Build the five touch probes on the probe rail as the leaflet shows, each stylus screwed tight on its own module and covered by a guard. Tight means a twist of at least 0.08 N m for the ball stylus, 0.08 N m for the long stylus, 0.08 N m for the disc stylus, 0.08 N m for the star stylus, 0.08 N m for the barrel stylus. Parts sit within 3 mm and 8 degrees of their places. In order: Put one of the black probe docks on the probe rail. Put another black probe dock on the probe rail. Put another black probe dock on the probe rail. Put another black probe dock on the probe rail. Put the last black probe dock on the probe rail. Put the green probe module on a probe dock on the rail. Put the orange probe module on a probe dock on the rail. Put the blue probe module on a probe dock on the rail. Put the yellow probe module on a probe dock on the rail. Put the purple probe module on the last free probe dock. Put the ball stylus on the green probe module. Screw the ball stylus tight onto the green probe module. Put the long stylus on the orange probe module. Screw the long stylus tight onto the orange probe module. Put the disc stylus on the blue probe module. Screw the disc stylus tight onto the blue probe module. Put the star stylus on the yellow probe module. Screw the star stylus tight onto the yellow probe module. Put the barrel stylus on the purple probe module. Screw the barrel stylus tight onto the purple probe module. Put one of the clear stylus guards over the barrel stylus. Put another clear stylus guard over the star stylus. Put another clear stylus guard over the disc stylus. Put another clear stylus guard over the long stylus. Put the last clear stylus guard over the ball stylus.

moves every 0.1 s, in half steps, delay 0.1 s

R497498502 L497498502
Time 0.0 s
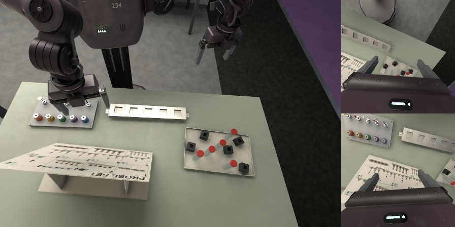C561 R449624316500600500595500531110e386547359 L553613371500600500595500531110e546543447

R497494502 L497494502
R498484501e505486497 L498484501e500484493
R498470501e504470495 L498468501e501468495
R497458502e503460498 L497456502e500458493
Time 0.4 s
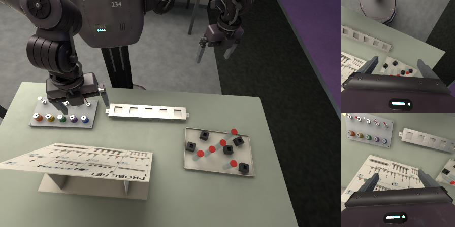C561 R450621316500600500595500531110e386545359 L553610371500600500595500531110e546541447

R498450504e505458501 L497448502e496454493
R497446502e508456502 L497446502e493454492
R497452502e507460500 L498454504e496456493
R498460501e505462497 L499460503e499460494
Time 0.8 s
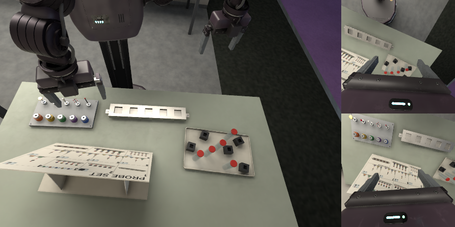C561 R449610316500600500595500531110e386536360 L553599371500600500595500531110e545531447

R499464503e505462497 L498462501e500460493
R498462501e503462498 L497460502e500460493
R497460502e503462498 L497460502e500460493
R497460502e503462498 L497460502e500460493
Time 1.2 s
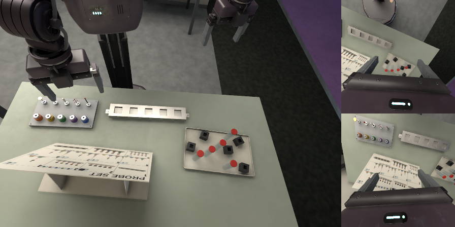C561 R450602316500600500595500531110e387527360 L553590371500600500595500531110e545522447

R498460504e505462497 L497460502e500460493
R497466502e503464493 L497466502e506464494
R497480502e502476492 L497480502e506474494
Re504492495
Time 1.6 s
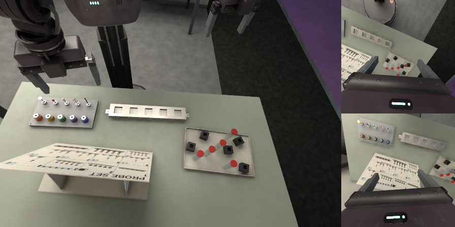C561 R449594316500600500595500531110e386518359 L553583371500600500595500531110e546514447

R498500501
hold
hold
hold
B500502498
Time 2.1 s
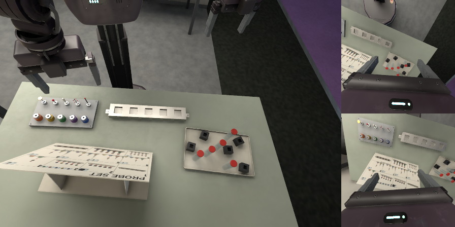C561 R450594316500600500595500531110e386517359 L553583371500600500595500531110e546513447

B501508492
B503518483
L504500502 B504528473
B506537464
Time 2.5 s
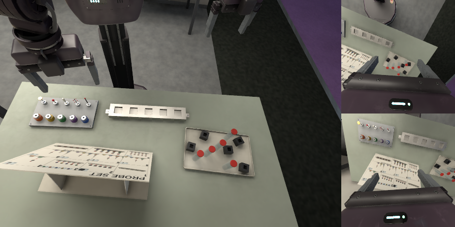C561 R449594316500600500596500529110e388517361 L553582369500600500596500529110e550513445

B507544458
B508549453
B509552448
B510554446
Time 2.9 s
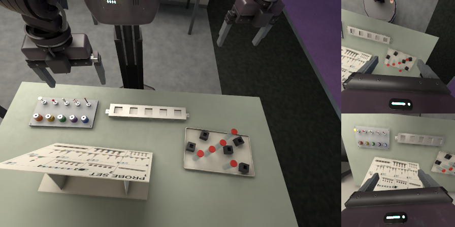C561 R453594319500600500599500517110e397517371 L563583358500600500599500517110e568513434

B510555446
B510553448
B509549451
B508544456
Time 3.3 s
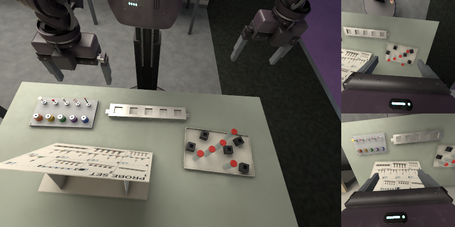C561 R456594321500600500600500500110e410517382 L572583341500600500600500500110e589513416

B506538463
B504530471
B503521480
B502511489
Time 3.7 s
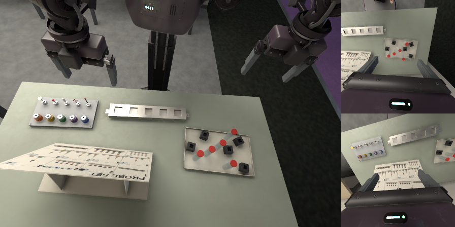C561 R459594322500600500599500488110e419517389 L576583329500600500599500488110e602513401

hold
L495498503
hold
hold
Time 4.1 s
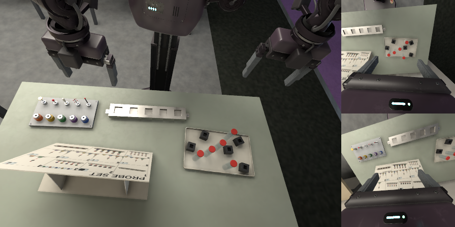C561 R459594323500600500599500486110e421517390 L576583327500600500599500486110e604513398

hold
hold
hold
hold
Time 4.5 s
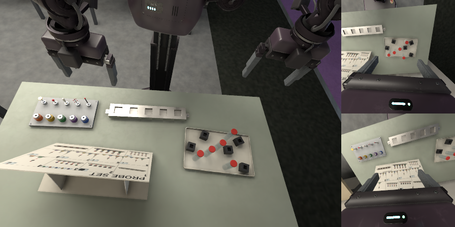C561 R459594323500600500599500486110e421517389 L576583327500600500599500486110e604513398

hold
R498500504500454500500 L498498504500546500500e481486504
R499498503500408500500 L498498504500592500500
R499498503500392500500 L499498503500606500500
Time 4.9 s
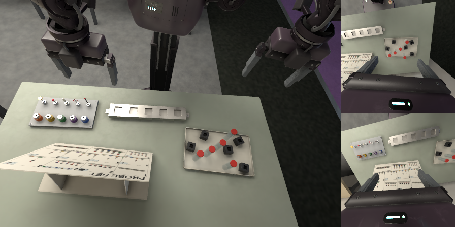C561 R459594323500600500600500501110e422516390 L576583327500600501596500472110e603512399

R498500504500392500500 L499498503500608500500e487492501
R498498504500392500500e510492505 L499498503498608501500e496498498
R499498503500392500500e503500498 L500500504498602501460e501502497
R499500503500392500500e500504493 L509510515499568498460
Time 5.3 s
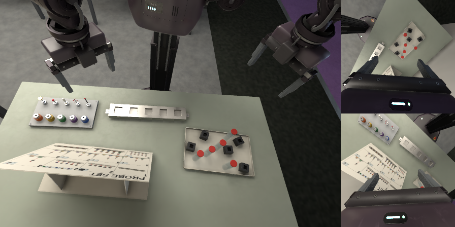C561 R459594323500600500567500574110e425513392 L576583327500600500544501410110e600509401

R495502503500398500460 L520522530499534498460
R483510506499430498460 L538534547499524498500
R468520510499464498460e472516496 L552544562500526500460
R448534510500472500500e455528495 L557550571500530500460
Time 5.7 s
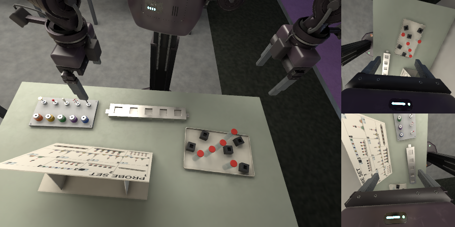C561 R458595323500600500502500600110e424513393 L581588332500600500508500400088e606512406

R432548511500466500460e447532497 L556556569500532500471
R423554511500464500460e445534502 L549566562500534500500
R423554511500464500471e446538504 L542576554501536497500
R424552513500462500500e450538507 L534588545501536497500
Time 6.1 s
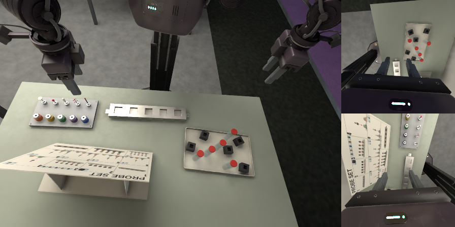C561 R444605325500600500477500597053e412520393 L594601347499600499483499401045e617521419

R424552513498462501500e451538508 L528596535500536500500
R426552512498462501500e454540509 L520600525500536500500
R426552512500462500500e456542508 L514602520499536498500
R427552511500464500500e459544509 L509604515499534498500
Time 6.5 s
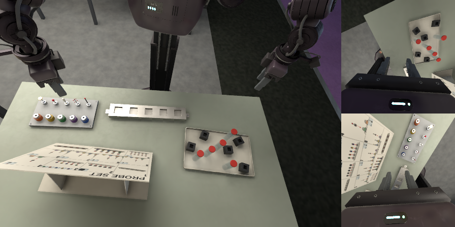C561 R428617328500600500450500587038e400529396 L601622354499600500456500410045e622529423

R427556511498464501500e461548509 L507604512499534498500
R432558511498462501500e463554508 L505598509499532498500
R439558511500462500500e468552505 L503590505499528498500
R448562510500462500500e473552502 L502576503500524500500
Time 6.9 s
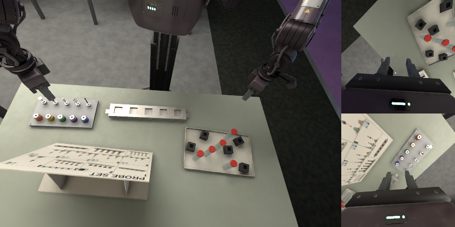C561 R412629330500600500428500569038e391540399 L602646356500600500434500425045e627535414

R454564509498462501500e478550502 L500564504500520500500
R459568509498462501500e481550500 L499552503499516498500
R465570507498462501500e485552495 L493544497497516499500
R469574507500462500500e489554493 L473540479498524501500
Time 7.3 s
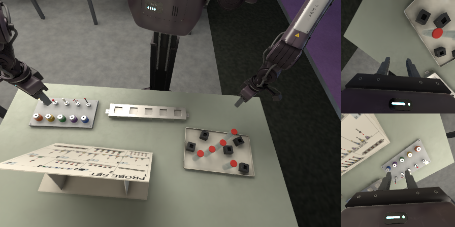C561 R401644331500600500411500545038e385551400 L602661357500600500423500436045e631544407

R475574506500464500500e491552493 L453536461500530500500
R485560502498474501500e498538489 L452522459500524500500
R492540502498482501500e500520493 L463510469500518500500
R495530503498484501500e502514492 L468504475499514498500e495628491
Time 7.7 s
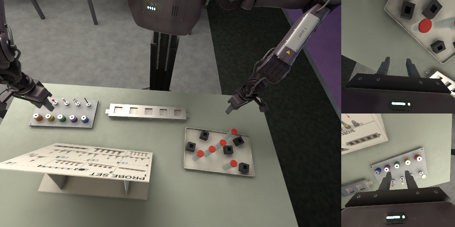C561 R396660332500600500402500521038e383561399 L594669349499600500412500452045e635566402

R496530505500486500500e503516489 L468502475499514498500e487600478
R498530504499486498500e503518489 L465502472500516500500e482564462
R497528502499488498500e502518492 L462504472500516500500e481536453
R497524502500490500500e502516492 L464504471500514500500e482518450
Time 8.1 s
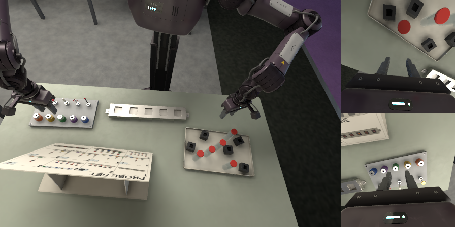C561 R395667332500600500400500509038e383565398 L587670343500600500407500463045e633586397

R498522501500490500500 L465502470500514500500e482508450
R499520503498490501500 L466502471500516500500e480506451
R500520504498490501500 L452506459498522501500e469508437
R499520503500492500500 L433508442498528501500e451512415
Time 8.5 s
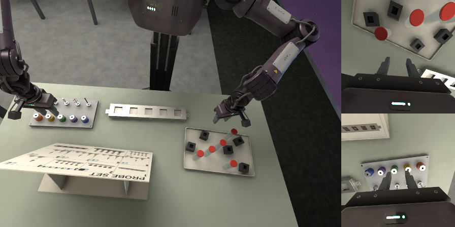C561 R394673332500600500400500501038e384567397 L578671336500600501403500474045e629588387

R498514501500494500500 L422510433499534498500e436516405
L419514432499536498500e431506408
R501500502 L423516439500534500500e432488417
L432516445498532501500e433478428
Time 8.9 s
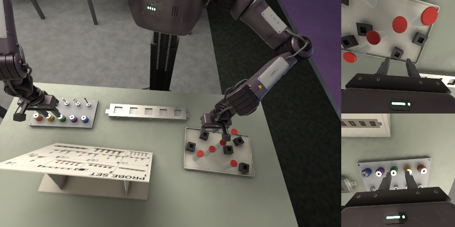C561 R394676332500600500400500496038e384568396 L562674322500600500400500499045e616590368

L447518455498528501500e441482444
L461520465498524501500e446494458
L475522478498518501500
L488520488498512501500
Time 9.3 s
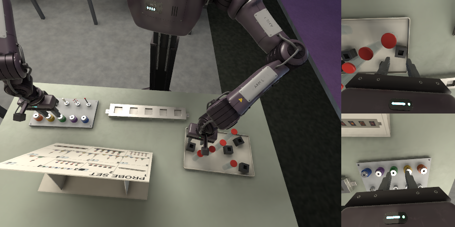C561 R394676332500600500400500496038e384568396 L549678311500600500402500521045e603587356

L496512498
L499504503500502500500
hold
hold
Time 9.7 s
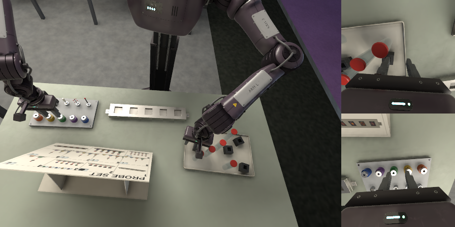C561 R394676332500600500400500496038e384568396 L547682309500600500404500527045e601588354

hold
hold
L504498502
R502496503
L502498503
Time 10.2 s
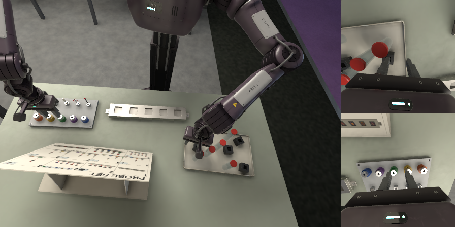C561 R394676332500600500400500496038e384568396 L547682309500600500404500527045e601588354

hold
R502498503 L502498503
hold
L505498504500500500497
L516498507500502500500
L528498509500504500500
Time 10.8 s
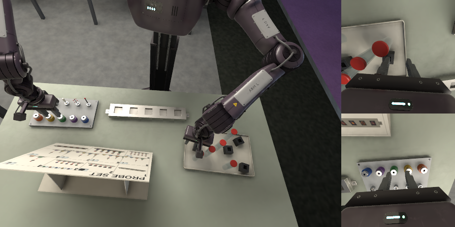C561 R394676332500600500400500496038e384568397 L548681310500600500404500527045e601588354

L534500510500506500500
L532500511500506500500
L526498508500504500500
L517498506
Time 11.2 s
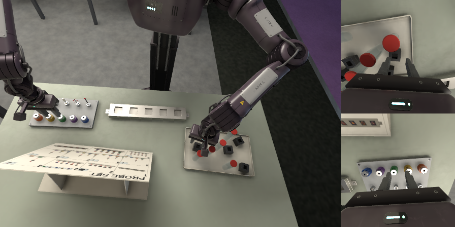C561 R395676333500600500400500496038e384568397 L554681311500600500405500531042e606587357

L509498504500502500500
hold
hold
L499514503498498501500
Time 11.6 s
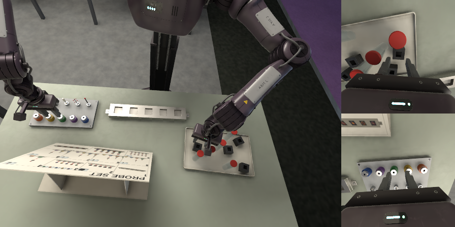C561 R394676332500600500400500496038e384568397 L557681312500600500405500532042e608587359

L499530503498496501500
L500530504
L501520502
L501510502
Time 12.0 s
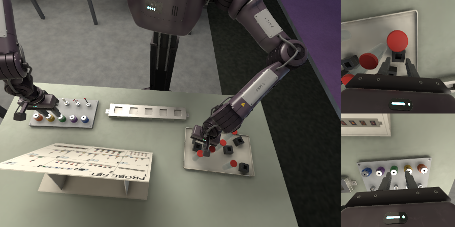C561 R395676332500600500400500496038e384568397 L556686312500600500405500530042e607589359

L501502502
hold
L502498503500500500460
L501498502500500500460
L501498502500500500460
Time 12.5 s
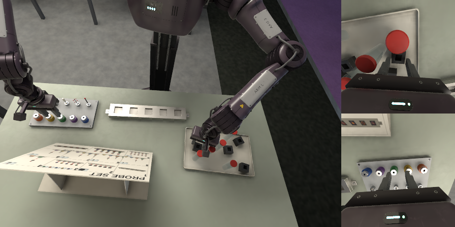C561 R395676332500600500400500496038e384568397 L556688312500600500405500530042e607589359

hold
hold
L501500502500500500490
L501500502500500500490
L501500502500500500490
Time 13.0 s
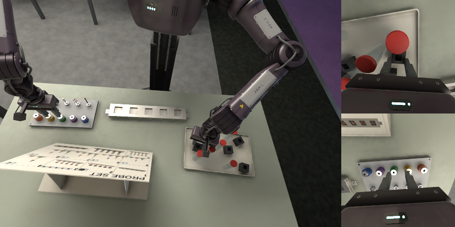C561 R394676333500600500400500496038e384568397 L556688312500600500405500530035e606589358

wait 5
L501480502
L498458504500498500500
L475444513500496500500
L449442524500492500500e482466478
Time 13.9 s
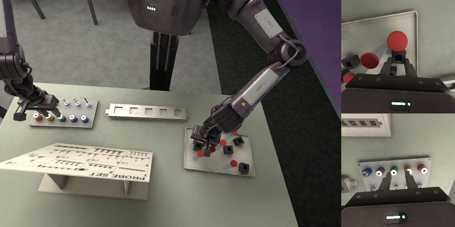C561 R395676332500600500400500496038e384568397 L556683312500600500405500530035e607588359

L425454534500490500500e465456465
L410472540500490500500e446462458
L403486544500492500500e438476458
L402490543500492500500e432484461
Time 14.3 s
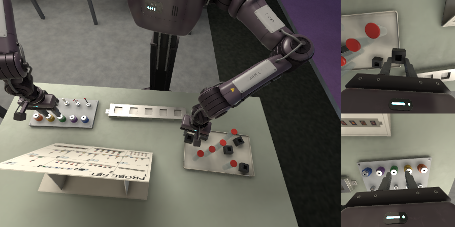C561 R395676333500600500400500496038e384568397 L541674319500600500403500523035e601580353

L402494543500492500500e425492464
L403498544500492500500e417488466
L403498544501492502500e413492471
L405498543500492500500e412502478
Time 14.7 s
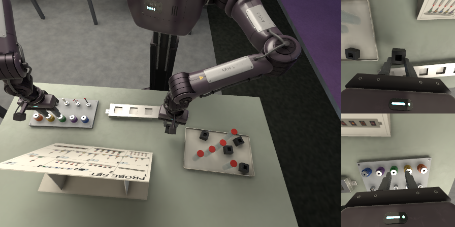C561 R394676332500600500400500496038e384568397 L518673328501600500401501517035e585577345

L402498543498492501500e404496483
Re507504491 L402498543498492501500e401496490
L405498543501492502500e402506496
L405500543501490502500e404510504
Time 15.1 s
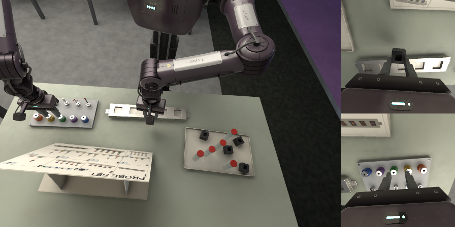C561 R394676332500600500400500496038e384568396 L496673338501600499401501511035e564576341

L405500543498490501500e400496511
L406502542498492501500e399494519
L413506538501494502500
L425510534501494502500
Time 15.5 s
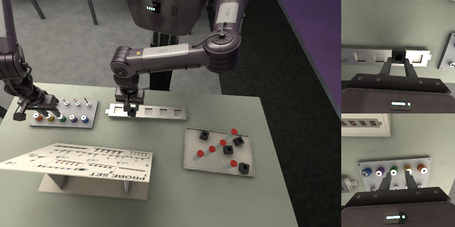C561 R394676332500600500400500496038e384568397 L475673347501600500400501504035e542576344

L440512529498492501500
L455514522498494501500
L473516514
L488516507500498500500
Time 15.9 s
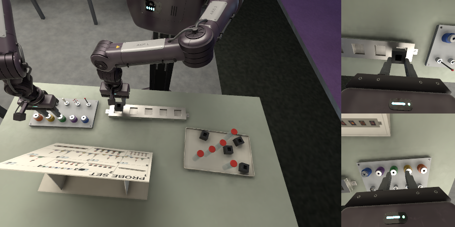C561 R394676332500600500400500496038e384568396 L460676353501600500400501499035e528580349

L498510504
hold
hold
hold
hold
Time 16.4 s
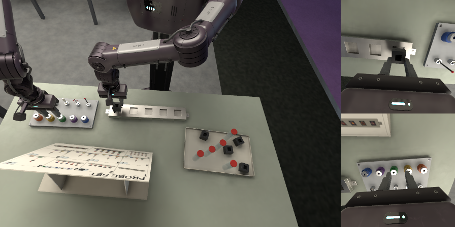C561 R394676332500600500400500496038e384568396 L458679354501600500400501498035e526581351

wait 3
L505508501
L507518500
L504522500
L503520501
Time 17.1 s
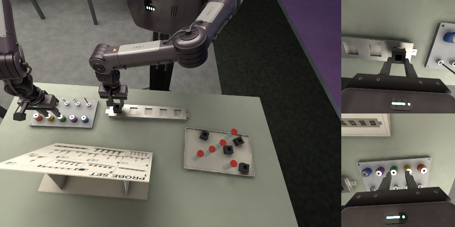C561 R394676333500600500400500496038e384568396 L459681354501600500400501498035e526582351

L501518502499500503500
L503516501
L503508501
hold
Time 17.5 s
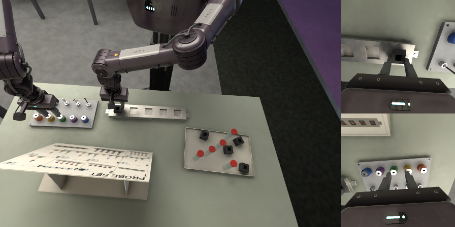C561 R394676333500600500400500496038e384568396 L458685354500600500400500498035e526585351

hold
L503500501500500500510
hold
hold
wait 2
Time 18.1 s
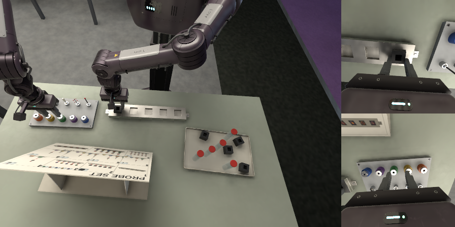C561 R394676333500600500400500496038e384568396 L458686354500600500400500498036e526585352

hold
L502488503
L502470503
L516454500500502500500
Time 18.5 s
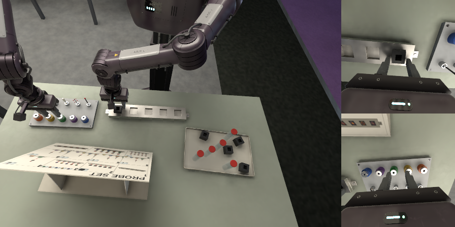C561 R394676332500600500400500496038e384568396 L458684354500600500400500498045e526585351

L538444493500506500500
L560450487500508500500
L584466480500510500500
L597482475500510500500
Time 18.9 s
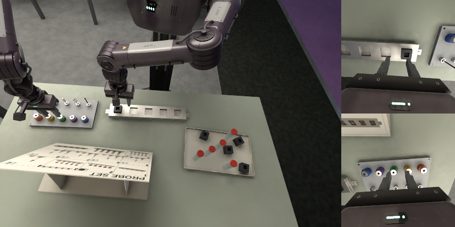C561 R394676332500600500400500496038e384568396 L468674351500600500400500503045e535578346

L601492474500510500500e588480480
L600498477502510499500e582480486
L600500477502510499500
L600502477500508500500
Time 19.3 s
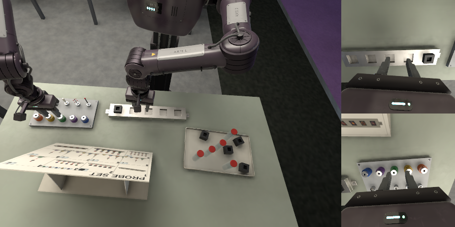C561 R394676332500600500400500496038e384568397 L490672345500600500401500511045e555573341

L599502475499508498500
L601504474499510498500
L599504475500510500500
L599502475500508500500
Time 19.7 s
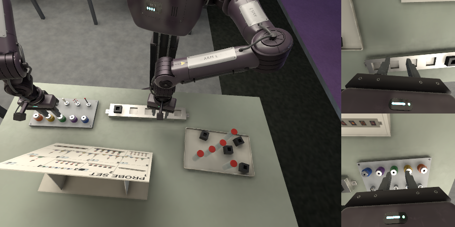C561 R394676332500600500400500496038e384568397 L512673339500600500402500518045e576571342

L599502475500508500500e578486528
L600504477500510500500e572482531
L599502475500510500500e570488535
L599504475500508500500
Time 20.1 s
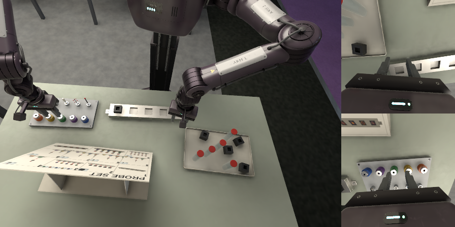C561 R394676332500600500400500496038e384569397 L534674333500600500403500525045e594568349

L599508475500508500500
L592510478500508500500
L582512481499508498500e541518534
L567514483499508498500
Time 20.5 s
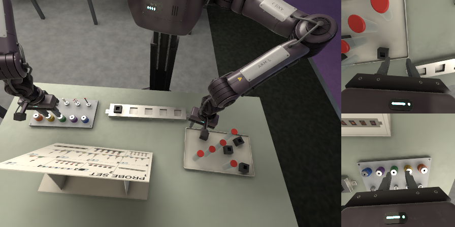C561 R395676332500600500400500496038e384568396 L554676327499600500405500531045e609567358

L554518489502506499500
L537518492500504500500
L521518497
L509512499500502500500
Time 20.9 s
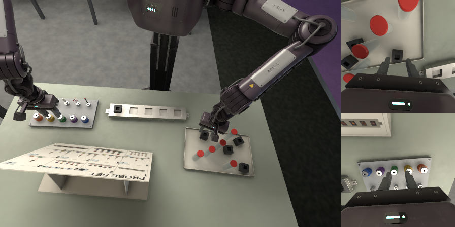C561 R395676332500600500400500496038e384569397 L565680324500600500406500535045e614570363

hold
hold
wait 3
L498500501
L497500502
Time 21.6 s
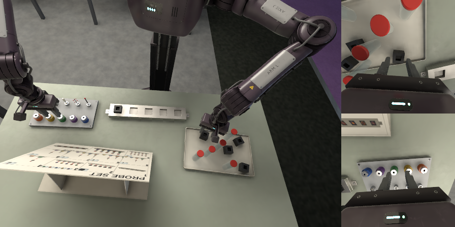C561 R395676332500600500400500496038e384569397 L565681324500600500406500535045e614571363

hold
hold
hold
L502514503
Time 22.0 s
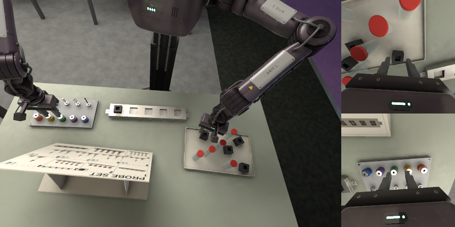C561 R395676332500600500400500496038e384569397 L565681324500600500407500535045e614571362

L504530502
L504530502e493526497
L501522502e496526498
L502512503
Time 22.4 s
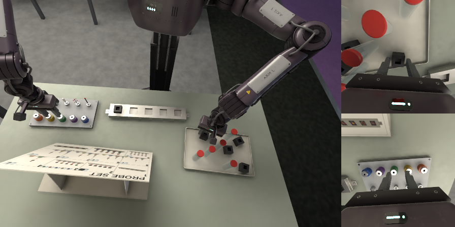C561 R394676332500600500400500496038e384569397 L565687324500600500406500535045e614574362

hold
hold
L501498502497500499460
L501500502499500498460
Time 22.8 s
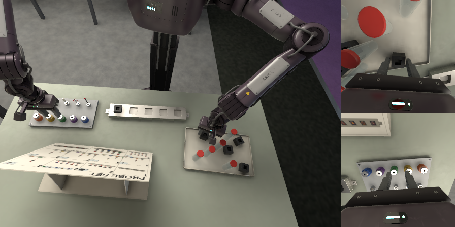C561 R395676333500600500400500496038e384568396 L565688324500600500406500535045e614576362

L501500502500500500460
hold
L501498502500500500490
L501498502500500500490
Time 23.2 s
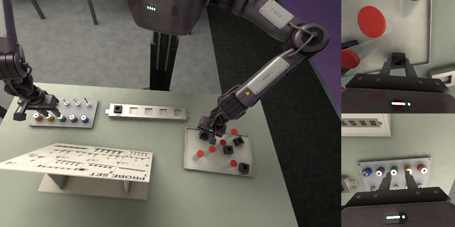C561 R395676332500600500400500496038e384568396 L565688324500600500406500535034e614576362

L501498502500500500490
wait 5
L501480502
L495458503
L476444510500494500500
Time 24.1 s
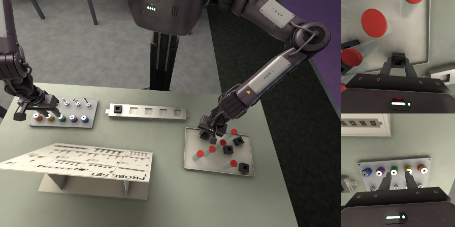C561 R395676332500600500400500496038e384568397 L565685324500600500406500535034e614575362

L452442517500490500500
L426456524500488500500
L407474528500488500500
L399486530500488500500e439500448
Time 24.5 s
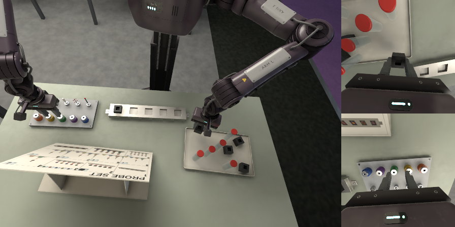C561 R395676333500600500400500496038e384568397 L552675328500600500404500528034e612572361

L400490532500488500500e430500449
L400494532501490502500
L400498535501490502500
L401498534500490500500
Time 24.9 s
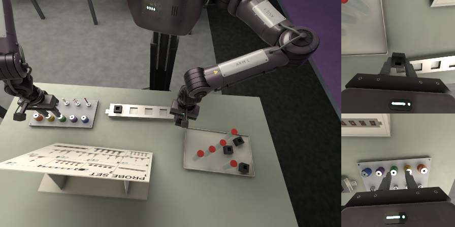C561 R394676332500600500400500496038e384568396 L530673335500600500402500520034e598573350

L400498532500490500500
L399498530498488501500
L400500532498488501500e406512480
L402500531500490500500e400496485
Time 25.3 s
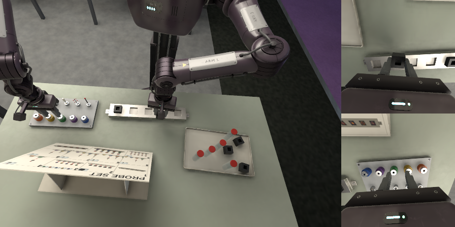C561 R394676332500600500400500496038e384568397 L507673342500600499401500511034e578577343

L405502532501490502500e393490492
L414506528500490500500
L426508524498490501500
L440512520499492503500
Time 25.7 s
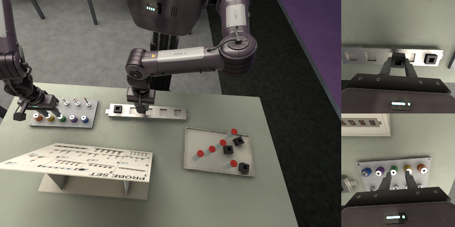C561 R394676333500600500400500496038e384568397 L486674348501600500400501503034e555576341

L455516515499494503500
L474518511500494500500
L487516506500496500500
hold
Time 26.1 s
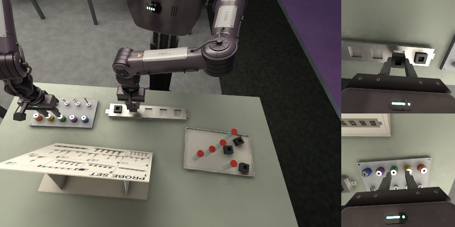C561 R394676332500600500400500496038e384568397 L477678351500600500400500498034e545580343

hold
L504498502
hold
hold
hold
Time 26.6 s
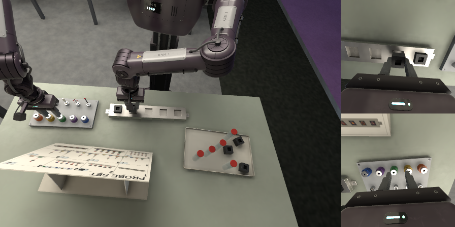C561 R394676332500600500400500496038e384568397 L477679351500600500400500498034e544581344

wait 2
L504498502
hold
L503498501
hold
L503504501
L503516501
L504524502
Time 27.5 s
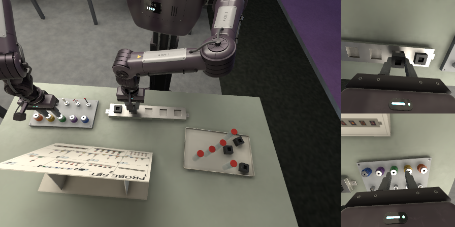C561 R394676332500600500400500496038e384568397 L477679351500600500400500498034e544581344

L503522501
L503520501
L503516501
L503512501
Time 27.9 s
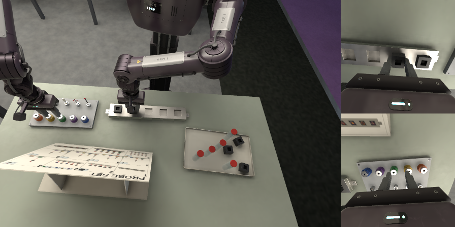C561 R394676332500600500400500496038e384568397 L477685351500600500400500498034e544584344

hold
hold
L503500501500500500510
hold
hold
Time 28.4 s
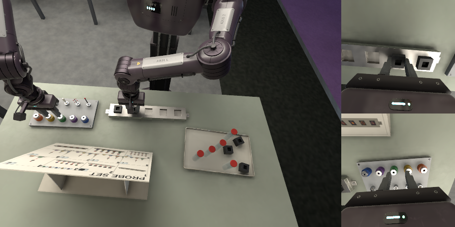C561 R394676333500600500400500496038e384568396 L477686351500600500400500498034e543585344

hold
L502496503
L502480503
L505462501500498500500
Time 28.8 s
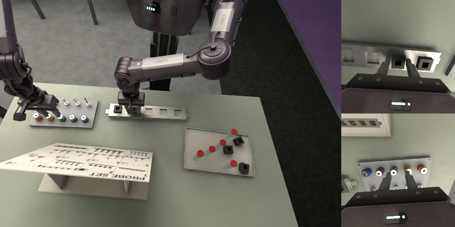C561 R394676332500600500400500496038e384568397 L477686351500600500400500498044e543585344

L525446494500488500500
L546438487498476501500e546454487
L570446477500468500500e560444487
L589460470500466500500e581460491
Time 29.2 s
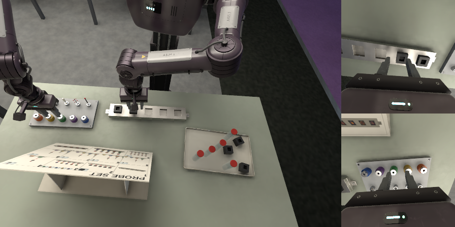C561 R394676333500600500400500496038e384568397 L482675349500600499401500489044e550578342

L597472467500468500500e593478495
L600478468502468499500e595486503
L597482467500470500500e592488513
L597486467500470500500e589492519
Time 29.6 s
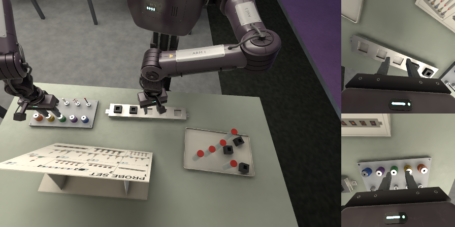C561 R395676332500600500400500496038e384568397 L502668341500600500407500464044e571571342

L599486466500470500500e590490525
L600486465500470500500
L600488468500472500500
L600488468502472499500
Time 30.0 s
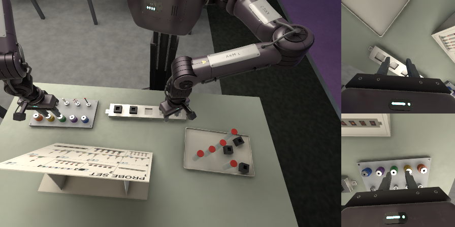C561 R394676332500600500400500496038e384568396 L524665333500600499418499443044e591569347

L599486466500470500500
L600486465499470498500
L600486465499470498500e550488540
L599486466500470500500
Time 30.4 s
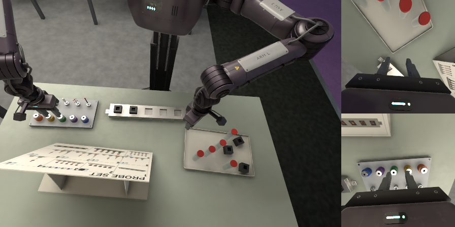C561 R394676332500600500400500496038e384568396 L546662325500600500433500426044e608568357

R501498502 L599488466500470500500
L599492466500470500500
L597500467500468500500
L595510468500466500500
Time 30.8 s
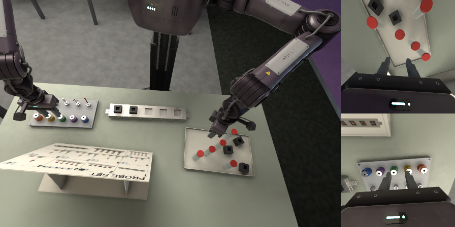C561 R394676332500600500400500496038e384568397 L567660317500600500452500412044e618568366

L586524472499464498500
L573536475499464498500
L557550482500466500500
L541560487500468500500
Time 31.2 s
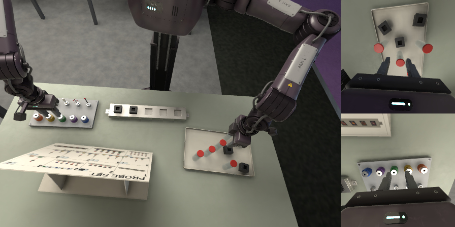C561 R395676332500600500400500496038e384568396 L587665310500600500477500403044e621570370

L525558492499474498500
L512548497499482498500
L505534501497488499500
L501522502498492501500
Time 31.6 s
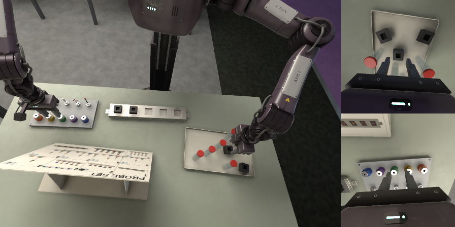C561 R395676332500600500400500496038e384568396 L593678307500600500497500400044e620575368

L499510503
hold
hold
hold
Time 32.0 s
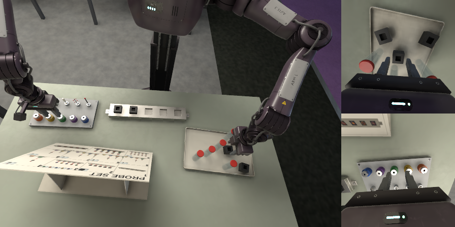C561 R395676332500600500400500496038e384568397 L593681307500600500501500400044e619577368

hold
hold
L498496501
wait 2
L499500503
hold
L499502503
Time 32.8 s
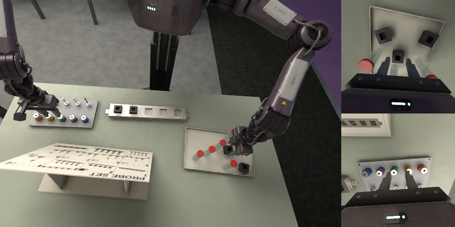C561 R395676332500600500400500496038e384568396 L593681307500600500501500400044e619576368

L502514503
L502528503
L502528503
L501522502
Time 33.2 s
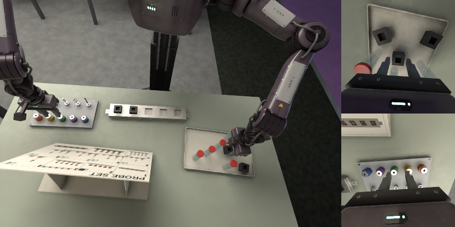C561 R395676332500600500400500496038e384568396 L593686308500600500501500400044e618578367

hold
L499502503
L499498503500500500460
L499498503500500500460
L501498502500500500460
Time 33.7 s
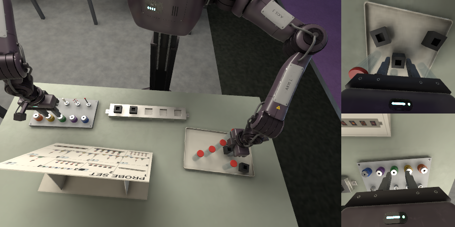C561 R395676332500600500400500496038e384568397 L593688308500600500501500400044e618579367

L501498502
L499498503500500500464
hold
hold
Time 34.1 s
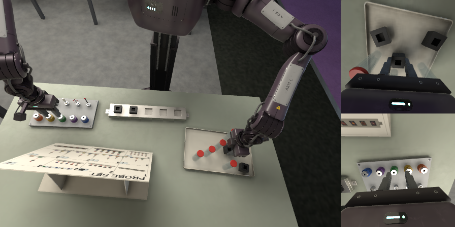C561 R395676332500600500400500496038e384568397 L593688308500600500501500400034e618579367

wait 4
L501478502
L501454502
L499428503
L498410504500502500500e512466512
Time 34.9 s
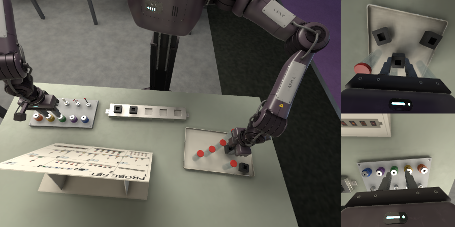C561 R395676332500600500400500496038e384568396 L593683307500600500501500400034e619577368

L491410508500514500500e508462509
L478422513502528499500e505472504
L460442519502534499500
L444462527500538500500
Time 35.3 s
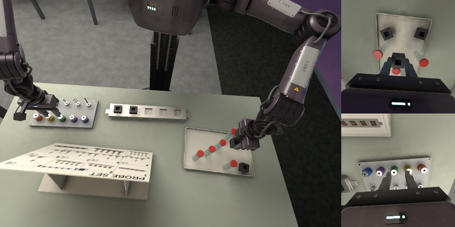C561 R395676332500600500400500496038e384568396 L591664309500600500489500401034e622570372

L430476531500538500500e490478487
L421488536500538500500e482480478
L414498540500538500500e475490471
L409506543500538500500e469496465
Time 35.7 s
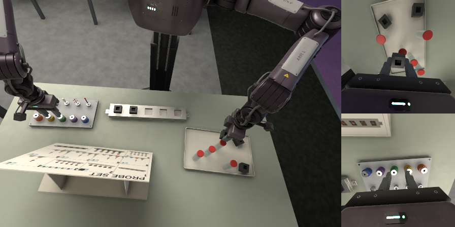C561 R395676332500600500400500496038e384568396 L576659315500600500461500408034e621567370

L405512543500538500500e464502459
L403516544500536500500e456506454
L401516545501536502500e444502450
L401518545501538502500
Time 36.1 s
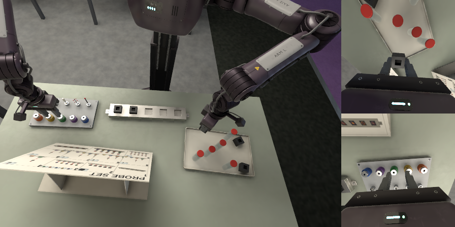C561 R395676332500600500400500496038e384568396 L555661325501600500436500423034e613567362

L403516544500538500500
L401516545500536500500
L401518545501536502500
L403518544499538503500e412512459
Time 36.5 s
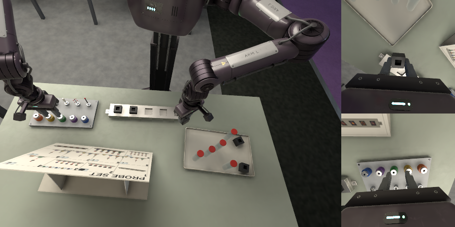C561 R394676332500600500400500496038e384568397 L533665334501600500417501444034e598568351

L406520545498538501500e406508463
L409522543500536500500
L414522540500536500500
L426522535499534503500
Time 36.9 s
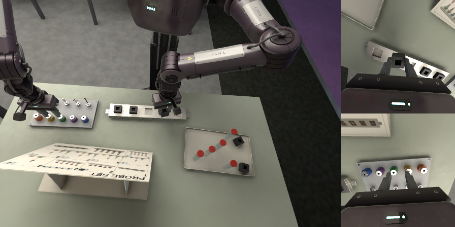C561 R394676332500600500400500496038e384568397 L511670344501600500404501470034e578571343

L441524531499528503500
L457526521500522500500
L475524513500516500500
L488518507500512500500
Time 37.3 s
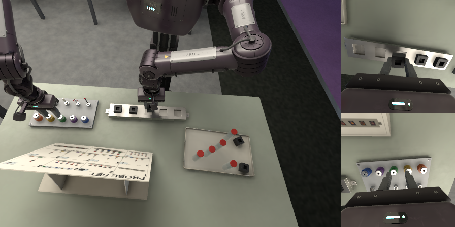C561 R394676332500600500400500496038e384568397 L497676351501600500400501492034e563575341

hold
L502502503
hold
hold
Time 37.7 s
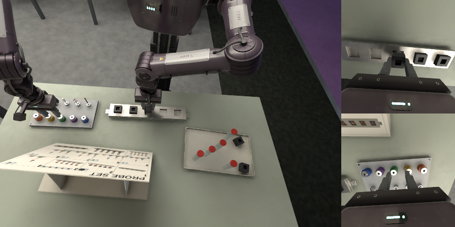C561 R394676332500600500400500496038e384568396 L495679351501600500400501498034e560577341

hold
hold
L504498500
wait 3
L504510502
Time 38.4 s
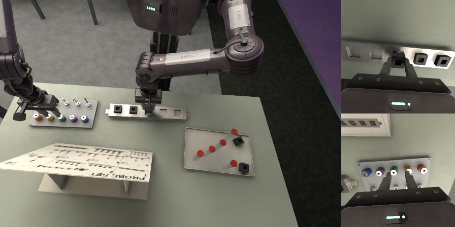C561 R394676332500600500400500496038e384568396 L495679351501600500400501498034e560577341

L505522504
L504524502
L503520501
L501518502
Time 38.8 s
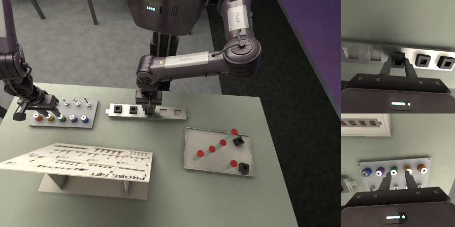C561 R394676332500600500400500496038e384568397 L496683351501600500400501498034e560579341

L504516502
L504508502
L504502502
hold
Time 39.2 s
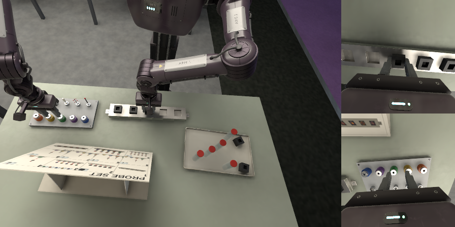C561 R394676332500600500400500496038e384568397 L496686351500600500400500498034e559581342

hold
L504502502500500500510
hold
hold
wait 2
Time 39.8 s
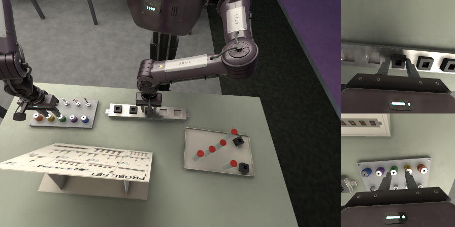C561 R394676332500600500400500496038e384568396 L496686351500600500400500498044e560581342

hold
L501488502
L501468502
L517448497498498501500e520466498
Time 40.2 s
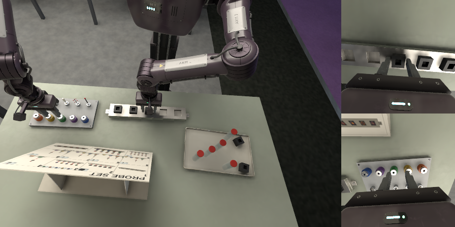C561 R394676332500600500400500496038e384568396 L496684351500600500400500498044e560580342

L543436490500494500500e546452498
L568440485500492500500
L592456478500492500500
L603468473500492500500
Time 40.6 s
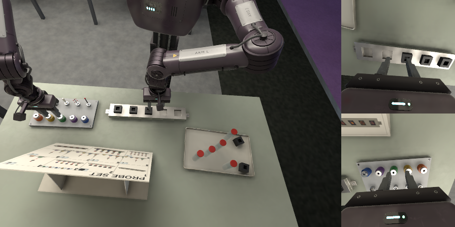C561 R394676332500600500400500496038e384568397 L506672348500600499400500493044e570572342

L606476474500492500500
L606480474500492500500
L606484474502492499500e590482544
L607486473502492499500e588484552
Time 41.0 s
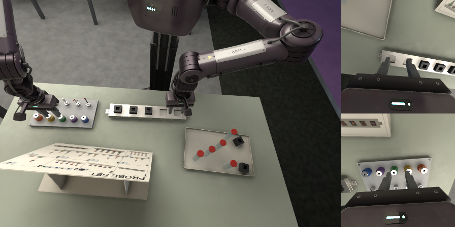C561 R394676332500600500400500496038e384568397 L530667342500600500401500487044e594567349

L606486471500492500500e582490558
L607486473500494500500e571496560
L607484473499494498500e565496561
L607486473499492498500e554500559
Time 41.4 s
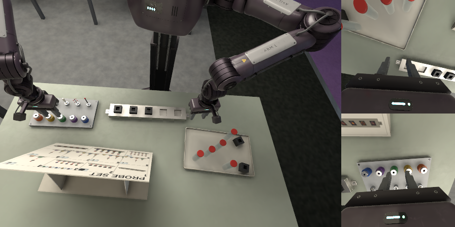C561 R394676332500600500400500496038e384568397 L553664335500600500402500482044e613564362

L607486473500492500500
L605484472500492500500
L607484473499492498500
L606486471499492498500
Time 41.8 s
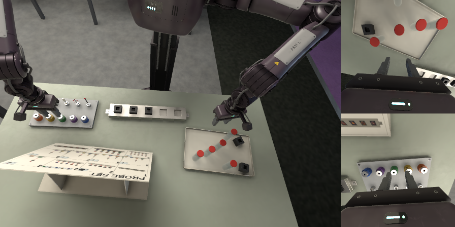C561 R395676332500600500400500496038e384568396 L577660328499600500403499476044e625565376

L605486472500492500500
L599498475500492500500
L592522478499490498500
L571550483499490498500
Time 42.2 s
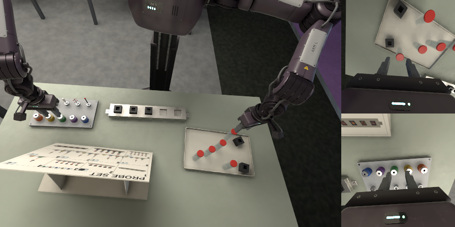C561 R395676332500600500400500496038e384568396 L600660321499600500405499470044e630567385

L543570490499492498500
L520574495499494498500
L506564499500494500500
L501548502
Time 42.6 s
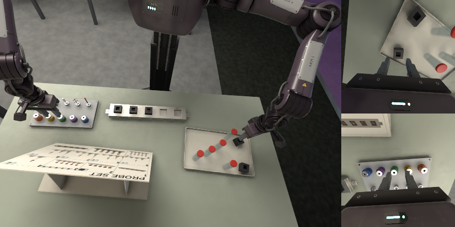C561 R395676332500600500400500496038e384568396 L609675319500600500407500464044e629570382

L499532503499498498500
L499518503
hold
hold
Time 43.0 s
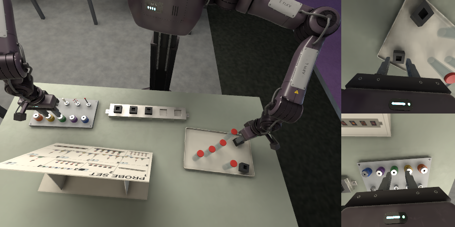C561 R395676332500600500400500496038e384568396 L609681319500600500407500463044e627572379

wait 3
L497498502
hold
hold
L499498503
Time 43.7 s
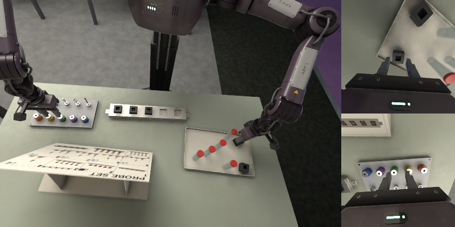C561 R395676332500600500400500496038e384568396 L608681319500600500407500463044e627572379

hold
L499500503
L501514502
L501526502498498501500
L501528502
L499520503500500500500
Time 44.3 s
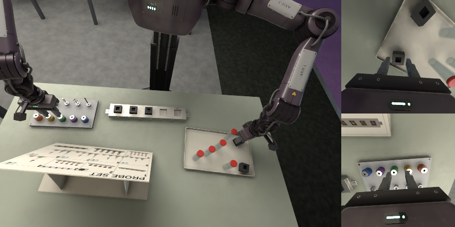C561 R395676332500600500400500496038e384568396 L608685319500600500408500462044e627573379

L499510503
hold
hold
L499498503500500500460
L499498503500500500460
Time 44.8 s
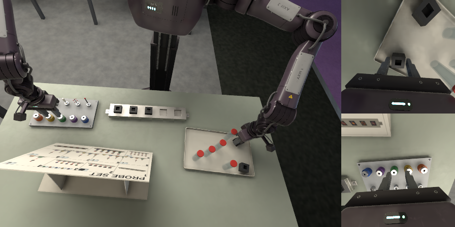C561 R395676332500600500400500496038e384568396 L608688319500600500408500462044e626574377

L499498503500500500460
L499498503500500500460
hold
hold
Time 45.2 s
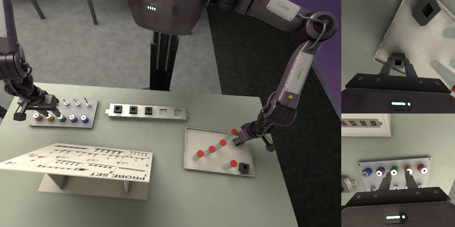C561 R395676332500600500400500496038e384568396 L608688319500600500408500462034e626574377

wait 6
L501480502
L501456502
L498428501
L498408504
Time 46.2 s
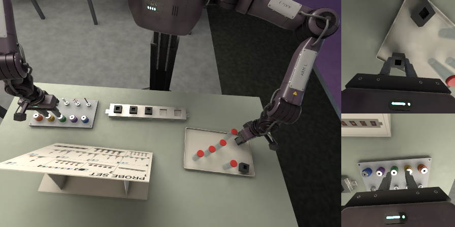C561 R395676332500600500400500496038e384568396 L608681319500600500408500462034e627573379

L486400508500504500500
L469404511500510500500
L442424521502512499500
L415450530502512499500
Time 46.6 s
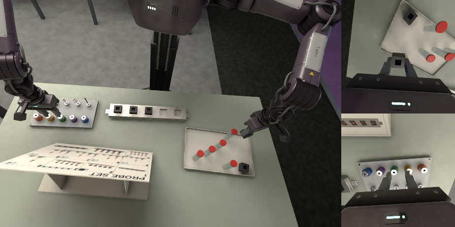C561 R395676333500600500400500496038e384568396 L604660320500600499406499466034e630570386

L401478534500512500500
L398498536501512502500
L399510537501510502500e477488458
L399516537500510500500
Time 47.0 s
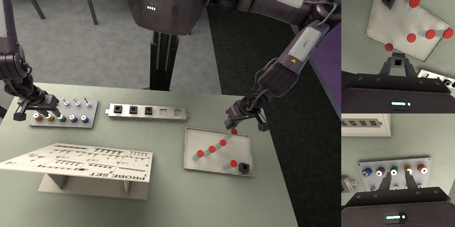C561 R395676332500600500400500496038e384568396 L582657328500600500403500475034e629568383

L401518536500510500500
L401522536501508502500
L400522535501508502500
L401522536500510500500
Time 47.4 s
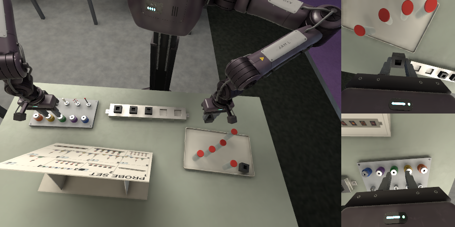C561 R395676332500600500400500496038e384568396 L560662336500600500402500481034e622567371

L401522536498510501500e430504430
L401522536499510503500e426508435
L402524535501508502500e418514437
L406526533500508500500
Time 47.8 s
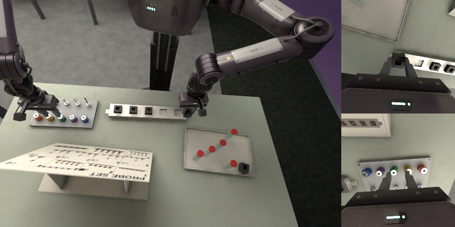C561 R394676332500600500400500496038e384568396 L538667344500600500401500489034e607568356

L414528531500510500500
L426528528500508500500
L442528523499506503500
L457526519499506503500
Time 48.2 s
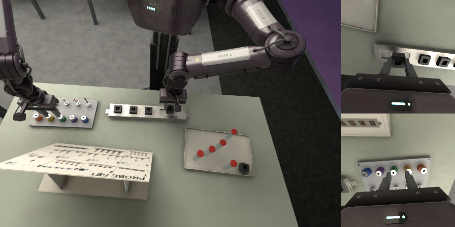C561 R394676332500600500400500496038e384568396 L519673350501600500400501495034e587574346

L477522512
L490518506500502500500
L498510501
L501502502
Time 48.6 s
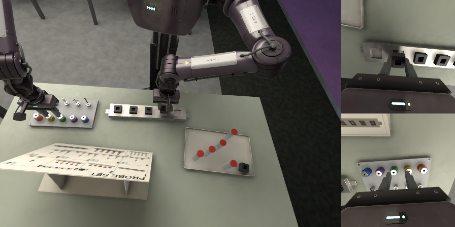C561 R394676332500600500400500496038e384568396 L514678352500600500400500498034e580578344

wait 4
L504500502
hold
hold
L503498501
hold
L503500501
L503510501
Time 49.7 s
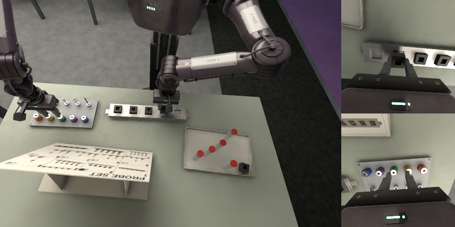C561 R394676332500600500400500496038e384568396 L514679352500600500400500498034e580578344

L503522501
L503524501
L504522502
L501518502498500501500e490506499
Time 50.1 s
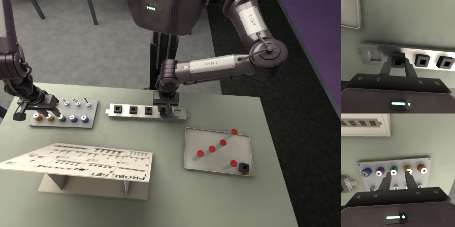C561 R394676332500600500400500496038e384568396 L514683352500600500400500498034e580580344

L503516501
L503508501
hold
hold
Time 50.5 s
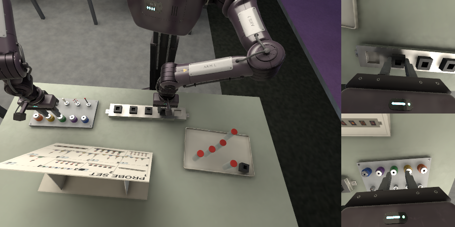C561 R394676333500600500400500496038e384568396 L514686352500600500400500498034e579581344

L502504503500500500510
hold
hold
hold
hold
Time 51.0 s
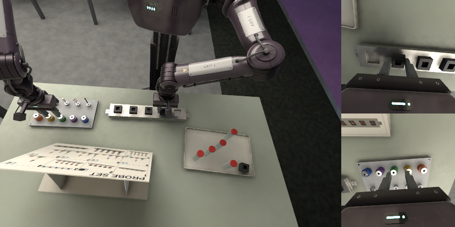C561 R394676332500600500400500496038e384568396 L514686352500600500400500498044e579582344

hold
L503494501
L503478501
L504460500
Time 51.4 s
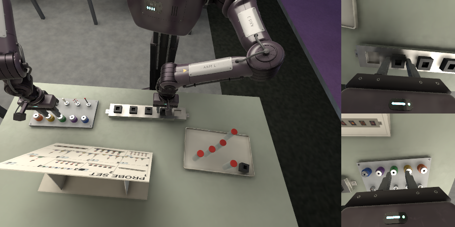C561 R394676332500600500400500496038e384568396 L514685352500600500400500498044e579582344

L522446489500502500500
L541438475500506500500
L563446462500506500500
L581462452500506500500
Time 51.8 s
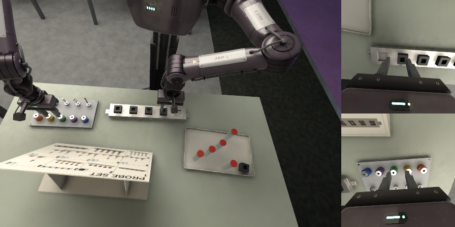C561 R394676332500600500400500496038e384568396 L520673347500600499400500501044e585575345

L587474447500506500500
L588478445500506500500e562476537
L588482445502506499500e551476535
L586482446500506500500
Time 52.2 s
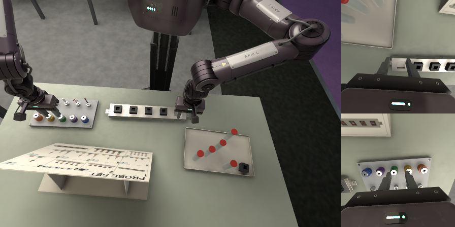C561 R395676332500600500400500496038e384568397 L539668335500600500400500505044e602568353

L588484445500506500500
L588486445499506498500
L588486445499506498500
L588486445500506500500
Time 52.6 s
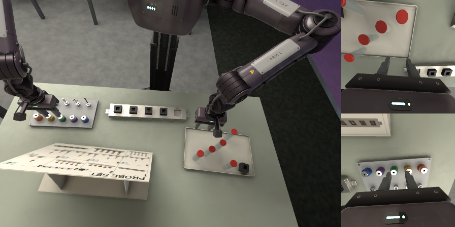C561 R394676332500600500400500496038e384568396 L558664322500600500400500510044e612566361

L587486443500506500500
L587486443500506500500
L586486446499506498500e497488499
L586488446499506498500
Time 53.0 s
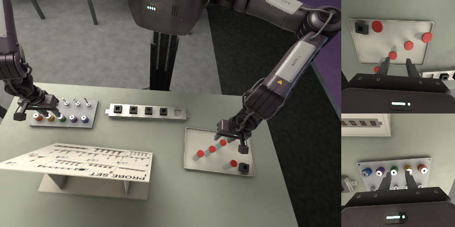C561 R395676332500600500400500496038e384568396 L577662309499600500401499515044e617565365

L587494443499506498500
L586504446500506500500
L583522448500508500500
L575536450497508499500
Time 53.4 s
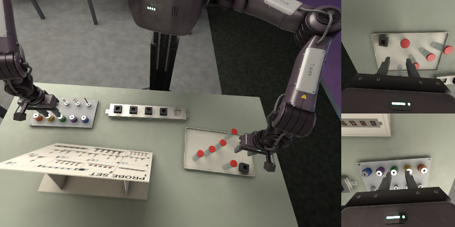C561 R395676332500600500400500496038e384568397 L597662296499600501402499519044e615564364

L557552463497508499500
L539560476499506498500
L523558488499504498500
L510550497499504498500
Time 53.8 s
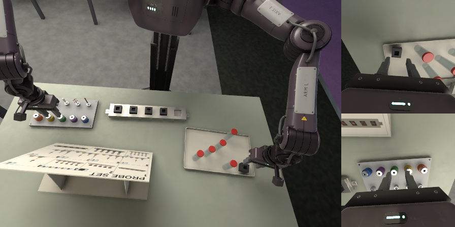C561 R395676332500600500400500496038e384568397 L608674288500600500403500525044e608571357

L503536501
L499522503498502501500
L500510504
hold
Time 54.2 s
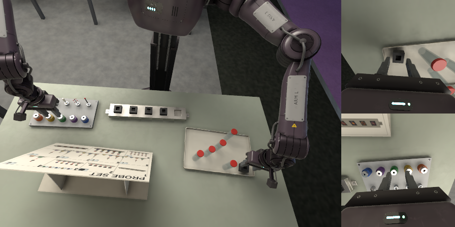C561 R395676332500600500400500496038e384568397 L609681287500600500404500527044e605576355

hold
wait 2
L498498504
hold
hold
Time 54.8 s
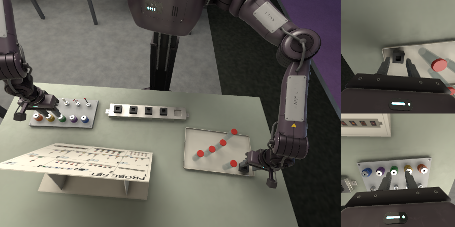C561 R395676332500600500400500496038e384568397 L609681287500600500404500527044e605576355

hold
L499514503
L499530503
L498530504
L499520503
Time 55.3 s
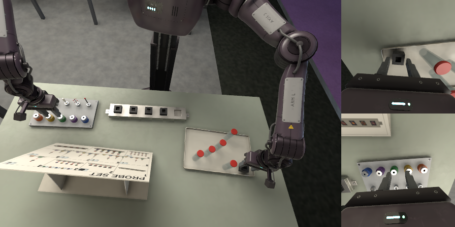C561 R395676332500600500400500496038e384568397 L609685287500600500404500527044e603578354

L500510504
hold
hold
L499496503500500500460
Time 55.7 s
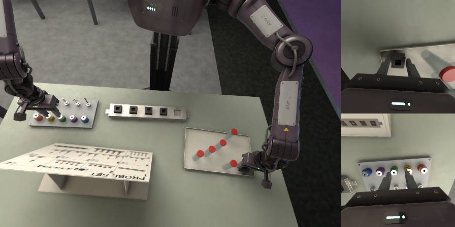C561 R395676332500600500400500496038e384568397 L609688287500600500404500527044e602580354

L499498503500500500460
L499498503500500500460
hold
hold
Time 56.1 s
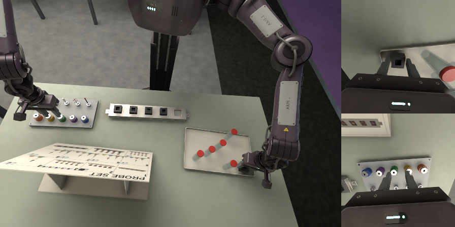C561 R395676332500600500400500496038e384568397 L609688287500600500404500527044e602581353

L499498503500500500464
hold
hold
hold
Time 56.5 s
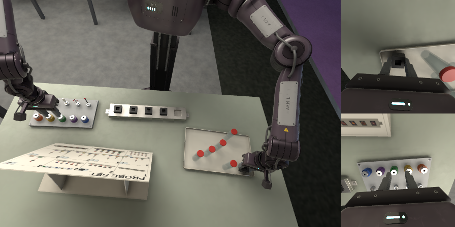C561 R395676332500600500400500496038e384568397 L609688287500600500404500527034e602581353

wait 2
L500478504
L499454505
L497428507500496500500
L493410511500494500500
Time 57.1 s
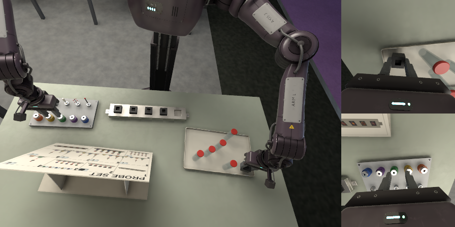C561 R395676332500600500400500496038e384568397 L609681287500600500404500526034e604577354

L478404522500492500500
L464408533500492500500
L447424548502492499500
L431446560502490499500
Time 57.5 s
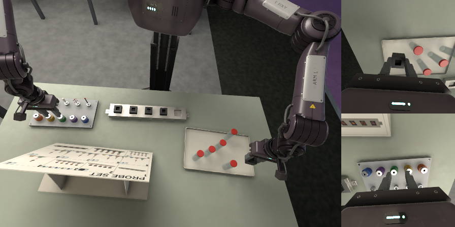C561 R395676332500600500400500496038e384568397 L603661292500600499402500521034e613567361

L424470567501492502500
L418488570501492502500
L417504571501492502500
L417514571502494499500
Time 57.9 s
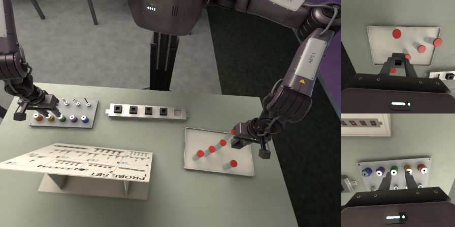C561 R395676332500600500400500496038e384568397 L586656307500600499401500514034e619564369

L418518570502494499500
L418516570501494502500
L418516570501494502500
L420518569500494500500
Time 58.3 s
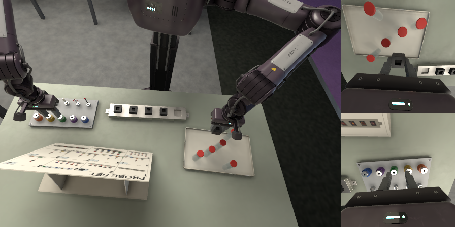C561 R395676332500600500400500496038e384568396 L567660322500600500400500509034e620566369

L418520570500494500500e473504467
L420520569501494502500e467506464
L422524568501494502500e459510459
L425528566500494500500e449516454
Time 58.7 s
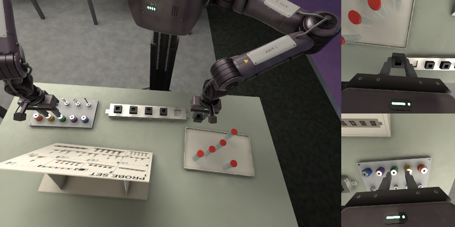C561 R394676333500600500400500496038e384568396 L550665338500600500400500505034e614568363

L431532560498494501500e447522455
L442538551501494502500e450526463
L459538536501494502500
L473538525
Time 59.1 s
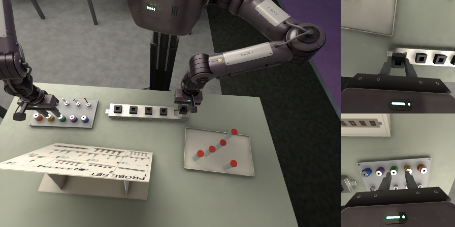C561 R394676332500600500400500496038e384568396 L535672350500600500400500500034e603572354

L488532514498498501500
L497522507
L502510503500498500500
hold
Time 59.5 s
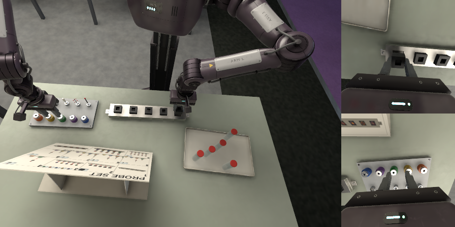C561 R394676332500600500400500496038e384568397 L532679352500600500400500498034e599577351

L501500502
hold
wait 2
L503498501
L504498500
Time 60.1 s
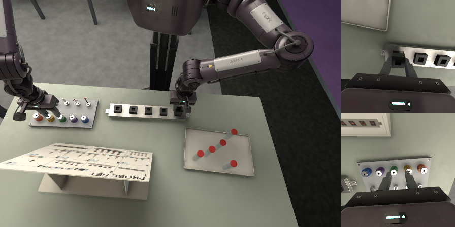C561 R394676332500600500400500496038e384568397 L532679352500600500400500498034e598577351

hold
hold
hold
L502512503
L502522503
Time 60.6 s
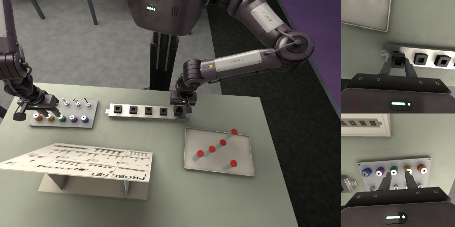C561 R394676332500600500400500496038e384568396 L532679352500600500400500498034e599577351

L504524502
L503522501
L501520502
L502516503
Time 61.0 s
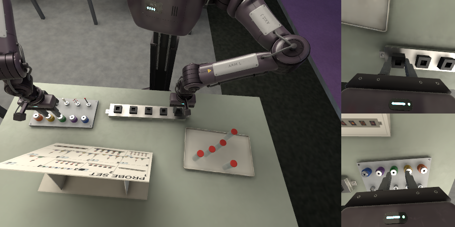C561 R394676332500600500400500496038e384568396 L533684352500600500400500498034e598580351

L502508503
hold
hold
hold
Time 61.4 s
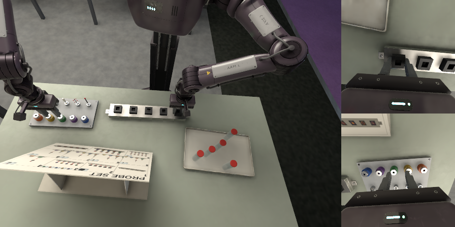C561 R394676333500600500400500496038e384568396 L533686352500600500400500498034e598581351

L503504501500500500510
hold
hold
hold
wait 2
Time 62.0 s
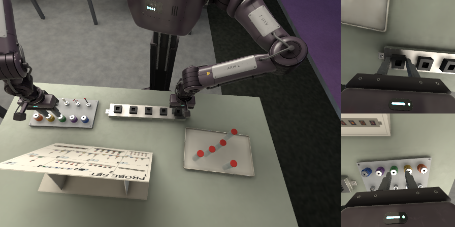C561 R394676332500600500400500496038e384568396 L533686352500600500400500498044e598581351

L500488504
L502472503
L508452498
L518434487500502500500
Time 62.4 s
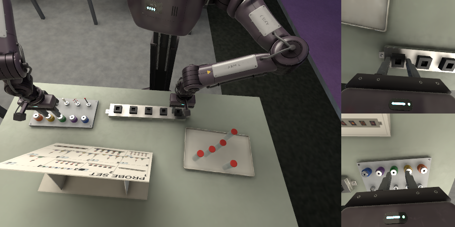C561 R394676332500600500400500496038e384568397 L533684352500600500400500498044e598580351

L535432472500504500497e533454520
L556444457
L570458446500502500500
L576470440500502500500
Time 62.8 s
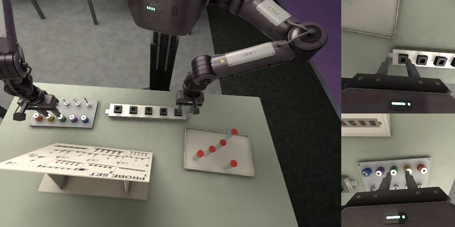C561 R394676332500600500400500496038e384568396 L540670346500600499400500499044e607571356

L577478437500502500500
L577484437500504500500
L577486437
L577488437500502500500e511488514
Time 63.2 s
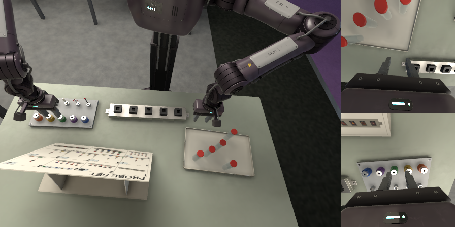C561 R395676332500600500400500496038e384568396 L556665331500600500400500502041e617569365

L577488437
L577490437499502498500
L575492439
L575494439499502498500
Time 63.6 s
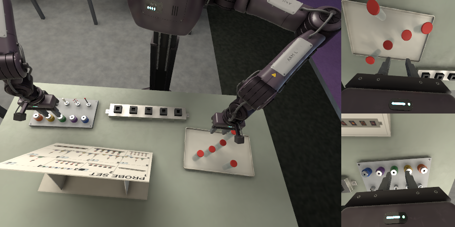C561 R395676332500600500400500496038e384568396 L573663317500600500400500503041e619567369

R509504507 L571496443500504500500
R523516512500502500500 L563500450
R524532513 L552504459497502499500
R512548509 L541510468
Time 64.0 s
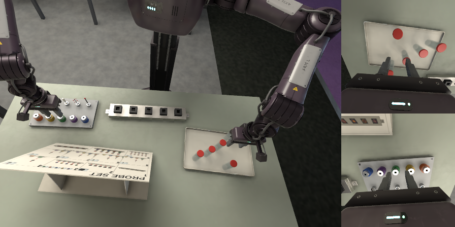C561 R397678333500600500400500497038e384569396 L589662304499600501400499505041e618567367

R502550503 L529514478
R498538501 L516514488
R499520503 L504510495500502500500
R500506504
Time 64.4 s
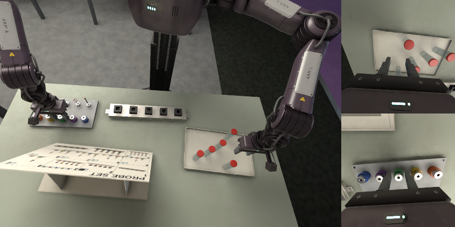C561 R399688334500600500400500497038e386573393 L596665298500600500400500506041e616568364

hold
L502498503
R498498501500500500462
hold
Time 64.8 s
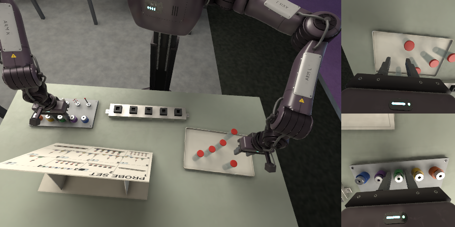C561 R399688334500600500400500497038e386574393 L596666298500600500400500507041e616568364

hold
hold
hold
hold
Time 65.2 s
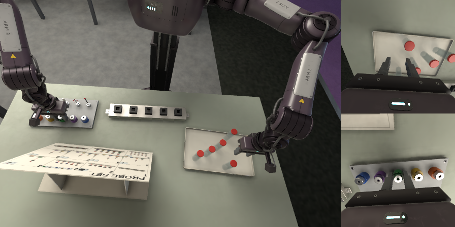C561 R398688334500600500400500497028e386574393 L596666297500600500400500507041e616568364

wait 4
L498498504
hold
hold
hold
R499482503
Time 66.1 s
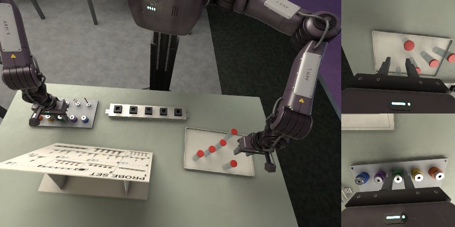C561 R398688334500600500400500497028e386574393 L595666298500600500400500507041e616568364

R499466503
R501456502
R508452505
R535450507
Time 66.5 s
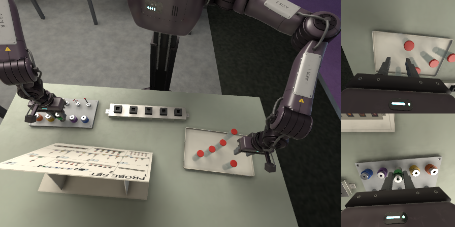C561 R399681334500600500400500497028e384571395 L595666298500600500400500507041e616568364

R564452510
R588462515
R601476516
R606484518
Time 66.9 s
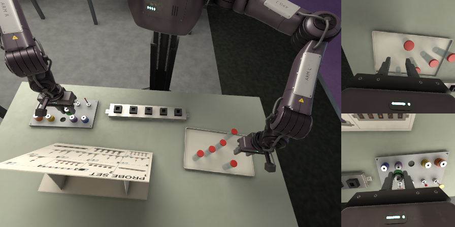C561 R414672336500600500400500497028e384568396 L595666298500600500400500507041e616568364

R609490518
R609494518
R608496517
R608494517e546504444
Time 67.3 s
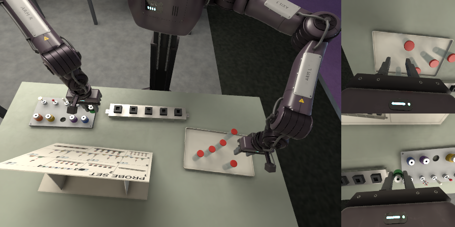C561 R438670339500600500400500497028e389569388 L596666298500600500400500507041e616568364

R607494519e554502442 Le494496494
R607494519e563506441
R608496517e570508442
R606496518e570510446
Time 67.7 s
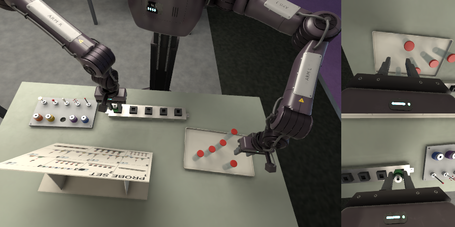C561 R463670343500600500400500497028e401569375 L596666297500600500400500507041e616568364

R606494518e580510450
R606496518e583512452
R606496518e590510460
R606494518e595498464
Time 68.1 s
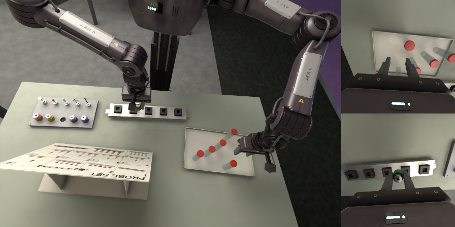C561 R487669346500600500400500497028e418572363 L596666298500600500400500507041e615568364

R606494518e602486471
R605496519499500498500e601496481
R605500519e603496489 L498498504
R596504517e600490496
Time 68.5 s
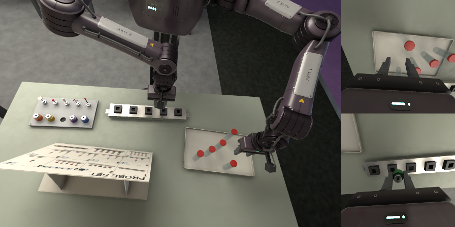C561 R511668349500600500400500498028e441571357 L596666298500600500400500507041e615567364

R585504514e588498503
R568510513e571510506
R550514510
R529516506
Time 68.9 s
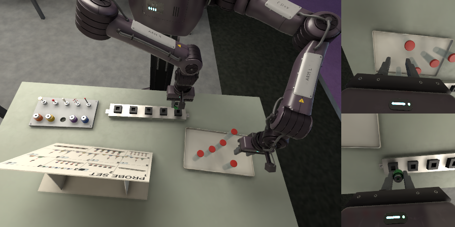C561 R529670352500600500400500497028e460571357 L596666298499600500400500507041e615568364

R513518506
R505508504
hold
hold
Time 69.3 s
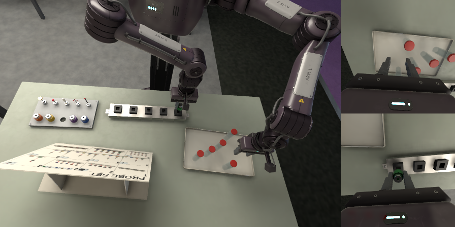C561 R533673352501600500400501497028e465573358 L596666298500600500400500507041e615567364

hold
hold
R497498502
hold
R497498502
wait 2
R498514501
R499528498500502500500
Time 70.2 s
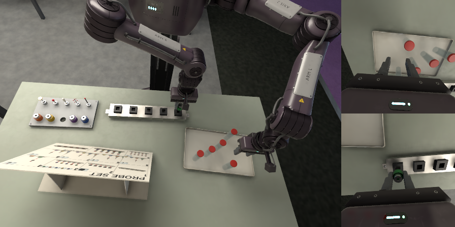C561 R533674352501600500400501497028e465573358 L596666298500600500400500507041e615567364

R498528501
R499524503
R499522503
R497516502
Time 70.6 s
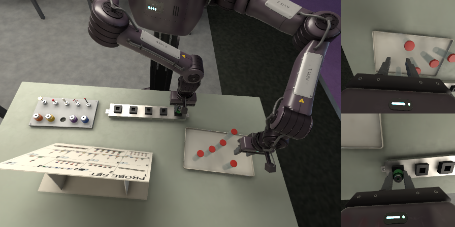C561 R533681352500600500400500498028e466577358 L596666298500600500400500507041e615567364

R497508502
hold
hold
R499502503500500500510
hold
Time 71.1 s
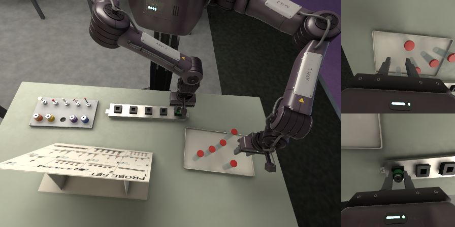C561 R533682352500600500400500498028e467578359 L596666298500600500400500507041e615567364

hold
hold
hold
R497498502
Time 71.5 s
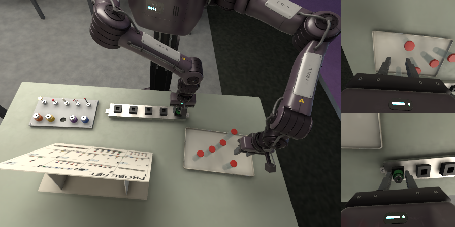C561 R533682352500600500400500498038e467578359 L596666298500600500400500507041e615567364

R497486502
R497468502
R487450501
R471434499
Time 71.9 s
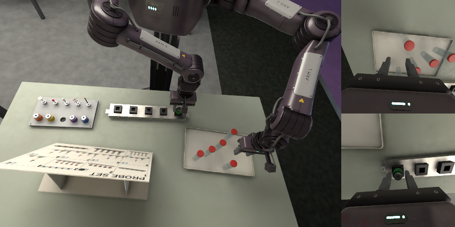C561 R532678352500600500400500498038e466577358 L596666298500600500400500507041e615567364

R444436496
R417454494
R399472491
R395484488e410474505
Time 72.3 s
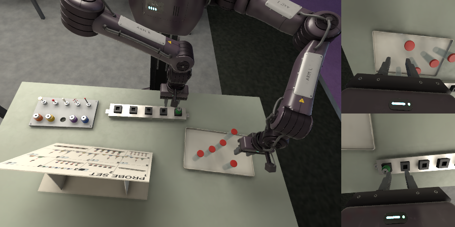C561 R518666350501600500400501498038e453569357 L596666298500600500400500507041e615567364

R396494490
R396498490
R396500490
R394504491
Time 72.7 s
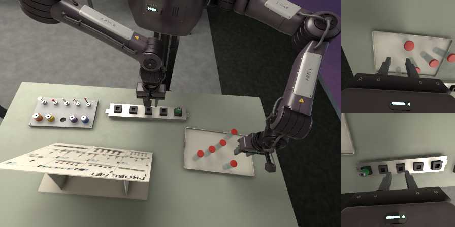C561 R495665347501600500400501498038e431564359 L596666298500600500400500507041e615568364

R393504489
R393502489
R393502489e428490543
R393502489e435490546
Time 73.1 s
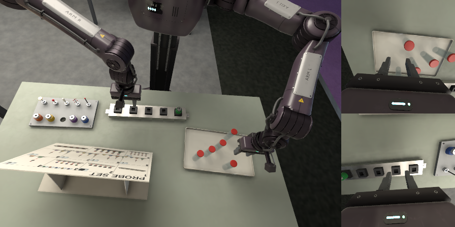C561 R471666345501600500400501498038e412563368 L596666298500600500400500507041e615568364

R396504490e440492548
R396504490
R395502488
R393504489
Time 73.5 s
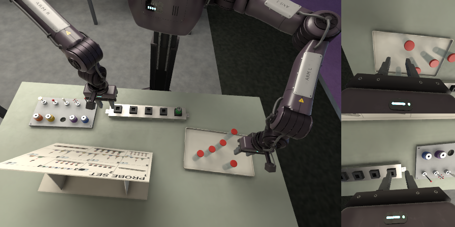C561 R448667342501600500400501498038e397561379 L596666298500600500400500507041e615567364

R395502488
R396502490e463520548
R394502491e470516544
R393504489e476514538
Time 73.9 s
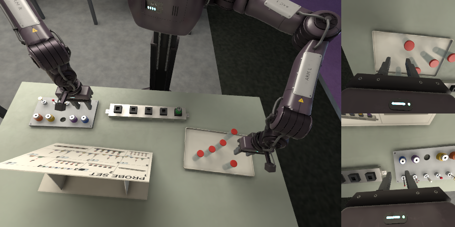C561 R425668340501600500400501498038e387563392 L596666298500600500400500507041e615567364

R396502486498500501500e480518533
R396504490
R396504490
R396504490
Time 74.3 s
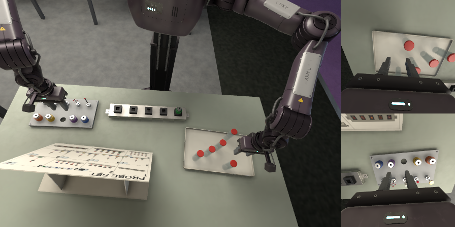C561 R401669337501600500400501498038e382566401 L595666298500600500400500507041e615568364

R403508490
R413512492e502516492
R429516494e503520489
R444518496e505514485
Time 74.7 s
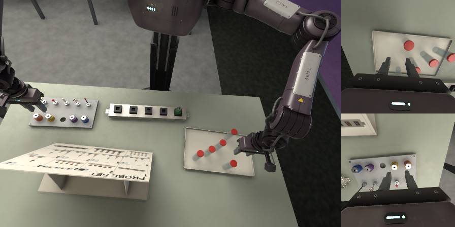C561 R380671335501600500400501498038e381568402 L595666298500600500400500507041e615568364

R463516497e511510479
R480514498
R491512501
R498506501
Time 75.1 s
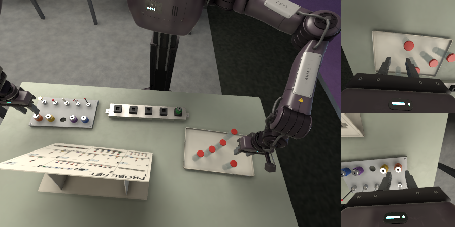C561 R373675334500600500400500498038e382570400 L595666298500600500400500507041e615567364

hold
hold
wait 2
R502498503
R504498502
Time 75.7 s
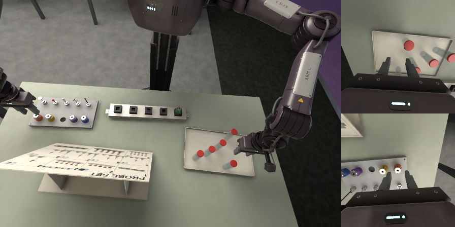C561 R373676334500600500400500498038e382571400 L595666298500600500400500507041e615568364

hold
hold
hold
R502516503
R502536503
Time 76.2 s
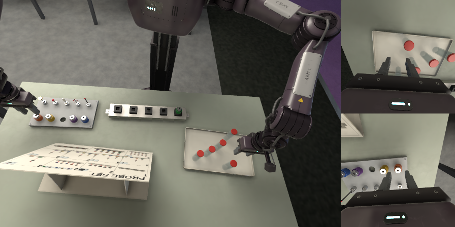C561 R373676334500600500400500498038e382571400 L595666298500600500400500507041e615568364

R499546503
R501546502
R501536502
R501522502
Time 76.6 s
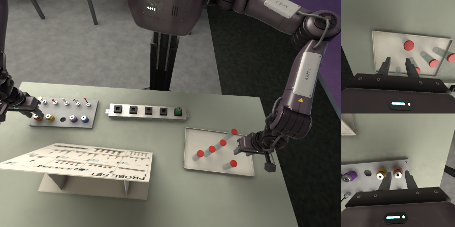C561 R373685334500600500400500498038e384575397 L595666298500600500400500507041e615568364

R501510502
hold
hold
R501496502500500500462
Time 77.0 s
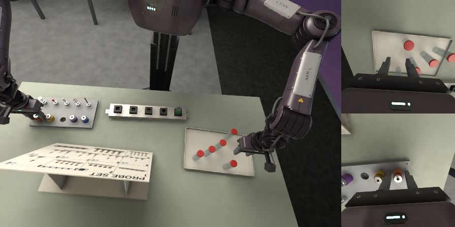C561 R373689334500600500400500498038e384577396 L595666298500600500400500507041e615568364

hold
hold
hold
hold
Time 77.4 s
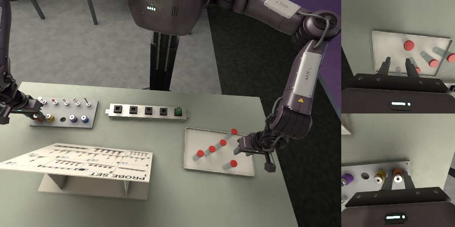C561 R373688334500600500400500498028e384577396 L595666298500600500400500507041e615568364

hold
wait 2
R501484502
R502468503
R502456503
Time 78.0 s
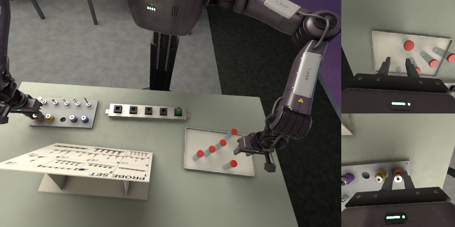C561 R373686333500600500400500498028e384576396 L595666298500600500400500507041e615568364

R507452503
R530452508
R558452512
R583462513
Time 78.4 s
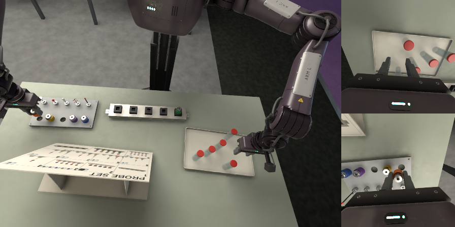C561 R378676334500600500400500498028e382572400 L595666298500600500400500507041e615568364

R600474515e501486497 Le494500494
R604484517
R605488516
R606492518
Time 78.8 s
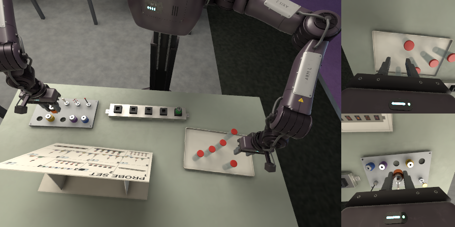C561 R400671337500600500400500498028e381569402 L595666298500600500400500507041e615567364

R605494516
R605496516
R605496516e526496454
R605496516
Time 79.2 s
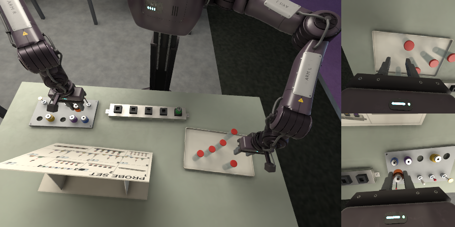C561 R423670340500600500400500498028e384570396 L595666298500600500400500507041e615567364

R605494516
R606496518
R604496517
R604496517
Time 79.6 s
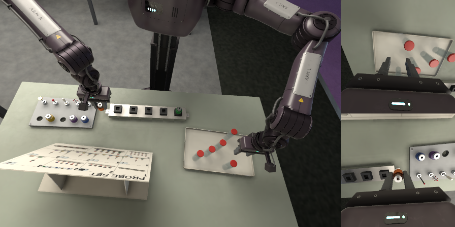C561 R447670343500600500400500498028e391570385 L596666298500600500400500507041e616568364

R604496517e563502439
R605496516
R604496517
R604496517
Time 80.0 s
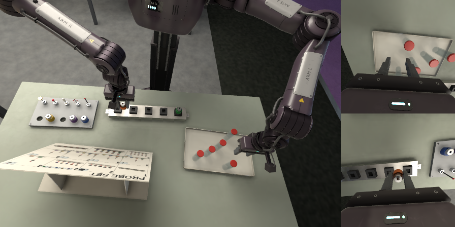C561 R471669346500600500400500498028e405571371 L596666298500600500400500507041e615567364

R603494515e591496453 Le495502496
R604498517e598484457
R601500516e596496466
R591502515 Le493504492
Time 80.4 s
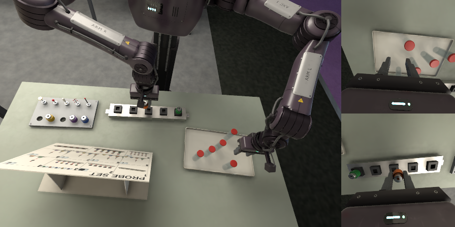C561 R494669349500600500400500498028e425571361 L596666298500600500400500507041e615567364

R578508514
R563512511
R549514508
R530516508
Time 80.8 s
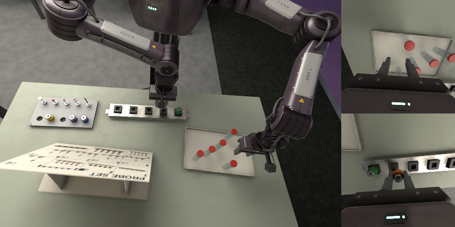C561 R511671351500600500400500498028e442574357 L596666298500600500400500507041e615567364

R514514503
R504508502
hold
hold
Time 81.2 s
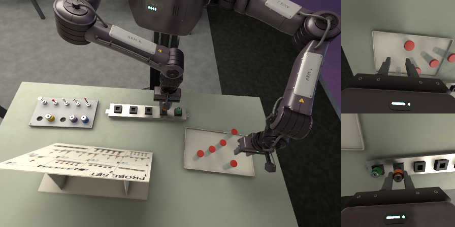C561 R514674351500600500400500498028e446576357 L596666298500600500400500507041e615567364

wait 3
R497500502
R495500503
hold
hold
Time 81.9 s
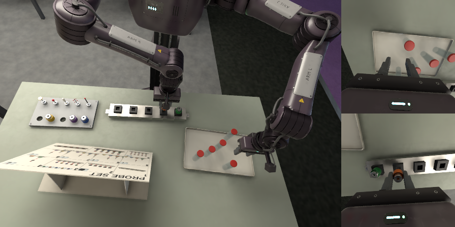C561 R514674351500600500400500498028e446576357 L596666298500600500400500507041e615567364

hold
R499512503
R499524503
R498526501
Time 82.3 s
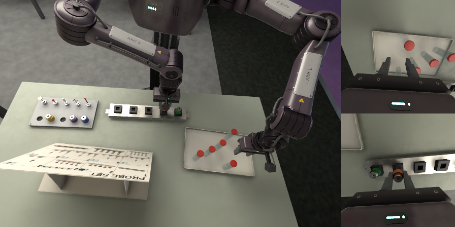C561 R514676352500600500400500498028e446577357 L596666298500600500400500507041e615567364

R498524501
R498520504
R498516504
R499510503
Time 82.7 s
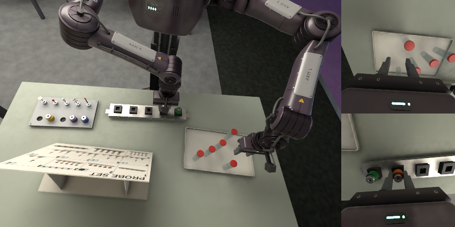C561 R514681351500600500400500498028e447580357 L596666298500600500400500507041e615567364

hold
hold
R498500501500500500510
hold
hold
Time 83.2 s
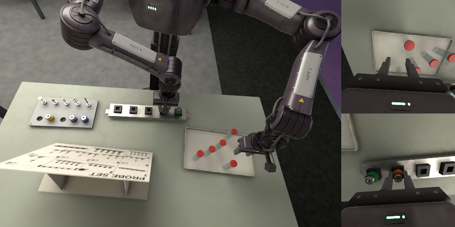C561 R514682351500600500400500498028e448581357 L596666298500600500400500507041e615567364

hold
hold
R498498504
R498496504
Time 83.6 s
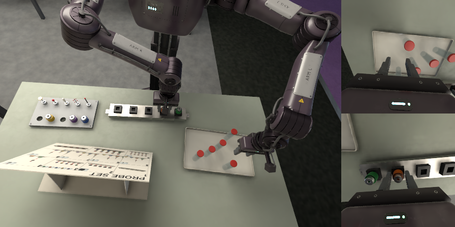C561 R514682351500600500400500498038e448581357 L596666298500600500400500507041e615567364

R498478504
R496458500
R477440497
R455432495e453454500
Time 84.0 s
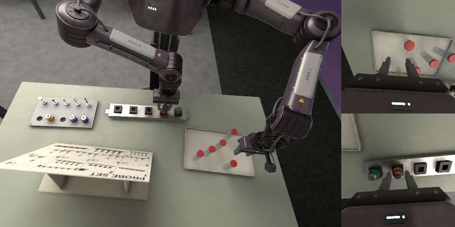C561 R513676351500600500400500498038e447578357 L596666298500600500400500507041e615567364

R427446490e433458510
R405466485e414472517
R395484481e411478523
R394494482
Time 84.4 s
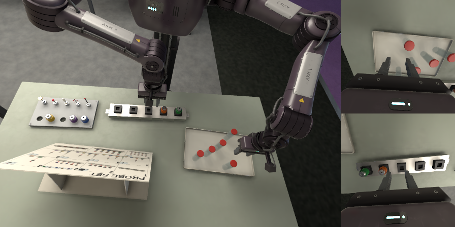C561 R496666348500600500400500498038e431570359 L596666298500600500400500507041e615568364

R394500482
R394504482
R394504482
R394506482
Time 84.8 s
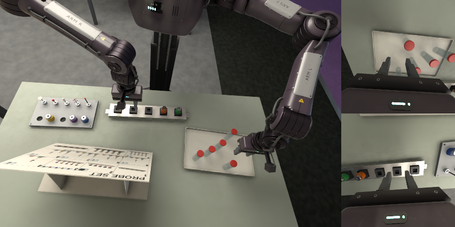C561 R473666344500600500400500498038e412567367 L596666298500600500400500507041e615567364

R394506482
R394506482
R395508481e453494547
R396510483e464496541
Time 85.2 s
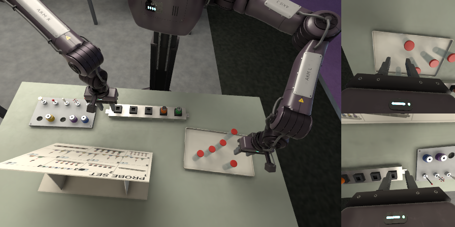C561 R449668339500600500400500498038e397567379 L596666298500600500400500507041e615567364

R406512484e470502535
R417516487e481504523
R433520489
R448520491
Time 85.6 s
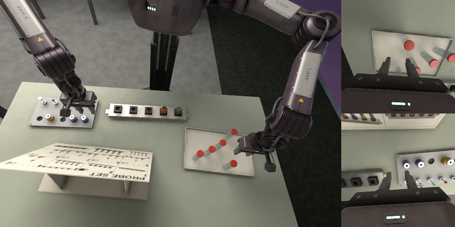C561 R429671336500600500400500498038e390566387 L595666298500600500400500507041e615568364

R467520496
R484516500
R496508500
hold
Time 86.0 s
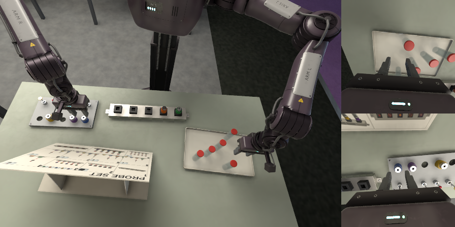C561 R423675335500600500400500498038e388568389 L595666298500600500400500507041e615568364

hold
hold
hold
R499518503
R500538504
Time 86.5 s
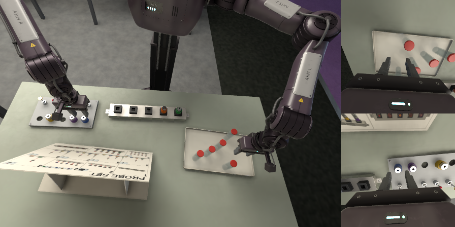C561 R423676334500600500400500498038e388568389 L595666298500600500400500507041e615568364

R500548504
R501546502
R501536502
R498524501
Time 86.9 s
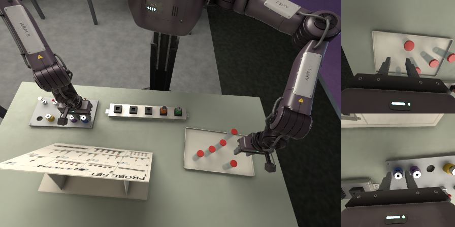C561 R423686335500600500400500498038e390573386 L595666298500600500400500507041e615568364

R499510503
R499502503
hold
R498498501500500500462
hold
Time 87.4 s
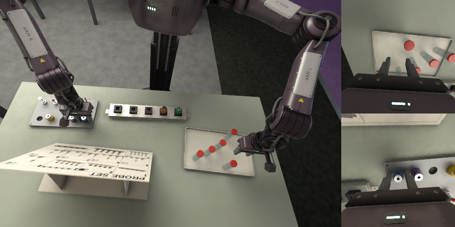C561 R423689335500600500400500498038e391575386 L596666298500600500400500507041e615568364

R499498503
hold
hold
hold
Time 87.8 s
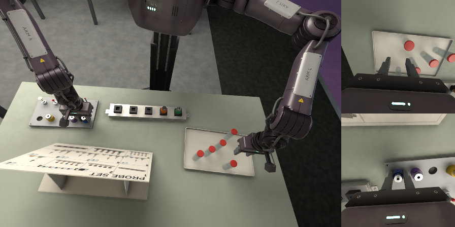C561 R423688335500600500400500498028e391575386 L596666298500600500400500507041e615568364

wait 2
R499482503
R499466503
R501456502
R507452503e499476503 Le493502492
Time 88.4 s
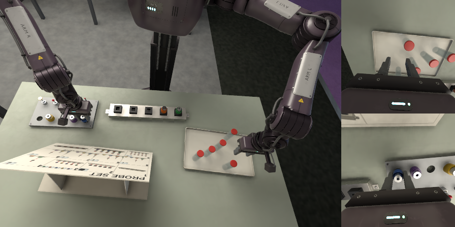C561 R423685335500600500400500498028e390573387 L595666298500600500400500507041e615568364

R531450509e504476495
R562452518e511482487
R588462522e521488473
R600472526e534492459
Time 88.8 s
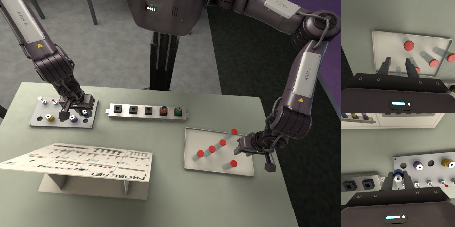C561 R430674337500600500400500498028e390568387 L595666298500600500400500507041e615568364

R605482528e543496451
R607488527
R604492529
R605492528
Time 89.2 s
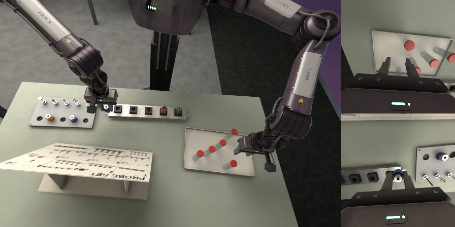C561 R454670342500600500400500498028e398567377 L596666298500600500400500507041e615567364

R605496528
R603496527
R594500525e577508458
R583506522
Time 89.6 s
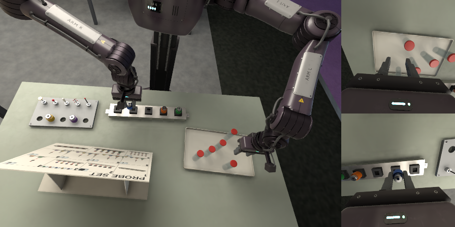C561 R477669347500600500400500498028e413570366 L596666298500600500400500507041e615567364

R568510520499500498500
R551512516
R532516511
R515516505
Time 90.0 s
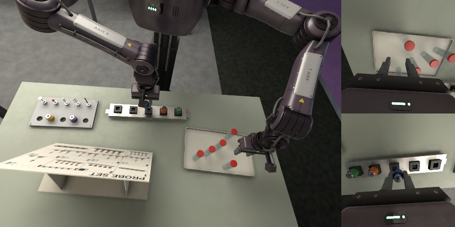C561 R493672351500600500400500498028e426573360 L596666298500600500400500507041e615568364

R505510504
R499502503
hold
hold
R498512501
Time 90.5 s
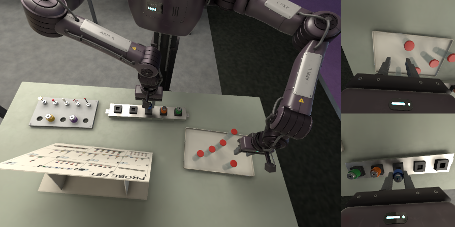C561 R496674351500600500400500498028e429575360 L596666298500600500400500507041e615568364

R498524501
R497526502
R497524502
R498522501
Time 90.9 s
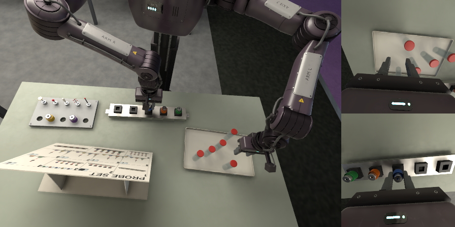C561 R496678351500600500400500498028e429577360 L596666298500600500400500507041e615568364

R499516503
R499508503
hold
hold
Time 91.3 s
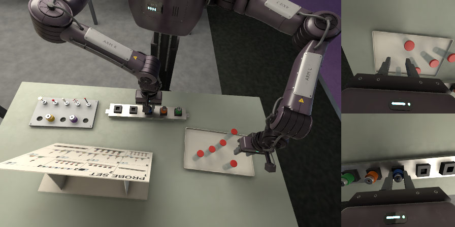C561 R496682351500600500400500498028e430579360 L596666298500600500400500507041e615568364

R497502502500500500510
hold
hold
hold
R499498503
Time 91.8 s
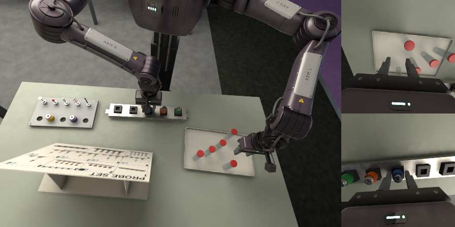C561 R495682351500600500400500498038e430579360 L596666298500600500400500507041e615568364

hold
R499488503
R499470503
R488450500
R471434499
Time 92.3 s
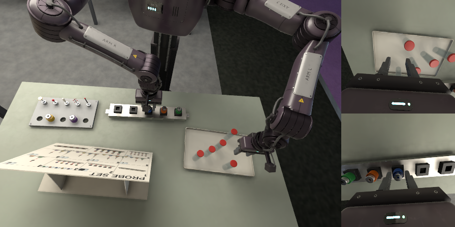C561 R496679351500600500400500498038e430578359 L596666298500600500400500507041e615568364

R446438495
R419454490e429458529
R403472486
R397486485
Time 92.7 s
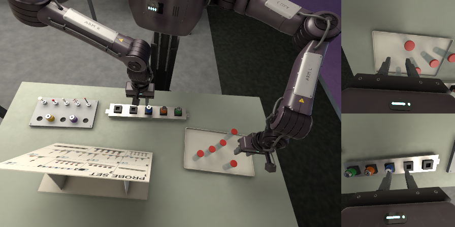C561 R484667349500600500400500498038e418569364 L596666298500600500400500507041e615568364

R397496485
R396500486
R397502485
R396504486
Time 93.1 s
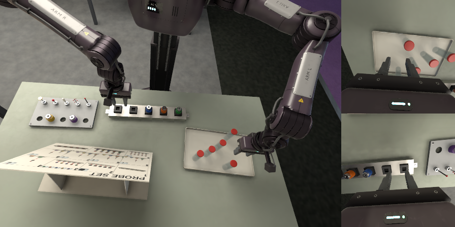C561 R462665346500600500400500498038e400566375 L596666298500600500400500507041e615568364

R396504486e455494550
R396504486
R397504485
R397504485
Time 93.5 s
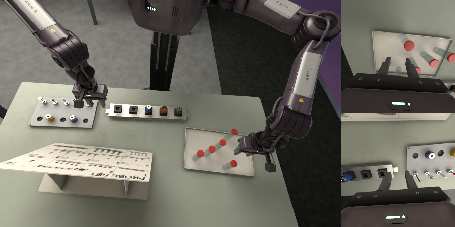C561 R439666342500600500400500498038e389565388 L596666298500600500400500507041e615568364

R397504485
R397506485
R398508486e489500521
R399508488e494498513
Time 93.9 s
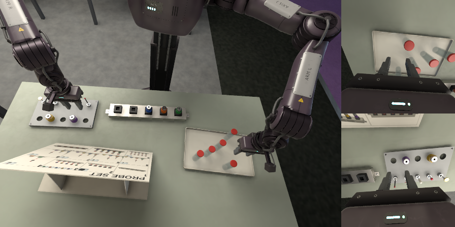C561 R416668339500600500400500498038e383567398 L595666298500600500400500507041e615568364

R407508486
R417512487
R429516491
R445518494
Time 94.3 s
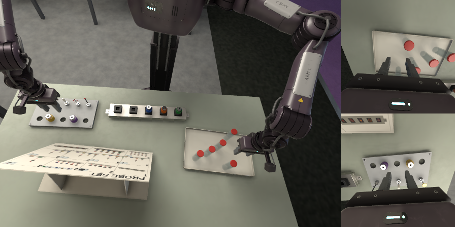C561 R395670335501600500400501498038e382567401 L595666298500600500400500507041e615568364

R465518496
R480518498e503516489
R491512501e501518495
Re503506493
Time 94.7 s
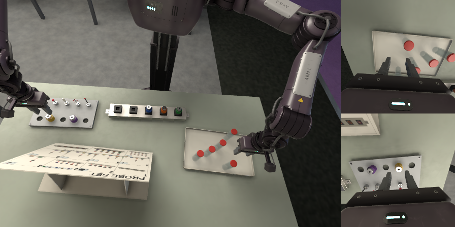C561 R386675334500600500400500498038e382569400 L595666298500600500400500507041e615567364

R501498502
hold
hold
hold
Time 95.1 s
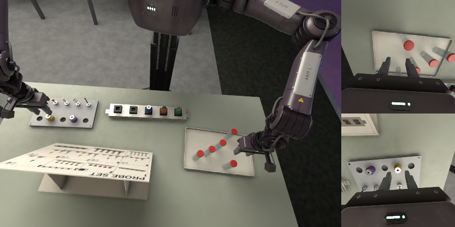C561 R386675334500600500400500498038e382570400 L595666298500600500400500507041e615568364

hold
R503498501
hold
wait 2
R500518504
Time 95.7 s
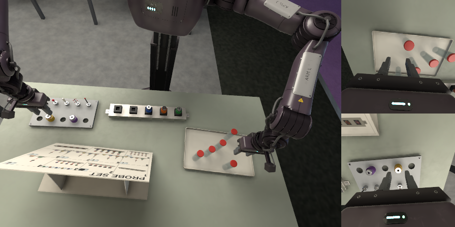C561 R386675334500600500400500498038e382570400 L595666298500600500400500507041e615568364

R500538504
R499548503
R501546502
R501536502
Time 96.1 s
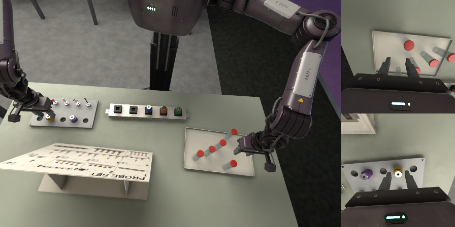C561 R386684334500600500400500498038e383573397 L595666298500600500400500507041e615568364

R501524502
hold
R500500504
R499498503498500501462
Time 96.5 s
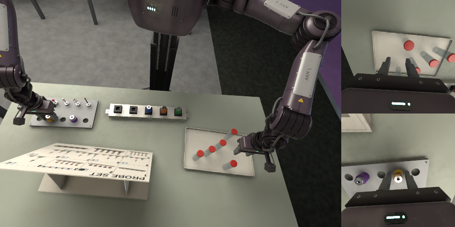C561 R386689334500600500400500498038e384576396 L595666298500600500400500507041e615568364

hold
R501498502
hold
hold
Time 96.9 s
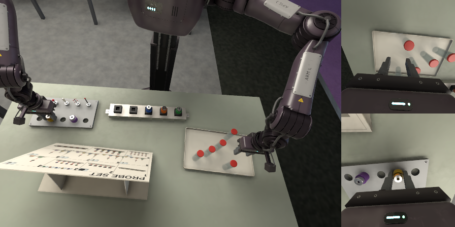C561 R386689334500600500400500498028e384576396 L595666298500600500400500507041e615568364

hold
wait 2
R501482502
R501466502
R501458502
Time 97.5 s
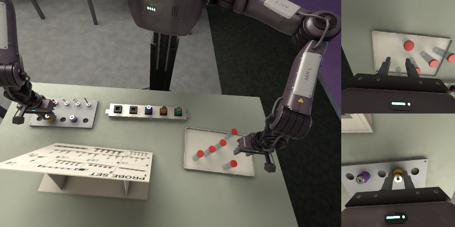C561 R386686334500600499400500498028e384575397 L595666298500600500400500507041e615568364

R506456506
R527452510
R555452514
R580460517
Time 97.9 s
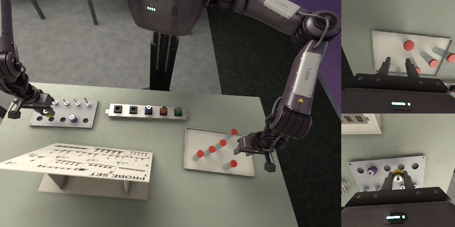C561 R390676335500600499400500498028e382571400 L595666298500600500400500507041e615568364

R596472519502500499500
R601482521e509494480
R604488522e515492470
R602492523
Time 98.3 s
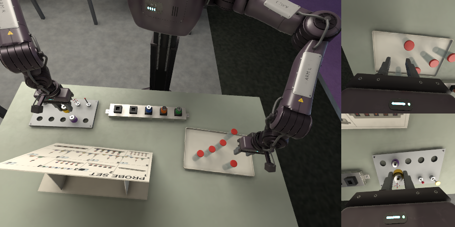C561 R411671339500600500400500498028e382569400 L595666298500600500400500507041e615568364

R603494524
R603494524
R604494522
R604494522e542498442
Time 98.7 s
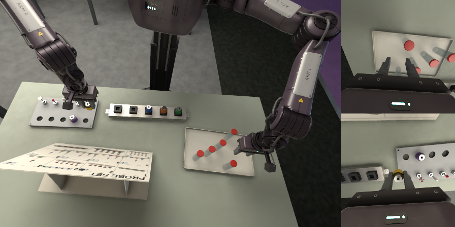C561 R434670343500600500400500498028e386569392 L595666298500600500400500507041e615567364

R602494523
R601496521
R599500522
R590504521
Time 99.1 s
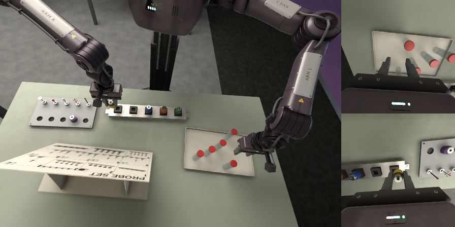C561 R458669347500600500400500498028e396570380 L596666298500600500400500507041e615567364

R579506518
R563510516
R547514512
R528516509
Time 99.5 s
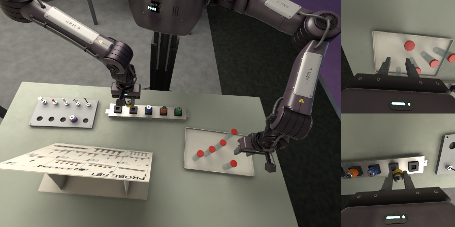C561 R474671350500600500400500498028e408573370 L596666298500600500400500507041e615567364

R513516506
R502510503
R499502503
hold
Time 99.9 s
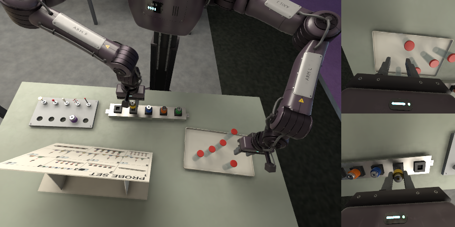C561 R477674351500600500400500498028e411576367 L596666298500600500400500507041e615567364

hold
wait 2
R497498502
hold
hold
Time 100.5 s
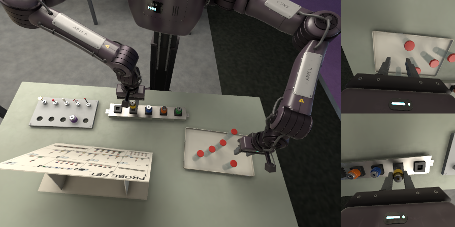C561 R477674351500600500400500498028e411576367 L596666298500600500400500507041e615567364

hold
R497512502e505500497
R498526504
R499528503
R499524503
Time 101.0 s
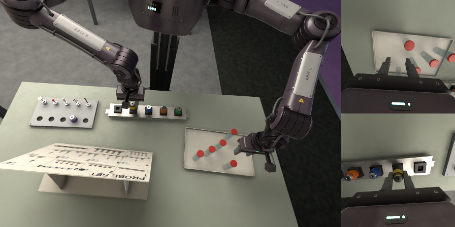C561 R477677351500600500400500498028e412577367 L596666298500600500400500507041e615568364

R498520501
R497518502
hold
hold
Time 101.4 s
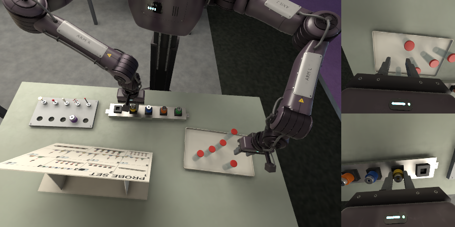C561 R477682351500600500400500498028e413579367 L596666298500600500400500507041e615567364

R499502503
hold
R499502503500500500510
hold
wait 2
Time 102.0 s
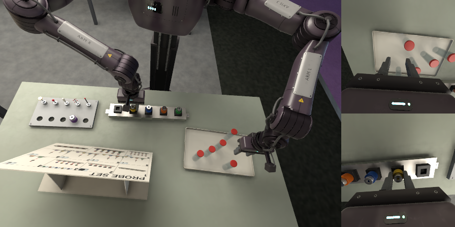C561 R477682351500600500400500498028e413579367 L596666298500600500400500507041e615568364

hold
hold
R498494504
R498478504
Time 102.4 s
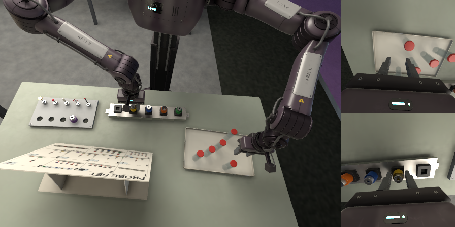C561 R477683351500600500400500498038e413580367 L596666298500600500400500507041e615568364

R496460500
R479440496
R457432491
R428446485
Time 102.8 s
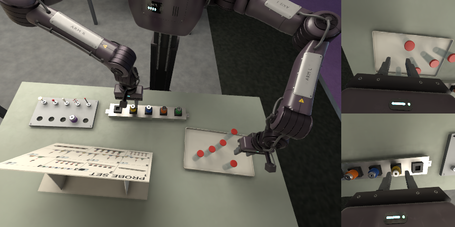C561 R474672350500600500400500498038e410575368 L596666298500600500400500507041e615567364

R406468480
R395486477e439478553
R394496475 Le494502494
R396504474
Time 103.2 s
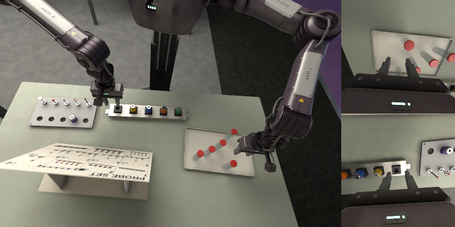C561 R453666345500600500400500498038e396569379 L595665298500600500400500507041e615567364

R397508476e462498546
R397506476e473490537
R398512477
R406516480
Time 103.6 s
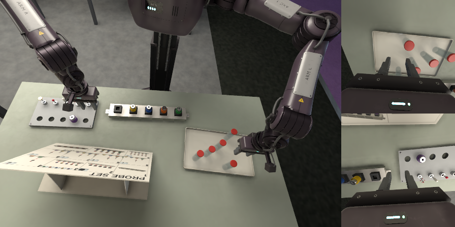C561 R430668339500600500400500498038e388568390 L596666298500600500400500507041e615567364

R419518481
R435518485
R452520489
R471520494
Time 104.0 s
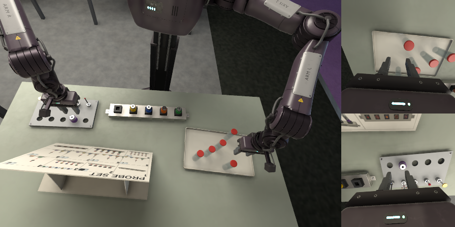C561 R414672335500600500400500498038e385569395 L595666298500600500400500507041e615567364

R486518499
R494510501
hold
hold
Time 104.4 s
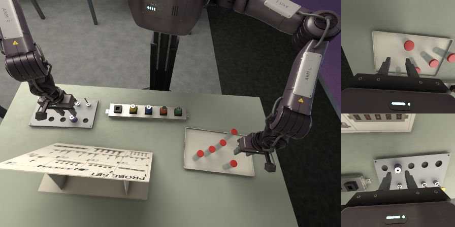C561 R411676335500600500400500498038e385571395 L595666298500600500400500507041e615567364

R501498502
hold
R501498502
R503498501
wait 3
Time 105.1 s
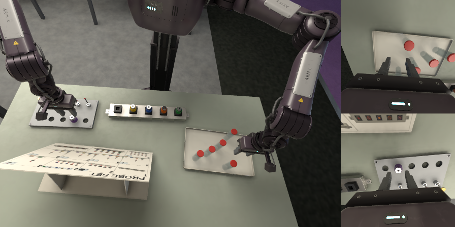C561 R411675334500600500400500498038e385571395 L595666298500600500400500507041e615567364

R499518503
R499538503
R498546504
R499546503
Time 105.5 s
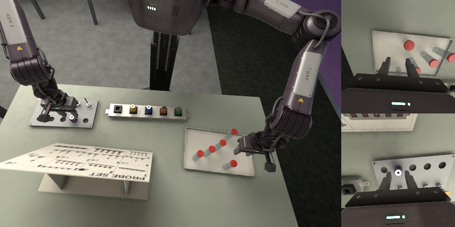C561 R411681334500600500400500498038e385573394 L595666298500600500400500507041e615567364

R499536503
R499524503
R499510503
R500502504
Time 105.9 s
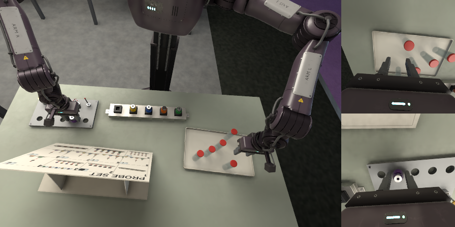C561 R411688334500600500400500498038e387576391 L595666298500600500400500507041e615567364

R501498502
R501498502500500500462
hold
hold
hold
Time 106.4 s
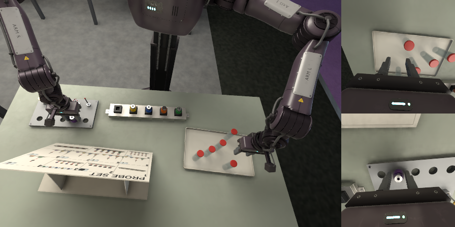C561 R411688334500600500400500498031e387577391 L595666298500600500400500507041e615567364

hold
hold
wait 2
R499484503
R499470503
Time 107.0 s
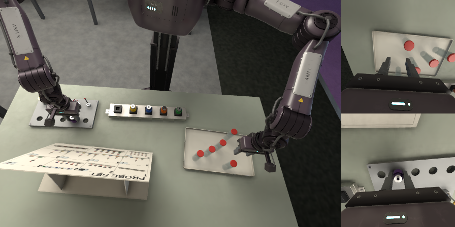C561 R411688335500600500400500498028e387577391 L595666298500600500400500507041e615567364

R499462503
R502458503e498478501
R517450509
R536448513
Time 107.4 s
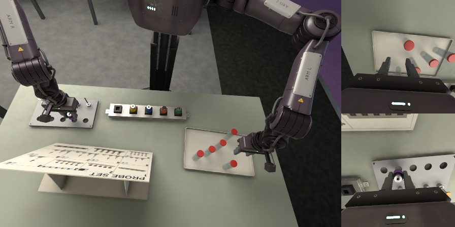C561 R411679335500600500400500498028e385573393 L595666298500600500400500507041e615567364

R562456521
R581466530
R591476534
R593486535
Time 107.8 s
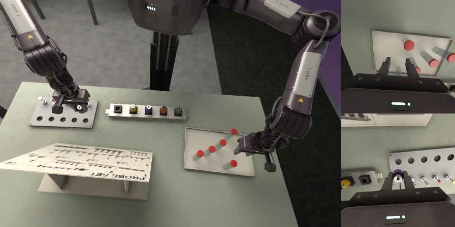C561 R426671340500600500400500498028e385570394 L595666298500600500400500507041e615567364

R592492533e526498461
R588496534e531500458
R579498530e533504457
R569504526e533508462 Le493492492
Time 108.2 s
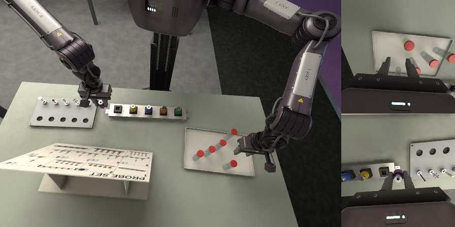C561 R447670346500600500400500498028e391570386 L596666298500600500400500507041e615568364

R557510522e532508464
R539518518
R522516510
R509516507
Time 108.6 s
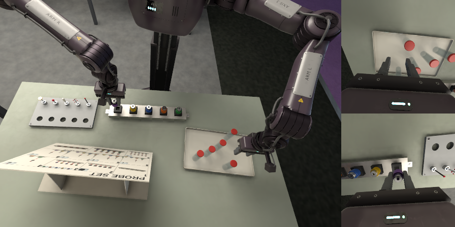C561 R458672350500600500400500498028e397572379 L596666298500600500400500507041e615567364

R502508503
hold
hold
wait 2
R497500502
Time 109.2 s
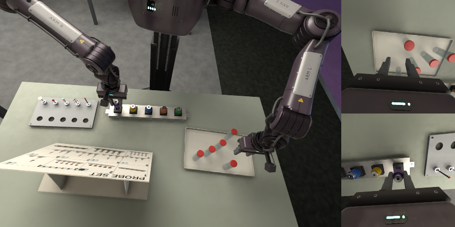C561 R459674350500600500400500498028e398573378 L596666298500600500400500507041e615567364

hold
hold
R498498504
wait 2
R498512501
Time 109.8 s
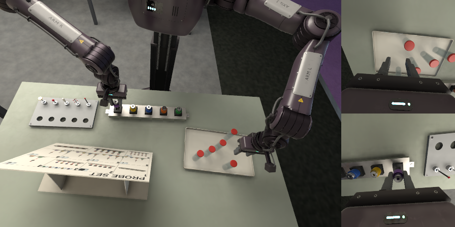C561 R459674350500600500400500498028e398573378 L596666298500600500400500507041e615567364

R498526501
R498528504
R499524503
R499520503
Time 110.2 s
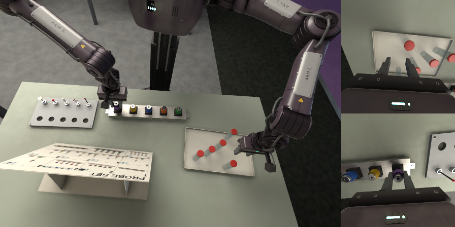C561 R458678350500600500400500498028e398575377 L596666298500600500400500507041e615567364

R498518504
hold
hold
hold
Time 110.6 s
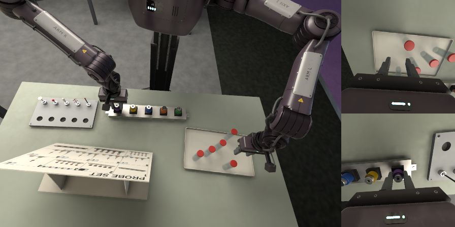C561 R458682350500600500400500498028e399577377 L596666298500600500400500507041e615567364

R498502501500500500510
hold
hold
hold
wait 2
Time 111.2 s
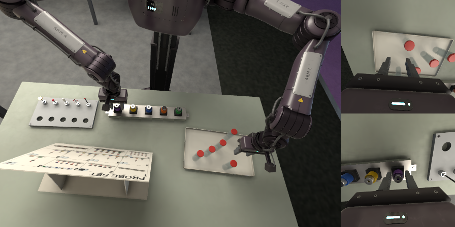C561 R458682350500600500400500498038e399577377 L596666298500600500400500507041e615567364

R499488503
R500470504
R492450502
R479430503
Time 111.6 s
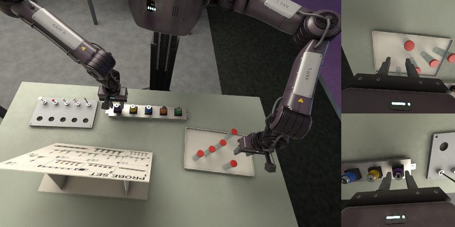C561 R458678350500600500400500498038e399576377 L596666298500600500400500507041e615567364

R455430503500500500492
R427446507e451468558
R406466507e448476569
R396484506500500500500e449490575 Le494504494
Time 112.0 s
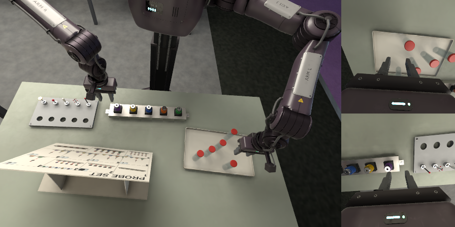C561 R446665351500600500400500498038e390569386 L596666298500600500400500507041e615567364

R396498506e459498571
R396506506
R398508505
R398512505
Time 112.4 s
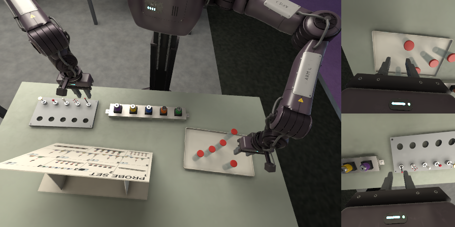C561 R423665352500600500400500498030e381568404 L595666298500600500400500507041e615568364

R398514505
R399516507
R406518507
R417520506
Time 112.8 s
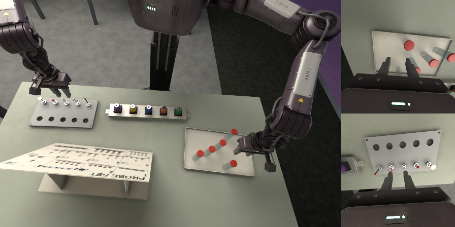C561 R401668353500600500400500498030e377570416 L595666298500600500400500507041e615568364

R432520504
R448520503
R465520504
R480518502e502496492
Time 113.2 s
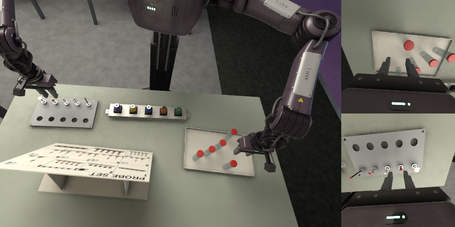C561 R387673354500600500400500498030e376572420 L595666298500600500400500507041e615568364

R491512501
hold
R502502503
hold
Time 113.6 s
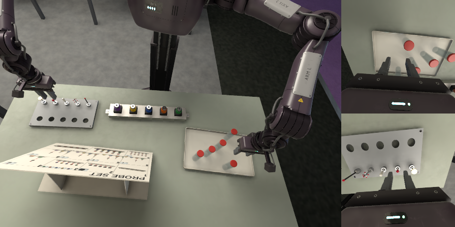C561 R385676354500600500400500498030e376572419 L595666298500600500400500507041e615567364

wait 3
R501498502
hold
hold
R504518502
R504538502
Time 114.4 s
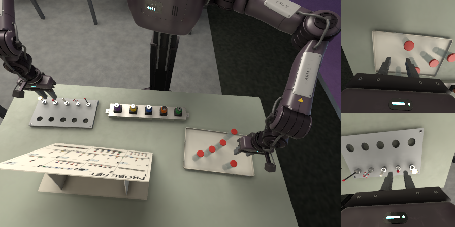C561 R385676354500600500400500498030e376572419 L595666298500600500400500507041e615567364

R501546502
R500546500
R499538503
R500524504
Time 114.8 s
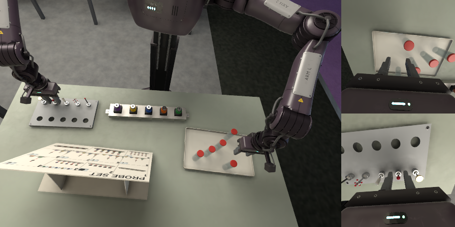C561 R386687354500600500400500498030e377574415 L595666298500600500400500507041e615567364

R501510502
R501502502
hold
R501498502500500500470
hold
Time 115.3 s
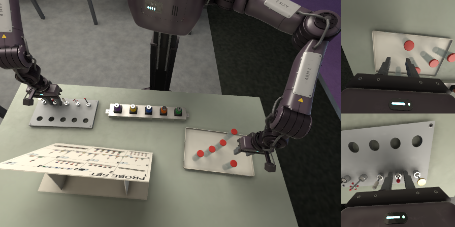C561 R385689354500600500400500498030e377575414 L595666298500600500400500507041e615567364

hold
hold
hold
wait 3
R499484503
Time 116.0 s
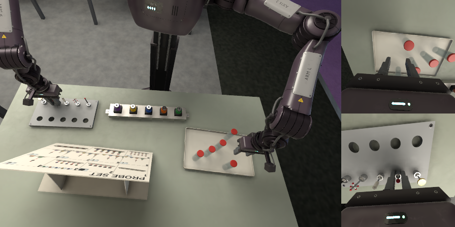C561 R386689354500600500400500498016e377575414 L595666298500600500400500507041e615567364

R499466503
R501458502
R504454502
R517440501
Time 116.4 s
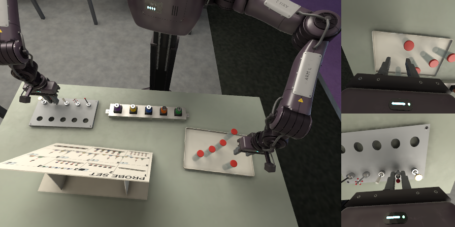C561 R385683354500600500400500498016e377574417 L595666298500600500400500507041e615567364

R534432503
R562436502
R585448502
R599464501
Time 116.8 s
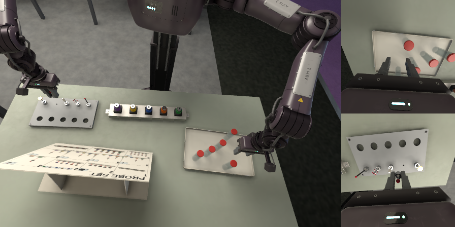C561 R393670354500600500400500498016e376571420 L595666298500600500400500507041e615567364

R603478501
R604488503
R604494503
R606494502
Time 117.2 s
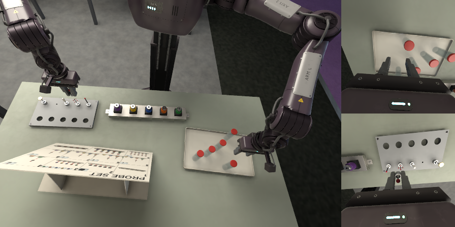C561 R416664354500600500400500498016e378570412 L595666298500600500400500507041e615567364

R606496502e533492422
R606496502e541492417
R606496502e548496417
R606498502e561488415
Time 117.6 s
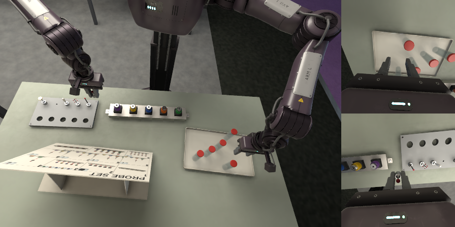C561 R439663353500600500400500498016e385569395 L595666298500600500400500507041e615567364

R603496501e567484418
R603494501e575494422
R604498503e584492426
R604498503e588482433
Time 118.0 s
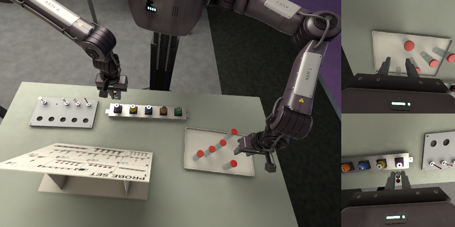C561 R463663353500600500400500498016e399567377 L596666297500600500400500507041e615568364

R603496501e593490442
R602496502e592504452
R603496504e599492459
R602496502e604484468
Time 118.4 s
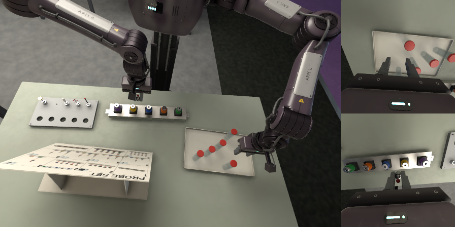C561 R487663352500600500400500498016e420565363 L596666298500600500400500507041e615568364

R602496502e602496476
R602500502e595510483
R600502500e594512490
R592504501
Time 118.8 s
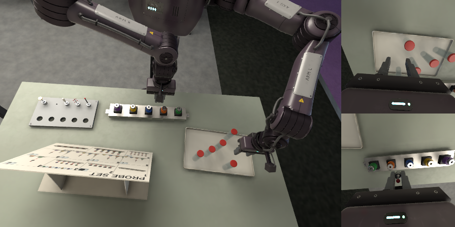C561 R510662352499600500400499498016e442564357 L596666298500600500400500507041e615567364

R579508504
R562512502
R548514502
R529516501
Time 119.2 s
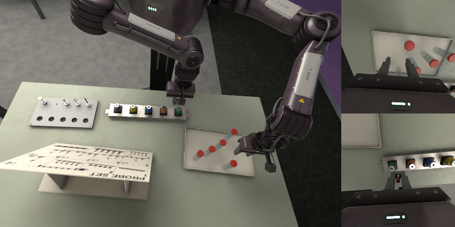C561 R528665352500600500400500498016e460567357 L596666298500600500400500507041e615568364

R513516502
hold
R499500503
hold
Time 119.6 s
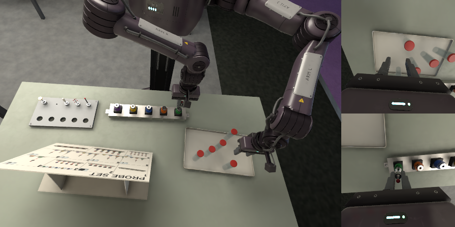C561 R533668352500600500400500498016e465570358 L596666298500600500400500507041e615568364

hold
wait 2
R495500503
hold
hold
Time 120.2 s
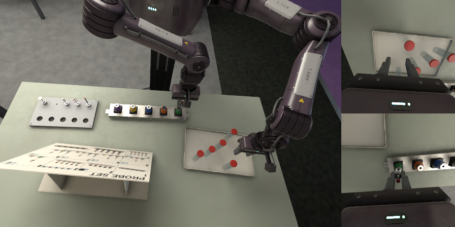C561 R533668352500600500400500498016e465570358 L596666298500600500400500507041e615568364

hold
R499514503
R499530503
R497532502
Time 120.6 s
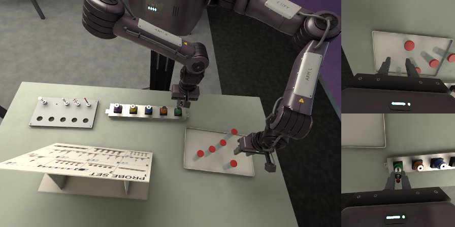C561 R533669352500600500400500498016e465571358 L596666298500600500400500507041e615568364

R497524502
R499512503
hold
hold
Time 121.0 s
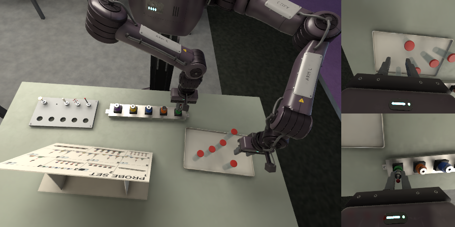C561 R533674352500600500400500498016e466573358 L596666298500600500400500507041e615568364

hold
R497502502500546500500
R498502504500592500500
R498502504499608498500
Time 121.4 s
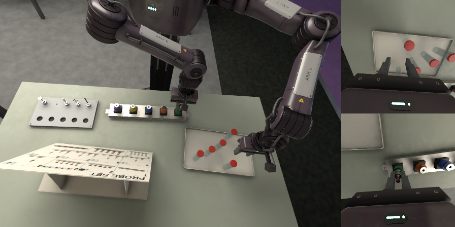C561 R533674352500600500401500512016e465575358 L596666298500600500400500507041e615568364

R497502502500608500500e492534502
R498502501500608500500e499524503
R498502501500610500500e505510501
R498502501500610500500e503500501
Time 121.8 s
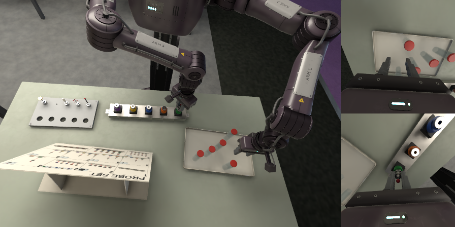C561 R533674352500600500441500581016e463582358 L596666298500600500400500507041e615567364

R498502501500608500500e501506502
R498502501500608500500e503500501
R498502501499610498500e503506501
R498502501498610501500e501502502
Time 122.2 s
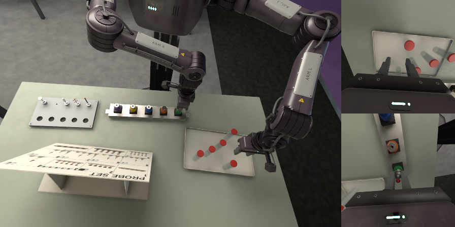C561 R533674352500600500519500598016e463581358 L596666298500600500400500507041e615568364

R498502501500610500500e501508502
R498502501499610498500
R498502501499602498500
R498502501500564500500
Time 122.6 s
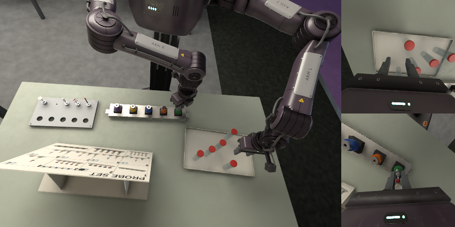C561 R533674352500600500586500552016e463584358 L596666298500600500400500507041e615567364

hold
hold
hold
R497502502499500498510
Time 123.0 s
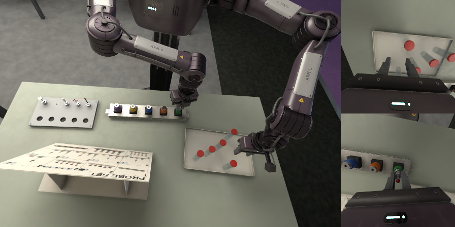C561 R533674352500600500597500526016e462587359 L596666298500600500400500507041e615567364

R497502502499500498509
hold
R498502501
R498498501500476500500
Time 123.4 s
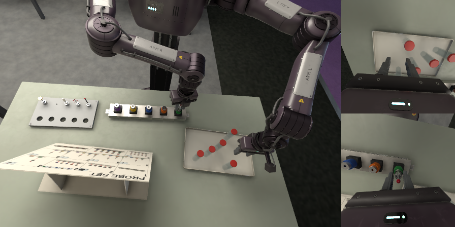C561 R532675352500600500597500526026e462587359 L596666297500600500400500507041e615567364

R498498504500434500500e510474497
R498498504500404500500
R498498501500396500500
R498498501500394500500
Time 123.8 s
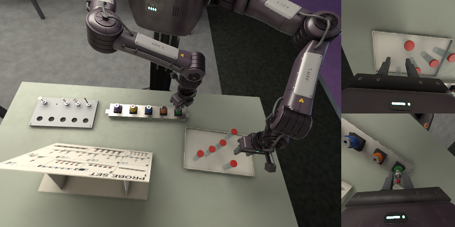C561 R532675352500600500569500572025e463583358 L596666298500600500400500507041e615568364

R498498504500394500500e516466500
R498498504500394500500
R499498503499394498500
R499498503499394498500
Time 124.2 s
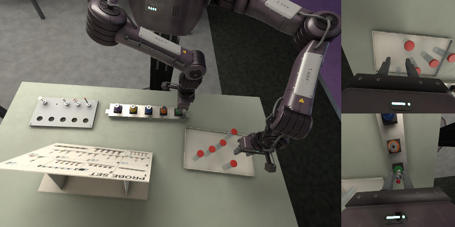C561 R532675352500600500495500600025e465576358 L596666298500600500400500507041e615567364

R497498502500396500500e519462505
R497498502500396500500e517476506
R498498501500394500500e504494500
R499498503500394500500e505500501
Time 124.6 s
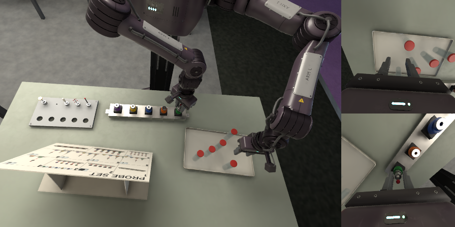C561 R532675352500600500424500565025e468569359 L596666298500600500400500507041e615568364

R499500503499394498500e503500501
R498500504499394498500e500502500
R497498502498394501500e502500499
R497498502500394500500e503506501
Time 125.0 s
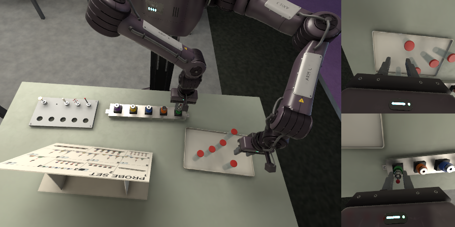C561 R532675352500600500401500489025e468568359 L596666298500600500400500507041e615568364

R499498503500394500500e505502501
R499498503500394500500e505498501
R499498503500394500500e502500499
R497500502500394500500e500510500
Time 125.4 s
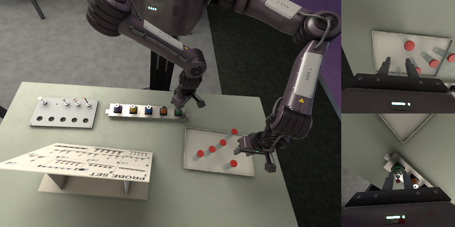C561 R533675352500600500440500420025e468568359 L596666298500600500400500507041e615567364

R498498501500396500500
R498498501500396500500e505496501
R498498501499394498500e500508500
R498500504500394500500e499506498
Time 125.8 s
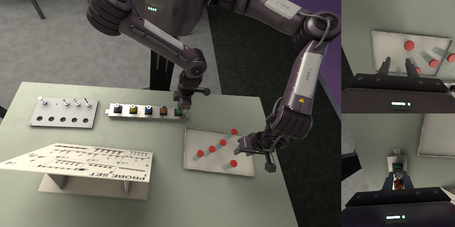C561 R533675352500600500516500401025e469568359 L596666298500600500400500507041e615568364

R498500504500394500500e505500501
R497498502500394500500
R498498501500394500500
R499498503500418500500
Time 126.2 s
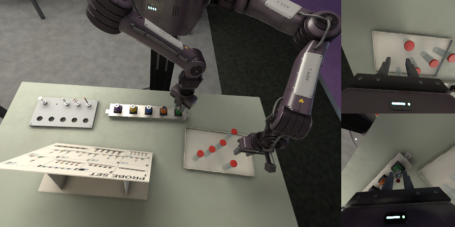C561 R532675352500600500583500445025e469566359 L596666298500600500400500507041e615567364

R498498504500462500500
hold
hold
R498498501500500500475
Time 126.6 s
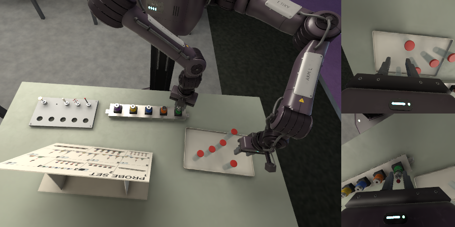C561 R532675352500600500595500469025e471562360 L596666298500600500400500507041e615567364

hold
hold
hold
hold
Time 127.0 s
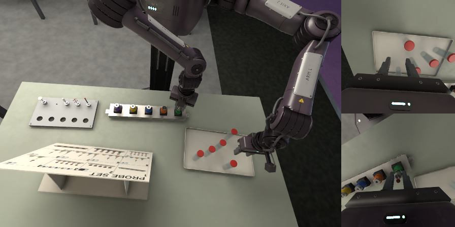C561 R533675352500600500595500469017e471562360 L596666298500600500400500507041e615567364

hold
R498500504500526500500
R499500503499570498500
R499500503499598498500
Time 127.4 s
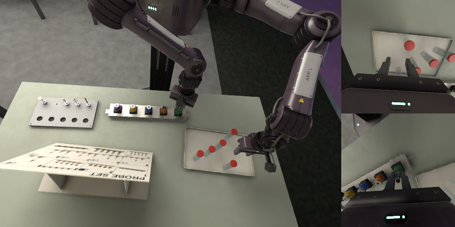C561 R532675352500600500589500455016e471563360 L596666298500600500400500507041e615567364

R499500503500606500500
R498500501500608500500
R498500501499608498500
R498500501499608498500
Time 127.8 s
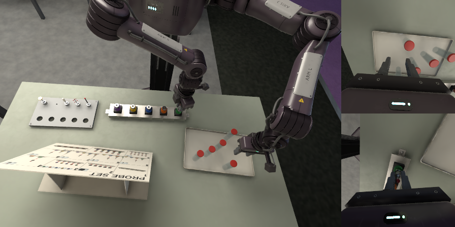C561 R532675352500600500528501404016e467571358 L596666298500600500400500507041e615567364

R498500501499608498500
R498498501498608501500
R498500501498608501500
R498500501499608498500e500516500
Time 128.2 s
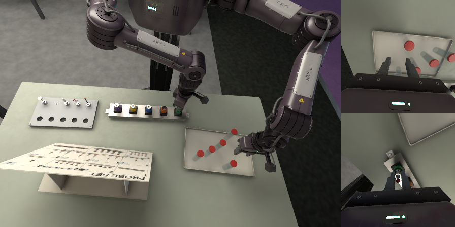C561 R532675352500600500448500415016e464579358 L596666298500600500400500507041e615567364

R498500501499608498500
R498500501498608501500e501504502
R498500501498608501500e510496501
R498500501498608501500e505498501
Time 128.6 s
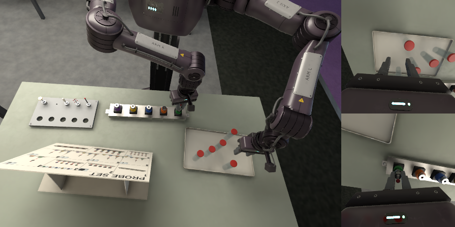C561 R533675352500600500402500481016e463582358 L596666298500600500400500507041e615568364

R498500501498608501500e505498501
R498500501500608500500e503500501
R497500499500608500500e503498501
R497500502498608501500e505498501
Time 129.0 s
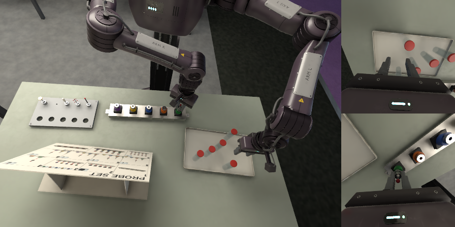C561 R533675352500600500420500560016e463582358 L596666298500600500400500507041e615568364

R497500502498608501500e505502501
R497500502500608500500e503504501
R497500502500608500500e503504501
R497500502500610500500e507500500
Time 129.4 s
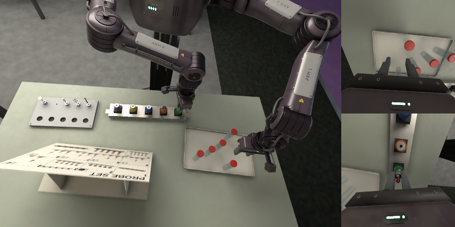C561 R533675352500600500490500600016e463582358 L596666298500600500400500507041e615567364

R497500502500608500500e507500500
R498498504500608500500e503500501
R498498504500608500500
R498500501500608500500e502522503
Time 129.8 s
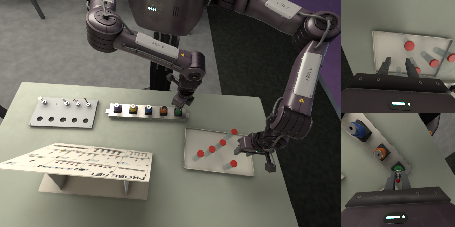C561 R533675352500600500567500574016e463582358 L596666298500600500400500507041e615568364

R498500501500608500500
R498498504500584500500
R498498504500540500500
hold
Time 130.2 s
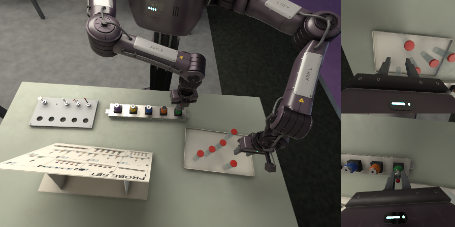C561 R532675352500600500599500515016e462587359 L596666298500600500400500507041e615567364

hold
R498498501500500500510
R498498501499500498509
hold
hold
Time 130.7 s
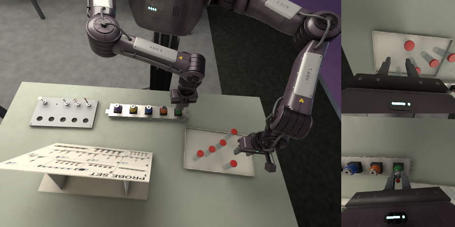C561 R532675352500600500599500513016e462588359 L596666298500600500400500507041e615567364

hold
hold
R498500504500492500500
R498500504500454500500
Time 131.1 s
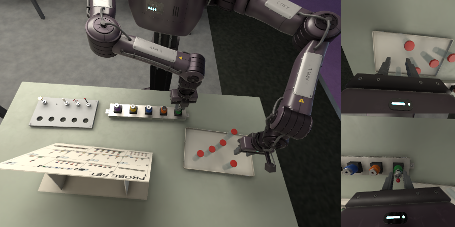C561 R533675352500600500599500514025e462588359 L596666298500600500400500507041e615567364

R499498503500412500500
R499498503500394500500e514464496
R498498504498392501500
R497498502498392501500
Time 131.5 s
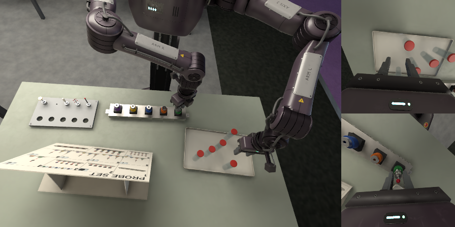C561 R533675352500600500570500572025e463583358 L596666298500600500400500507041e615568364

R498498504500392500500
R499498503500392500500
R498498501500392500500e519466500
R497498502500392500500
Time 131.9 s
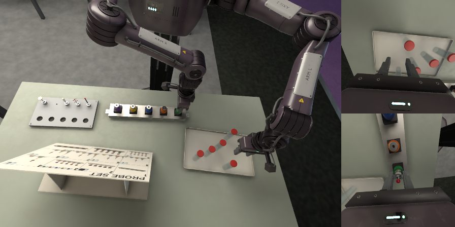C561 R533675352500600500494500600025e465576358 L596666298500600500400500507041e615568364

R498498504500392500500
R498500504500392500500e514476503
R498498501500392500500e505496501
R498498501500392500500
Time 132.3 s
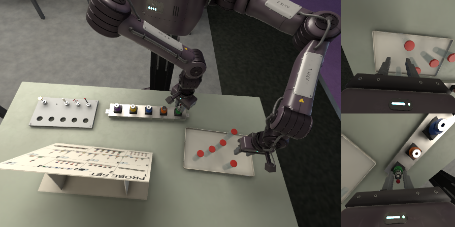C561 R533675352500600500422500562025e468569359 L596666298500600500400500507041e615567364

R498498501500392500500e505498501
R499498503500392500500e502504499
R498500504500394500500e499506498
R497498502499392498500e497502499
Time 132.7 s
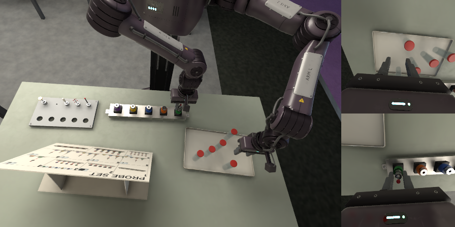C561 R533675352500600500401500484025e468568359 L596666298500600500400500507041e615567364

R497498502500392500500e499502498
R498498501500392500500e502502499
R499500503500392500500e505500501
R499500503500392500500e505500501
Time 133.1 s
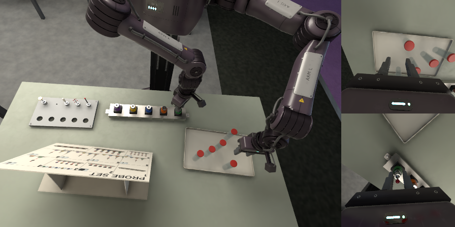C561 R532675352500600500445500416025e468569359 L596666298500600500400500507041e615567364

R499498503500392500500e502500499
R497498502500392500500e503504501
R497500502500392500500e503502501
R499498503500392500500e499506498
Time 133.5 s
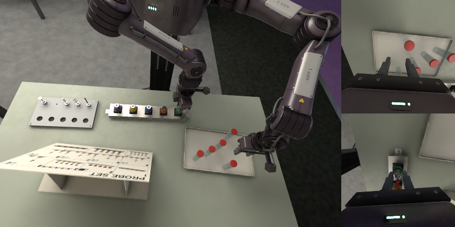C561 R532675352500600500525500403025e468568359 L596666298500600500400500507041e615567364

R499496503500392500500
R498498504500392500500
R498500504500398500500
R499498503500438500500
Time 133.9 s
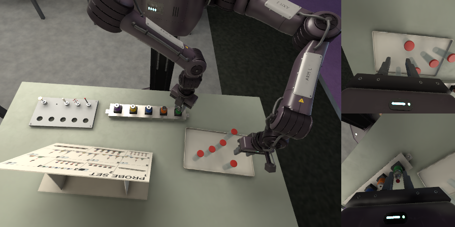C561 R532675352500600500588500453025e470565359 L596666298500600500400500507041e615568364

R498498501500480500500
hold
R497498502499500498475
hold
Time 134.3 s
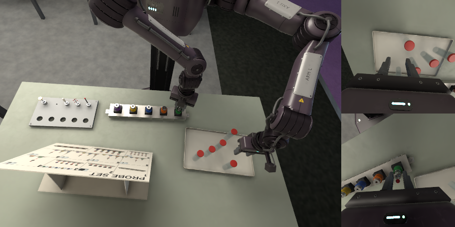C561 R533675352500600500595500470025e472563360 L596666298500600500400500507041e615568364

hold
hold
hold
hold
hold
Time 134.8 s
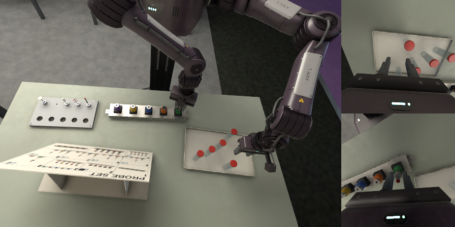C561 R532675352500600499595500470021e471562360 L596666298500600500400500507041e615568364

hold
R498500501500508500500
R498500501500546500500
R499500503500588500500
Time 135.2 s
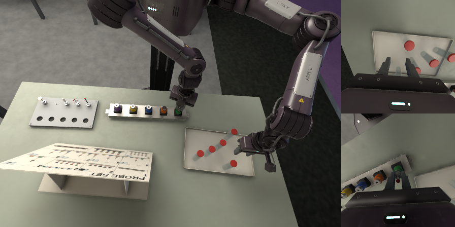C561 R533675352500600500593500463016e471563360 L596666298500600500400500507041e615568364

R498500501500606500500
R498500501500608500500
R498500501499608498500
R499500503499608498500
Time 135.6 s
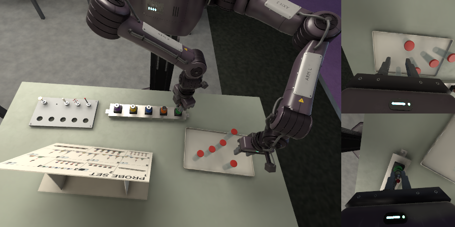C561 R532675352500600500538500407016e468570359 L596666298500600500400500507041e615568364

R499500503499608498500
R498500501500608500500
R498500501500608500500
R498500501499608498500
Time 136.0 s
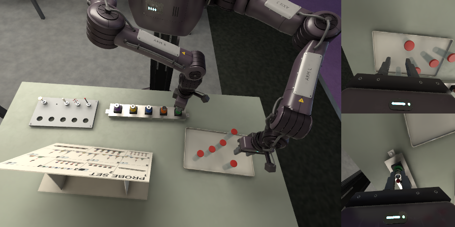C561 R532675352500600501457500410016e464578358 L596666298500600500400500507041e615568364

R498500501497608499500e501514502
R498500501498608501500e505498501
R500500500500608500500e505502501
R500500500499608498500e504496500
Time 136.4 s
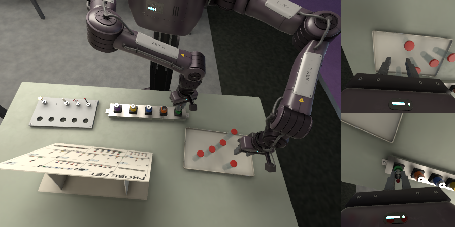C561 R532675352500600500404500471016e463582358 L596666298500600500400500507041e615567364

R498500501497608499500e503500501
R498500501498608501500e501504502
R498500501500608500500e503498501
R498500501500608500500e503500501
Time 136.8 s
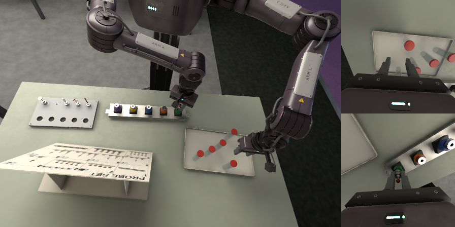C561 R533675352500600500414500551016e463582358 L596666298500600500400500507041e615567364

R498500501498608501500e505502501
R498500501498608501500e501504502
R498500501498608501500e505498501
R498500501500608500500e503498501
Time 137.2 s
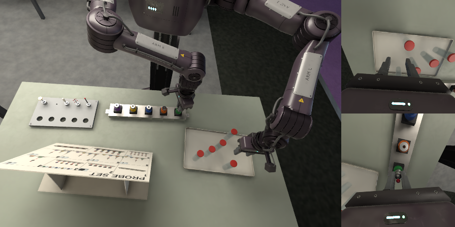C561 R533675352500600500480500598016e463583358 L596666298500600500400500507041e615567364

R497500502500608500500e503502501
R497500502498608501500e503496501
R497500502498608501500e505502501
R497500502500608500500
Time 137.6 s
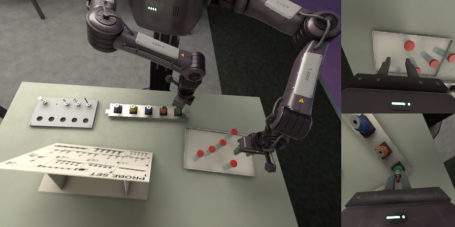C561 R533675352500600500559500581016e463582358 L596666298500600500400500507041e615567364

R497500502500608500500
R499500503500600500500e500524504
R499500503500562500500
R499498503500522500500
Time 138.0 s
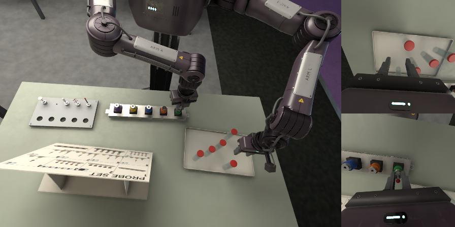C561 R532675352500600500598500518016e462587359 L596666298500600500400500507041e615567364

hold
hold
R498500504499498498510
R498500504499498498509
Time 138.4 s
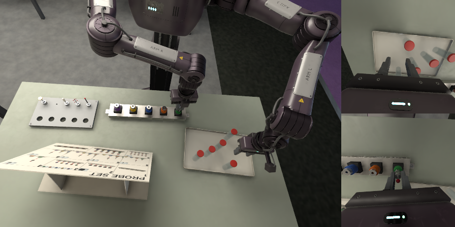C561 R533675352500600500599500514016e462587359 L596666298500600500400500507041e615567364

R497498502500500500500
hold
R499498503500492500500
R499500503500454500500
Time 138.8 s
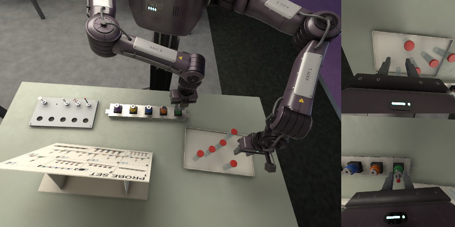C561 R532675352500600500599500515025e462587359 L596666298500600500400500507041e615567364

R499498503500414500500
R499498503500396500500
R498498504500392500500e512466497
R497498502500392500500
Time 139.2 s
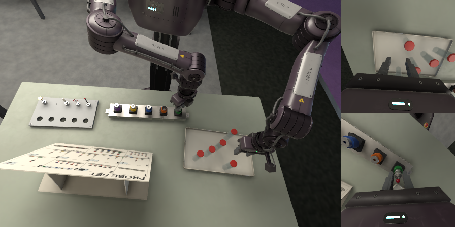C561 R533675352500600500570500572025e463584358 L596666298500600500400500507041e615567364

R498498501500392500500
R499498503500392500500e517464501
R498498504499392498500
R498498504499392498500
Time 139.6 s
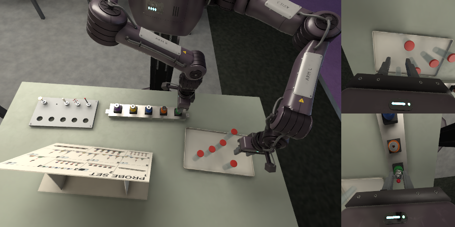C561 R533675352500600500494500600025e466576358 L596666298500600500400500507041e615567364

R497498502500392500500
R498498501500392500500e514476503
R498498501500392500500e508492502
R499500503500392500500e505504501
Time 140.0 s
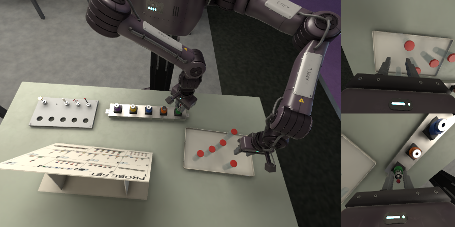C561 R533675352500600500422500562025e468569359 L596666298500600500400500507041e615567364

R498500504500392500500e502500499
R497498502500392500500e503502501
R498498501499392498500e503496501
R499498503499392498500e503498501
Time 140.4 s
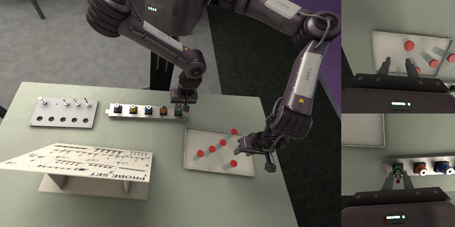C561 R533675352500600500401500484025e468569359 L596666298500600500400500507041e615567364

R497498502498392501500e503508501
R498500504500392500500e499508498
R498498501500392500500e503504501
R498498501500392500500e502498499
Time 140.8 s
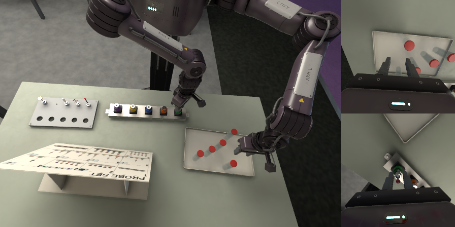C561 R533675352500600500445500416025e468569359 L596666298500600500400500507041e615567364

R499498503500392500500e502498499
R499498503500392500500e505498501
R498500504500392500500e503502501
R497498502500392500500e500508500
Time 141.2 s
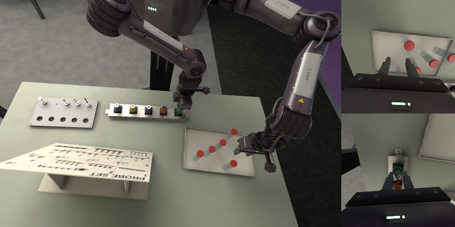C561 R533675352500600500525500403025e468568359 L596666298500600500400500507041e615567364

R498498501500392500500
R499500503500392500500
R498498504500400500500
R498498504500438500500
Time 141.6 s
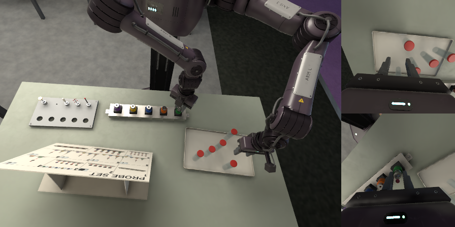C561 R533675352500600500588500453025e470566359 L596666297500600500400500507041e615568364

hold
hold
R498498501500500500475
hold
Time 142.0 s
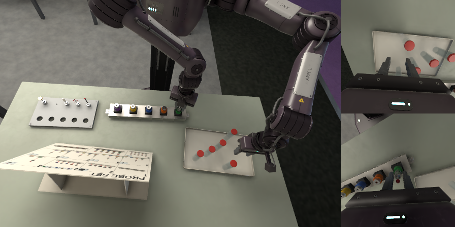C561 R533675352500600500595500469025e471563360 L596666298500600500400500507041e615568364

hold
hold
hold
hold
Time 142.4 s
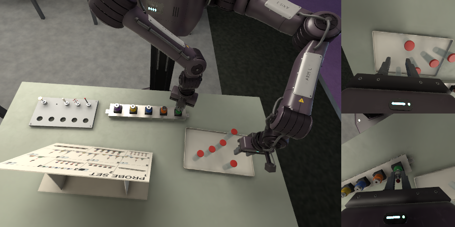C561 R533675352500600500595500469016e472563360 L596666298500600500400500507041e615568364

R497498502499508498500
R498498504499544498500
R499498503500584500500
R498498501500600500500
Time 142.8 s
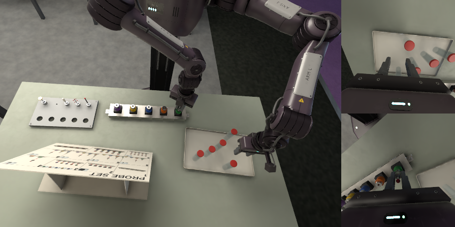C561 R532675352500600500585500448016e470564360 L596666298500600500400500507041e615568364

R498498501500602500500
R498500501499604498500
R499500503499604498500
R499498503499604498500
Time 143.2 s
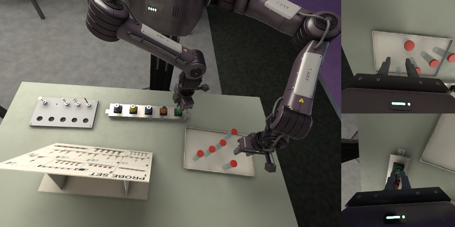C561 R532675352500600500522500403016e467572358 L596666298500600500400500507041e615568364

R498498501500602500500
R498498501500602500500
R498498501500604500500
R498500501497604499500e497516502
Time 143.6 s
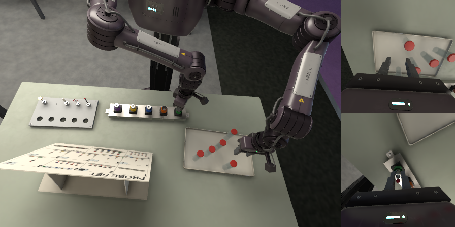C561 R532675352500600501446500416016e464580358 L596666298500600500400500507041e615568364

R498500501497604499500
R498498501498604501500e501502502
R498498501500604500500e504494500
R498498501500604500500e504494500
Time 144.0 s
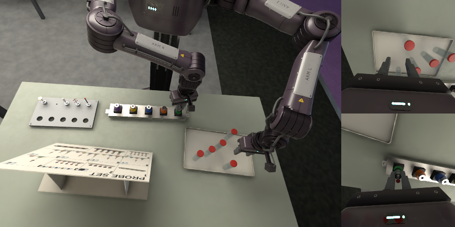C561 R533675352500600500402500480016e463583358 L596666298500600500400500507041e615567364

R498498501498604501500e505496501
R498498501498602501500e505500501
R498500501498602501500e501502502
R497500502498604501500e501506502
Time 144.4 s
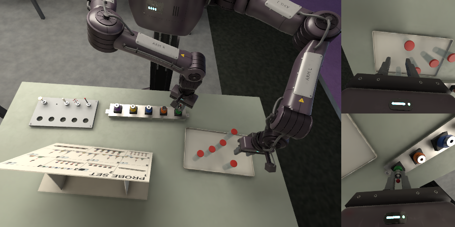C561 R533675352500600501417500556016e463582358 L596666298500600500400500507041e615567364

R497498502498604501500e503496501
R498498501500604500500e503500501
R498498501500604500500e503500501
R496498500498604501500e503500501
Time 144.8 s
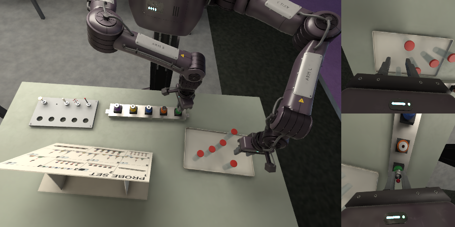C561 R533675352500600501482499598016e463583358 L596666298500600500400500507041e615567364

R497498502498596501500e503496501
R498498501500562500500
hold
hold
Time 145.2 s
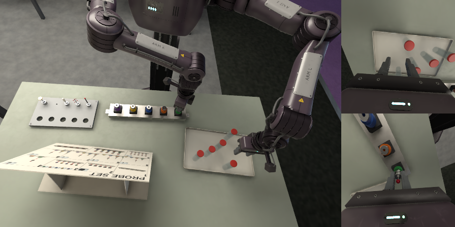C561 R532675352500600501537499593016e463582358 L596666298500600500400500507041e615567364

R498498501497502499500
hold
hold
R498498501500494500500
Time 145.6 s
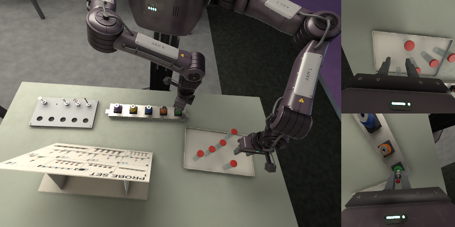C561 R532675352500600500537500593016e463582358 L596666298500600500400500507041e615567364

R498498501500488500514
R498498501497490499500
hold
hold
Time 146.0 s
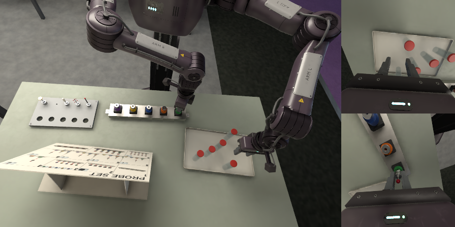C561 R532675352500600500531500595024e463582358 L596666298500600500400500507041e615567364

R498500504500500500500
hold
R498496504
R499480503500492500500e506480499
R497462502500484500500e501458497
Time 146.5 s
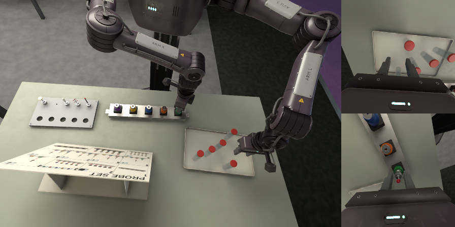C561 R532675352500600500530500595030e463582358 L596666298500600500400500507041e615567364

R486452504500474500500e494440494
R470450504500468500500e485428498
R451460504500466500500e463440497
R437474503500464500500e447460497
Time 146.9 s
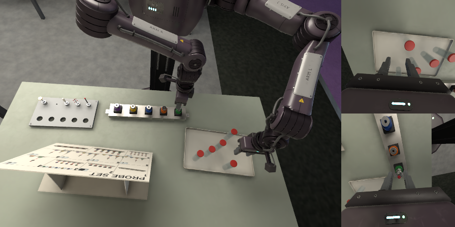C561 R528664352500600499510500600030e461569357 L596666298499600500400499507041e615568364

R428486504500464500500e441478498
R423488504500464500500e438478502
R420494504500464500500e431474506
R418496503500464500500
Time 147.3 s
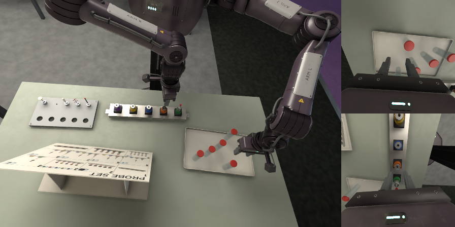C561 R512662352500600499482501598030e447562357 L595666297500600500400500507041e615567364

R416498504501464502500
R414500505501464502500
R413500503500464500500e422496521
R412502504500464500500e422496526
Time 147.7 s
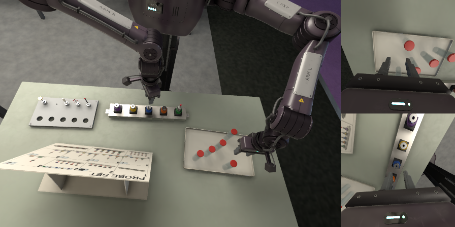C561 R494662353500600500455500589030e431557361 L596666298500600500400500507041e615567364

R410502505500464500500
R413500503500464500500
R413502503500464500500
R413502503500462500500
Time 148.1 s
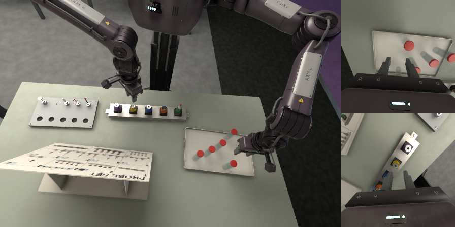C561 R474662353501600500432500573030e414555368 L596666298500600500400500507041e615567364

R412502504501462502500e442486547
R413500503498464501500e442498551
R414500505498464501500e431524560
R414504505500464500500e430544566
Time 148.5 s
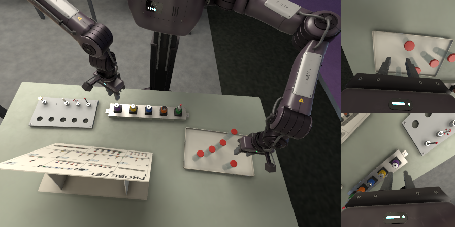C561 R455662354500600499414501551030e399554379 L596666298500600500400500507041e615567364

R413506503500464500500e446534561
R415506502501464502500e457524556
R420510504501464502500e463524555
R428512504500464500500
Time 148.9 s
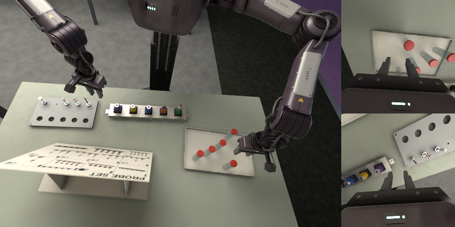C561 R436664354500600500403500526030e386561394 L595666298500600500400500507041e615567364

R439514504498466501500e480518537
R453518503498472501500e486524527
R469520502500480500500
R484516500500486500500
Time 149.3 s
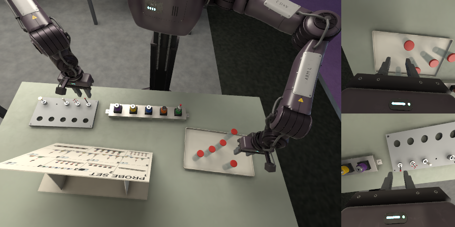C561 R424668355500600500400500503030e380566405 L595666298500600500400500507041e615567364

R494508501
hold
hold
hold
hold
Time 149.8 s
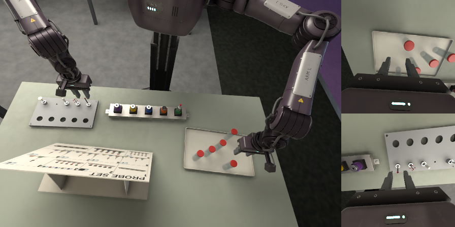C561 R423670355500600500400500498030e380567406 L595666298500600500400500507041e615568364

R501500502
R503500501
hold
hold
hold
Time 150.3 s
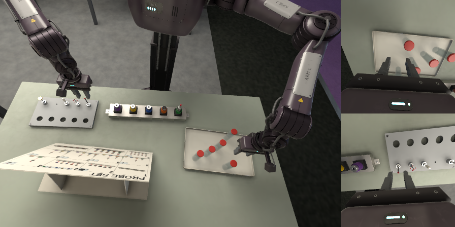C561 R423670355500600500400500498030e380567405 L595666298500600500400500507041e615568364

R499516503
R499534503e503526489
R499552503e504532484
R499562503e508526479
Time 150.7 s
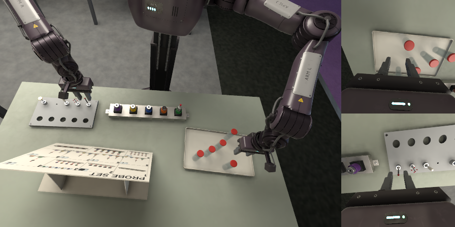C561 R423675355500600500400500499030e380569404 L596666298500600500400500507041e615568364

R498556501e510520478
R499546503e508516481
R499530503
R499520503
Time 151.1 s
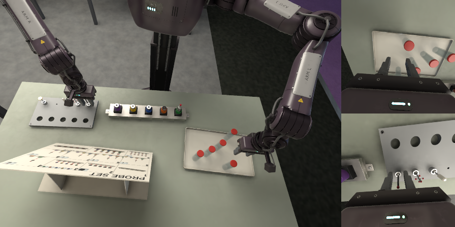C561 R423687355500600500400500498030e382574400 L595666298500600500400500507041e615568364

R499510503
hold
hold
R501498502500498500470
hold
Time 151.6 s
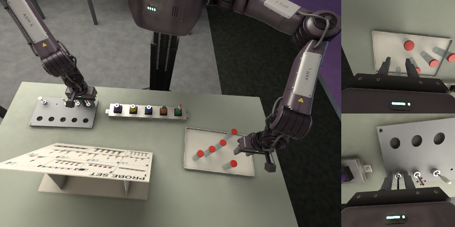C561 R423689355500600500400500499030e382575400 L595666298500600500400500507041e615568364

hold
hold
hold
hold
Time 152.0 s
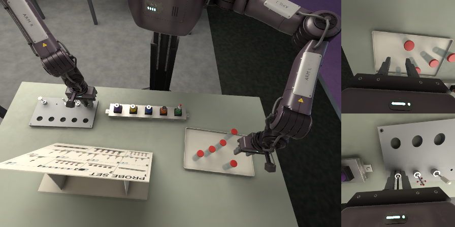C561 R423689355500600500400500498016e382575399 L595666298500600500400500507041e615568364

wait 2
R498484501
R498468501
R499458503
R504454502
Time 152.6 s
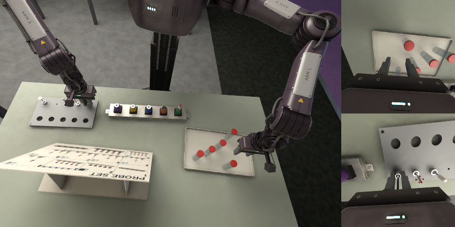C561 R423686355500600500400500498016e382574401 L595666298500600500400500507041e615568364

R522444501
R545438501
R572446499
R592460501e535484434
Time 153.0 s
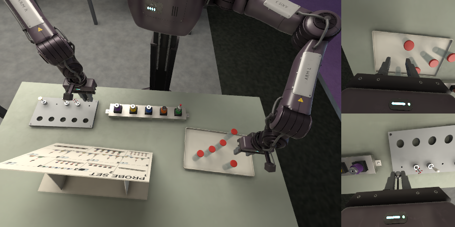C561 R428674354500600500400500498016e381571402 L595666298500600500400500507041e615568364

R602470499e545486424
R604478498e555492420
R603486501e564494420
R606490502
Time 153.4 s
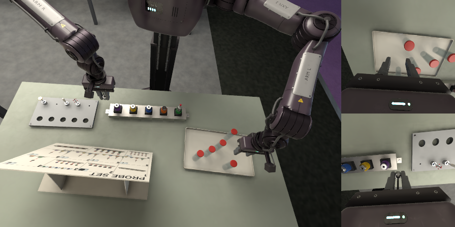C561 R449667354500600500400500498016e390568386 L596666298500600500400500507041e615568364

R605490500
R604490498
R605492500e592494440
R605492500e601480446
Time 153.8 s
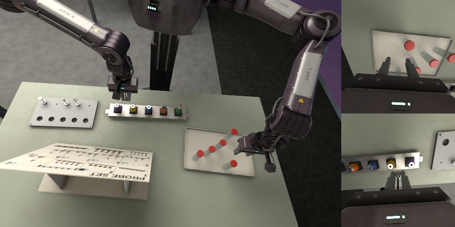C561 R473665353500600500400500498016e407568370 L596666298500600500400500507041e615567364

R602492499e600488456
R600496500e599500466
R592500501e595492476
R580502501e584488484
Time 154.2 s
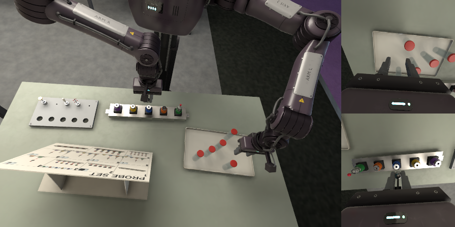C561 R497664352500600500400500498016e430566360 L596666298500600500400500507041e615567364

R564506499
R548514502
R529516501
R513516502
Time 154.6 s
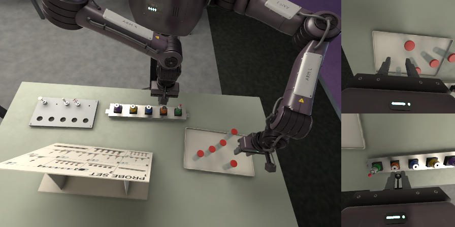C561 R512666352500600500400500498016e445566357 L596666298500600500400500507041e615568364

R504508502
hold
hold
hold
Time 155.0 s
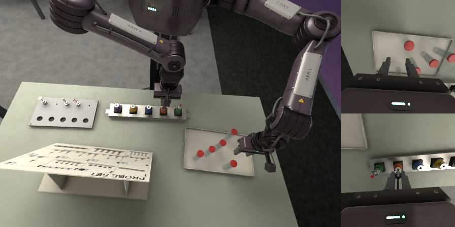C561 R514668352500600500400500498016e447567357 L596666298500600500400500507041e615568364

hold
R497498502
hold
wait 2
R499516503
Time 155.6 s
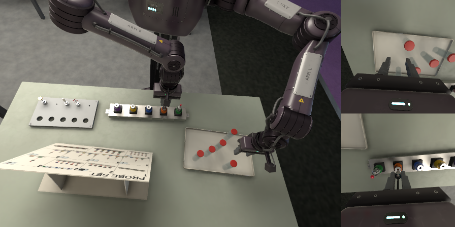C561 R514668351500600500400500498016e447567357 L596666298500600500400500507041e615568364

R499532503
R497532502
R497524502
R498512501
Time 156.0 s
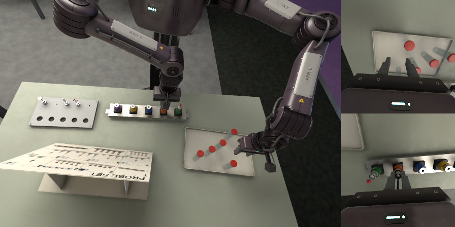C561 R514674351500600500400500498016e448570356 L596666298500600500400500507041e615568364

hold
hold
hold
R498504501500542500500
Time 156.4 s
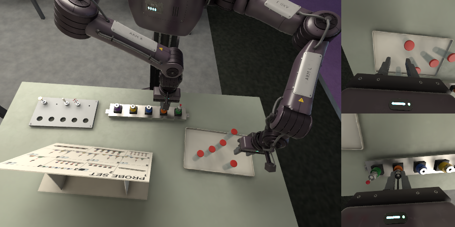C561 R514674351500600500400500498016e448571356 L596666298500600500400500507041e615568364

R497504502500582500500
R497504502500594500500
R498504504500596500500e498526501
R499504503500596500500
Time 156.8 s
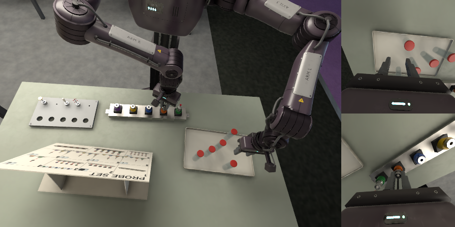C561 R514674351500600500415500552016e446576357 L596666298500600500400500507041e615568364

R499504503500596500500e503510501
R497504502500598500500e504498500
R497504502500596500500e504498500
R499504503500596500500
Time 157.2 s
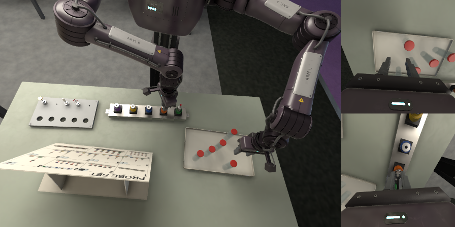C561 R514674351500600500472500596016e446578357 L596666298500600500400500507041e615567364

R499504503500596500500e503506501
R497504502502596499500e500500500
R497504502502596499500e500498500
R497504502500598500500e504502500
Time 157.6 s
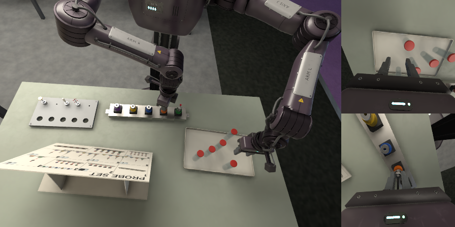C561 R514674351500600500543500590016e446578357 L596666298500600500400500507041e615567364

R498504504500598500500
R497504502500596500500
R498504501500588500500
R497504502500556500500
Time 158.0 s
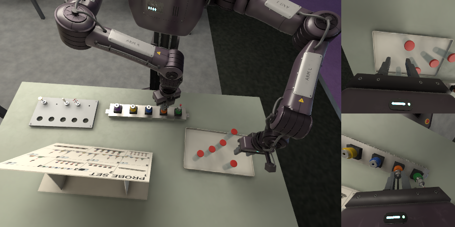C561 R514674351500600500592500539016e445581357 L596666298500600500400500507041e615567364

R497504502499520498500
hold
hold
R498504501500502500510
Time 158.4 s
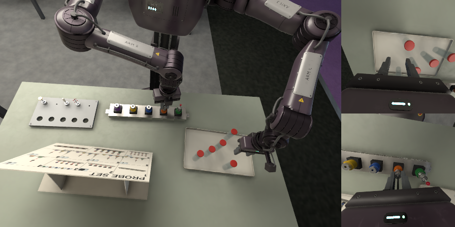C561 R514674351500600500597500524016e444583357 L596666298500600500400500507041e615567364

R498504501500500500509
hold
hold
hold
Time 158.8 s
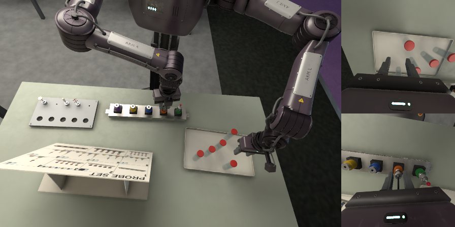C561 R514675351500600500597500524026e445584358 L596666298500600500400500507041e615567364

hold
R498496504500476500500
R498498504500434500500e510478497
R499498503500404500500
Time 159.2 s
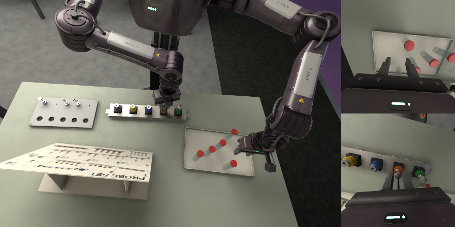C561 R514675351500600500593500538025e445583357 L596666298500600500400500507041e615567364

R499498503500394500500
R499500503500392500500e512468497
R497498502500394500500
R497498502500394500500e515464498
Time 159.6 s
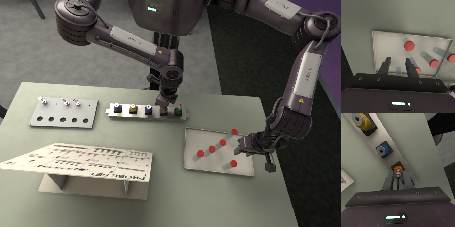C561 R514675351500600500537500593025e447576357 L596666298500600500400500507041e615568364

R499498503499394498500
R499498503499394498500
R498498504500394500500e520466502
R497500502500394500500
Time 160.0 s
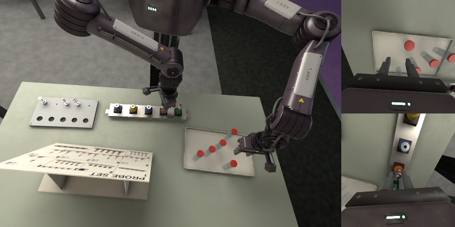C561 R514675352500600500457500590025e450569357 L596666298500600500400500507041e615567364

R498500501500394500500
R499498503500394500500e527462507
R499498503500394500500
R499498503500394500500e519480505
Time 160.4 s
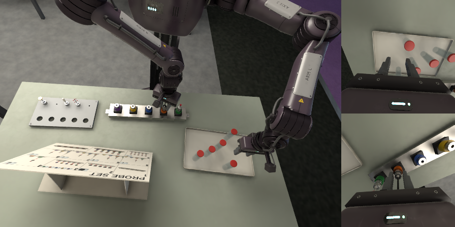C561 R514675351500600500405500530025e455560357 L596666298500600500400500507041e615567364

R498498501499394498500e503496501
R496498500499394498500e500498500
R497498502500394500500e500500500
R499498503500394500500e504506500
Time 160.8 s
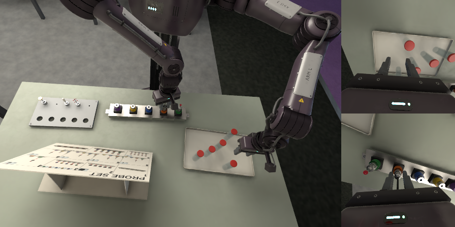C561 R514675351500600500413500451025e457557358 L596666298500600500400500507041e615567364

R499500503500394500500e502504499
R499500503500394500500e502504499
R499500503500392500500e503498501
R498498501499392498500e503498501
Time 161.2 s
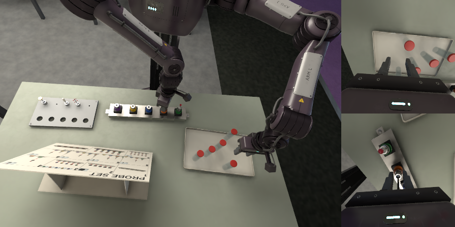C561 R514675352500600500476500403025e457558358 L596666298500600500400500507041e615567364

R497498502500394500500e497500499
R498498504500394500500e499508498
R499498503500394500500e504504500
R498498501500394500500e503498501
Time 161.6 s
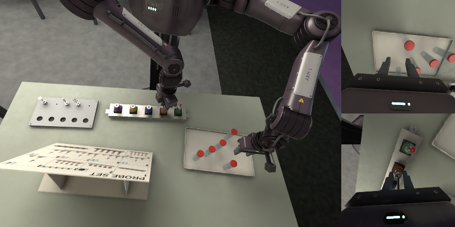C561 R514675352500600500555500417025e457557358 L596666298500600500400500507041e615567364

R498500501500394500500
R498500504500418500500
R498498504500462500500
hold
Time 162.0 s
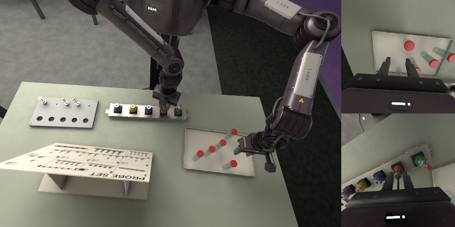C561 R514675351500600500595500469025e459554359 L596666298500600500400500507041e615567364

R497498502500500500500
R497500502500500500475
hold
R499498503
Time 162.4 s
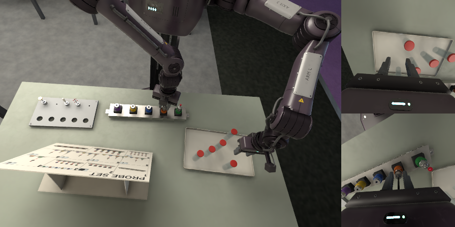C561 R514675351500600500595500470025e459554359 L596666298500600500400500507041e615567364

hold
hold
hold
hold
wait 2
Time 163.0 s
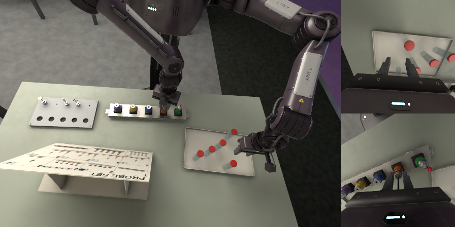C561 R514675352500600500595500470017e459554359 L596666298500600500400500507041e615567364

hold
R498500501500526500500
R499500503500570500500
R499500503499598498500
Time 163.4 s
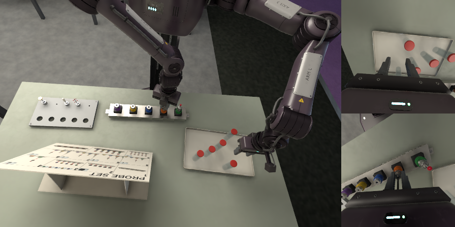C561 R514675351500600500593500462016e459555359 L596666298500600500400500507041e615567364

R498500501499606498500
R498500501500608500500
R498500501500608500500
R498500501498608501500
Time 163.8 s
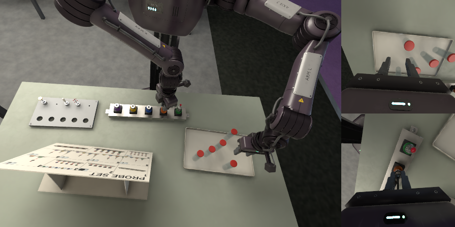C561 R514675352500600500539500408016e453563357 L596666298500600500400500507041e615567364

R498500501497608499500
R498500501499608498500
R498500501500608500500
R499500503500608500500
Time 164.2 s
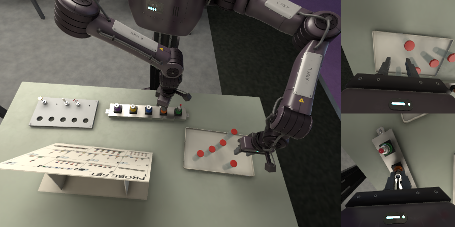C561 R514675351500600500458500409016e448571356 L596666298500600500400500507041e615567364

R499500503498608501500
R499500503498608501500e497522502
R499500503500608500500e498508501
R498500501499608498500e500502500
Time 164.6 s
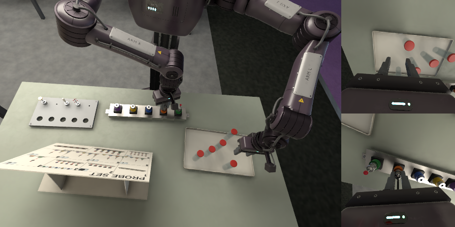C561 R514675351500600500404500470016e446578357 L596666298500600500400500507041e615567364

R498500501500608500500e500500500
R499500503500608500500e504500500
R499500503500608500500e504500500
R499500503500608500500e504496500
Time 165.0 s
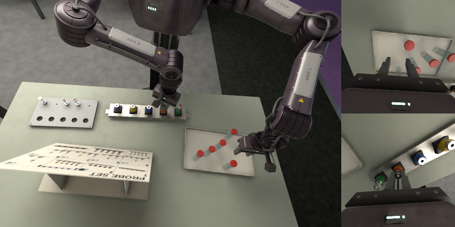C561 R514675351500600500414500551016e446578357 L596666298500600500400500507041e615567364

R498500501500608500500e503506501
R498500501500608500500e504500500
R499500503500608500500
R499500503500608500500e500500500
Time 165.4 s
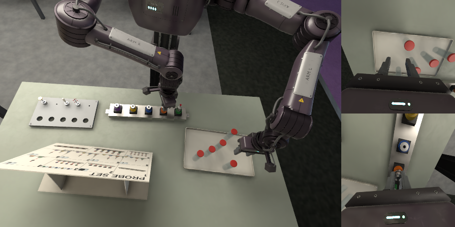C561 R514675351500600500479500598016e446578357 L596666298500600500400500507041e615567364

R498500501499608498500e500500500
R499500503499608498500e500496500
R499500503500608500500
R498500501500608500500e497522502
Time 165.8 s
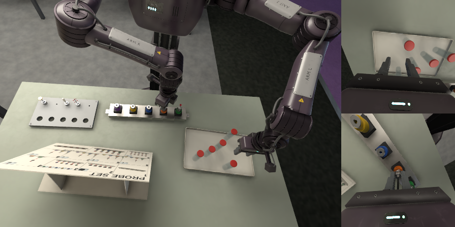C561 R514675352500600500558500581016e446578357 L596666298500600500400500507041e615567364

R498498501499610498500
R498498501499584498500
R498498501500540500500
hold
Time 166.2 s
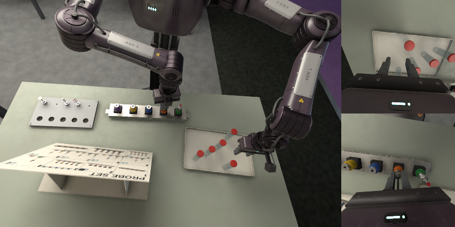C561 R514675352500600500598500519016e444584357 L596666298500600500400500507041e615567364

R499500503
hold
hold
R499498503499498498510
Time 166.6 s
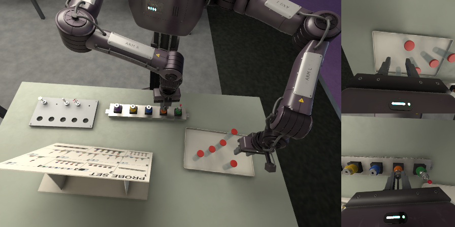C561 R514675351500600500599500514016e445584358 L596666298500600500400500507041e615567364

R499498503499500498509
hold
R498498501500500500500
hold
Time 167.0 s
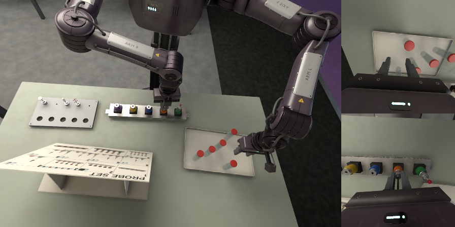C561 R514675352500600500599500514016e444584358 L596666298500600500400500507041e615567364

hold
R498500504500492500500
R498500504500454500500
R499498503500412500500e511470496
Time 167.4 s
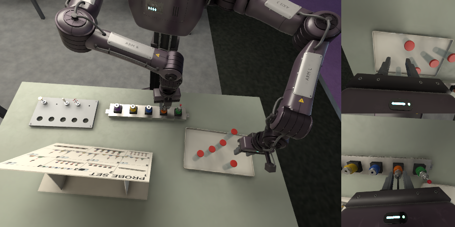C561 R514675351500600500599500517025e445584358 L596666298500600500400500507041e615567364

R499498503500394500500
R499498503500392500500
R497498502500392500500e511466498
R497500502499392498500
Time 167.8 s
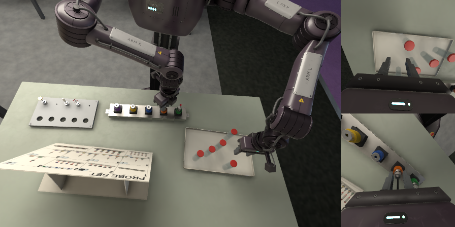C561 R514675352500600500561500579025e447578357 L596666298500600500400500507041e615567364

R499500503499392498500
R498498504500392500500e519464500
R497498502500392500500
R498498501500392500500
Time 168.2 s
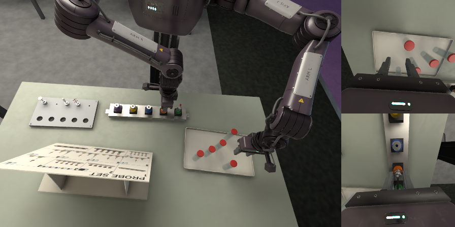C561 R514675352500600500482500598025e449570356 L596666298500600500400500507041e615567364

R499498503500394500500e521464504
R499498503500392500500
R498498501500392500500
R497498502499392498500
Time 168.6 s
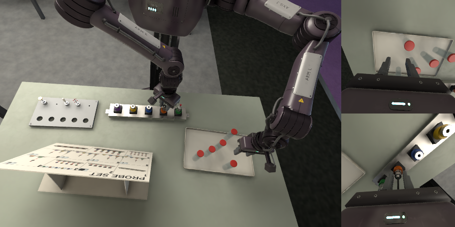C561 R514675351500600500415500553025e454562357 L596666298500600500400500507041e615568364

R497498502499392498500e514484503
R499498503500392500500e507498500
R499500503500392500500e502506499
R498500501499392498500e500504500
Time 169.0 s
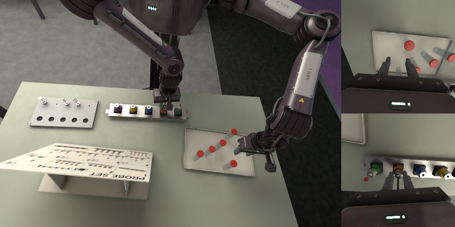C561 R514675351500600500404500473025e457557358 L596666298500600500400500507041e615567364

R498498501499392498500e500502500
R497498502500392500500e504504500
R498498504500392500500e504502500
R499498503500392500500e504502500
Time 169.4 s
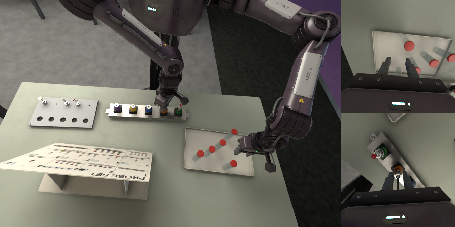C561 R514675351500600500455500411025e457558358 L596666298500600500400500507041e615567364

R499498503500392500500e502508499
R499500503500392500500e503498501
R497500502499392498500e505496501
R497498502500392500500e500500500
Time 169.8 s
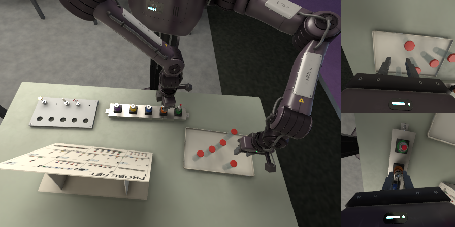C561 R514675351500600500536500407025e457557358 L596666298500600500400500507041e615567364

R498498501500392500500e508496502
R499498503500400500500
R498498504500438500500
hold
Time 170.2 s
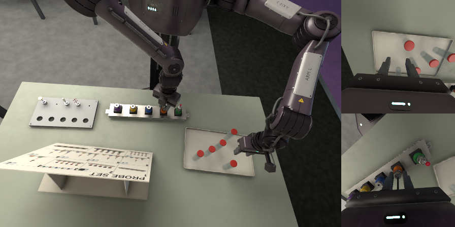C561 R514675351500600500592500462025e459555359 L596666298500600500400500507041e615567364

R499500503500498500500
R498500501500500500475
hold
hold
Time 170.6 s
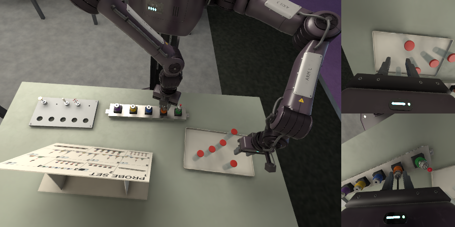C561 R514675351500600500596500471025e460554359 L596666298500600500400500507041e615567364

hold
R498498504500508500500
R498498504500546500500
R499498503499588498500
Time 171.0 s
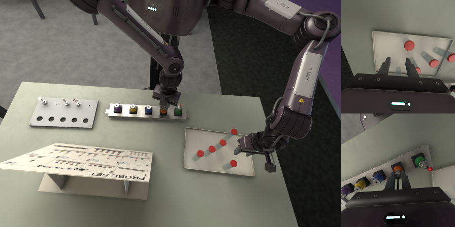C561 R514675351500600500595500468016e459554359 L596666298500600500400500507041e615567364

R499498503499606498500
R499498503500608500500
R499498503500608500500
R499498503499608498500
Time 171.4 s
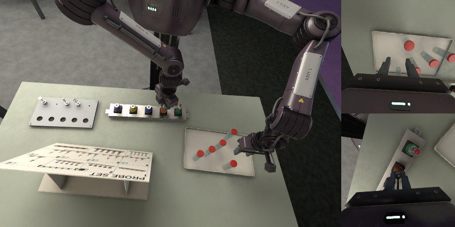C561 R514675352500600500548500412016e454562357 L595666298500600500400500507041e615567364

R498498501499608498500
R498498501500606500500
R498500501500608500500
R499500503500608500500
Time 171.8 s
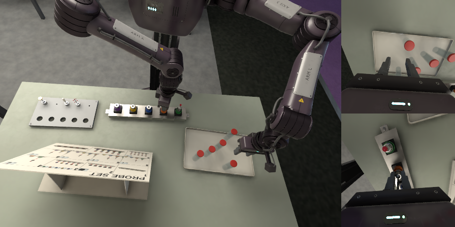C561 R514675352500600500468500405016e449570356 L596666298500600500400500507041e615567364

R499498503498608501500
R498498501498608501500
R498498501499608498500e494516501
R498498501499608498500e500502500
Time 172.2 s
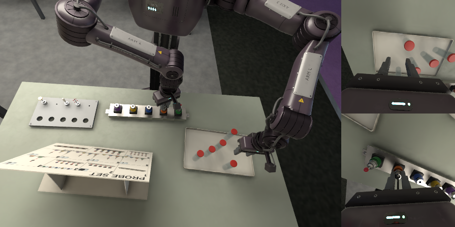C561 R514675352499600500408500460016e446578357 L596666298500600500400500507041e615567364

R498498501500608500500e504498500
R499498503500608500500e504500500
R499500503498608501500e504498500
R498498501498608501500e504502500
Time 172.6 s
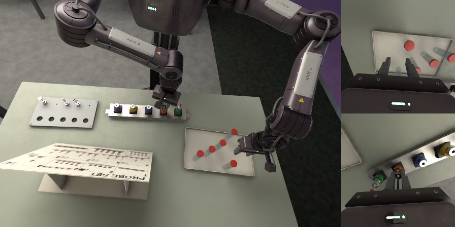C561 R514675352500600501409500541016e446578357 L596666298500600500400500507041e615567364

R498498501500608500500e504498500
R497498502500608500500e498506501
R497498502499608498500e500500500
R499500503499608498500e500502500
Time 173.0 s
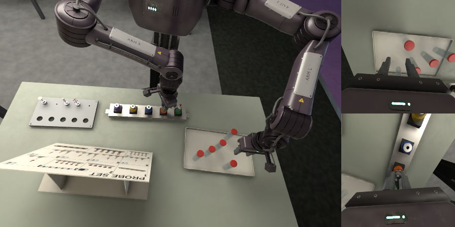C561 R514675351500600500469500595016e446579357 L596666298500600500400500507041e615567364

R498498501500608500500e504500500
R498498501500608500500e504500500
R498498501500608500500e504498500
R499498503500608500500
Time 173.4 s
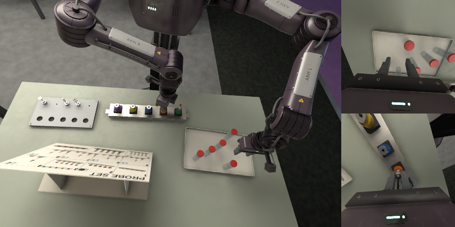C561 R514675351500600500549500587016e446579357 L596666298500600500400500507041e615567364

R499498503500610500500e495526503
R498498504499602498500
R499498503499562498500
R499498503500520500500
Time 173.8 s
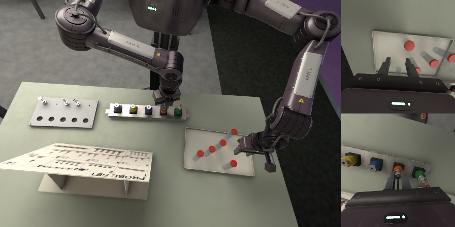C561 R514675351500600500597500524016e445583357 L596666298500600500400500507041e615567364

hold
hold
R499498503500500500510
R499498503499500498509
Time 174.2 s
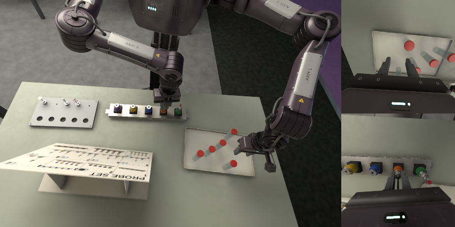C561 R514675351500600500599500515016e445584358 L596666298500600500400500507041e615567364

hold
R498498504500500500500
hold
R498498501
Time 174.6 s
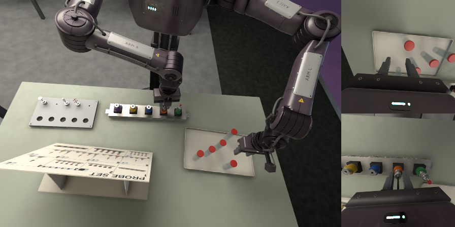C561 R514675352500600500599500515025e445584358 L596666298500600500400500507041e615567364

R498500501500476500500
R498500501500430500500e505478497
R497498502500400500500
R498498504500394500500e510468497
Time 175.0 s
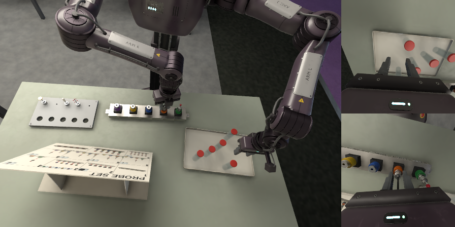C561 R514675351500600500592500539025e445582357 L596666298500600500400500507041e615567364

R499498503500392500500
R499498503500392500500e513466499
R499500503500392500500
R498500501500392500500e515462498
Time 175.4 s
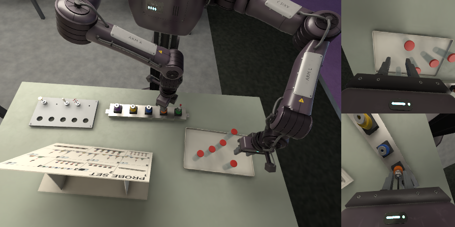C561 R514675352500600500534500594025e448574356 L596666298500600500400500507041e615567364

R497498502500392500500
R498496504500392500500
R499498503499392498500e521464504
R499500503499392498500
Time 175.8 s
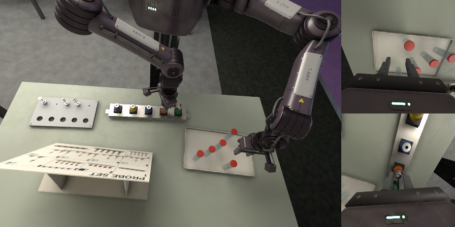C561 R514675351500600500453500588025e451567357 L596666298500600500400500507041e615567364

R498498504500392500500
R497498502500394500500
R498498501500394500500e517478506
R498498501500392500500e505496501
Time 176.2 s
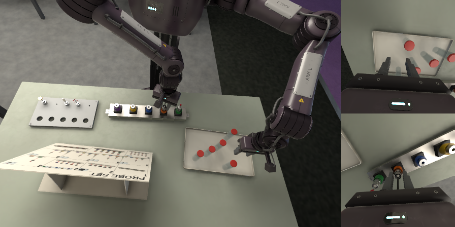C561 R514675352500600500403500525025e456559358 L596666298500600500400500507041e615567364

R498498501500392500500e499506498
R498498501500392500500e502504499
R498500504500392500500e504502500
R498500504500392500500e503498501
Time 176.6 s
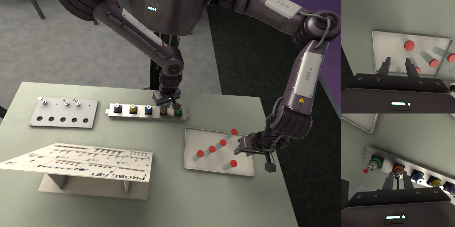C561 R514675351500600500416500445025e457558358 L596666298500600500400500507041e615567364

R499498503499392498500e503500501
R498498501499392498500e500502500
R498498501500392500500e499508498
R499498503500392500500e504502500
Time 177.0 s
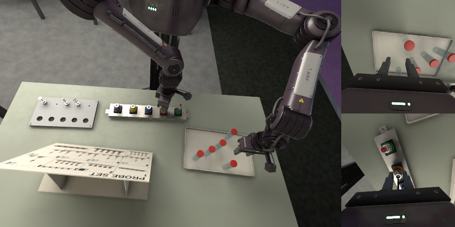C561 R514675351500600500484500401025e457557358 L596666298500600500400500507041e615567364

R499498503500392500500e505496501
R497500502500392500500e502506499
R498500504500392500500e505496501
R498498501500392500500
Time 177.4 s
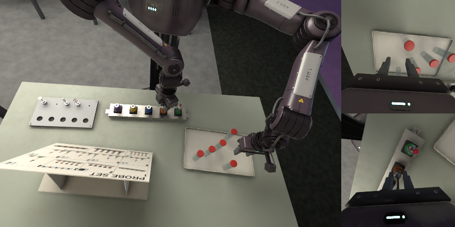C561 R514675352500600500563500422025e457558358 L596666298500600500400500507041e615567364

R499498503500416500500
R499498503500460500500
hold
hold
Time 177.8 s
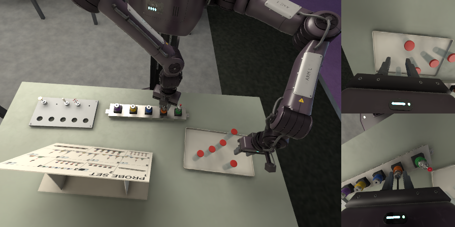C561 R514675351500600500595500470025e460553360 L596666298500600500400500507041e615567364

R497498502500502500475
hold
hold
hold
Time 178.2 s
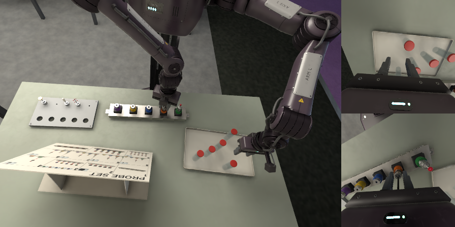C561 R514675351500600500595500470018e460553360 L596666298500600500400500507041e615567364

hold
hold
R499500503499522498500
R499500503499564498500
R499500503500594500500
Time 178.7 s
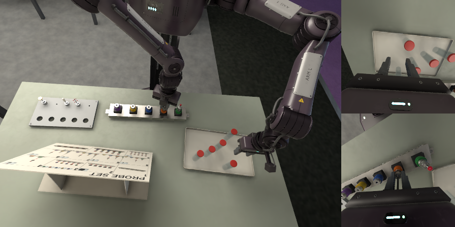C561 R514675351500600500593500463016e460554359 L596666298500600500400500507041e615567364

R499500503500602500500
R499500503499604498500
R499500503499604498500
R499500503499602498500
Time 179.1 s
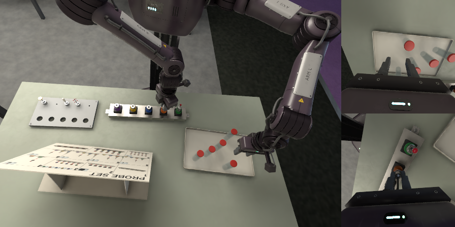C561 R514675351499600500542500409016e454562357 L596666298500600500400500507041e615567364

R499500503499602498500
R498500501500604500500
R498500501500604500500
R498500501499602498500
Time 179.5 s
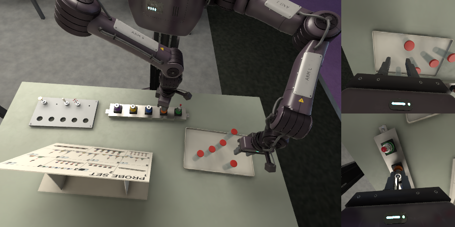C561 R514675352500600500465500406016e450570356 L596666298500600500400500507041e615567364

R498500501499602498500
R498498501500604500500
R498498501498604501500e497526502
R498500501498602501500e503506501
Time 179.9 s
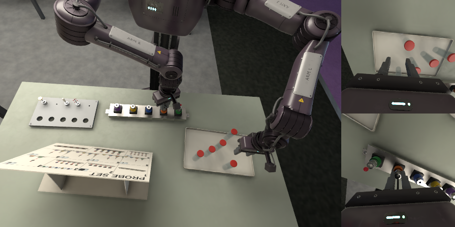C561 R514675352500600501409501459016e446578357 L596666298500600500400500507041e615567364

R498500501500602500500e504502500
R498498501500604500500e504498500
R498498501498604501500e504500500
R498500501498602501500e504498500
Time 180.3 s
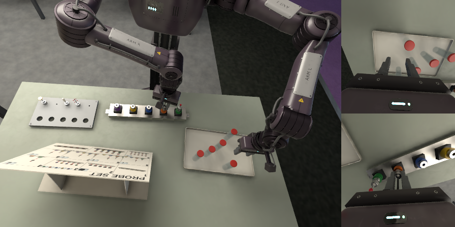C561 R514675352500600500407500537016e446579357 L596666298500600500400500507041e615567364

R498500501500602500500e498506501
R498500501500604500500e504498500
R498500501500604500500e504500500
R498500501498604501500e504498500
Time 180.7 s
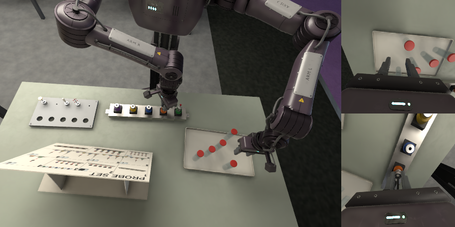C561 R514675351500600500461500592016e446579357 L596666298500600500400500507041e615567364

R497500502498604501500e498506501
R497498502499580498500e500504500
R499498503499538498500
hold
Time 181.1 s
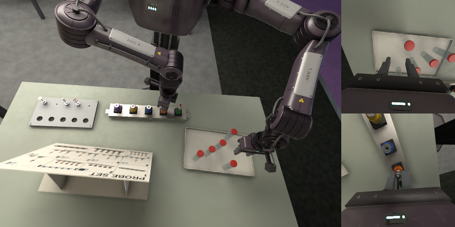C561 R514675352500600500531500595016e446579357 L596666298500600500400500507041e615567364

hold
R498498501500502500500
hold
hold
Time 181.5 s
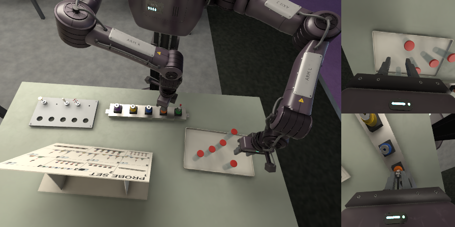C561 R514675352500600500534500594016e446579357 L596666298500600500400500507041e615567364

R498498501500494500500
R498498501500488500514
hold
R499500503497496499500
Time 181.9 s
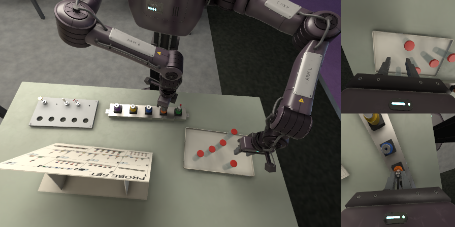C561 R514675351500600501529499596016e446579357 L596666298500600500400500507041e615567364

hold
R498498504500500500500
hold
R498496501
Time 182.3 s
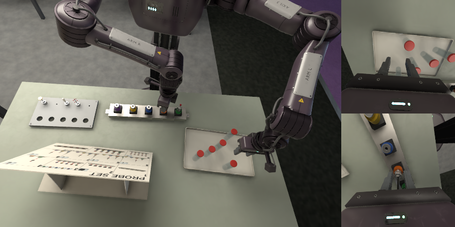C561 R514675351500600500528500596030e446578357 L596666298500600500400500507041e615567364

R499480503500494500500
R495460503500486500500e499460498
R476448503500476500500e484436500 Le493500492
R453448503500466500500e458440504
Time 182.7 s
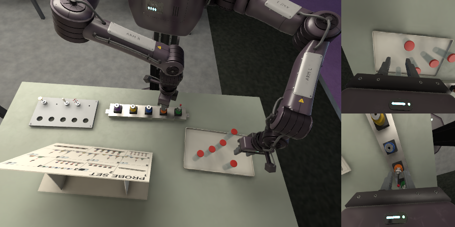C561 R513669351500600500521500598030e446574357 L596666297500600500400500507041e615567364

R428462504500464500500e436458510
R412478504500464500500e421468517
R400490504500462500500e414478524
R394498503500462500500e414480531
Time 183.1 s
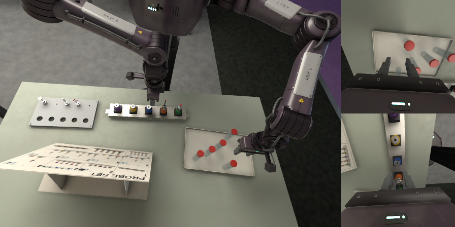C561 R497663352500600500493500600030e432564359 L596666298500600500400500507041e615567364

R392502502500462500500e413488538
R390504503500462500500e411498546
R391504505500464500500
R390506503500464500500
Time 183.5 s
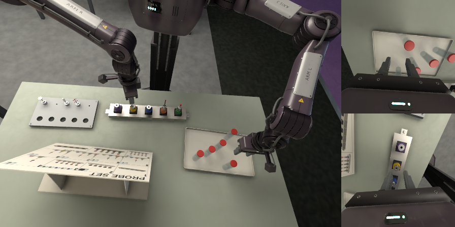C561 R473663352500600500464500593030e411561368 L596666298500600500400500507041e615567364

R390506503501464502500
R390506503501464502500
R392506502498464501500
R390506503498464501500e438522579
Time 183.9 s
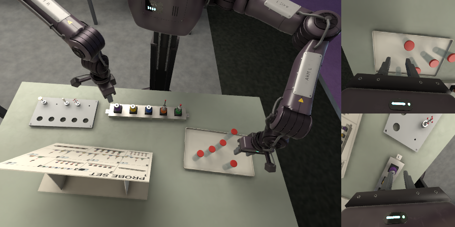C561 R448665353500600500440500580030e394560383 L596666298500600500400500507041e615567364

R390506503500462500500e447528579
R390506503500462500500e458518574
R390506503498464501500e468522571
R390506503499464503500
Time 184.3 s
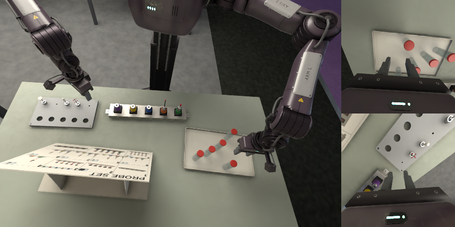C561 R424666353501600500420501560030e381564402 L595666298500600500400500507041e615567364

R390506503501462502500
R393504501500462500500
R393508501500462500500
R394510503498464501500
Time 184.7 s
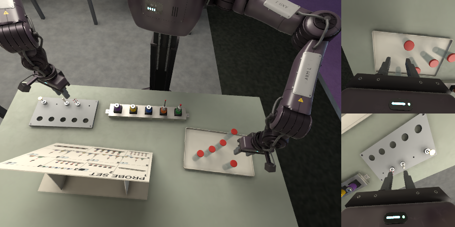C561 R400668353501600500407501536030e377568416 L595666298500600500400500507041e615568364

R402512503498466501500
R415514502500466500500
R431518502501470502500
R450520502499476503500e499510491
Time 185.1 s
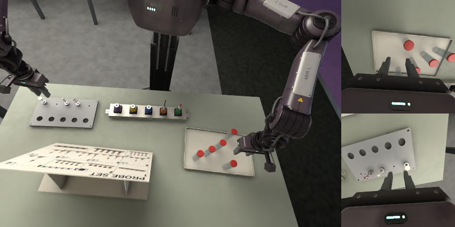C561 R379671354501600500401501510030e376570421 L595666298500600500400500507041e615568364

R469520502498482501500e501512490
R485516502498488501500e501508490
R497508502
R499502503
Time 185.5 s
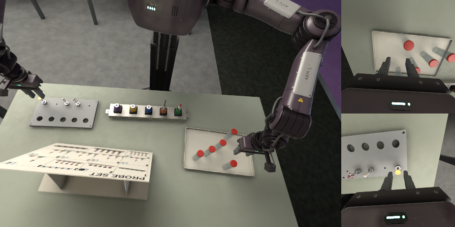C561 R373675354500600500400500498030e376572420 L595666298500600500400500507041e615567364

R501498502500500500500
hold
R501502502
R501518502
R503536501
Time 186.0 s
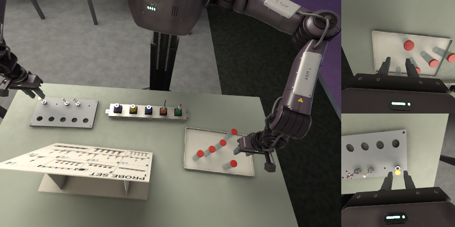C561 R373676354500600500400500498030e376572420 L595666298500600500400500507041e615567364

R503546501
R503548501
R502538503
R502524503
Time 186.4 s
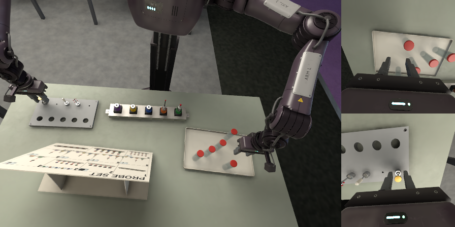C561 R373686354500600500400500498030e377574416 L595666298500600500400500507041e615567364

R499510503
hold
hold
R501498502500500500470
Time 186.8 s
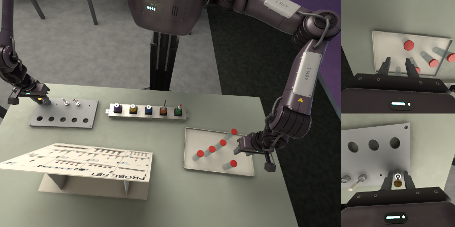C561 R373689354500600500400500498030e377575414 L595666298500600500400500507041e615567364

hold
R501498502
hold
hold
hold
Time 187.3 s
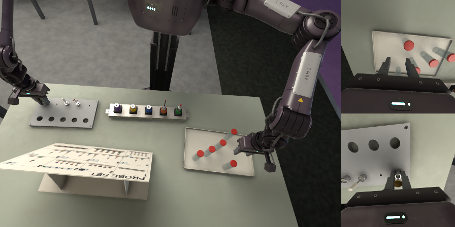C561 R373689354500600500400500498017e377575414 L595666298500600500400500507041e615567364

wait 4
R503498501
hold
hold
R503482501
R503466501
R501458502
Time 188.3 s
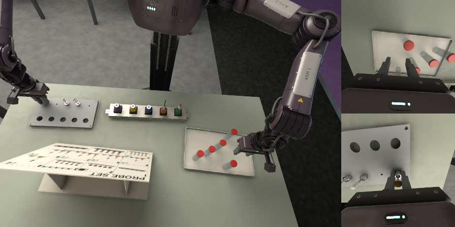C561 R373687353500600500400500498017e377575415 L595666298500600500400500507041e615567364

R503454505
R516442504
R533432501
R559436502
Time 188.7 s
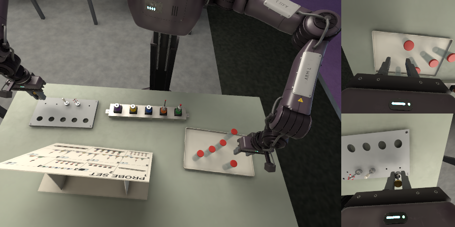C561 R375675354500600500400500498017e376573420 L595666298500600500400500507041e615567364

R584448501
R599462501e505486481
R603476501e506486468
R603486501e509490457
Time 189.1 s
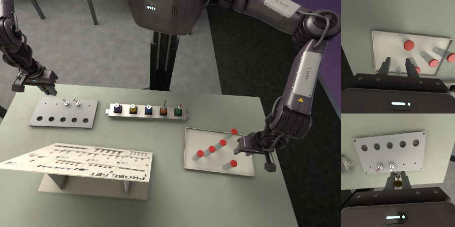C561 R394665353500600500400500498017e376570421 L595666298500600500400500507041e615567364

R603492501e511492452
R606494502e516494441
R606496502e518494438
R603496501e524492432
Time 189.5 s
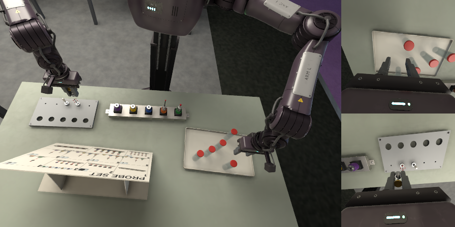C561 R418664353500600500400500498017e378568411 L595666298500600500400500507041e615567364

R603496501e532490425
R606496502
R606496502
R603498501
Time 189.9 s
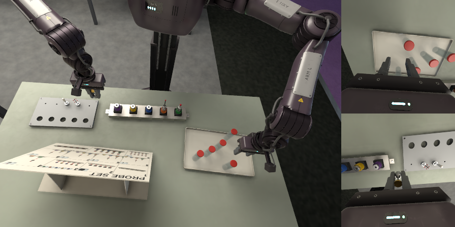C561 R441663352500600500400500498017e385567395 L595666298500600500400500507041e615567364

R603496501
R603496501e575498422
R603498501e587480424
R603498501e590484432
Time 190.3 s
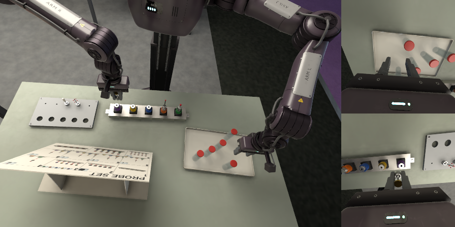C561 R465663352500600500400500498017e398567378 L596666298500600500400500507041e615568364

R600500500e589500442
R590506502
R578508502
R562512502
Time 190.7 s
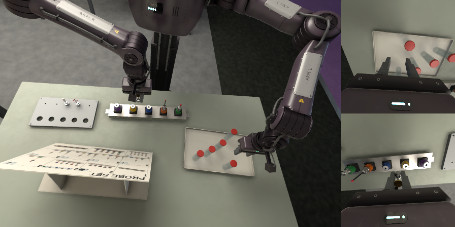C561 R486664351500600500400500498017e417566364 L596666298500600500400500507041e615567364

R546516503
R529516501
R514514501
hold
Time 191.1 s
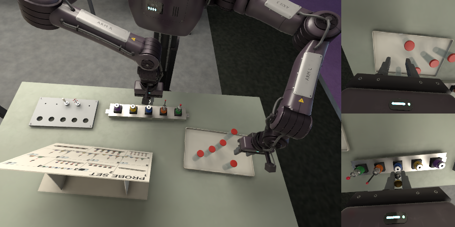C561 R496667351500600500400500498017e428569360 L596666298500600500400500507041e615567364

R499502503
hold
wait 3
R497498502
R494498501
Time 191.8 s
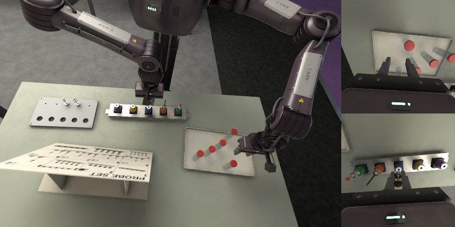C561 R496668351500600500400500498017e429570360 L596666298500600500400500507041e615567364

hold
hold
hold
R499516503
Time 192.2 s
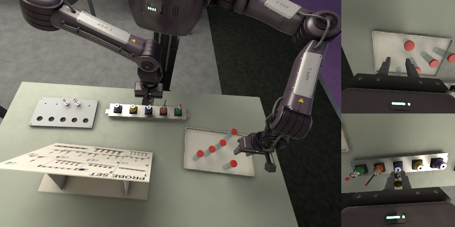C561 R496668351500600500400500498017e428570360 L596666298500600500400500507041e615567364

R498532504
R498532504
R499524503
R499512503
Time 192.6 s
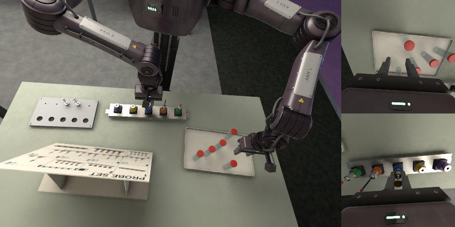C561 R496673351500600500400500498017e429573359 L596666298500600500400500507041e615567364

hold
hold
hold
R499502503500542500500
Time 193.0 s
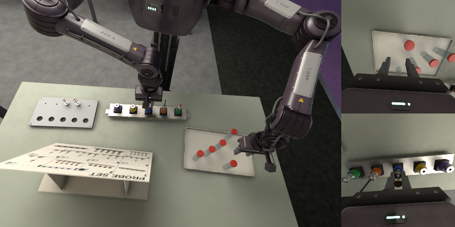C561 R496675351500600500400500498017e429574359 L596666298500600500400500507041e615567364

R499502503500584500500
R498502504500598500500e495526503
R498502504500600500500e498508501
R498502504500600500500e500502500
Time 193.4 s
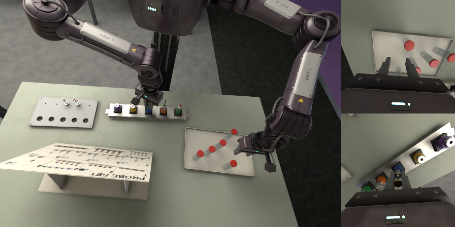C561 R496675351500600500416500554017e428578360 L596666298500600500400500507041e615567364

R498502504500600500500
R498502504500600500500e502498499
R497502502500600500500
R498502504500598500500e506500499
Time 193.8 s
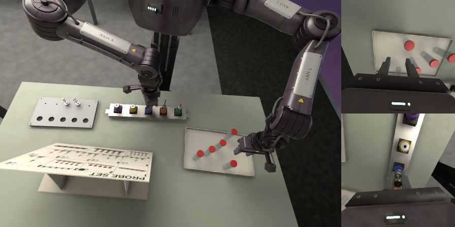C561 R496675351500600500477500597017e428578360 L596666298500600500400500507041e615567364

R498502504500600500500e502496499
R498502504500600500500e500504500
R498502504500600500500e502498499
R498502504500600500500
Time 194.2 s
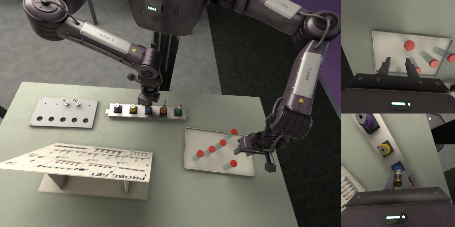C561 R496675351500600500550500587017e428578360 L596666298500600500400500507041e615567364

R498502504500598500500
R499502503500600500500e493526504
R499502503501594497500
R498502504499558498500
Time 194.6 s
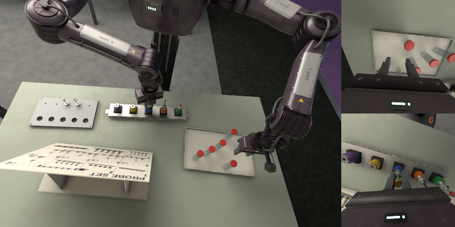C561 R496675351500600500596500529017e427581360 L596666298500600500400500507041e615567364

R498502504500520500500
hold
hold
R499502503500500500510
R499502503500500500508
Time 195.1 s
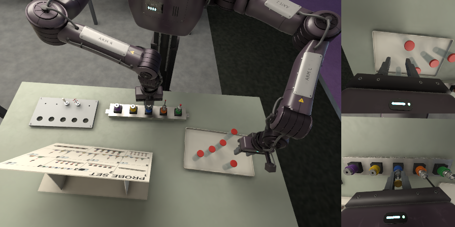C561 R496675351500600500599500513017e427583361 L596666298500600500400500507041e615567364

hold
hold
R497498502500476500500
R497498502500432500500e504476495
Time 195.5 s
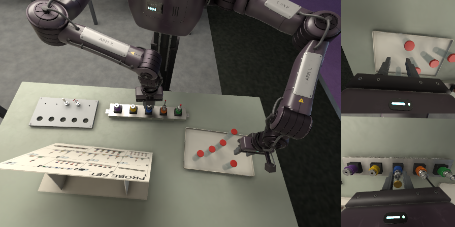C561 R496675351500600500599500515025e427583361 L596666297500600500400500507041e615567364

R499498503500402500500
R499498503500394500500
R499498503500392500500
R498498501500392500500e513468494
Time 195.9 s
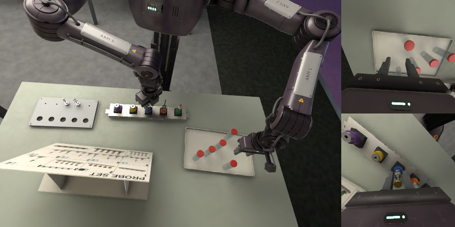C561 R496675351500600500563500577025e428578360 L596666298500600500400500507041e615567364

R497500502500392500500
R498500504500394500500
R499498503500394500500e514470496
R498498501500392500500
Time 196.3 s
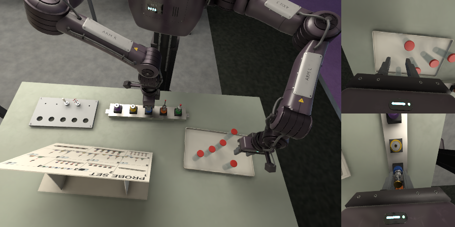C561 R496675351500600500486500599025e431572359 L596666298500600500400500507041e615567364

R498498501500392500500
R498500504500394500500e518468499
R498498504500394500500
R498498501500394500500
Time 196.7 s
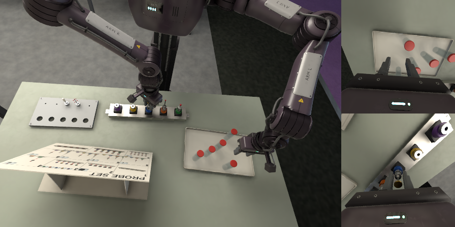C561 R496675351499600500418500557025e434565358 L596666298500600500400500507041e615567364

R499498503500392500500e526466501
R498498504500392500500
R499498503500394500500
R498500501500394500500e528468504
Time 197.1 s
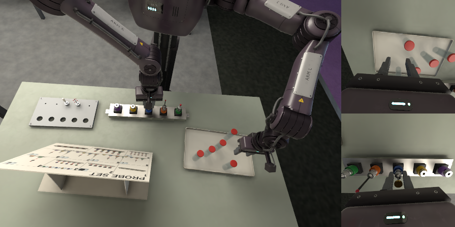C561 R496675351499600500402499478025e439557359 L596666298500600500400500507041e615567364

R497500502502392499500
R499498503502392499500
R499498503500394500500e515486502
R497498502499394498500e497502499
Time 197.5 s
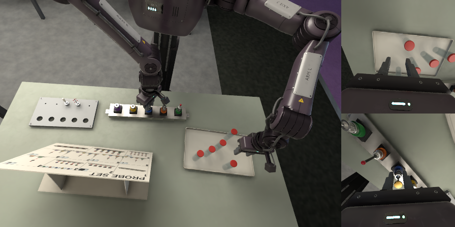C561 R496675351499600500450500413025e445550360 L596666298500600500400500507041e615567364

R497500502500394500500e502502499
R497500502500394500500e502502499
R499498503500392500500e502500499
R499498503500392500500e507498500
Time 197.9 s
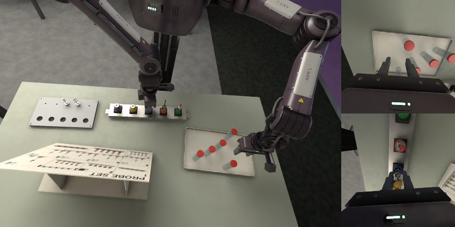C561 R495675351500600500529500404025e446550360 L596666298500600500400500507041e615567364

R499500503500392500500e504502500
R499500503500394500500
R498498501500418500500e515492502
R498498501500460500500
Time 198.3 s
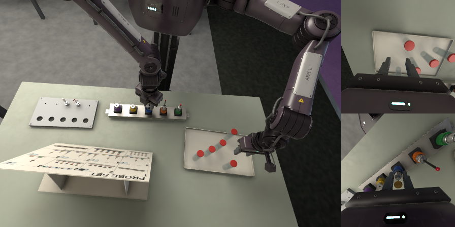C561 R496675351500600500589500455025e447548360 L596666298500600500400500507041e615567364

hold
hold
R498498504500502500475
hold
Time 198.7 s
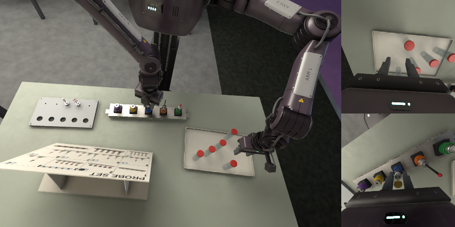C561 R496675351500600500593500463025e448548360 L596666298500600500400500507041e615567364

hold
hold
hold
hold
R498498501500524500500
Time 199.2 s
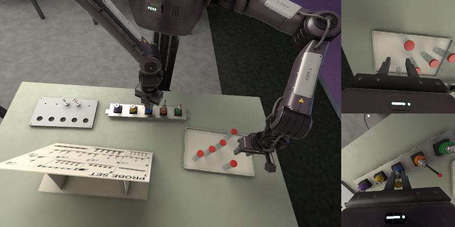C561 R496675351500600500593500463017e448548361 L596666298500600500400500507041e615567364

R498498501500568500500
R498498501499598498500
R498500501499608498500
R499500503500608500500
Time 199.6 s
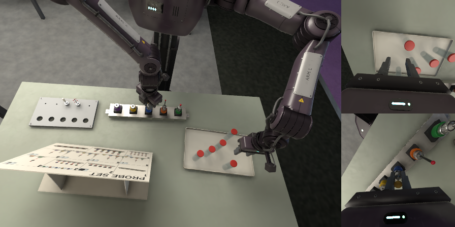C561 R496675351500600500568500426017e443552360 L596666298500600500400500507041e615567364

R499498503498608501500
R498498501498608501500e482532497
R498498501500608500500
R498498501499608498500
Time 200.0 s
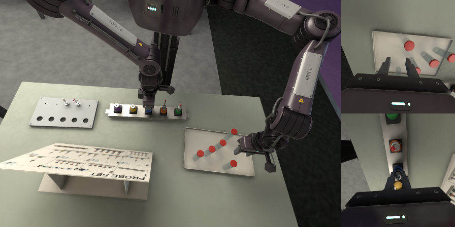C561 R496675351500600500491500400017e438559359 L596666298500600500400500507041e615567364

R499500503499608498500
R499500503500608500500
R499498503500608500500e491530501
R499498503498608501500
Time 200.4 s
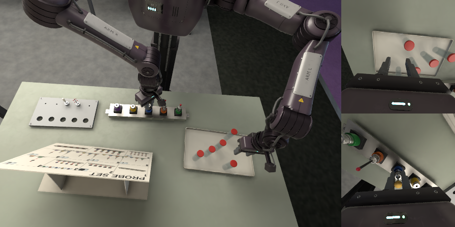C561 R496675351500600500420500440017e432567359 L596666298500600500400500507041e615567364

R499498503500608500500
R499500503500608500500
R499500503500608500500e492524502
R499498503499608498500
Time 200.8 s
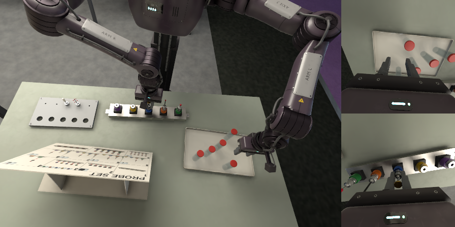C561 R496675351500600500402500518017e430574359 L596666298500600500400500507041e615567364

R499498503499608498500
R499498503500608500500e498510501
R499498503500608500500e500504500
R499498503500608500500e502496499
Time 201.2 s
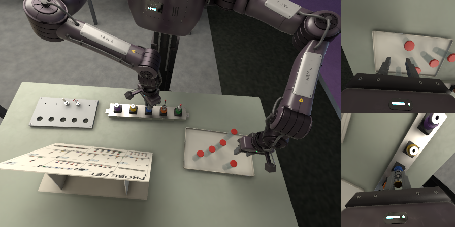C561 R496675351500600500448500585017e428578360 L596666298500600500400500507041e615567364

R499500503500608500500e502498499
R499498503499608498500e500500500
R499498503499608498500e500500500
R498500501500608500500e502498499
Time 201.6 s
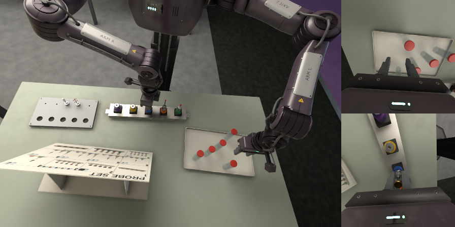C561 R496675351500600500528500596017e428578360 L596666298500600500400500507041e615567364

R498498501500608500500e500502500
R499498503499608498500e497510502
R498500501499608498500
R498498501500584500500
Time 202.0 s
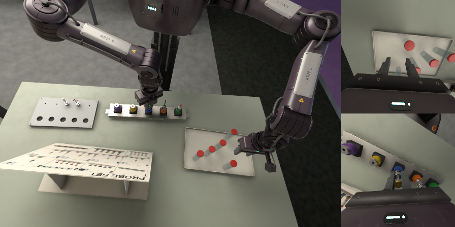C561 R496675351500600500590500545017e428579360 L596666298500600500400500507041e615567364

R498498501500540500500
hold
hold
R498498501499500498510
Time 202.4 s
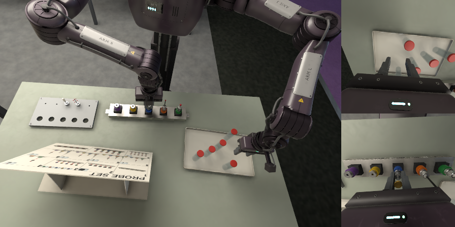C561 R496675351500600500600500508017e427582361 L596666298500600500400500507041e615567364

R498498501499500498508
hold
hold
R498500504500492500500
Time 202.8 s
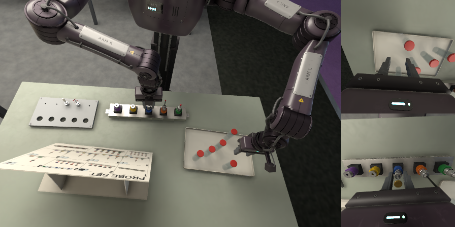C561 R496675351500600500600500508027e427582361 L596666298500600500400500507041e615567364

R498500504500454500500e507484496
R499498503498414501500
R499498503498396501500
R498498504500392500500e513470494
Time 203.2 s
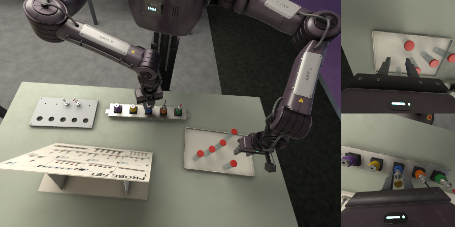C561 R496675351500600500591500541025e428579360 L596666298500600500400500507041e615567364

R499498503500392500500
R499498503500392500500
R498500504500392500500
R498500504500392500500e519466496
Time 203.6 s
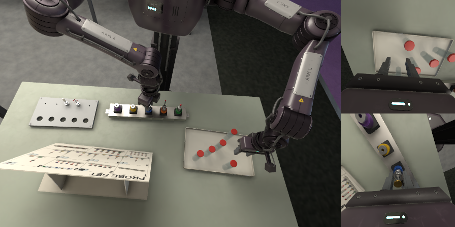C561 R496675351500600500531500595025e430573359 L596666298500600500400500507041e615567364

R498498501500392500500
R498498501500392500500
R498500501500392500500
R499498503500392500500e523464500
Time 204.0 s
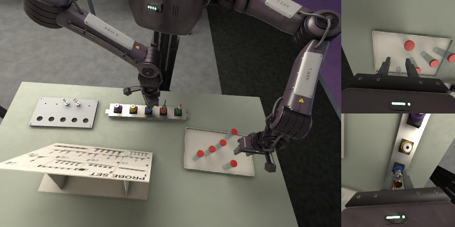C561 R496675351500600500451500587025e433566359 L596666298500600500400500507041e615567364

R499498503500392500500
R498498504500392500500
R498498504500392500500
R498498501499392498500e528466504
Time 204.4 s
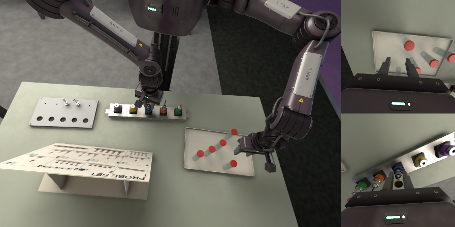C561 R496675351499600500402499522025e438559359 L596666298500600500400500507041e615567364

R498498501499392498500
R498498501500392500500
R499498503500392500500e520488502
R498500504500392500500e510494501
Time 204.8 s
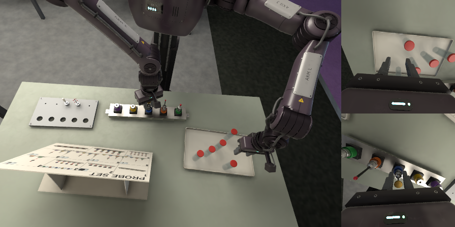C561 R496675351500600500418500442025e444551360 L596666298500600500400500507041e615567364

R497500502500392500500e504498500
R498498501500392500500e502500499
R499498503500392500500e502502499
R498500504500392500500e502506499
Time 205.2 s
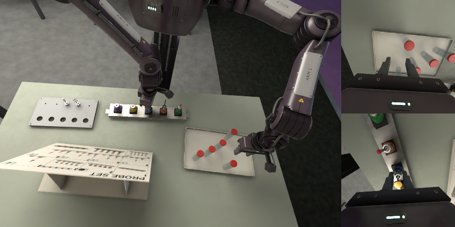C561 R496675351500600500488500401025e446550360 L596666298500600500400500507041e615567364

R499500503500392500500e502504499
R499498503500392500500e505494501
R498498501500392500500
R497498502500400500500
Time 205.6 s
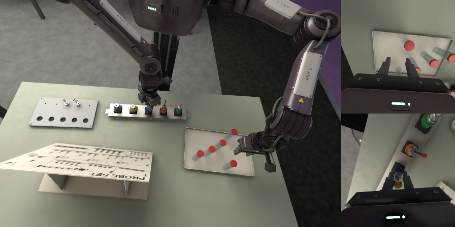C561 R496675351500600500565500424025e446549360 L596666298500600500400500507041e615567364

R499498503500438500500
hold
R497500502500498500500
R497500502500500500475
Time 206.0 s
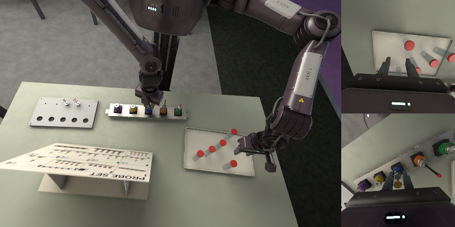C561 R496675351500600500593500463025e450546361 L596666298500600500400500507041e615567364

hold
hold
hold
R498498501500508500500
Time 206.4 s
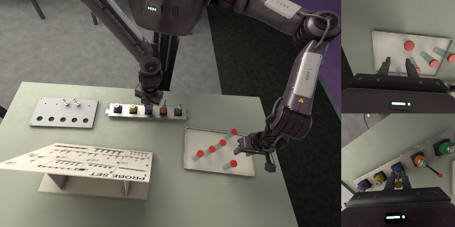C561 R496675351500600500593500463017e450546361 L596666298500600500400500507041e615567364

R498498501500546500500
R498498501500588500500
R498498501499604498500
R499498503499608498500
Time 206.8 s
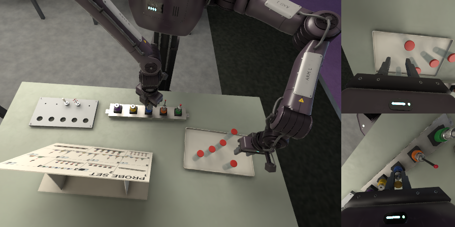C561 R496675351499600500575501434017e447549360 L596666298500600500400500507041e615567364

R499498503500608500500
R499498503500608500500
R499500503498608501500e481534495
R499500503500608500500
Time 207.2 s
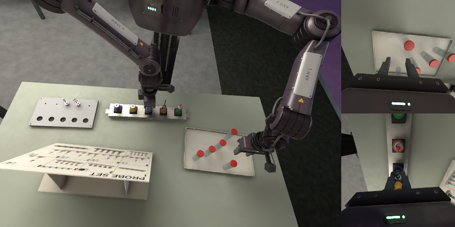C561 R496675351500600500501500400017e440557359 L596666298500600500400500507041e615567364

R498498501499608498500
R499498503499608498500
R499498503500608500500e481530500
R499498503500608500500
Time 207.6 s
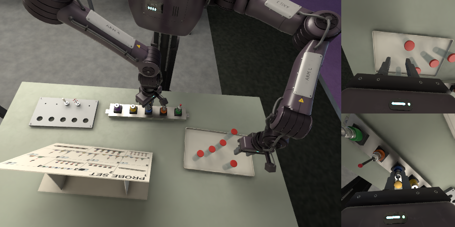C561 R496675351500600500427500432017e434564359 L596666298500600500400500507041e615567364

R499500503500608500500
R499500503500608500500
R499498503500608500500e488528503
R499498503500608500500
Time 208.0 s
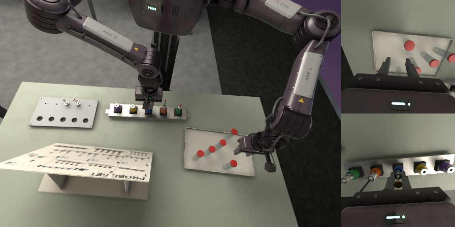C561 R496675351500600500400500508017e431572359 L596666298500600500400500507041e615567364

R499498503498608501500
R499498503497608499500e489528504
R498500501499608498500e495518503
R498498501500608500500e500504500
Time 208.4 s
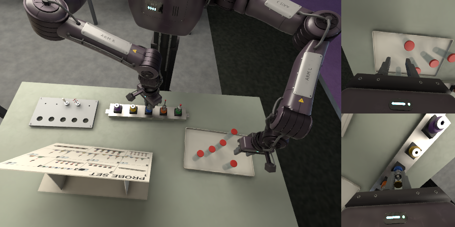C561 R496675351500600500439500579017e428578360 L596666298500600500400500507041e615567364

R499498503500608500500e502498499
R499498503499608498500e502494499
R498498501499608498500
R498498501500608500500e500502500
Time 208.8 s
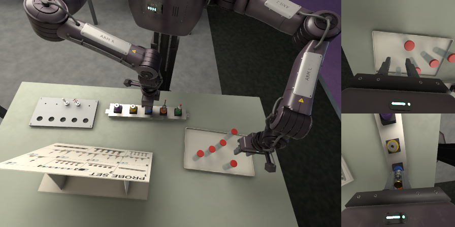C561 R496675351500600500517500598017e428578360 L596666298500600500400500507041e615567364

R499500503500608500500e502498499
R499498503500608500500
R498498501500608500500
R498498501499602498500e491520505
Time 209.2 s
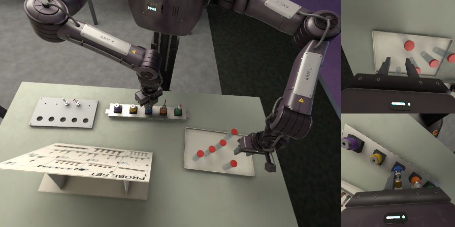C561 R496675351499600500584500554017e428580360 L596666298500600500400500507041e615567364

R498498501499564498500
hold
hold
hold
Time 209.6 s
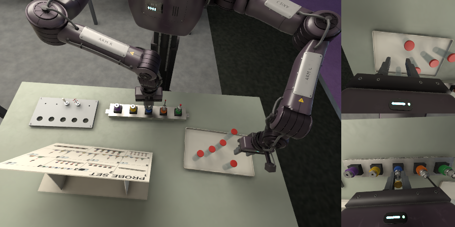C561 R496675351500600500600500508017e427583361 L596666298500600500400500507041e615567364

R499498503498500501510
R499498503498500501508
hold
hold
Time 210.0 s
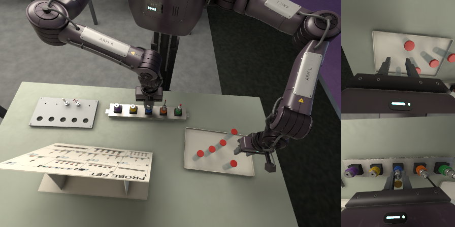C561 R496675351499600500600501508026e427583361 L596666298500600500400500507041e615567364

hold
hold
R497500502500476500500
R498500501500432500500
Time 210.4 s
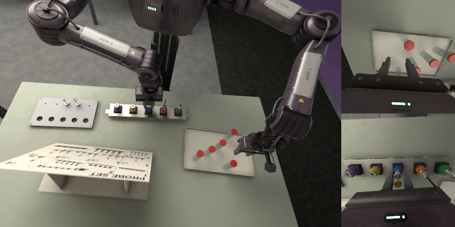C561 R496675351500600500599501511025e427583361 L596666298500600500400500507041e615567364

R499498503500402500500
R499498503500394500500e510472494
R499498503500392500500
R498498504500392500500
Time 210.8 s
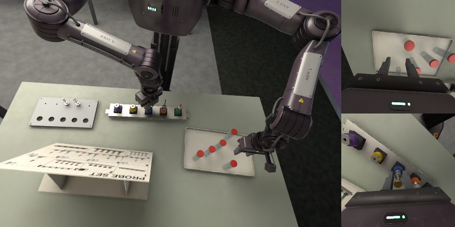C561 R496675351500600500567501574025e428579360 L596666298500600500400500507041e615567364

R498498504500392500500e511470496 Le493502492
R498500501500392500500
R498500501500392500500
R499500503500392500500e517470497
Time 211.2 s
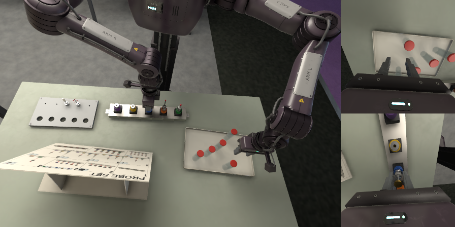C561 R496676351500600500490500600025e431572359 L596666298500600500400500507041e615567364

R499498503500392500500
R497496502500392500500e518466499
R498496504500392500500
R498500504500392500500
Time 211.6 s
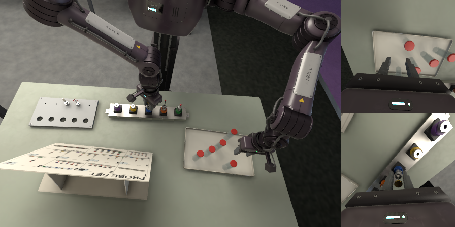C561 R496675351500600500420500560025e434565359 L596666297499600500400500507041e616568364

R499500503500392500500e526466501
R498498501500392500500
R498498501500392500500
R498498501500394500500
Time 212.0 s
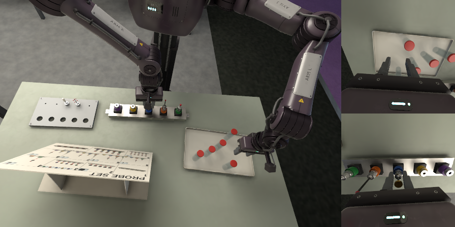C561 R496675351500600500402500481025e439558359 L596666298500600500400500507041e615568364

R498498504500392500500e531466505
R498498504500392500500
R499500503500392500500e515486502
R498500501502392499500e497504499
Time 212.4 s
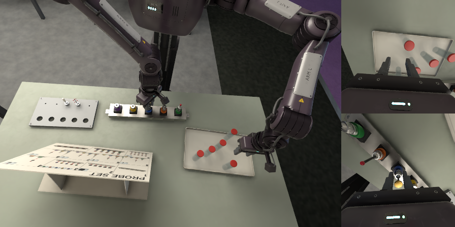C561 R496675351499600500448499415025e446550360 L596666298500600500400500507041e615568364

R497498502502392499500e500502500
R497498502500394500500e500498500
R499500503500392500500e506504499
R499500503500392500500e504500500
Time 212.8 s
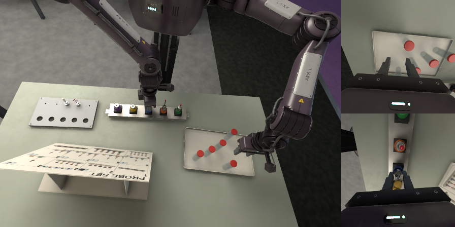C561 R495675351500600500528500404025e446550360 L596666298500600500400500507041e615568364

R499498503500392500500e499504498
R499498503500392500500
R498500501500418500500
R497498502500460500500
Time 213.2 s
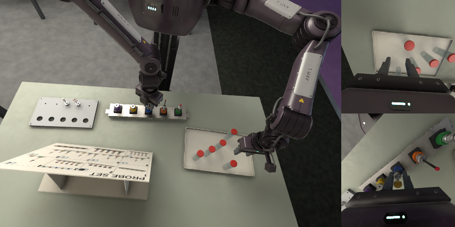C561 R496675351500600500589500454025e447549360 L596666298500600500400500507041e615568364

hold
hold
R499500503500502500476
hold
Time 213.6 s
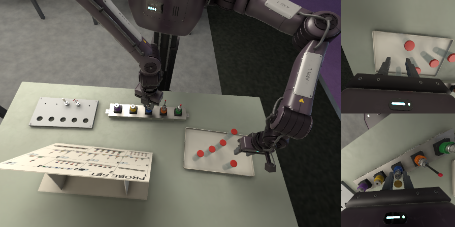C561 R495675351500600500593500463025e448547361 L596666298500600500400500507041e615568364

hold
hold
hold
hold
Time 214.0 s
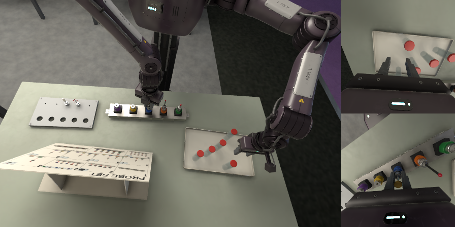C561 R496675351500600500593500462017e448548360 L596666298500600500400500507041e615568364

R497498502499522498500
R498498501499564498500
R498498501500592500500
R498498501500600500500
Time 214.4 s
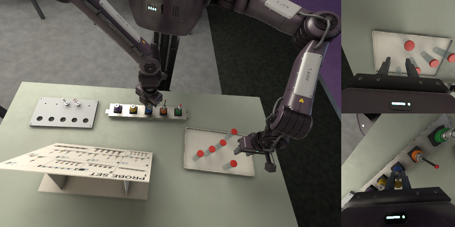C561 R496675351500600500576500435017e446550360 L596666298500600500400500507041e615568364

R499500503500600500500
R499500503500600500500
R499498503497600499500
R499498503499602498500
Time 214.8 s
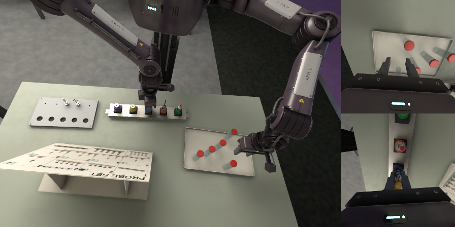C561 R496675351500600500509500400017e440557359 L596666298500600500400500507041e615568364

R498500501500602500500
R498500501500600500500e486528499
R499498503500600500500
R499498503500600500500
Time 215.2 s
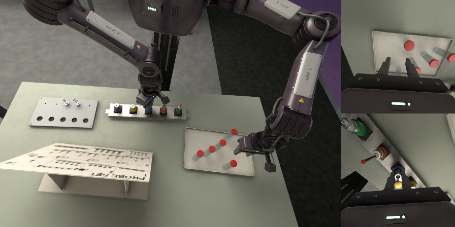C561 R496675351500600500436500423017e435564358 L596666298500600500400500507041e615568364

R499500503499600498500
R499500503499600498500
R499498503500602500500e489526502
R499498503500602500500
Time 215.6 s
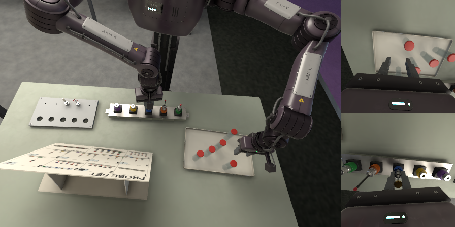C561 R496676351500600500401500490017e431571359 L596666298500600500400500507041e616568364

R499498503500600500500
R499500503500600500500
R499500503499602498500
R499500503499602498500e498506501
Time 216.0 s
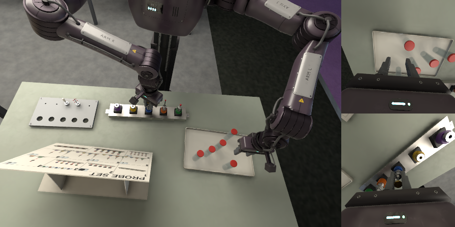C561 R496675351500600500422500562017e429577360 L596666298500600500400500507041e615568364

R499500503500600500500e502496499
R499498503500600500500e506500499
R499498503500602500500e502496499
R498498501500602500500
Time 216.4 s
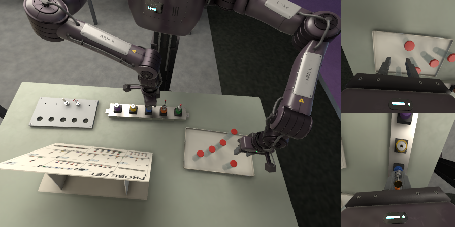C561 R496676351500600500487500599017e428578360 L596666298500600500400500507041e615568364

R498500501500578500500
R498500501499540498500
hold
hold
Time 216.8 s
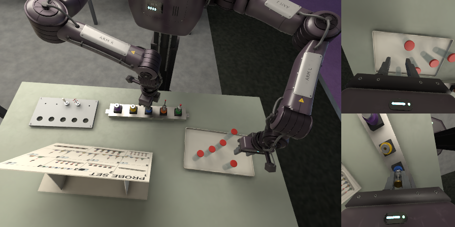C561 R496676351500600500532500595017e427581360 L596666298500600500400500507041e615568364

R498500501500494500500
R498500501500488500514
R498500501500490500500
hold
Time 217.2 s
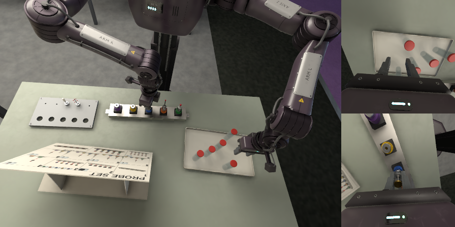C561 R496676351500600500527500596017e427580360 L596666298500600500400500507041e615568364

hold
R498498504
hold
R499498503498492501500
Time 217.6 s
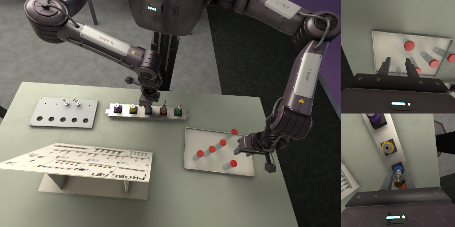C561 R496676351500600500526500597031e427580360 L596666297500600500400500507041e615568364

R499498503498454501500e507484496
R499500503500414500500
R499500503500396500500e513472494
R497498502500392500500
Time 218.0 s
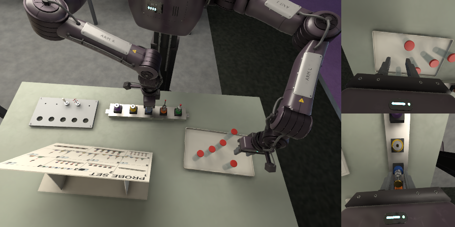C561 R496676351500600500481500598031e429577360 L596666298500600500400500507041e615568364

R497498502500392500500e516464495
R499496503500398500500
R499478503500430500500
R498458504500464500500
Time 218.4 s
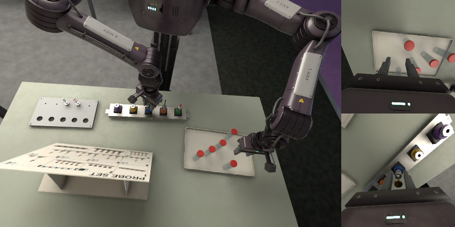C561 R496675351499600500418500557031e432570359 L596666298500600500400500507041e615568364

R495438503500474500500
R489426502500470500500
R472436503500466500500
R451456504502464499500
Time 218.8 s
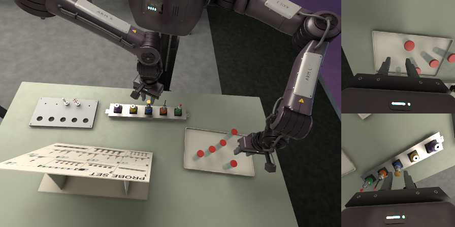C561 R494661351500600499407500536031e429561360 L596666298500600500400500507041e615568364

R433474505502464499500
R421488505500464500500
R414498505500462500500e437482538
R409502504500462500500e435484544
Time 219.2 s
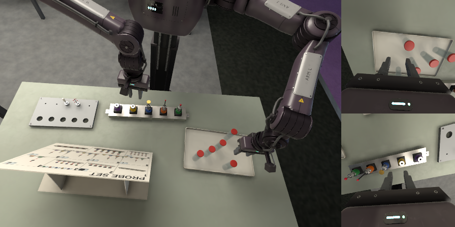C561 R479656352500600500400500508031e416555367 L595666298500600500400500507041e615568364

R405508506500462500500e436492548
R404514507500462500500
R398516505500462500500
R397516504500462500500e430526566
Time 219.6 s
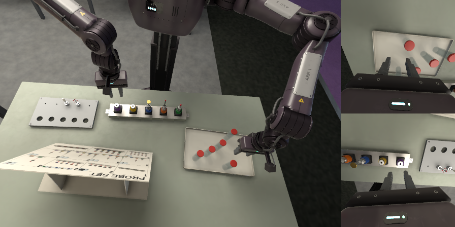C561 R458659353500600500402500479031e401552378 L596666298500600500400500507041e615568364

R398516505498462501500e432550569
R399518507498462501500e443544569
R401520506500462500500e456536566
R404520504500462500500e464530564
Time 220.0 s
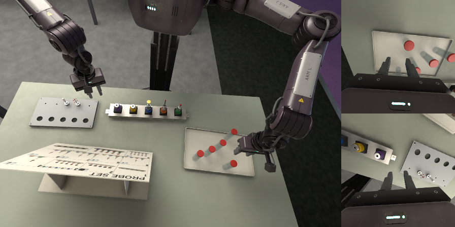C561 R435663354500600500412500452031e386560395 L595666298500600500400500507041e615568364

R412524504501464502500e474528550
R419524505499466503500e480528545
R433526505498468501500
R450526502500474500500
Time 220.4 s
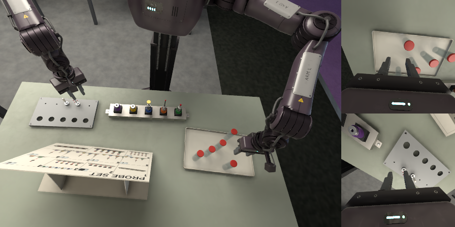C561 R416668354500600500428500430031e379567409 L595666298500600500400500507041e615568364

R469522502500482500500e498514504
R485518502498488501500e498514504
R495510503498494501500
hold
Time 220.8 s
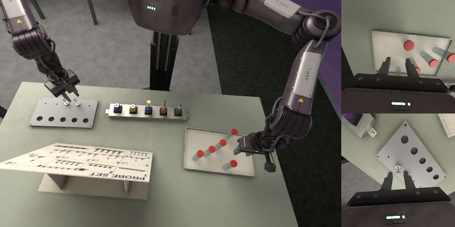C561 R410673355500600500438500422031e378570412 L595666298500600500400500507041e615567364

R501498502
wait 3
R501498502
R503498501
hold
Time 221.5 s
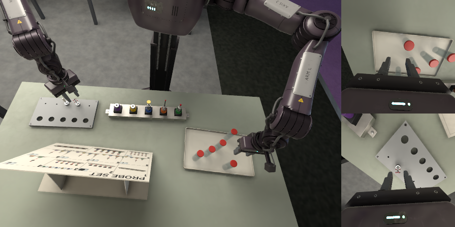C561 R410673354500600500438500422031e378570412 L595666298500600500400500507041e615568364

hold
hold
R499516503
R499534503
R501540502
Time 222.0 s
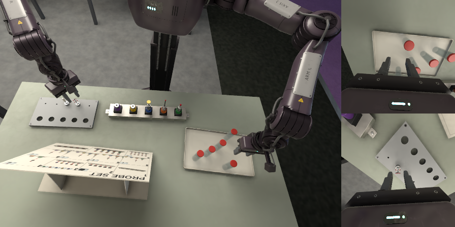C561 R410675354500600500438500422031e378570412 L595666298500600500400500507041e615568364

R501540502
R499540503e505524485 Le493502492
R499538503
R499530503
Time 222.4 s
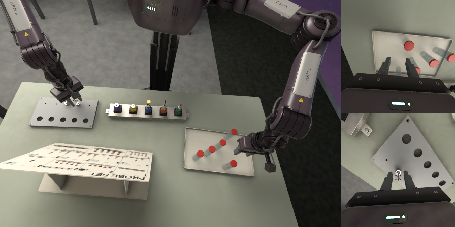C561 R411684354500600500438500421031e379574408 L595666298500600500400500507041e615568364

R499518503
R501508502
hold
hold
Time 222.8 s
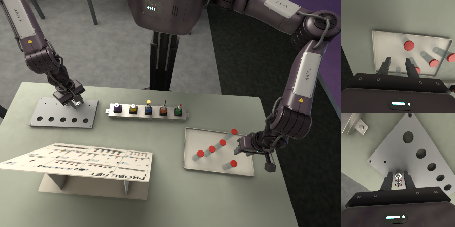C561 R410689354500600500438500421031e379576407 L595666298500600500400500507041e615568364

R499498503500500500469
hold
hold
hold
hold
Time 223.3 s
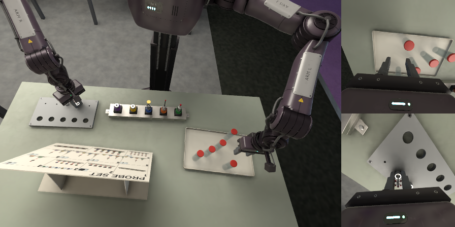C561 R410689354500600500438500421017e379576407 L595666298500600500400500507041e615568364

hold
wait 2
R501484502
R501466502500498500500
R501456502500494500500
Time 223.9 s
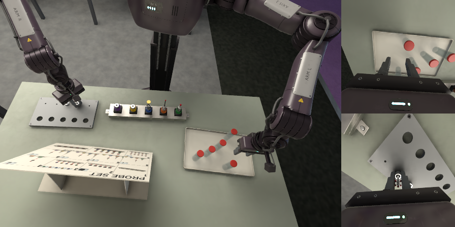C561 R410687354500600500438500421016e379576408 L595666298500600500400500507041e615568364

R502454503500490500500
R513452502500478500500
R522452501500466500500
R533458501501462502500
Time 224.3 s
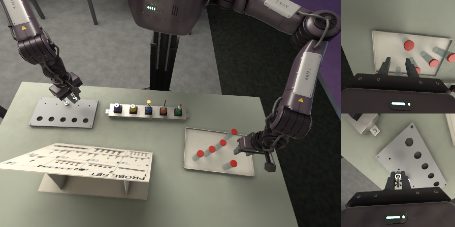C561 R412676354500600499449499414016e378573411 L595666298500600500400500507041e615568364

R544466499501462502500
R553472499500462500500
R557476501502462499500
R558480500502462499500e521484453
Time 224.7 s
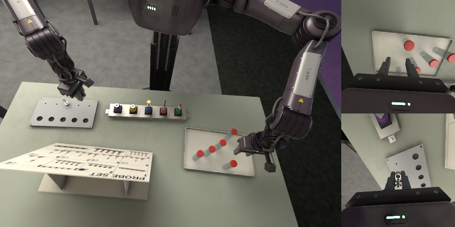C561 R422669354500600500477500403016e379570407 L595666298500600500400500507041e615568364

R562484498500464500500
R567486499500464500500
R570488500499462498500
R570490500499462498500
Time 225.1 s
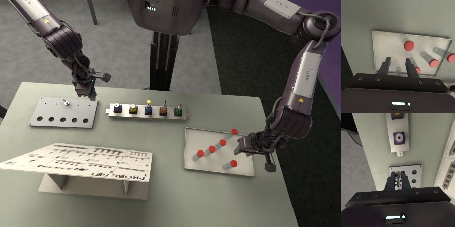C561 R437666353500600500505500400016e384568397 L595666298500600500400500507041e615568364

R569492498500462500500
R569492498500462500500
R569494498500464500500
R569494498499464498500
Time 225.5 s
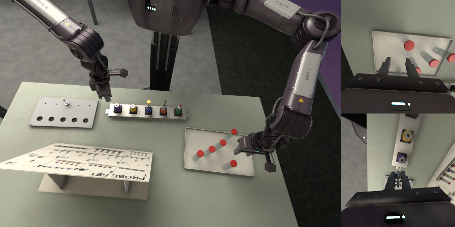C561 R453664352500600500534500406016e391567385 L596666298500600500400500507041e615568364

R567496499499462498500e550490451
R564500501500462500500e557492452
R561502501500462500500
R556506499500464500500
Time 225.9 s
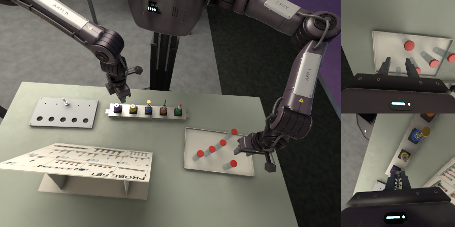C561 R468664351500600500560500420016e402565374 L596666298500600500400500507041e616568364

R546510498499466498500
R529516501499472498500
R513516502500482500500
R504510502500492500500
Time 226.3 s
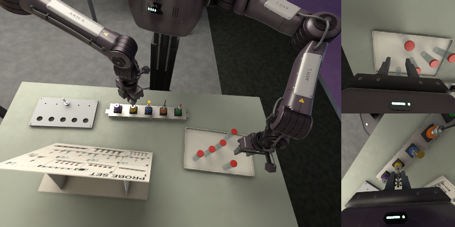C561 R477667351500600500577500436016e411566368 L596666298500600500400500507041e616568364

hold
R499498503
hold
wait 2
R497498502
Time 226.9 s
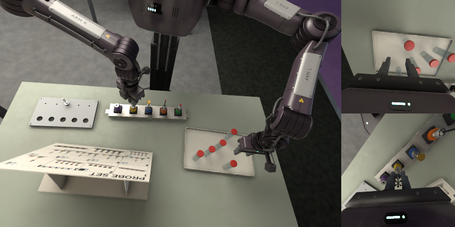C561 R477668351500600500578500438016e412567367 L596666298500600500400500507041e616568364

hold
hold
hold
R498516504
R498532504500498500500
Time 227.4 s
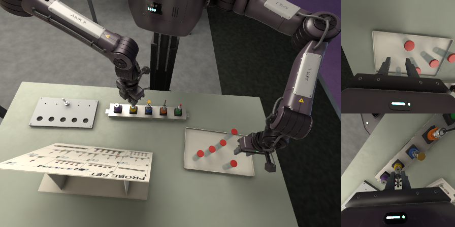C561 R477668351500600500578500438016e412567367 L596666298500600500400500507041e616568364

R498532504
R499524503
R499512503
R498504504
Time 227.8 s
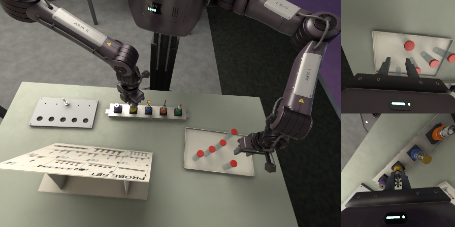C561 R477674351500600500579500438016e413570366 L596666298500600500400500507041e616568364

hold
hold
R498504504500546500500
R498504504500590500500
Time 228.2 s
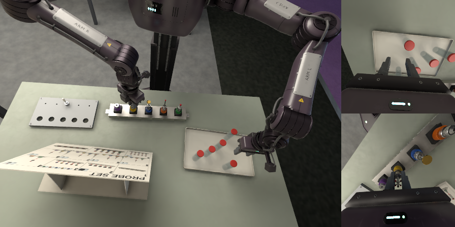C561 R477674351500600500579500438016e413571366 L596666298500600500400500507041e616568364

R498504504500604500500
R498504504500604500500
R498504504500606500500
R498504504500606500500
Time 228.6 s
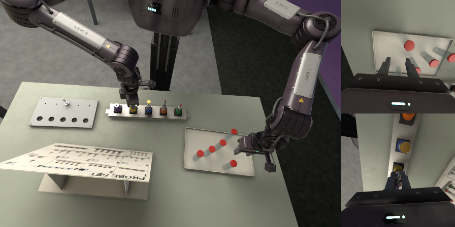C561 R477674351500600500518500402016e412576367 L596666298500600500400500507041e616568364

R498504504500606500500e501516502
R498504504500606500500e505494497
R498504504500606500500
R498504504500604500500e500506500
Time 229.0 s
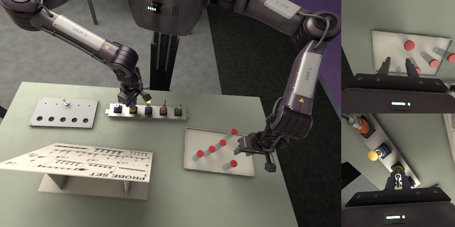C561 R477674351500600500441500419016e411578368 L596666298500600500400500507041e615568364

R498504504500604500500e503502498
R498504504500606500500
R498504504500606500500e502502499
R498504504499606498500e503494498
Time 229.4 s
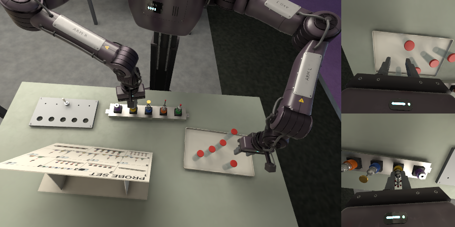C561 R477674351500600500401500486016e411579368 L596666298500600500400500507041e615568364

R499504503500606500500
R499504503502606499500e502504499
R499504503499606498500e502500499
R499504503500606500500e502504499
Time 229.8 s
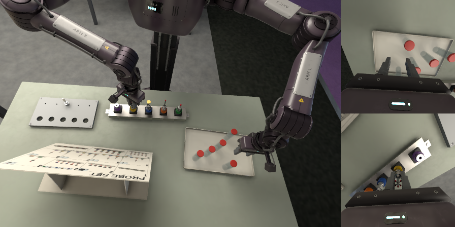C561 R477674351500600500421500561016e411578368 L596666298500600500400500507041e615568364

R499504503500606500500e505500497
R499504503499606498500
R499504503499604498500e498504501
R499504503500604500500e502492496
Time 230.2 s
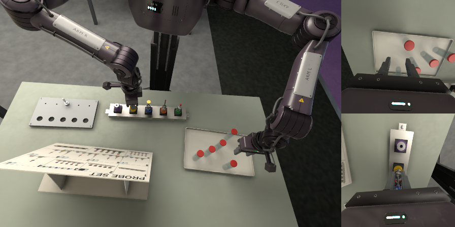C561 R477674351500600500489500599016e411579368 L596666298500600500400500507041e615568364

R499504503500606500500
R499504503499606498500e498504501
R498504504499606498500e500500500
R498504501500606500500
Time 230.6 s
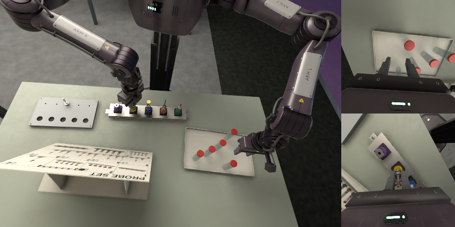C561 R477675351500600500564500577016e411578368 L596666298500600500400500507041e615568364

R498504501500606500500e498522504
R497504502499598498500
R497504502499562498500
hold
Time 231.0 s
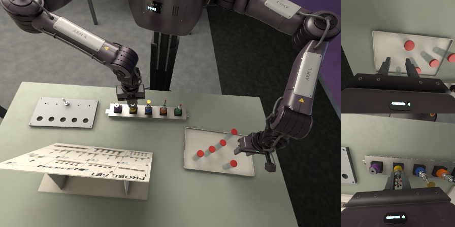C561 R477675351500600500599500510016e410582369 L596666298500600500400500507041e615568364

hold
hold
R499504503500502500511
hold
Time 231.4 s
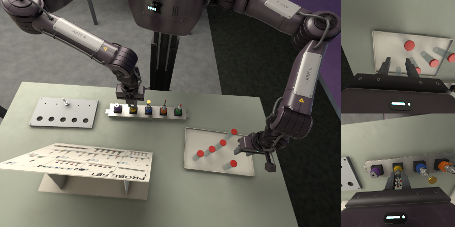C561 R477675351500600500600500501016e410582369 L596666298500600500400500507041e615568364

hold
hold
hold
R497498502
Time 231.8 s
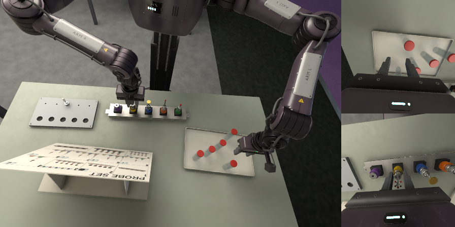C561 R477675351500600500600500500027e410583369 L596666297500600500400500507041e615568364

R498498504500476500500e502488496
R499498503500434500500
R499498503498408501500
R498498501500400500500
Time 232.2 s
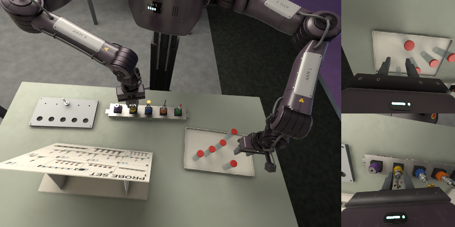C561 R477675351500600500594500533027e410581368 L596666298500600500400500507041e615568364

R497500502500398500500e506478494
R497500502500398500500
R499498503500398500500
R499498503500398500500e512478493
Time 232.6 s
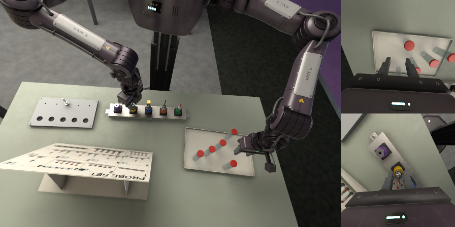C561 R477675351500600500544500590027e412576367 L596666298500600500400500507041e615568364

R498500504500398500500
R498498501499398498500e509472495
R498498501500398500500
R499500503500398500500
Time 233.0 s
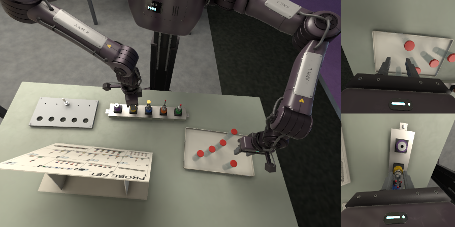C561 R477675351500600500467500595027e413571366 L596666298500600500400500507041e615568364

R499500503500398500500
R499498503500398500500e513472494
R498498504500398500500
R497498502500398500500
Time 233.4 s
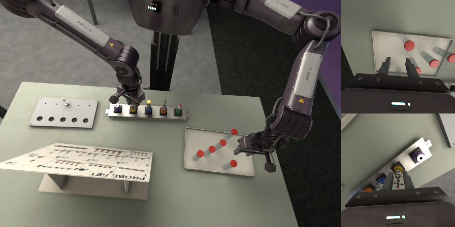C561 R477675351500600500410500544027e416566365 L596666298500600500400500507041e615567364

R499498503500400500500e520472495
R498500501499400498500e511486498
R498500501499398498500e504496500
R498498504500398500500e496506500
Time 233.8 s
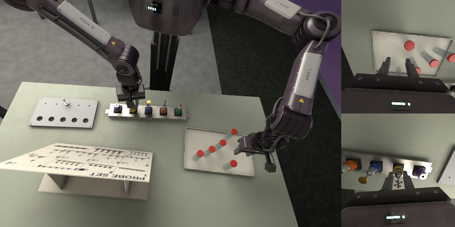C561 R477675351500600500405500468027e419561364 L596666298500600500400500507041e615568364

R499498503500398500500
R498500501500398500500e502498499
R498498501500398500500e500502500
R499498503500398500500e502502499
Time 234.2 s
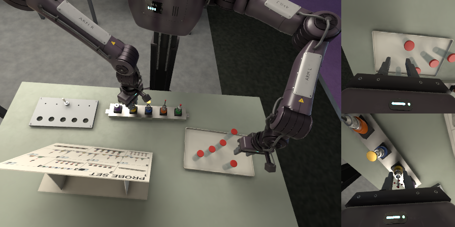C561 R477675351500600500456500410027e419560364 L596666298500600500400500507041e615568364

R499498503500422500500e497508499
R498500504500464500500
hold
hold
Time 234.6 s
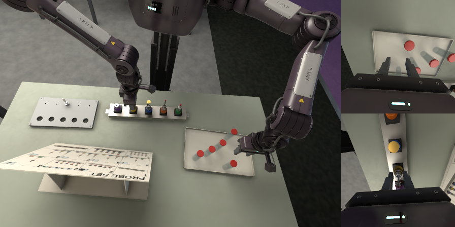C561 R477675351500600500500500400027e419561364 L596666298500600500400500507041e615568364

R498498501500500500473
hold
hold
hold
hold
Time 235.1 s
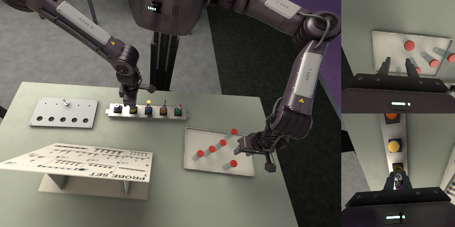C561 R477675351500600500500500400017e419561364 L596666298500600500400500507041e615568364

hold
R499500503500524500500
R499500503500566500500
R499500503499594498500
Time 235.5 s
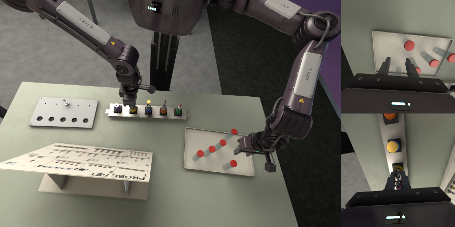C561 R477675351500600500493500400016e418562364 L596666298500600500400500507041e615568364

R498500501499602498500
R498500501500604500500
R498500501500604500500
R498500501498604501500e492522502 Le494500494
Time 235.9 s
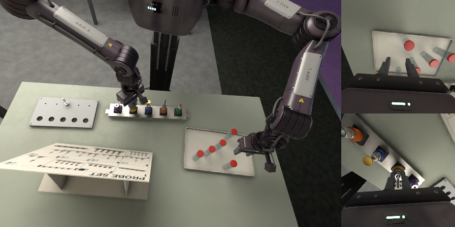C561 R477675351500600500426500432016e415568365 L596666298500600500400500507041e615568364

R498500501498604501500
R498500501500604500500
R498500501500604500500
R498500504498602501500e495520503
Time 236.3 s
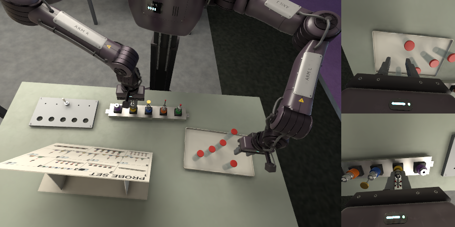C561 R477675351500600500400500506016e412574367 L596666298500600500400500507041e615567364

R498500504498602501500
R498500501500604500500
R498500501500604500500e499518503
R497500502500604500500e503496498
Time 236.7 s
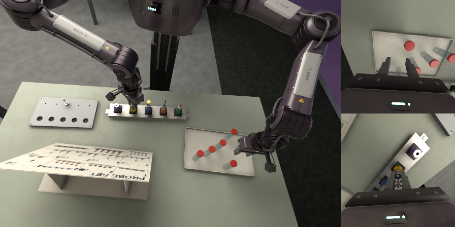C561 R477675351500600500434500575016e411579368 L596666298500600500400500507041e615568364

R498500504500604500500
R499500503500604500500e502504499
R498500504500604500500e507494496
R498500504500604500500
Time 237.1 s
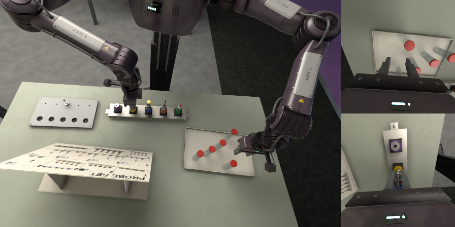C561 R477675351500600500508500600016e410579368 L596666298500600500400500507041e615567364

R498500504500604500500e500504500
R497500502500604500500e505496497
R498500501500602500500
R499500503500604500500e501518502
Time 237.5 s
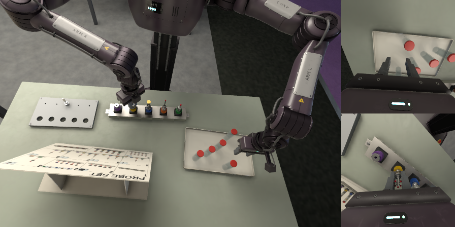C561 R477675351500600500577500563016e411579368 L596666298500600500400500507041e615567364

R498500504500604500500
R497500502500580500500
R497500502500538500500
hold
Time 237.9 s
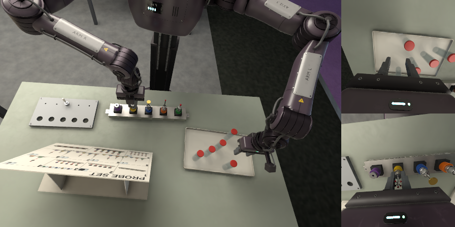C561 R477675351500600500600500496016e410583369 L596666298500600500400500507041e615568364

hold
R499500503500498500511
hold
R498500501500500500500
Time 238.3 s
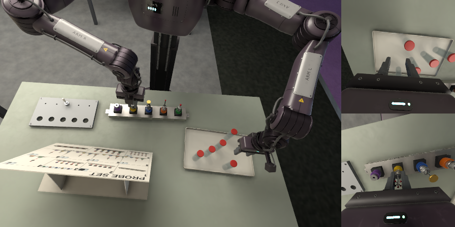C561 R477675351500600500600500493016e410583369 L596666298500600500400500507041e615568364

hold
R499498503500494500500
R499498503500456500500e506486494
R499498503500416500500
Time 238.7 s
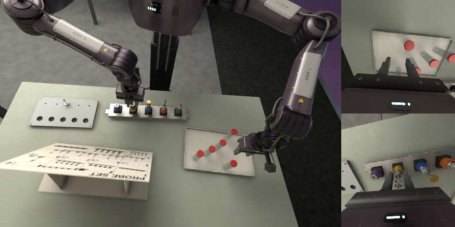C561 R477675351500600500600500494027e410583369 L596666298500600500400500507041e615568364

R499498503500402500500
R499500503500400500500e508480493
R497500502500398500500
R497498502500398500500e506478494
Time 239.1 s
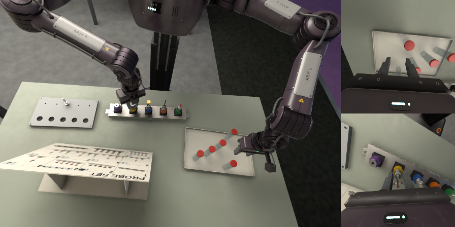C561 R477675351500600500580500560027e411579368 L596666298500600500400500507041e615567364

R498498504500398500500
R499498503499398498500e509474495
R499500503500398500500
R498500501500398500500
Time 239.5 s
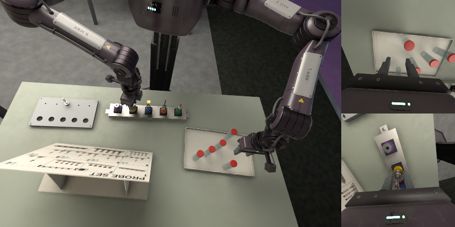C561 R477675351500600500514500599027e412573367 L596666298500600500400500507041e615568364

R499498503500398500500e509476495
R497498502500398500500
R497500502500398500500e513476494
R499500503499398498500
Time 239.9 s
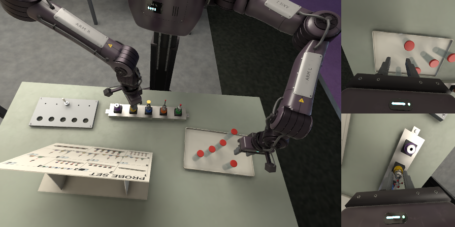C561 R477675351500600500440500580027e415568365 L596666298500600500400500507041e615567364

R499498503499398498500e516470495
R499498503500400500500
R498498501500400500500
R498498501500398500500e508494498
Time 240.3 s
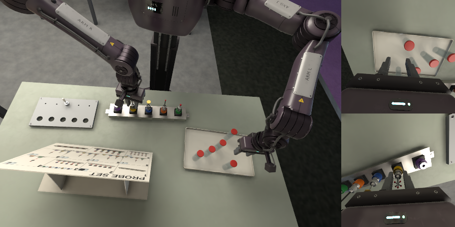C561 R477675351500600500401500514027e418562364 L596666298500600500400500507041e615567364

R498498504500398500500
R498500504499398498500e500506500
R498500501499398498500
R498498501500398500500e502502499
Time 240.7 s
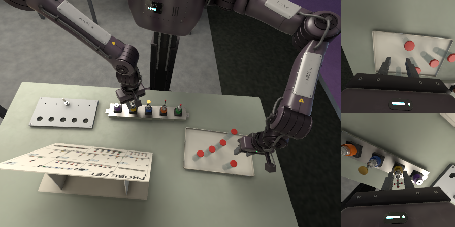C561 R477675351500600500420500440027e419561364 L596666298500600500400500507041e615567364

R499498503500398500500e502502499
R499500503500406500500e503502498
R498498501500442500500
R498498501500480500500
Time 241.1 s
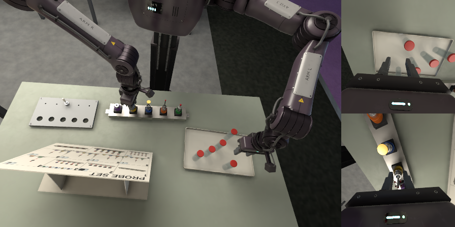C561 R477675351500600500484500401027e419560364 L596666298500600500400500507041e615567364

hold
R498500504500500500473
hold
hold
hold
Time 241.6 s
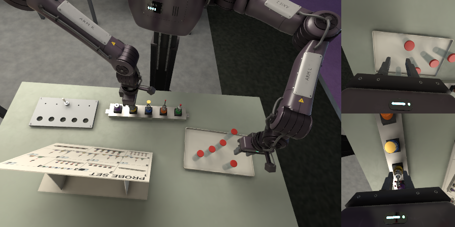C561 R477675351500600500493500400027e420560364 L596666298500600500400500507041e615567364

hold
hold
R498498501500508500500
R498498501500544500500
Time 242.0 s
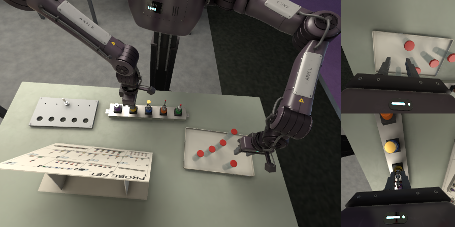C561 R477675351500600500492500400016e420560364 L596666298500600500400500507041e615567364

R499498503499582498500
R499498503497598499500
R498498501500602500500
R498498501500602500500
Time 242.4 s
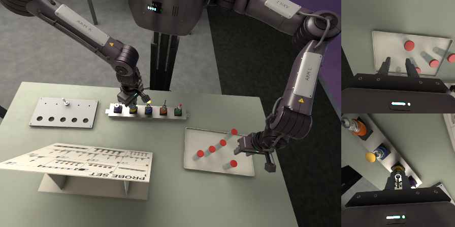C561 R477675351500600500436500423016e417565365 L596666298500600500400500507041e615567364

R499500503500602500500
R499500503498602501500
R498498501498602501500e494520501
R498498501500602500500
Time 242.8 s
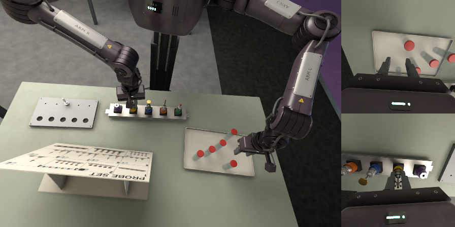C561 R477675351500600500400500491016e414571366 L596666298500600500400500507041e615567364

R497500502500602500500
R497498502500602500500
R497498502498602501500e495516503
R499500503498602501500
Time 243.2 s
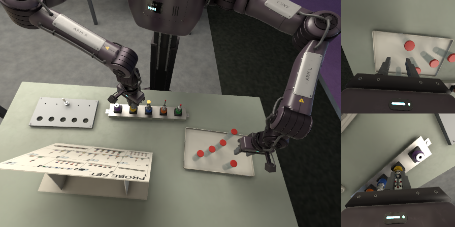C561 R477675351500600500423500564016e411576367 L596666298500600500400500507041e615567364

R499500503500600500500
R497498502500600500500e498504501
R497498502500602500500e505494497
R499498503500602500500
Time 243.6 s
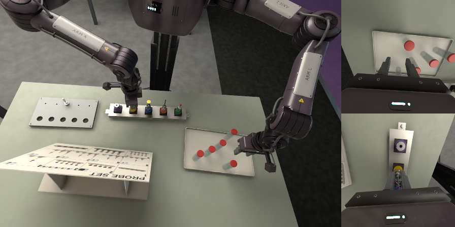C561 R477675351500600500490500600016e410579368 L596666298500600500400500507041e615567364

R499498503500602500500e505498497
R497500502500602500500e505496497
R497498502500602500500
R498498504500602500500e503498498
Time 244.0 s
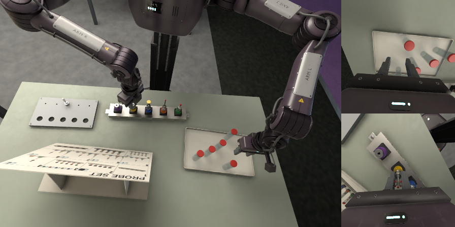C561 R477675351500600500564500577016e411579368 L596666298500600500400500507041e615567364

R498500504500602500500e509492495
R499498503500602500500
R498498501500594500500
R497498502500558500500
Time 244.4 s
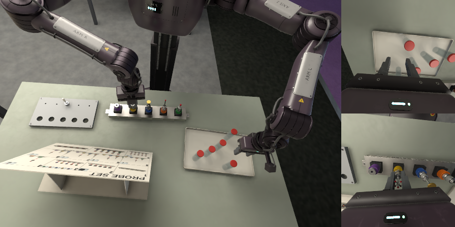C561 R477675351500600500599500510016e410580368 L596666298500600500400500507041e615567364

R498498504500520500500
hold
hold
R499498503500500500511
hold
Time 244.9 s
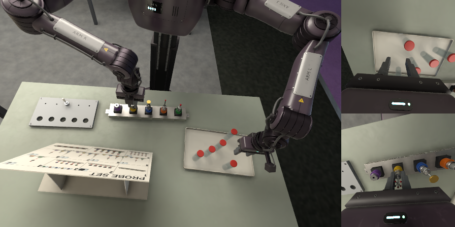C561 R477675351500600500600500493016e410582369 L596666298500600500400500507041e615567364

hold
hold
hold
R498500501
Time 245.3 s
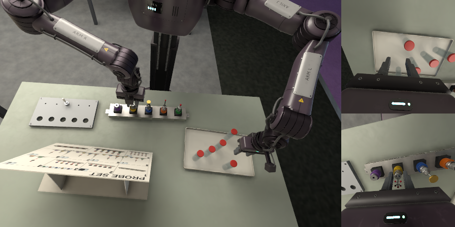C561 R477675351500600500600500493027e410582369 L596666298500600500400500507041e615567364

R498500501500492500500
R498500504500456500500e504486495
R498498504500418500500
R498498501500402500500
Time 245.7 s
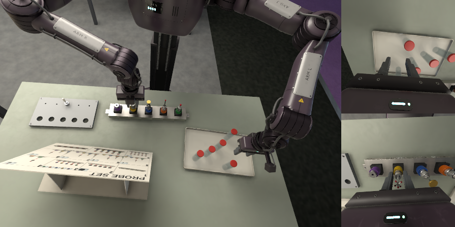C561 R477676351500600500599500517027e410581368 L596666298500600500400500507041e615567364

R499500503500398500500
R499500503499398498500e506474494
R498498501500398500500
R498498501500398500500
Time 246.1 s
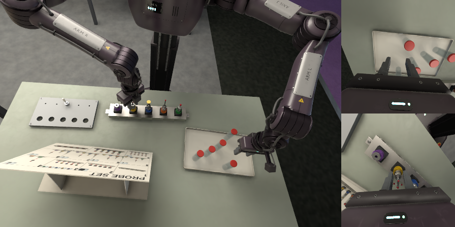C561 R477676351500600500558500581027e412576367 L596666298500600500400500507041e615567364

R499498503500398500500
R498498504500398500500e510474494
R498498501500398500500
R498500501500398500500
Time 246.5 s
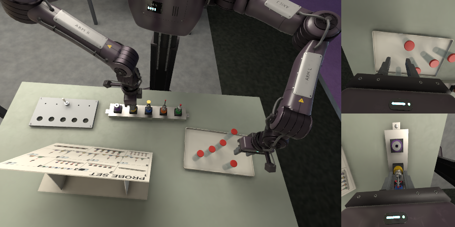C561 R477675351500600500484500599027e414571366 L596666298500600500400500507041e615567364

R498500504500398500500e513474494
R498498504499398498500
R499498503499398498500
R498498501500398500500e522474494
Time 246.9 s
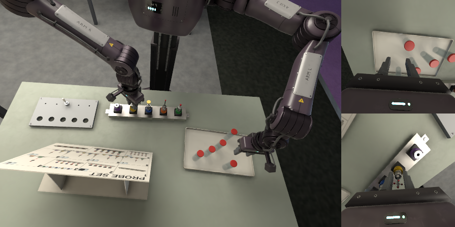C561 R477675351500600500419500558027e416565365 L596666298500600500400500507041e615568364

R498498501500400500500
R499498503500400500500e508492498
R498500504500398500500
R497500502500398500500e497504499
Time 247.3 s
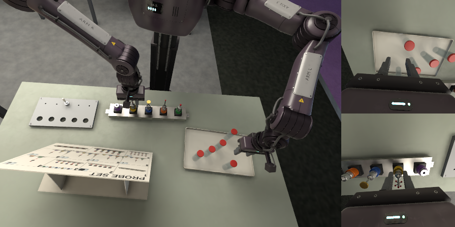C561 R477675351500600500401500484027e419561364 L596666298500600500400500507041e615568364

R498498501500398500500
R499498503499398498500e500506500
R499498503499398498500
R499500503500398500500e502502499
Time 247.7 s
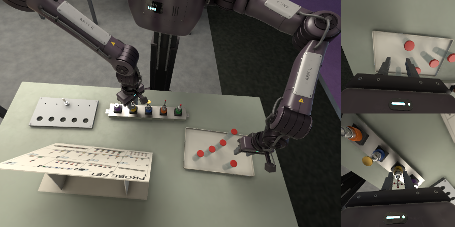C561 R477675351500600500442500419027e419561364 L596666298500600500400500507041e615567364

R498500501500406500500e503506498
R497500502500442500500
R497498502500480500500
R499498503
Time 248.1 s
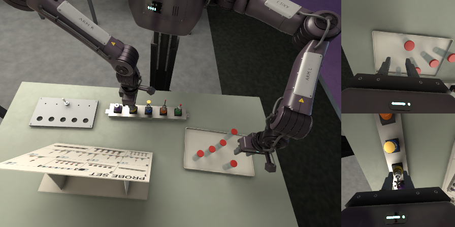C561 R477676351500600500493500400027e419560364 L596666298500600500400500507041e615567364

R499498503500500500473
hold
hold
hold
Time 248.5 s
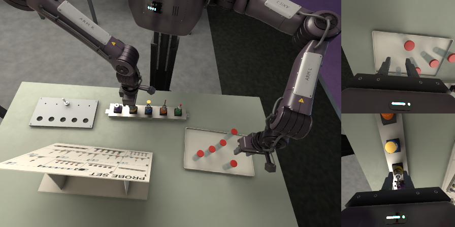C561 R477675351500600500494500400026e420560364 L596666298500600500400500507041e615567364

hold
hold
R498500501500508500500
R498500501500546500500
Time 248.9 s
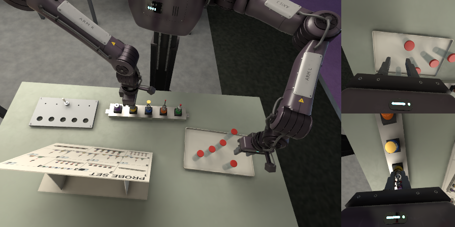C561 R477675351500600500493500400016e419560364 L596666298500600500400500507041e615567364

R499500503500586500500
R498500504499604498500
R497500502497606499500
R498500501500606500500
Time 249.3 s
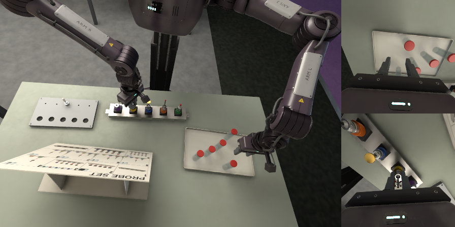C561 R477675351500600500434500425016e416565365 L596666298500600500400500507041e615567364

R498500501500606500500e494524501 Le494500494
R499500503500606500500
R498500501500606500500
R498500501500606500500
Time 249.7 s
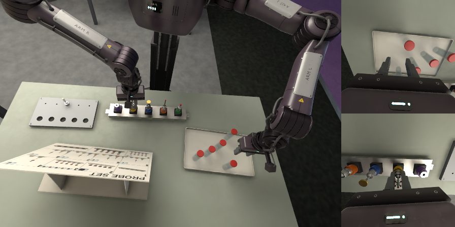C561 R477675351500600500400500496016e413571366 L596666298500600500400500507041e615567364

R497500502498606501500
R497500502498606501500e495518503
R498500501500606500500
R498498501500606500500
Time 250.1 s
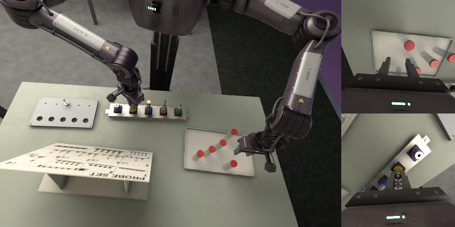C561 R477675351500600500429500570016e411576367 L596666298500600500400500507041e615567364

R499500503500606500500e501518502
R498500504500606500500e503498498
R498498504500606500500
R499500503500606500500e505498497
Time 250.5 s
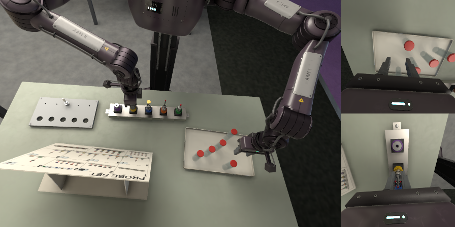C561 R477675351500600500503500600016e411579368 L596666298500600500400500507041e615567364

R498500501500606500500e507496496
R497498502500606500500
R497498502500600500500e503496498
R497500502500562500500
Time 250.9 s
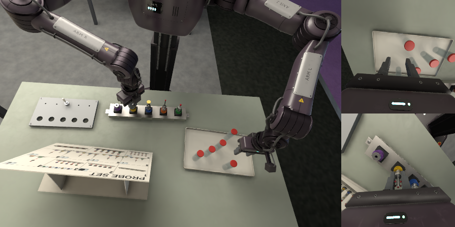C561 R477676351500600500574500567016e410580368 L596666298500600500400500507041e615567364

R498500501500522500500
hold
hold
R498498501498494501500e507494496
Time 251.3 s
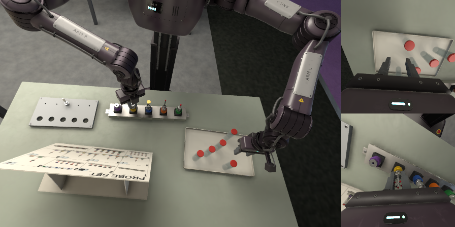C561 R477676351500600501584500553016e411579368 L596666298500600500400500507041e615567364

R498498501498488501514e502490496
R498500501499492498500
hold
hold
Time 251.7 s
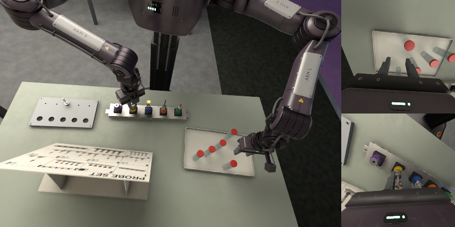C561 R477676351500600500581500558016e411578368 L596666298500600500400500507041e615567364

hold
hold
R499498503500492500500
R499498503500452500500
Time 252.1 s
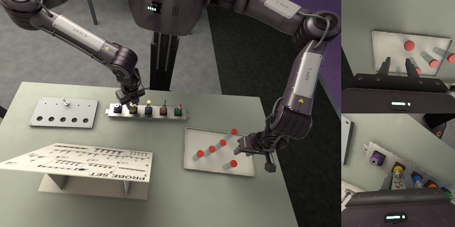C561 R477676351500600500581500559030e411578368 L596666297500600500400500507041e615567364

R499498503498412501500
R499498503498396501500e515474491
R498496504500400500500
R497478502500438500500
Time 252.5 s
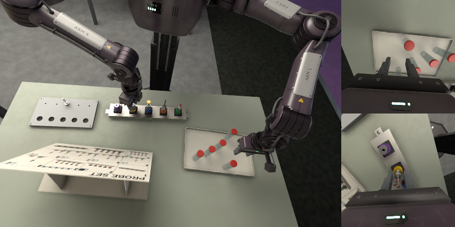C561 R477675351500600500529500596030e413574367 L596666298500600500400500507041e615568364

R497458502500478500500
R495438503500490500500
R489426504500488500500e482454513
R467436503500478500500e474456523
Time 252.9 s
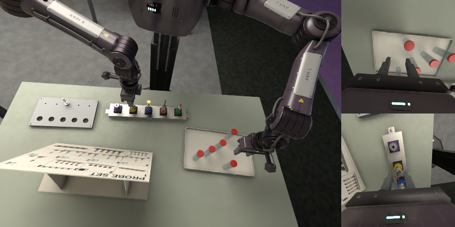C561 R476665351500600500507500600030e411568368 L596666298500600500400500507041e615568364

R445458502500466500500e460468534
R426478505500462500500
R414490505500462500500
R407500505500462500500
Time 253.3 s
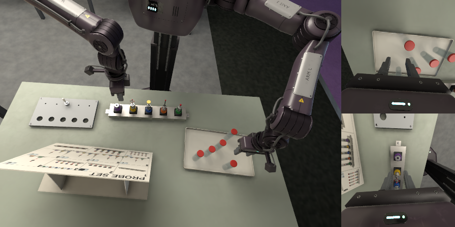C561 R463657351500600500482500598030e402560376 L596666298500600500400500507041e615567364

R401508506500462500500
R397514508500462500500e446502570
R395518507501462502500
R394518506501462502500
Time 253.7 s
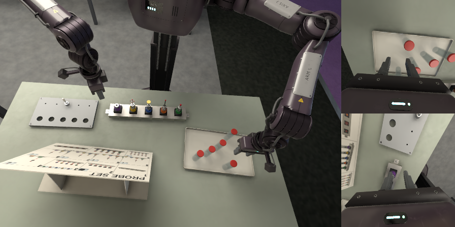C561 R441659352500600500454500589030e388560391 L596666298500600500400500507041e615567364

R393520504500462500500
R395522505498462501500
R398524505498462501500
R405524506500464500500
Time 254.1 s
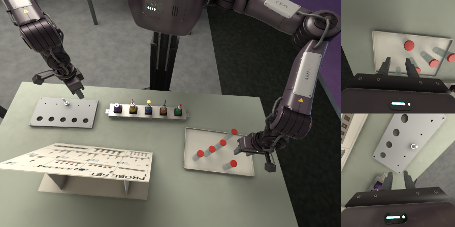C561 R418664353500600500431500572030e380564407 L595666298500600500400500507041e615567364

R417526506500466500500e488524535
R435528504498470501500e493524523
R451526504499476503500e496516509
R471522501498482501500e501510497
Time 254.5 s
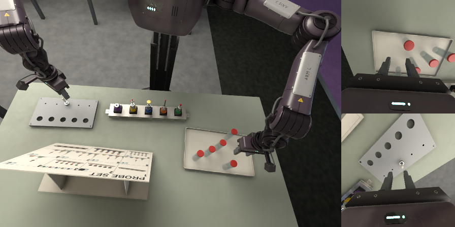C561 R401670354500600500416500554030e377569417 L595666298500600500400500507041e615568364

R485518502500488500500e500506496
R494508501e500508493
Re501500495
hold
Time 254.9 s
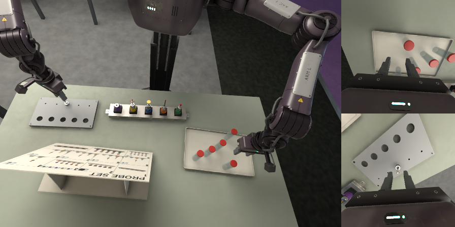C561 R398673354500600500412500547030e376571417 L595666298500600500400500507041e615567364

hold
R501500502
hold
R501508502
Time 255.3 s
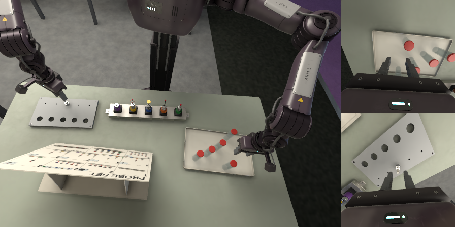C561 R398674354500600500412500547030e376571417 L595666298500600500400500507041e615567364

R501524502
R501534502
R501538502
R499540503e504518484 Le493502492
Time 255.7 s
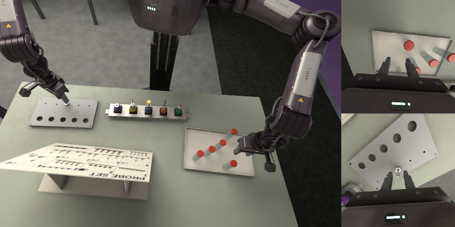C561 R398679354500600500412500547030e377572415 L595666298500600500400500507041e615567364

R499540503e504518484
R501534502e505514485
R500522500
R501514502
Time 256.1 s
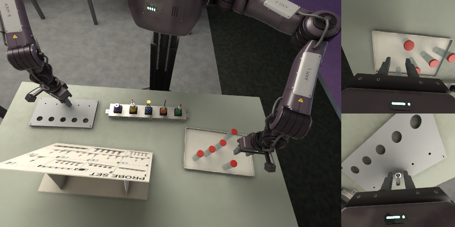C561 R398688354500600500412500547030e378575412 L595666298500600500400500507041e615568364

hold
hold
R499498503498498501470
hold
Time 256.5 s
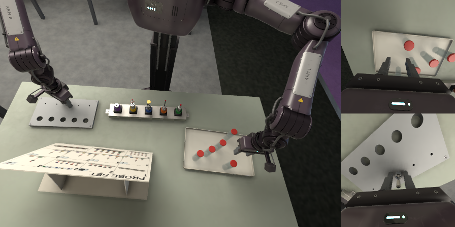C561 R398689354500600500412500547030e378576411 L595666298500600500400500507041e615568364

R499498503500500500500
R501498502
hold
hold
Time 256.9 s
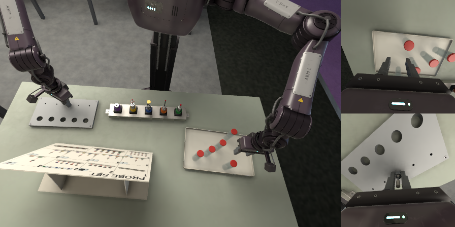C561 R398689354500600500412500547016e378576412 L595666298500600500400500507041e615568364

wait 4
R501498502
hold
hold
R501482502
R502466503
R502456503
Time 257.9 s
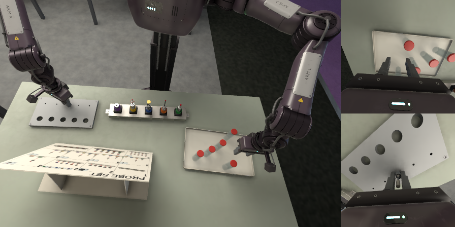C561 R398688354500600500412500547016e378575412 L595666298500600500400500507041e615568364

R507452503
R531446500
R558444500
R584452496
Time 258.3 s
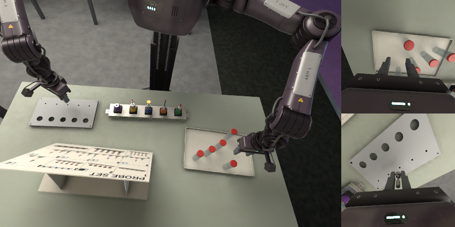C561 R401677354500600500412500547016e377573416 L595666298500600500400500507041e615568364

R600462496e516486446 Le494500494
R607470496e523486433
R608476498e526490431
R607480499e537496422
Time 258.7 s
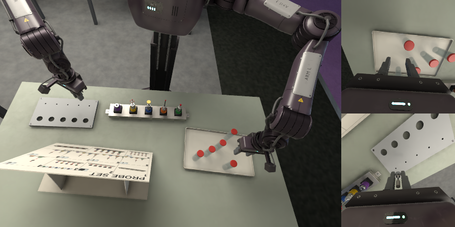C561 R422668353500600500412500547016e379570406 L595666298500600500400500507041e615567364

R606484497e544496418
R598490497e549496422
R588496499
R572500499
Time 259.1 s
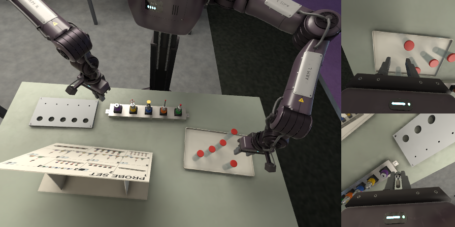C561 R445665351500600500412500547016e388569389 L595666298500600500400500507041e615567364

R556506499
R533514501
R515516502
R504510502
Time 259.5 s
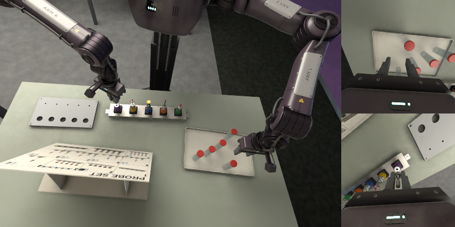C561 R458667351500600500412500547016e396571380 L596666298500600500400500507041e615567364

hold
hold
hold
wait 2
R497498502
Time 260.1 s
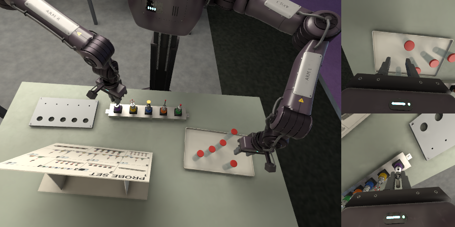C561 R459668351500600500412500547016e396572379 L596666298500600500400500507041e615567364

hold
hold
hold
R498516501
R498532501
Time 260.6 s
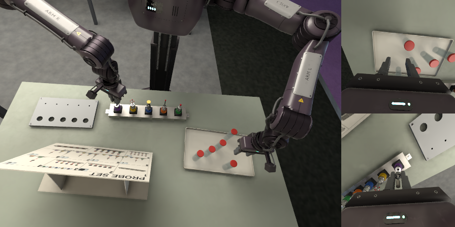C561 R459668351500600500412500547016e396572379 L596666298500600500400500507041e615567364

R497532502
R497524502
R498514501
hold
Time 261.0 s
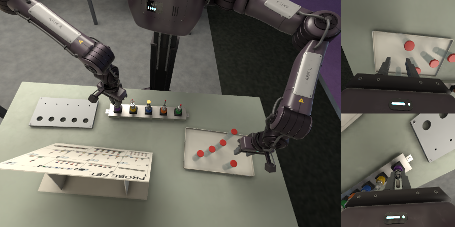C561 R458674350500600500412500547016e397575378 L596666298500600500400500507041e615567364

hold
hold
R499504503500546500500
R499504503500592500500e498512501
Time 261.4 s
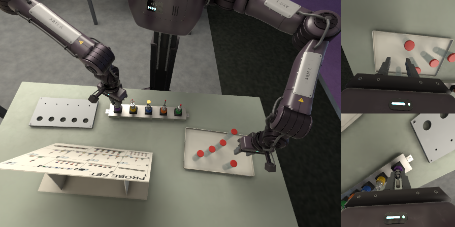C561 R458674350500600500412500547016e397575378 L596666298500600500400500507041e615567364

R499504503499606498500
R499504503499608498500
R499504503500608500500
R498504501500608500500e502508499
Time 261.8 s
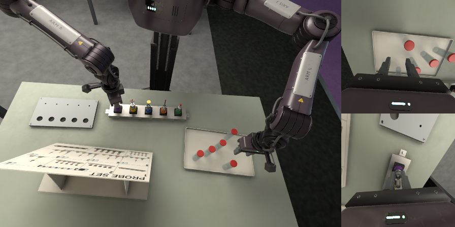C561 R458674350500600500467500594016e396578379 L596666298500600500400500507041e615567364

R498504501499610498500e503496498
R498504501499610498500
R499504503500608500500e500510500
R498504501500608500500e506498494
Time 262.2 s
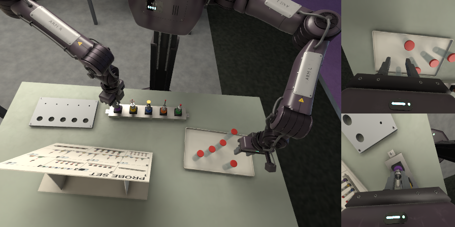C561 R458675350500600500547500588016e396579380 L596666298500600500400500507041e615567364

R498504501499608498500e503498498
R498504501499608498500
R498504501500608500500
R497504502500602500500e499516503
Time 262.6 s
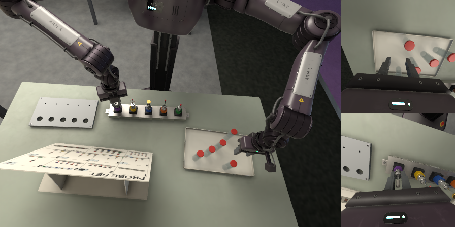C561 R459675350500600500597500526016e396580380 L596666298500600500400500507041e615567364

R497504502498564501500
R497504502498522501500
hold
hold
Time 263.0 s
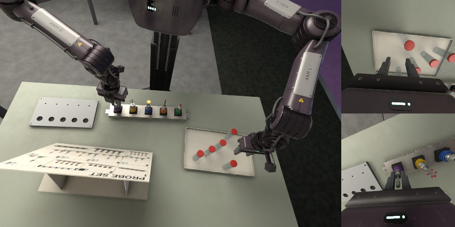C561 R459675350500600500598500478016e396582380 L596666298500600500400500507041e615567364

R497504502500502500510
R497504502500502500509
hold
hold
hold
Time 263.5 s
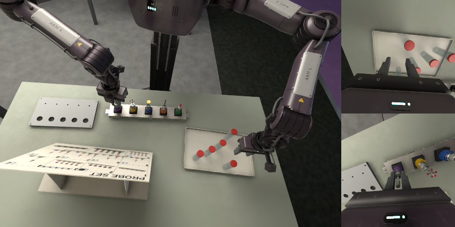C561 R459675350500600500597500477016e396582380 L596666298500600500400500507041e615567364

hold
R499498503500476500500
R499498503500430500500
R498498501499402498500e501480495
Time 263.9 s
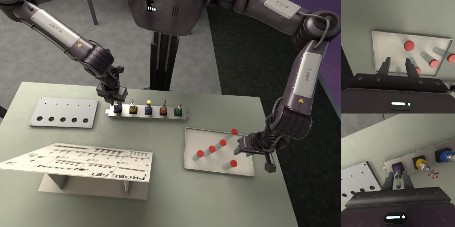C561 R458675350500600500599500485025e396582380 L596666298500600500400500507041e615567364

R498498501499394498500
R499498503500392500500
R499500503500392500500
R499500503500392500500e505484492
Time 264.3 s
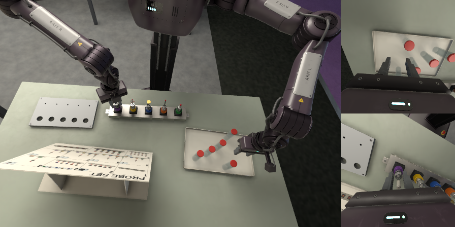C561 R458675350500600500581500559025e396578379 L596666298500600500400500507041e615568364

R499498503498394501500
R499498503498394501500e507480491
R497500502500392500500
R497500502500392500500e507480491
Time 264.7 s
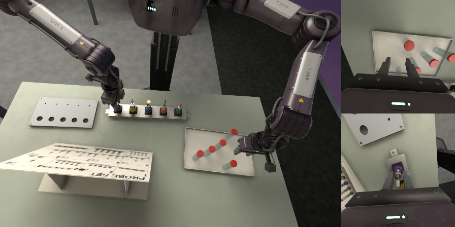C561 R459675350500600500511500599025e398575378 L596666298500600500400500507041e615567364

R499500503500392500500
R499498503500392500500
R497498502500394500500e509478492
R498498501500394500500
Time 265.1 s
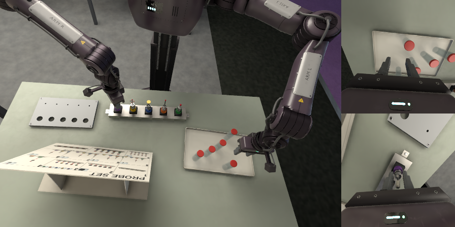C561 R458675350500600500434500575025e399571377 L596666298500600500400500507041e615567364

R499500503500392500500
R499500503500392500500
R498498501500392500500
R499498503499392498500e502494499
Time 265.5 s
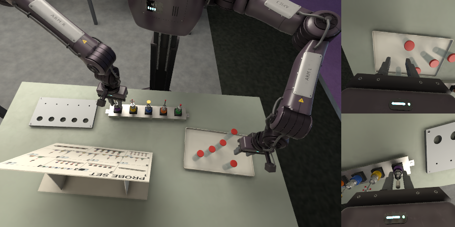C561 R458675350499600500400499502025e401566375 L596666298500600500400500507041e615567364

R498498504499394498500
R498500504500394500500e503504498
R499500503500392500500
R499500503500392500500e505500497
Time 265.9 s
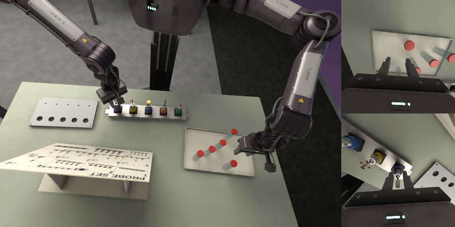C561 R458675350500600500430500428025e401565375 L596666298500600500400500507041e615567364

R498498501500392500500e502504499
R498498501500392500500
R498498501500394500500e501504497
R499500503500394500500
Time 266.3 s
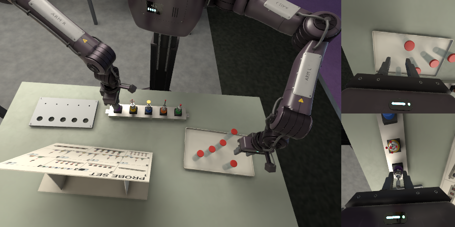C561 R458675350500600500506500400025e402564375 L596666298500600500400500507041e616568364

R498502504500392500500
R497500502500416500500
R499498503500462500500
hold
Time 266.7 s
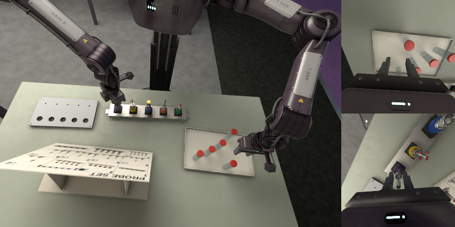C561 R458675350500600500573500431025e402563374 L596666298500600500400500507041e615567364

R498498504500500500500
R497498502500500500475
hold
hold
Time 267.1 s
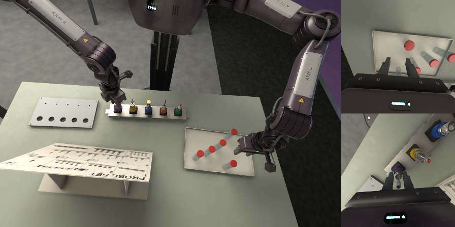C561 R458675350500600500576500434025e403562374 L596666298500600500400500507041e615567364

R499500503
hold
hold
R499500503500524500500
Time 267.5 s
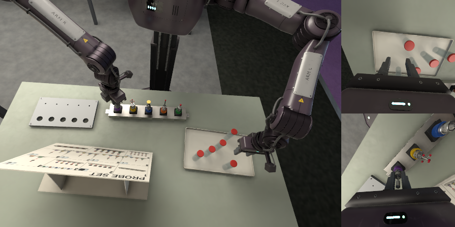C561 R458675350500600500575500434016e403562374 L596666298500600500400500507041e615567364

R499500503500570500500
R498500501499600498500
R498500501499606498500
R498500501499608498500
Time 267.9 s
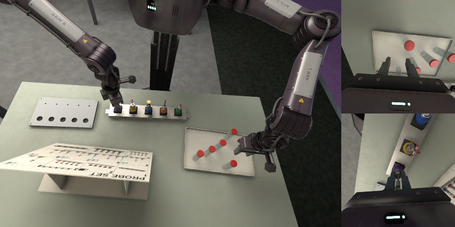C561 R458675350500600500539500408016e401566375 L596666298500600500400500507041e615567364

R498500501500608500500
R498500501500608500500e495518503 Le495502496
R498500501498608501500
R498500501498608501500
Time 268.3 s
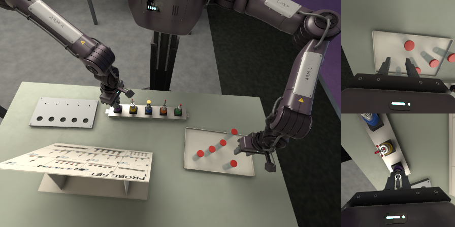C561 R458675350500600501458501409016e399570377 L596666298500600500400500507041e615567364

R498500501499608498500
R498500501497608499500e498516504
R498500501498608501500
R498500501500608500500
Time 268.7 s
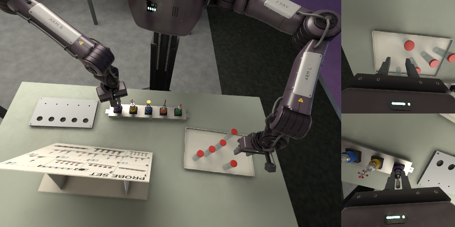C561 R458675350500600500405500470016e397575378 L596666298500600500400500507041e615567364

R498500501500608500500
R498500501498608501500
R499500503498608501500e500510500
R498500501500608500500
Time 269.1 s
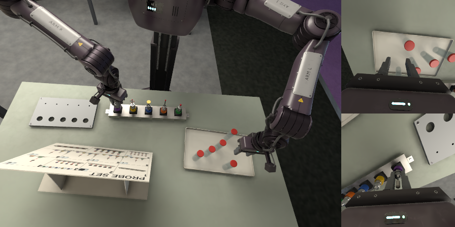C561 R458675350500600500413500550016e396579380 L596666298500600500400500507041e615567364

R498500501500608500500e501496497
R498500504500610500500
R498500504500608500500e500502500
R498500504500608500500e502492496
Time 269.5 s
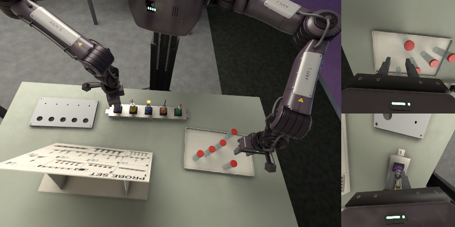C561 R458675350500600500479500598016e396580380 L596666298500600500400500507041e615567364

R499500503500608500500
R499500503500608500500e502508499
R498500504500608500500e502496496
R497500502500608500500e502494496
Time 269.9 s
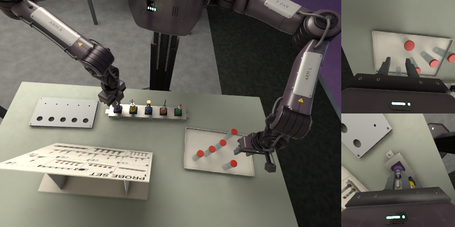C561 R459675350500600500558500581016e396580380 L596666298500600500400500507041e615567364

R498500501500608500500
R499500503500608500500
R498500504500608500500e499516503
R497500502500584500500
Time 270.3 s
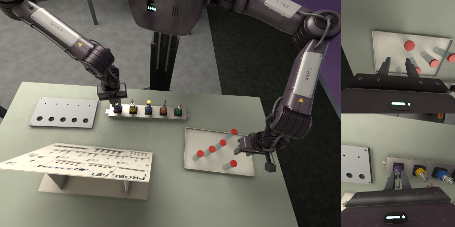C561 R459675350500600500599500512016e396581380 L596666298500600500400500507041e615567364

R498500501500540500500
hold
hold
R499500503499500498510
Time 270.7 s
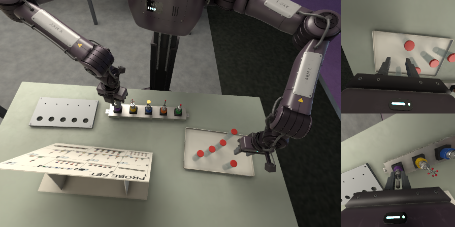C561 R458675350500600500596500474016e396582380 L596666298500600500400500507041e615567364

R498500504499500498509
hold
hold
R498498501500492500500
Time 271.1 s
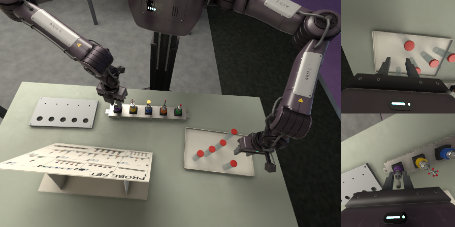C561 R458675350500600500596500474026e396582381 L596666298500600500400500507041e615567364

R498498501500454500500
R499498503500412500500e507486491
R499500503500394500500
R501498502500392500500
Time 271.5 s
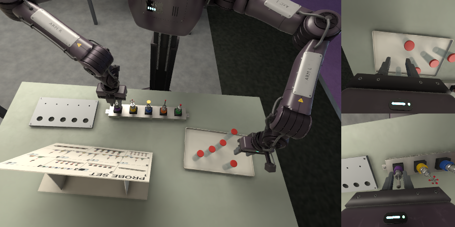C561 R458675350500600500600500509025e396581380 L596666298500600500400500507041e615567364

R499498503500392500500e508484490
R498498501500392500500
R498500501500392500500e507482491
R499500503500392500500 Le493506492
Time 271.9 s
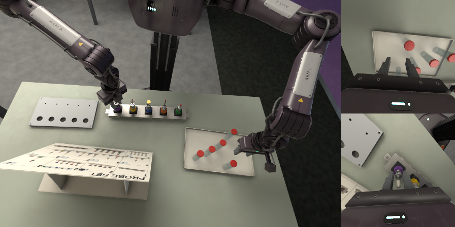C561 R458675350500600500561500579025e397578379 L596666298500600500400500507041e615567364

R499498503500392500500
R498498504500392500500
R499500503499392498500e505482492
R499500503499392498500
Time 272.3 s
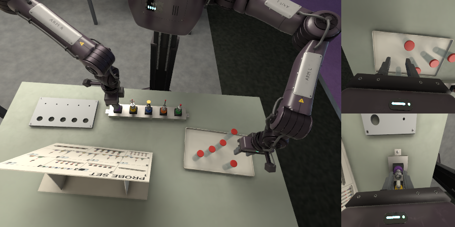C561 R458675350500600500482499598025e398574378 L596666298500600500400500507041e615567364

R498498501500392500500
R497498502498392501500e511478491
R498498501499392498500
R499498503500392500500
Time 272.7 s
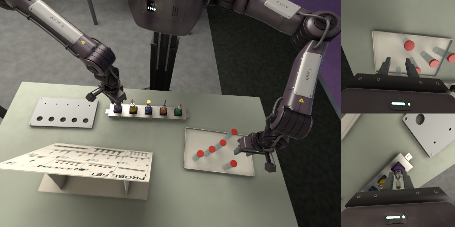C561 R458675350500600500415500553025e400569376 L596666298500600500400500507041e615568364

R499500503500392500500e513476490
R498500504500392500500e510488494
R497498502500392500500e503500498
R499498503500392500500
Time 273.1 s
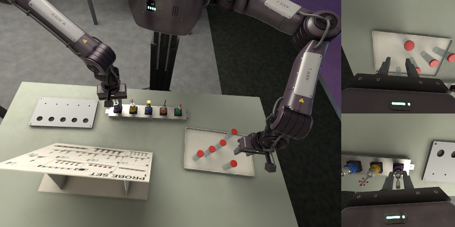C561 R458675350500600500404500473025e402565375 L596666298500600500400500507041e615568364

R498498501499392498500e500502500
R499500503500392500500
R498500504500392500500e502510499
R499498503500392500500
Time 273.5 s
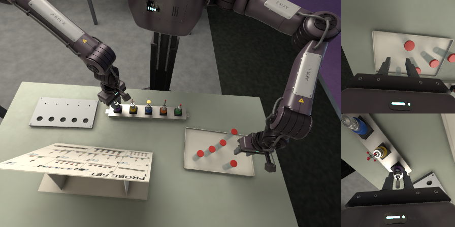C561 R458675350500600500455500410025e402565375 L596666298500600500400500507041e616568364

R498500504500392500500e502502499
R498498501500392500500e502504499
R498498501500392500500 Le493496492
R498498501500400500500
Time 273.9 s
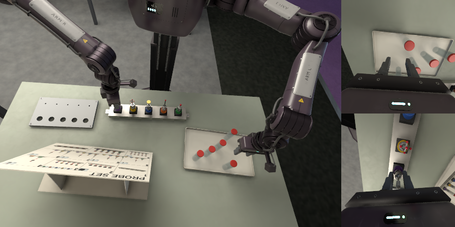C561 R458675350500600500536500407025e401565375 L596666298500600500400500507041e616568364

R498500501500438500500
R498502504500478500500
hold
R499498503500502500475
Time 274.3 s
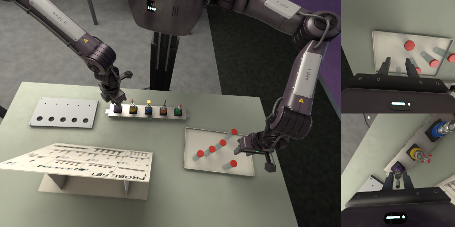C561 R458675350500600500576500435025e403562374 L596666298500600500400500507041e615568364

hold
hold
hold
hold
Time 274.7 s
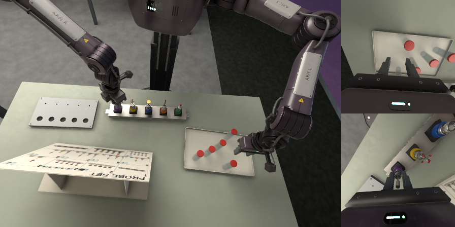C561 R458675350499600500575500434017e403562374 L596666298500600500400500507041e615568364

hold
R498500501499506498500
R498500501499546498500
R498500501500588500500
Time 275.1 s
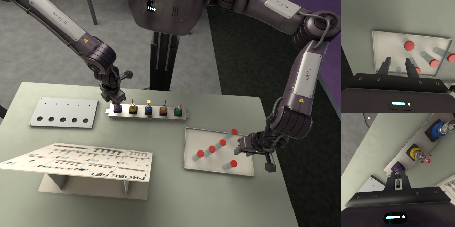C561 R458675350500600500574500433016e403563374 L596666298500600500400500507041e615568364

R498500501500604500500
R498500501499608498500
R499500503499608498500
R498500501500608500500
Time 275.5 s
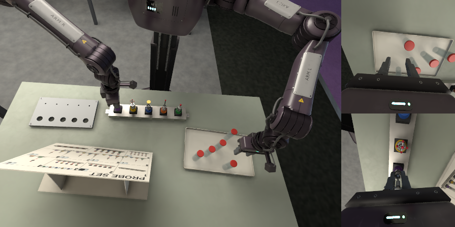C561 R458675350500600500509500400016e400568376 L596666298500600500400500507041e615568364

R498500501500608500500
R498500501498608501500e495518503
R498500501498608501500
R498500501500608500500
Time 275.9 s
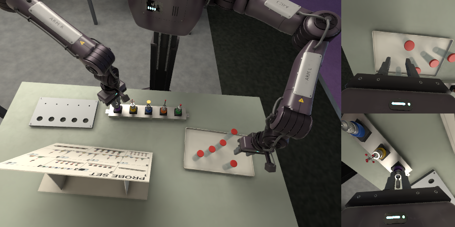C561 R458675350500600500433500426016e398573377 L596666298500600500400500507041e615567364

R499500503499608498500e496514505
R499500503497608499500
R499500503498608501500
R498500501500608500500
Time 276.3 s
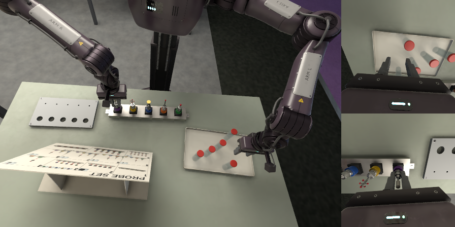C561 R458675350500600500400500500016e397576379 L596666298500600500400500507041e615568364

R498500501500608500500
R498500501500608500500e499516503
R498500501500608500500e502498496
R499500503500608500500e506494494
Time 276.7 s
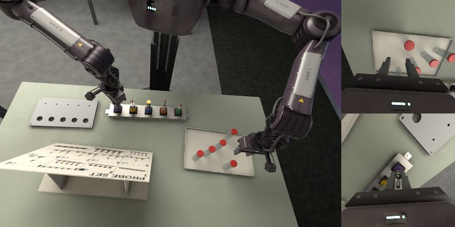C561 R458675350500600500433500574016e396580380 L596666298500600500400500507041e615568364

R499500503498610501500
R498500501500608500500e502502499
R497500502500608500500e504494495
R497500502500608500500
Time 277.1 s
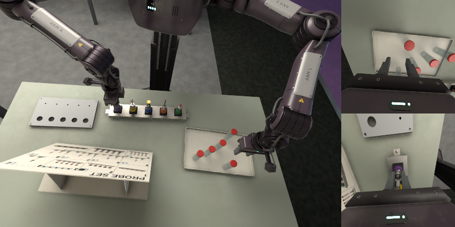C561 R459675350500600500510500600016e396580380 L596666298500600500400500507041e615567364

R498500501500608500500e500506500
R497500502500608500500e504494495
R498500504498608501500
R499500503500608500500e502506499
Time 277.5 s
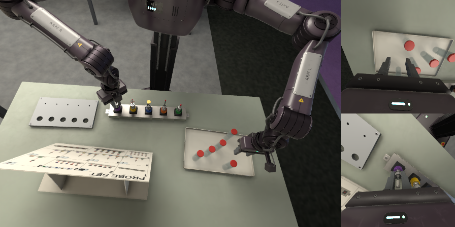C561 R458675350500600500580500560016e396580380 L596666298500600500400500507041e615568364

R498500501500608500500
R498500501500602500500
R499500503500562500500
R498500504500520500500
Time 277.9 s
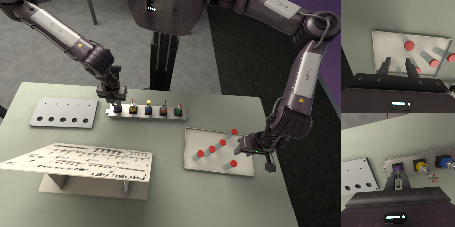C561 R458675350500600500599500483016e396582380 L596666298500600500400500507041e615568364

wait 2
R498500501500500500500
R498500501500500500510
R498500501500500500509
hold
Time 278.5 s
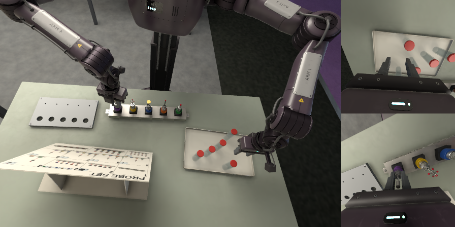C561 R458675350500600500597500474016e396583381 L596666298500600500400500507041e615568364

hold
R498498504499494498500
R498498504499456498500
R499498503500416500500e507488491
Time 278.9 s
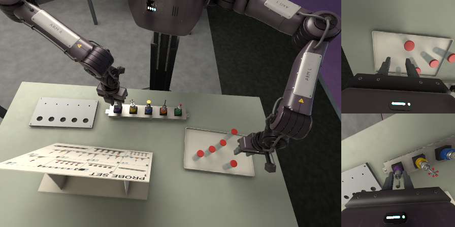C561 R458676350500600500597500476025e396583381 L596666297500600500400500507041e615568364

R499500503500400500500
R498500501498398501500e508484490
R499498503498398501500
R499498503500398500500
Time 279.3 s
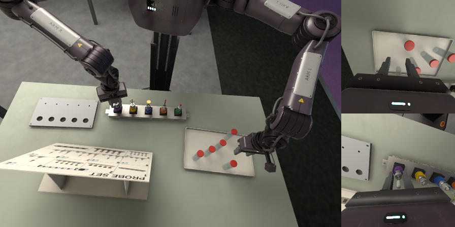C561 R458676350500600500589500545025e396580380 L596666298500600500400500507041e615568364

R499500503500396500500e507482491
R499498503500396500500
R499498503500398500500
R498500504500398500500e508484493
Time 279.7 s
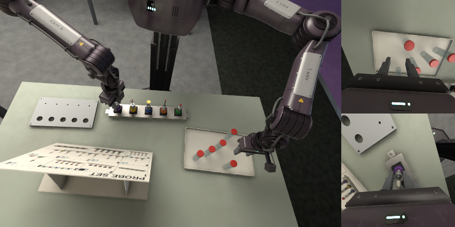C561 R459675350500600500530500595025e397576378 L596666298500600500400500507041e615568364

R498500501500398500500
R498498501500398500500
R499498503500398500500e508482490
R499498503500396500500
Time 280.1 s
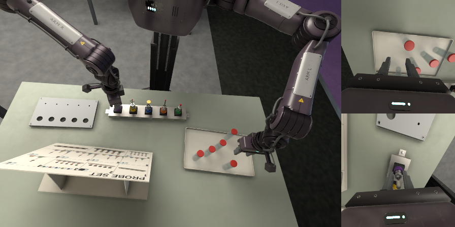C561 R458676350500600500454500589025e398572377 L596666298500600500400500507041e615568364

R497500502500396500500
R499500503499398498500e512482493
R499498503499398498500
R497498502500398500500
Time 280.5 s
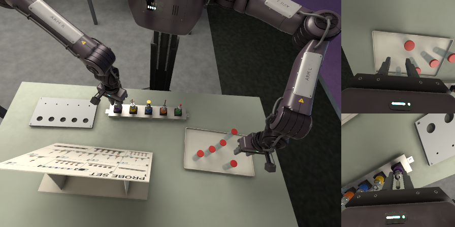C561 R459676350500600500404500529025e400568376 L596666298500600500400500507041e615568364

R498498501500398500500
R498500504500396500500e504496495
R499498503500396500500
R499500503500398500500e502508499
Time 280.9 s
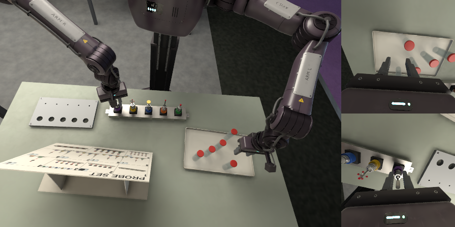C561 R458675350500600500412500452025e401565375 L596666298500600500400500507041e615568364

R499500503500398500500
R499498503500398500500e500502500
R498496501499398498500e502502499
R497500502500404500500
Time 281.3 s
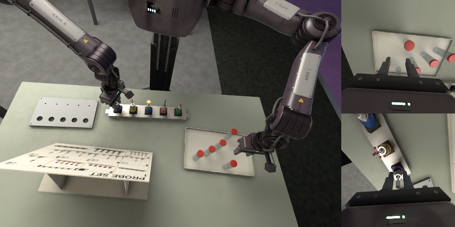C561 R459675350500600500472500404025e402565375 L596666298500600500400500507041e616568364

R497500502500440500500
hold
hold
R499500503500500500475
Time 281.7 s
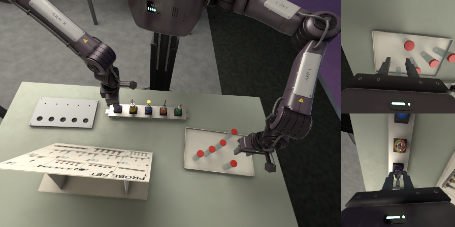C561 R458675350500600500518500402025e402564375 L596666298500600500400500507041e615568364

hold
hold
hold
hold
hold
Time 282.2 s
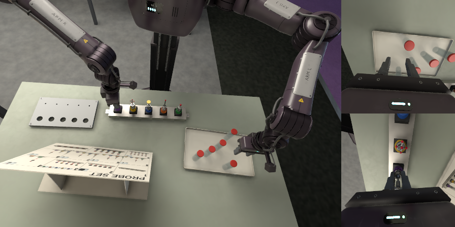C561 R459676350500600500518500402016e402564374 L596666298500600500400500507041e616568364

R497498502500508500500
R497498502500544500500
R498500501500584500500
R498500501500602500500
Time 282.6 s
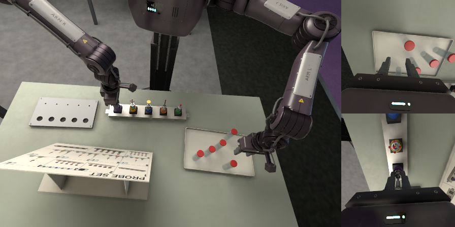C561 R458675350500600500494500400016e401565375 L596666298500600500400500507041e616568364

R498500501498604501500
R497500502498604501500
R497500502500604500500e493516504 Le494500494
R498498501500604500500
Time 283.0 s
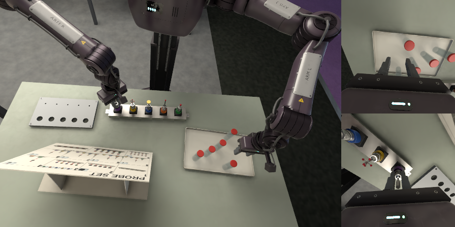C561 R459676350500600500424500435016e399571376 L596666298500600500400500507041e616568364

R498500501498604501500
R498500504498604501500
R497500502500604500500e499516503
R498500501500604500500
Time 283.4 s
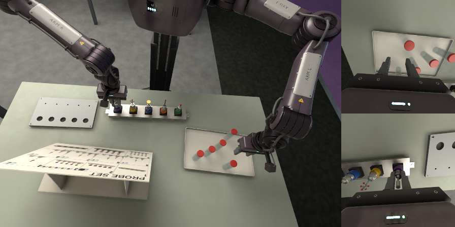C561 R458676350500600500400500509016e398575378 L596666298500600500400500507041e615568364

R498500501498604501500
R499500503498606501500
R498500501500606500500e498510501
R498500501500604500500
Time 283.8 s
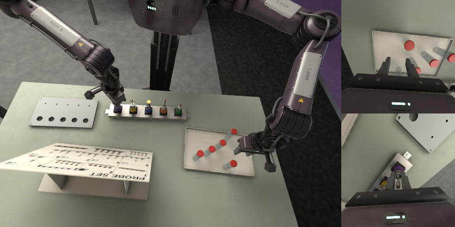C561 R458676350500600500437500578016e397578379 L596666298500600500400500507041e615567364

R498500501500604500500
R498500501500604500500e502502499
R498500501500604500500e504494495
R498500501498604501500
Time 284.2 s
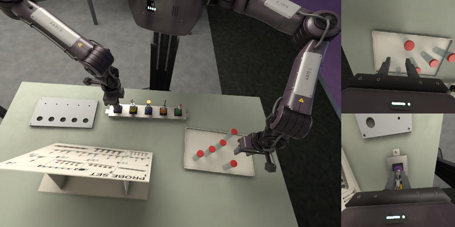C561 R458676350500600500512500599016e396580380 L596666298500600500400500507041e615567364

R498500501498604501500e501498497
R498500501500604500500e502494496
R498500501500604500500
R498500501498606501500e498508501
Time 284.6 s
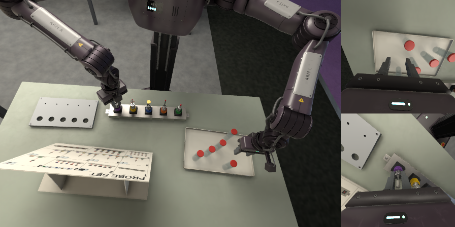C561 R458676350500600500579500561016e396580380 L596666298500600500400500507041e615568364

R498500501499598498500
R498500501500562500500
R498500504500522500500
hold
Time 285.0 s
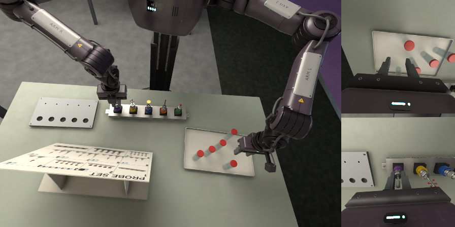C561 R459676350500600500600500509016e396582380 L596666298500600500400500507041e615568364

hold
R498500504500514500500
R498500504500526500500
R498500501500520500500
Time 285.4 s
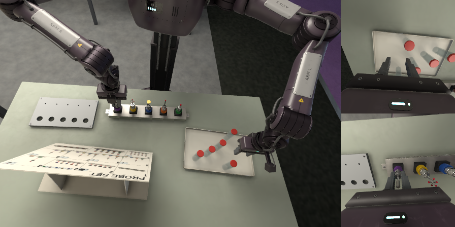C561 R458676350500600500600500502016e396582380 L596666298500600500400500507041e615568364

R498500501
hold
hold
R498500501500494500500
R498500501500488500514
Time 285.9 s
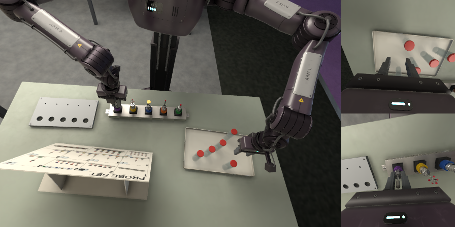C561 R458676350500600500600500497016e396582381 L596666298500600500400500507041e615568364

R498500501500490500500
hold
hold
hold
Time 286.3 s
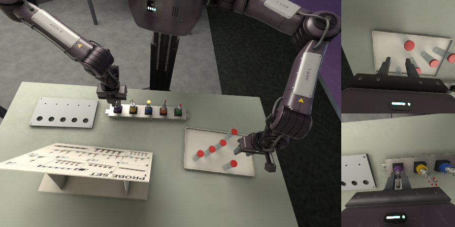C561 R458676350500600501600500504016e396582380 L596666298500600500400500507041e615568364

hold
R498496504 L495496503
R498480504e500476496 L480494502
R498458504e501458495 L459492501
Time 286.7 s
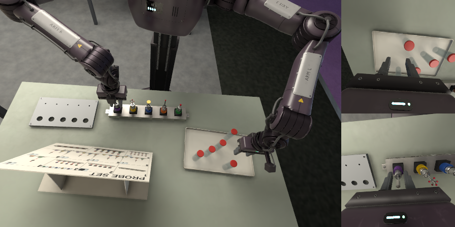C561 R458675350500600500600500504030e396582380 L595666298500600500400500507041e615568364

R497434502498502501500e500434496 L433488501e485492483
R490418503e493416504 L411484500
R461420509500504500500e476422531 L401484501
R431434513e460442557 L396482497
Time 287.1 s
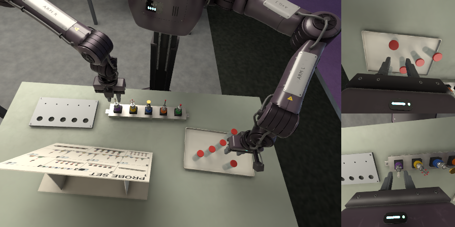C561 R458662351500600499600501503030e395568381 L582664297500600500400500507041e612567360

R411466519502504499500e448472576 L402490500
R400492520 L414496500500502500500
R397506520500502500500 L433502501
R399516519 L449512500
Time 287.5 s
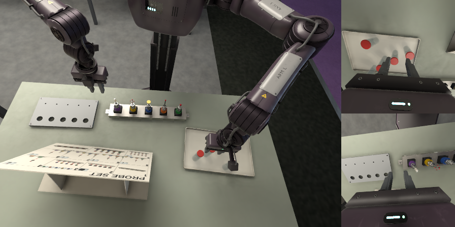C561 R439654354500600500600500500030e384561397 L561662297500600500400500507041e602567353

R401522518501502502500 L471518501
R405526517501504502500 L489516502
R414526517 L498510501
R426528517
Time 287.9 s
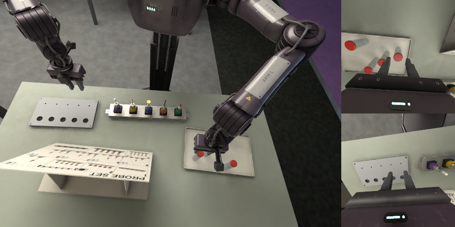C561 R417658357500600500600500498030e377567415 L553665297500600500400500508041e597568350

R442528512498502501500
R457528507
R475522506
R490518503
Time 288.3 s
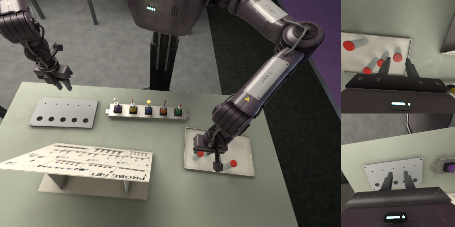C561 R403665360500600500600500497030e375571424 L553666297500600500400500508041e597569350

R498510504
hold
hold
hold
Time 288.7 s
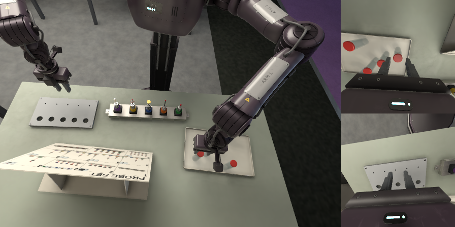C561 R402668360500600500600500497030e375571425 L553666297500600500400500508041e597569350

hold
hold
R504496500
L504500502
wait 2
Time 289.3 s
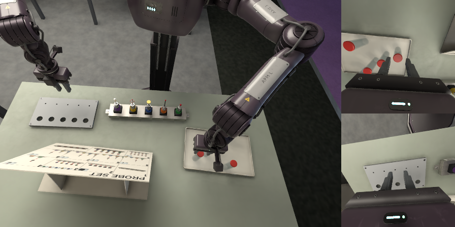C561 R402667360500600500600500497030e375571424 L553666297500600500400500508041e597569350

L501498502
hold
L501510502
L501530502
L501540502
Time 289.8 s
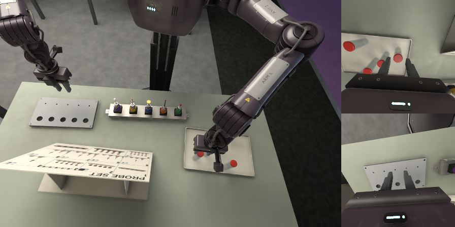C561 R402667360500600499600500497030e375571424 L553667297500600500400500508041e597569350

L501534502
L501520502
L502508503
hold
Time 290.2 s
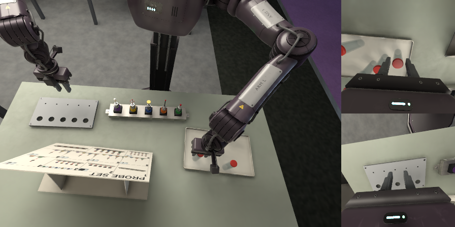C561 R402667360500600500600500497030e375571424 L553674296500600500400500508041e595573349

hold
hold
L501498502500500500460
L501498502500500500460
L501498502500500500460
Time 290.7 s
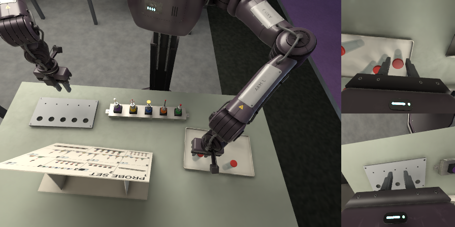C561 R402667360500600500600500497030e375571424 L553674297500600500400500508041e595573349

hold
L502500503500500500471
hold
hold
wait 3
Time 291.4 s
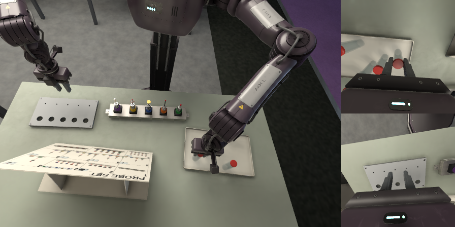C561 R402667360500600500600500497030e375571424 L553674297500600500400500508028e595573349

hold
L503480501
L501458502
L491434508
L478420518500498500500e502458503
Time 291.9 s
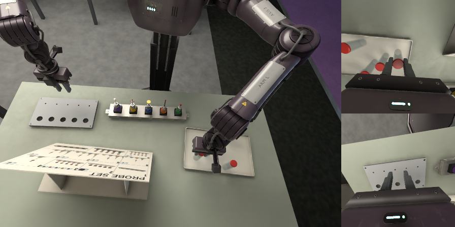C561 R402667360500600500600500497030e375571424 L553668297500600500400500508028e596571350

R502498503 L456422529e487446498
L435432539500498500500e473444493
R501500502 L421448547500496500500e463454489
L415460549e457468486
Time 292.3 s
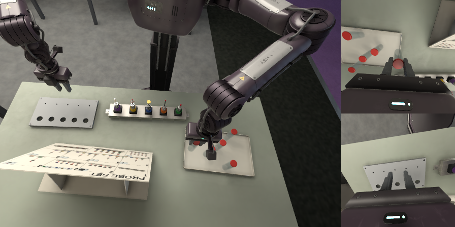C561 R402667360500600499600500497030e375571424 L541652303500600499400500506028e595560350

L413470550502498499500e447468485
L414476552e444474485
L413478553500498500500e444486485
L411480554e434478488
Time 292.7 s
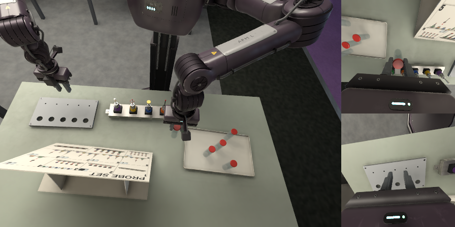C561 R402668360500600500600500497030e375571424 L521646314501600500400501504028e585553348

L413482553501498502500e429476491
L412480551e432486492
L410482552501498502500e425484496
L413482553500496500500e418476503
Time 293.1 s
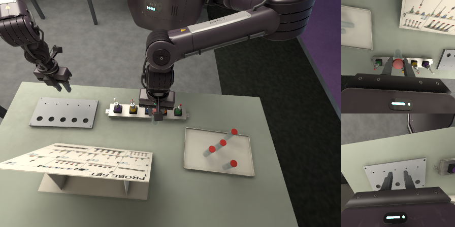C561 R402668360500600500600500497030e375571424 L501642326500600500400500503028e571548346

L413480553e420484506
L413482553e420496506
L413484553498498501500e419502509
L414486552499496503500e418492519
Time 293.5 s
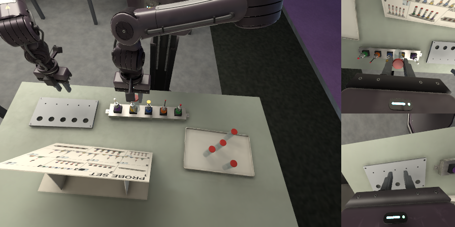C561 R402667360500600499600500497030e375571424 L481638337501600500400501501028e553545347

L421492547e420486527
L431496541e427496525
L445502533500498500500
L457506526
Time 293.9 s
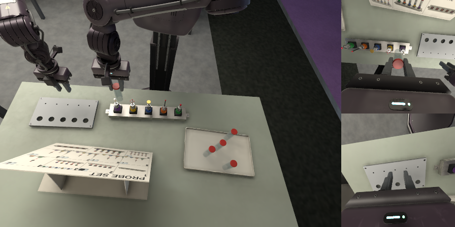C561 R402668360500600500600500497030e375571424 L464637347500600500400500499028e536543352

L475512517
L490514511
L499508505
hold
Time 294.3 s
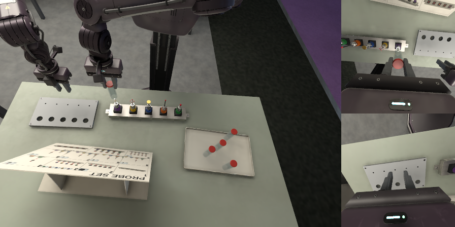C561 R402668360500600500600500497030e375571424 L458640350500600500400500498028e530545354

hold
hold
L503516501
L504534502
L504546502
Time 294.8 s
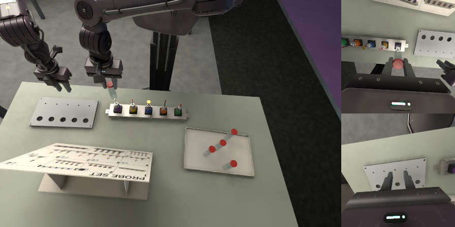C561 R402668360500600499600500497030e375571424 L458641350500600500400500498028e529546354

L504552502
L503552501
L503544501
L504534502
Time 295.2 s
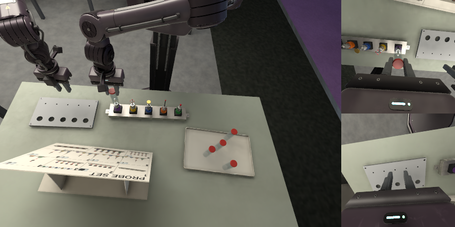C561 R402668360500600500600500497030e375571424 L458653350500600500400500498028e527553352

L502526503
L504520502
L504514502
L503508501
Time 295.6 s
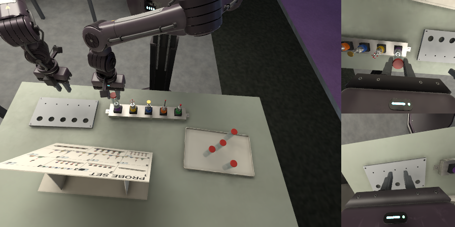C561 R402668360500600499600500497030e375571424 L458659350500600500400500498028e526557352

hold
hold
L503502501500498500514
hold
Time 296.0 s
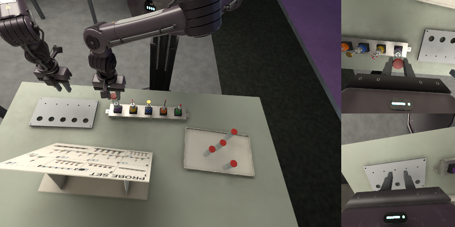C561 R402668360500600499600500497030e375571424 L458660350500600500400500498028e526558352

hold
hold
hold
hold
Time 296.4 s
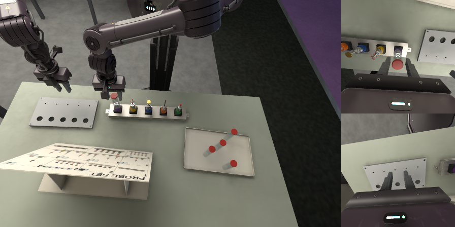C561 R402668360500600500600500497030e375571424 L458661350500600500400500497042e526558352

L502486503
L504466502
L515448498
L535436488e535454496
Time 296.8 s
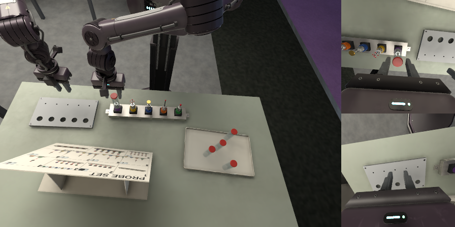C561 R402668360500600499600500497030e375571424 L459656350500600500400500497042e527556352

L560442476
L585464467
L600486461500502500500
L603500457
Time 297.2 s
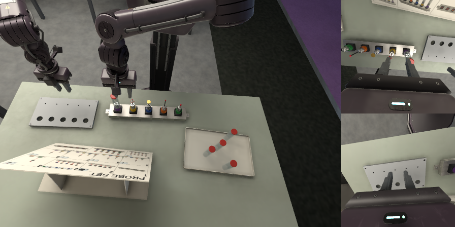C561 R402668360500600499600500497030e375571423 L473646344500600500400500498042e540547349

L601508458
L599512459e579496495
L600514461e575496501
L602514460e575500504
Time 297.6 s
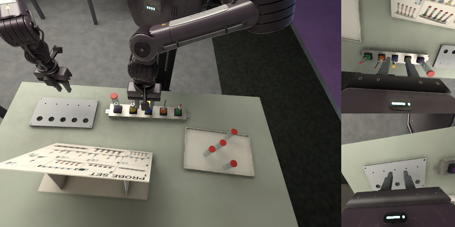C561 R402668360500600500600500497030e375571424 L495648334500600500400500498042e560545346

L601514458e572500508
L601514458
L602516460
L601514458e566520512
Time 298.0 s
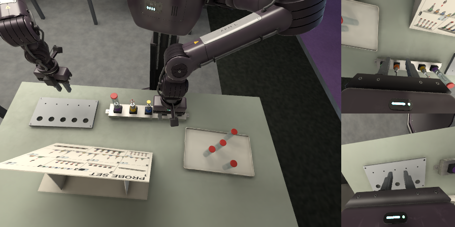C561 R402668360500600499600500497030e375571424 L517652324500600500400500498042e577545348

L599514459e568532513
L600516461e568538515
L601518458e561542517
L599518459e550538517
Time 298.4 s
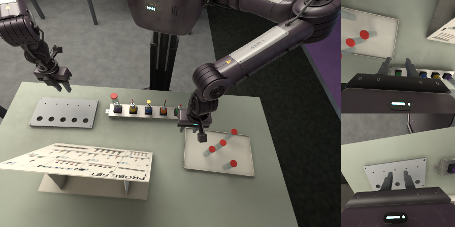C561 R402668360500600499600500497030e375571424 L539655314500600500400500498042e593551351

L594520462
L584522466
L571524471e517528506
L555524479e514528503
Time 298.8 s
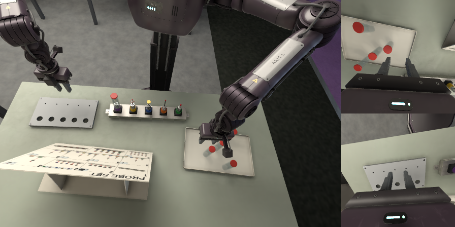C561 R402667360500600500600500497030e375571424 L559660305500600500400500498042e603557355

L538522486
L522520494
L509514499
L503504501
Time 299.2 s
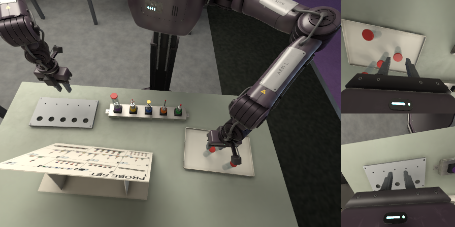C561 R402667360500600500600500497030e375571424 L566665302500600500400500498042e606562356

hold
hold
L501520502
L501540502
L501540502
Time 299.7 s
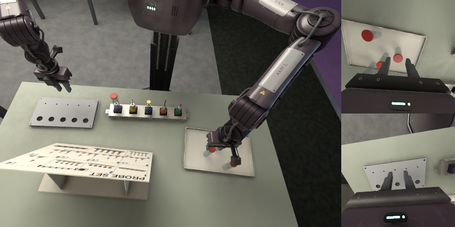C561 R402667360500600499600500497030e375571424 L566667302500600500400500498042e605563356

L500528500
L501514502
L500504504
hold
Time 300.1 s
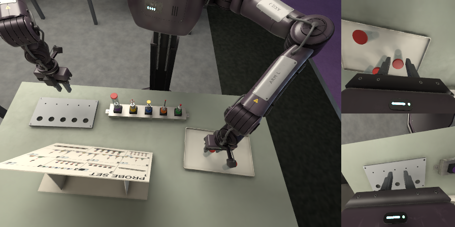C561 R402668360500600500600500497030e375571424 L566674302500600500400500498042e604566354

hold
L501498502500498500460
L501498502500500500460
L501500502500500500460
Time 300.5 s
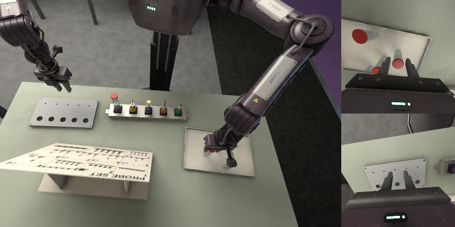C561 R402667360500600499600500497030e375571424 L566674302500600500400500498042e604566354

hold
L501498502500500500471
hold
hold
hold
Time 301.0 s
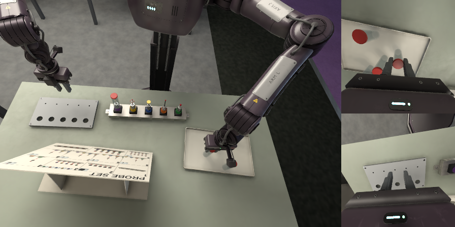C561 R402668360500600500600500497030e375571424 L566674302500600500400500498028e604566354

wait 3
L502480503
L499458505
L484436512
L467422520
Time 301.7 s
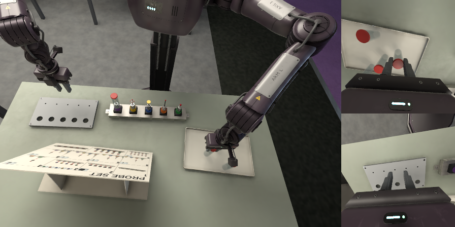C561 R402668360500600500600500497030e375571424 L566670302500600500400500498028e605564355

L446428530
L427442542e481472492
L414454547e470474485
L411462549e465482481
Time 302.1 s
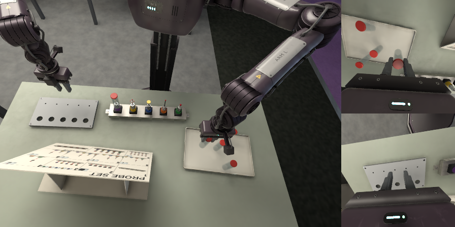C561 R402667360500600500600500497030e375571424 L554655308500600500400500498028e604558356

L412470551e459486478
L410472552
L408474553e443478476
L410476552e435468478
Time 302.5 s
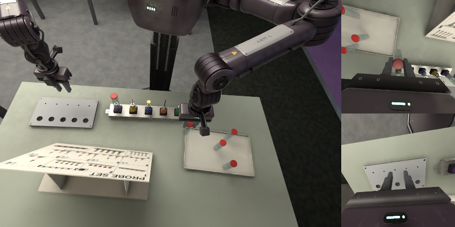C561 R402668360500600500600500497030e375571424 L534648319500600500400500498028e596554352

L409476550e432474480
L409476550e429480482
L410476552e421470489
L412476551e419472493
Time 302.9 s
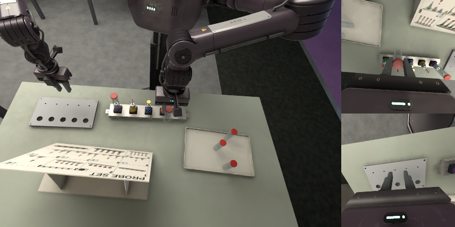C561 R402668360500600500600500497030e375571424 L513642330500600500400500498028e581548348

L412478551e419486493
L412482551e420494495
L418486547
L427490542
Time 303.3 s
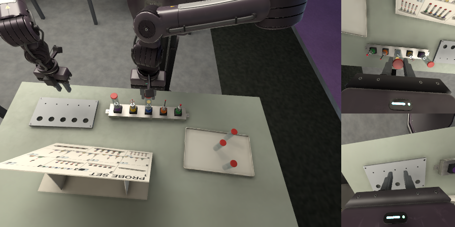C561 R402668360500600499600500497030e375571424 L493638342501600500400501498028e563543347

L442498535
L455504527
L474510518
L487512510
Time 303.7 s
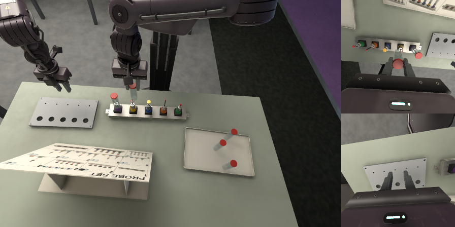C561 R402668360500600500600500497030e375571424 L479638349501600500400501498028e549544347

L496508505
hold
hold
hold
L504516502
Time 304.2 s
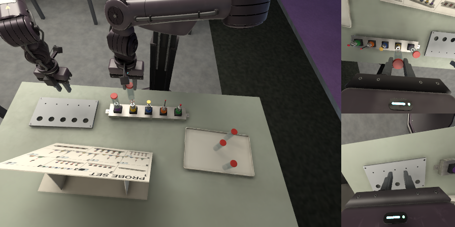C561 R402668360500600500600500497030e375571424 L477639351500600500400500498028e547546347

L504534502
L504548502
L504556502
L504552502
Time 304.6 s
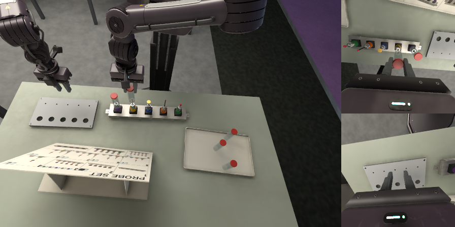C561 R402668360500600499600500497030e375571424 L477646351500600500400500498028e546549346

L502544503
L502534503
L501526502e488512500
L503522501e491508501
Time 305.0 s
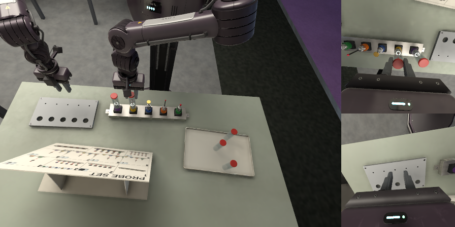C561 R402668360500600500600500497030e375571424 L477657351500600500400500498028e544556345

L503516501
L504508502
hold
hold
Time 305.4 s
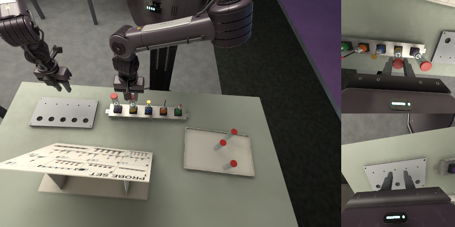C561 R402668360500600500600500497030e375571424 L477660351500600500400500498028e543557345

L504502502500500500514
hold
hold
hold
hold
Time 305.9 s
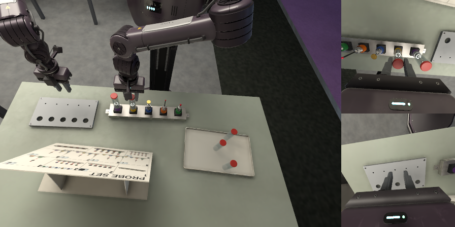C561 R402668360500600499600500497030e375571424 L477661351500600500400500498037e543557345

hold
L501486502
L501468502
L511448498
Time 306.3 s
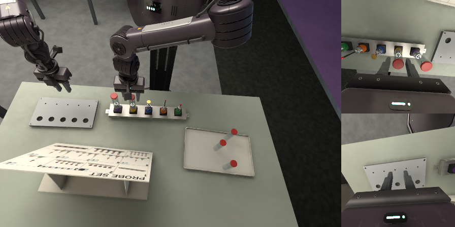C561 R402668360500600500600500497030e375571424 L477660351500600500400500498042e543557345

L525430494
L547432486
L575450474
L592474466e585476502
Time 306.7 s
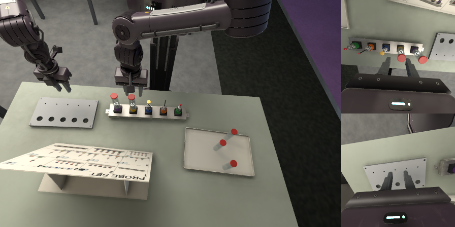C561 R402668360500600499600500497030e375571424 L482647349500600500400500498042e551549346

L599494464
L599506464
L598512465
L598516465
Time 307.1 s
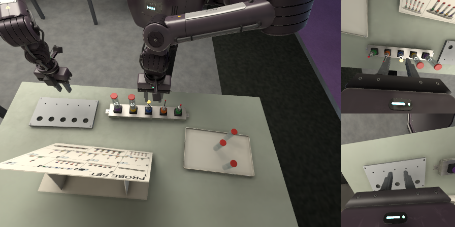C561 R402668360500600500600500497030e375571424 L503644340500600500400500498042e572546346

L598518465e575506520
L600518465e568504524
L600518465
L598520465
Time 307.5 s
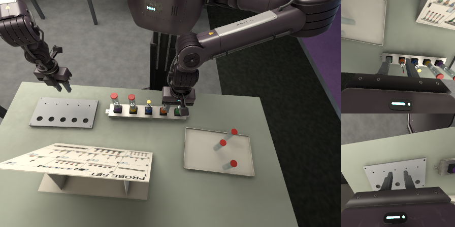C561 R402668360500600500600500497030e375571424 L524648332500600500400500498042e590547351

L597520463
L597518463
L598518465e553526529
L598520465e543530525
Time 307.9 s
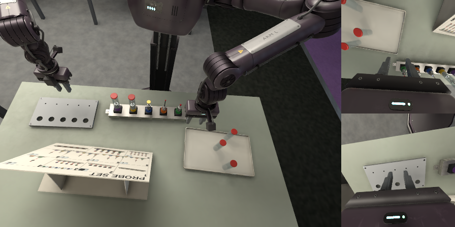C561 R402668360500600499600500497030e375571424 L546653323500600500400500498042e604551358

L598524465e537534522
L590526467e534532522
L581526472
L565524477
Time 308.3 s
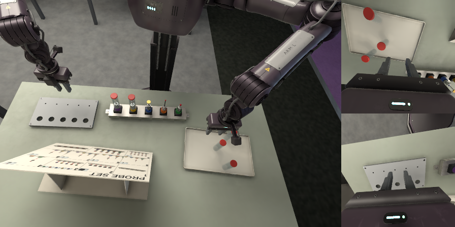C561 R402667360500600499600500497030e375571424 L567658314500600500400500498042e614558364

L550524482e509526504
L533524489
L520522495
L509514499
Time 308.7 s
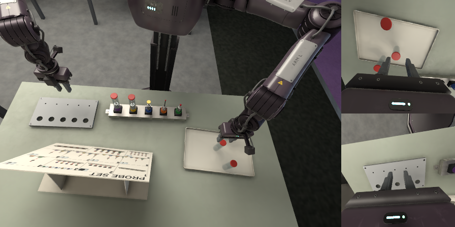C561 R402667360500600500600500497030e375571424 L578664310500600500400500498042e616563366

L501504502
hold
hold
L501498502
L501502502
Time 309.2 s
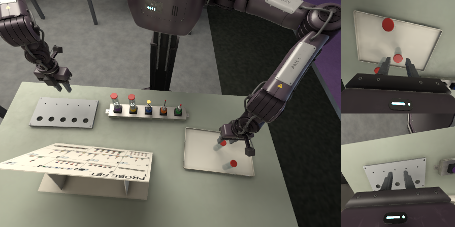C561 R402667360500600500600500497030e375571424 L579666309500600500400500498042e616564365

L501520502
L502538503
L502538503e495530491
L501528502
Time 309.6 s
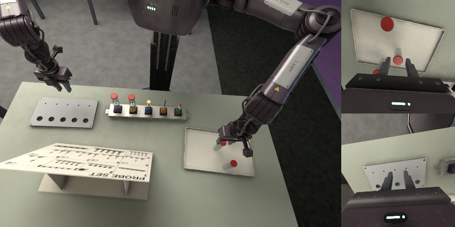C561 R402667360500600500600500497030e375571424 L579670309500600500400500498042e616565364

L502514503
hold
hold
hold
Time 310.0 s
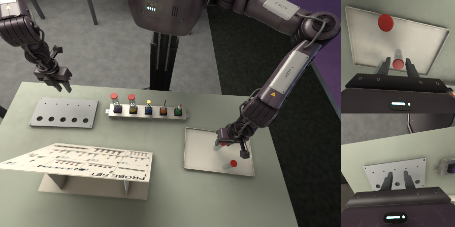C561 R402667360500600500600500497030e375571424 L580674310500600500400500498042e616569364

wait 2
L501498502500500500460
L501498502500500500460
L501500502500500500460
hold
L499498503
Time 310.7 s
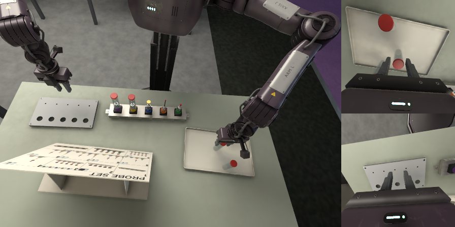C561 R402667360500600500600500497030e375571424 L580674310500600500400500498042e616569364

L499498503500500500471
hold
hold
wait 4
L501480502
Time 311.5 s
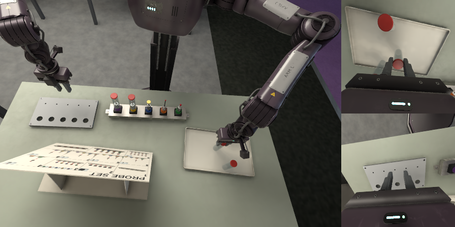C561 R402667360500600500600500497030e375571424 L579674310500600500400500498028e615569364

L499460503
L488440507
L473428516
L451430527
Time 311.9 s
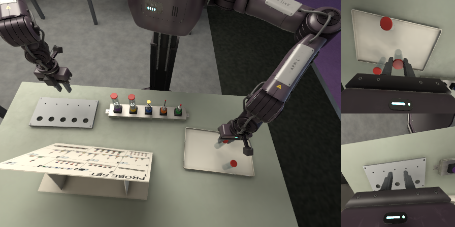C561 R402667360500600500600500497030e375571424 L578664310500600500400500498028e617566366

L431442537500500500500
L420454541
L415464542e471470475
L412470544e460462468
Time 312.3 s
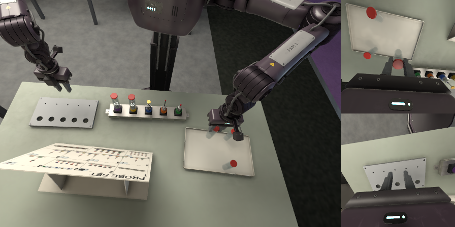C561 R402667360500600500600500497030e375571424 L562652318500600499400500498028e616562365

L413474545e454468467
L413476545e450466467
L411478546e445466467
L413478545
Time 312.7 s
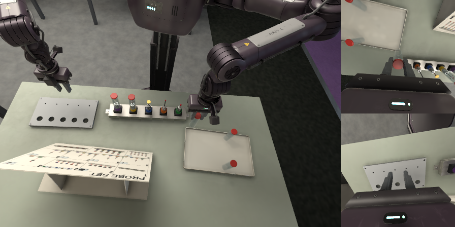C561 R402668360500600500600500497030e375571424 L542647328500600499400500498028e607554359

L413478545e434474467
L413478545e425464473
L413478545e422472475
L413480545e425486475
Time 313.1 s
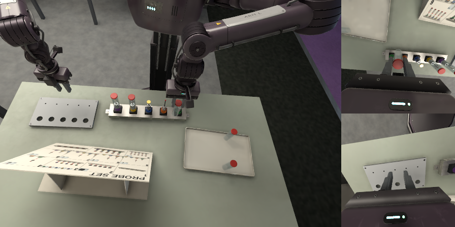C561 R402668360500600500600500497030e375571424 L522642338500600500400500498028e592547352

L415484544e423494476
L424490541e426498482
L435494535e433500486
L448500529e447504490
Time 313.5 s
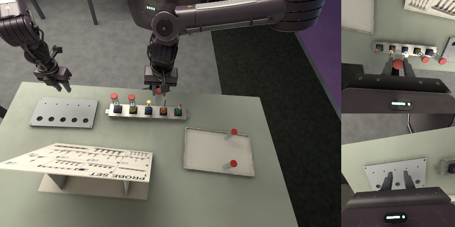C561 R402668360500600499600500497030e375571424 L504639347500600500400500498028e575544348

L460506522e454506493
L476512514
L488512507
L498508504
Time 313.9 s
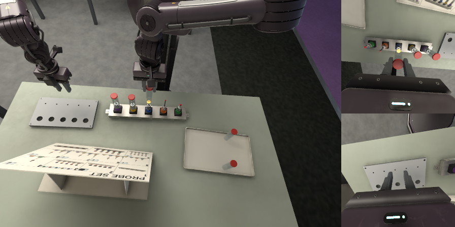C561 R402668360500600500600500497030e375571424 L496641351500600500400500498028e565545346

hold
hold
hold
L503520501
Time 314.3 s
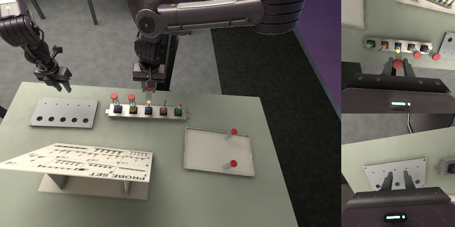C561 R402668360500600500600500497030e375571424 L495642351500600500400500498028e564546346

L503542501
L503554501
L503556501
L503548501
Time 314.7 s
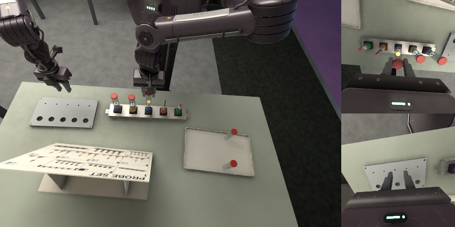C561 R402668360500600500600500497030e375571424 L495652351500600500400500498028e563550344

L504536502
L502526503
L502520503
L503510501
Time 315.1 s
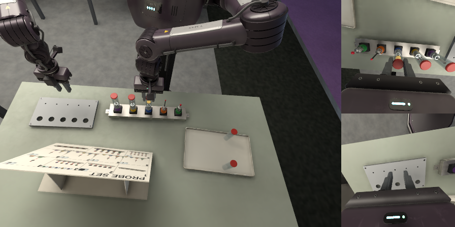C561 R402668360500600500600500497030e375571424 L495660351500600500400500498028e561556343

L503502501
hold
hold
L501502502500500500514
hold
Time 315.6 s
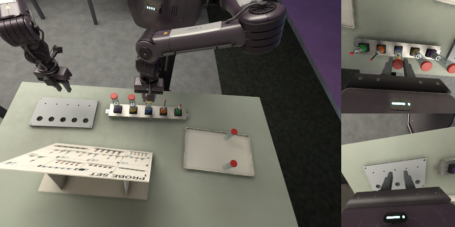C561 R402668360500600499600500497030e375571424 L495660351500600500400500498028e561557343

hold
hold
L504498502
hold
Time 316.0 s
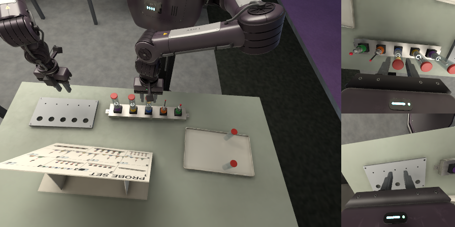C561 R402668360500600500600500497030e375571424 L495661351500600500400500498042e560557343

L504486502
L501468502
L512450497e517466509
L535438493e539456514
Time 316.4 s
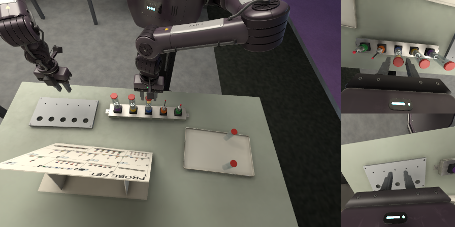C561 R402668360500600500600500497030e375571424 L496656351500600500400500498042e561555343

L560442487
L586466481
L604488475
L607502473
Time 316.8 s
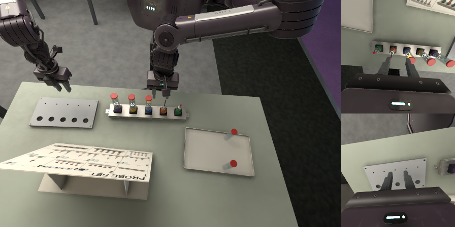C561 R402668360500600499600500497030e375571424 L511646347500600500400500498042e576548347

L606510474
L602514476e584506538
L602516476e577510542
L604516475e574518546
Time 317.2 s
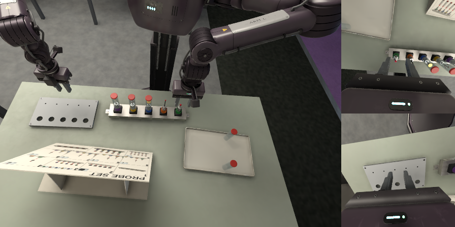C561 R402668360500600500600500497030e375571424 L534649340500600500400500498042e597549354

L604516475e569518549
L604516475e560518550
L606516474e557522552
L604518475e550534549
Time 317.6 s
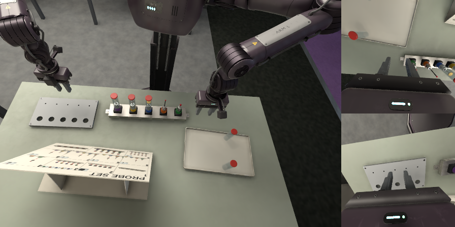C561 R402668360500600500600500497030e375571424 L556653334500600500400500498042e614553366

L601520474e544536546
L601520474e535530542
L596522477e530530538
L585524479e522528529
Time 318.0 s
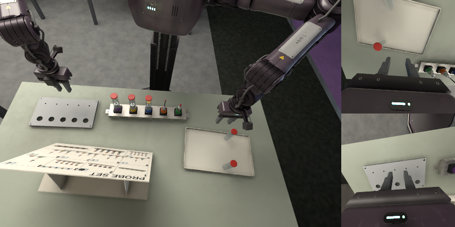C561 R402667360500600500600500497030e375571424 L579657328500600500400500498042e625560377

L571524483
L556524488
L535524493
L520520498e502516499
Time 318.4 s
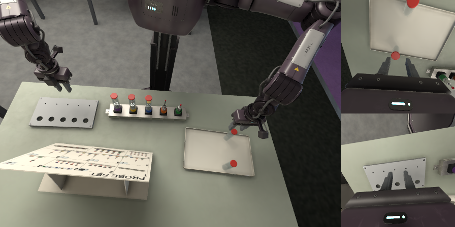C561 R402667360500600500600500497030e375571424 L593663324500600500400500498042e628565382

L509512499
L503506501
hold
hold
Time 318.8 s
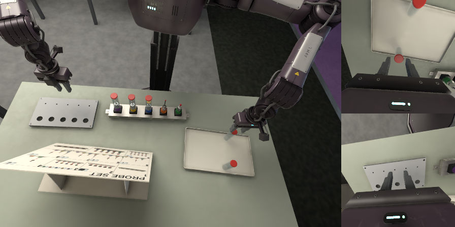C561 R402667360500600500600500497030e375571424 L595666323500600500400500498042e629568383

hold
hold
L499498503
hold
L499498503
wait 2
L498518501
L497538502
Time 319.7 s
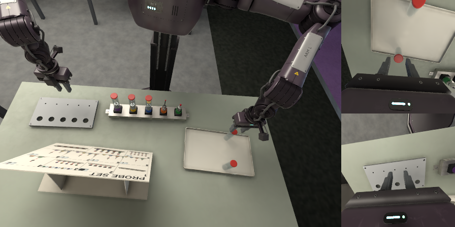C561 R402667360500600500600500497030e375571424 L595666323500600500400500498042e629567383

L498540504e493516485
L499530503
L501514502
hold
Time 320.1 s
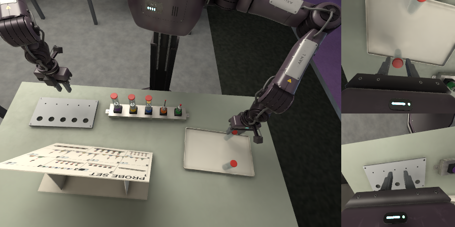C561 R402668360500600500600500497030e375571424 L594674323500600500400500498042e628570380

hold
hold
L499500503500500500460
L499500503500500500460
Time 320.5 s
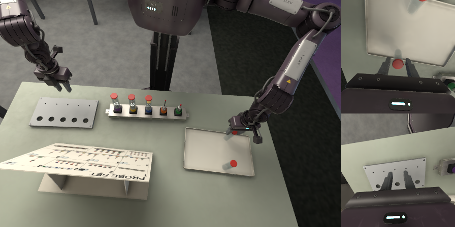C561 R402667360500600499600500497030e375571424 L595674323500600500400500498042e628570380

L501498502500500500460
hold
hold
L499498503500500500471
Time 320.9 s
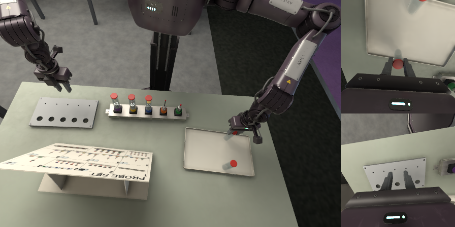C561 R402667360500600500600500497030e375571424 L595674323500600500400500498028e628570380

hold
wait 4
L501480502
L499458503
L486436508
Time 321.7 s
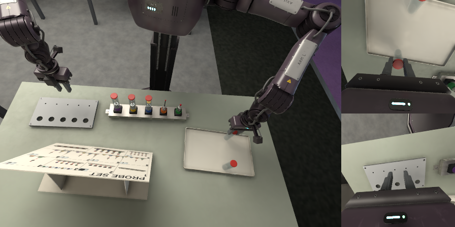C561 R402667360500600500600500497030e375571424 L595673323500600500400500498028e628570381

L469424514
L445426521500500500500
L423436528
L413446529
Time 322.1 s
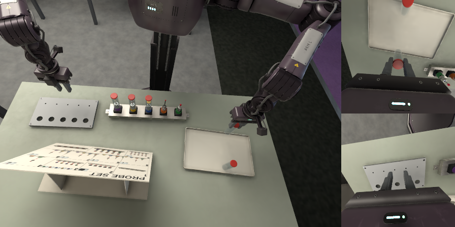C561 R402667360500600500600500497030e375571424 L588658326500600499400500498028e629568383

L409456531e477466462
L407462532e469454456
L406464533e459446452
L405466536e450452448
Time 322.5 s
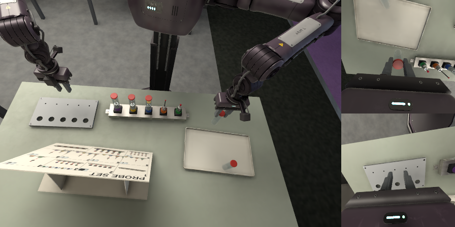C561 R402667360500600500600500497030e375571424 L568647332500600499400500498028e624561376

L405468536e444448450
L406470533e438450451
L406470533e432456452
L404470534e423450458
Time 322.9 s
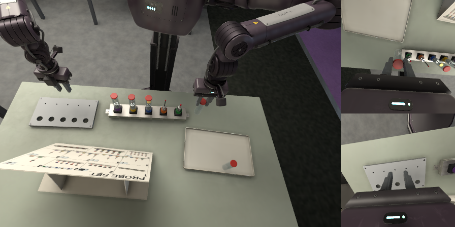C561 R402668360500600500600500497030e375571424 L546640340501600500400501498028e612549365

L407472535e419454462
L416478532e424470466
L426486528
L439494523
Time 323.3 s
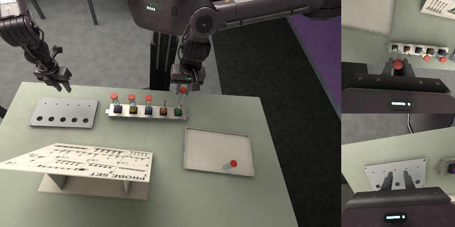C561 R402668360500600499600500497030e375571424 L526634347501600500400501498028e595540357

L453502519
L469508511
L485510507
L496506505
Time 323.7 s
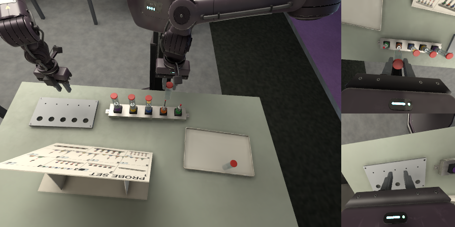C561 R402668360500600500600500497030e375571424 L514635351500600500400500498028e584539352

L502502503
hold
hold
hold
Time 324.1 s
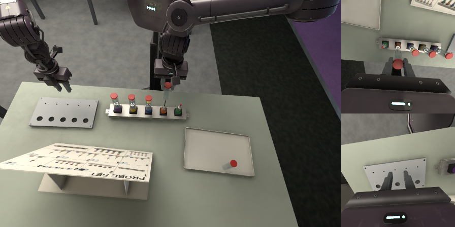C561 R402668360500600499600500497030e375571424 L514636352500600500400500498028e583540352

hold
L504500500
L505500501
hold
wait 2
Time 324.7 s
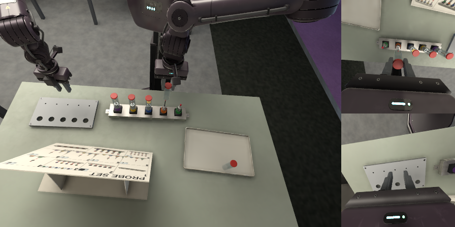C561 R402668360500600500600500497030e375571424 L514636351500600500400500498028e583540352

L503518501
L503540501
L503554501
L503560501e482528483
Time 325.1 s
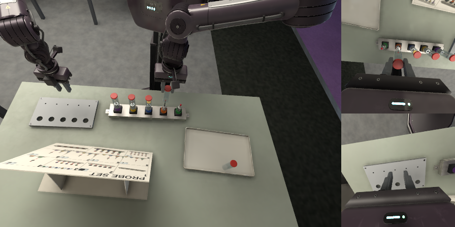C561 R402668360500600499600500497030e375571424 L514642351500600500400500498028e582542350

L503560501e484528484
L502556503e485530486
L502544503
L503532501
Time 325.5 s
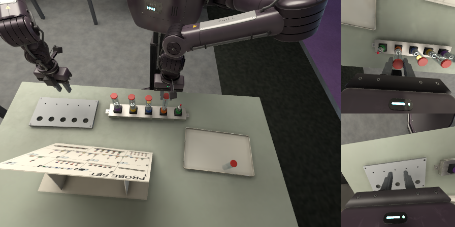C561 R402668360500600500600500497030e375571424 L514655351500600500400500498028e579549347

L504524502
L502518503
L503510501
hold
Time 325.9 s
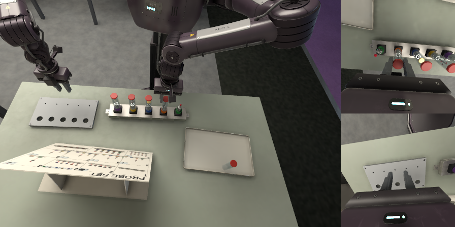C561 R402668360500600499600500497030e375571424 L514660351500600500400500498028e578553346

hold
L503502501500500500514
hold
hold
hold
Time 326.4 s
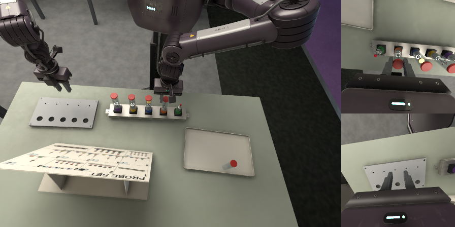C561 R402668360500600499600500497030e375571424 L514660351500600500400500498028e578553345

hold
L502498503
L502494503
L502480503
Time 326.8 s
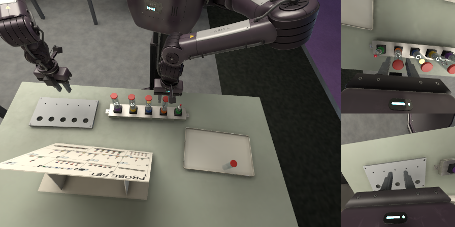C561 R402668360500600500600500497030e375571424 L514661351500600500400500498042e578553345

L504462500
L517444490
L532436476
L554454458e555472530
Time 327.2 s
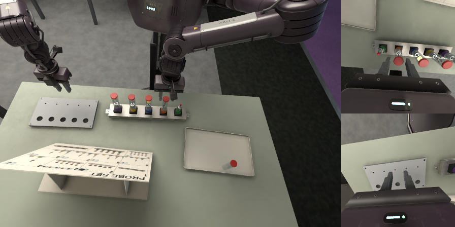C561 R402668360500600500600500497030e375571424 L515653350500600500400500498042e581549348

L573476442e562486530
L580494435e559500528
L580504435e549506524
L580512435e543512521
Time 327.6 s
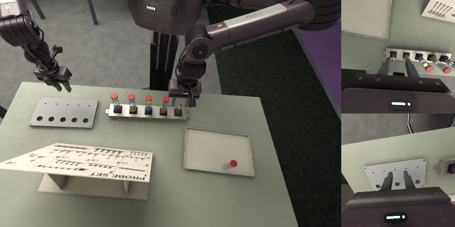C561 R402667360500600499600500497030e375571424 L529646338500600500400500498042e595545354

L578514436
L578516436497500499500e536530513
L580516438e530532510
L580518438e520524506
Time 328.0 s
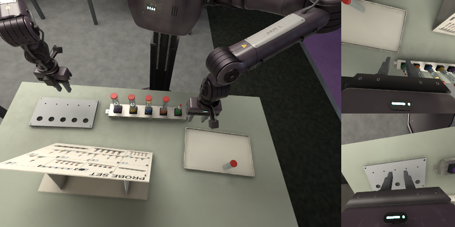C561 R402668360500600500600500497030e375571424 L546650323500600500400500498042e605549359

L578518436e515528502
L580518438e508528498
L578518436
L576518436
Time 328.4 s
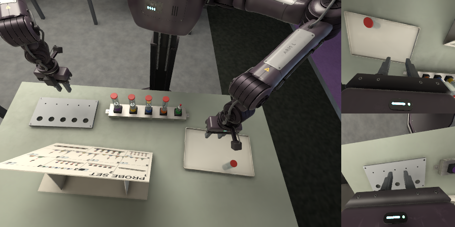C561 R402668360500600499600500497030e375571424 L564654308500600500400500498042e609555360

L574522441e491530485
L567524448
L558524456
L546522463e481528481
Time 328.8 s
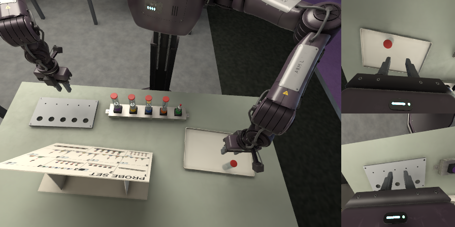C561 R402667360500600499600500497030e375571424 L580659295500600500400500498042e608560358

L533524473
L520522486
L510516494
L504508500
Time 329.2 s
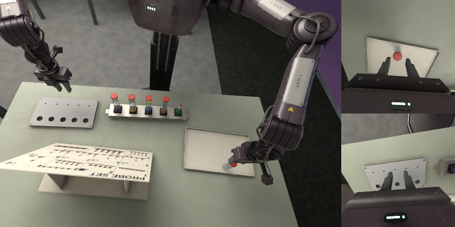C561 R402668360500600500600500497030e375571424 L588665288500600500400500498042e605565355

hold
hold
hold
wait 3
L499498503
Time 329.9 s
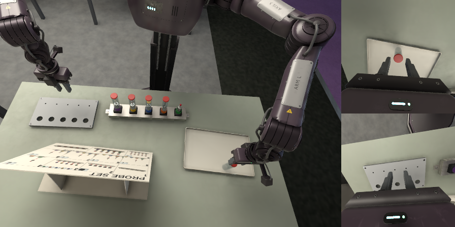C561 R402667360500600500600500497030e375571424 L588666287500600500400500498042e604566355

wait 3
L499520503
L499540503
L501540502
L501528502500500500500
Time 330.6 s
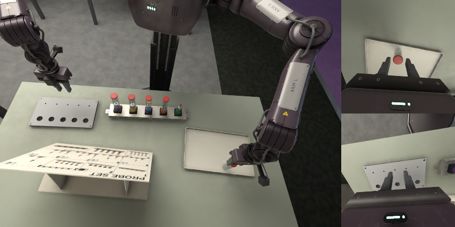C561 R402667360500600499600500497030e375571424 L588670288500600500400500498042e604568354

L501514502
hold
hold
L500498504500500500460
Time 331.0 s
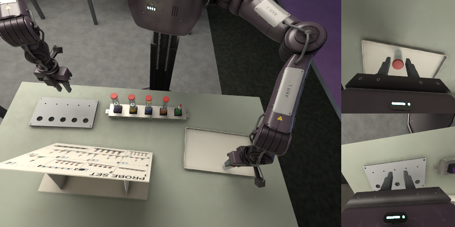C561 R402668360500600500600500497030e375571424 L588674287500600500400500498042e602570353

L500498504500500500460
L501498502500500500460
L501498502
L499498503500500500465
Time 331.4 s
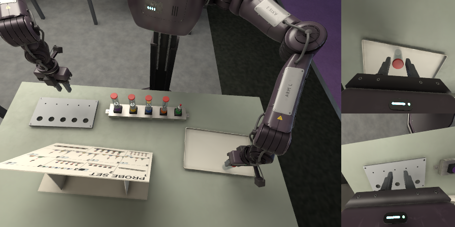C561 R402667360500600500600500497030e375571424 L588674287500600500400500498035e602570353

hold
hold
L502500503
hold
hold
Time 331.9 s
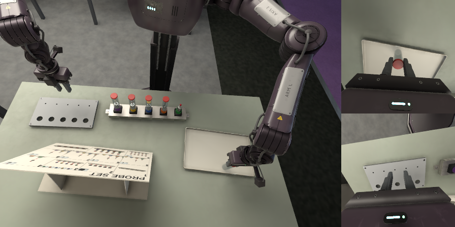C561 R402667360500600500600500497030e375571424 L588674287500600500400500498028e602570353

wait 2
L501480502
L500460504
L489438513
L478426530
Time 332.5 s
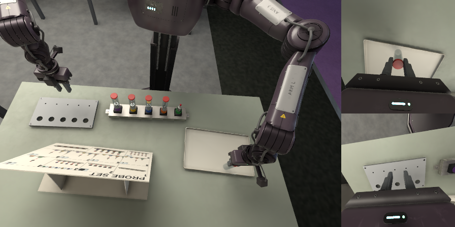C561 R402668360500600500600500497030e375571424 L588670287500600500400500498028e604568354

L463428548
L449440563
L440454571
L435464574
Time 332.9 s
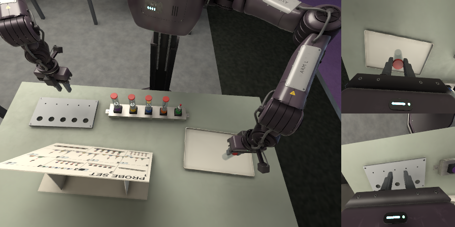C561 R402667360500600500600500497030e375571424 L580655297500600499400500498028e611561361

L434470577e510488513
L434474577e506482510
L434478577e498476504
L435478579e493476500
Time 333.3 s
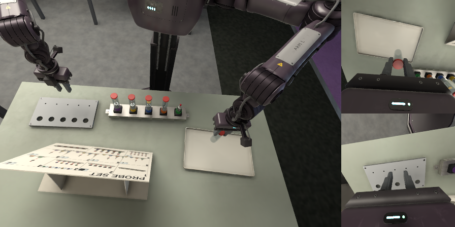C561 R402668360500600500600500497030e375571424 L565648313500600499400500498028e615558365

L434478580e487478494
L433480578e479470489
L434480577e473470486
L436482576e473480482
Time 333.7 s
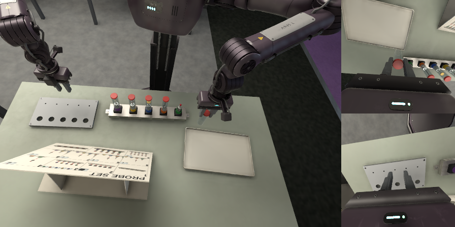C561 R402667360500600499600500497030e375571424 L551644331500600499400500498028e612552365

L442488570e470486478
L449494563e467488476
L458500551
L468506540
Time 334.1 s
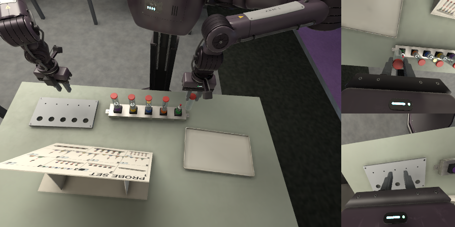C561 R402668360500600500600500497030e375571424 L538641346500600500400500498028e606548360

L480512526
L491514512
L500508507
L502502503
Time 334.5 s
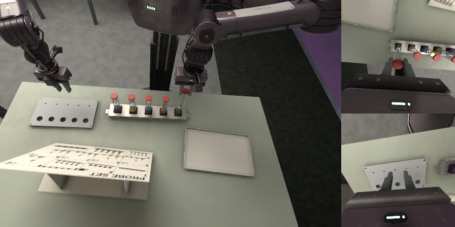C561 R402668360500600500600500497030e375571424 L532643352500600500400500498028e601549357

hold
hold
L503518501
L504538500
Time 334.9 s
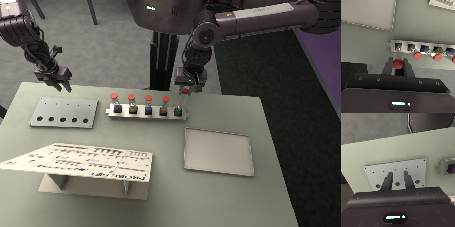C561 R402668360500600499600500497030e375571424 L532644352500600500400500498028e601549357

L504550500
L503552501
L501544502
L501532502e492514491
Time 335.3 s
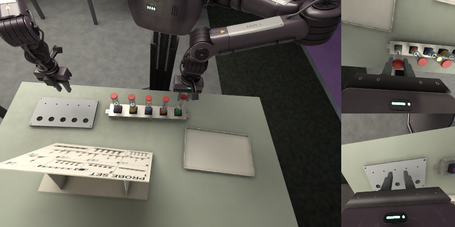C561 R402668360500600500600500497030e375571424 L532655352500600500400500498028e600554354

L502524503e494506494
L504518502
L504510502
hold
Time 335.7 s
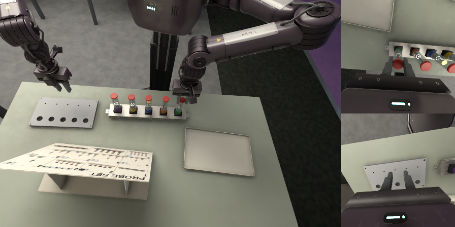C561 R402668360500600499600500497030e375571424 L533660352500600500400500498028e598557352

hold
L503502501500500500514
hold
hold
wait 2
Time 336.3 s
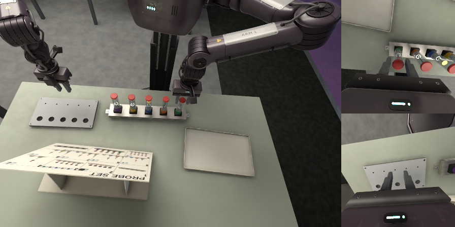C561 R402668360500600500600500497030e375571424 L533661352500600500400500498042e598557352

hold
L502488503
L501472502
L503450501
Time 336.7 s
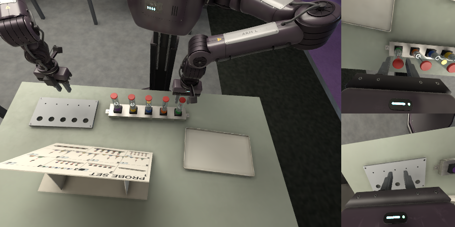C561 R402668360500600500600500497030e375571424 L533659352500600500400500498042e598557353

L508426502
L528424500
L561438496
L580460494e571496564
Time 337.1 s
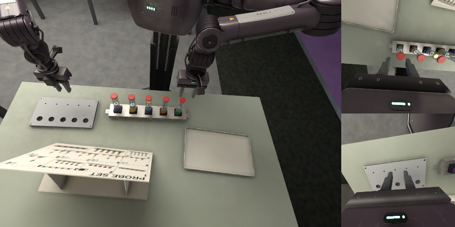C561 R402668360500600500600500497030e375571424 L537644351500600500400500498042e604551358

L582480493e563508562
L572492496e551518553
L558496495
L544496495
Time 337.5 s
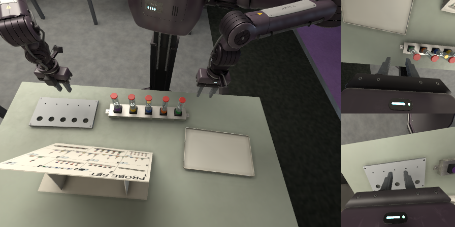C561 R402667360500600500600500497030e375571424 L553640349499600500400499498042e619552372

L531496498
L519496500
hold
hold
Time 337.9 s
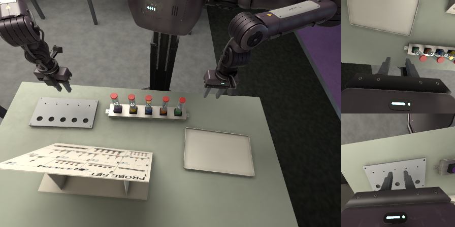C561 R402667360500600500600500497030e375571424 L559639348500600500400500498042e624556378

hold
hold
hold
hold
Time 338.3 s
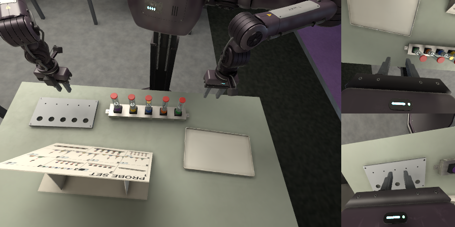C561 R402668360500600500600500497030e375571424 L559639348500600500400500498042e624555378

hold
hold
hold
hold
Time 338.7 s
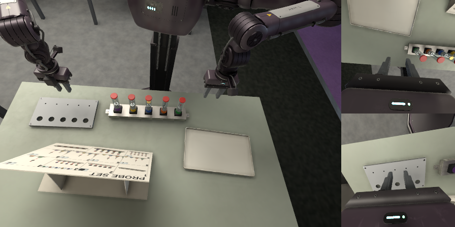C561 R402667360500600500600500497030e375571424 L559639348500600500400500498042e624555378

hold
hold
hold
hold
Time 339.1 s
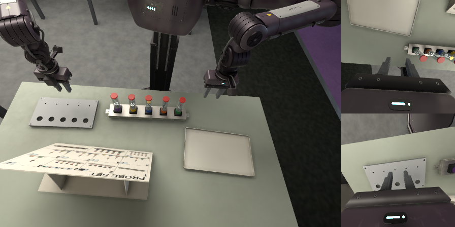C561 R402668360500600500600500497030e375571424 L559639348500600500400500498042e624555378

done
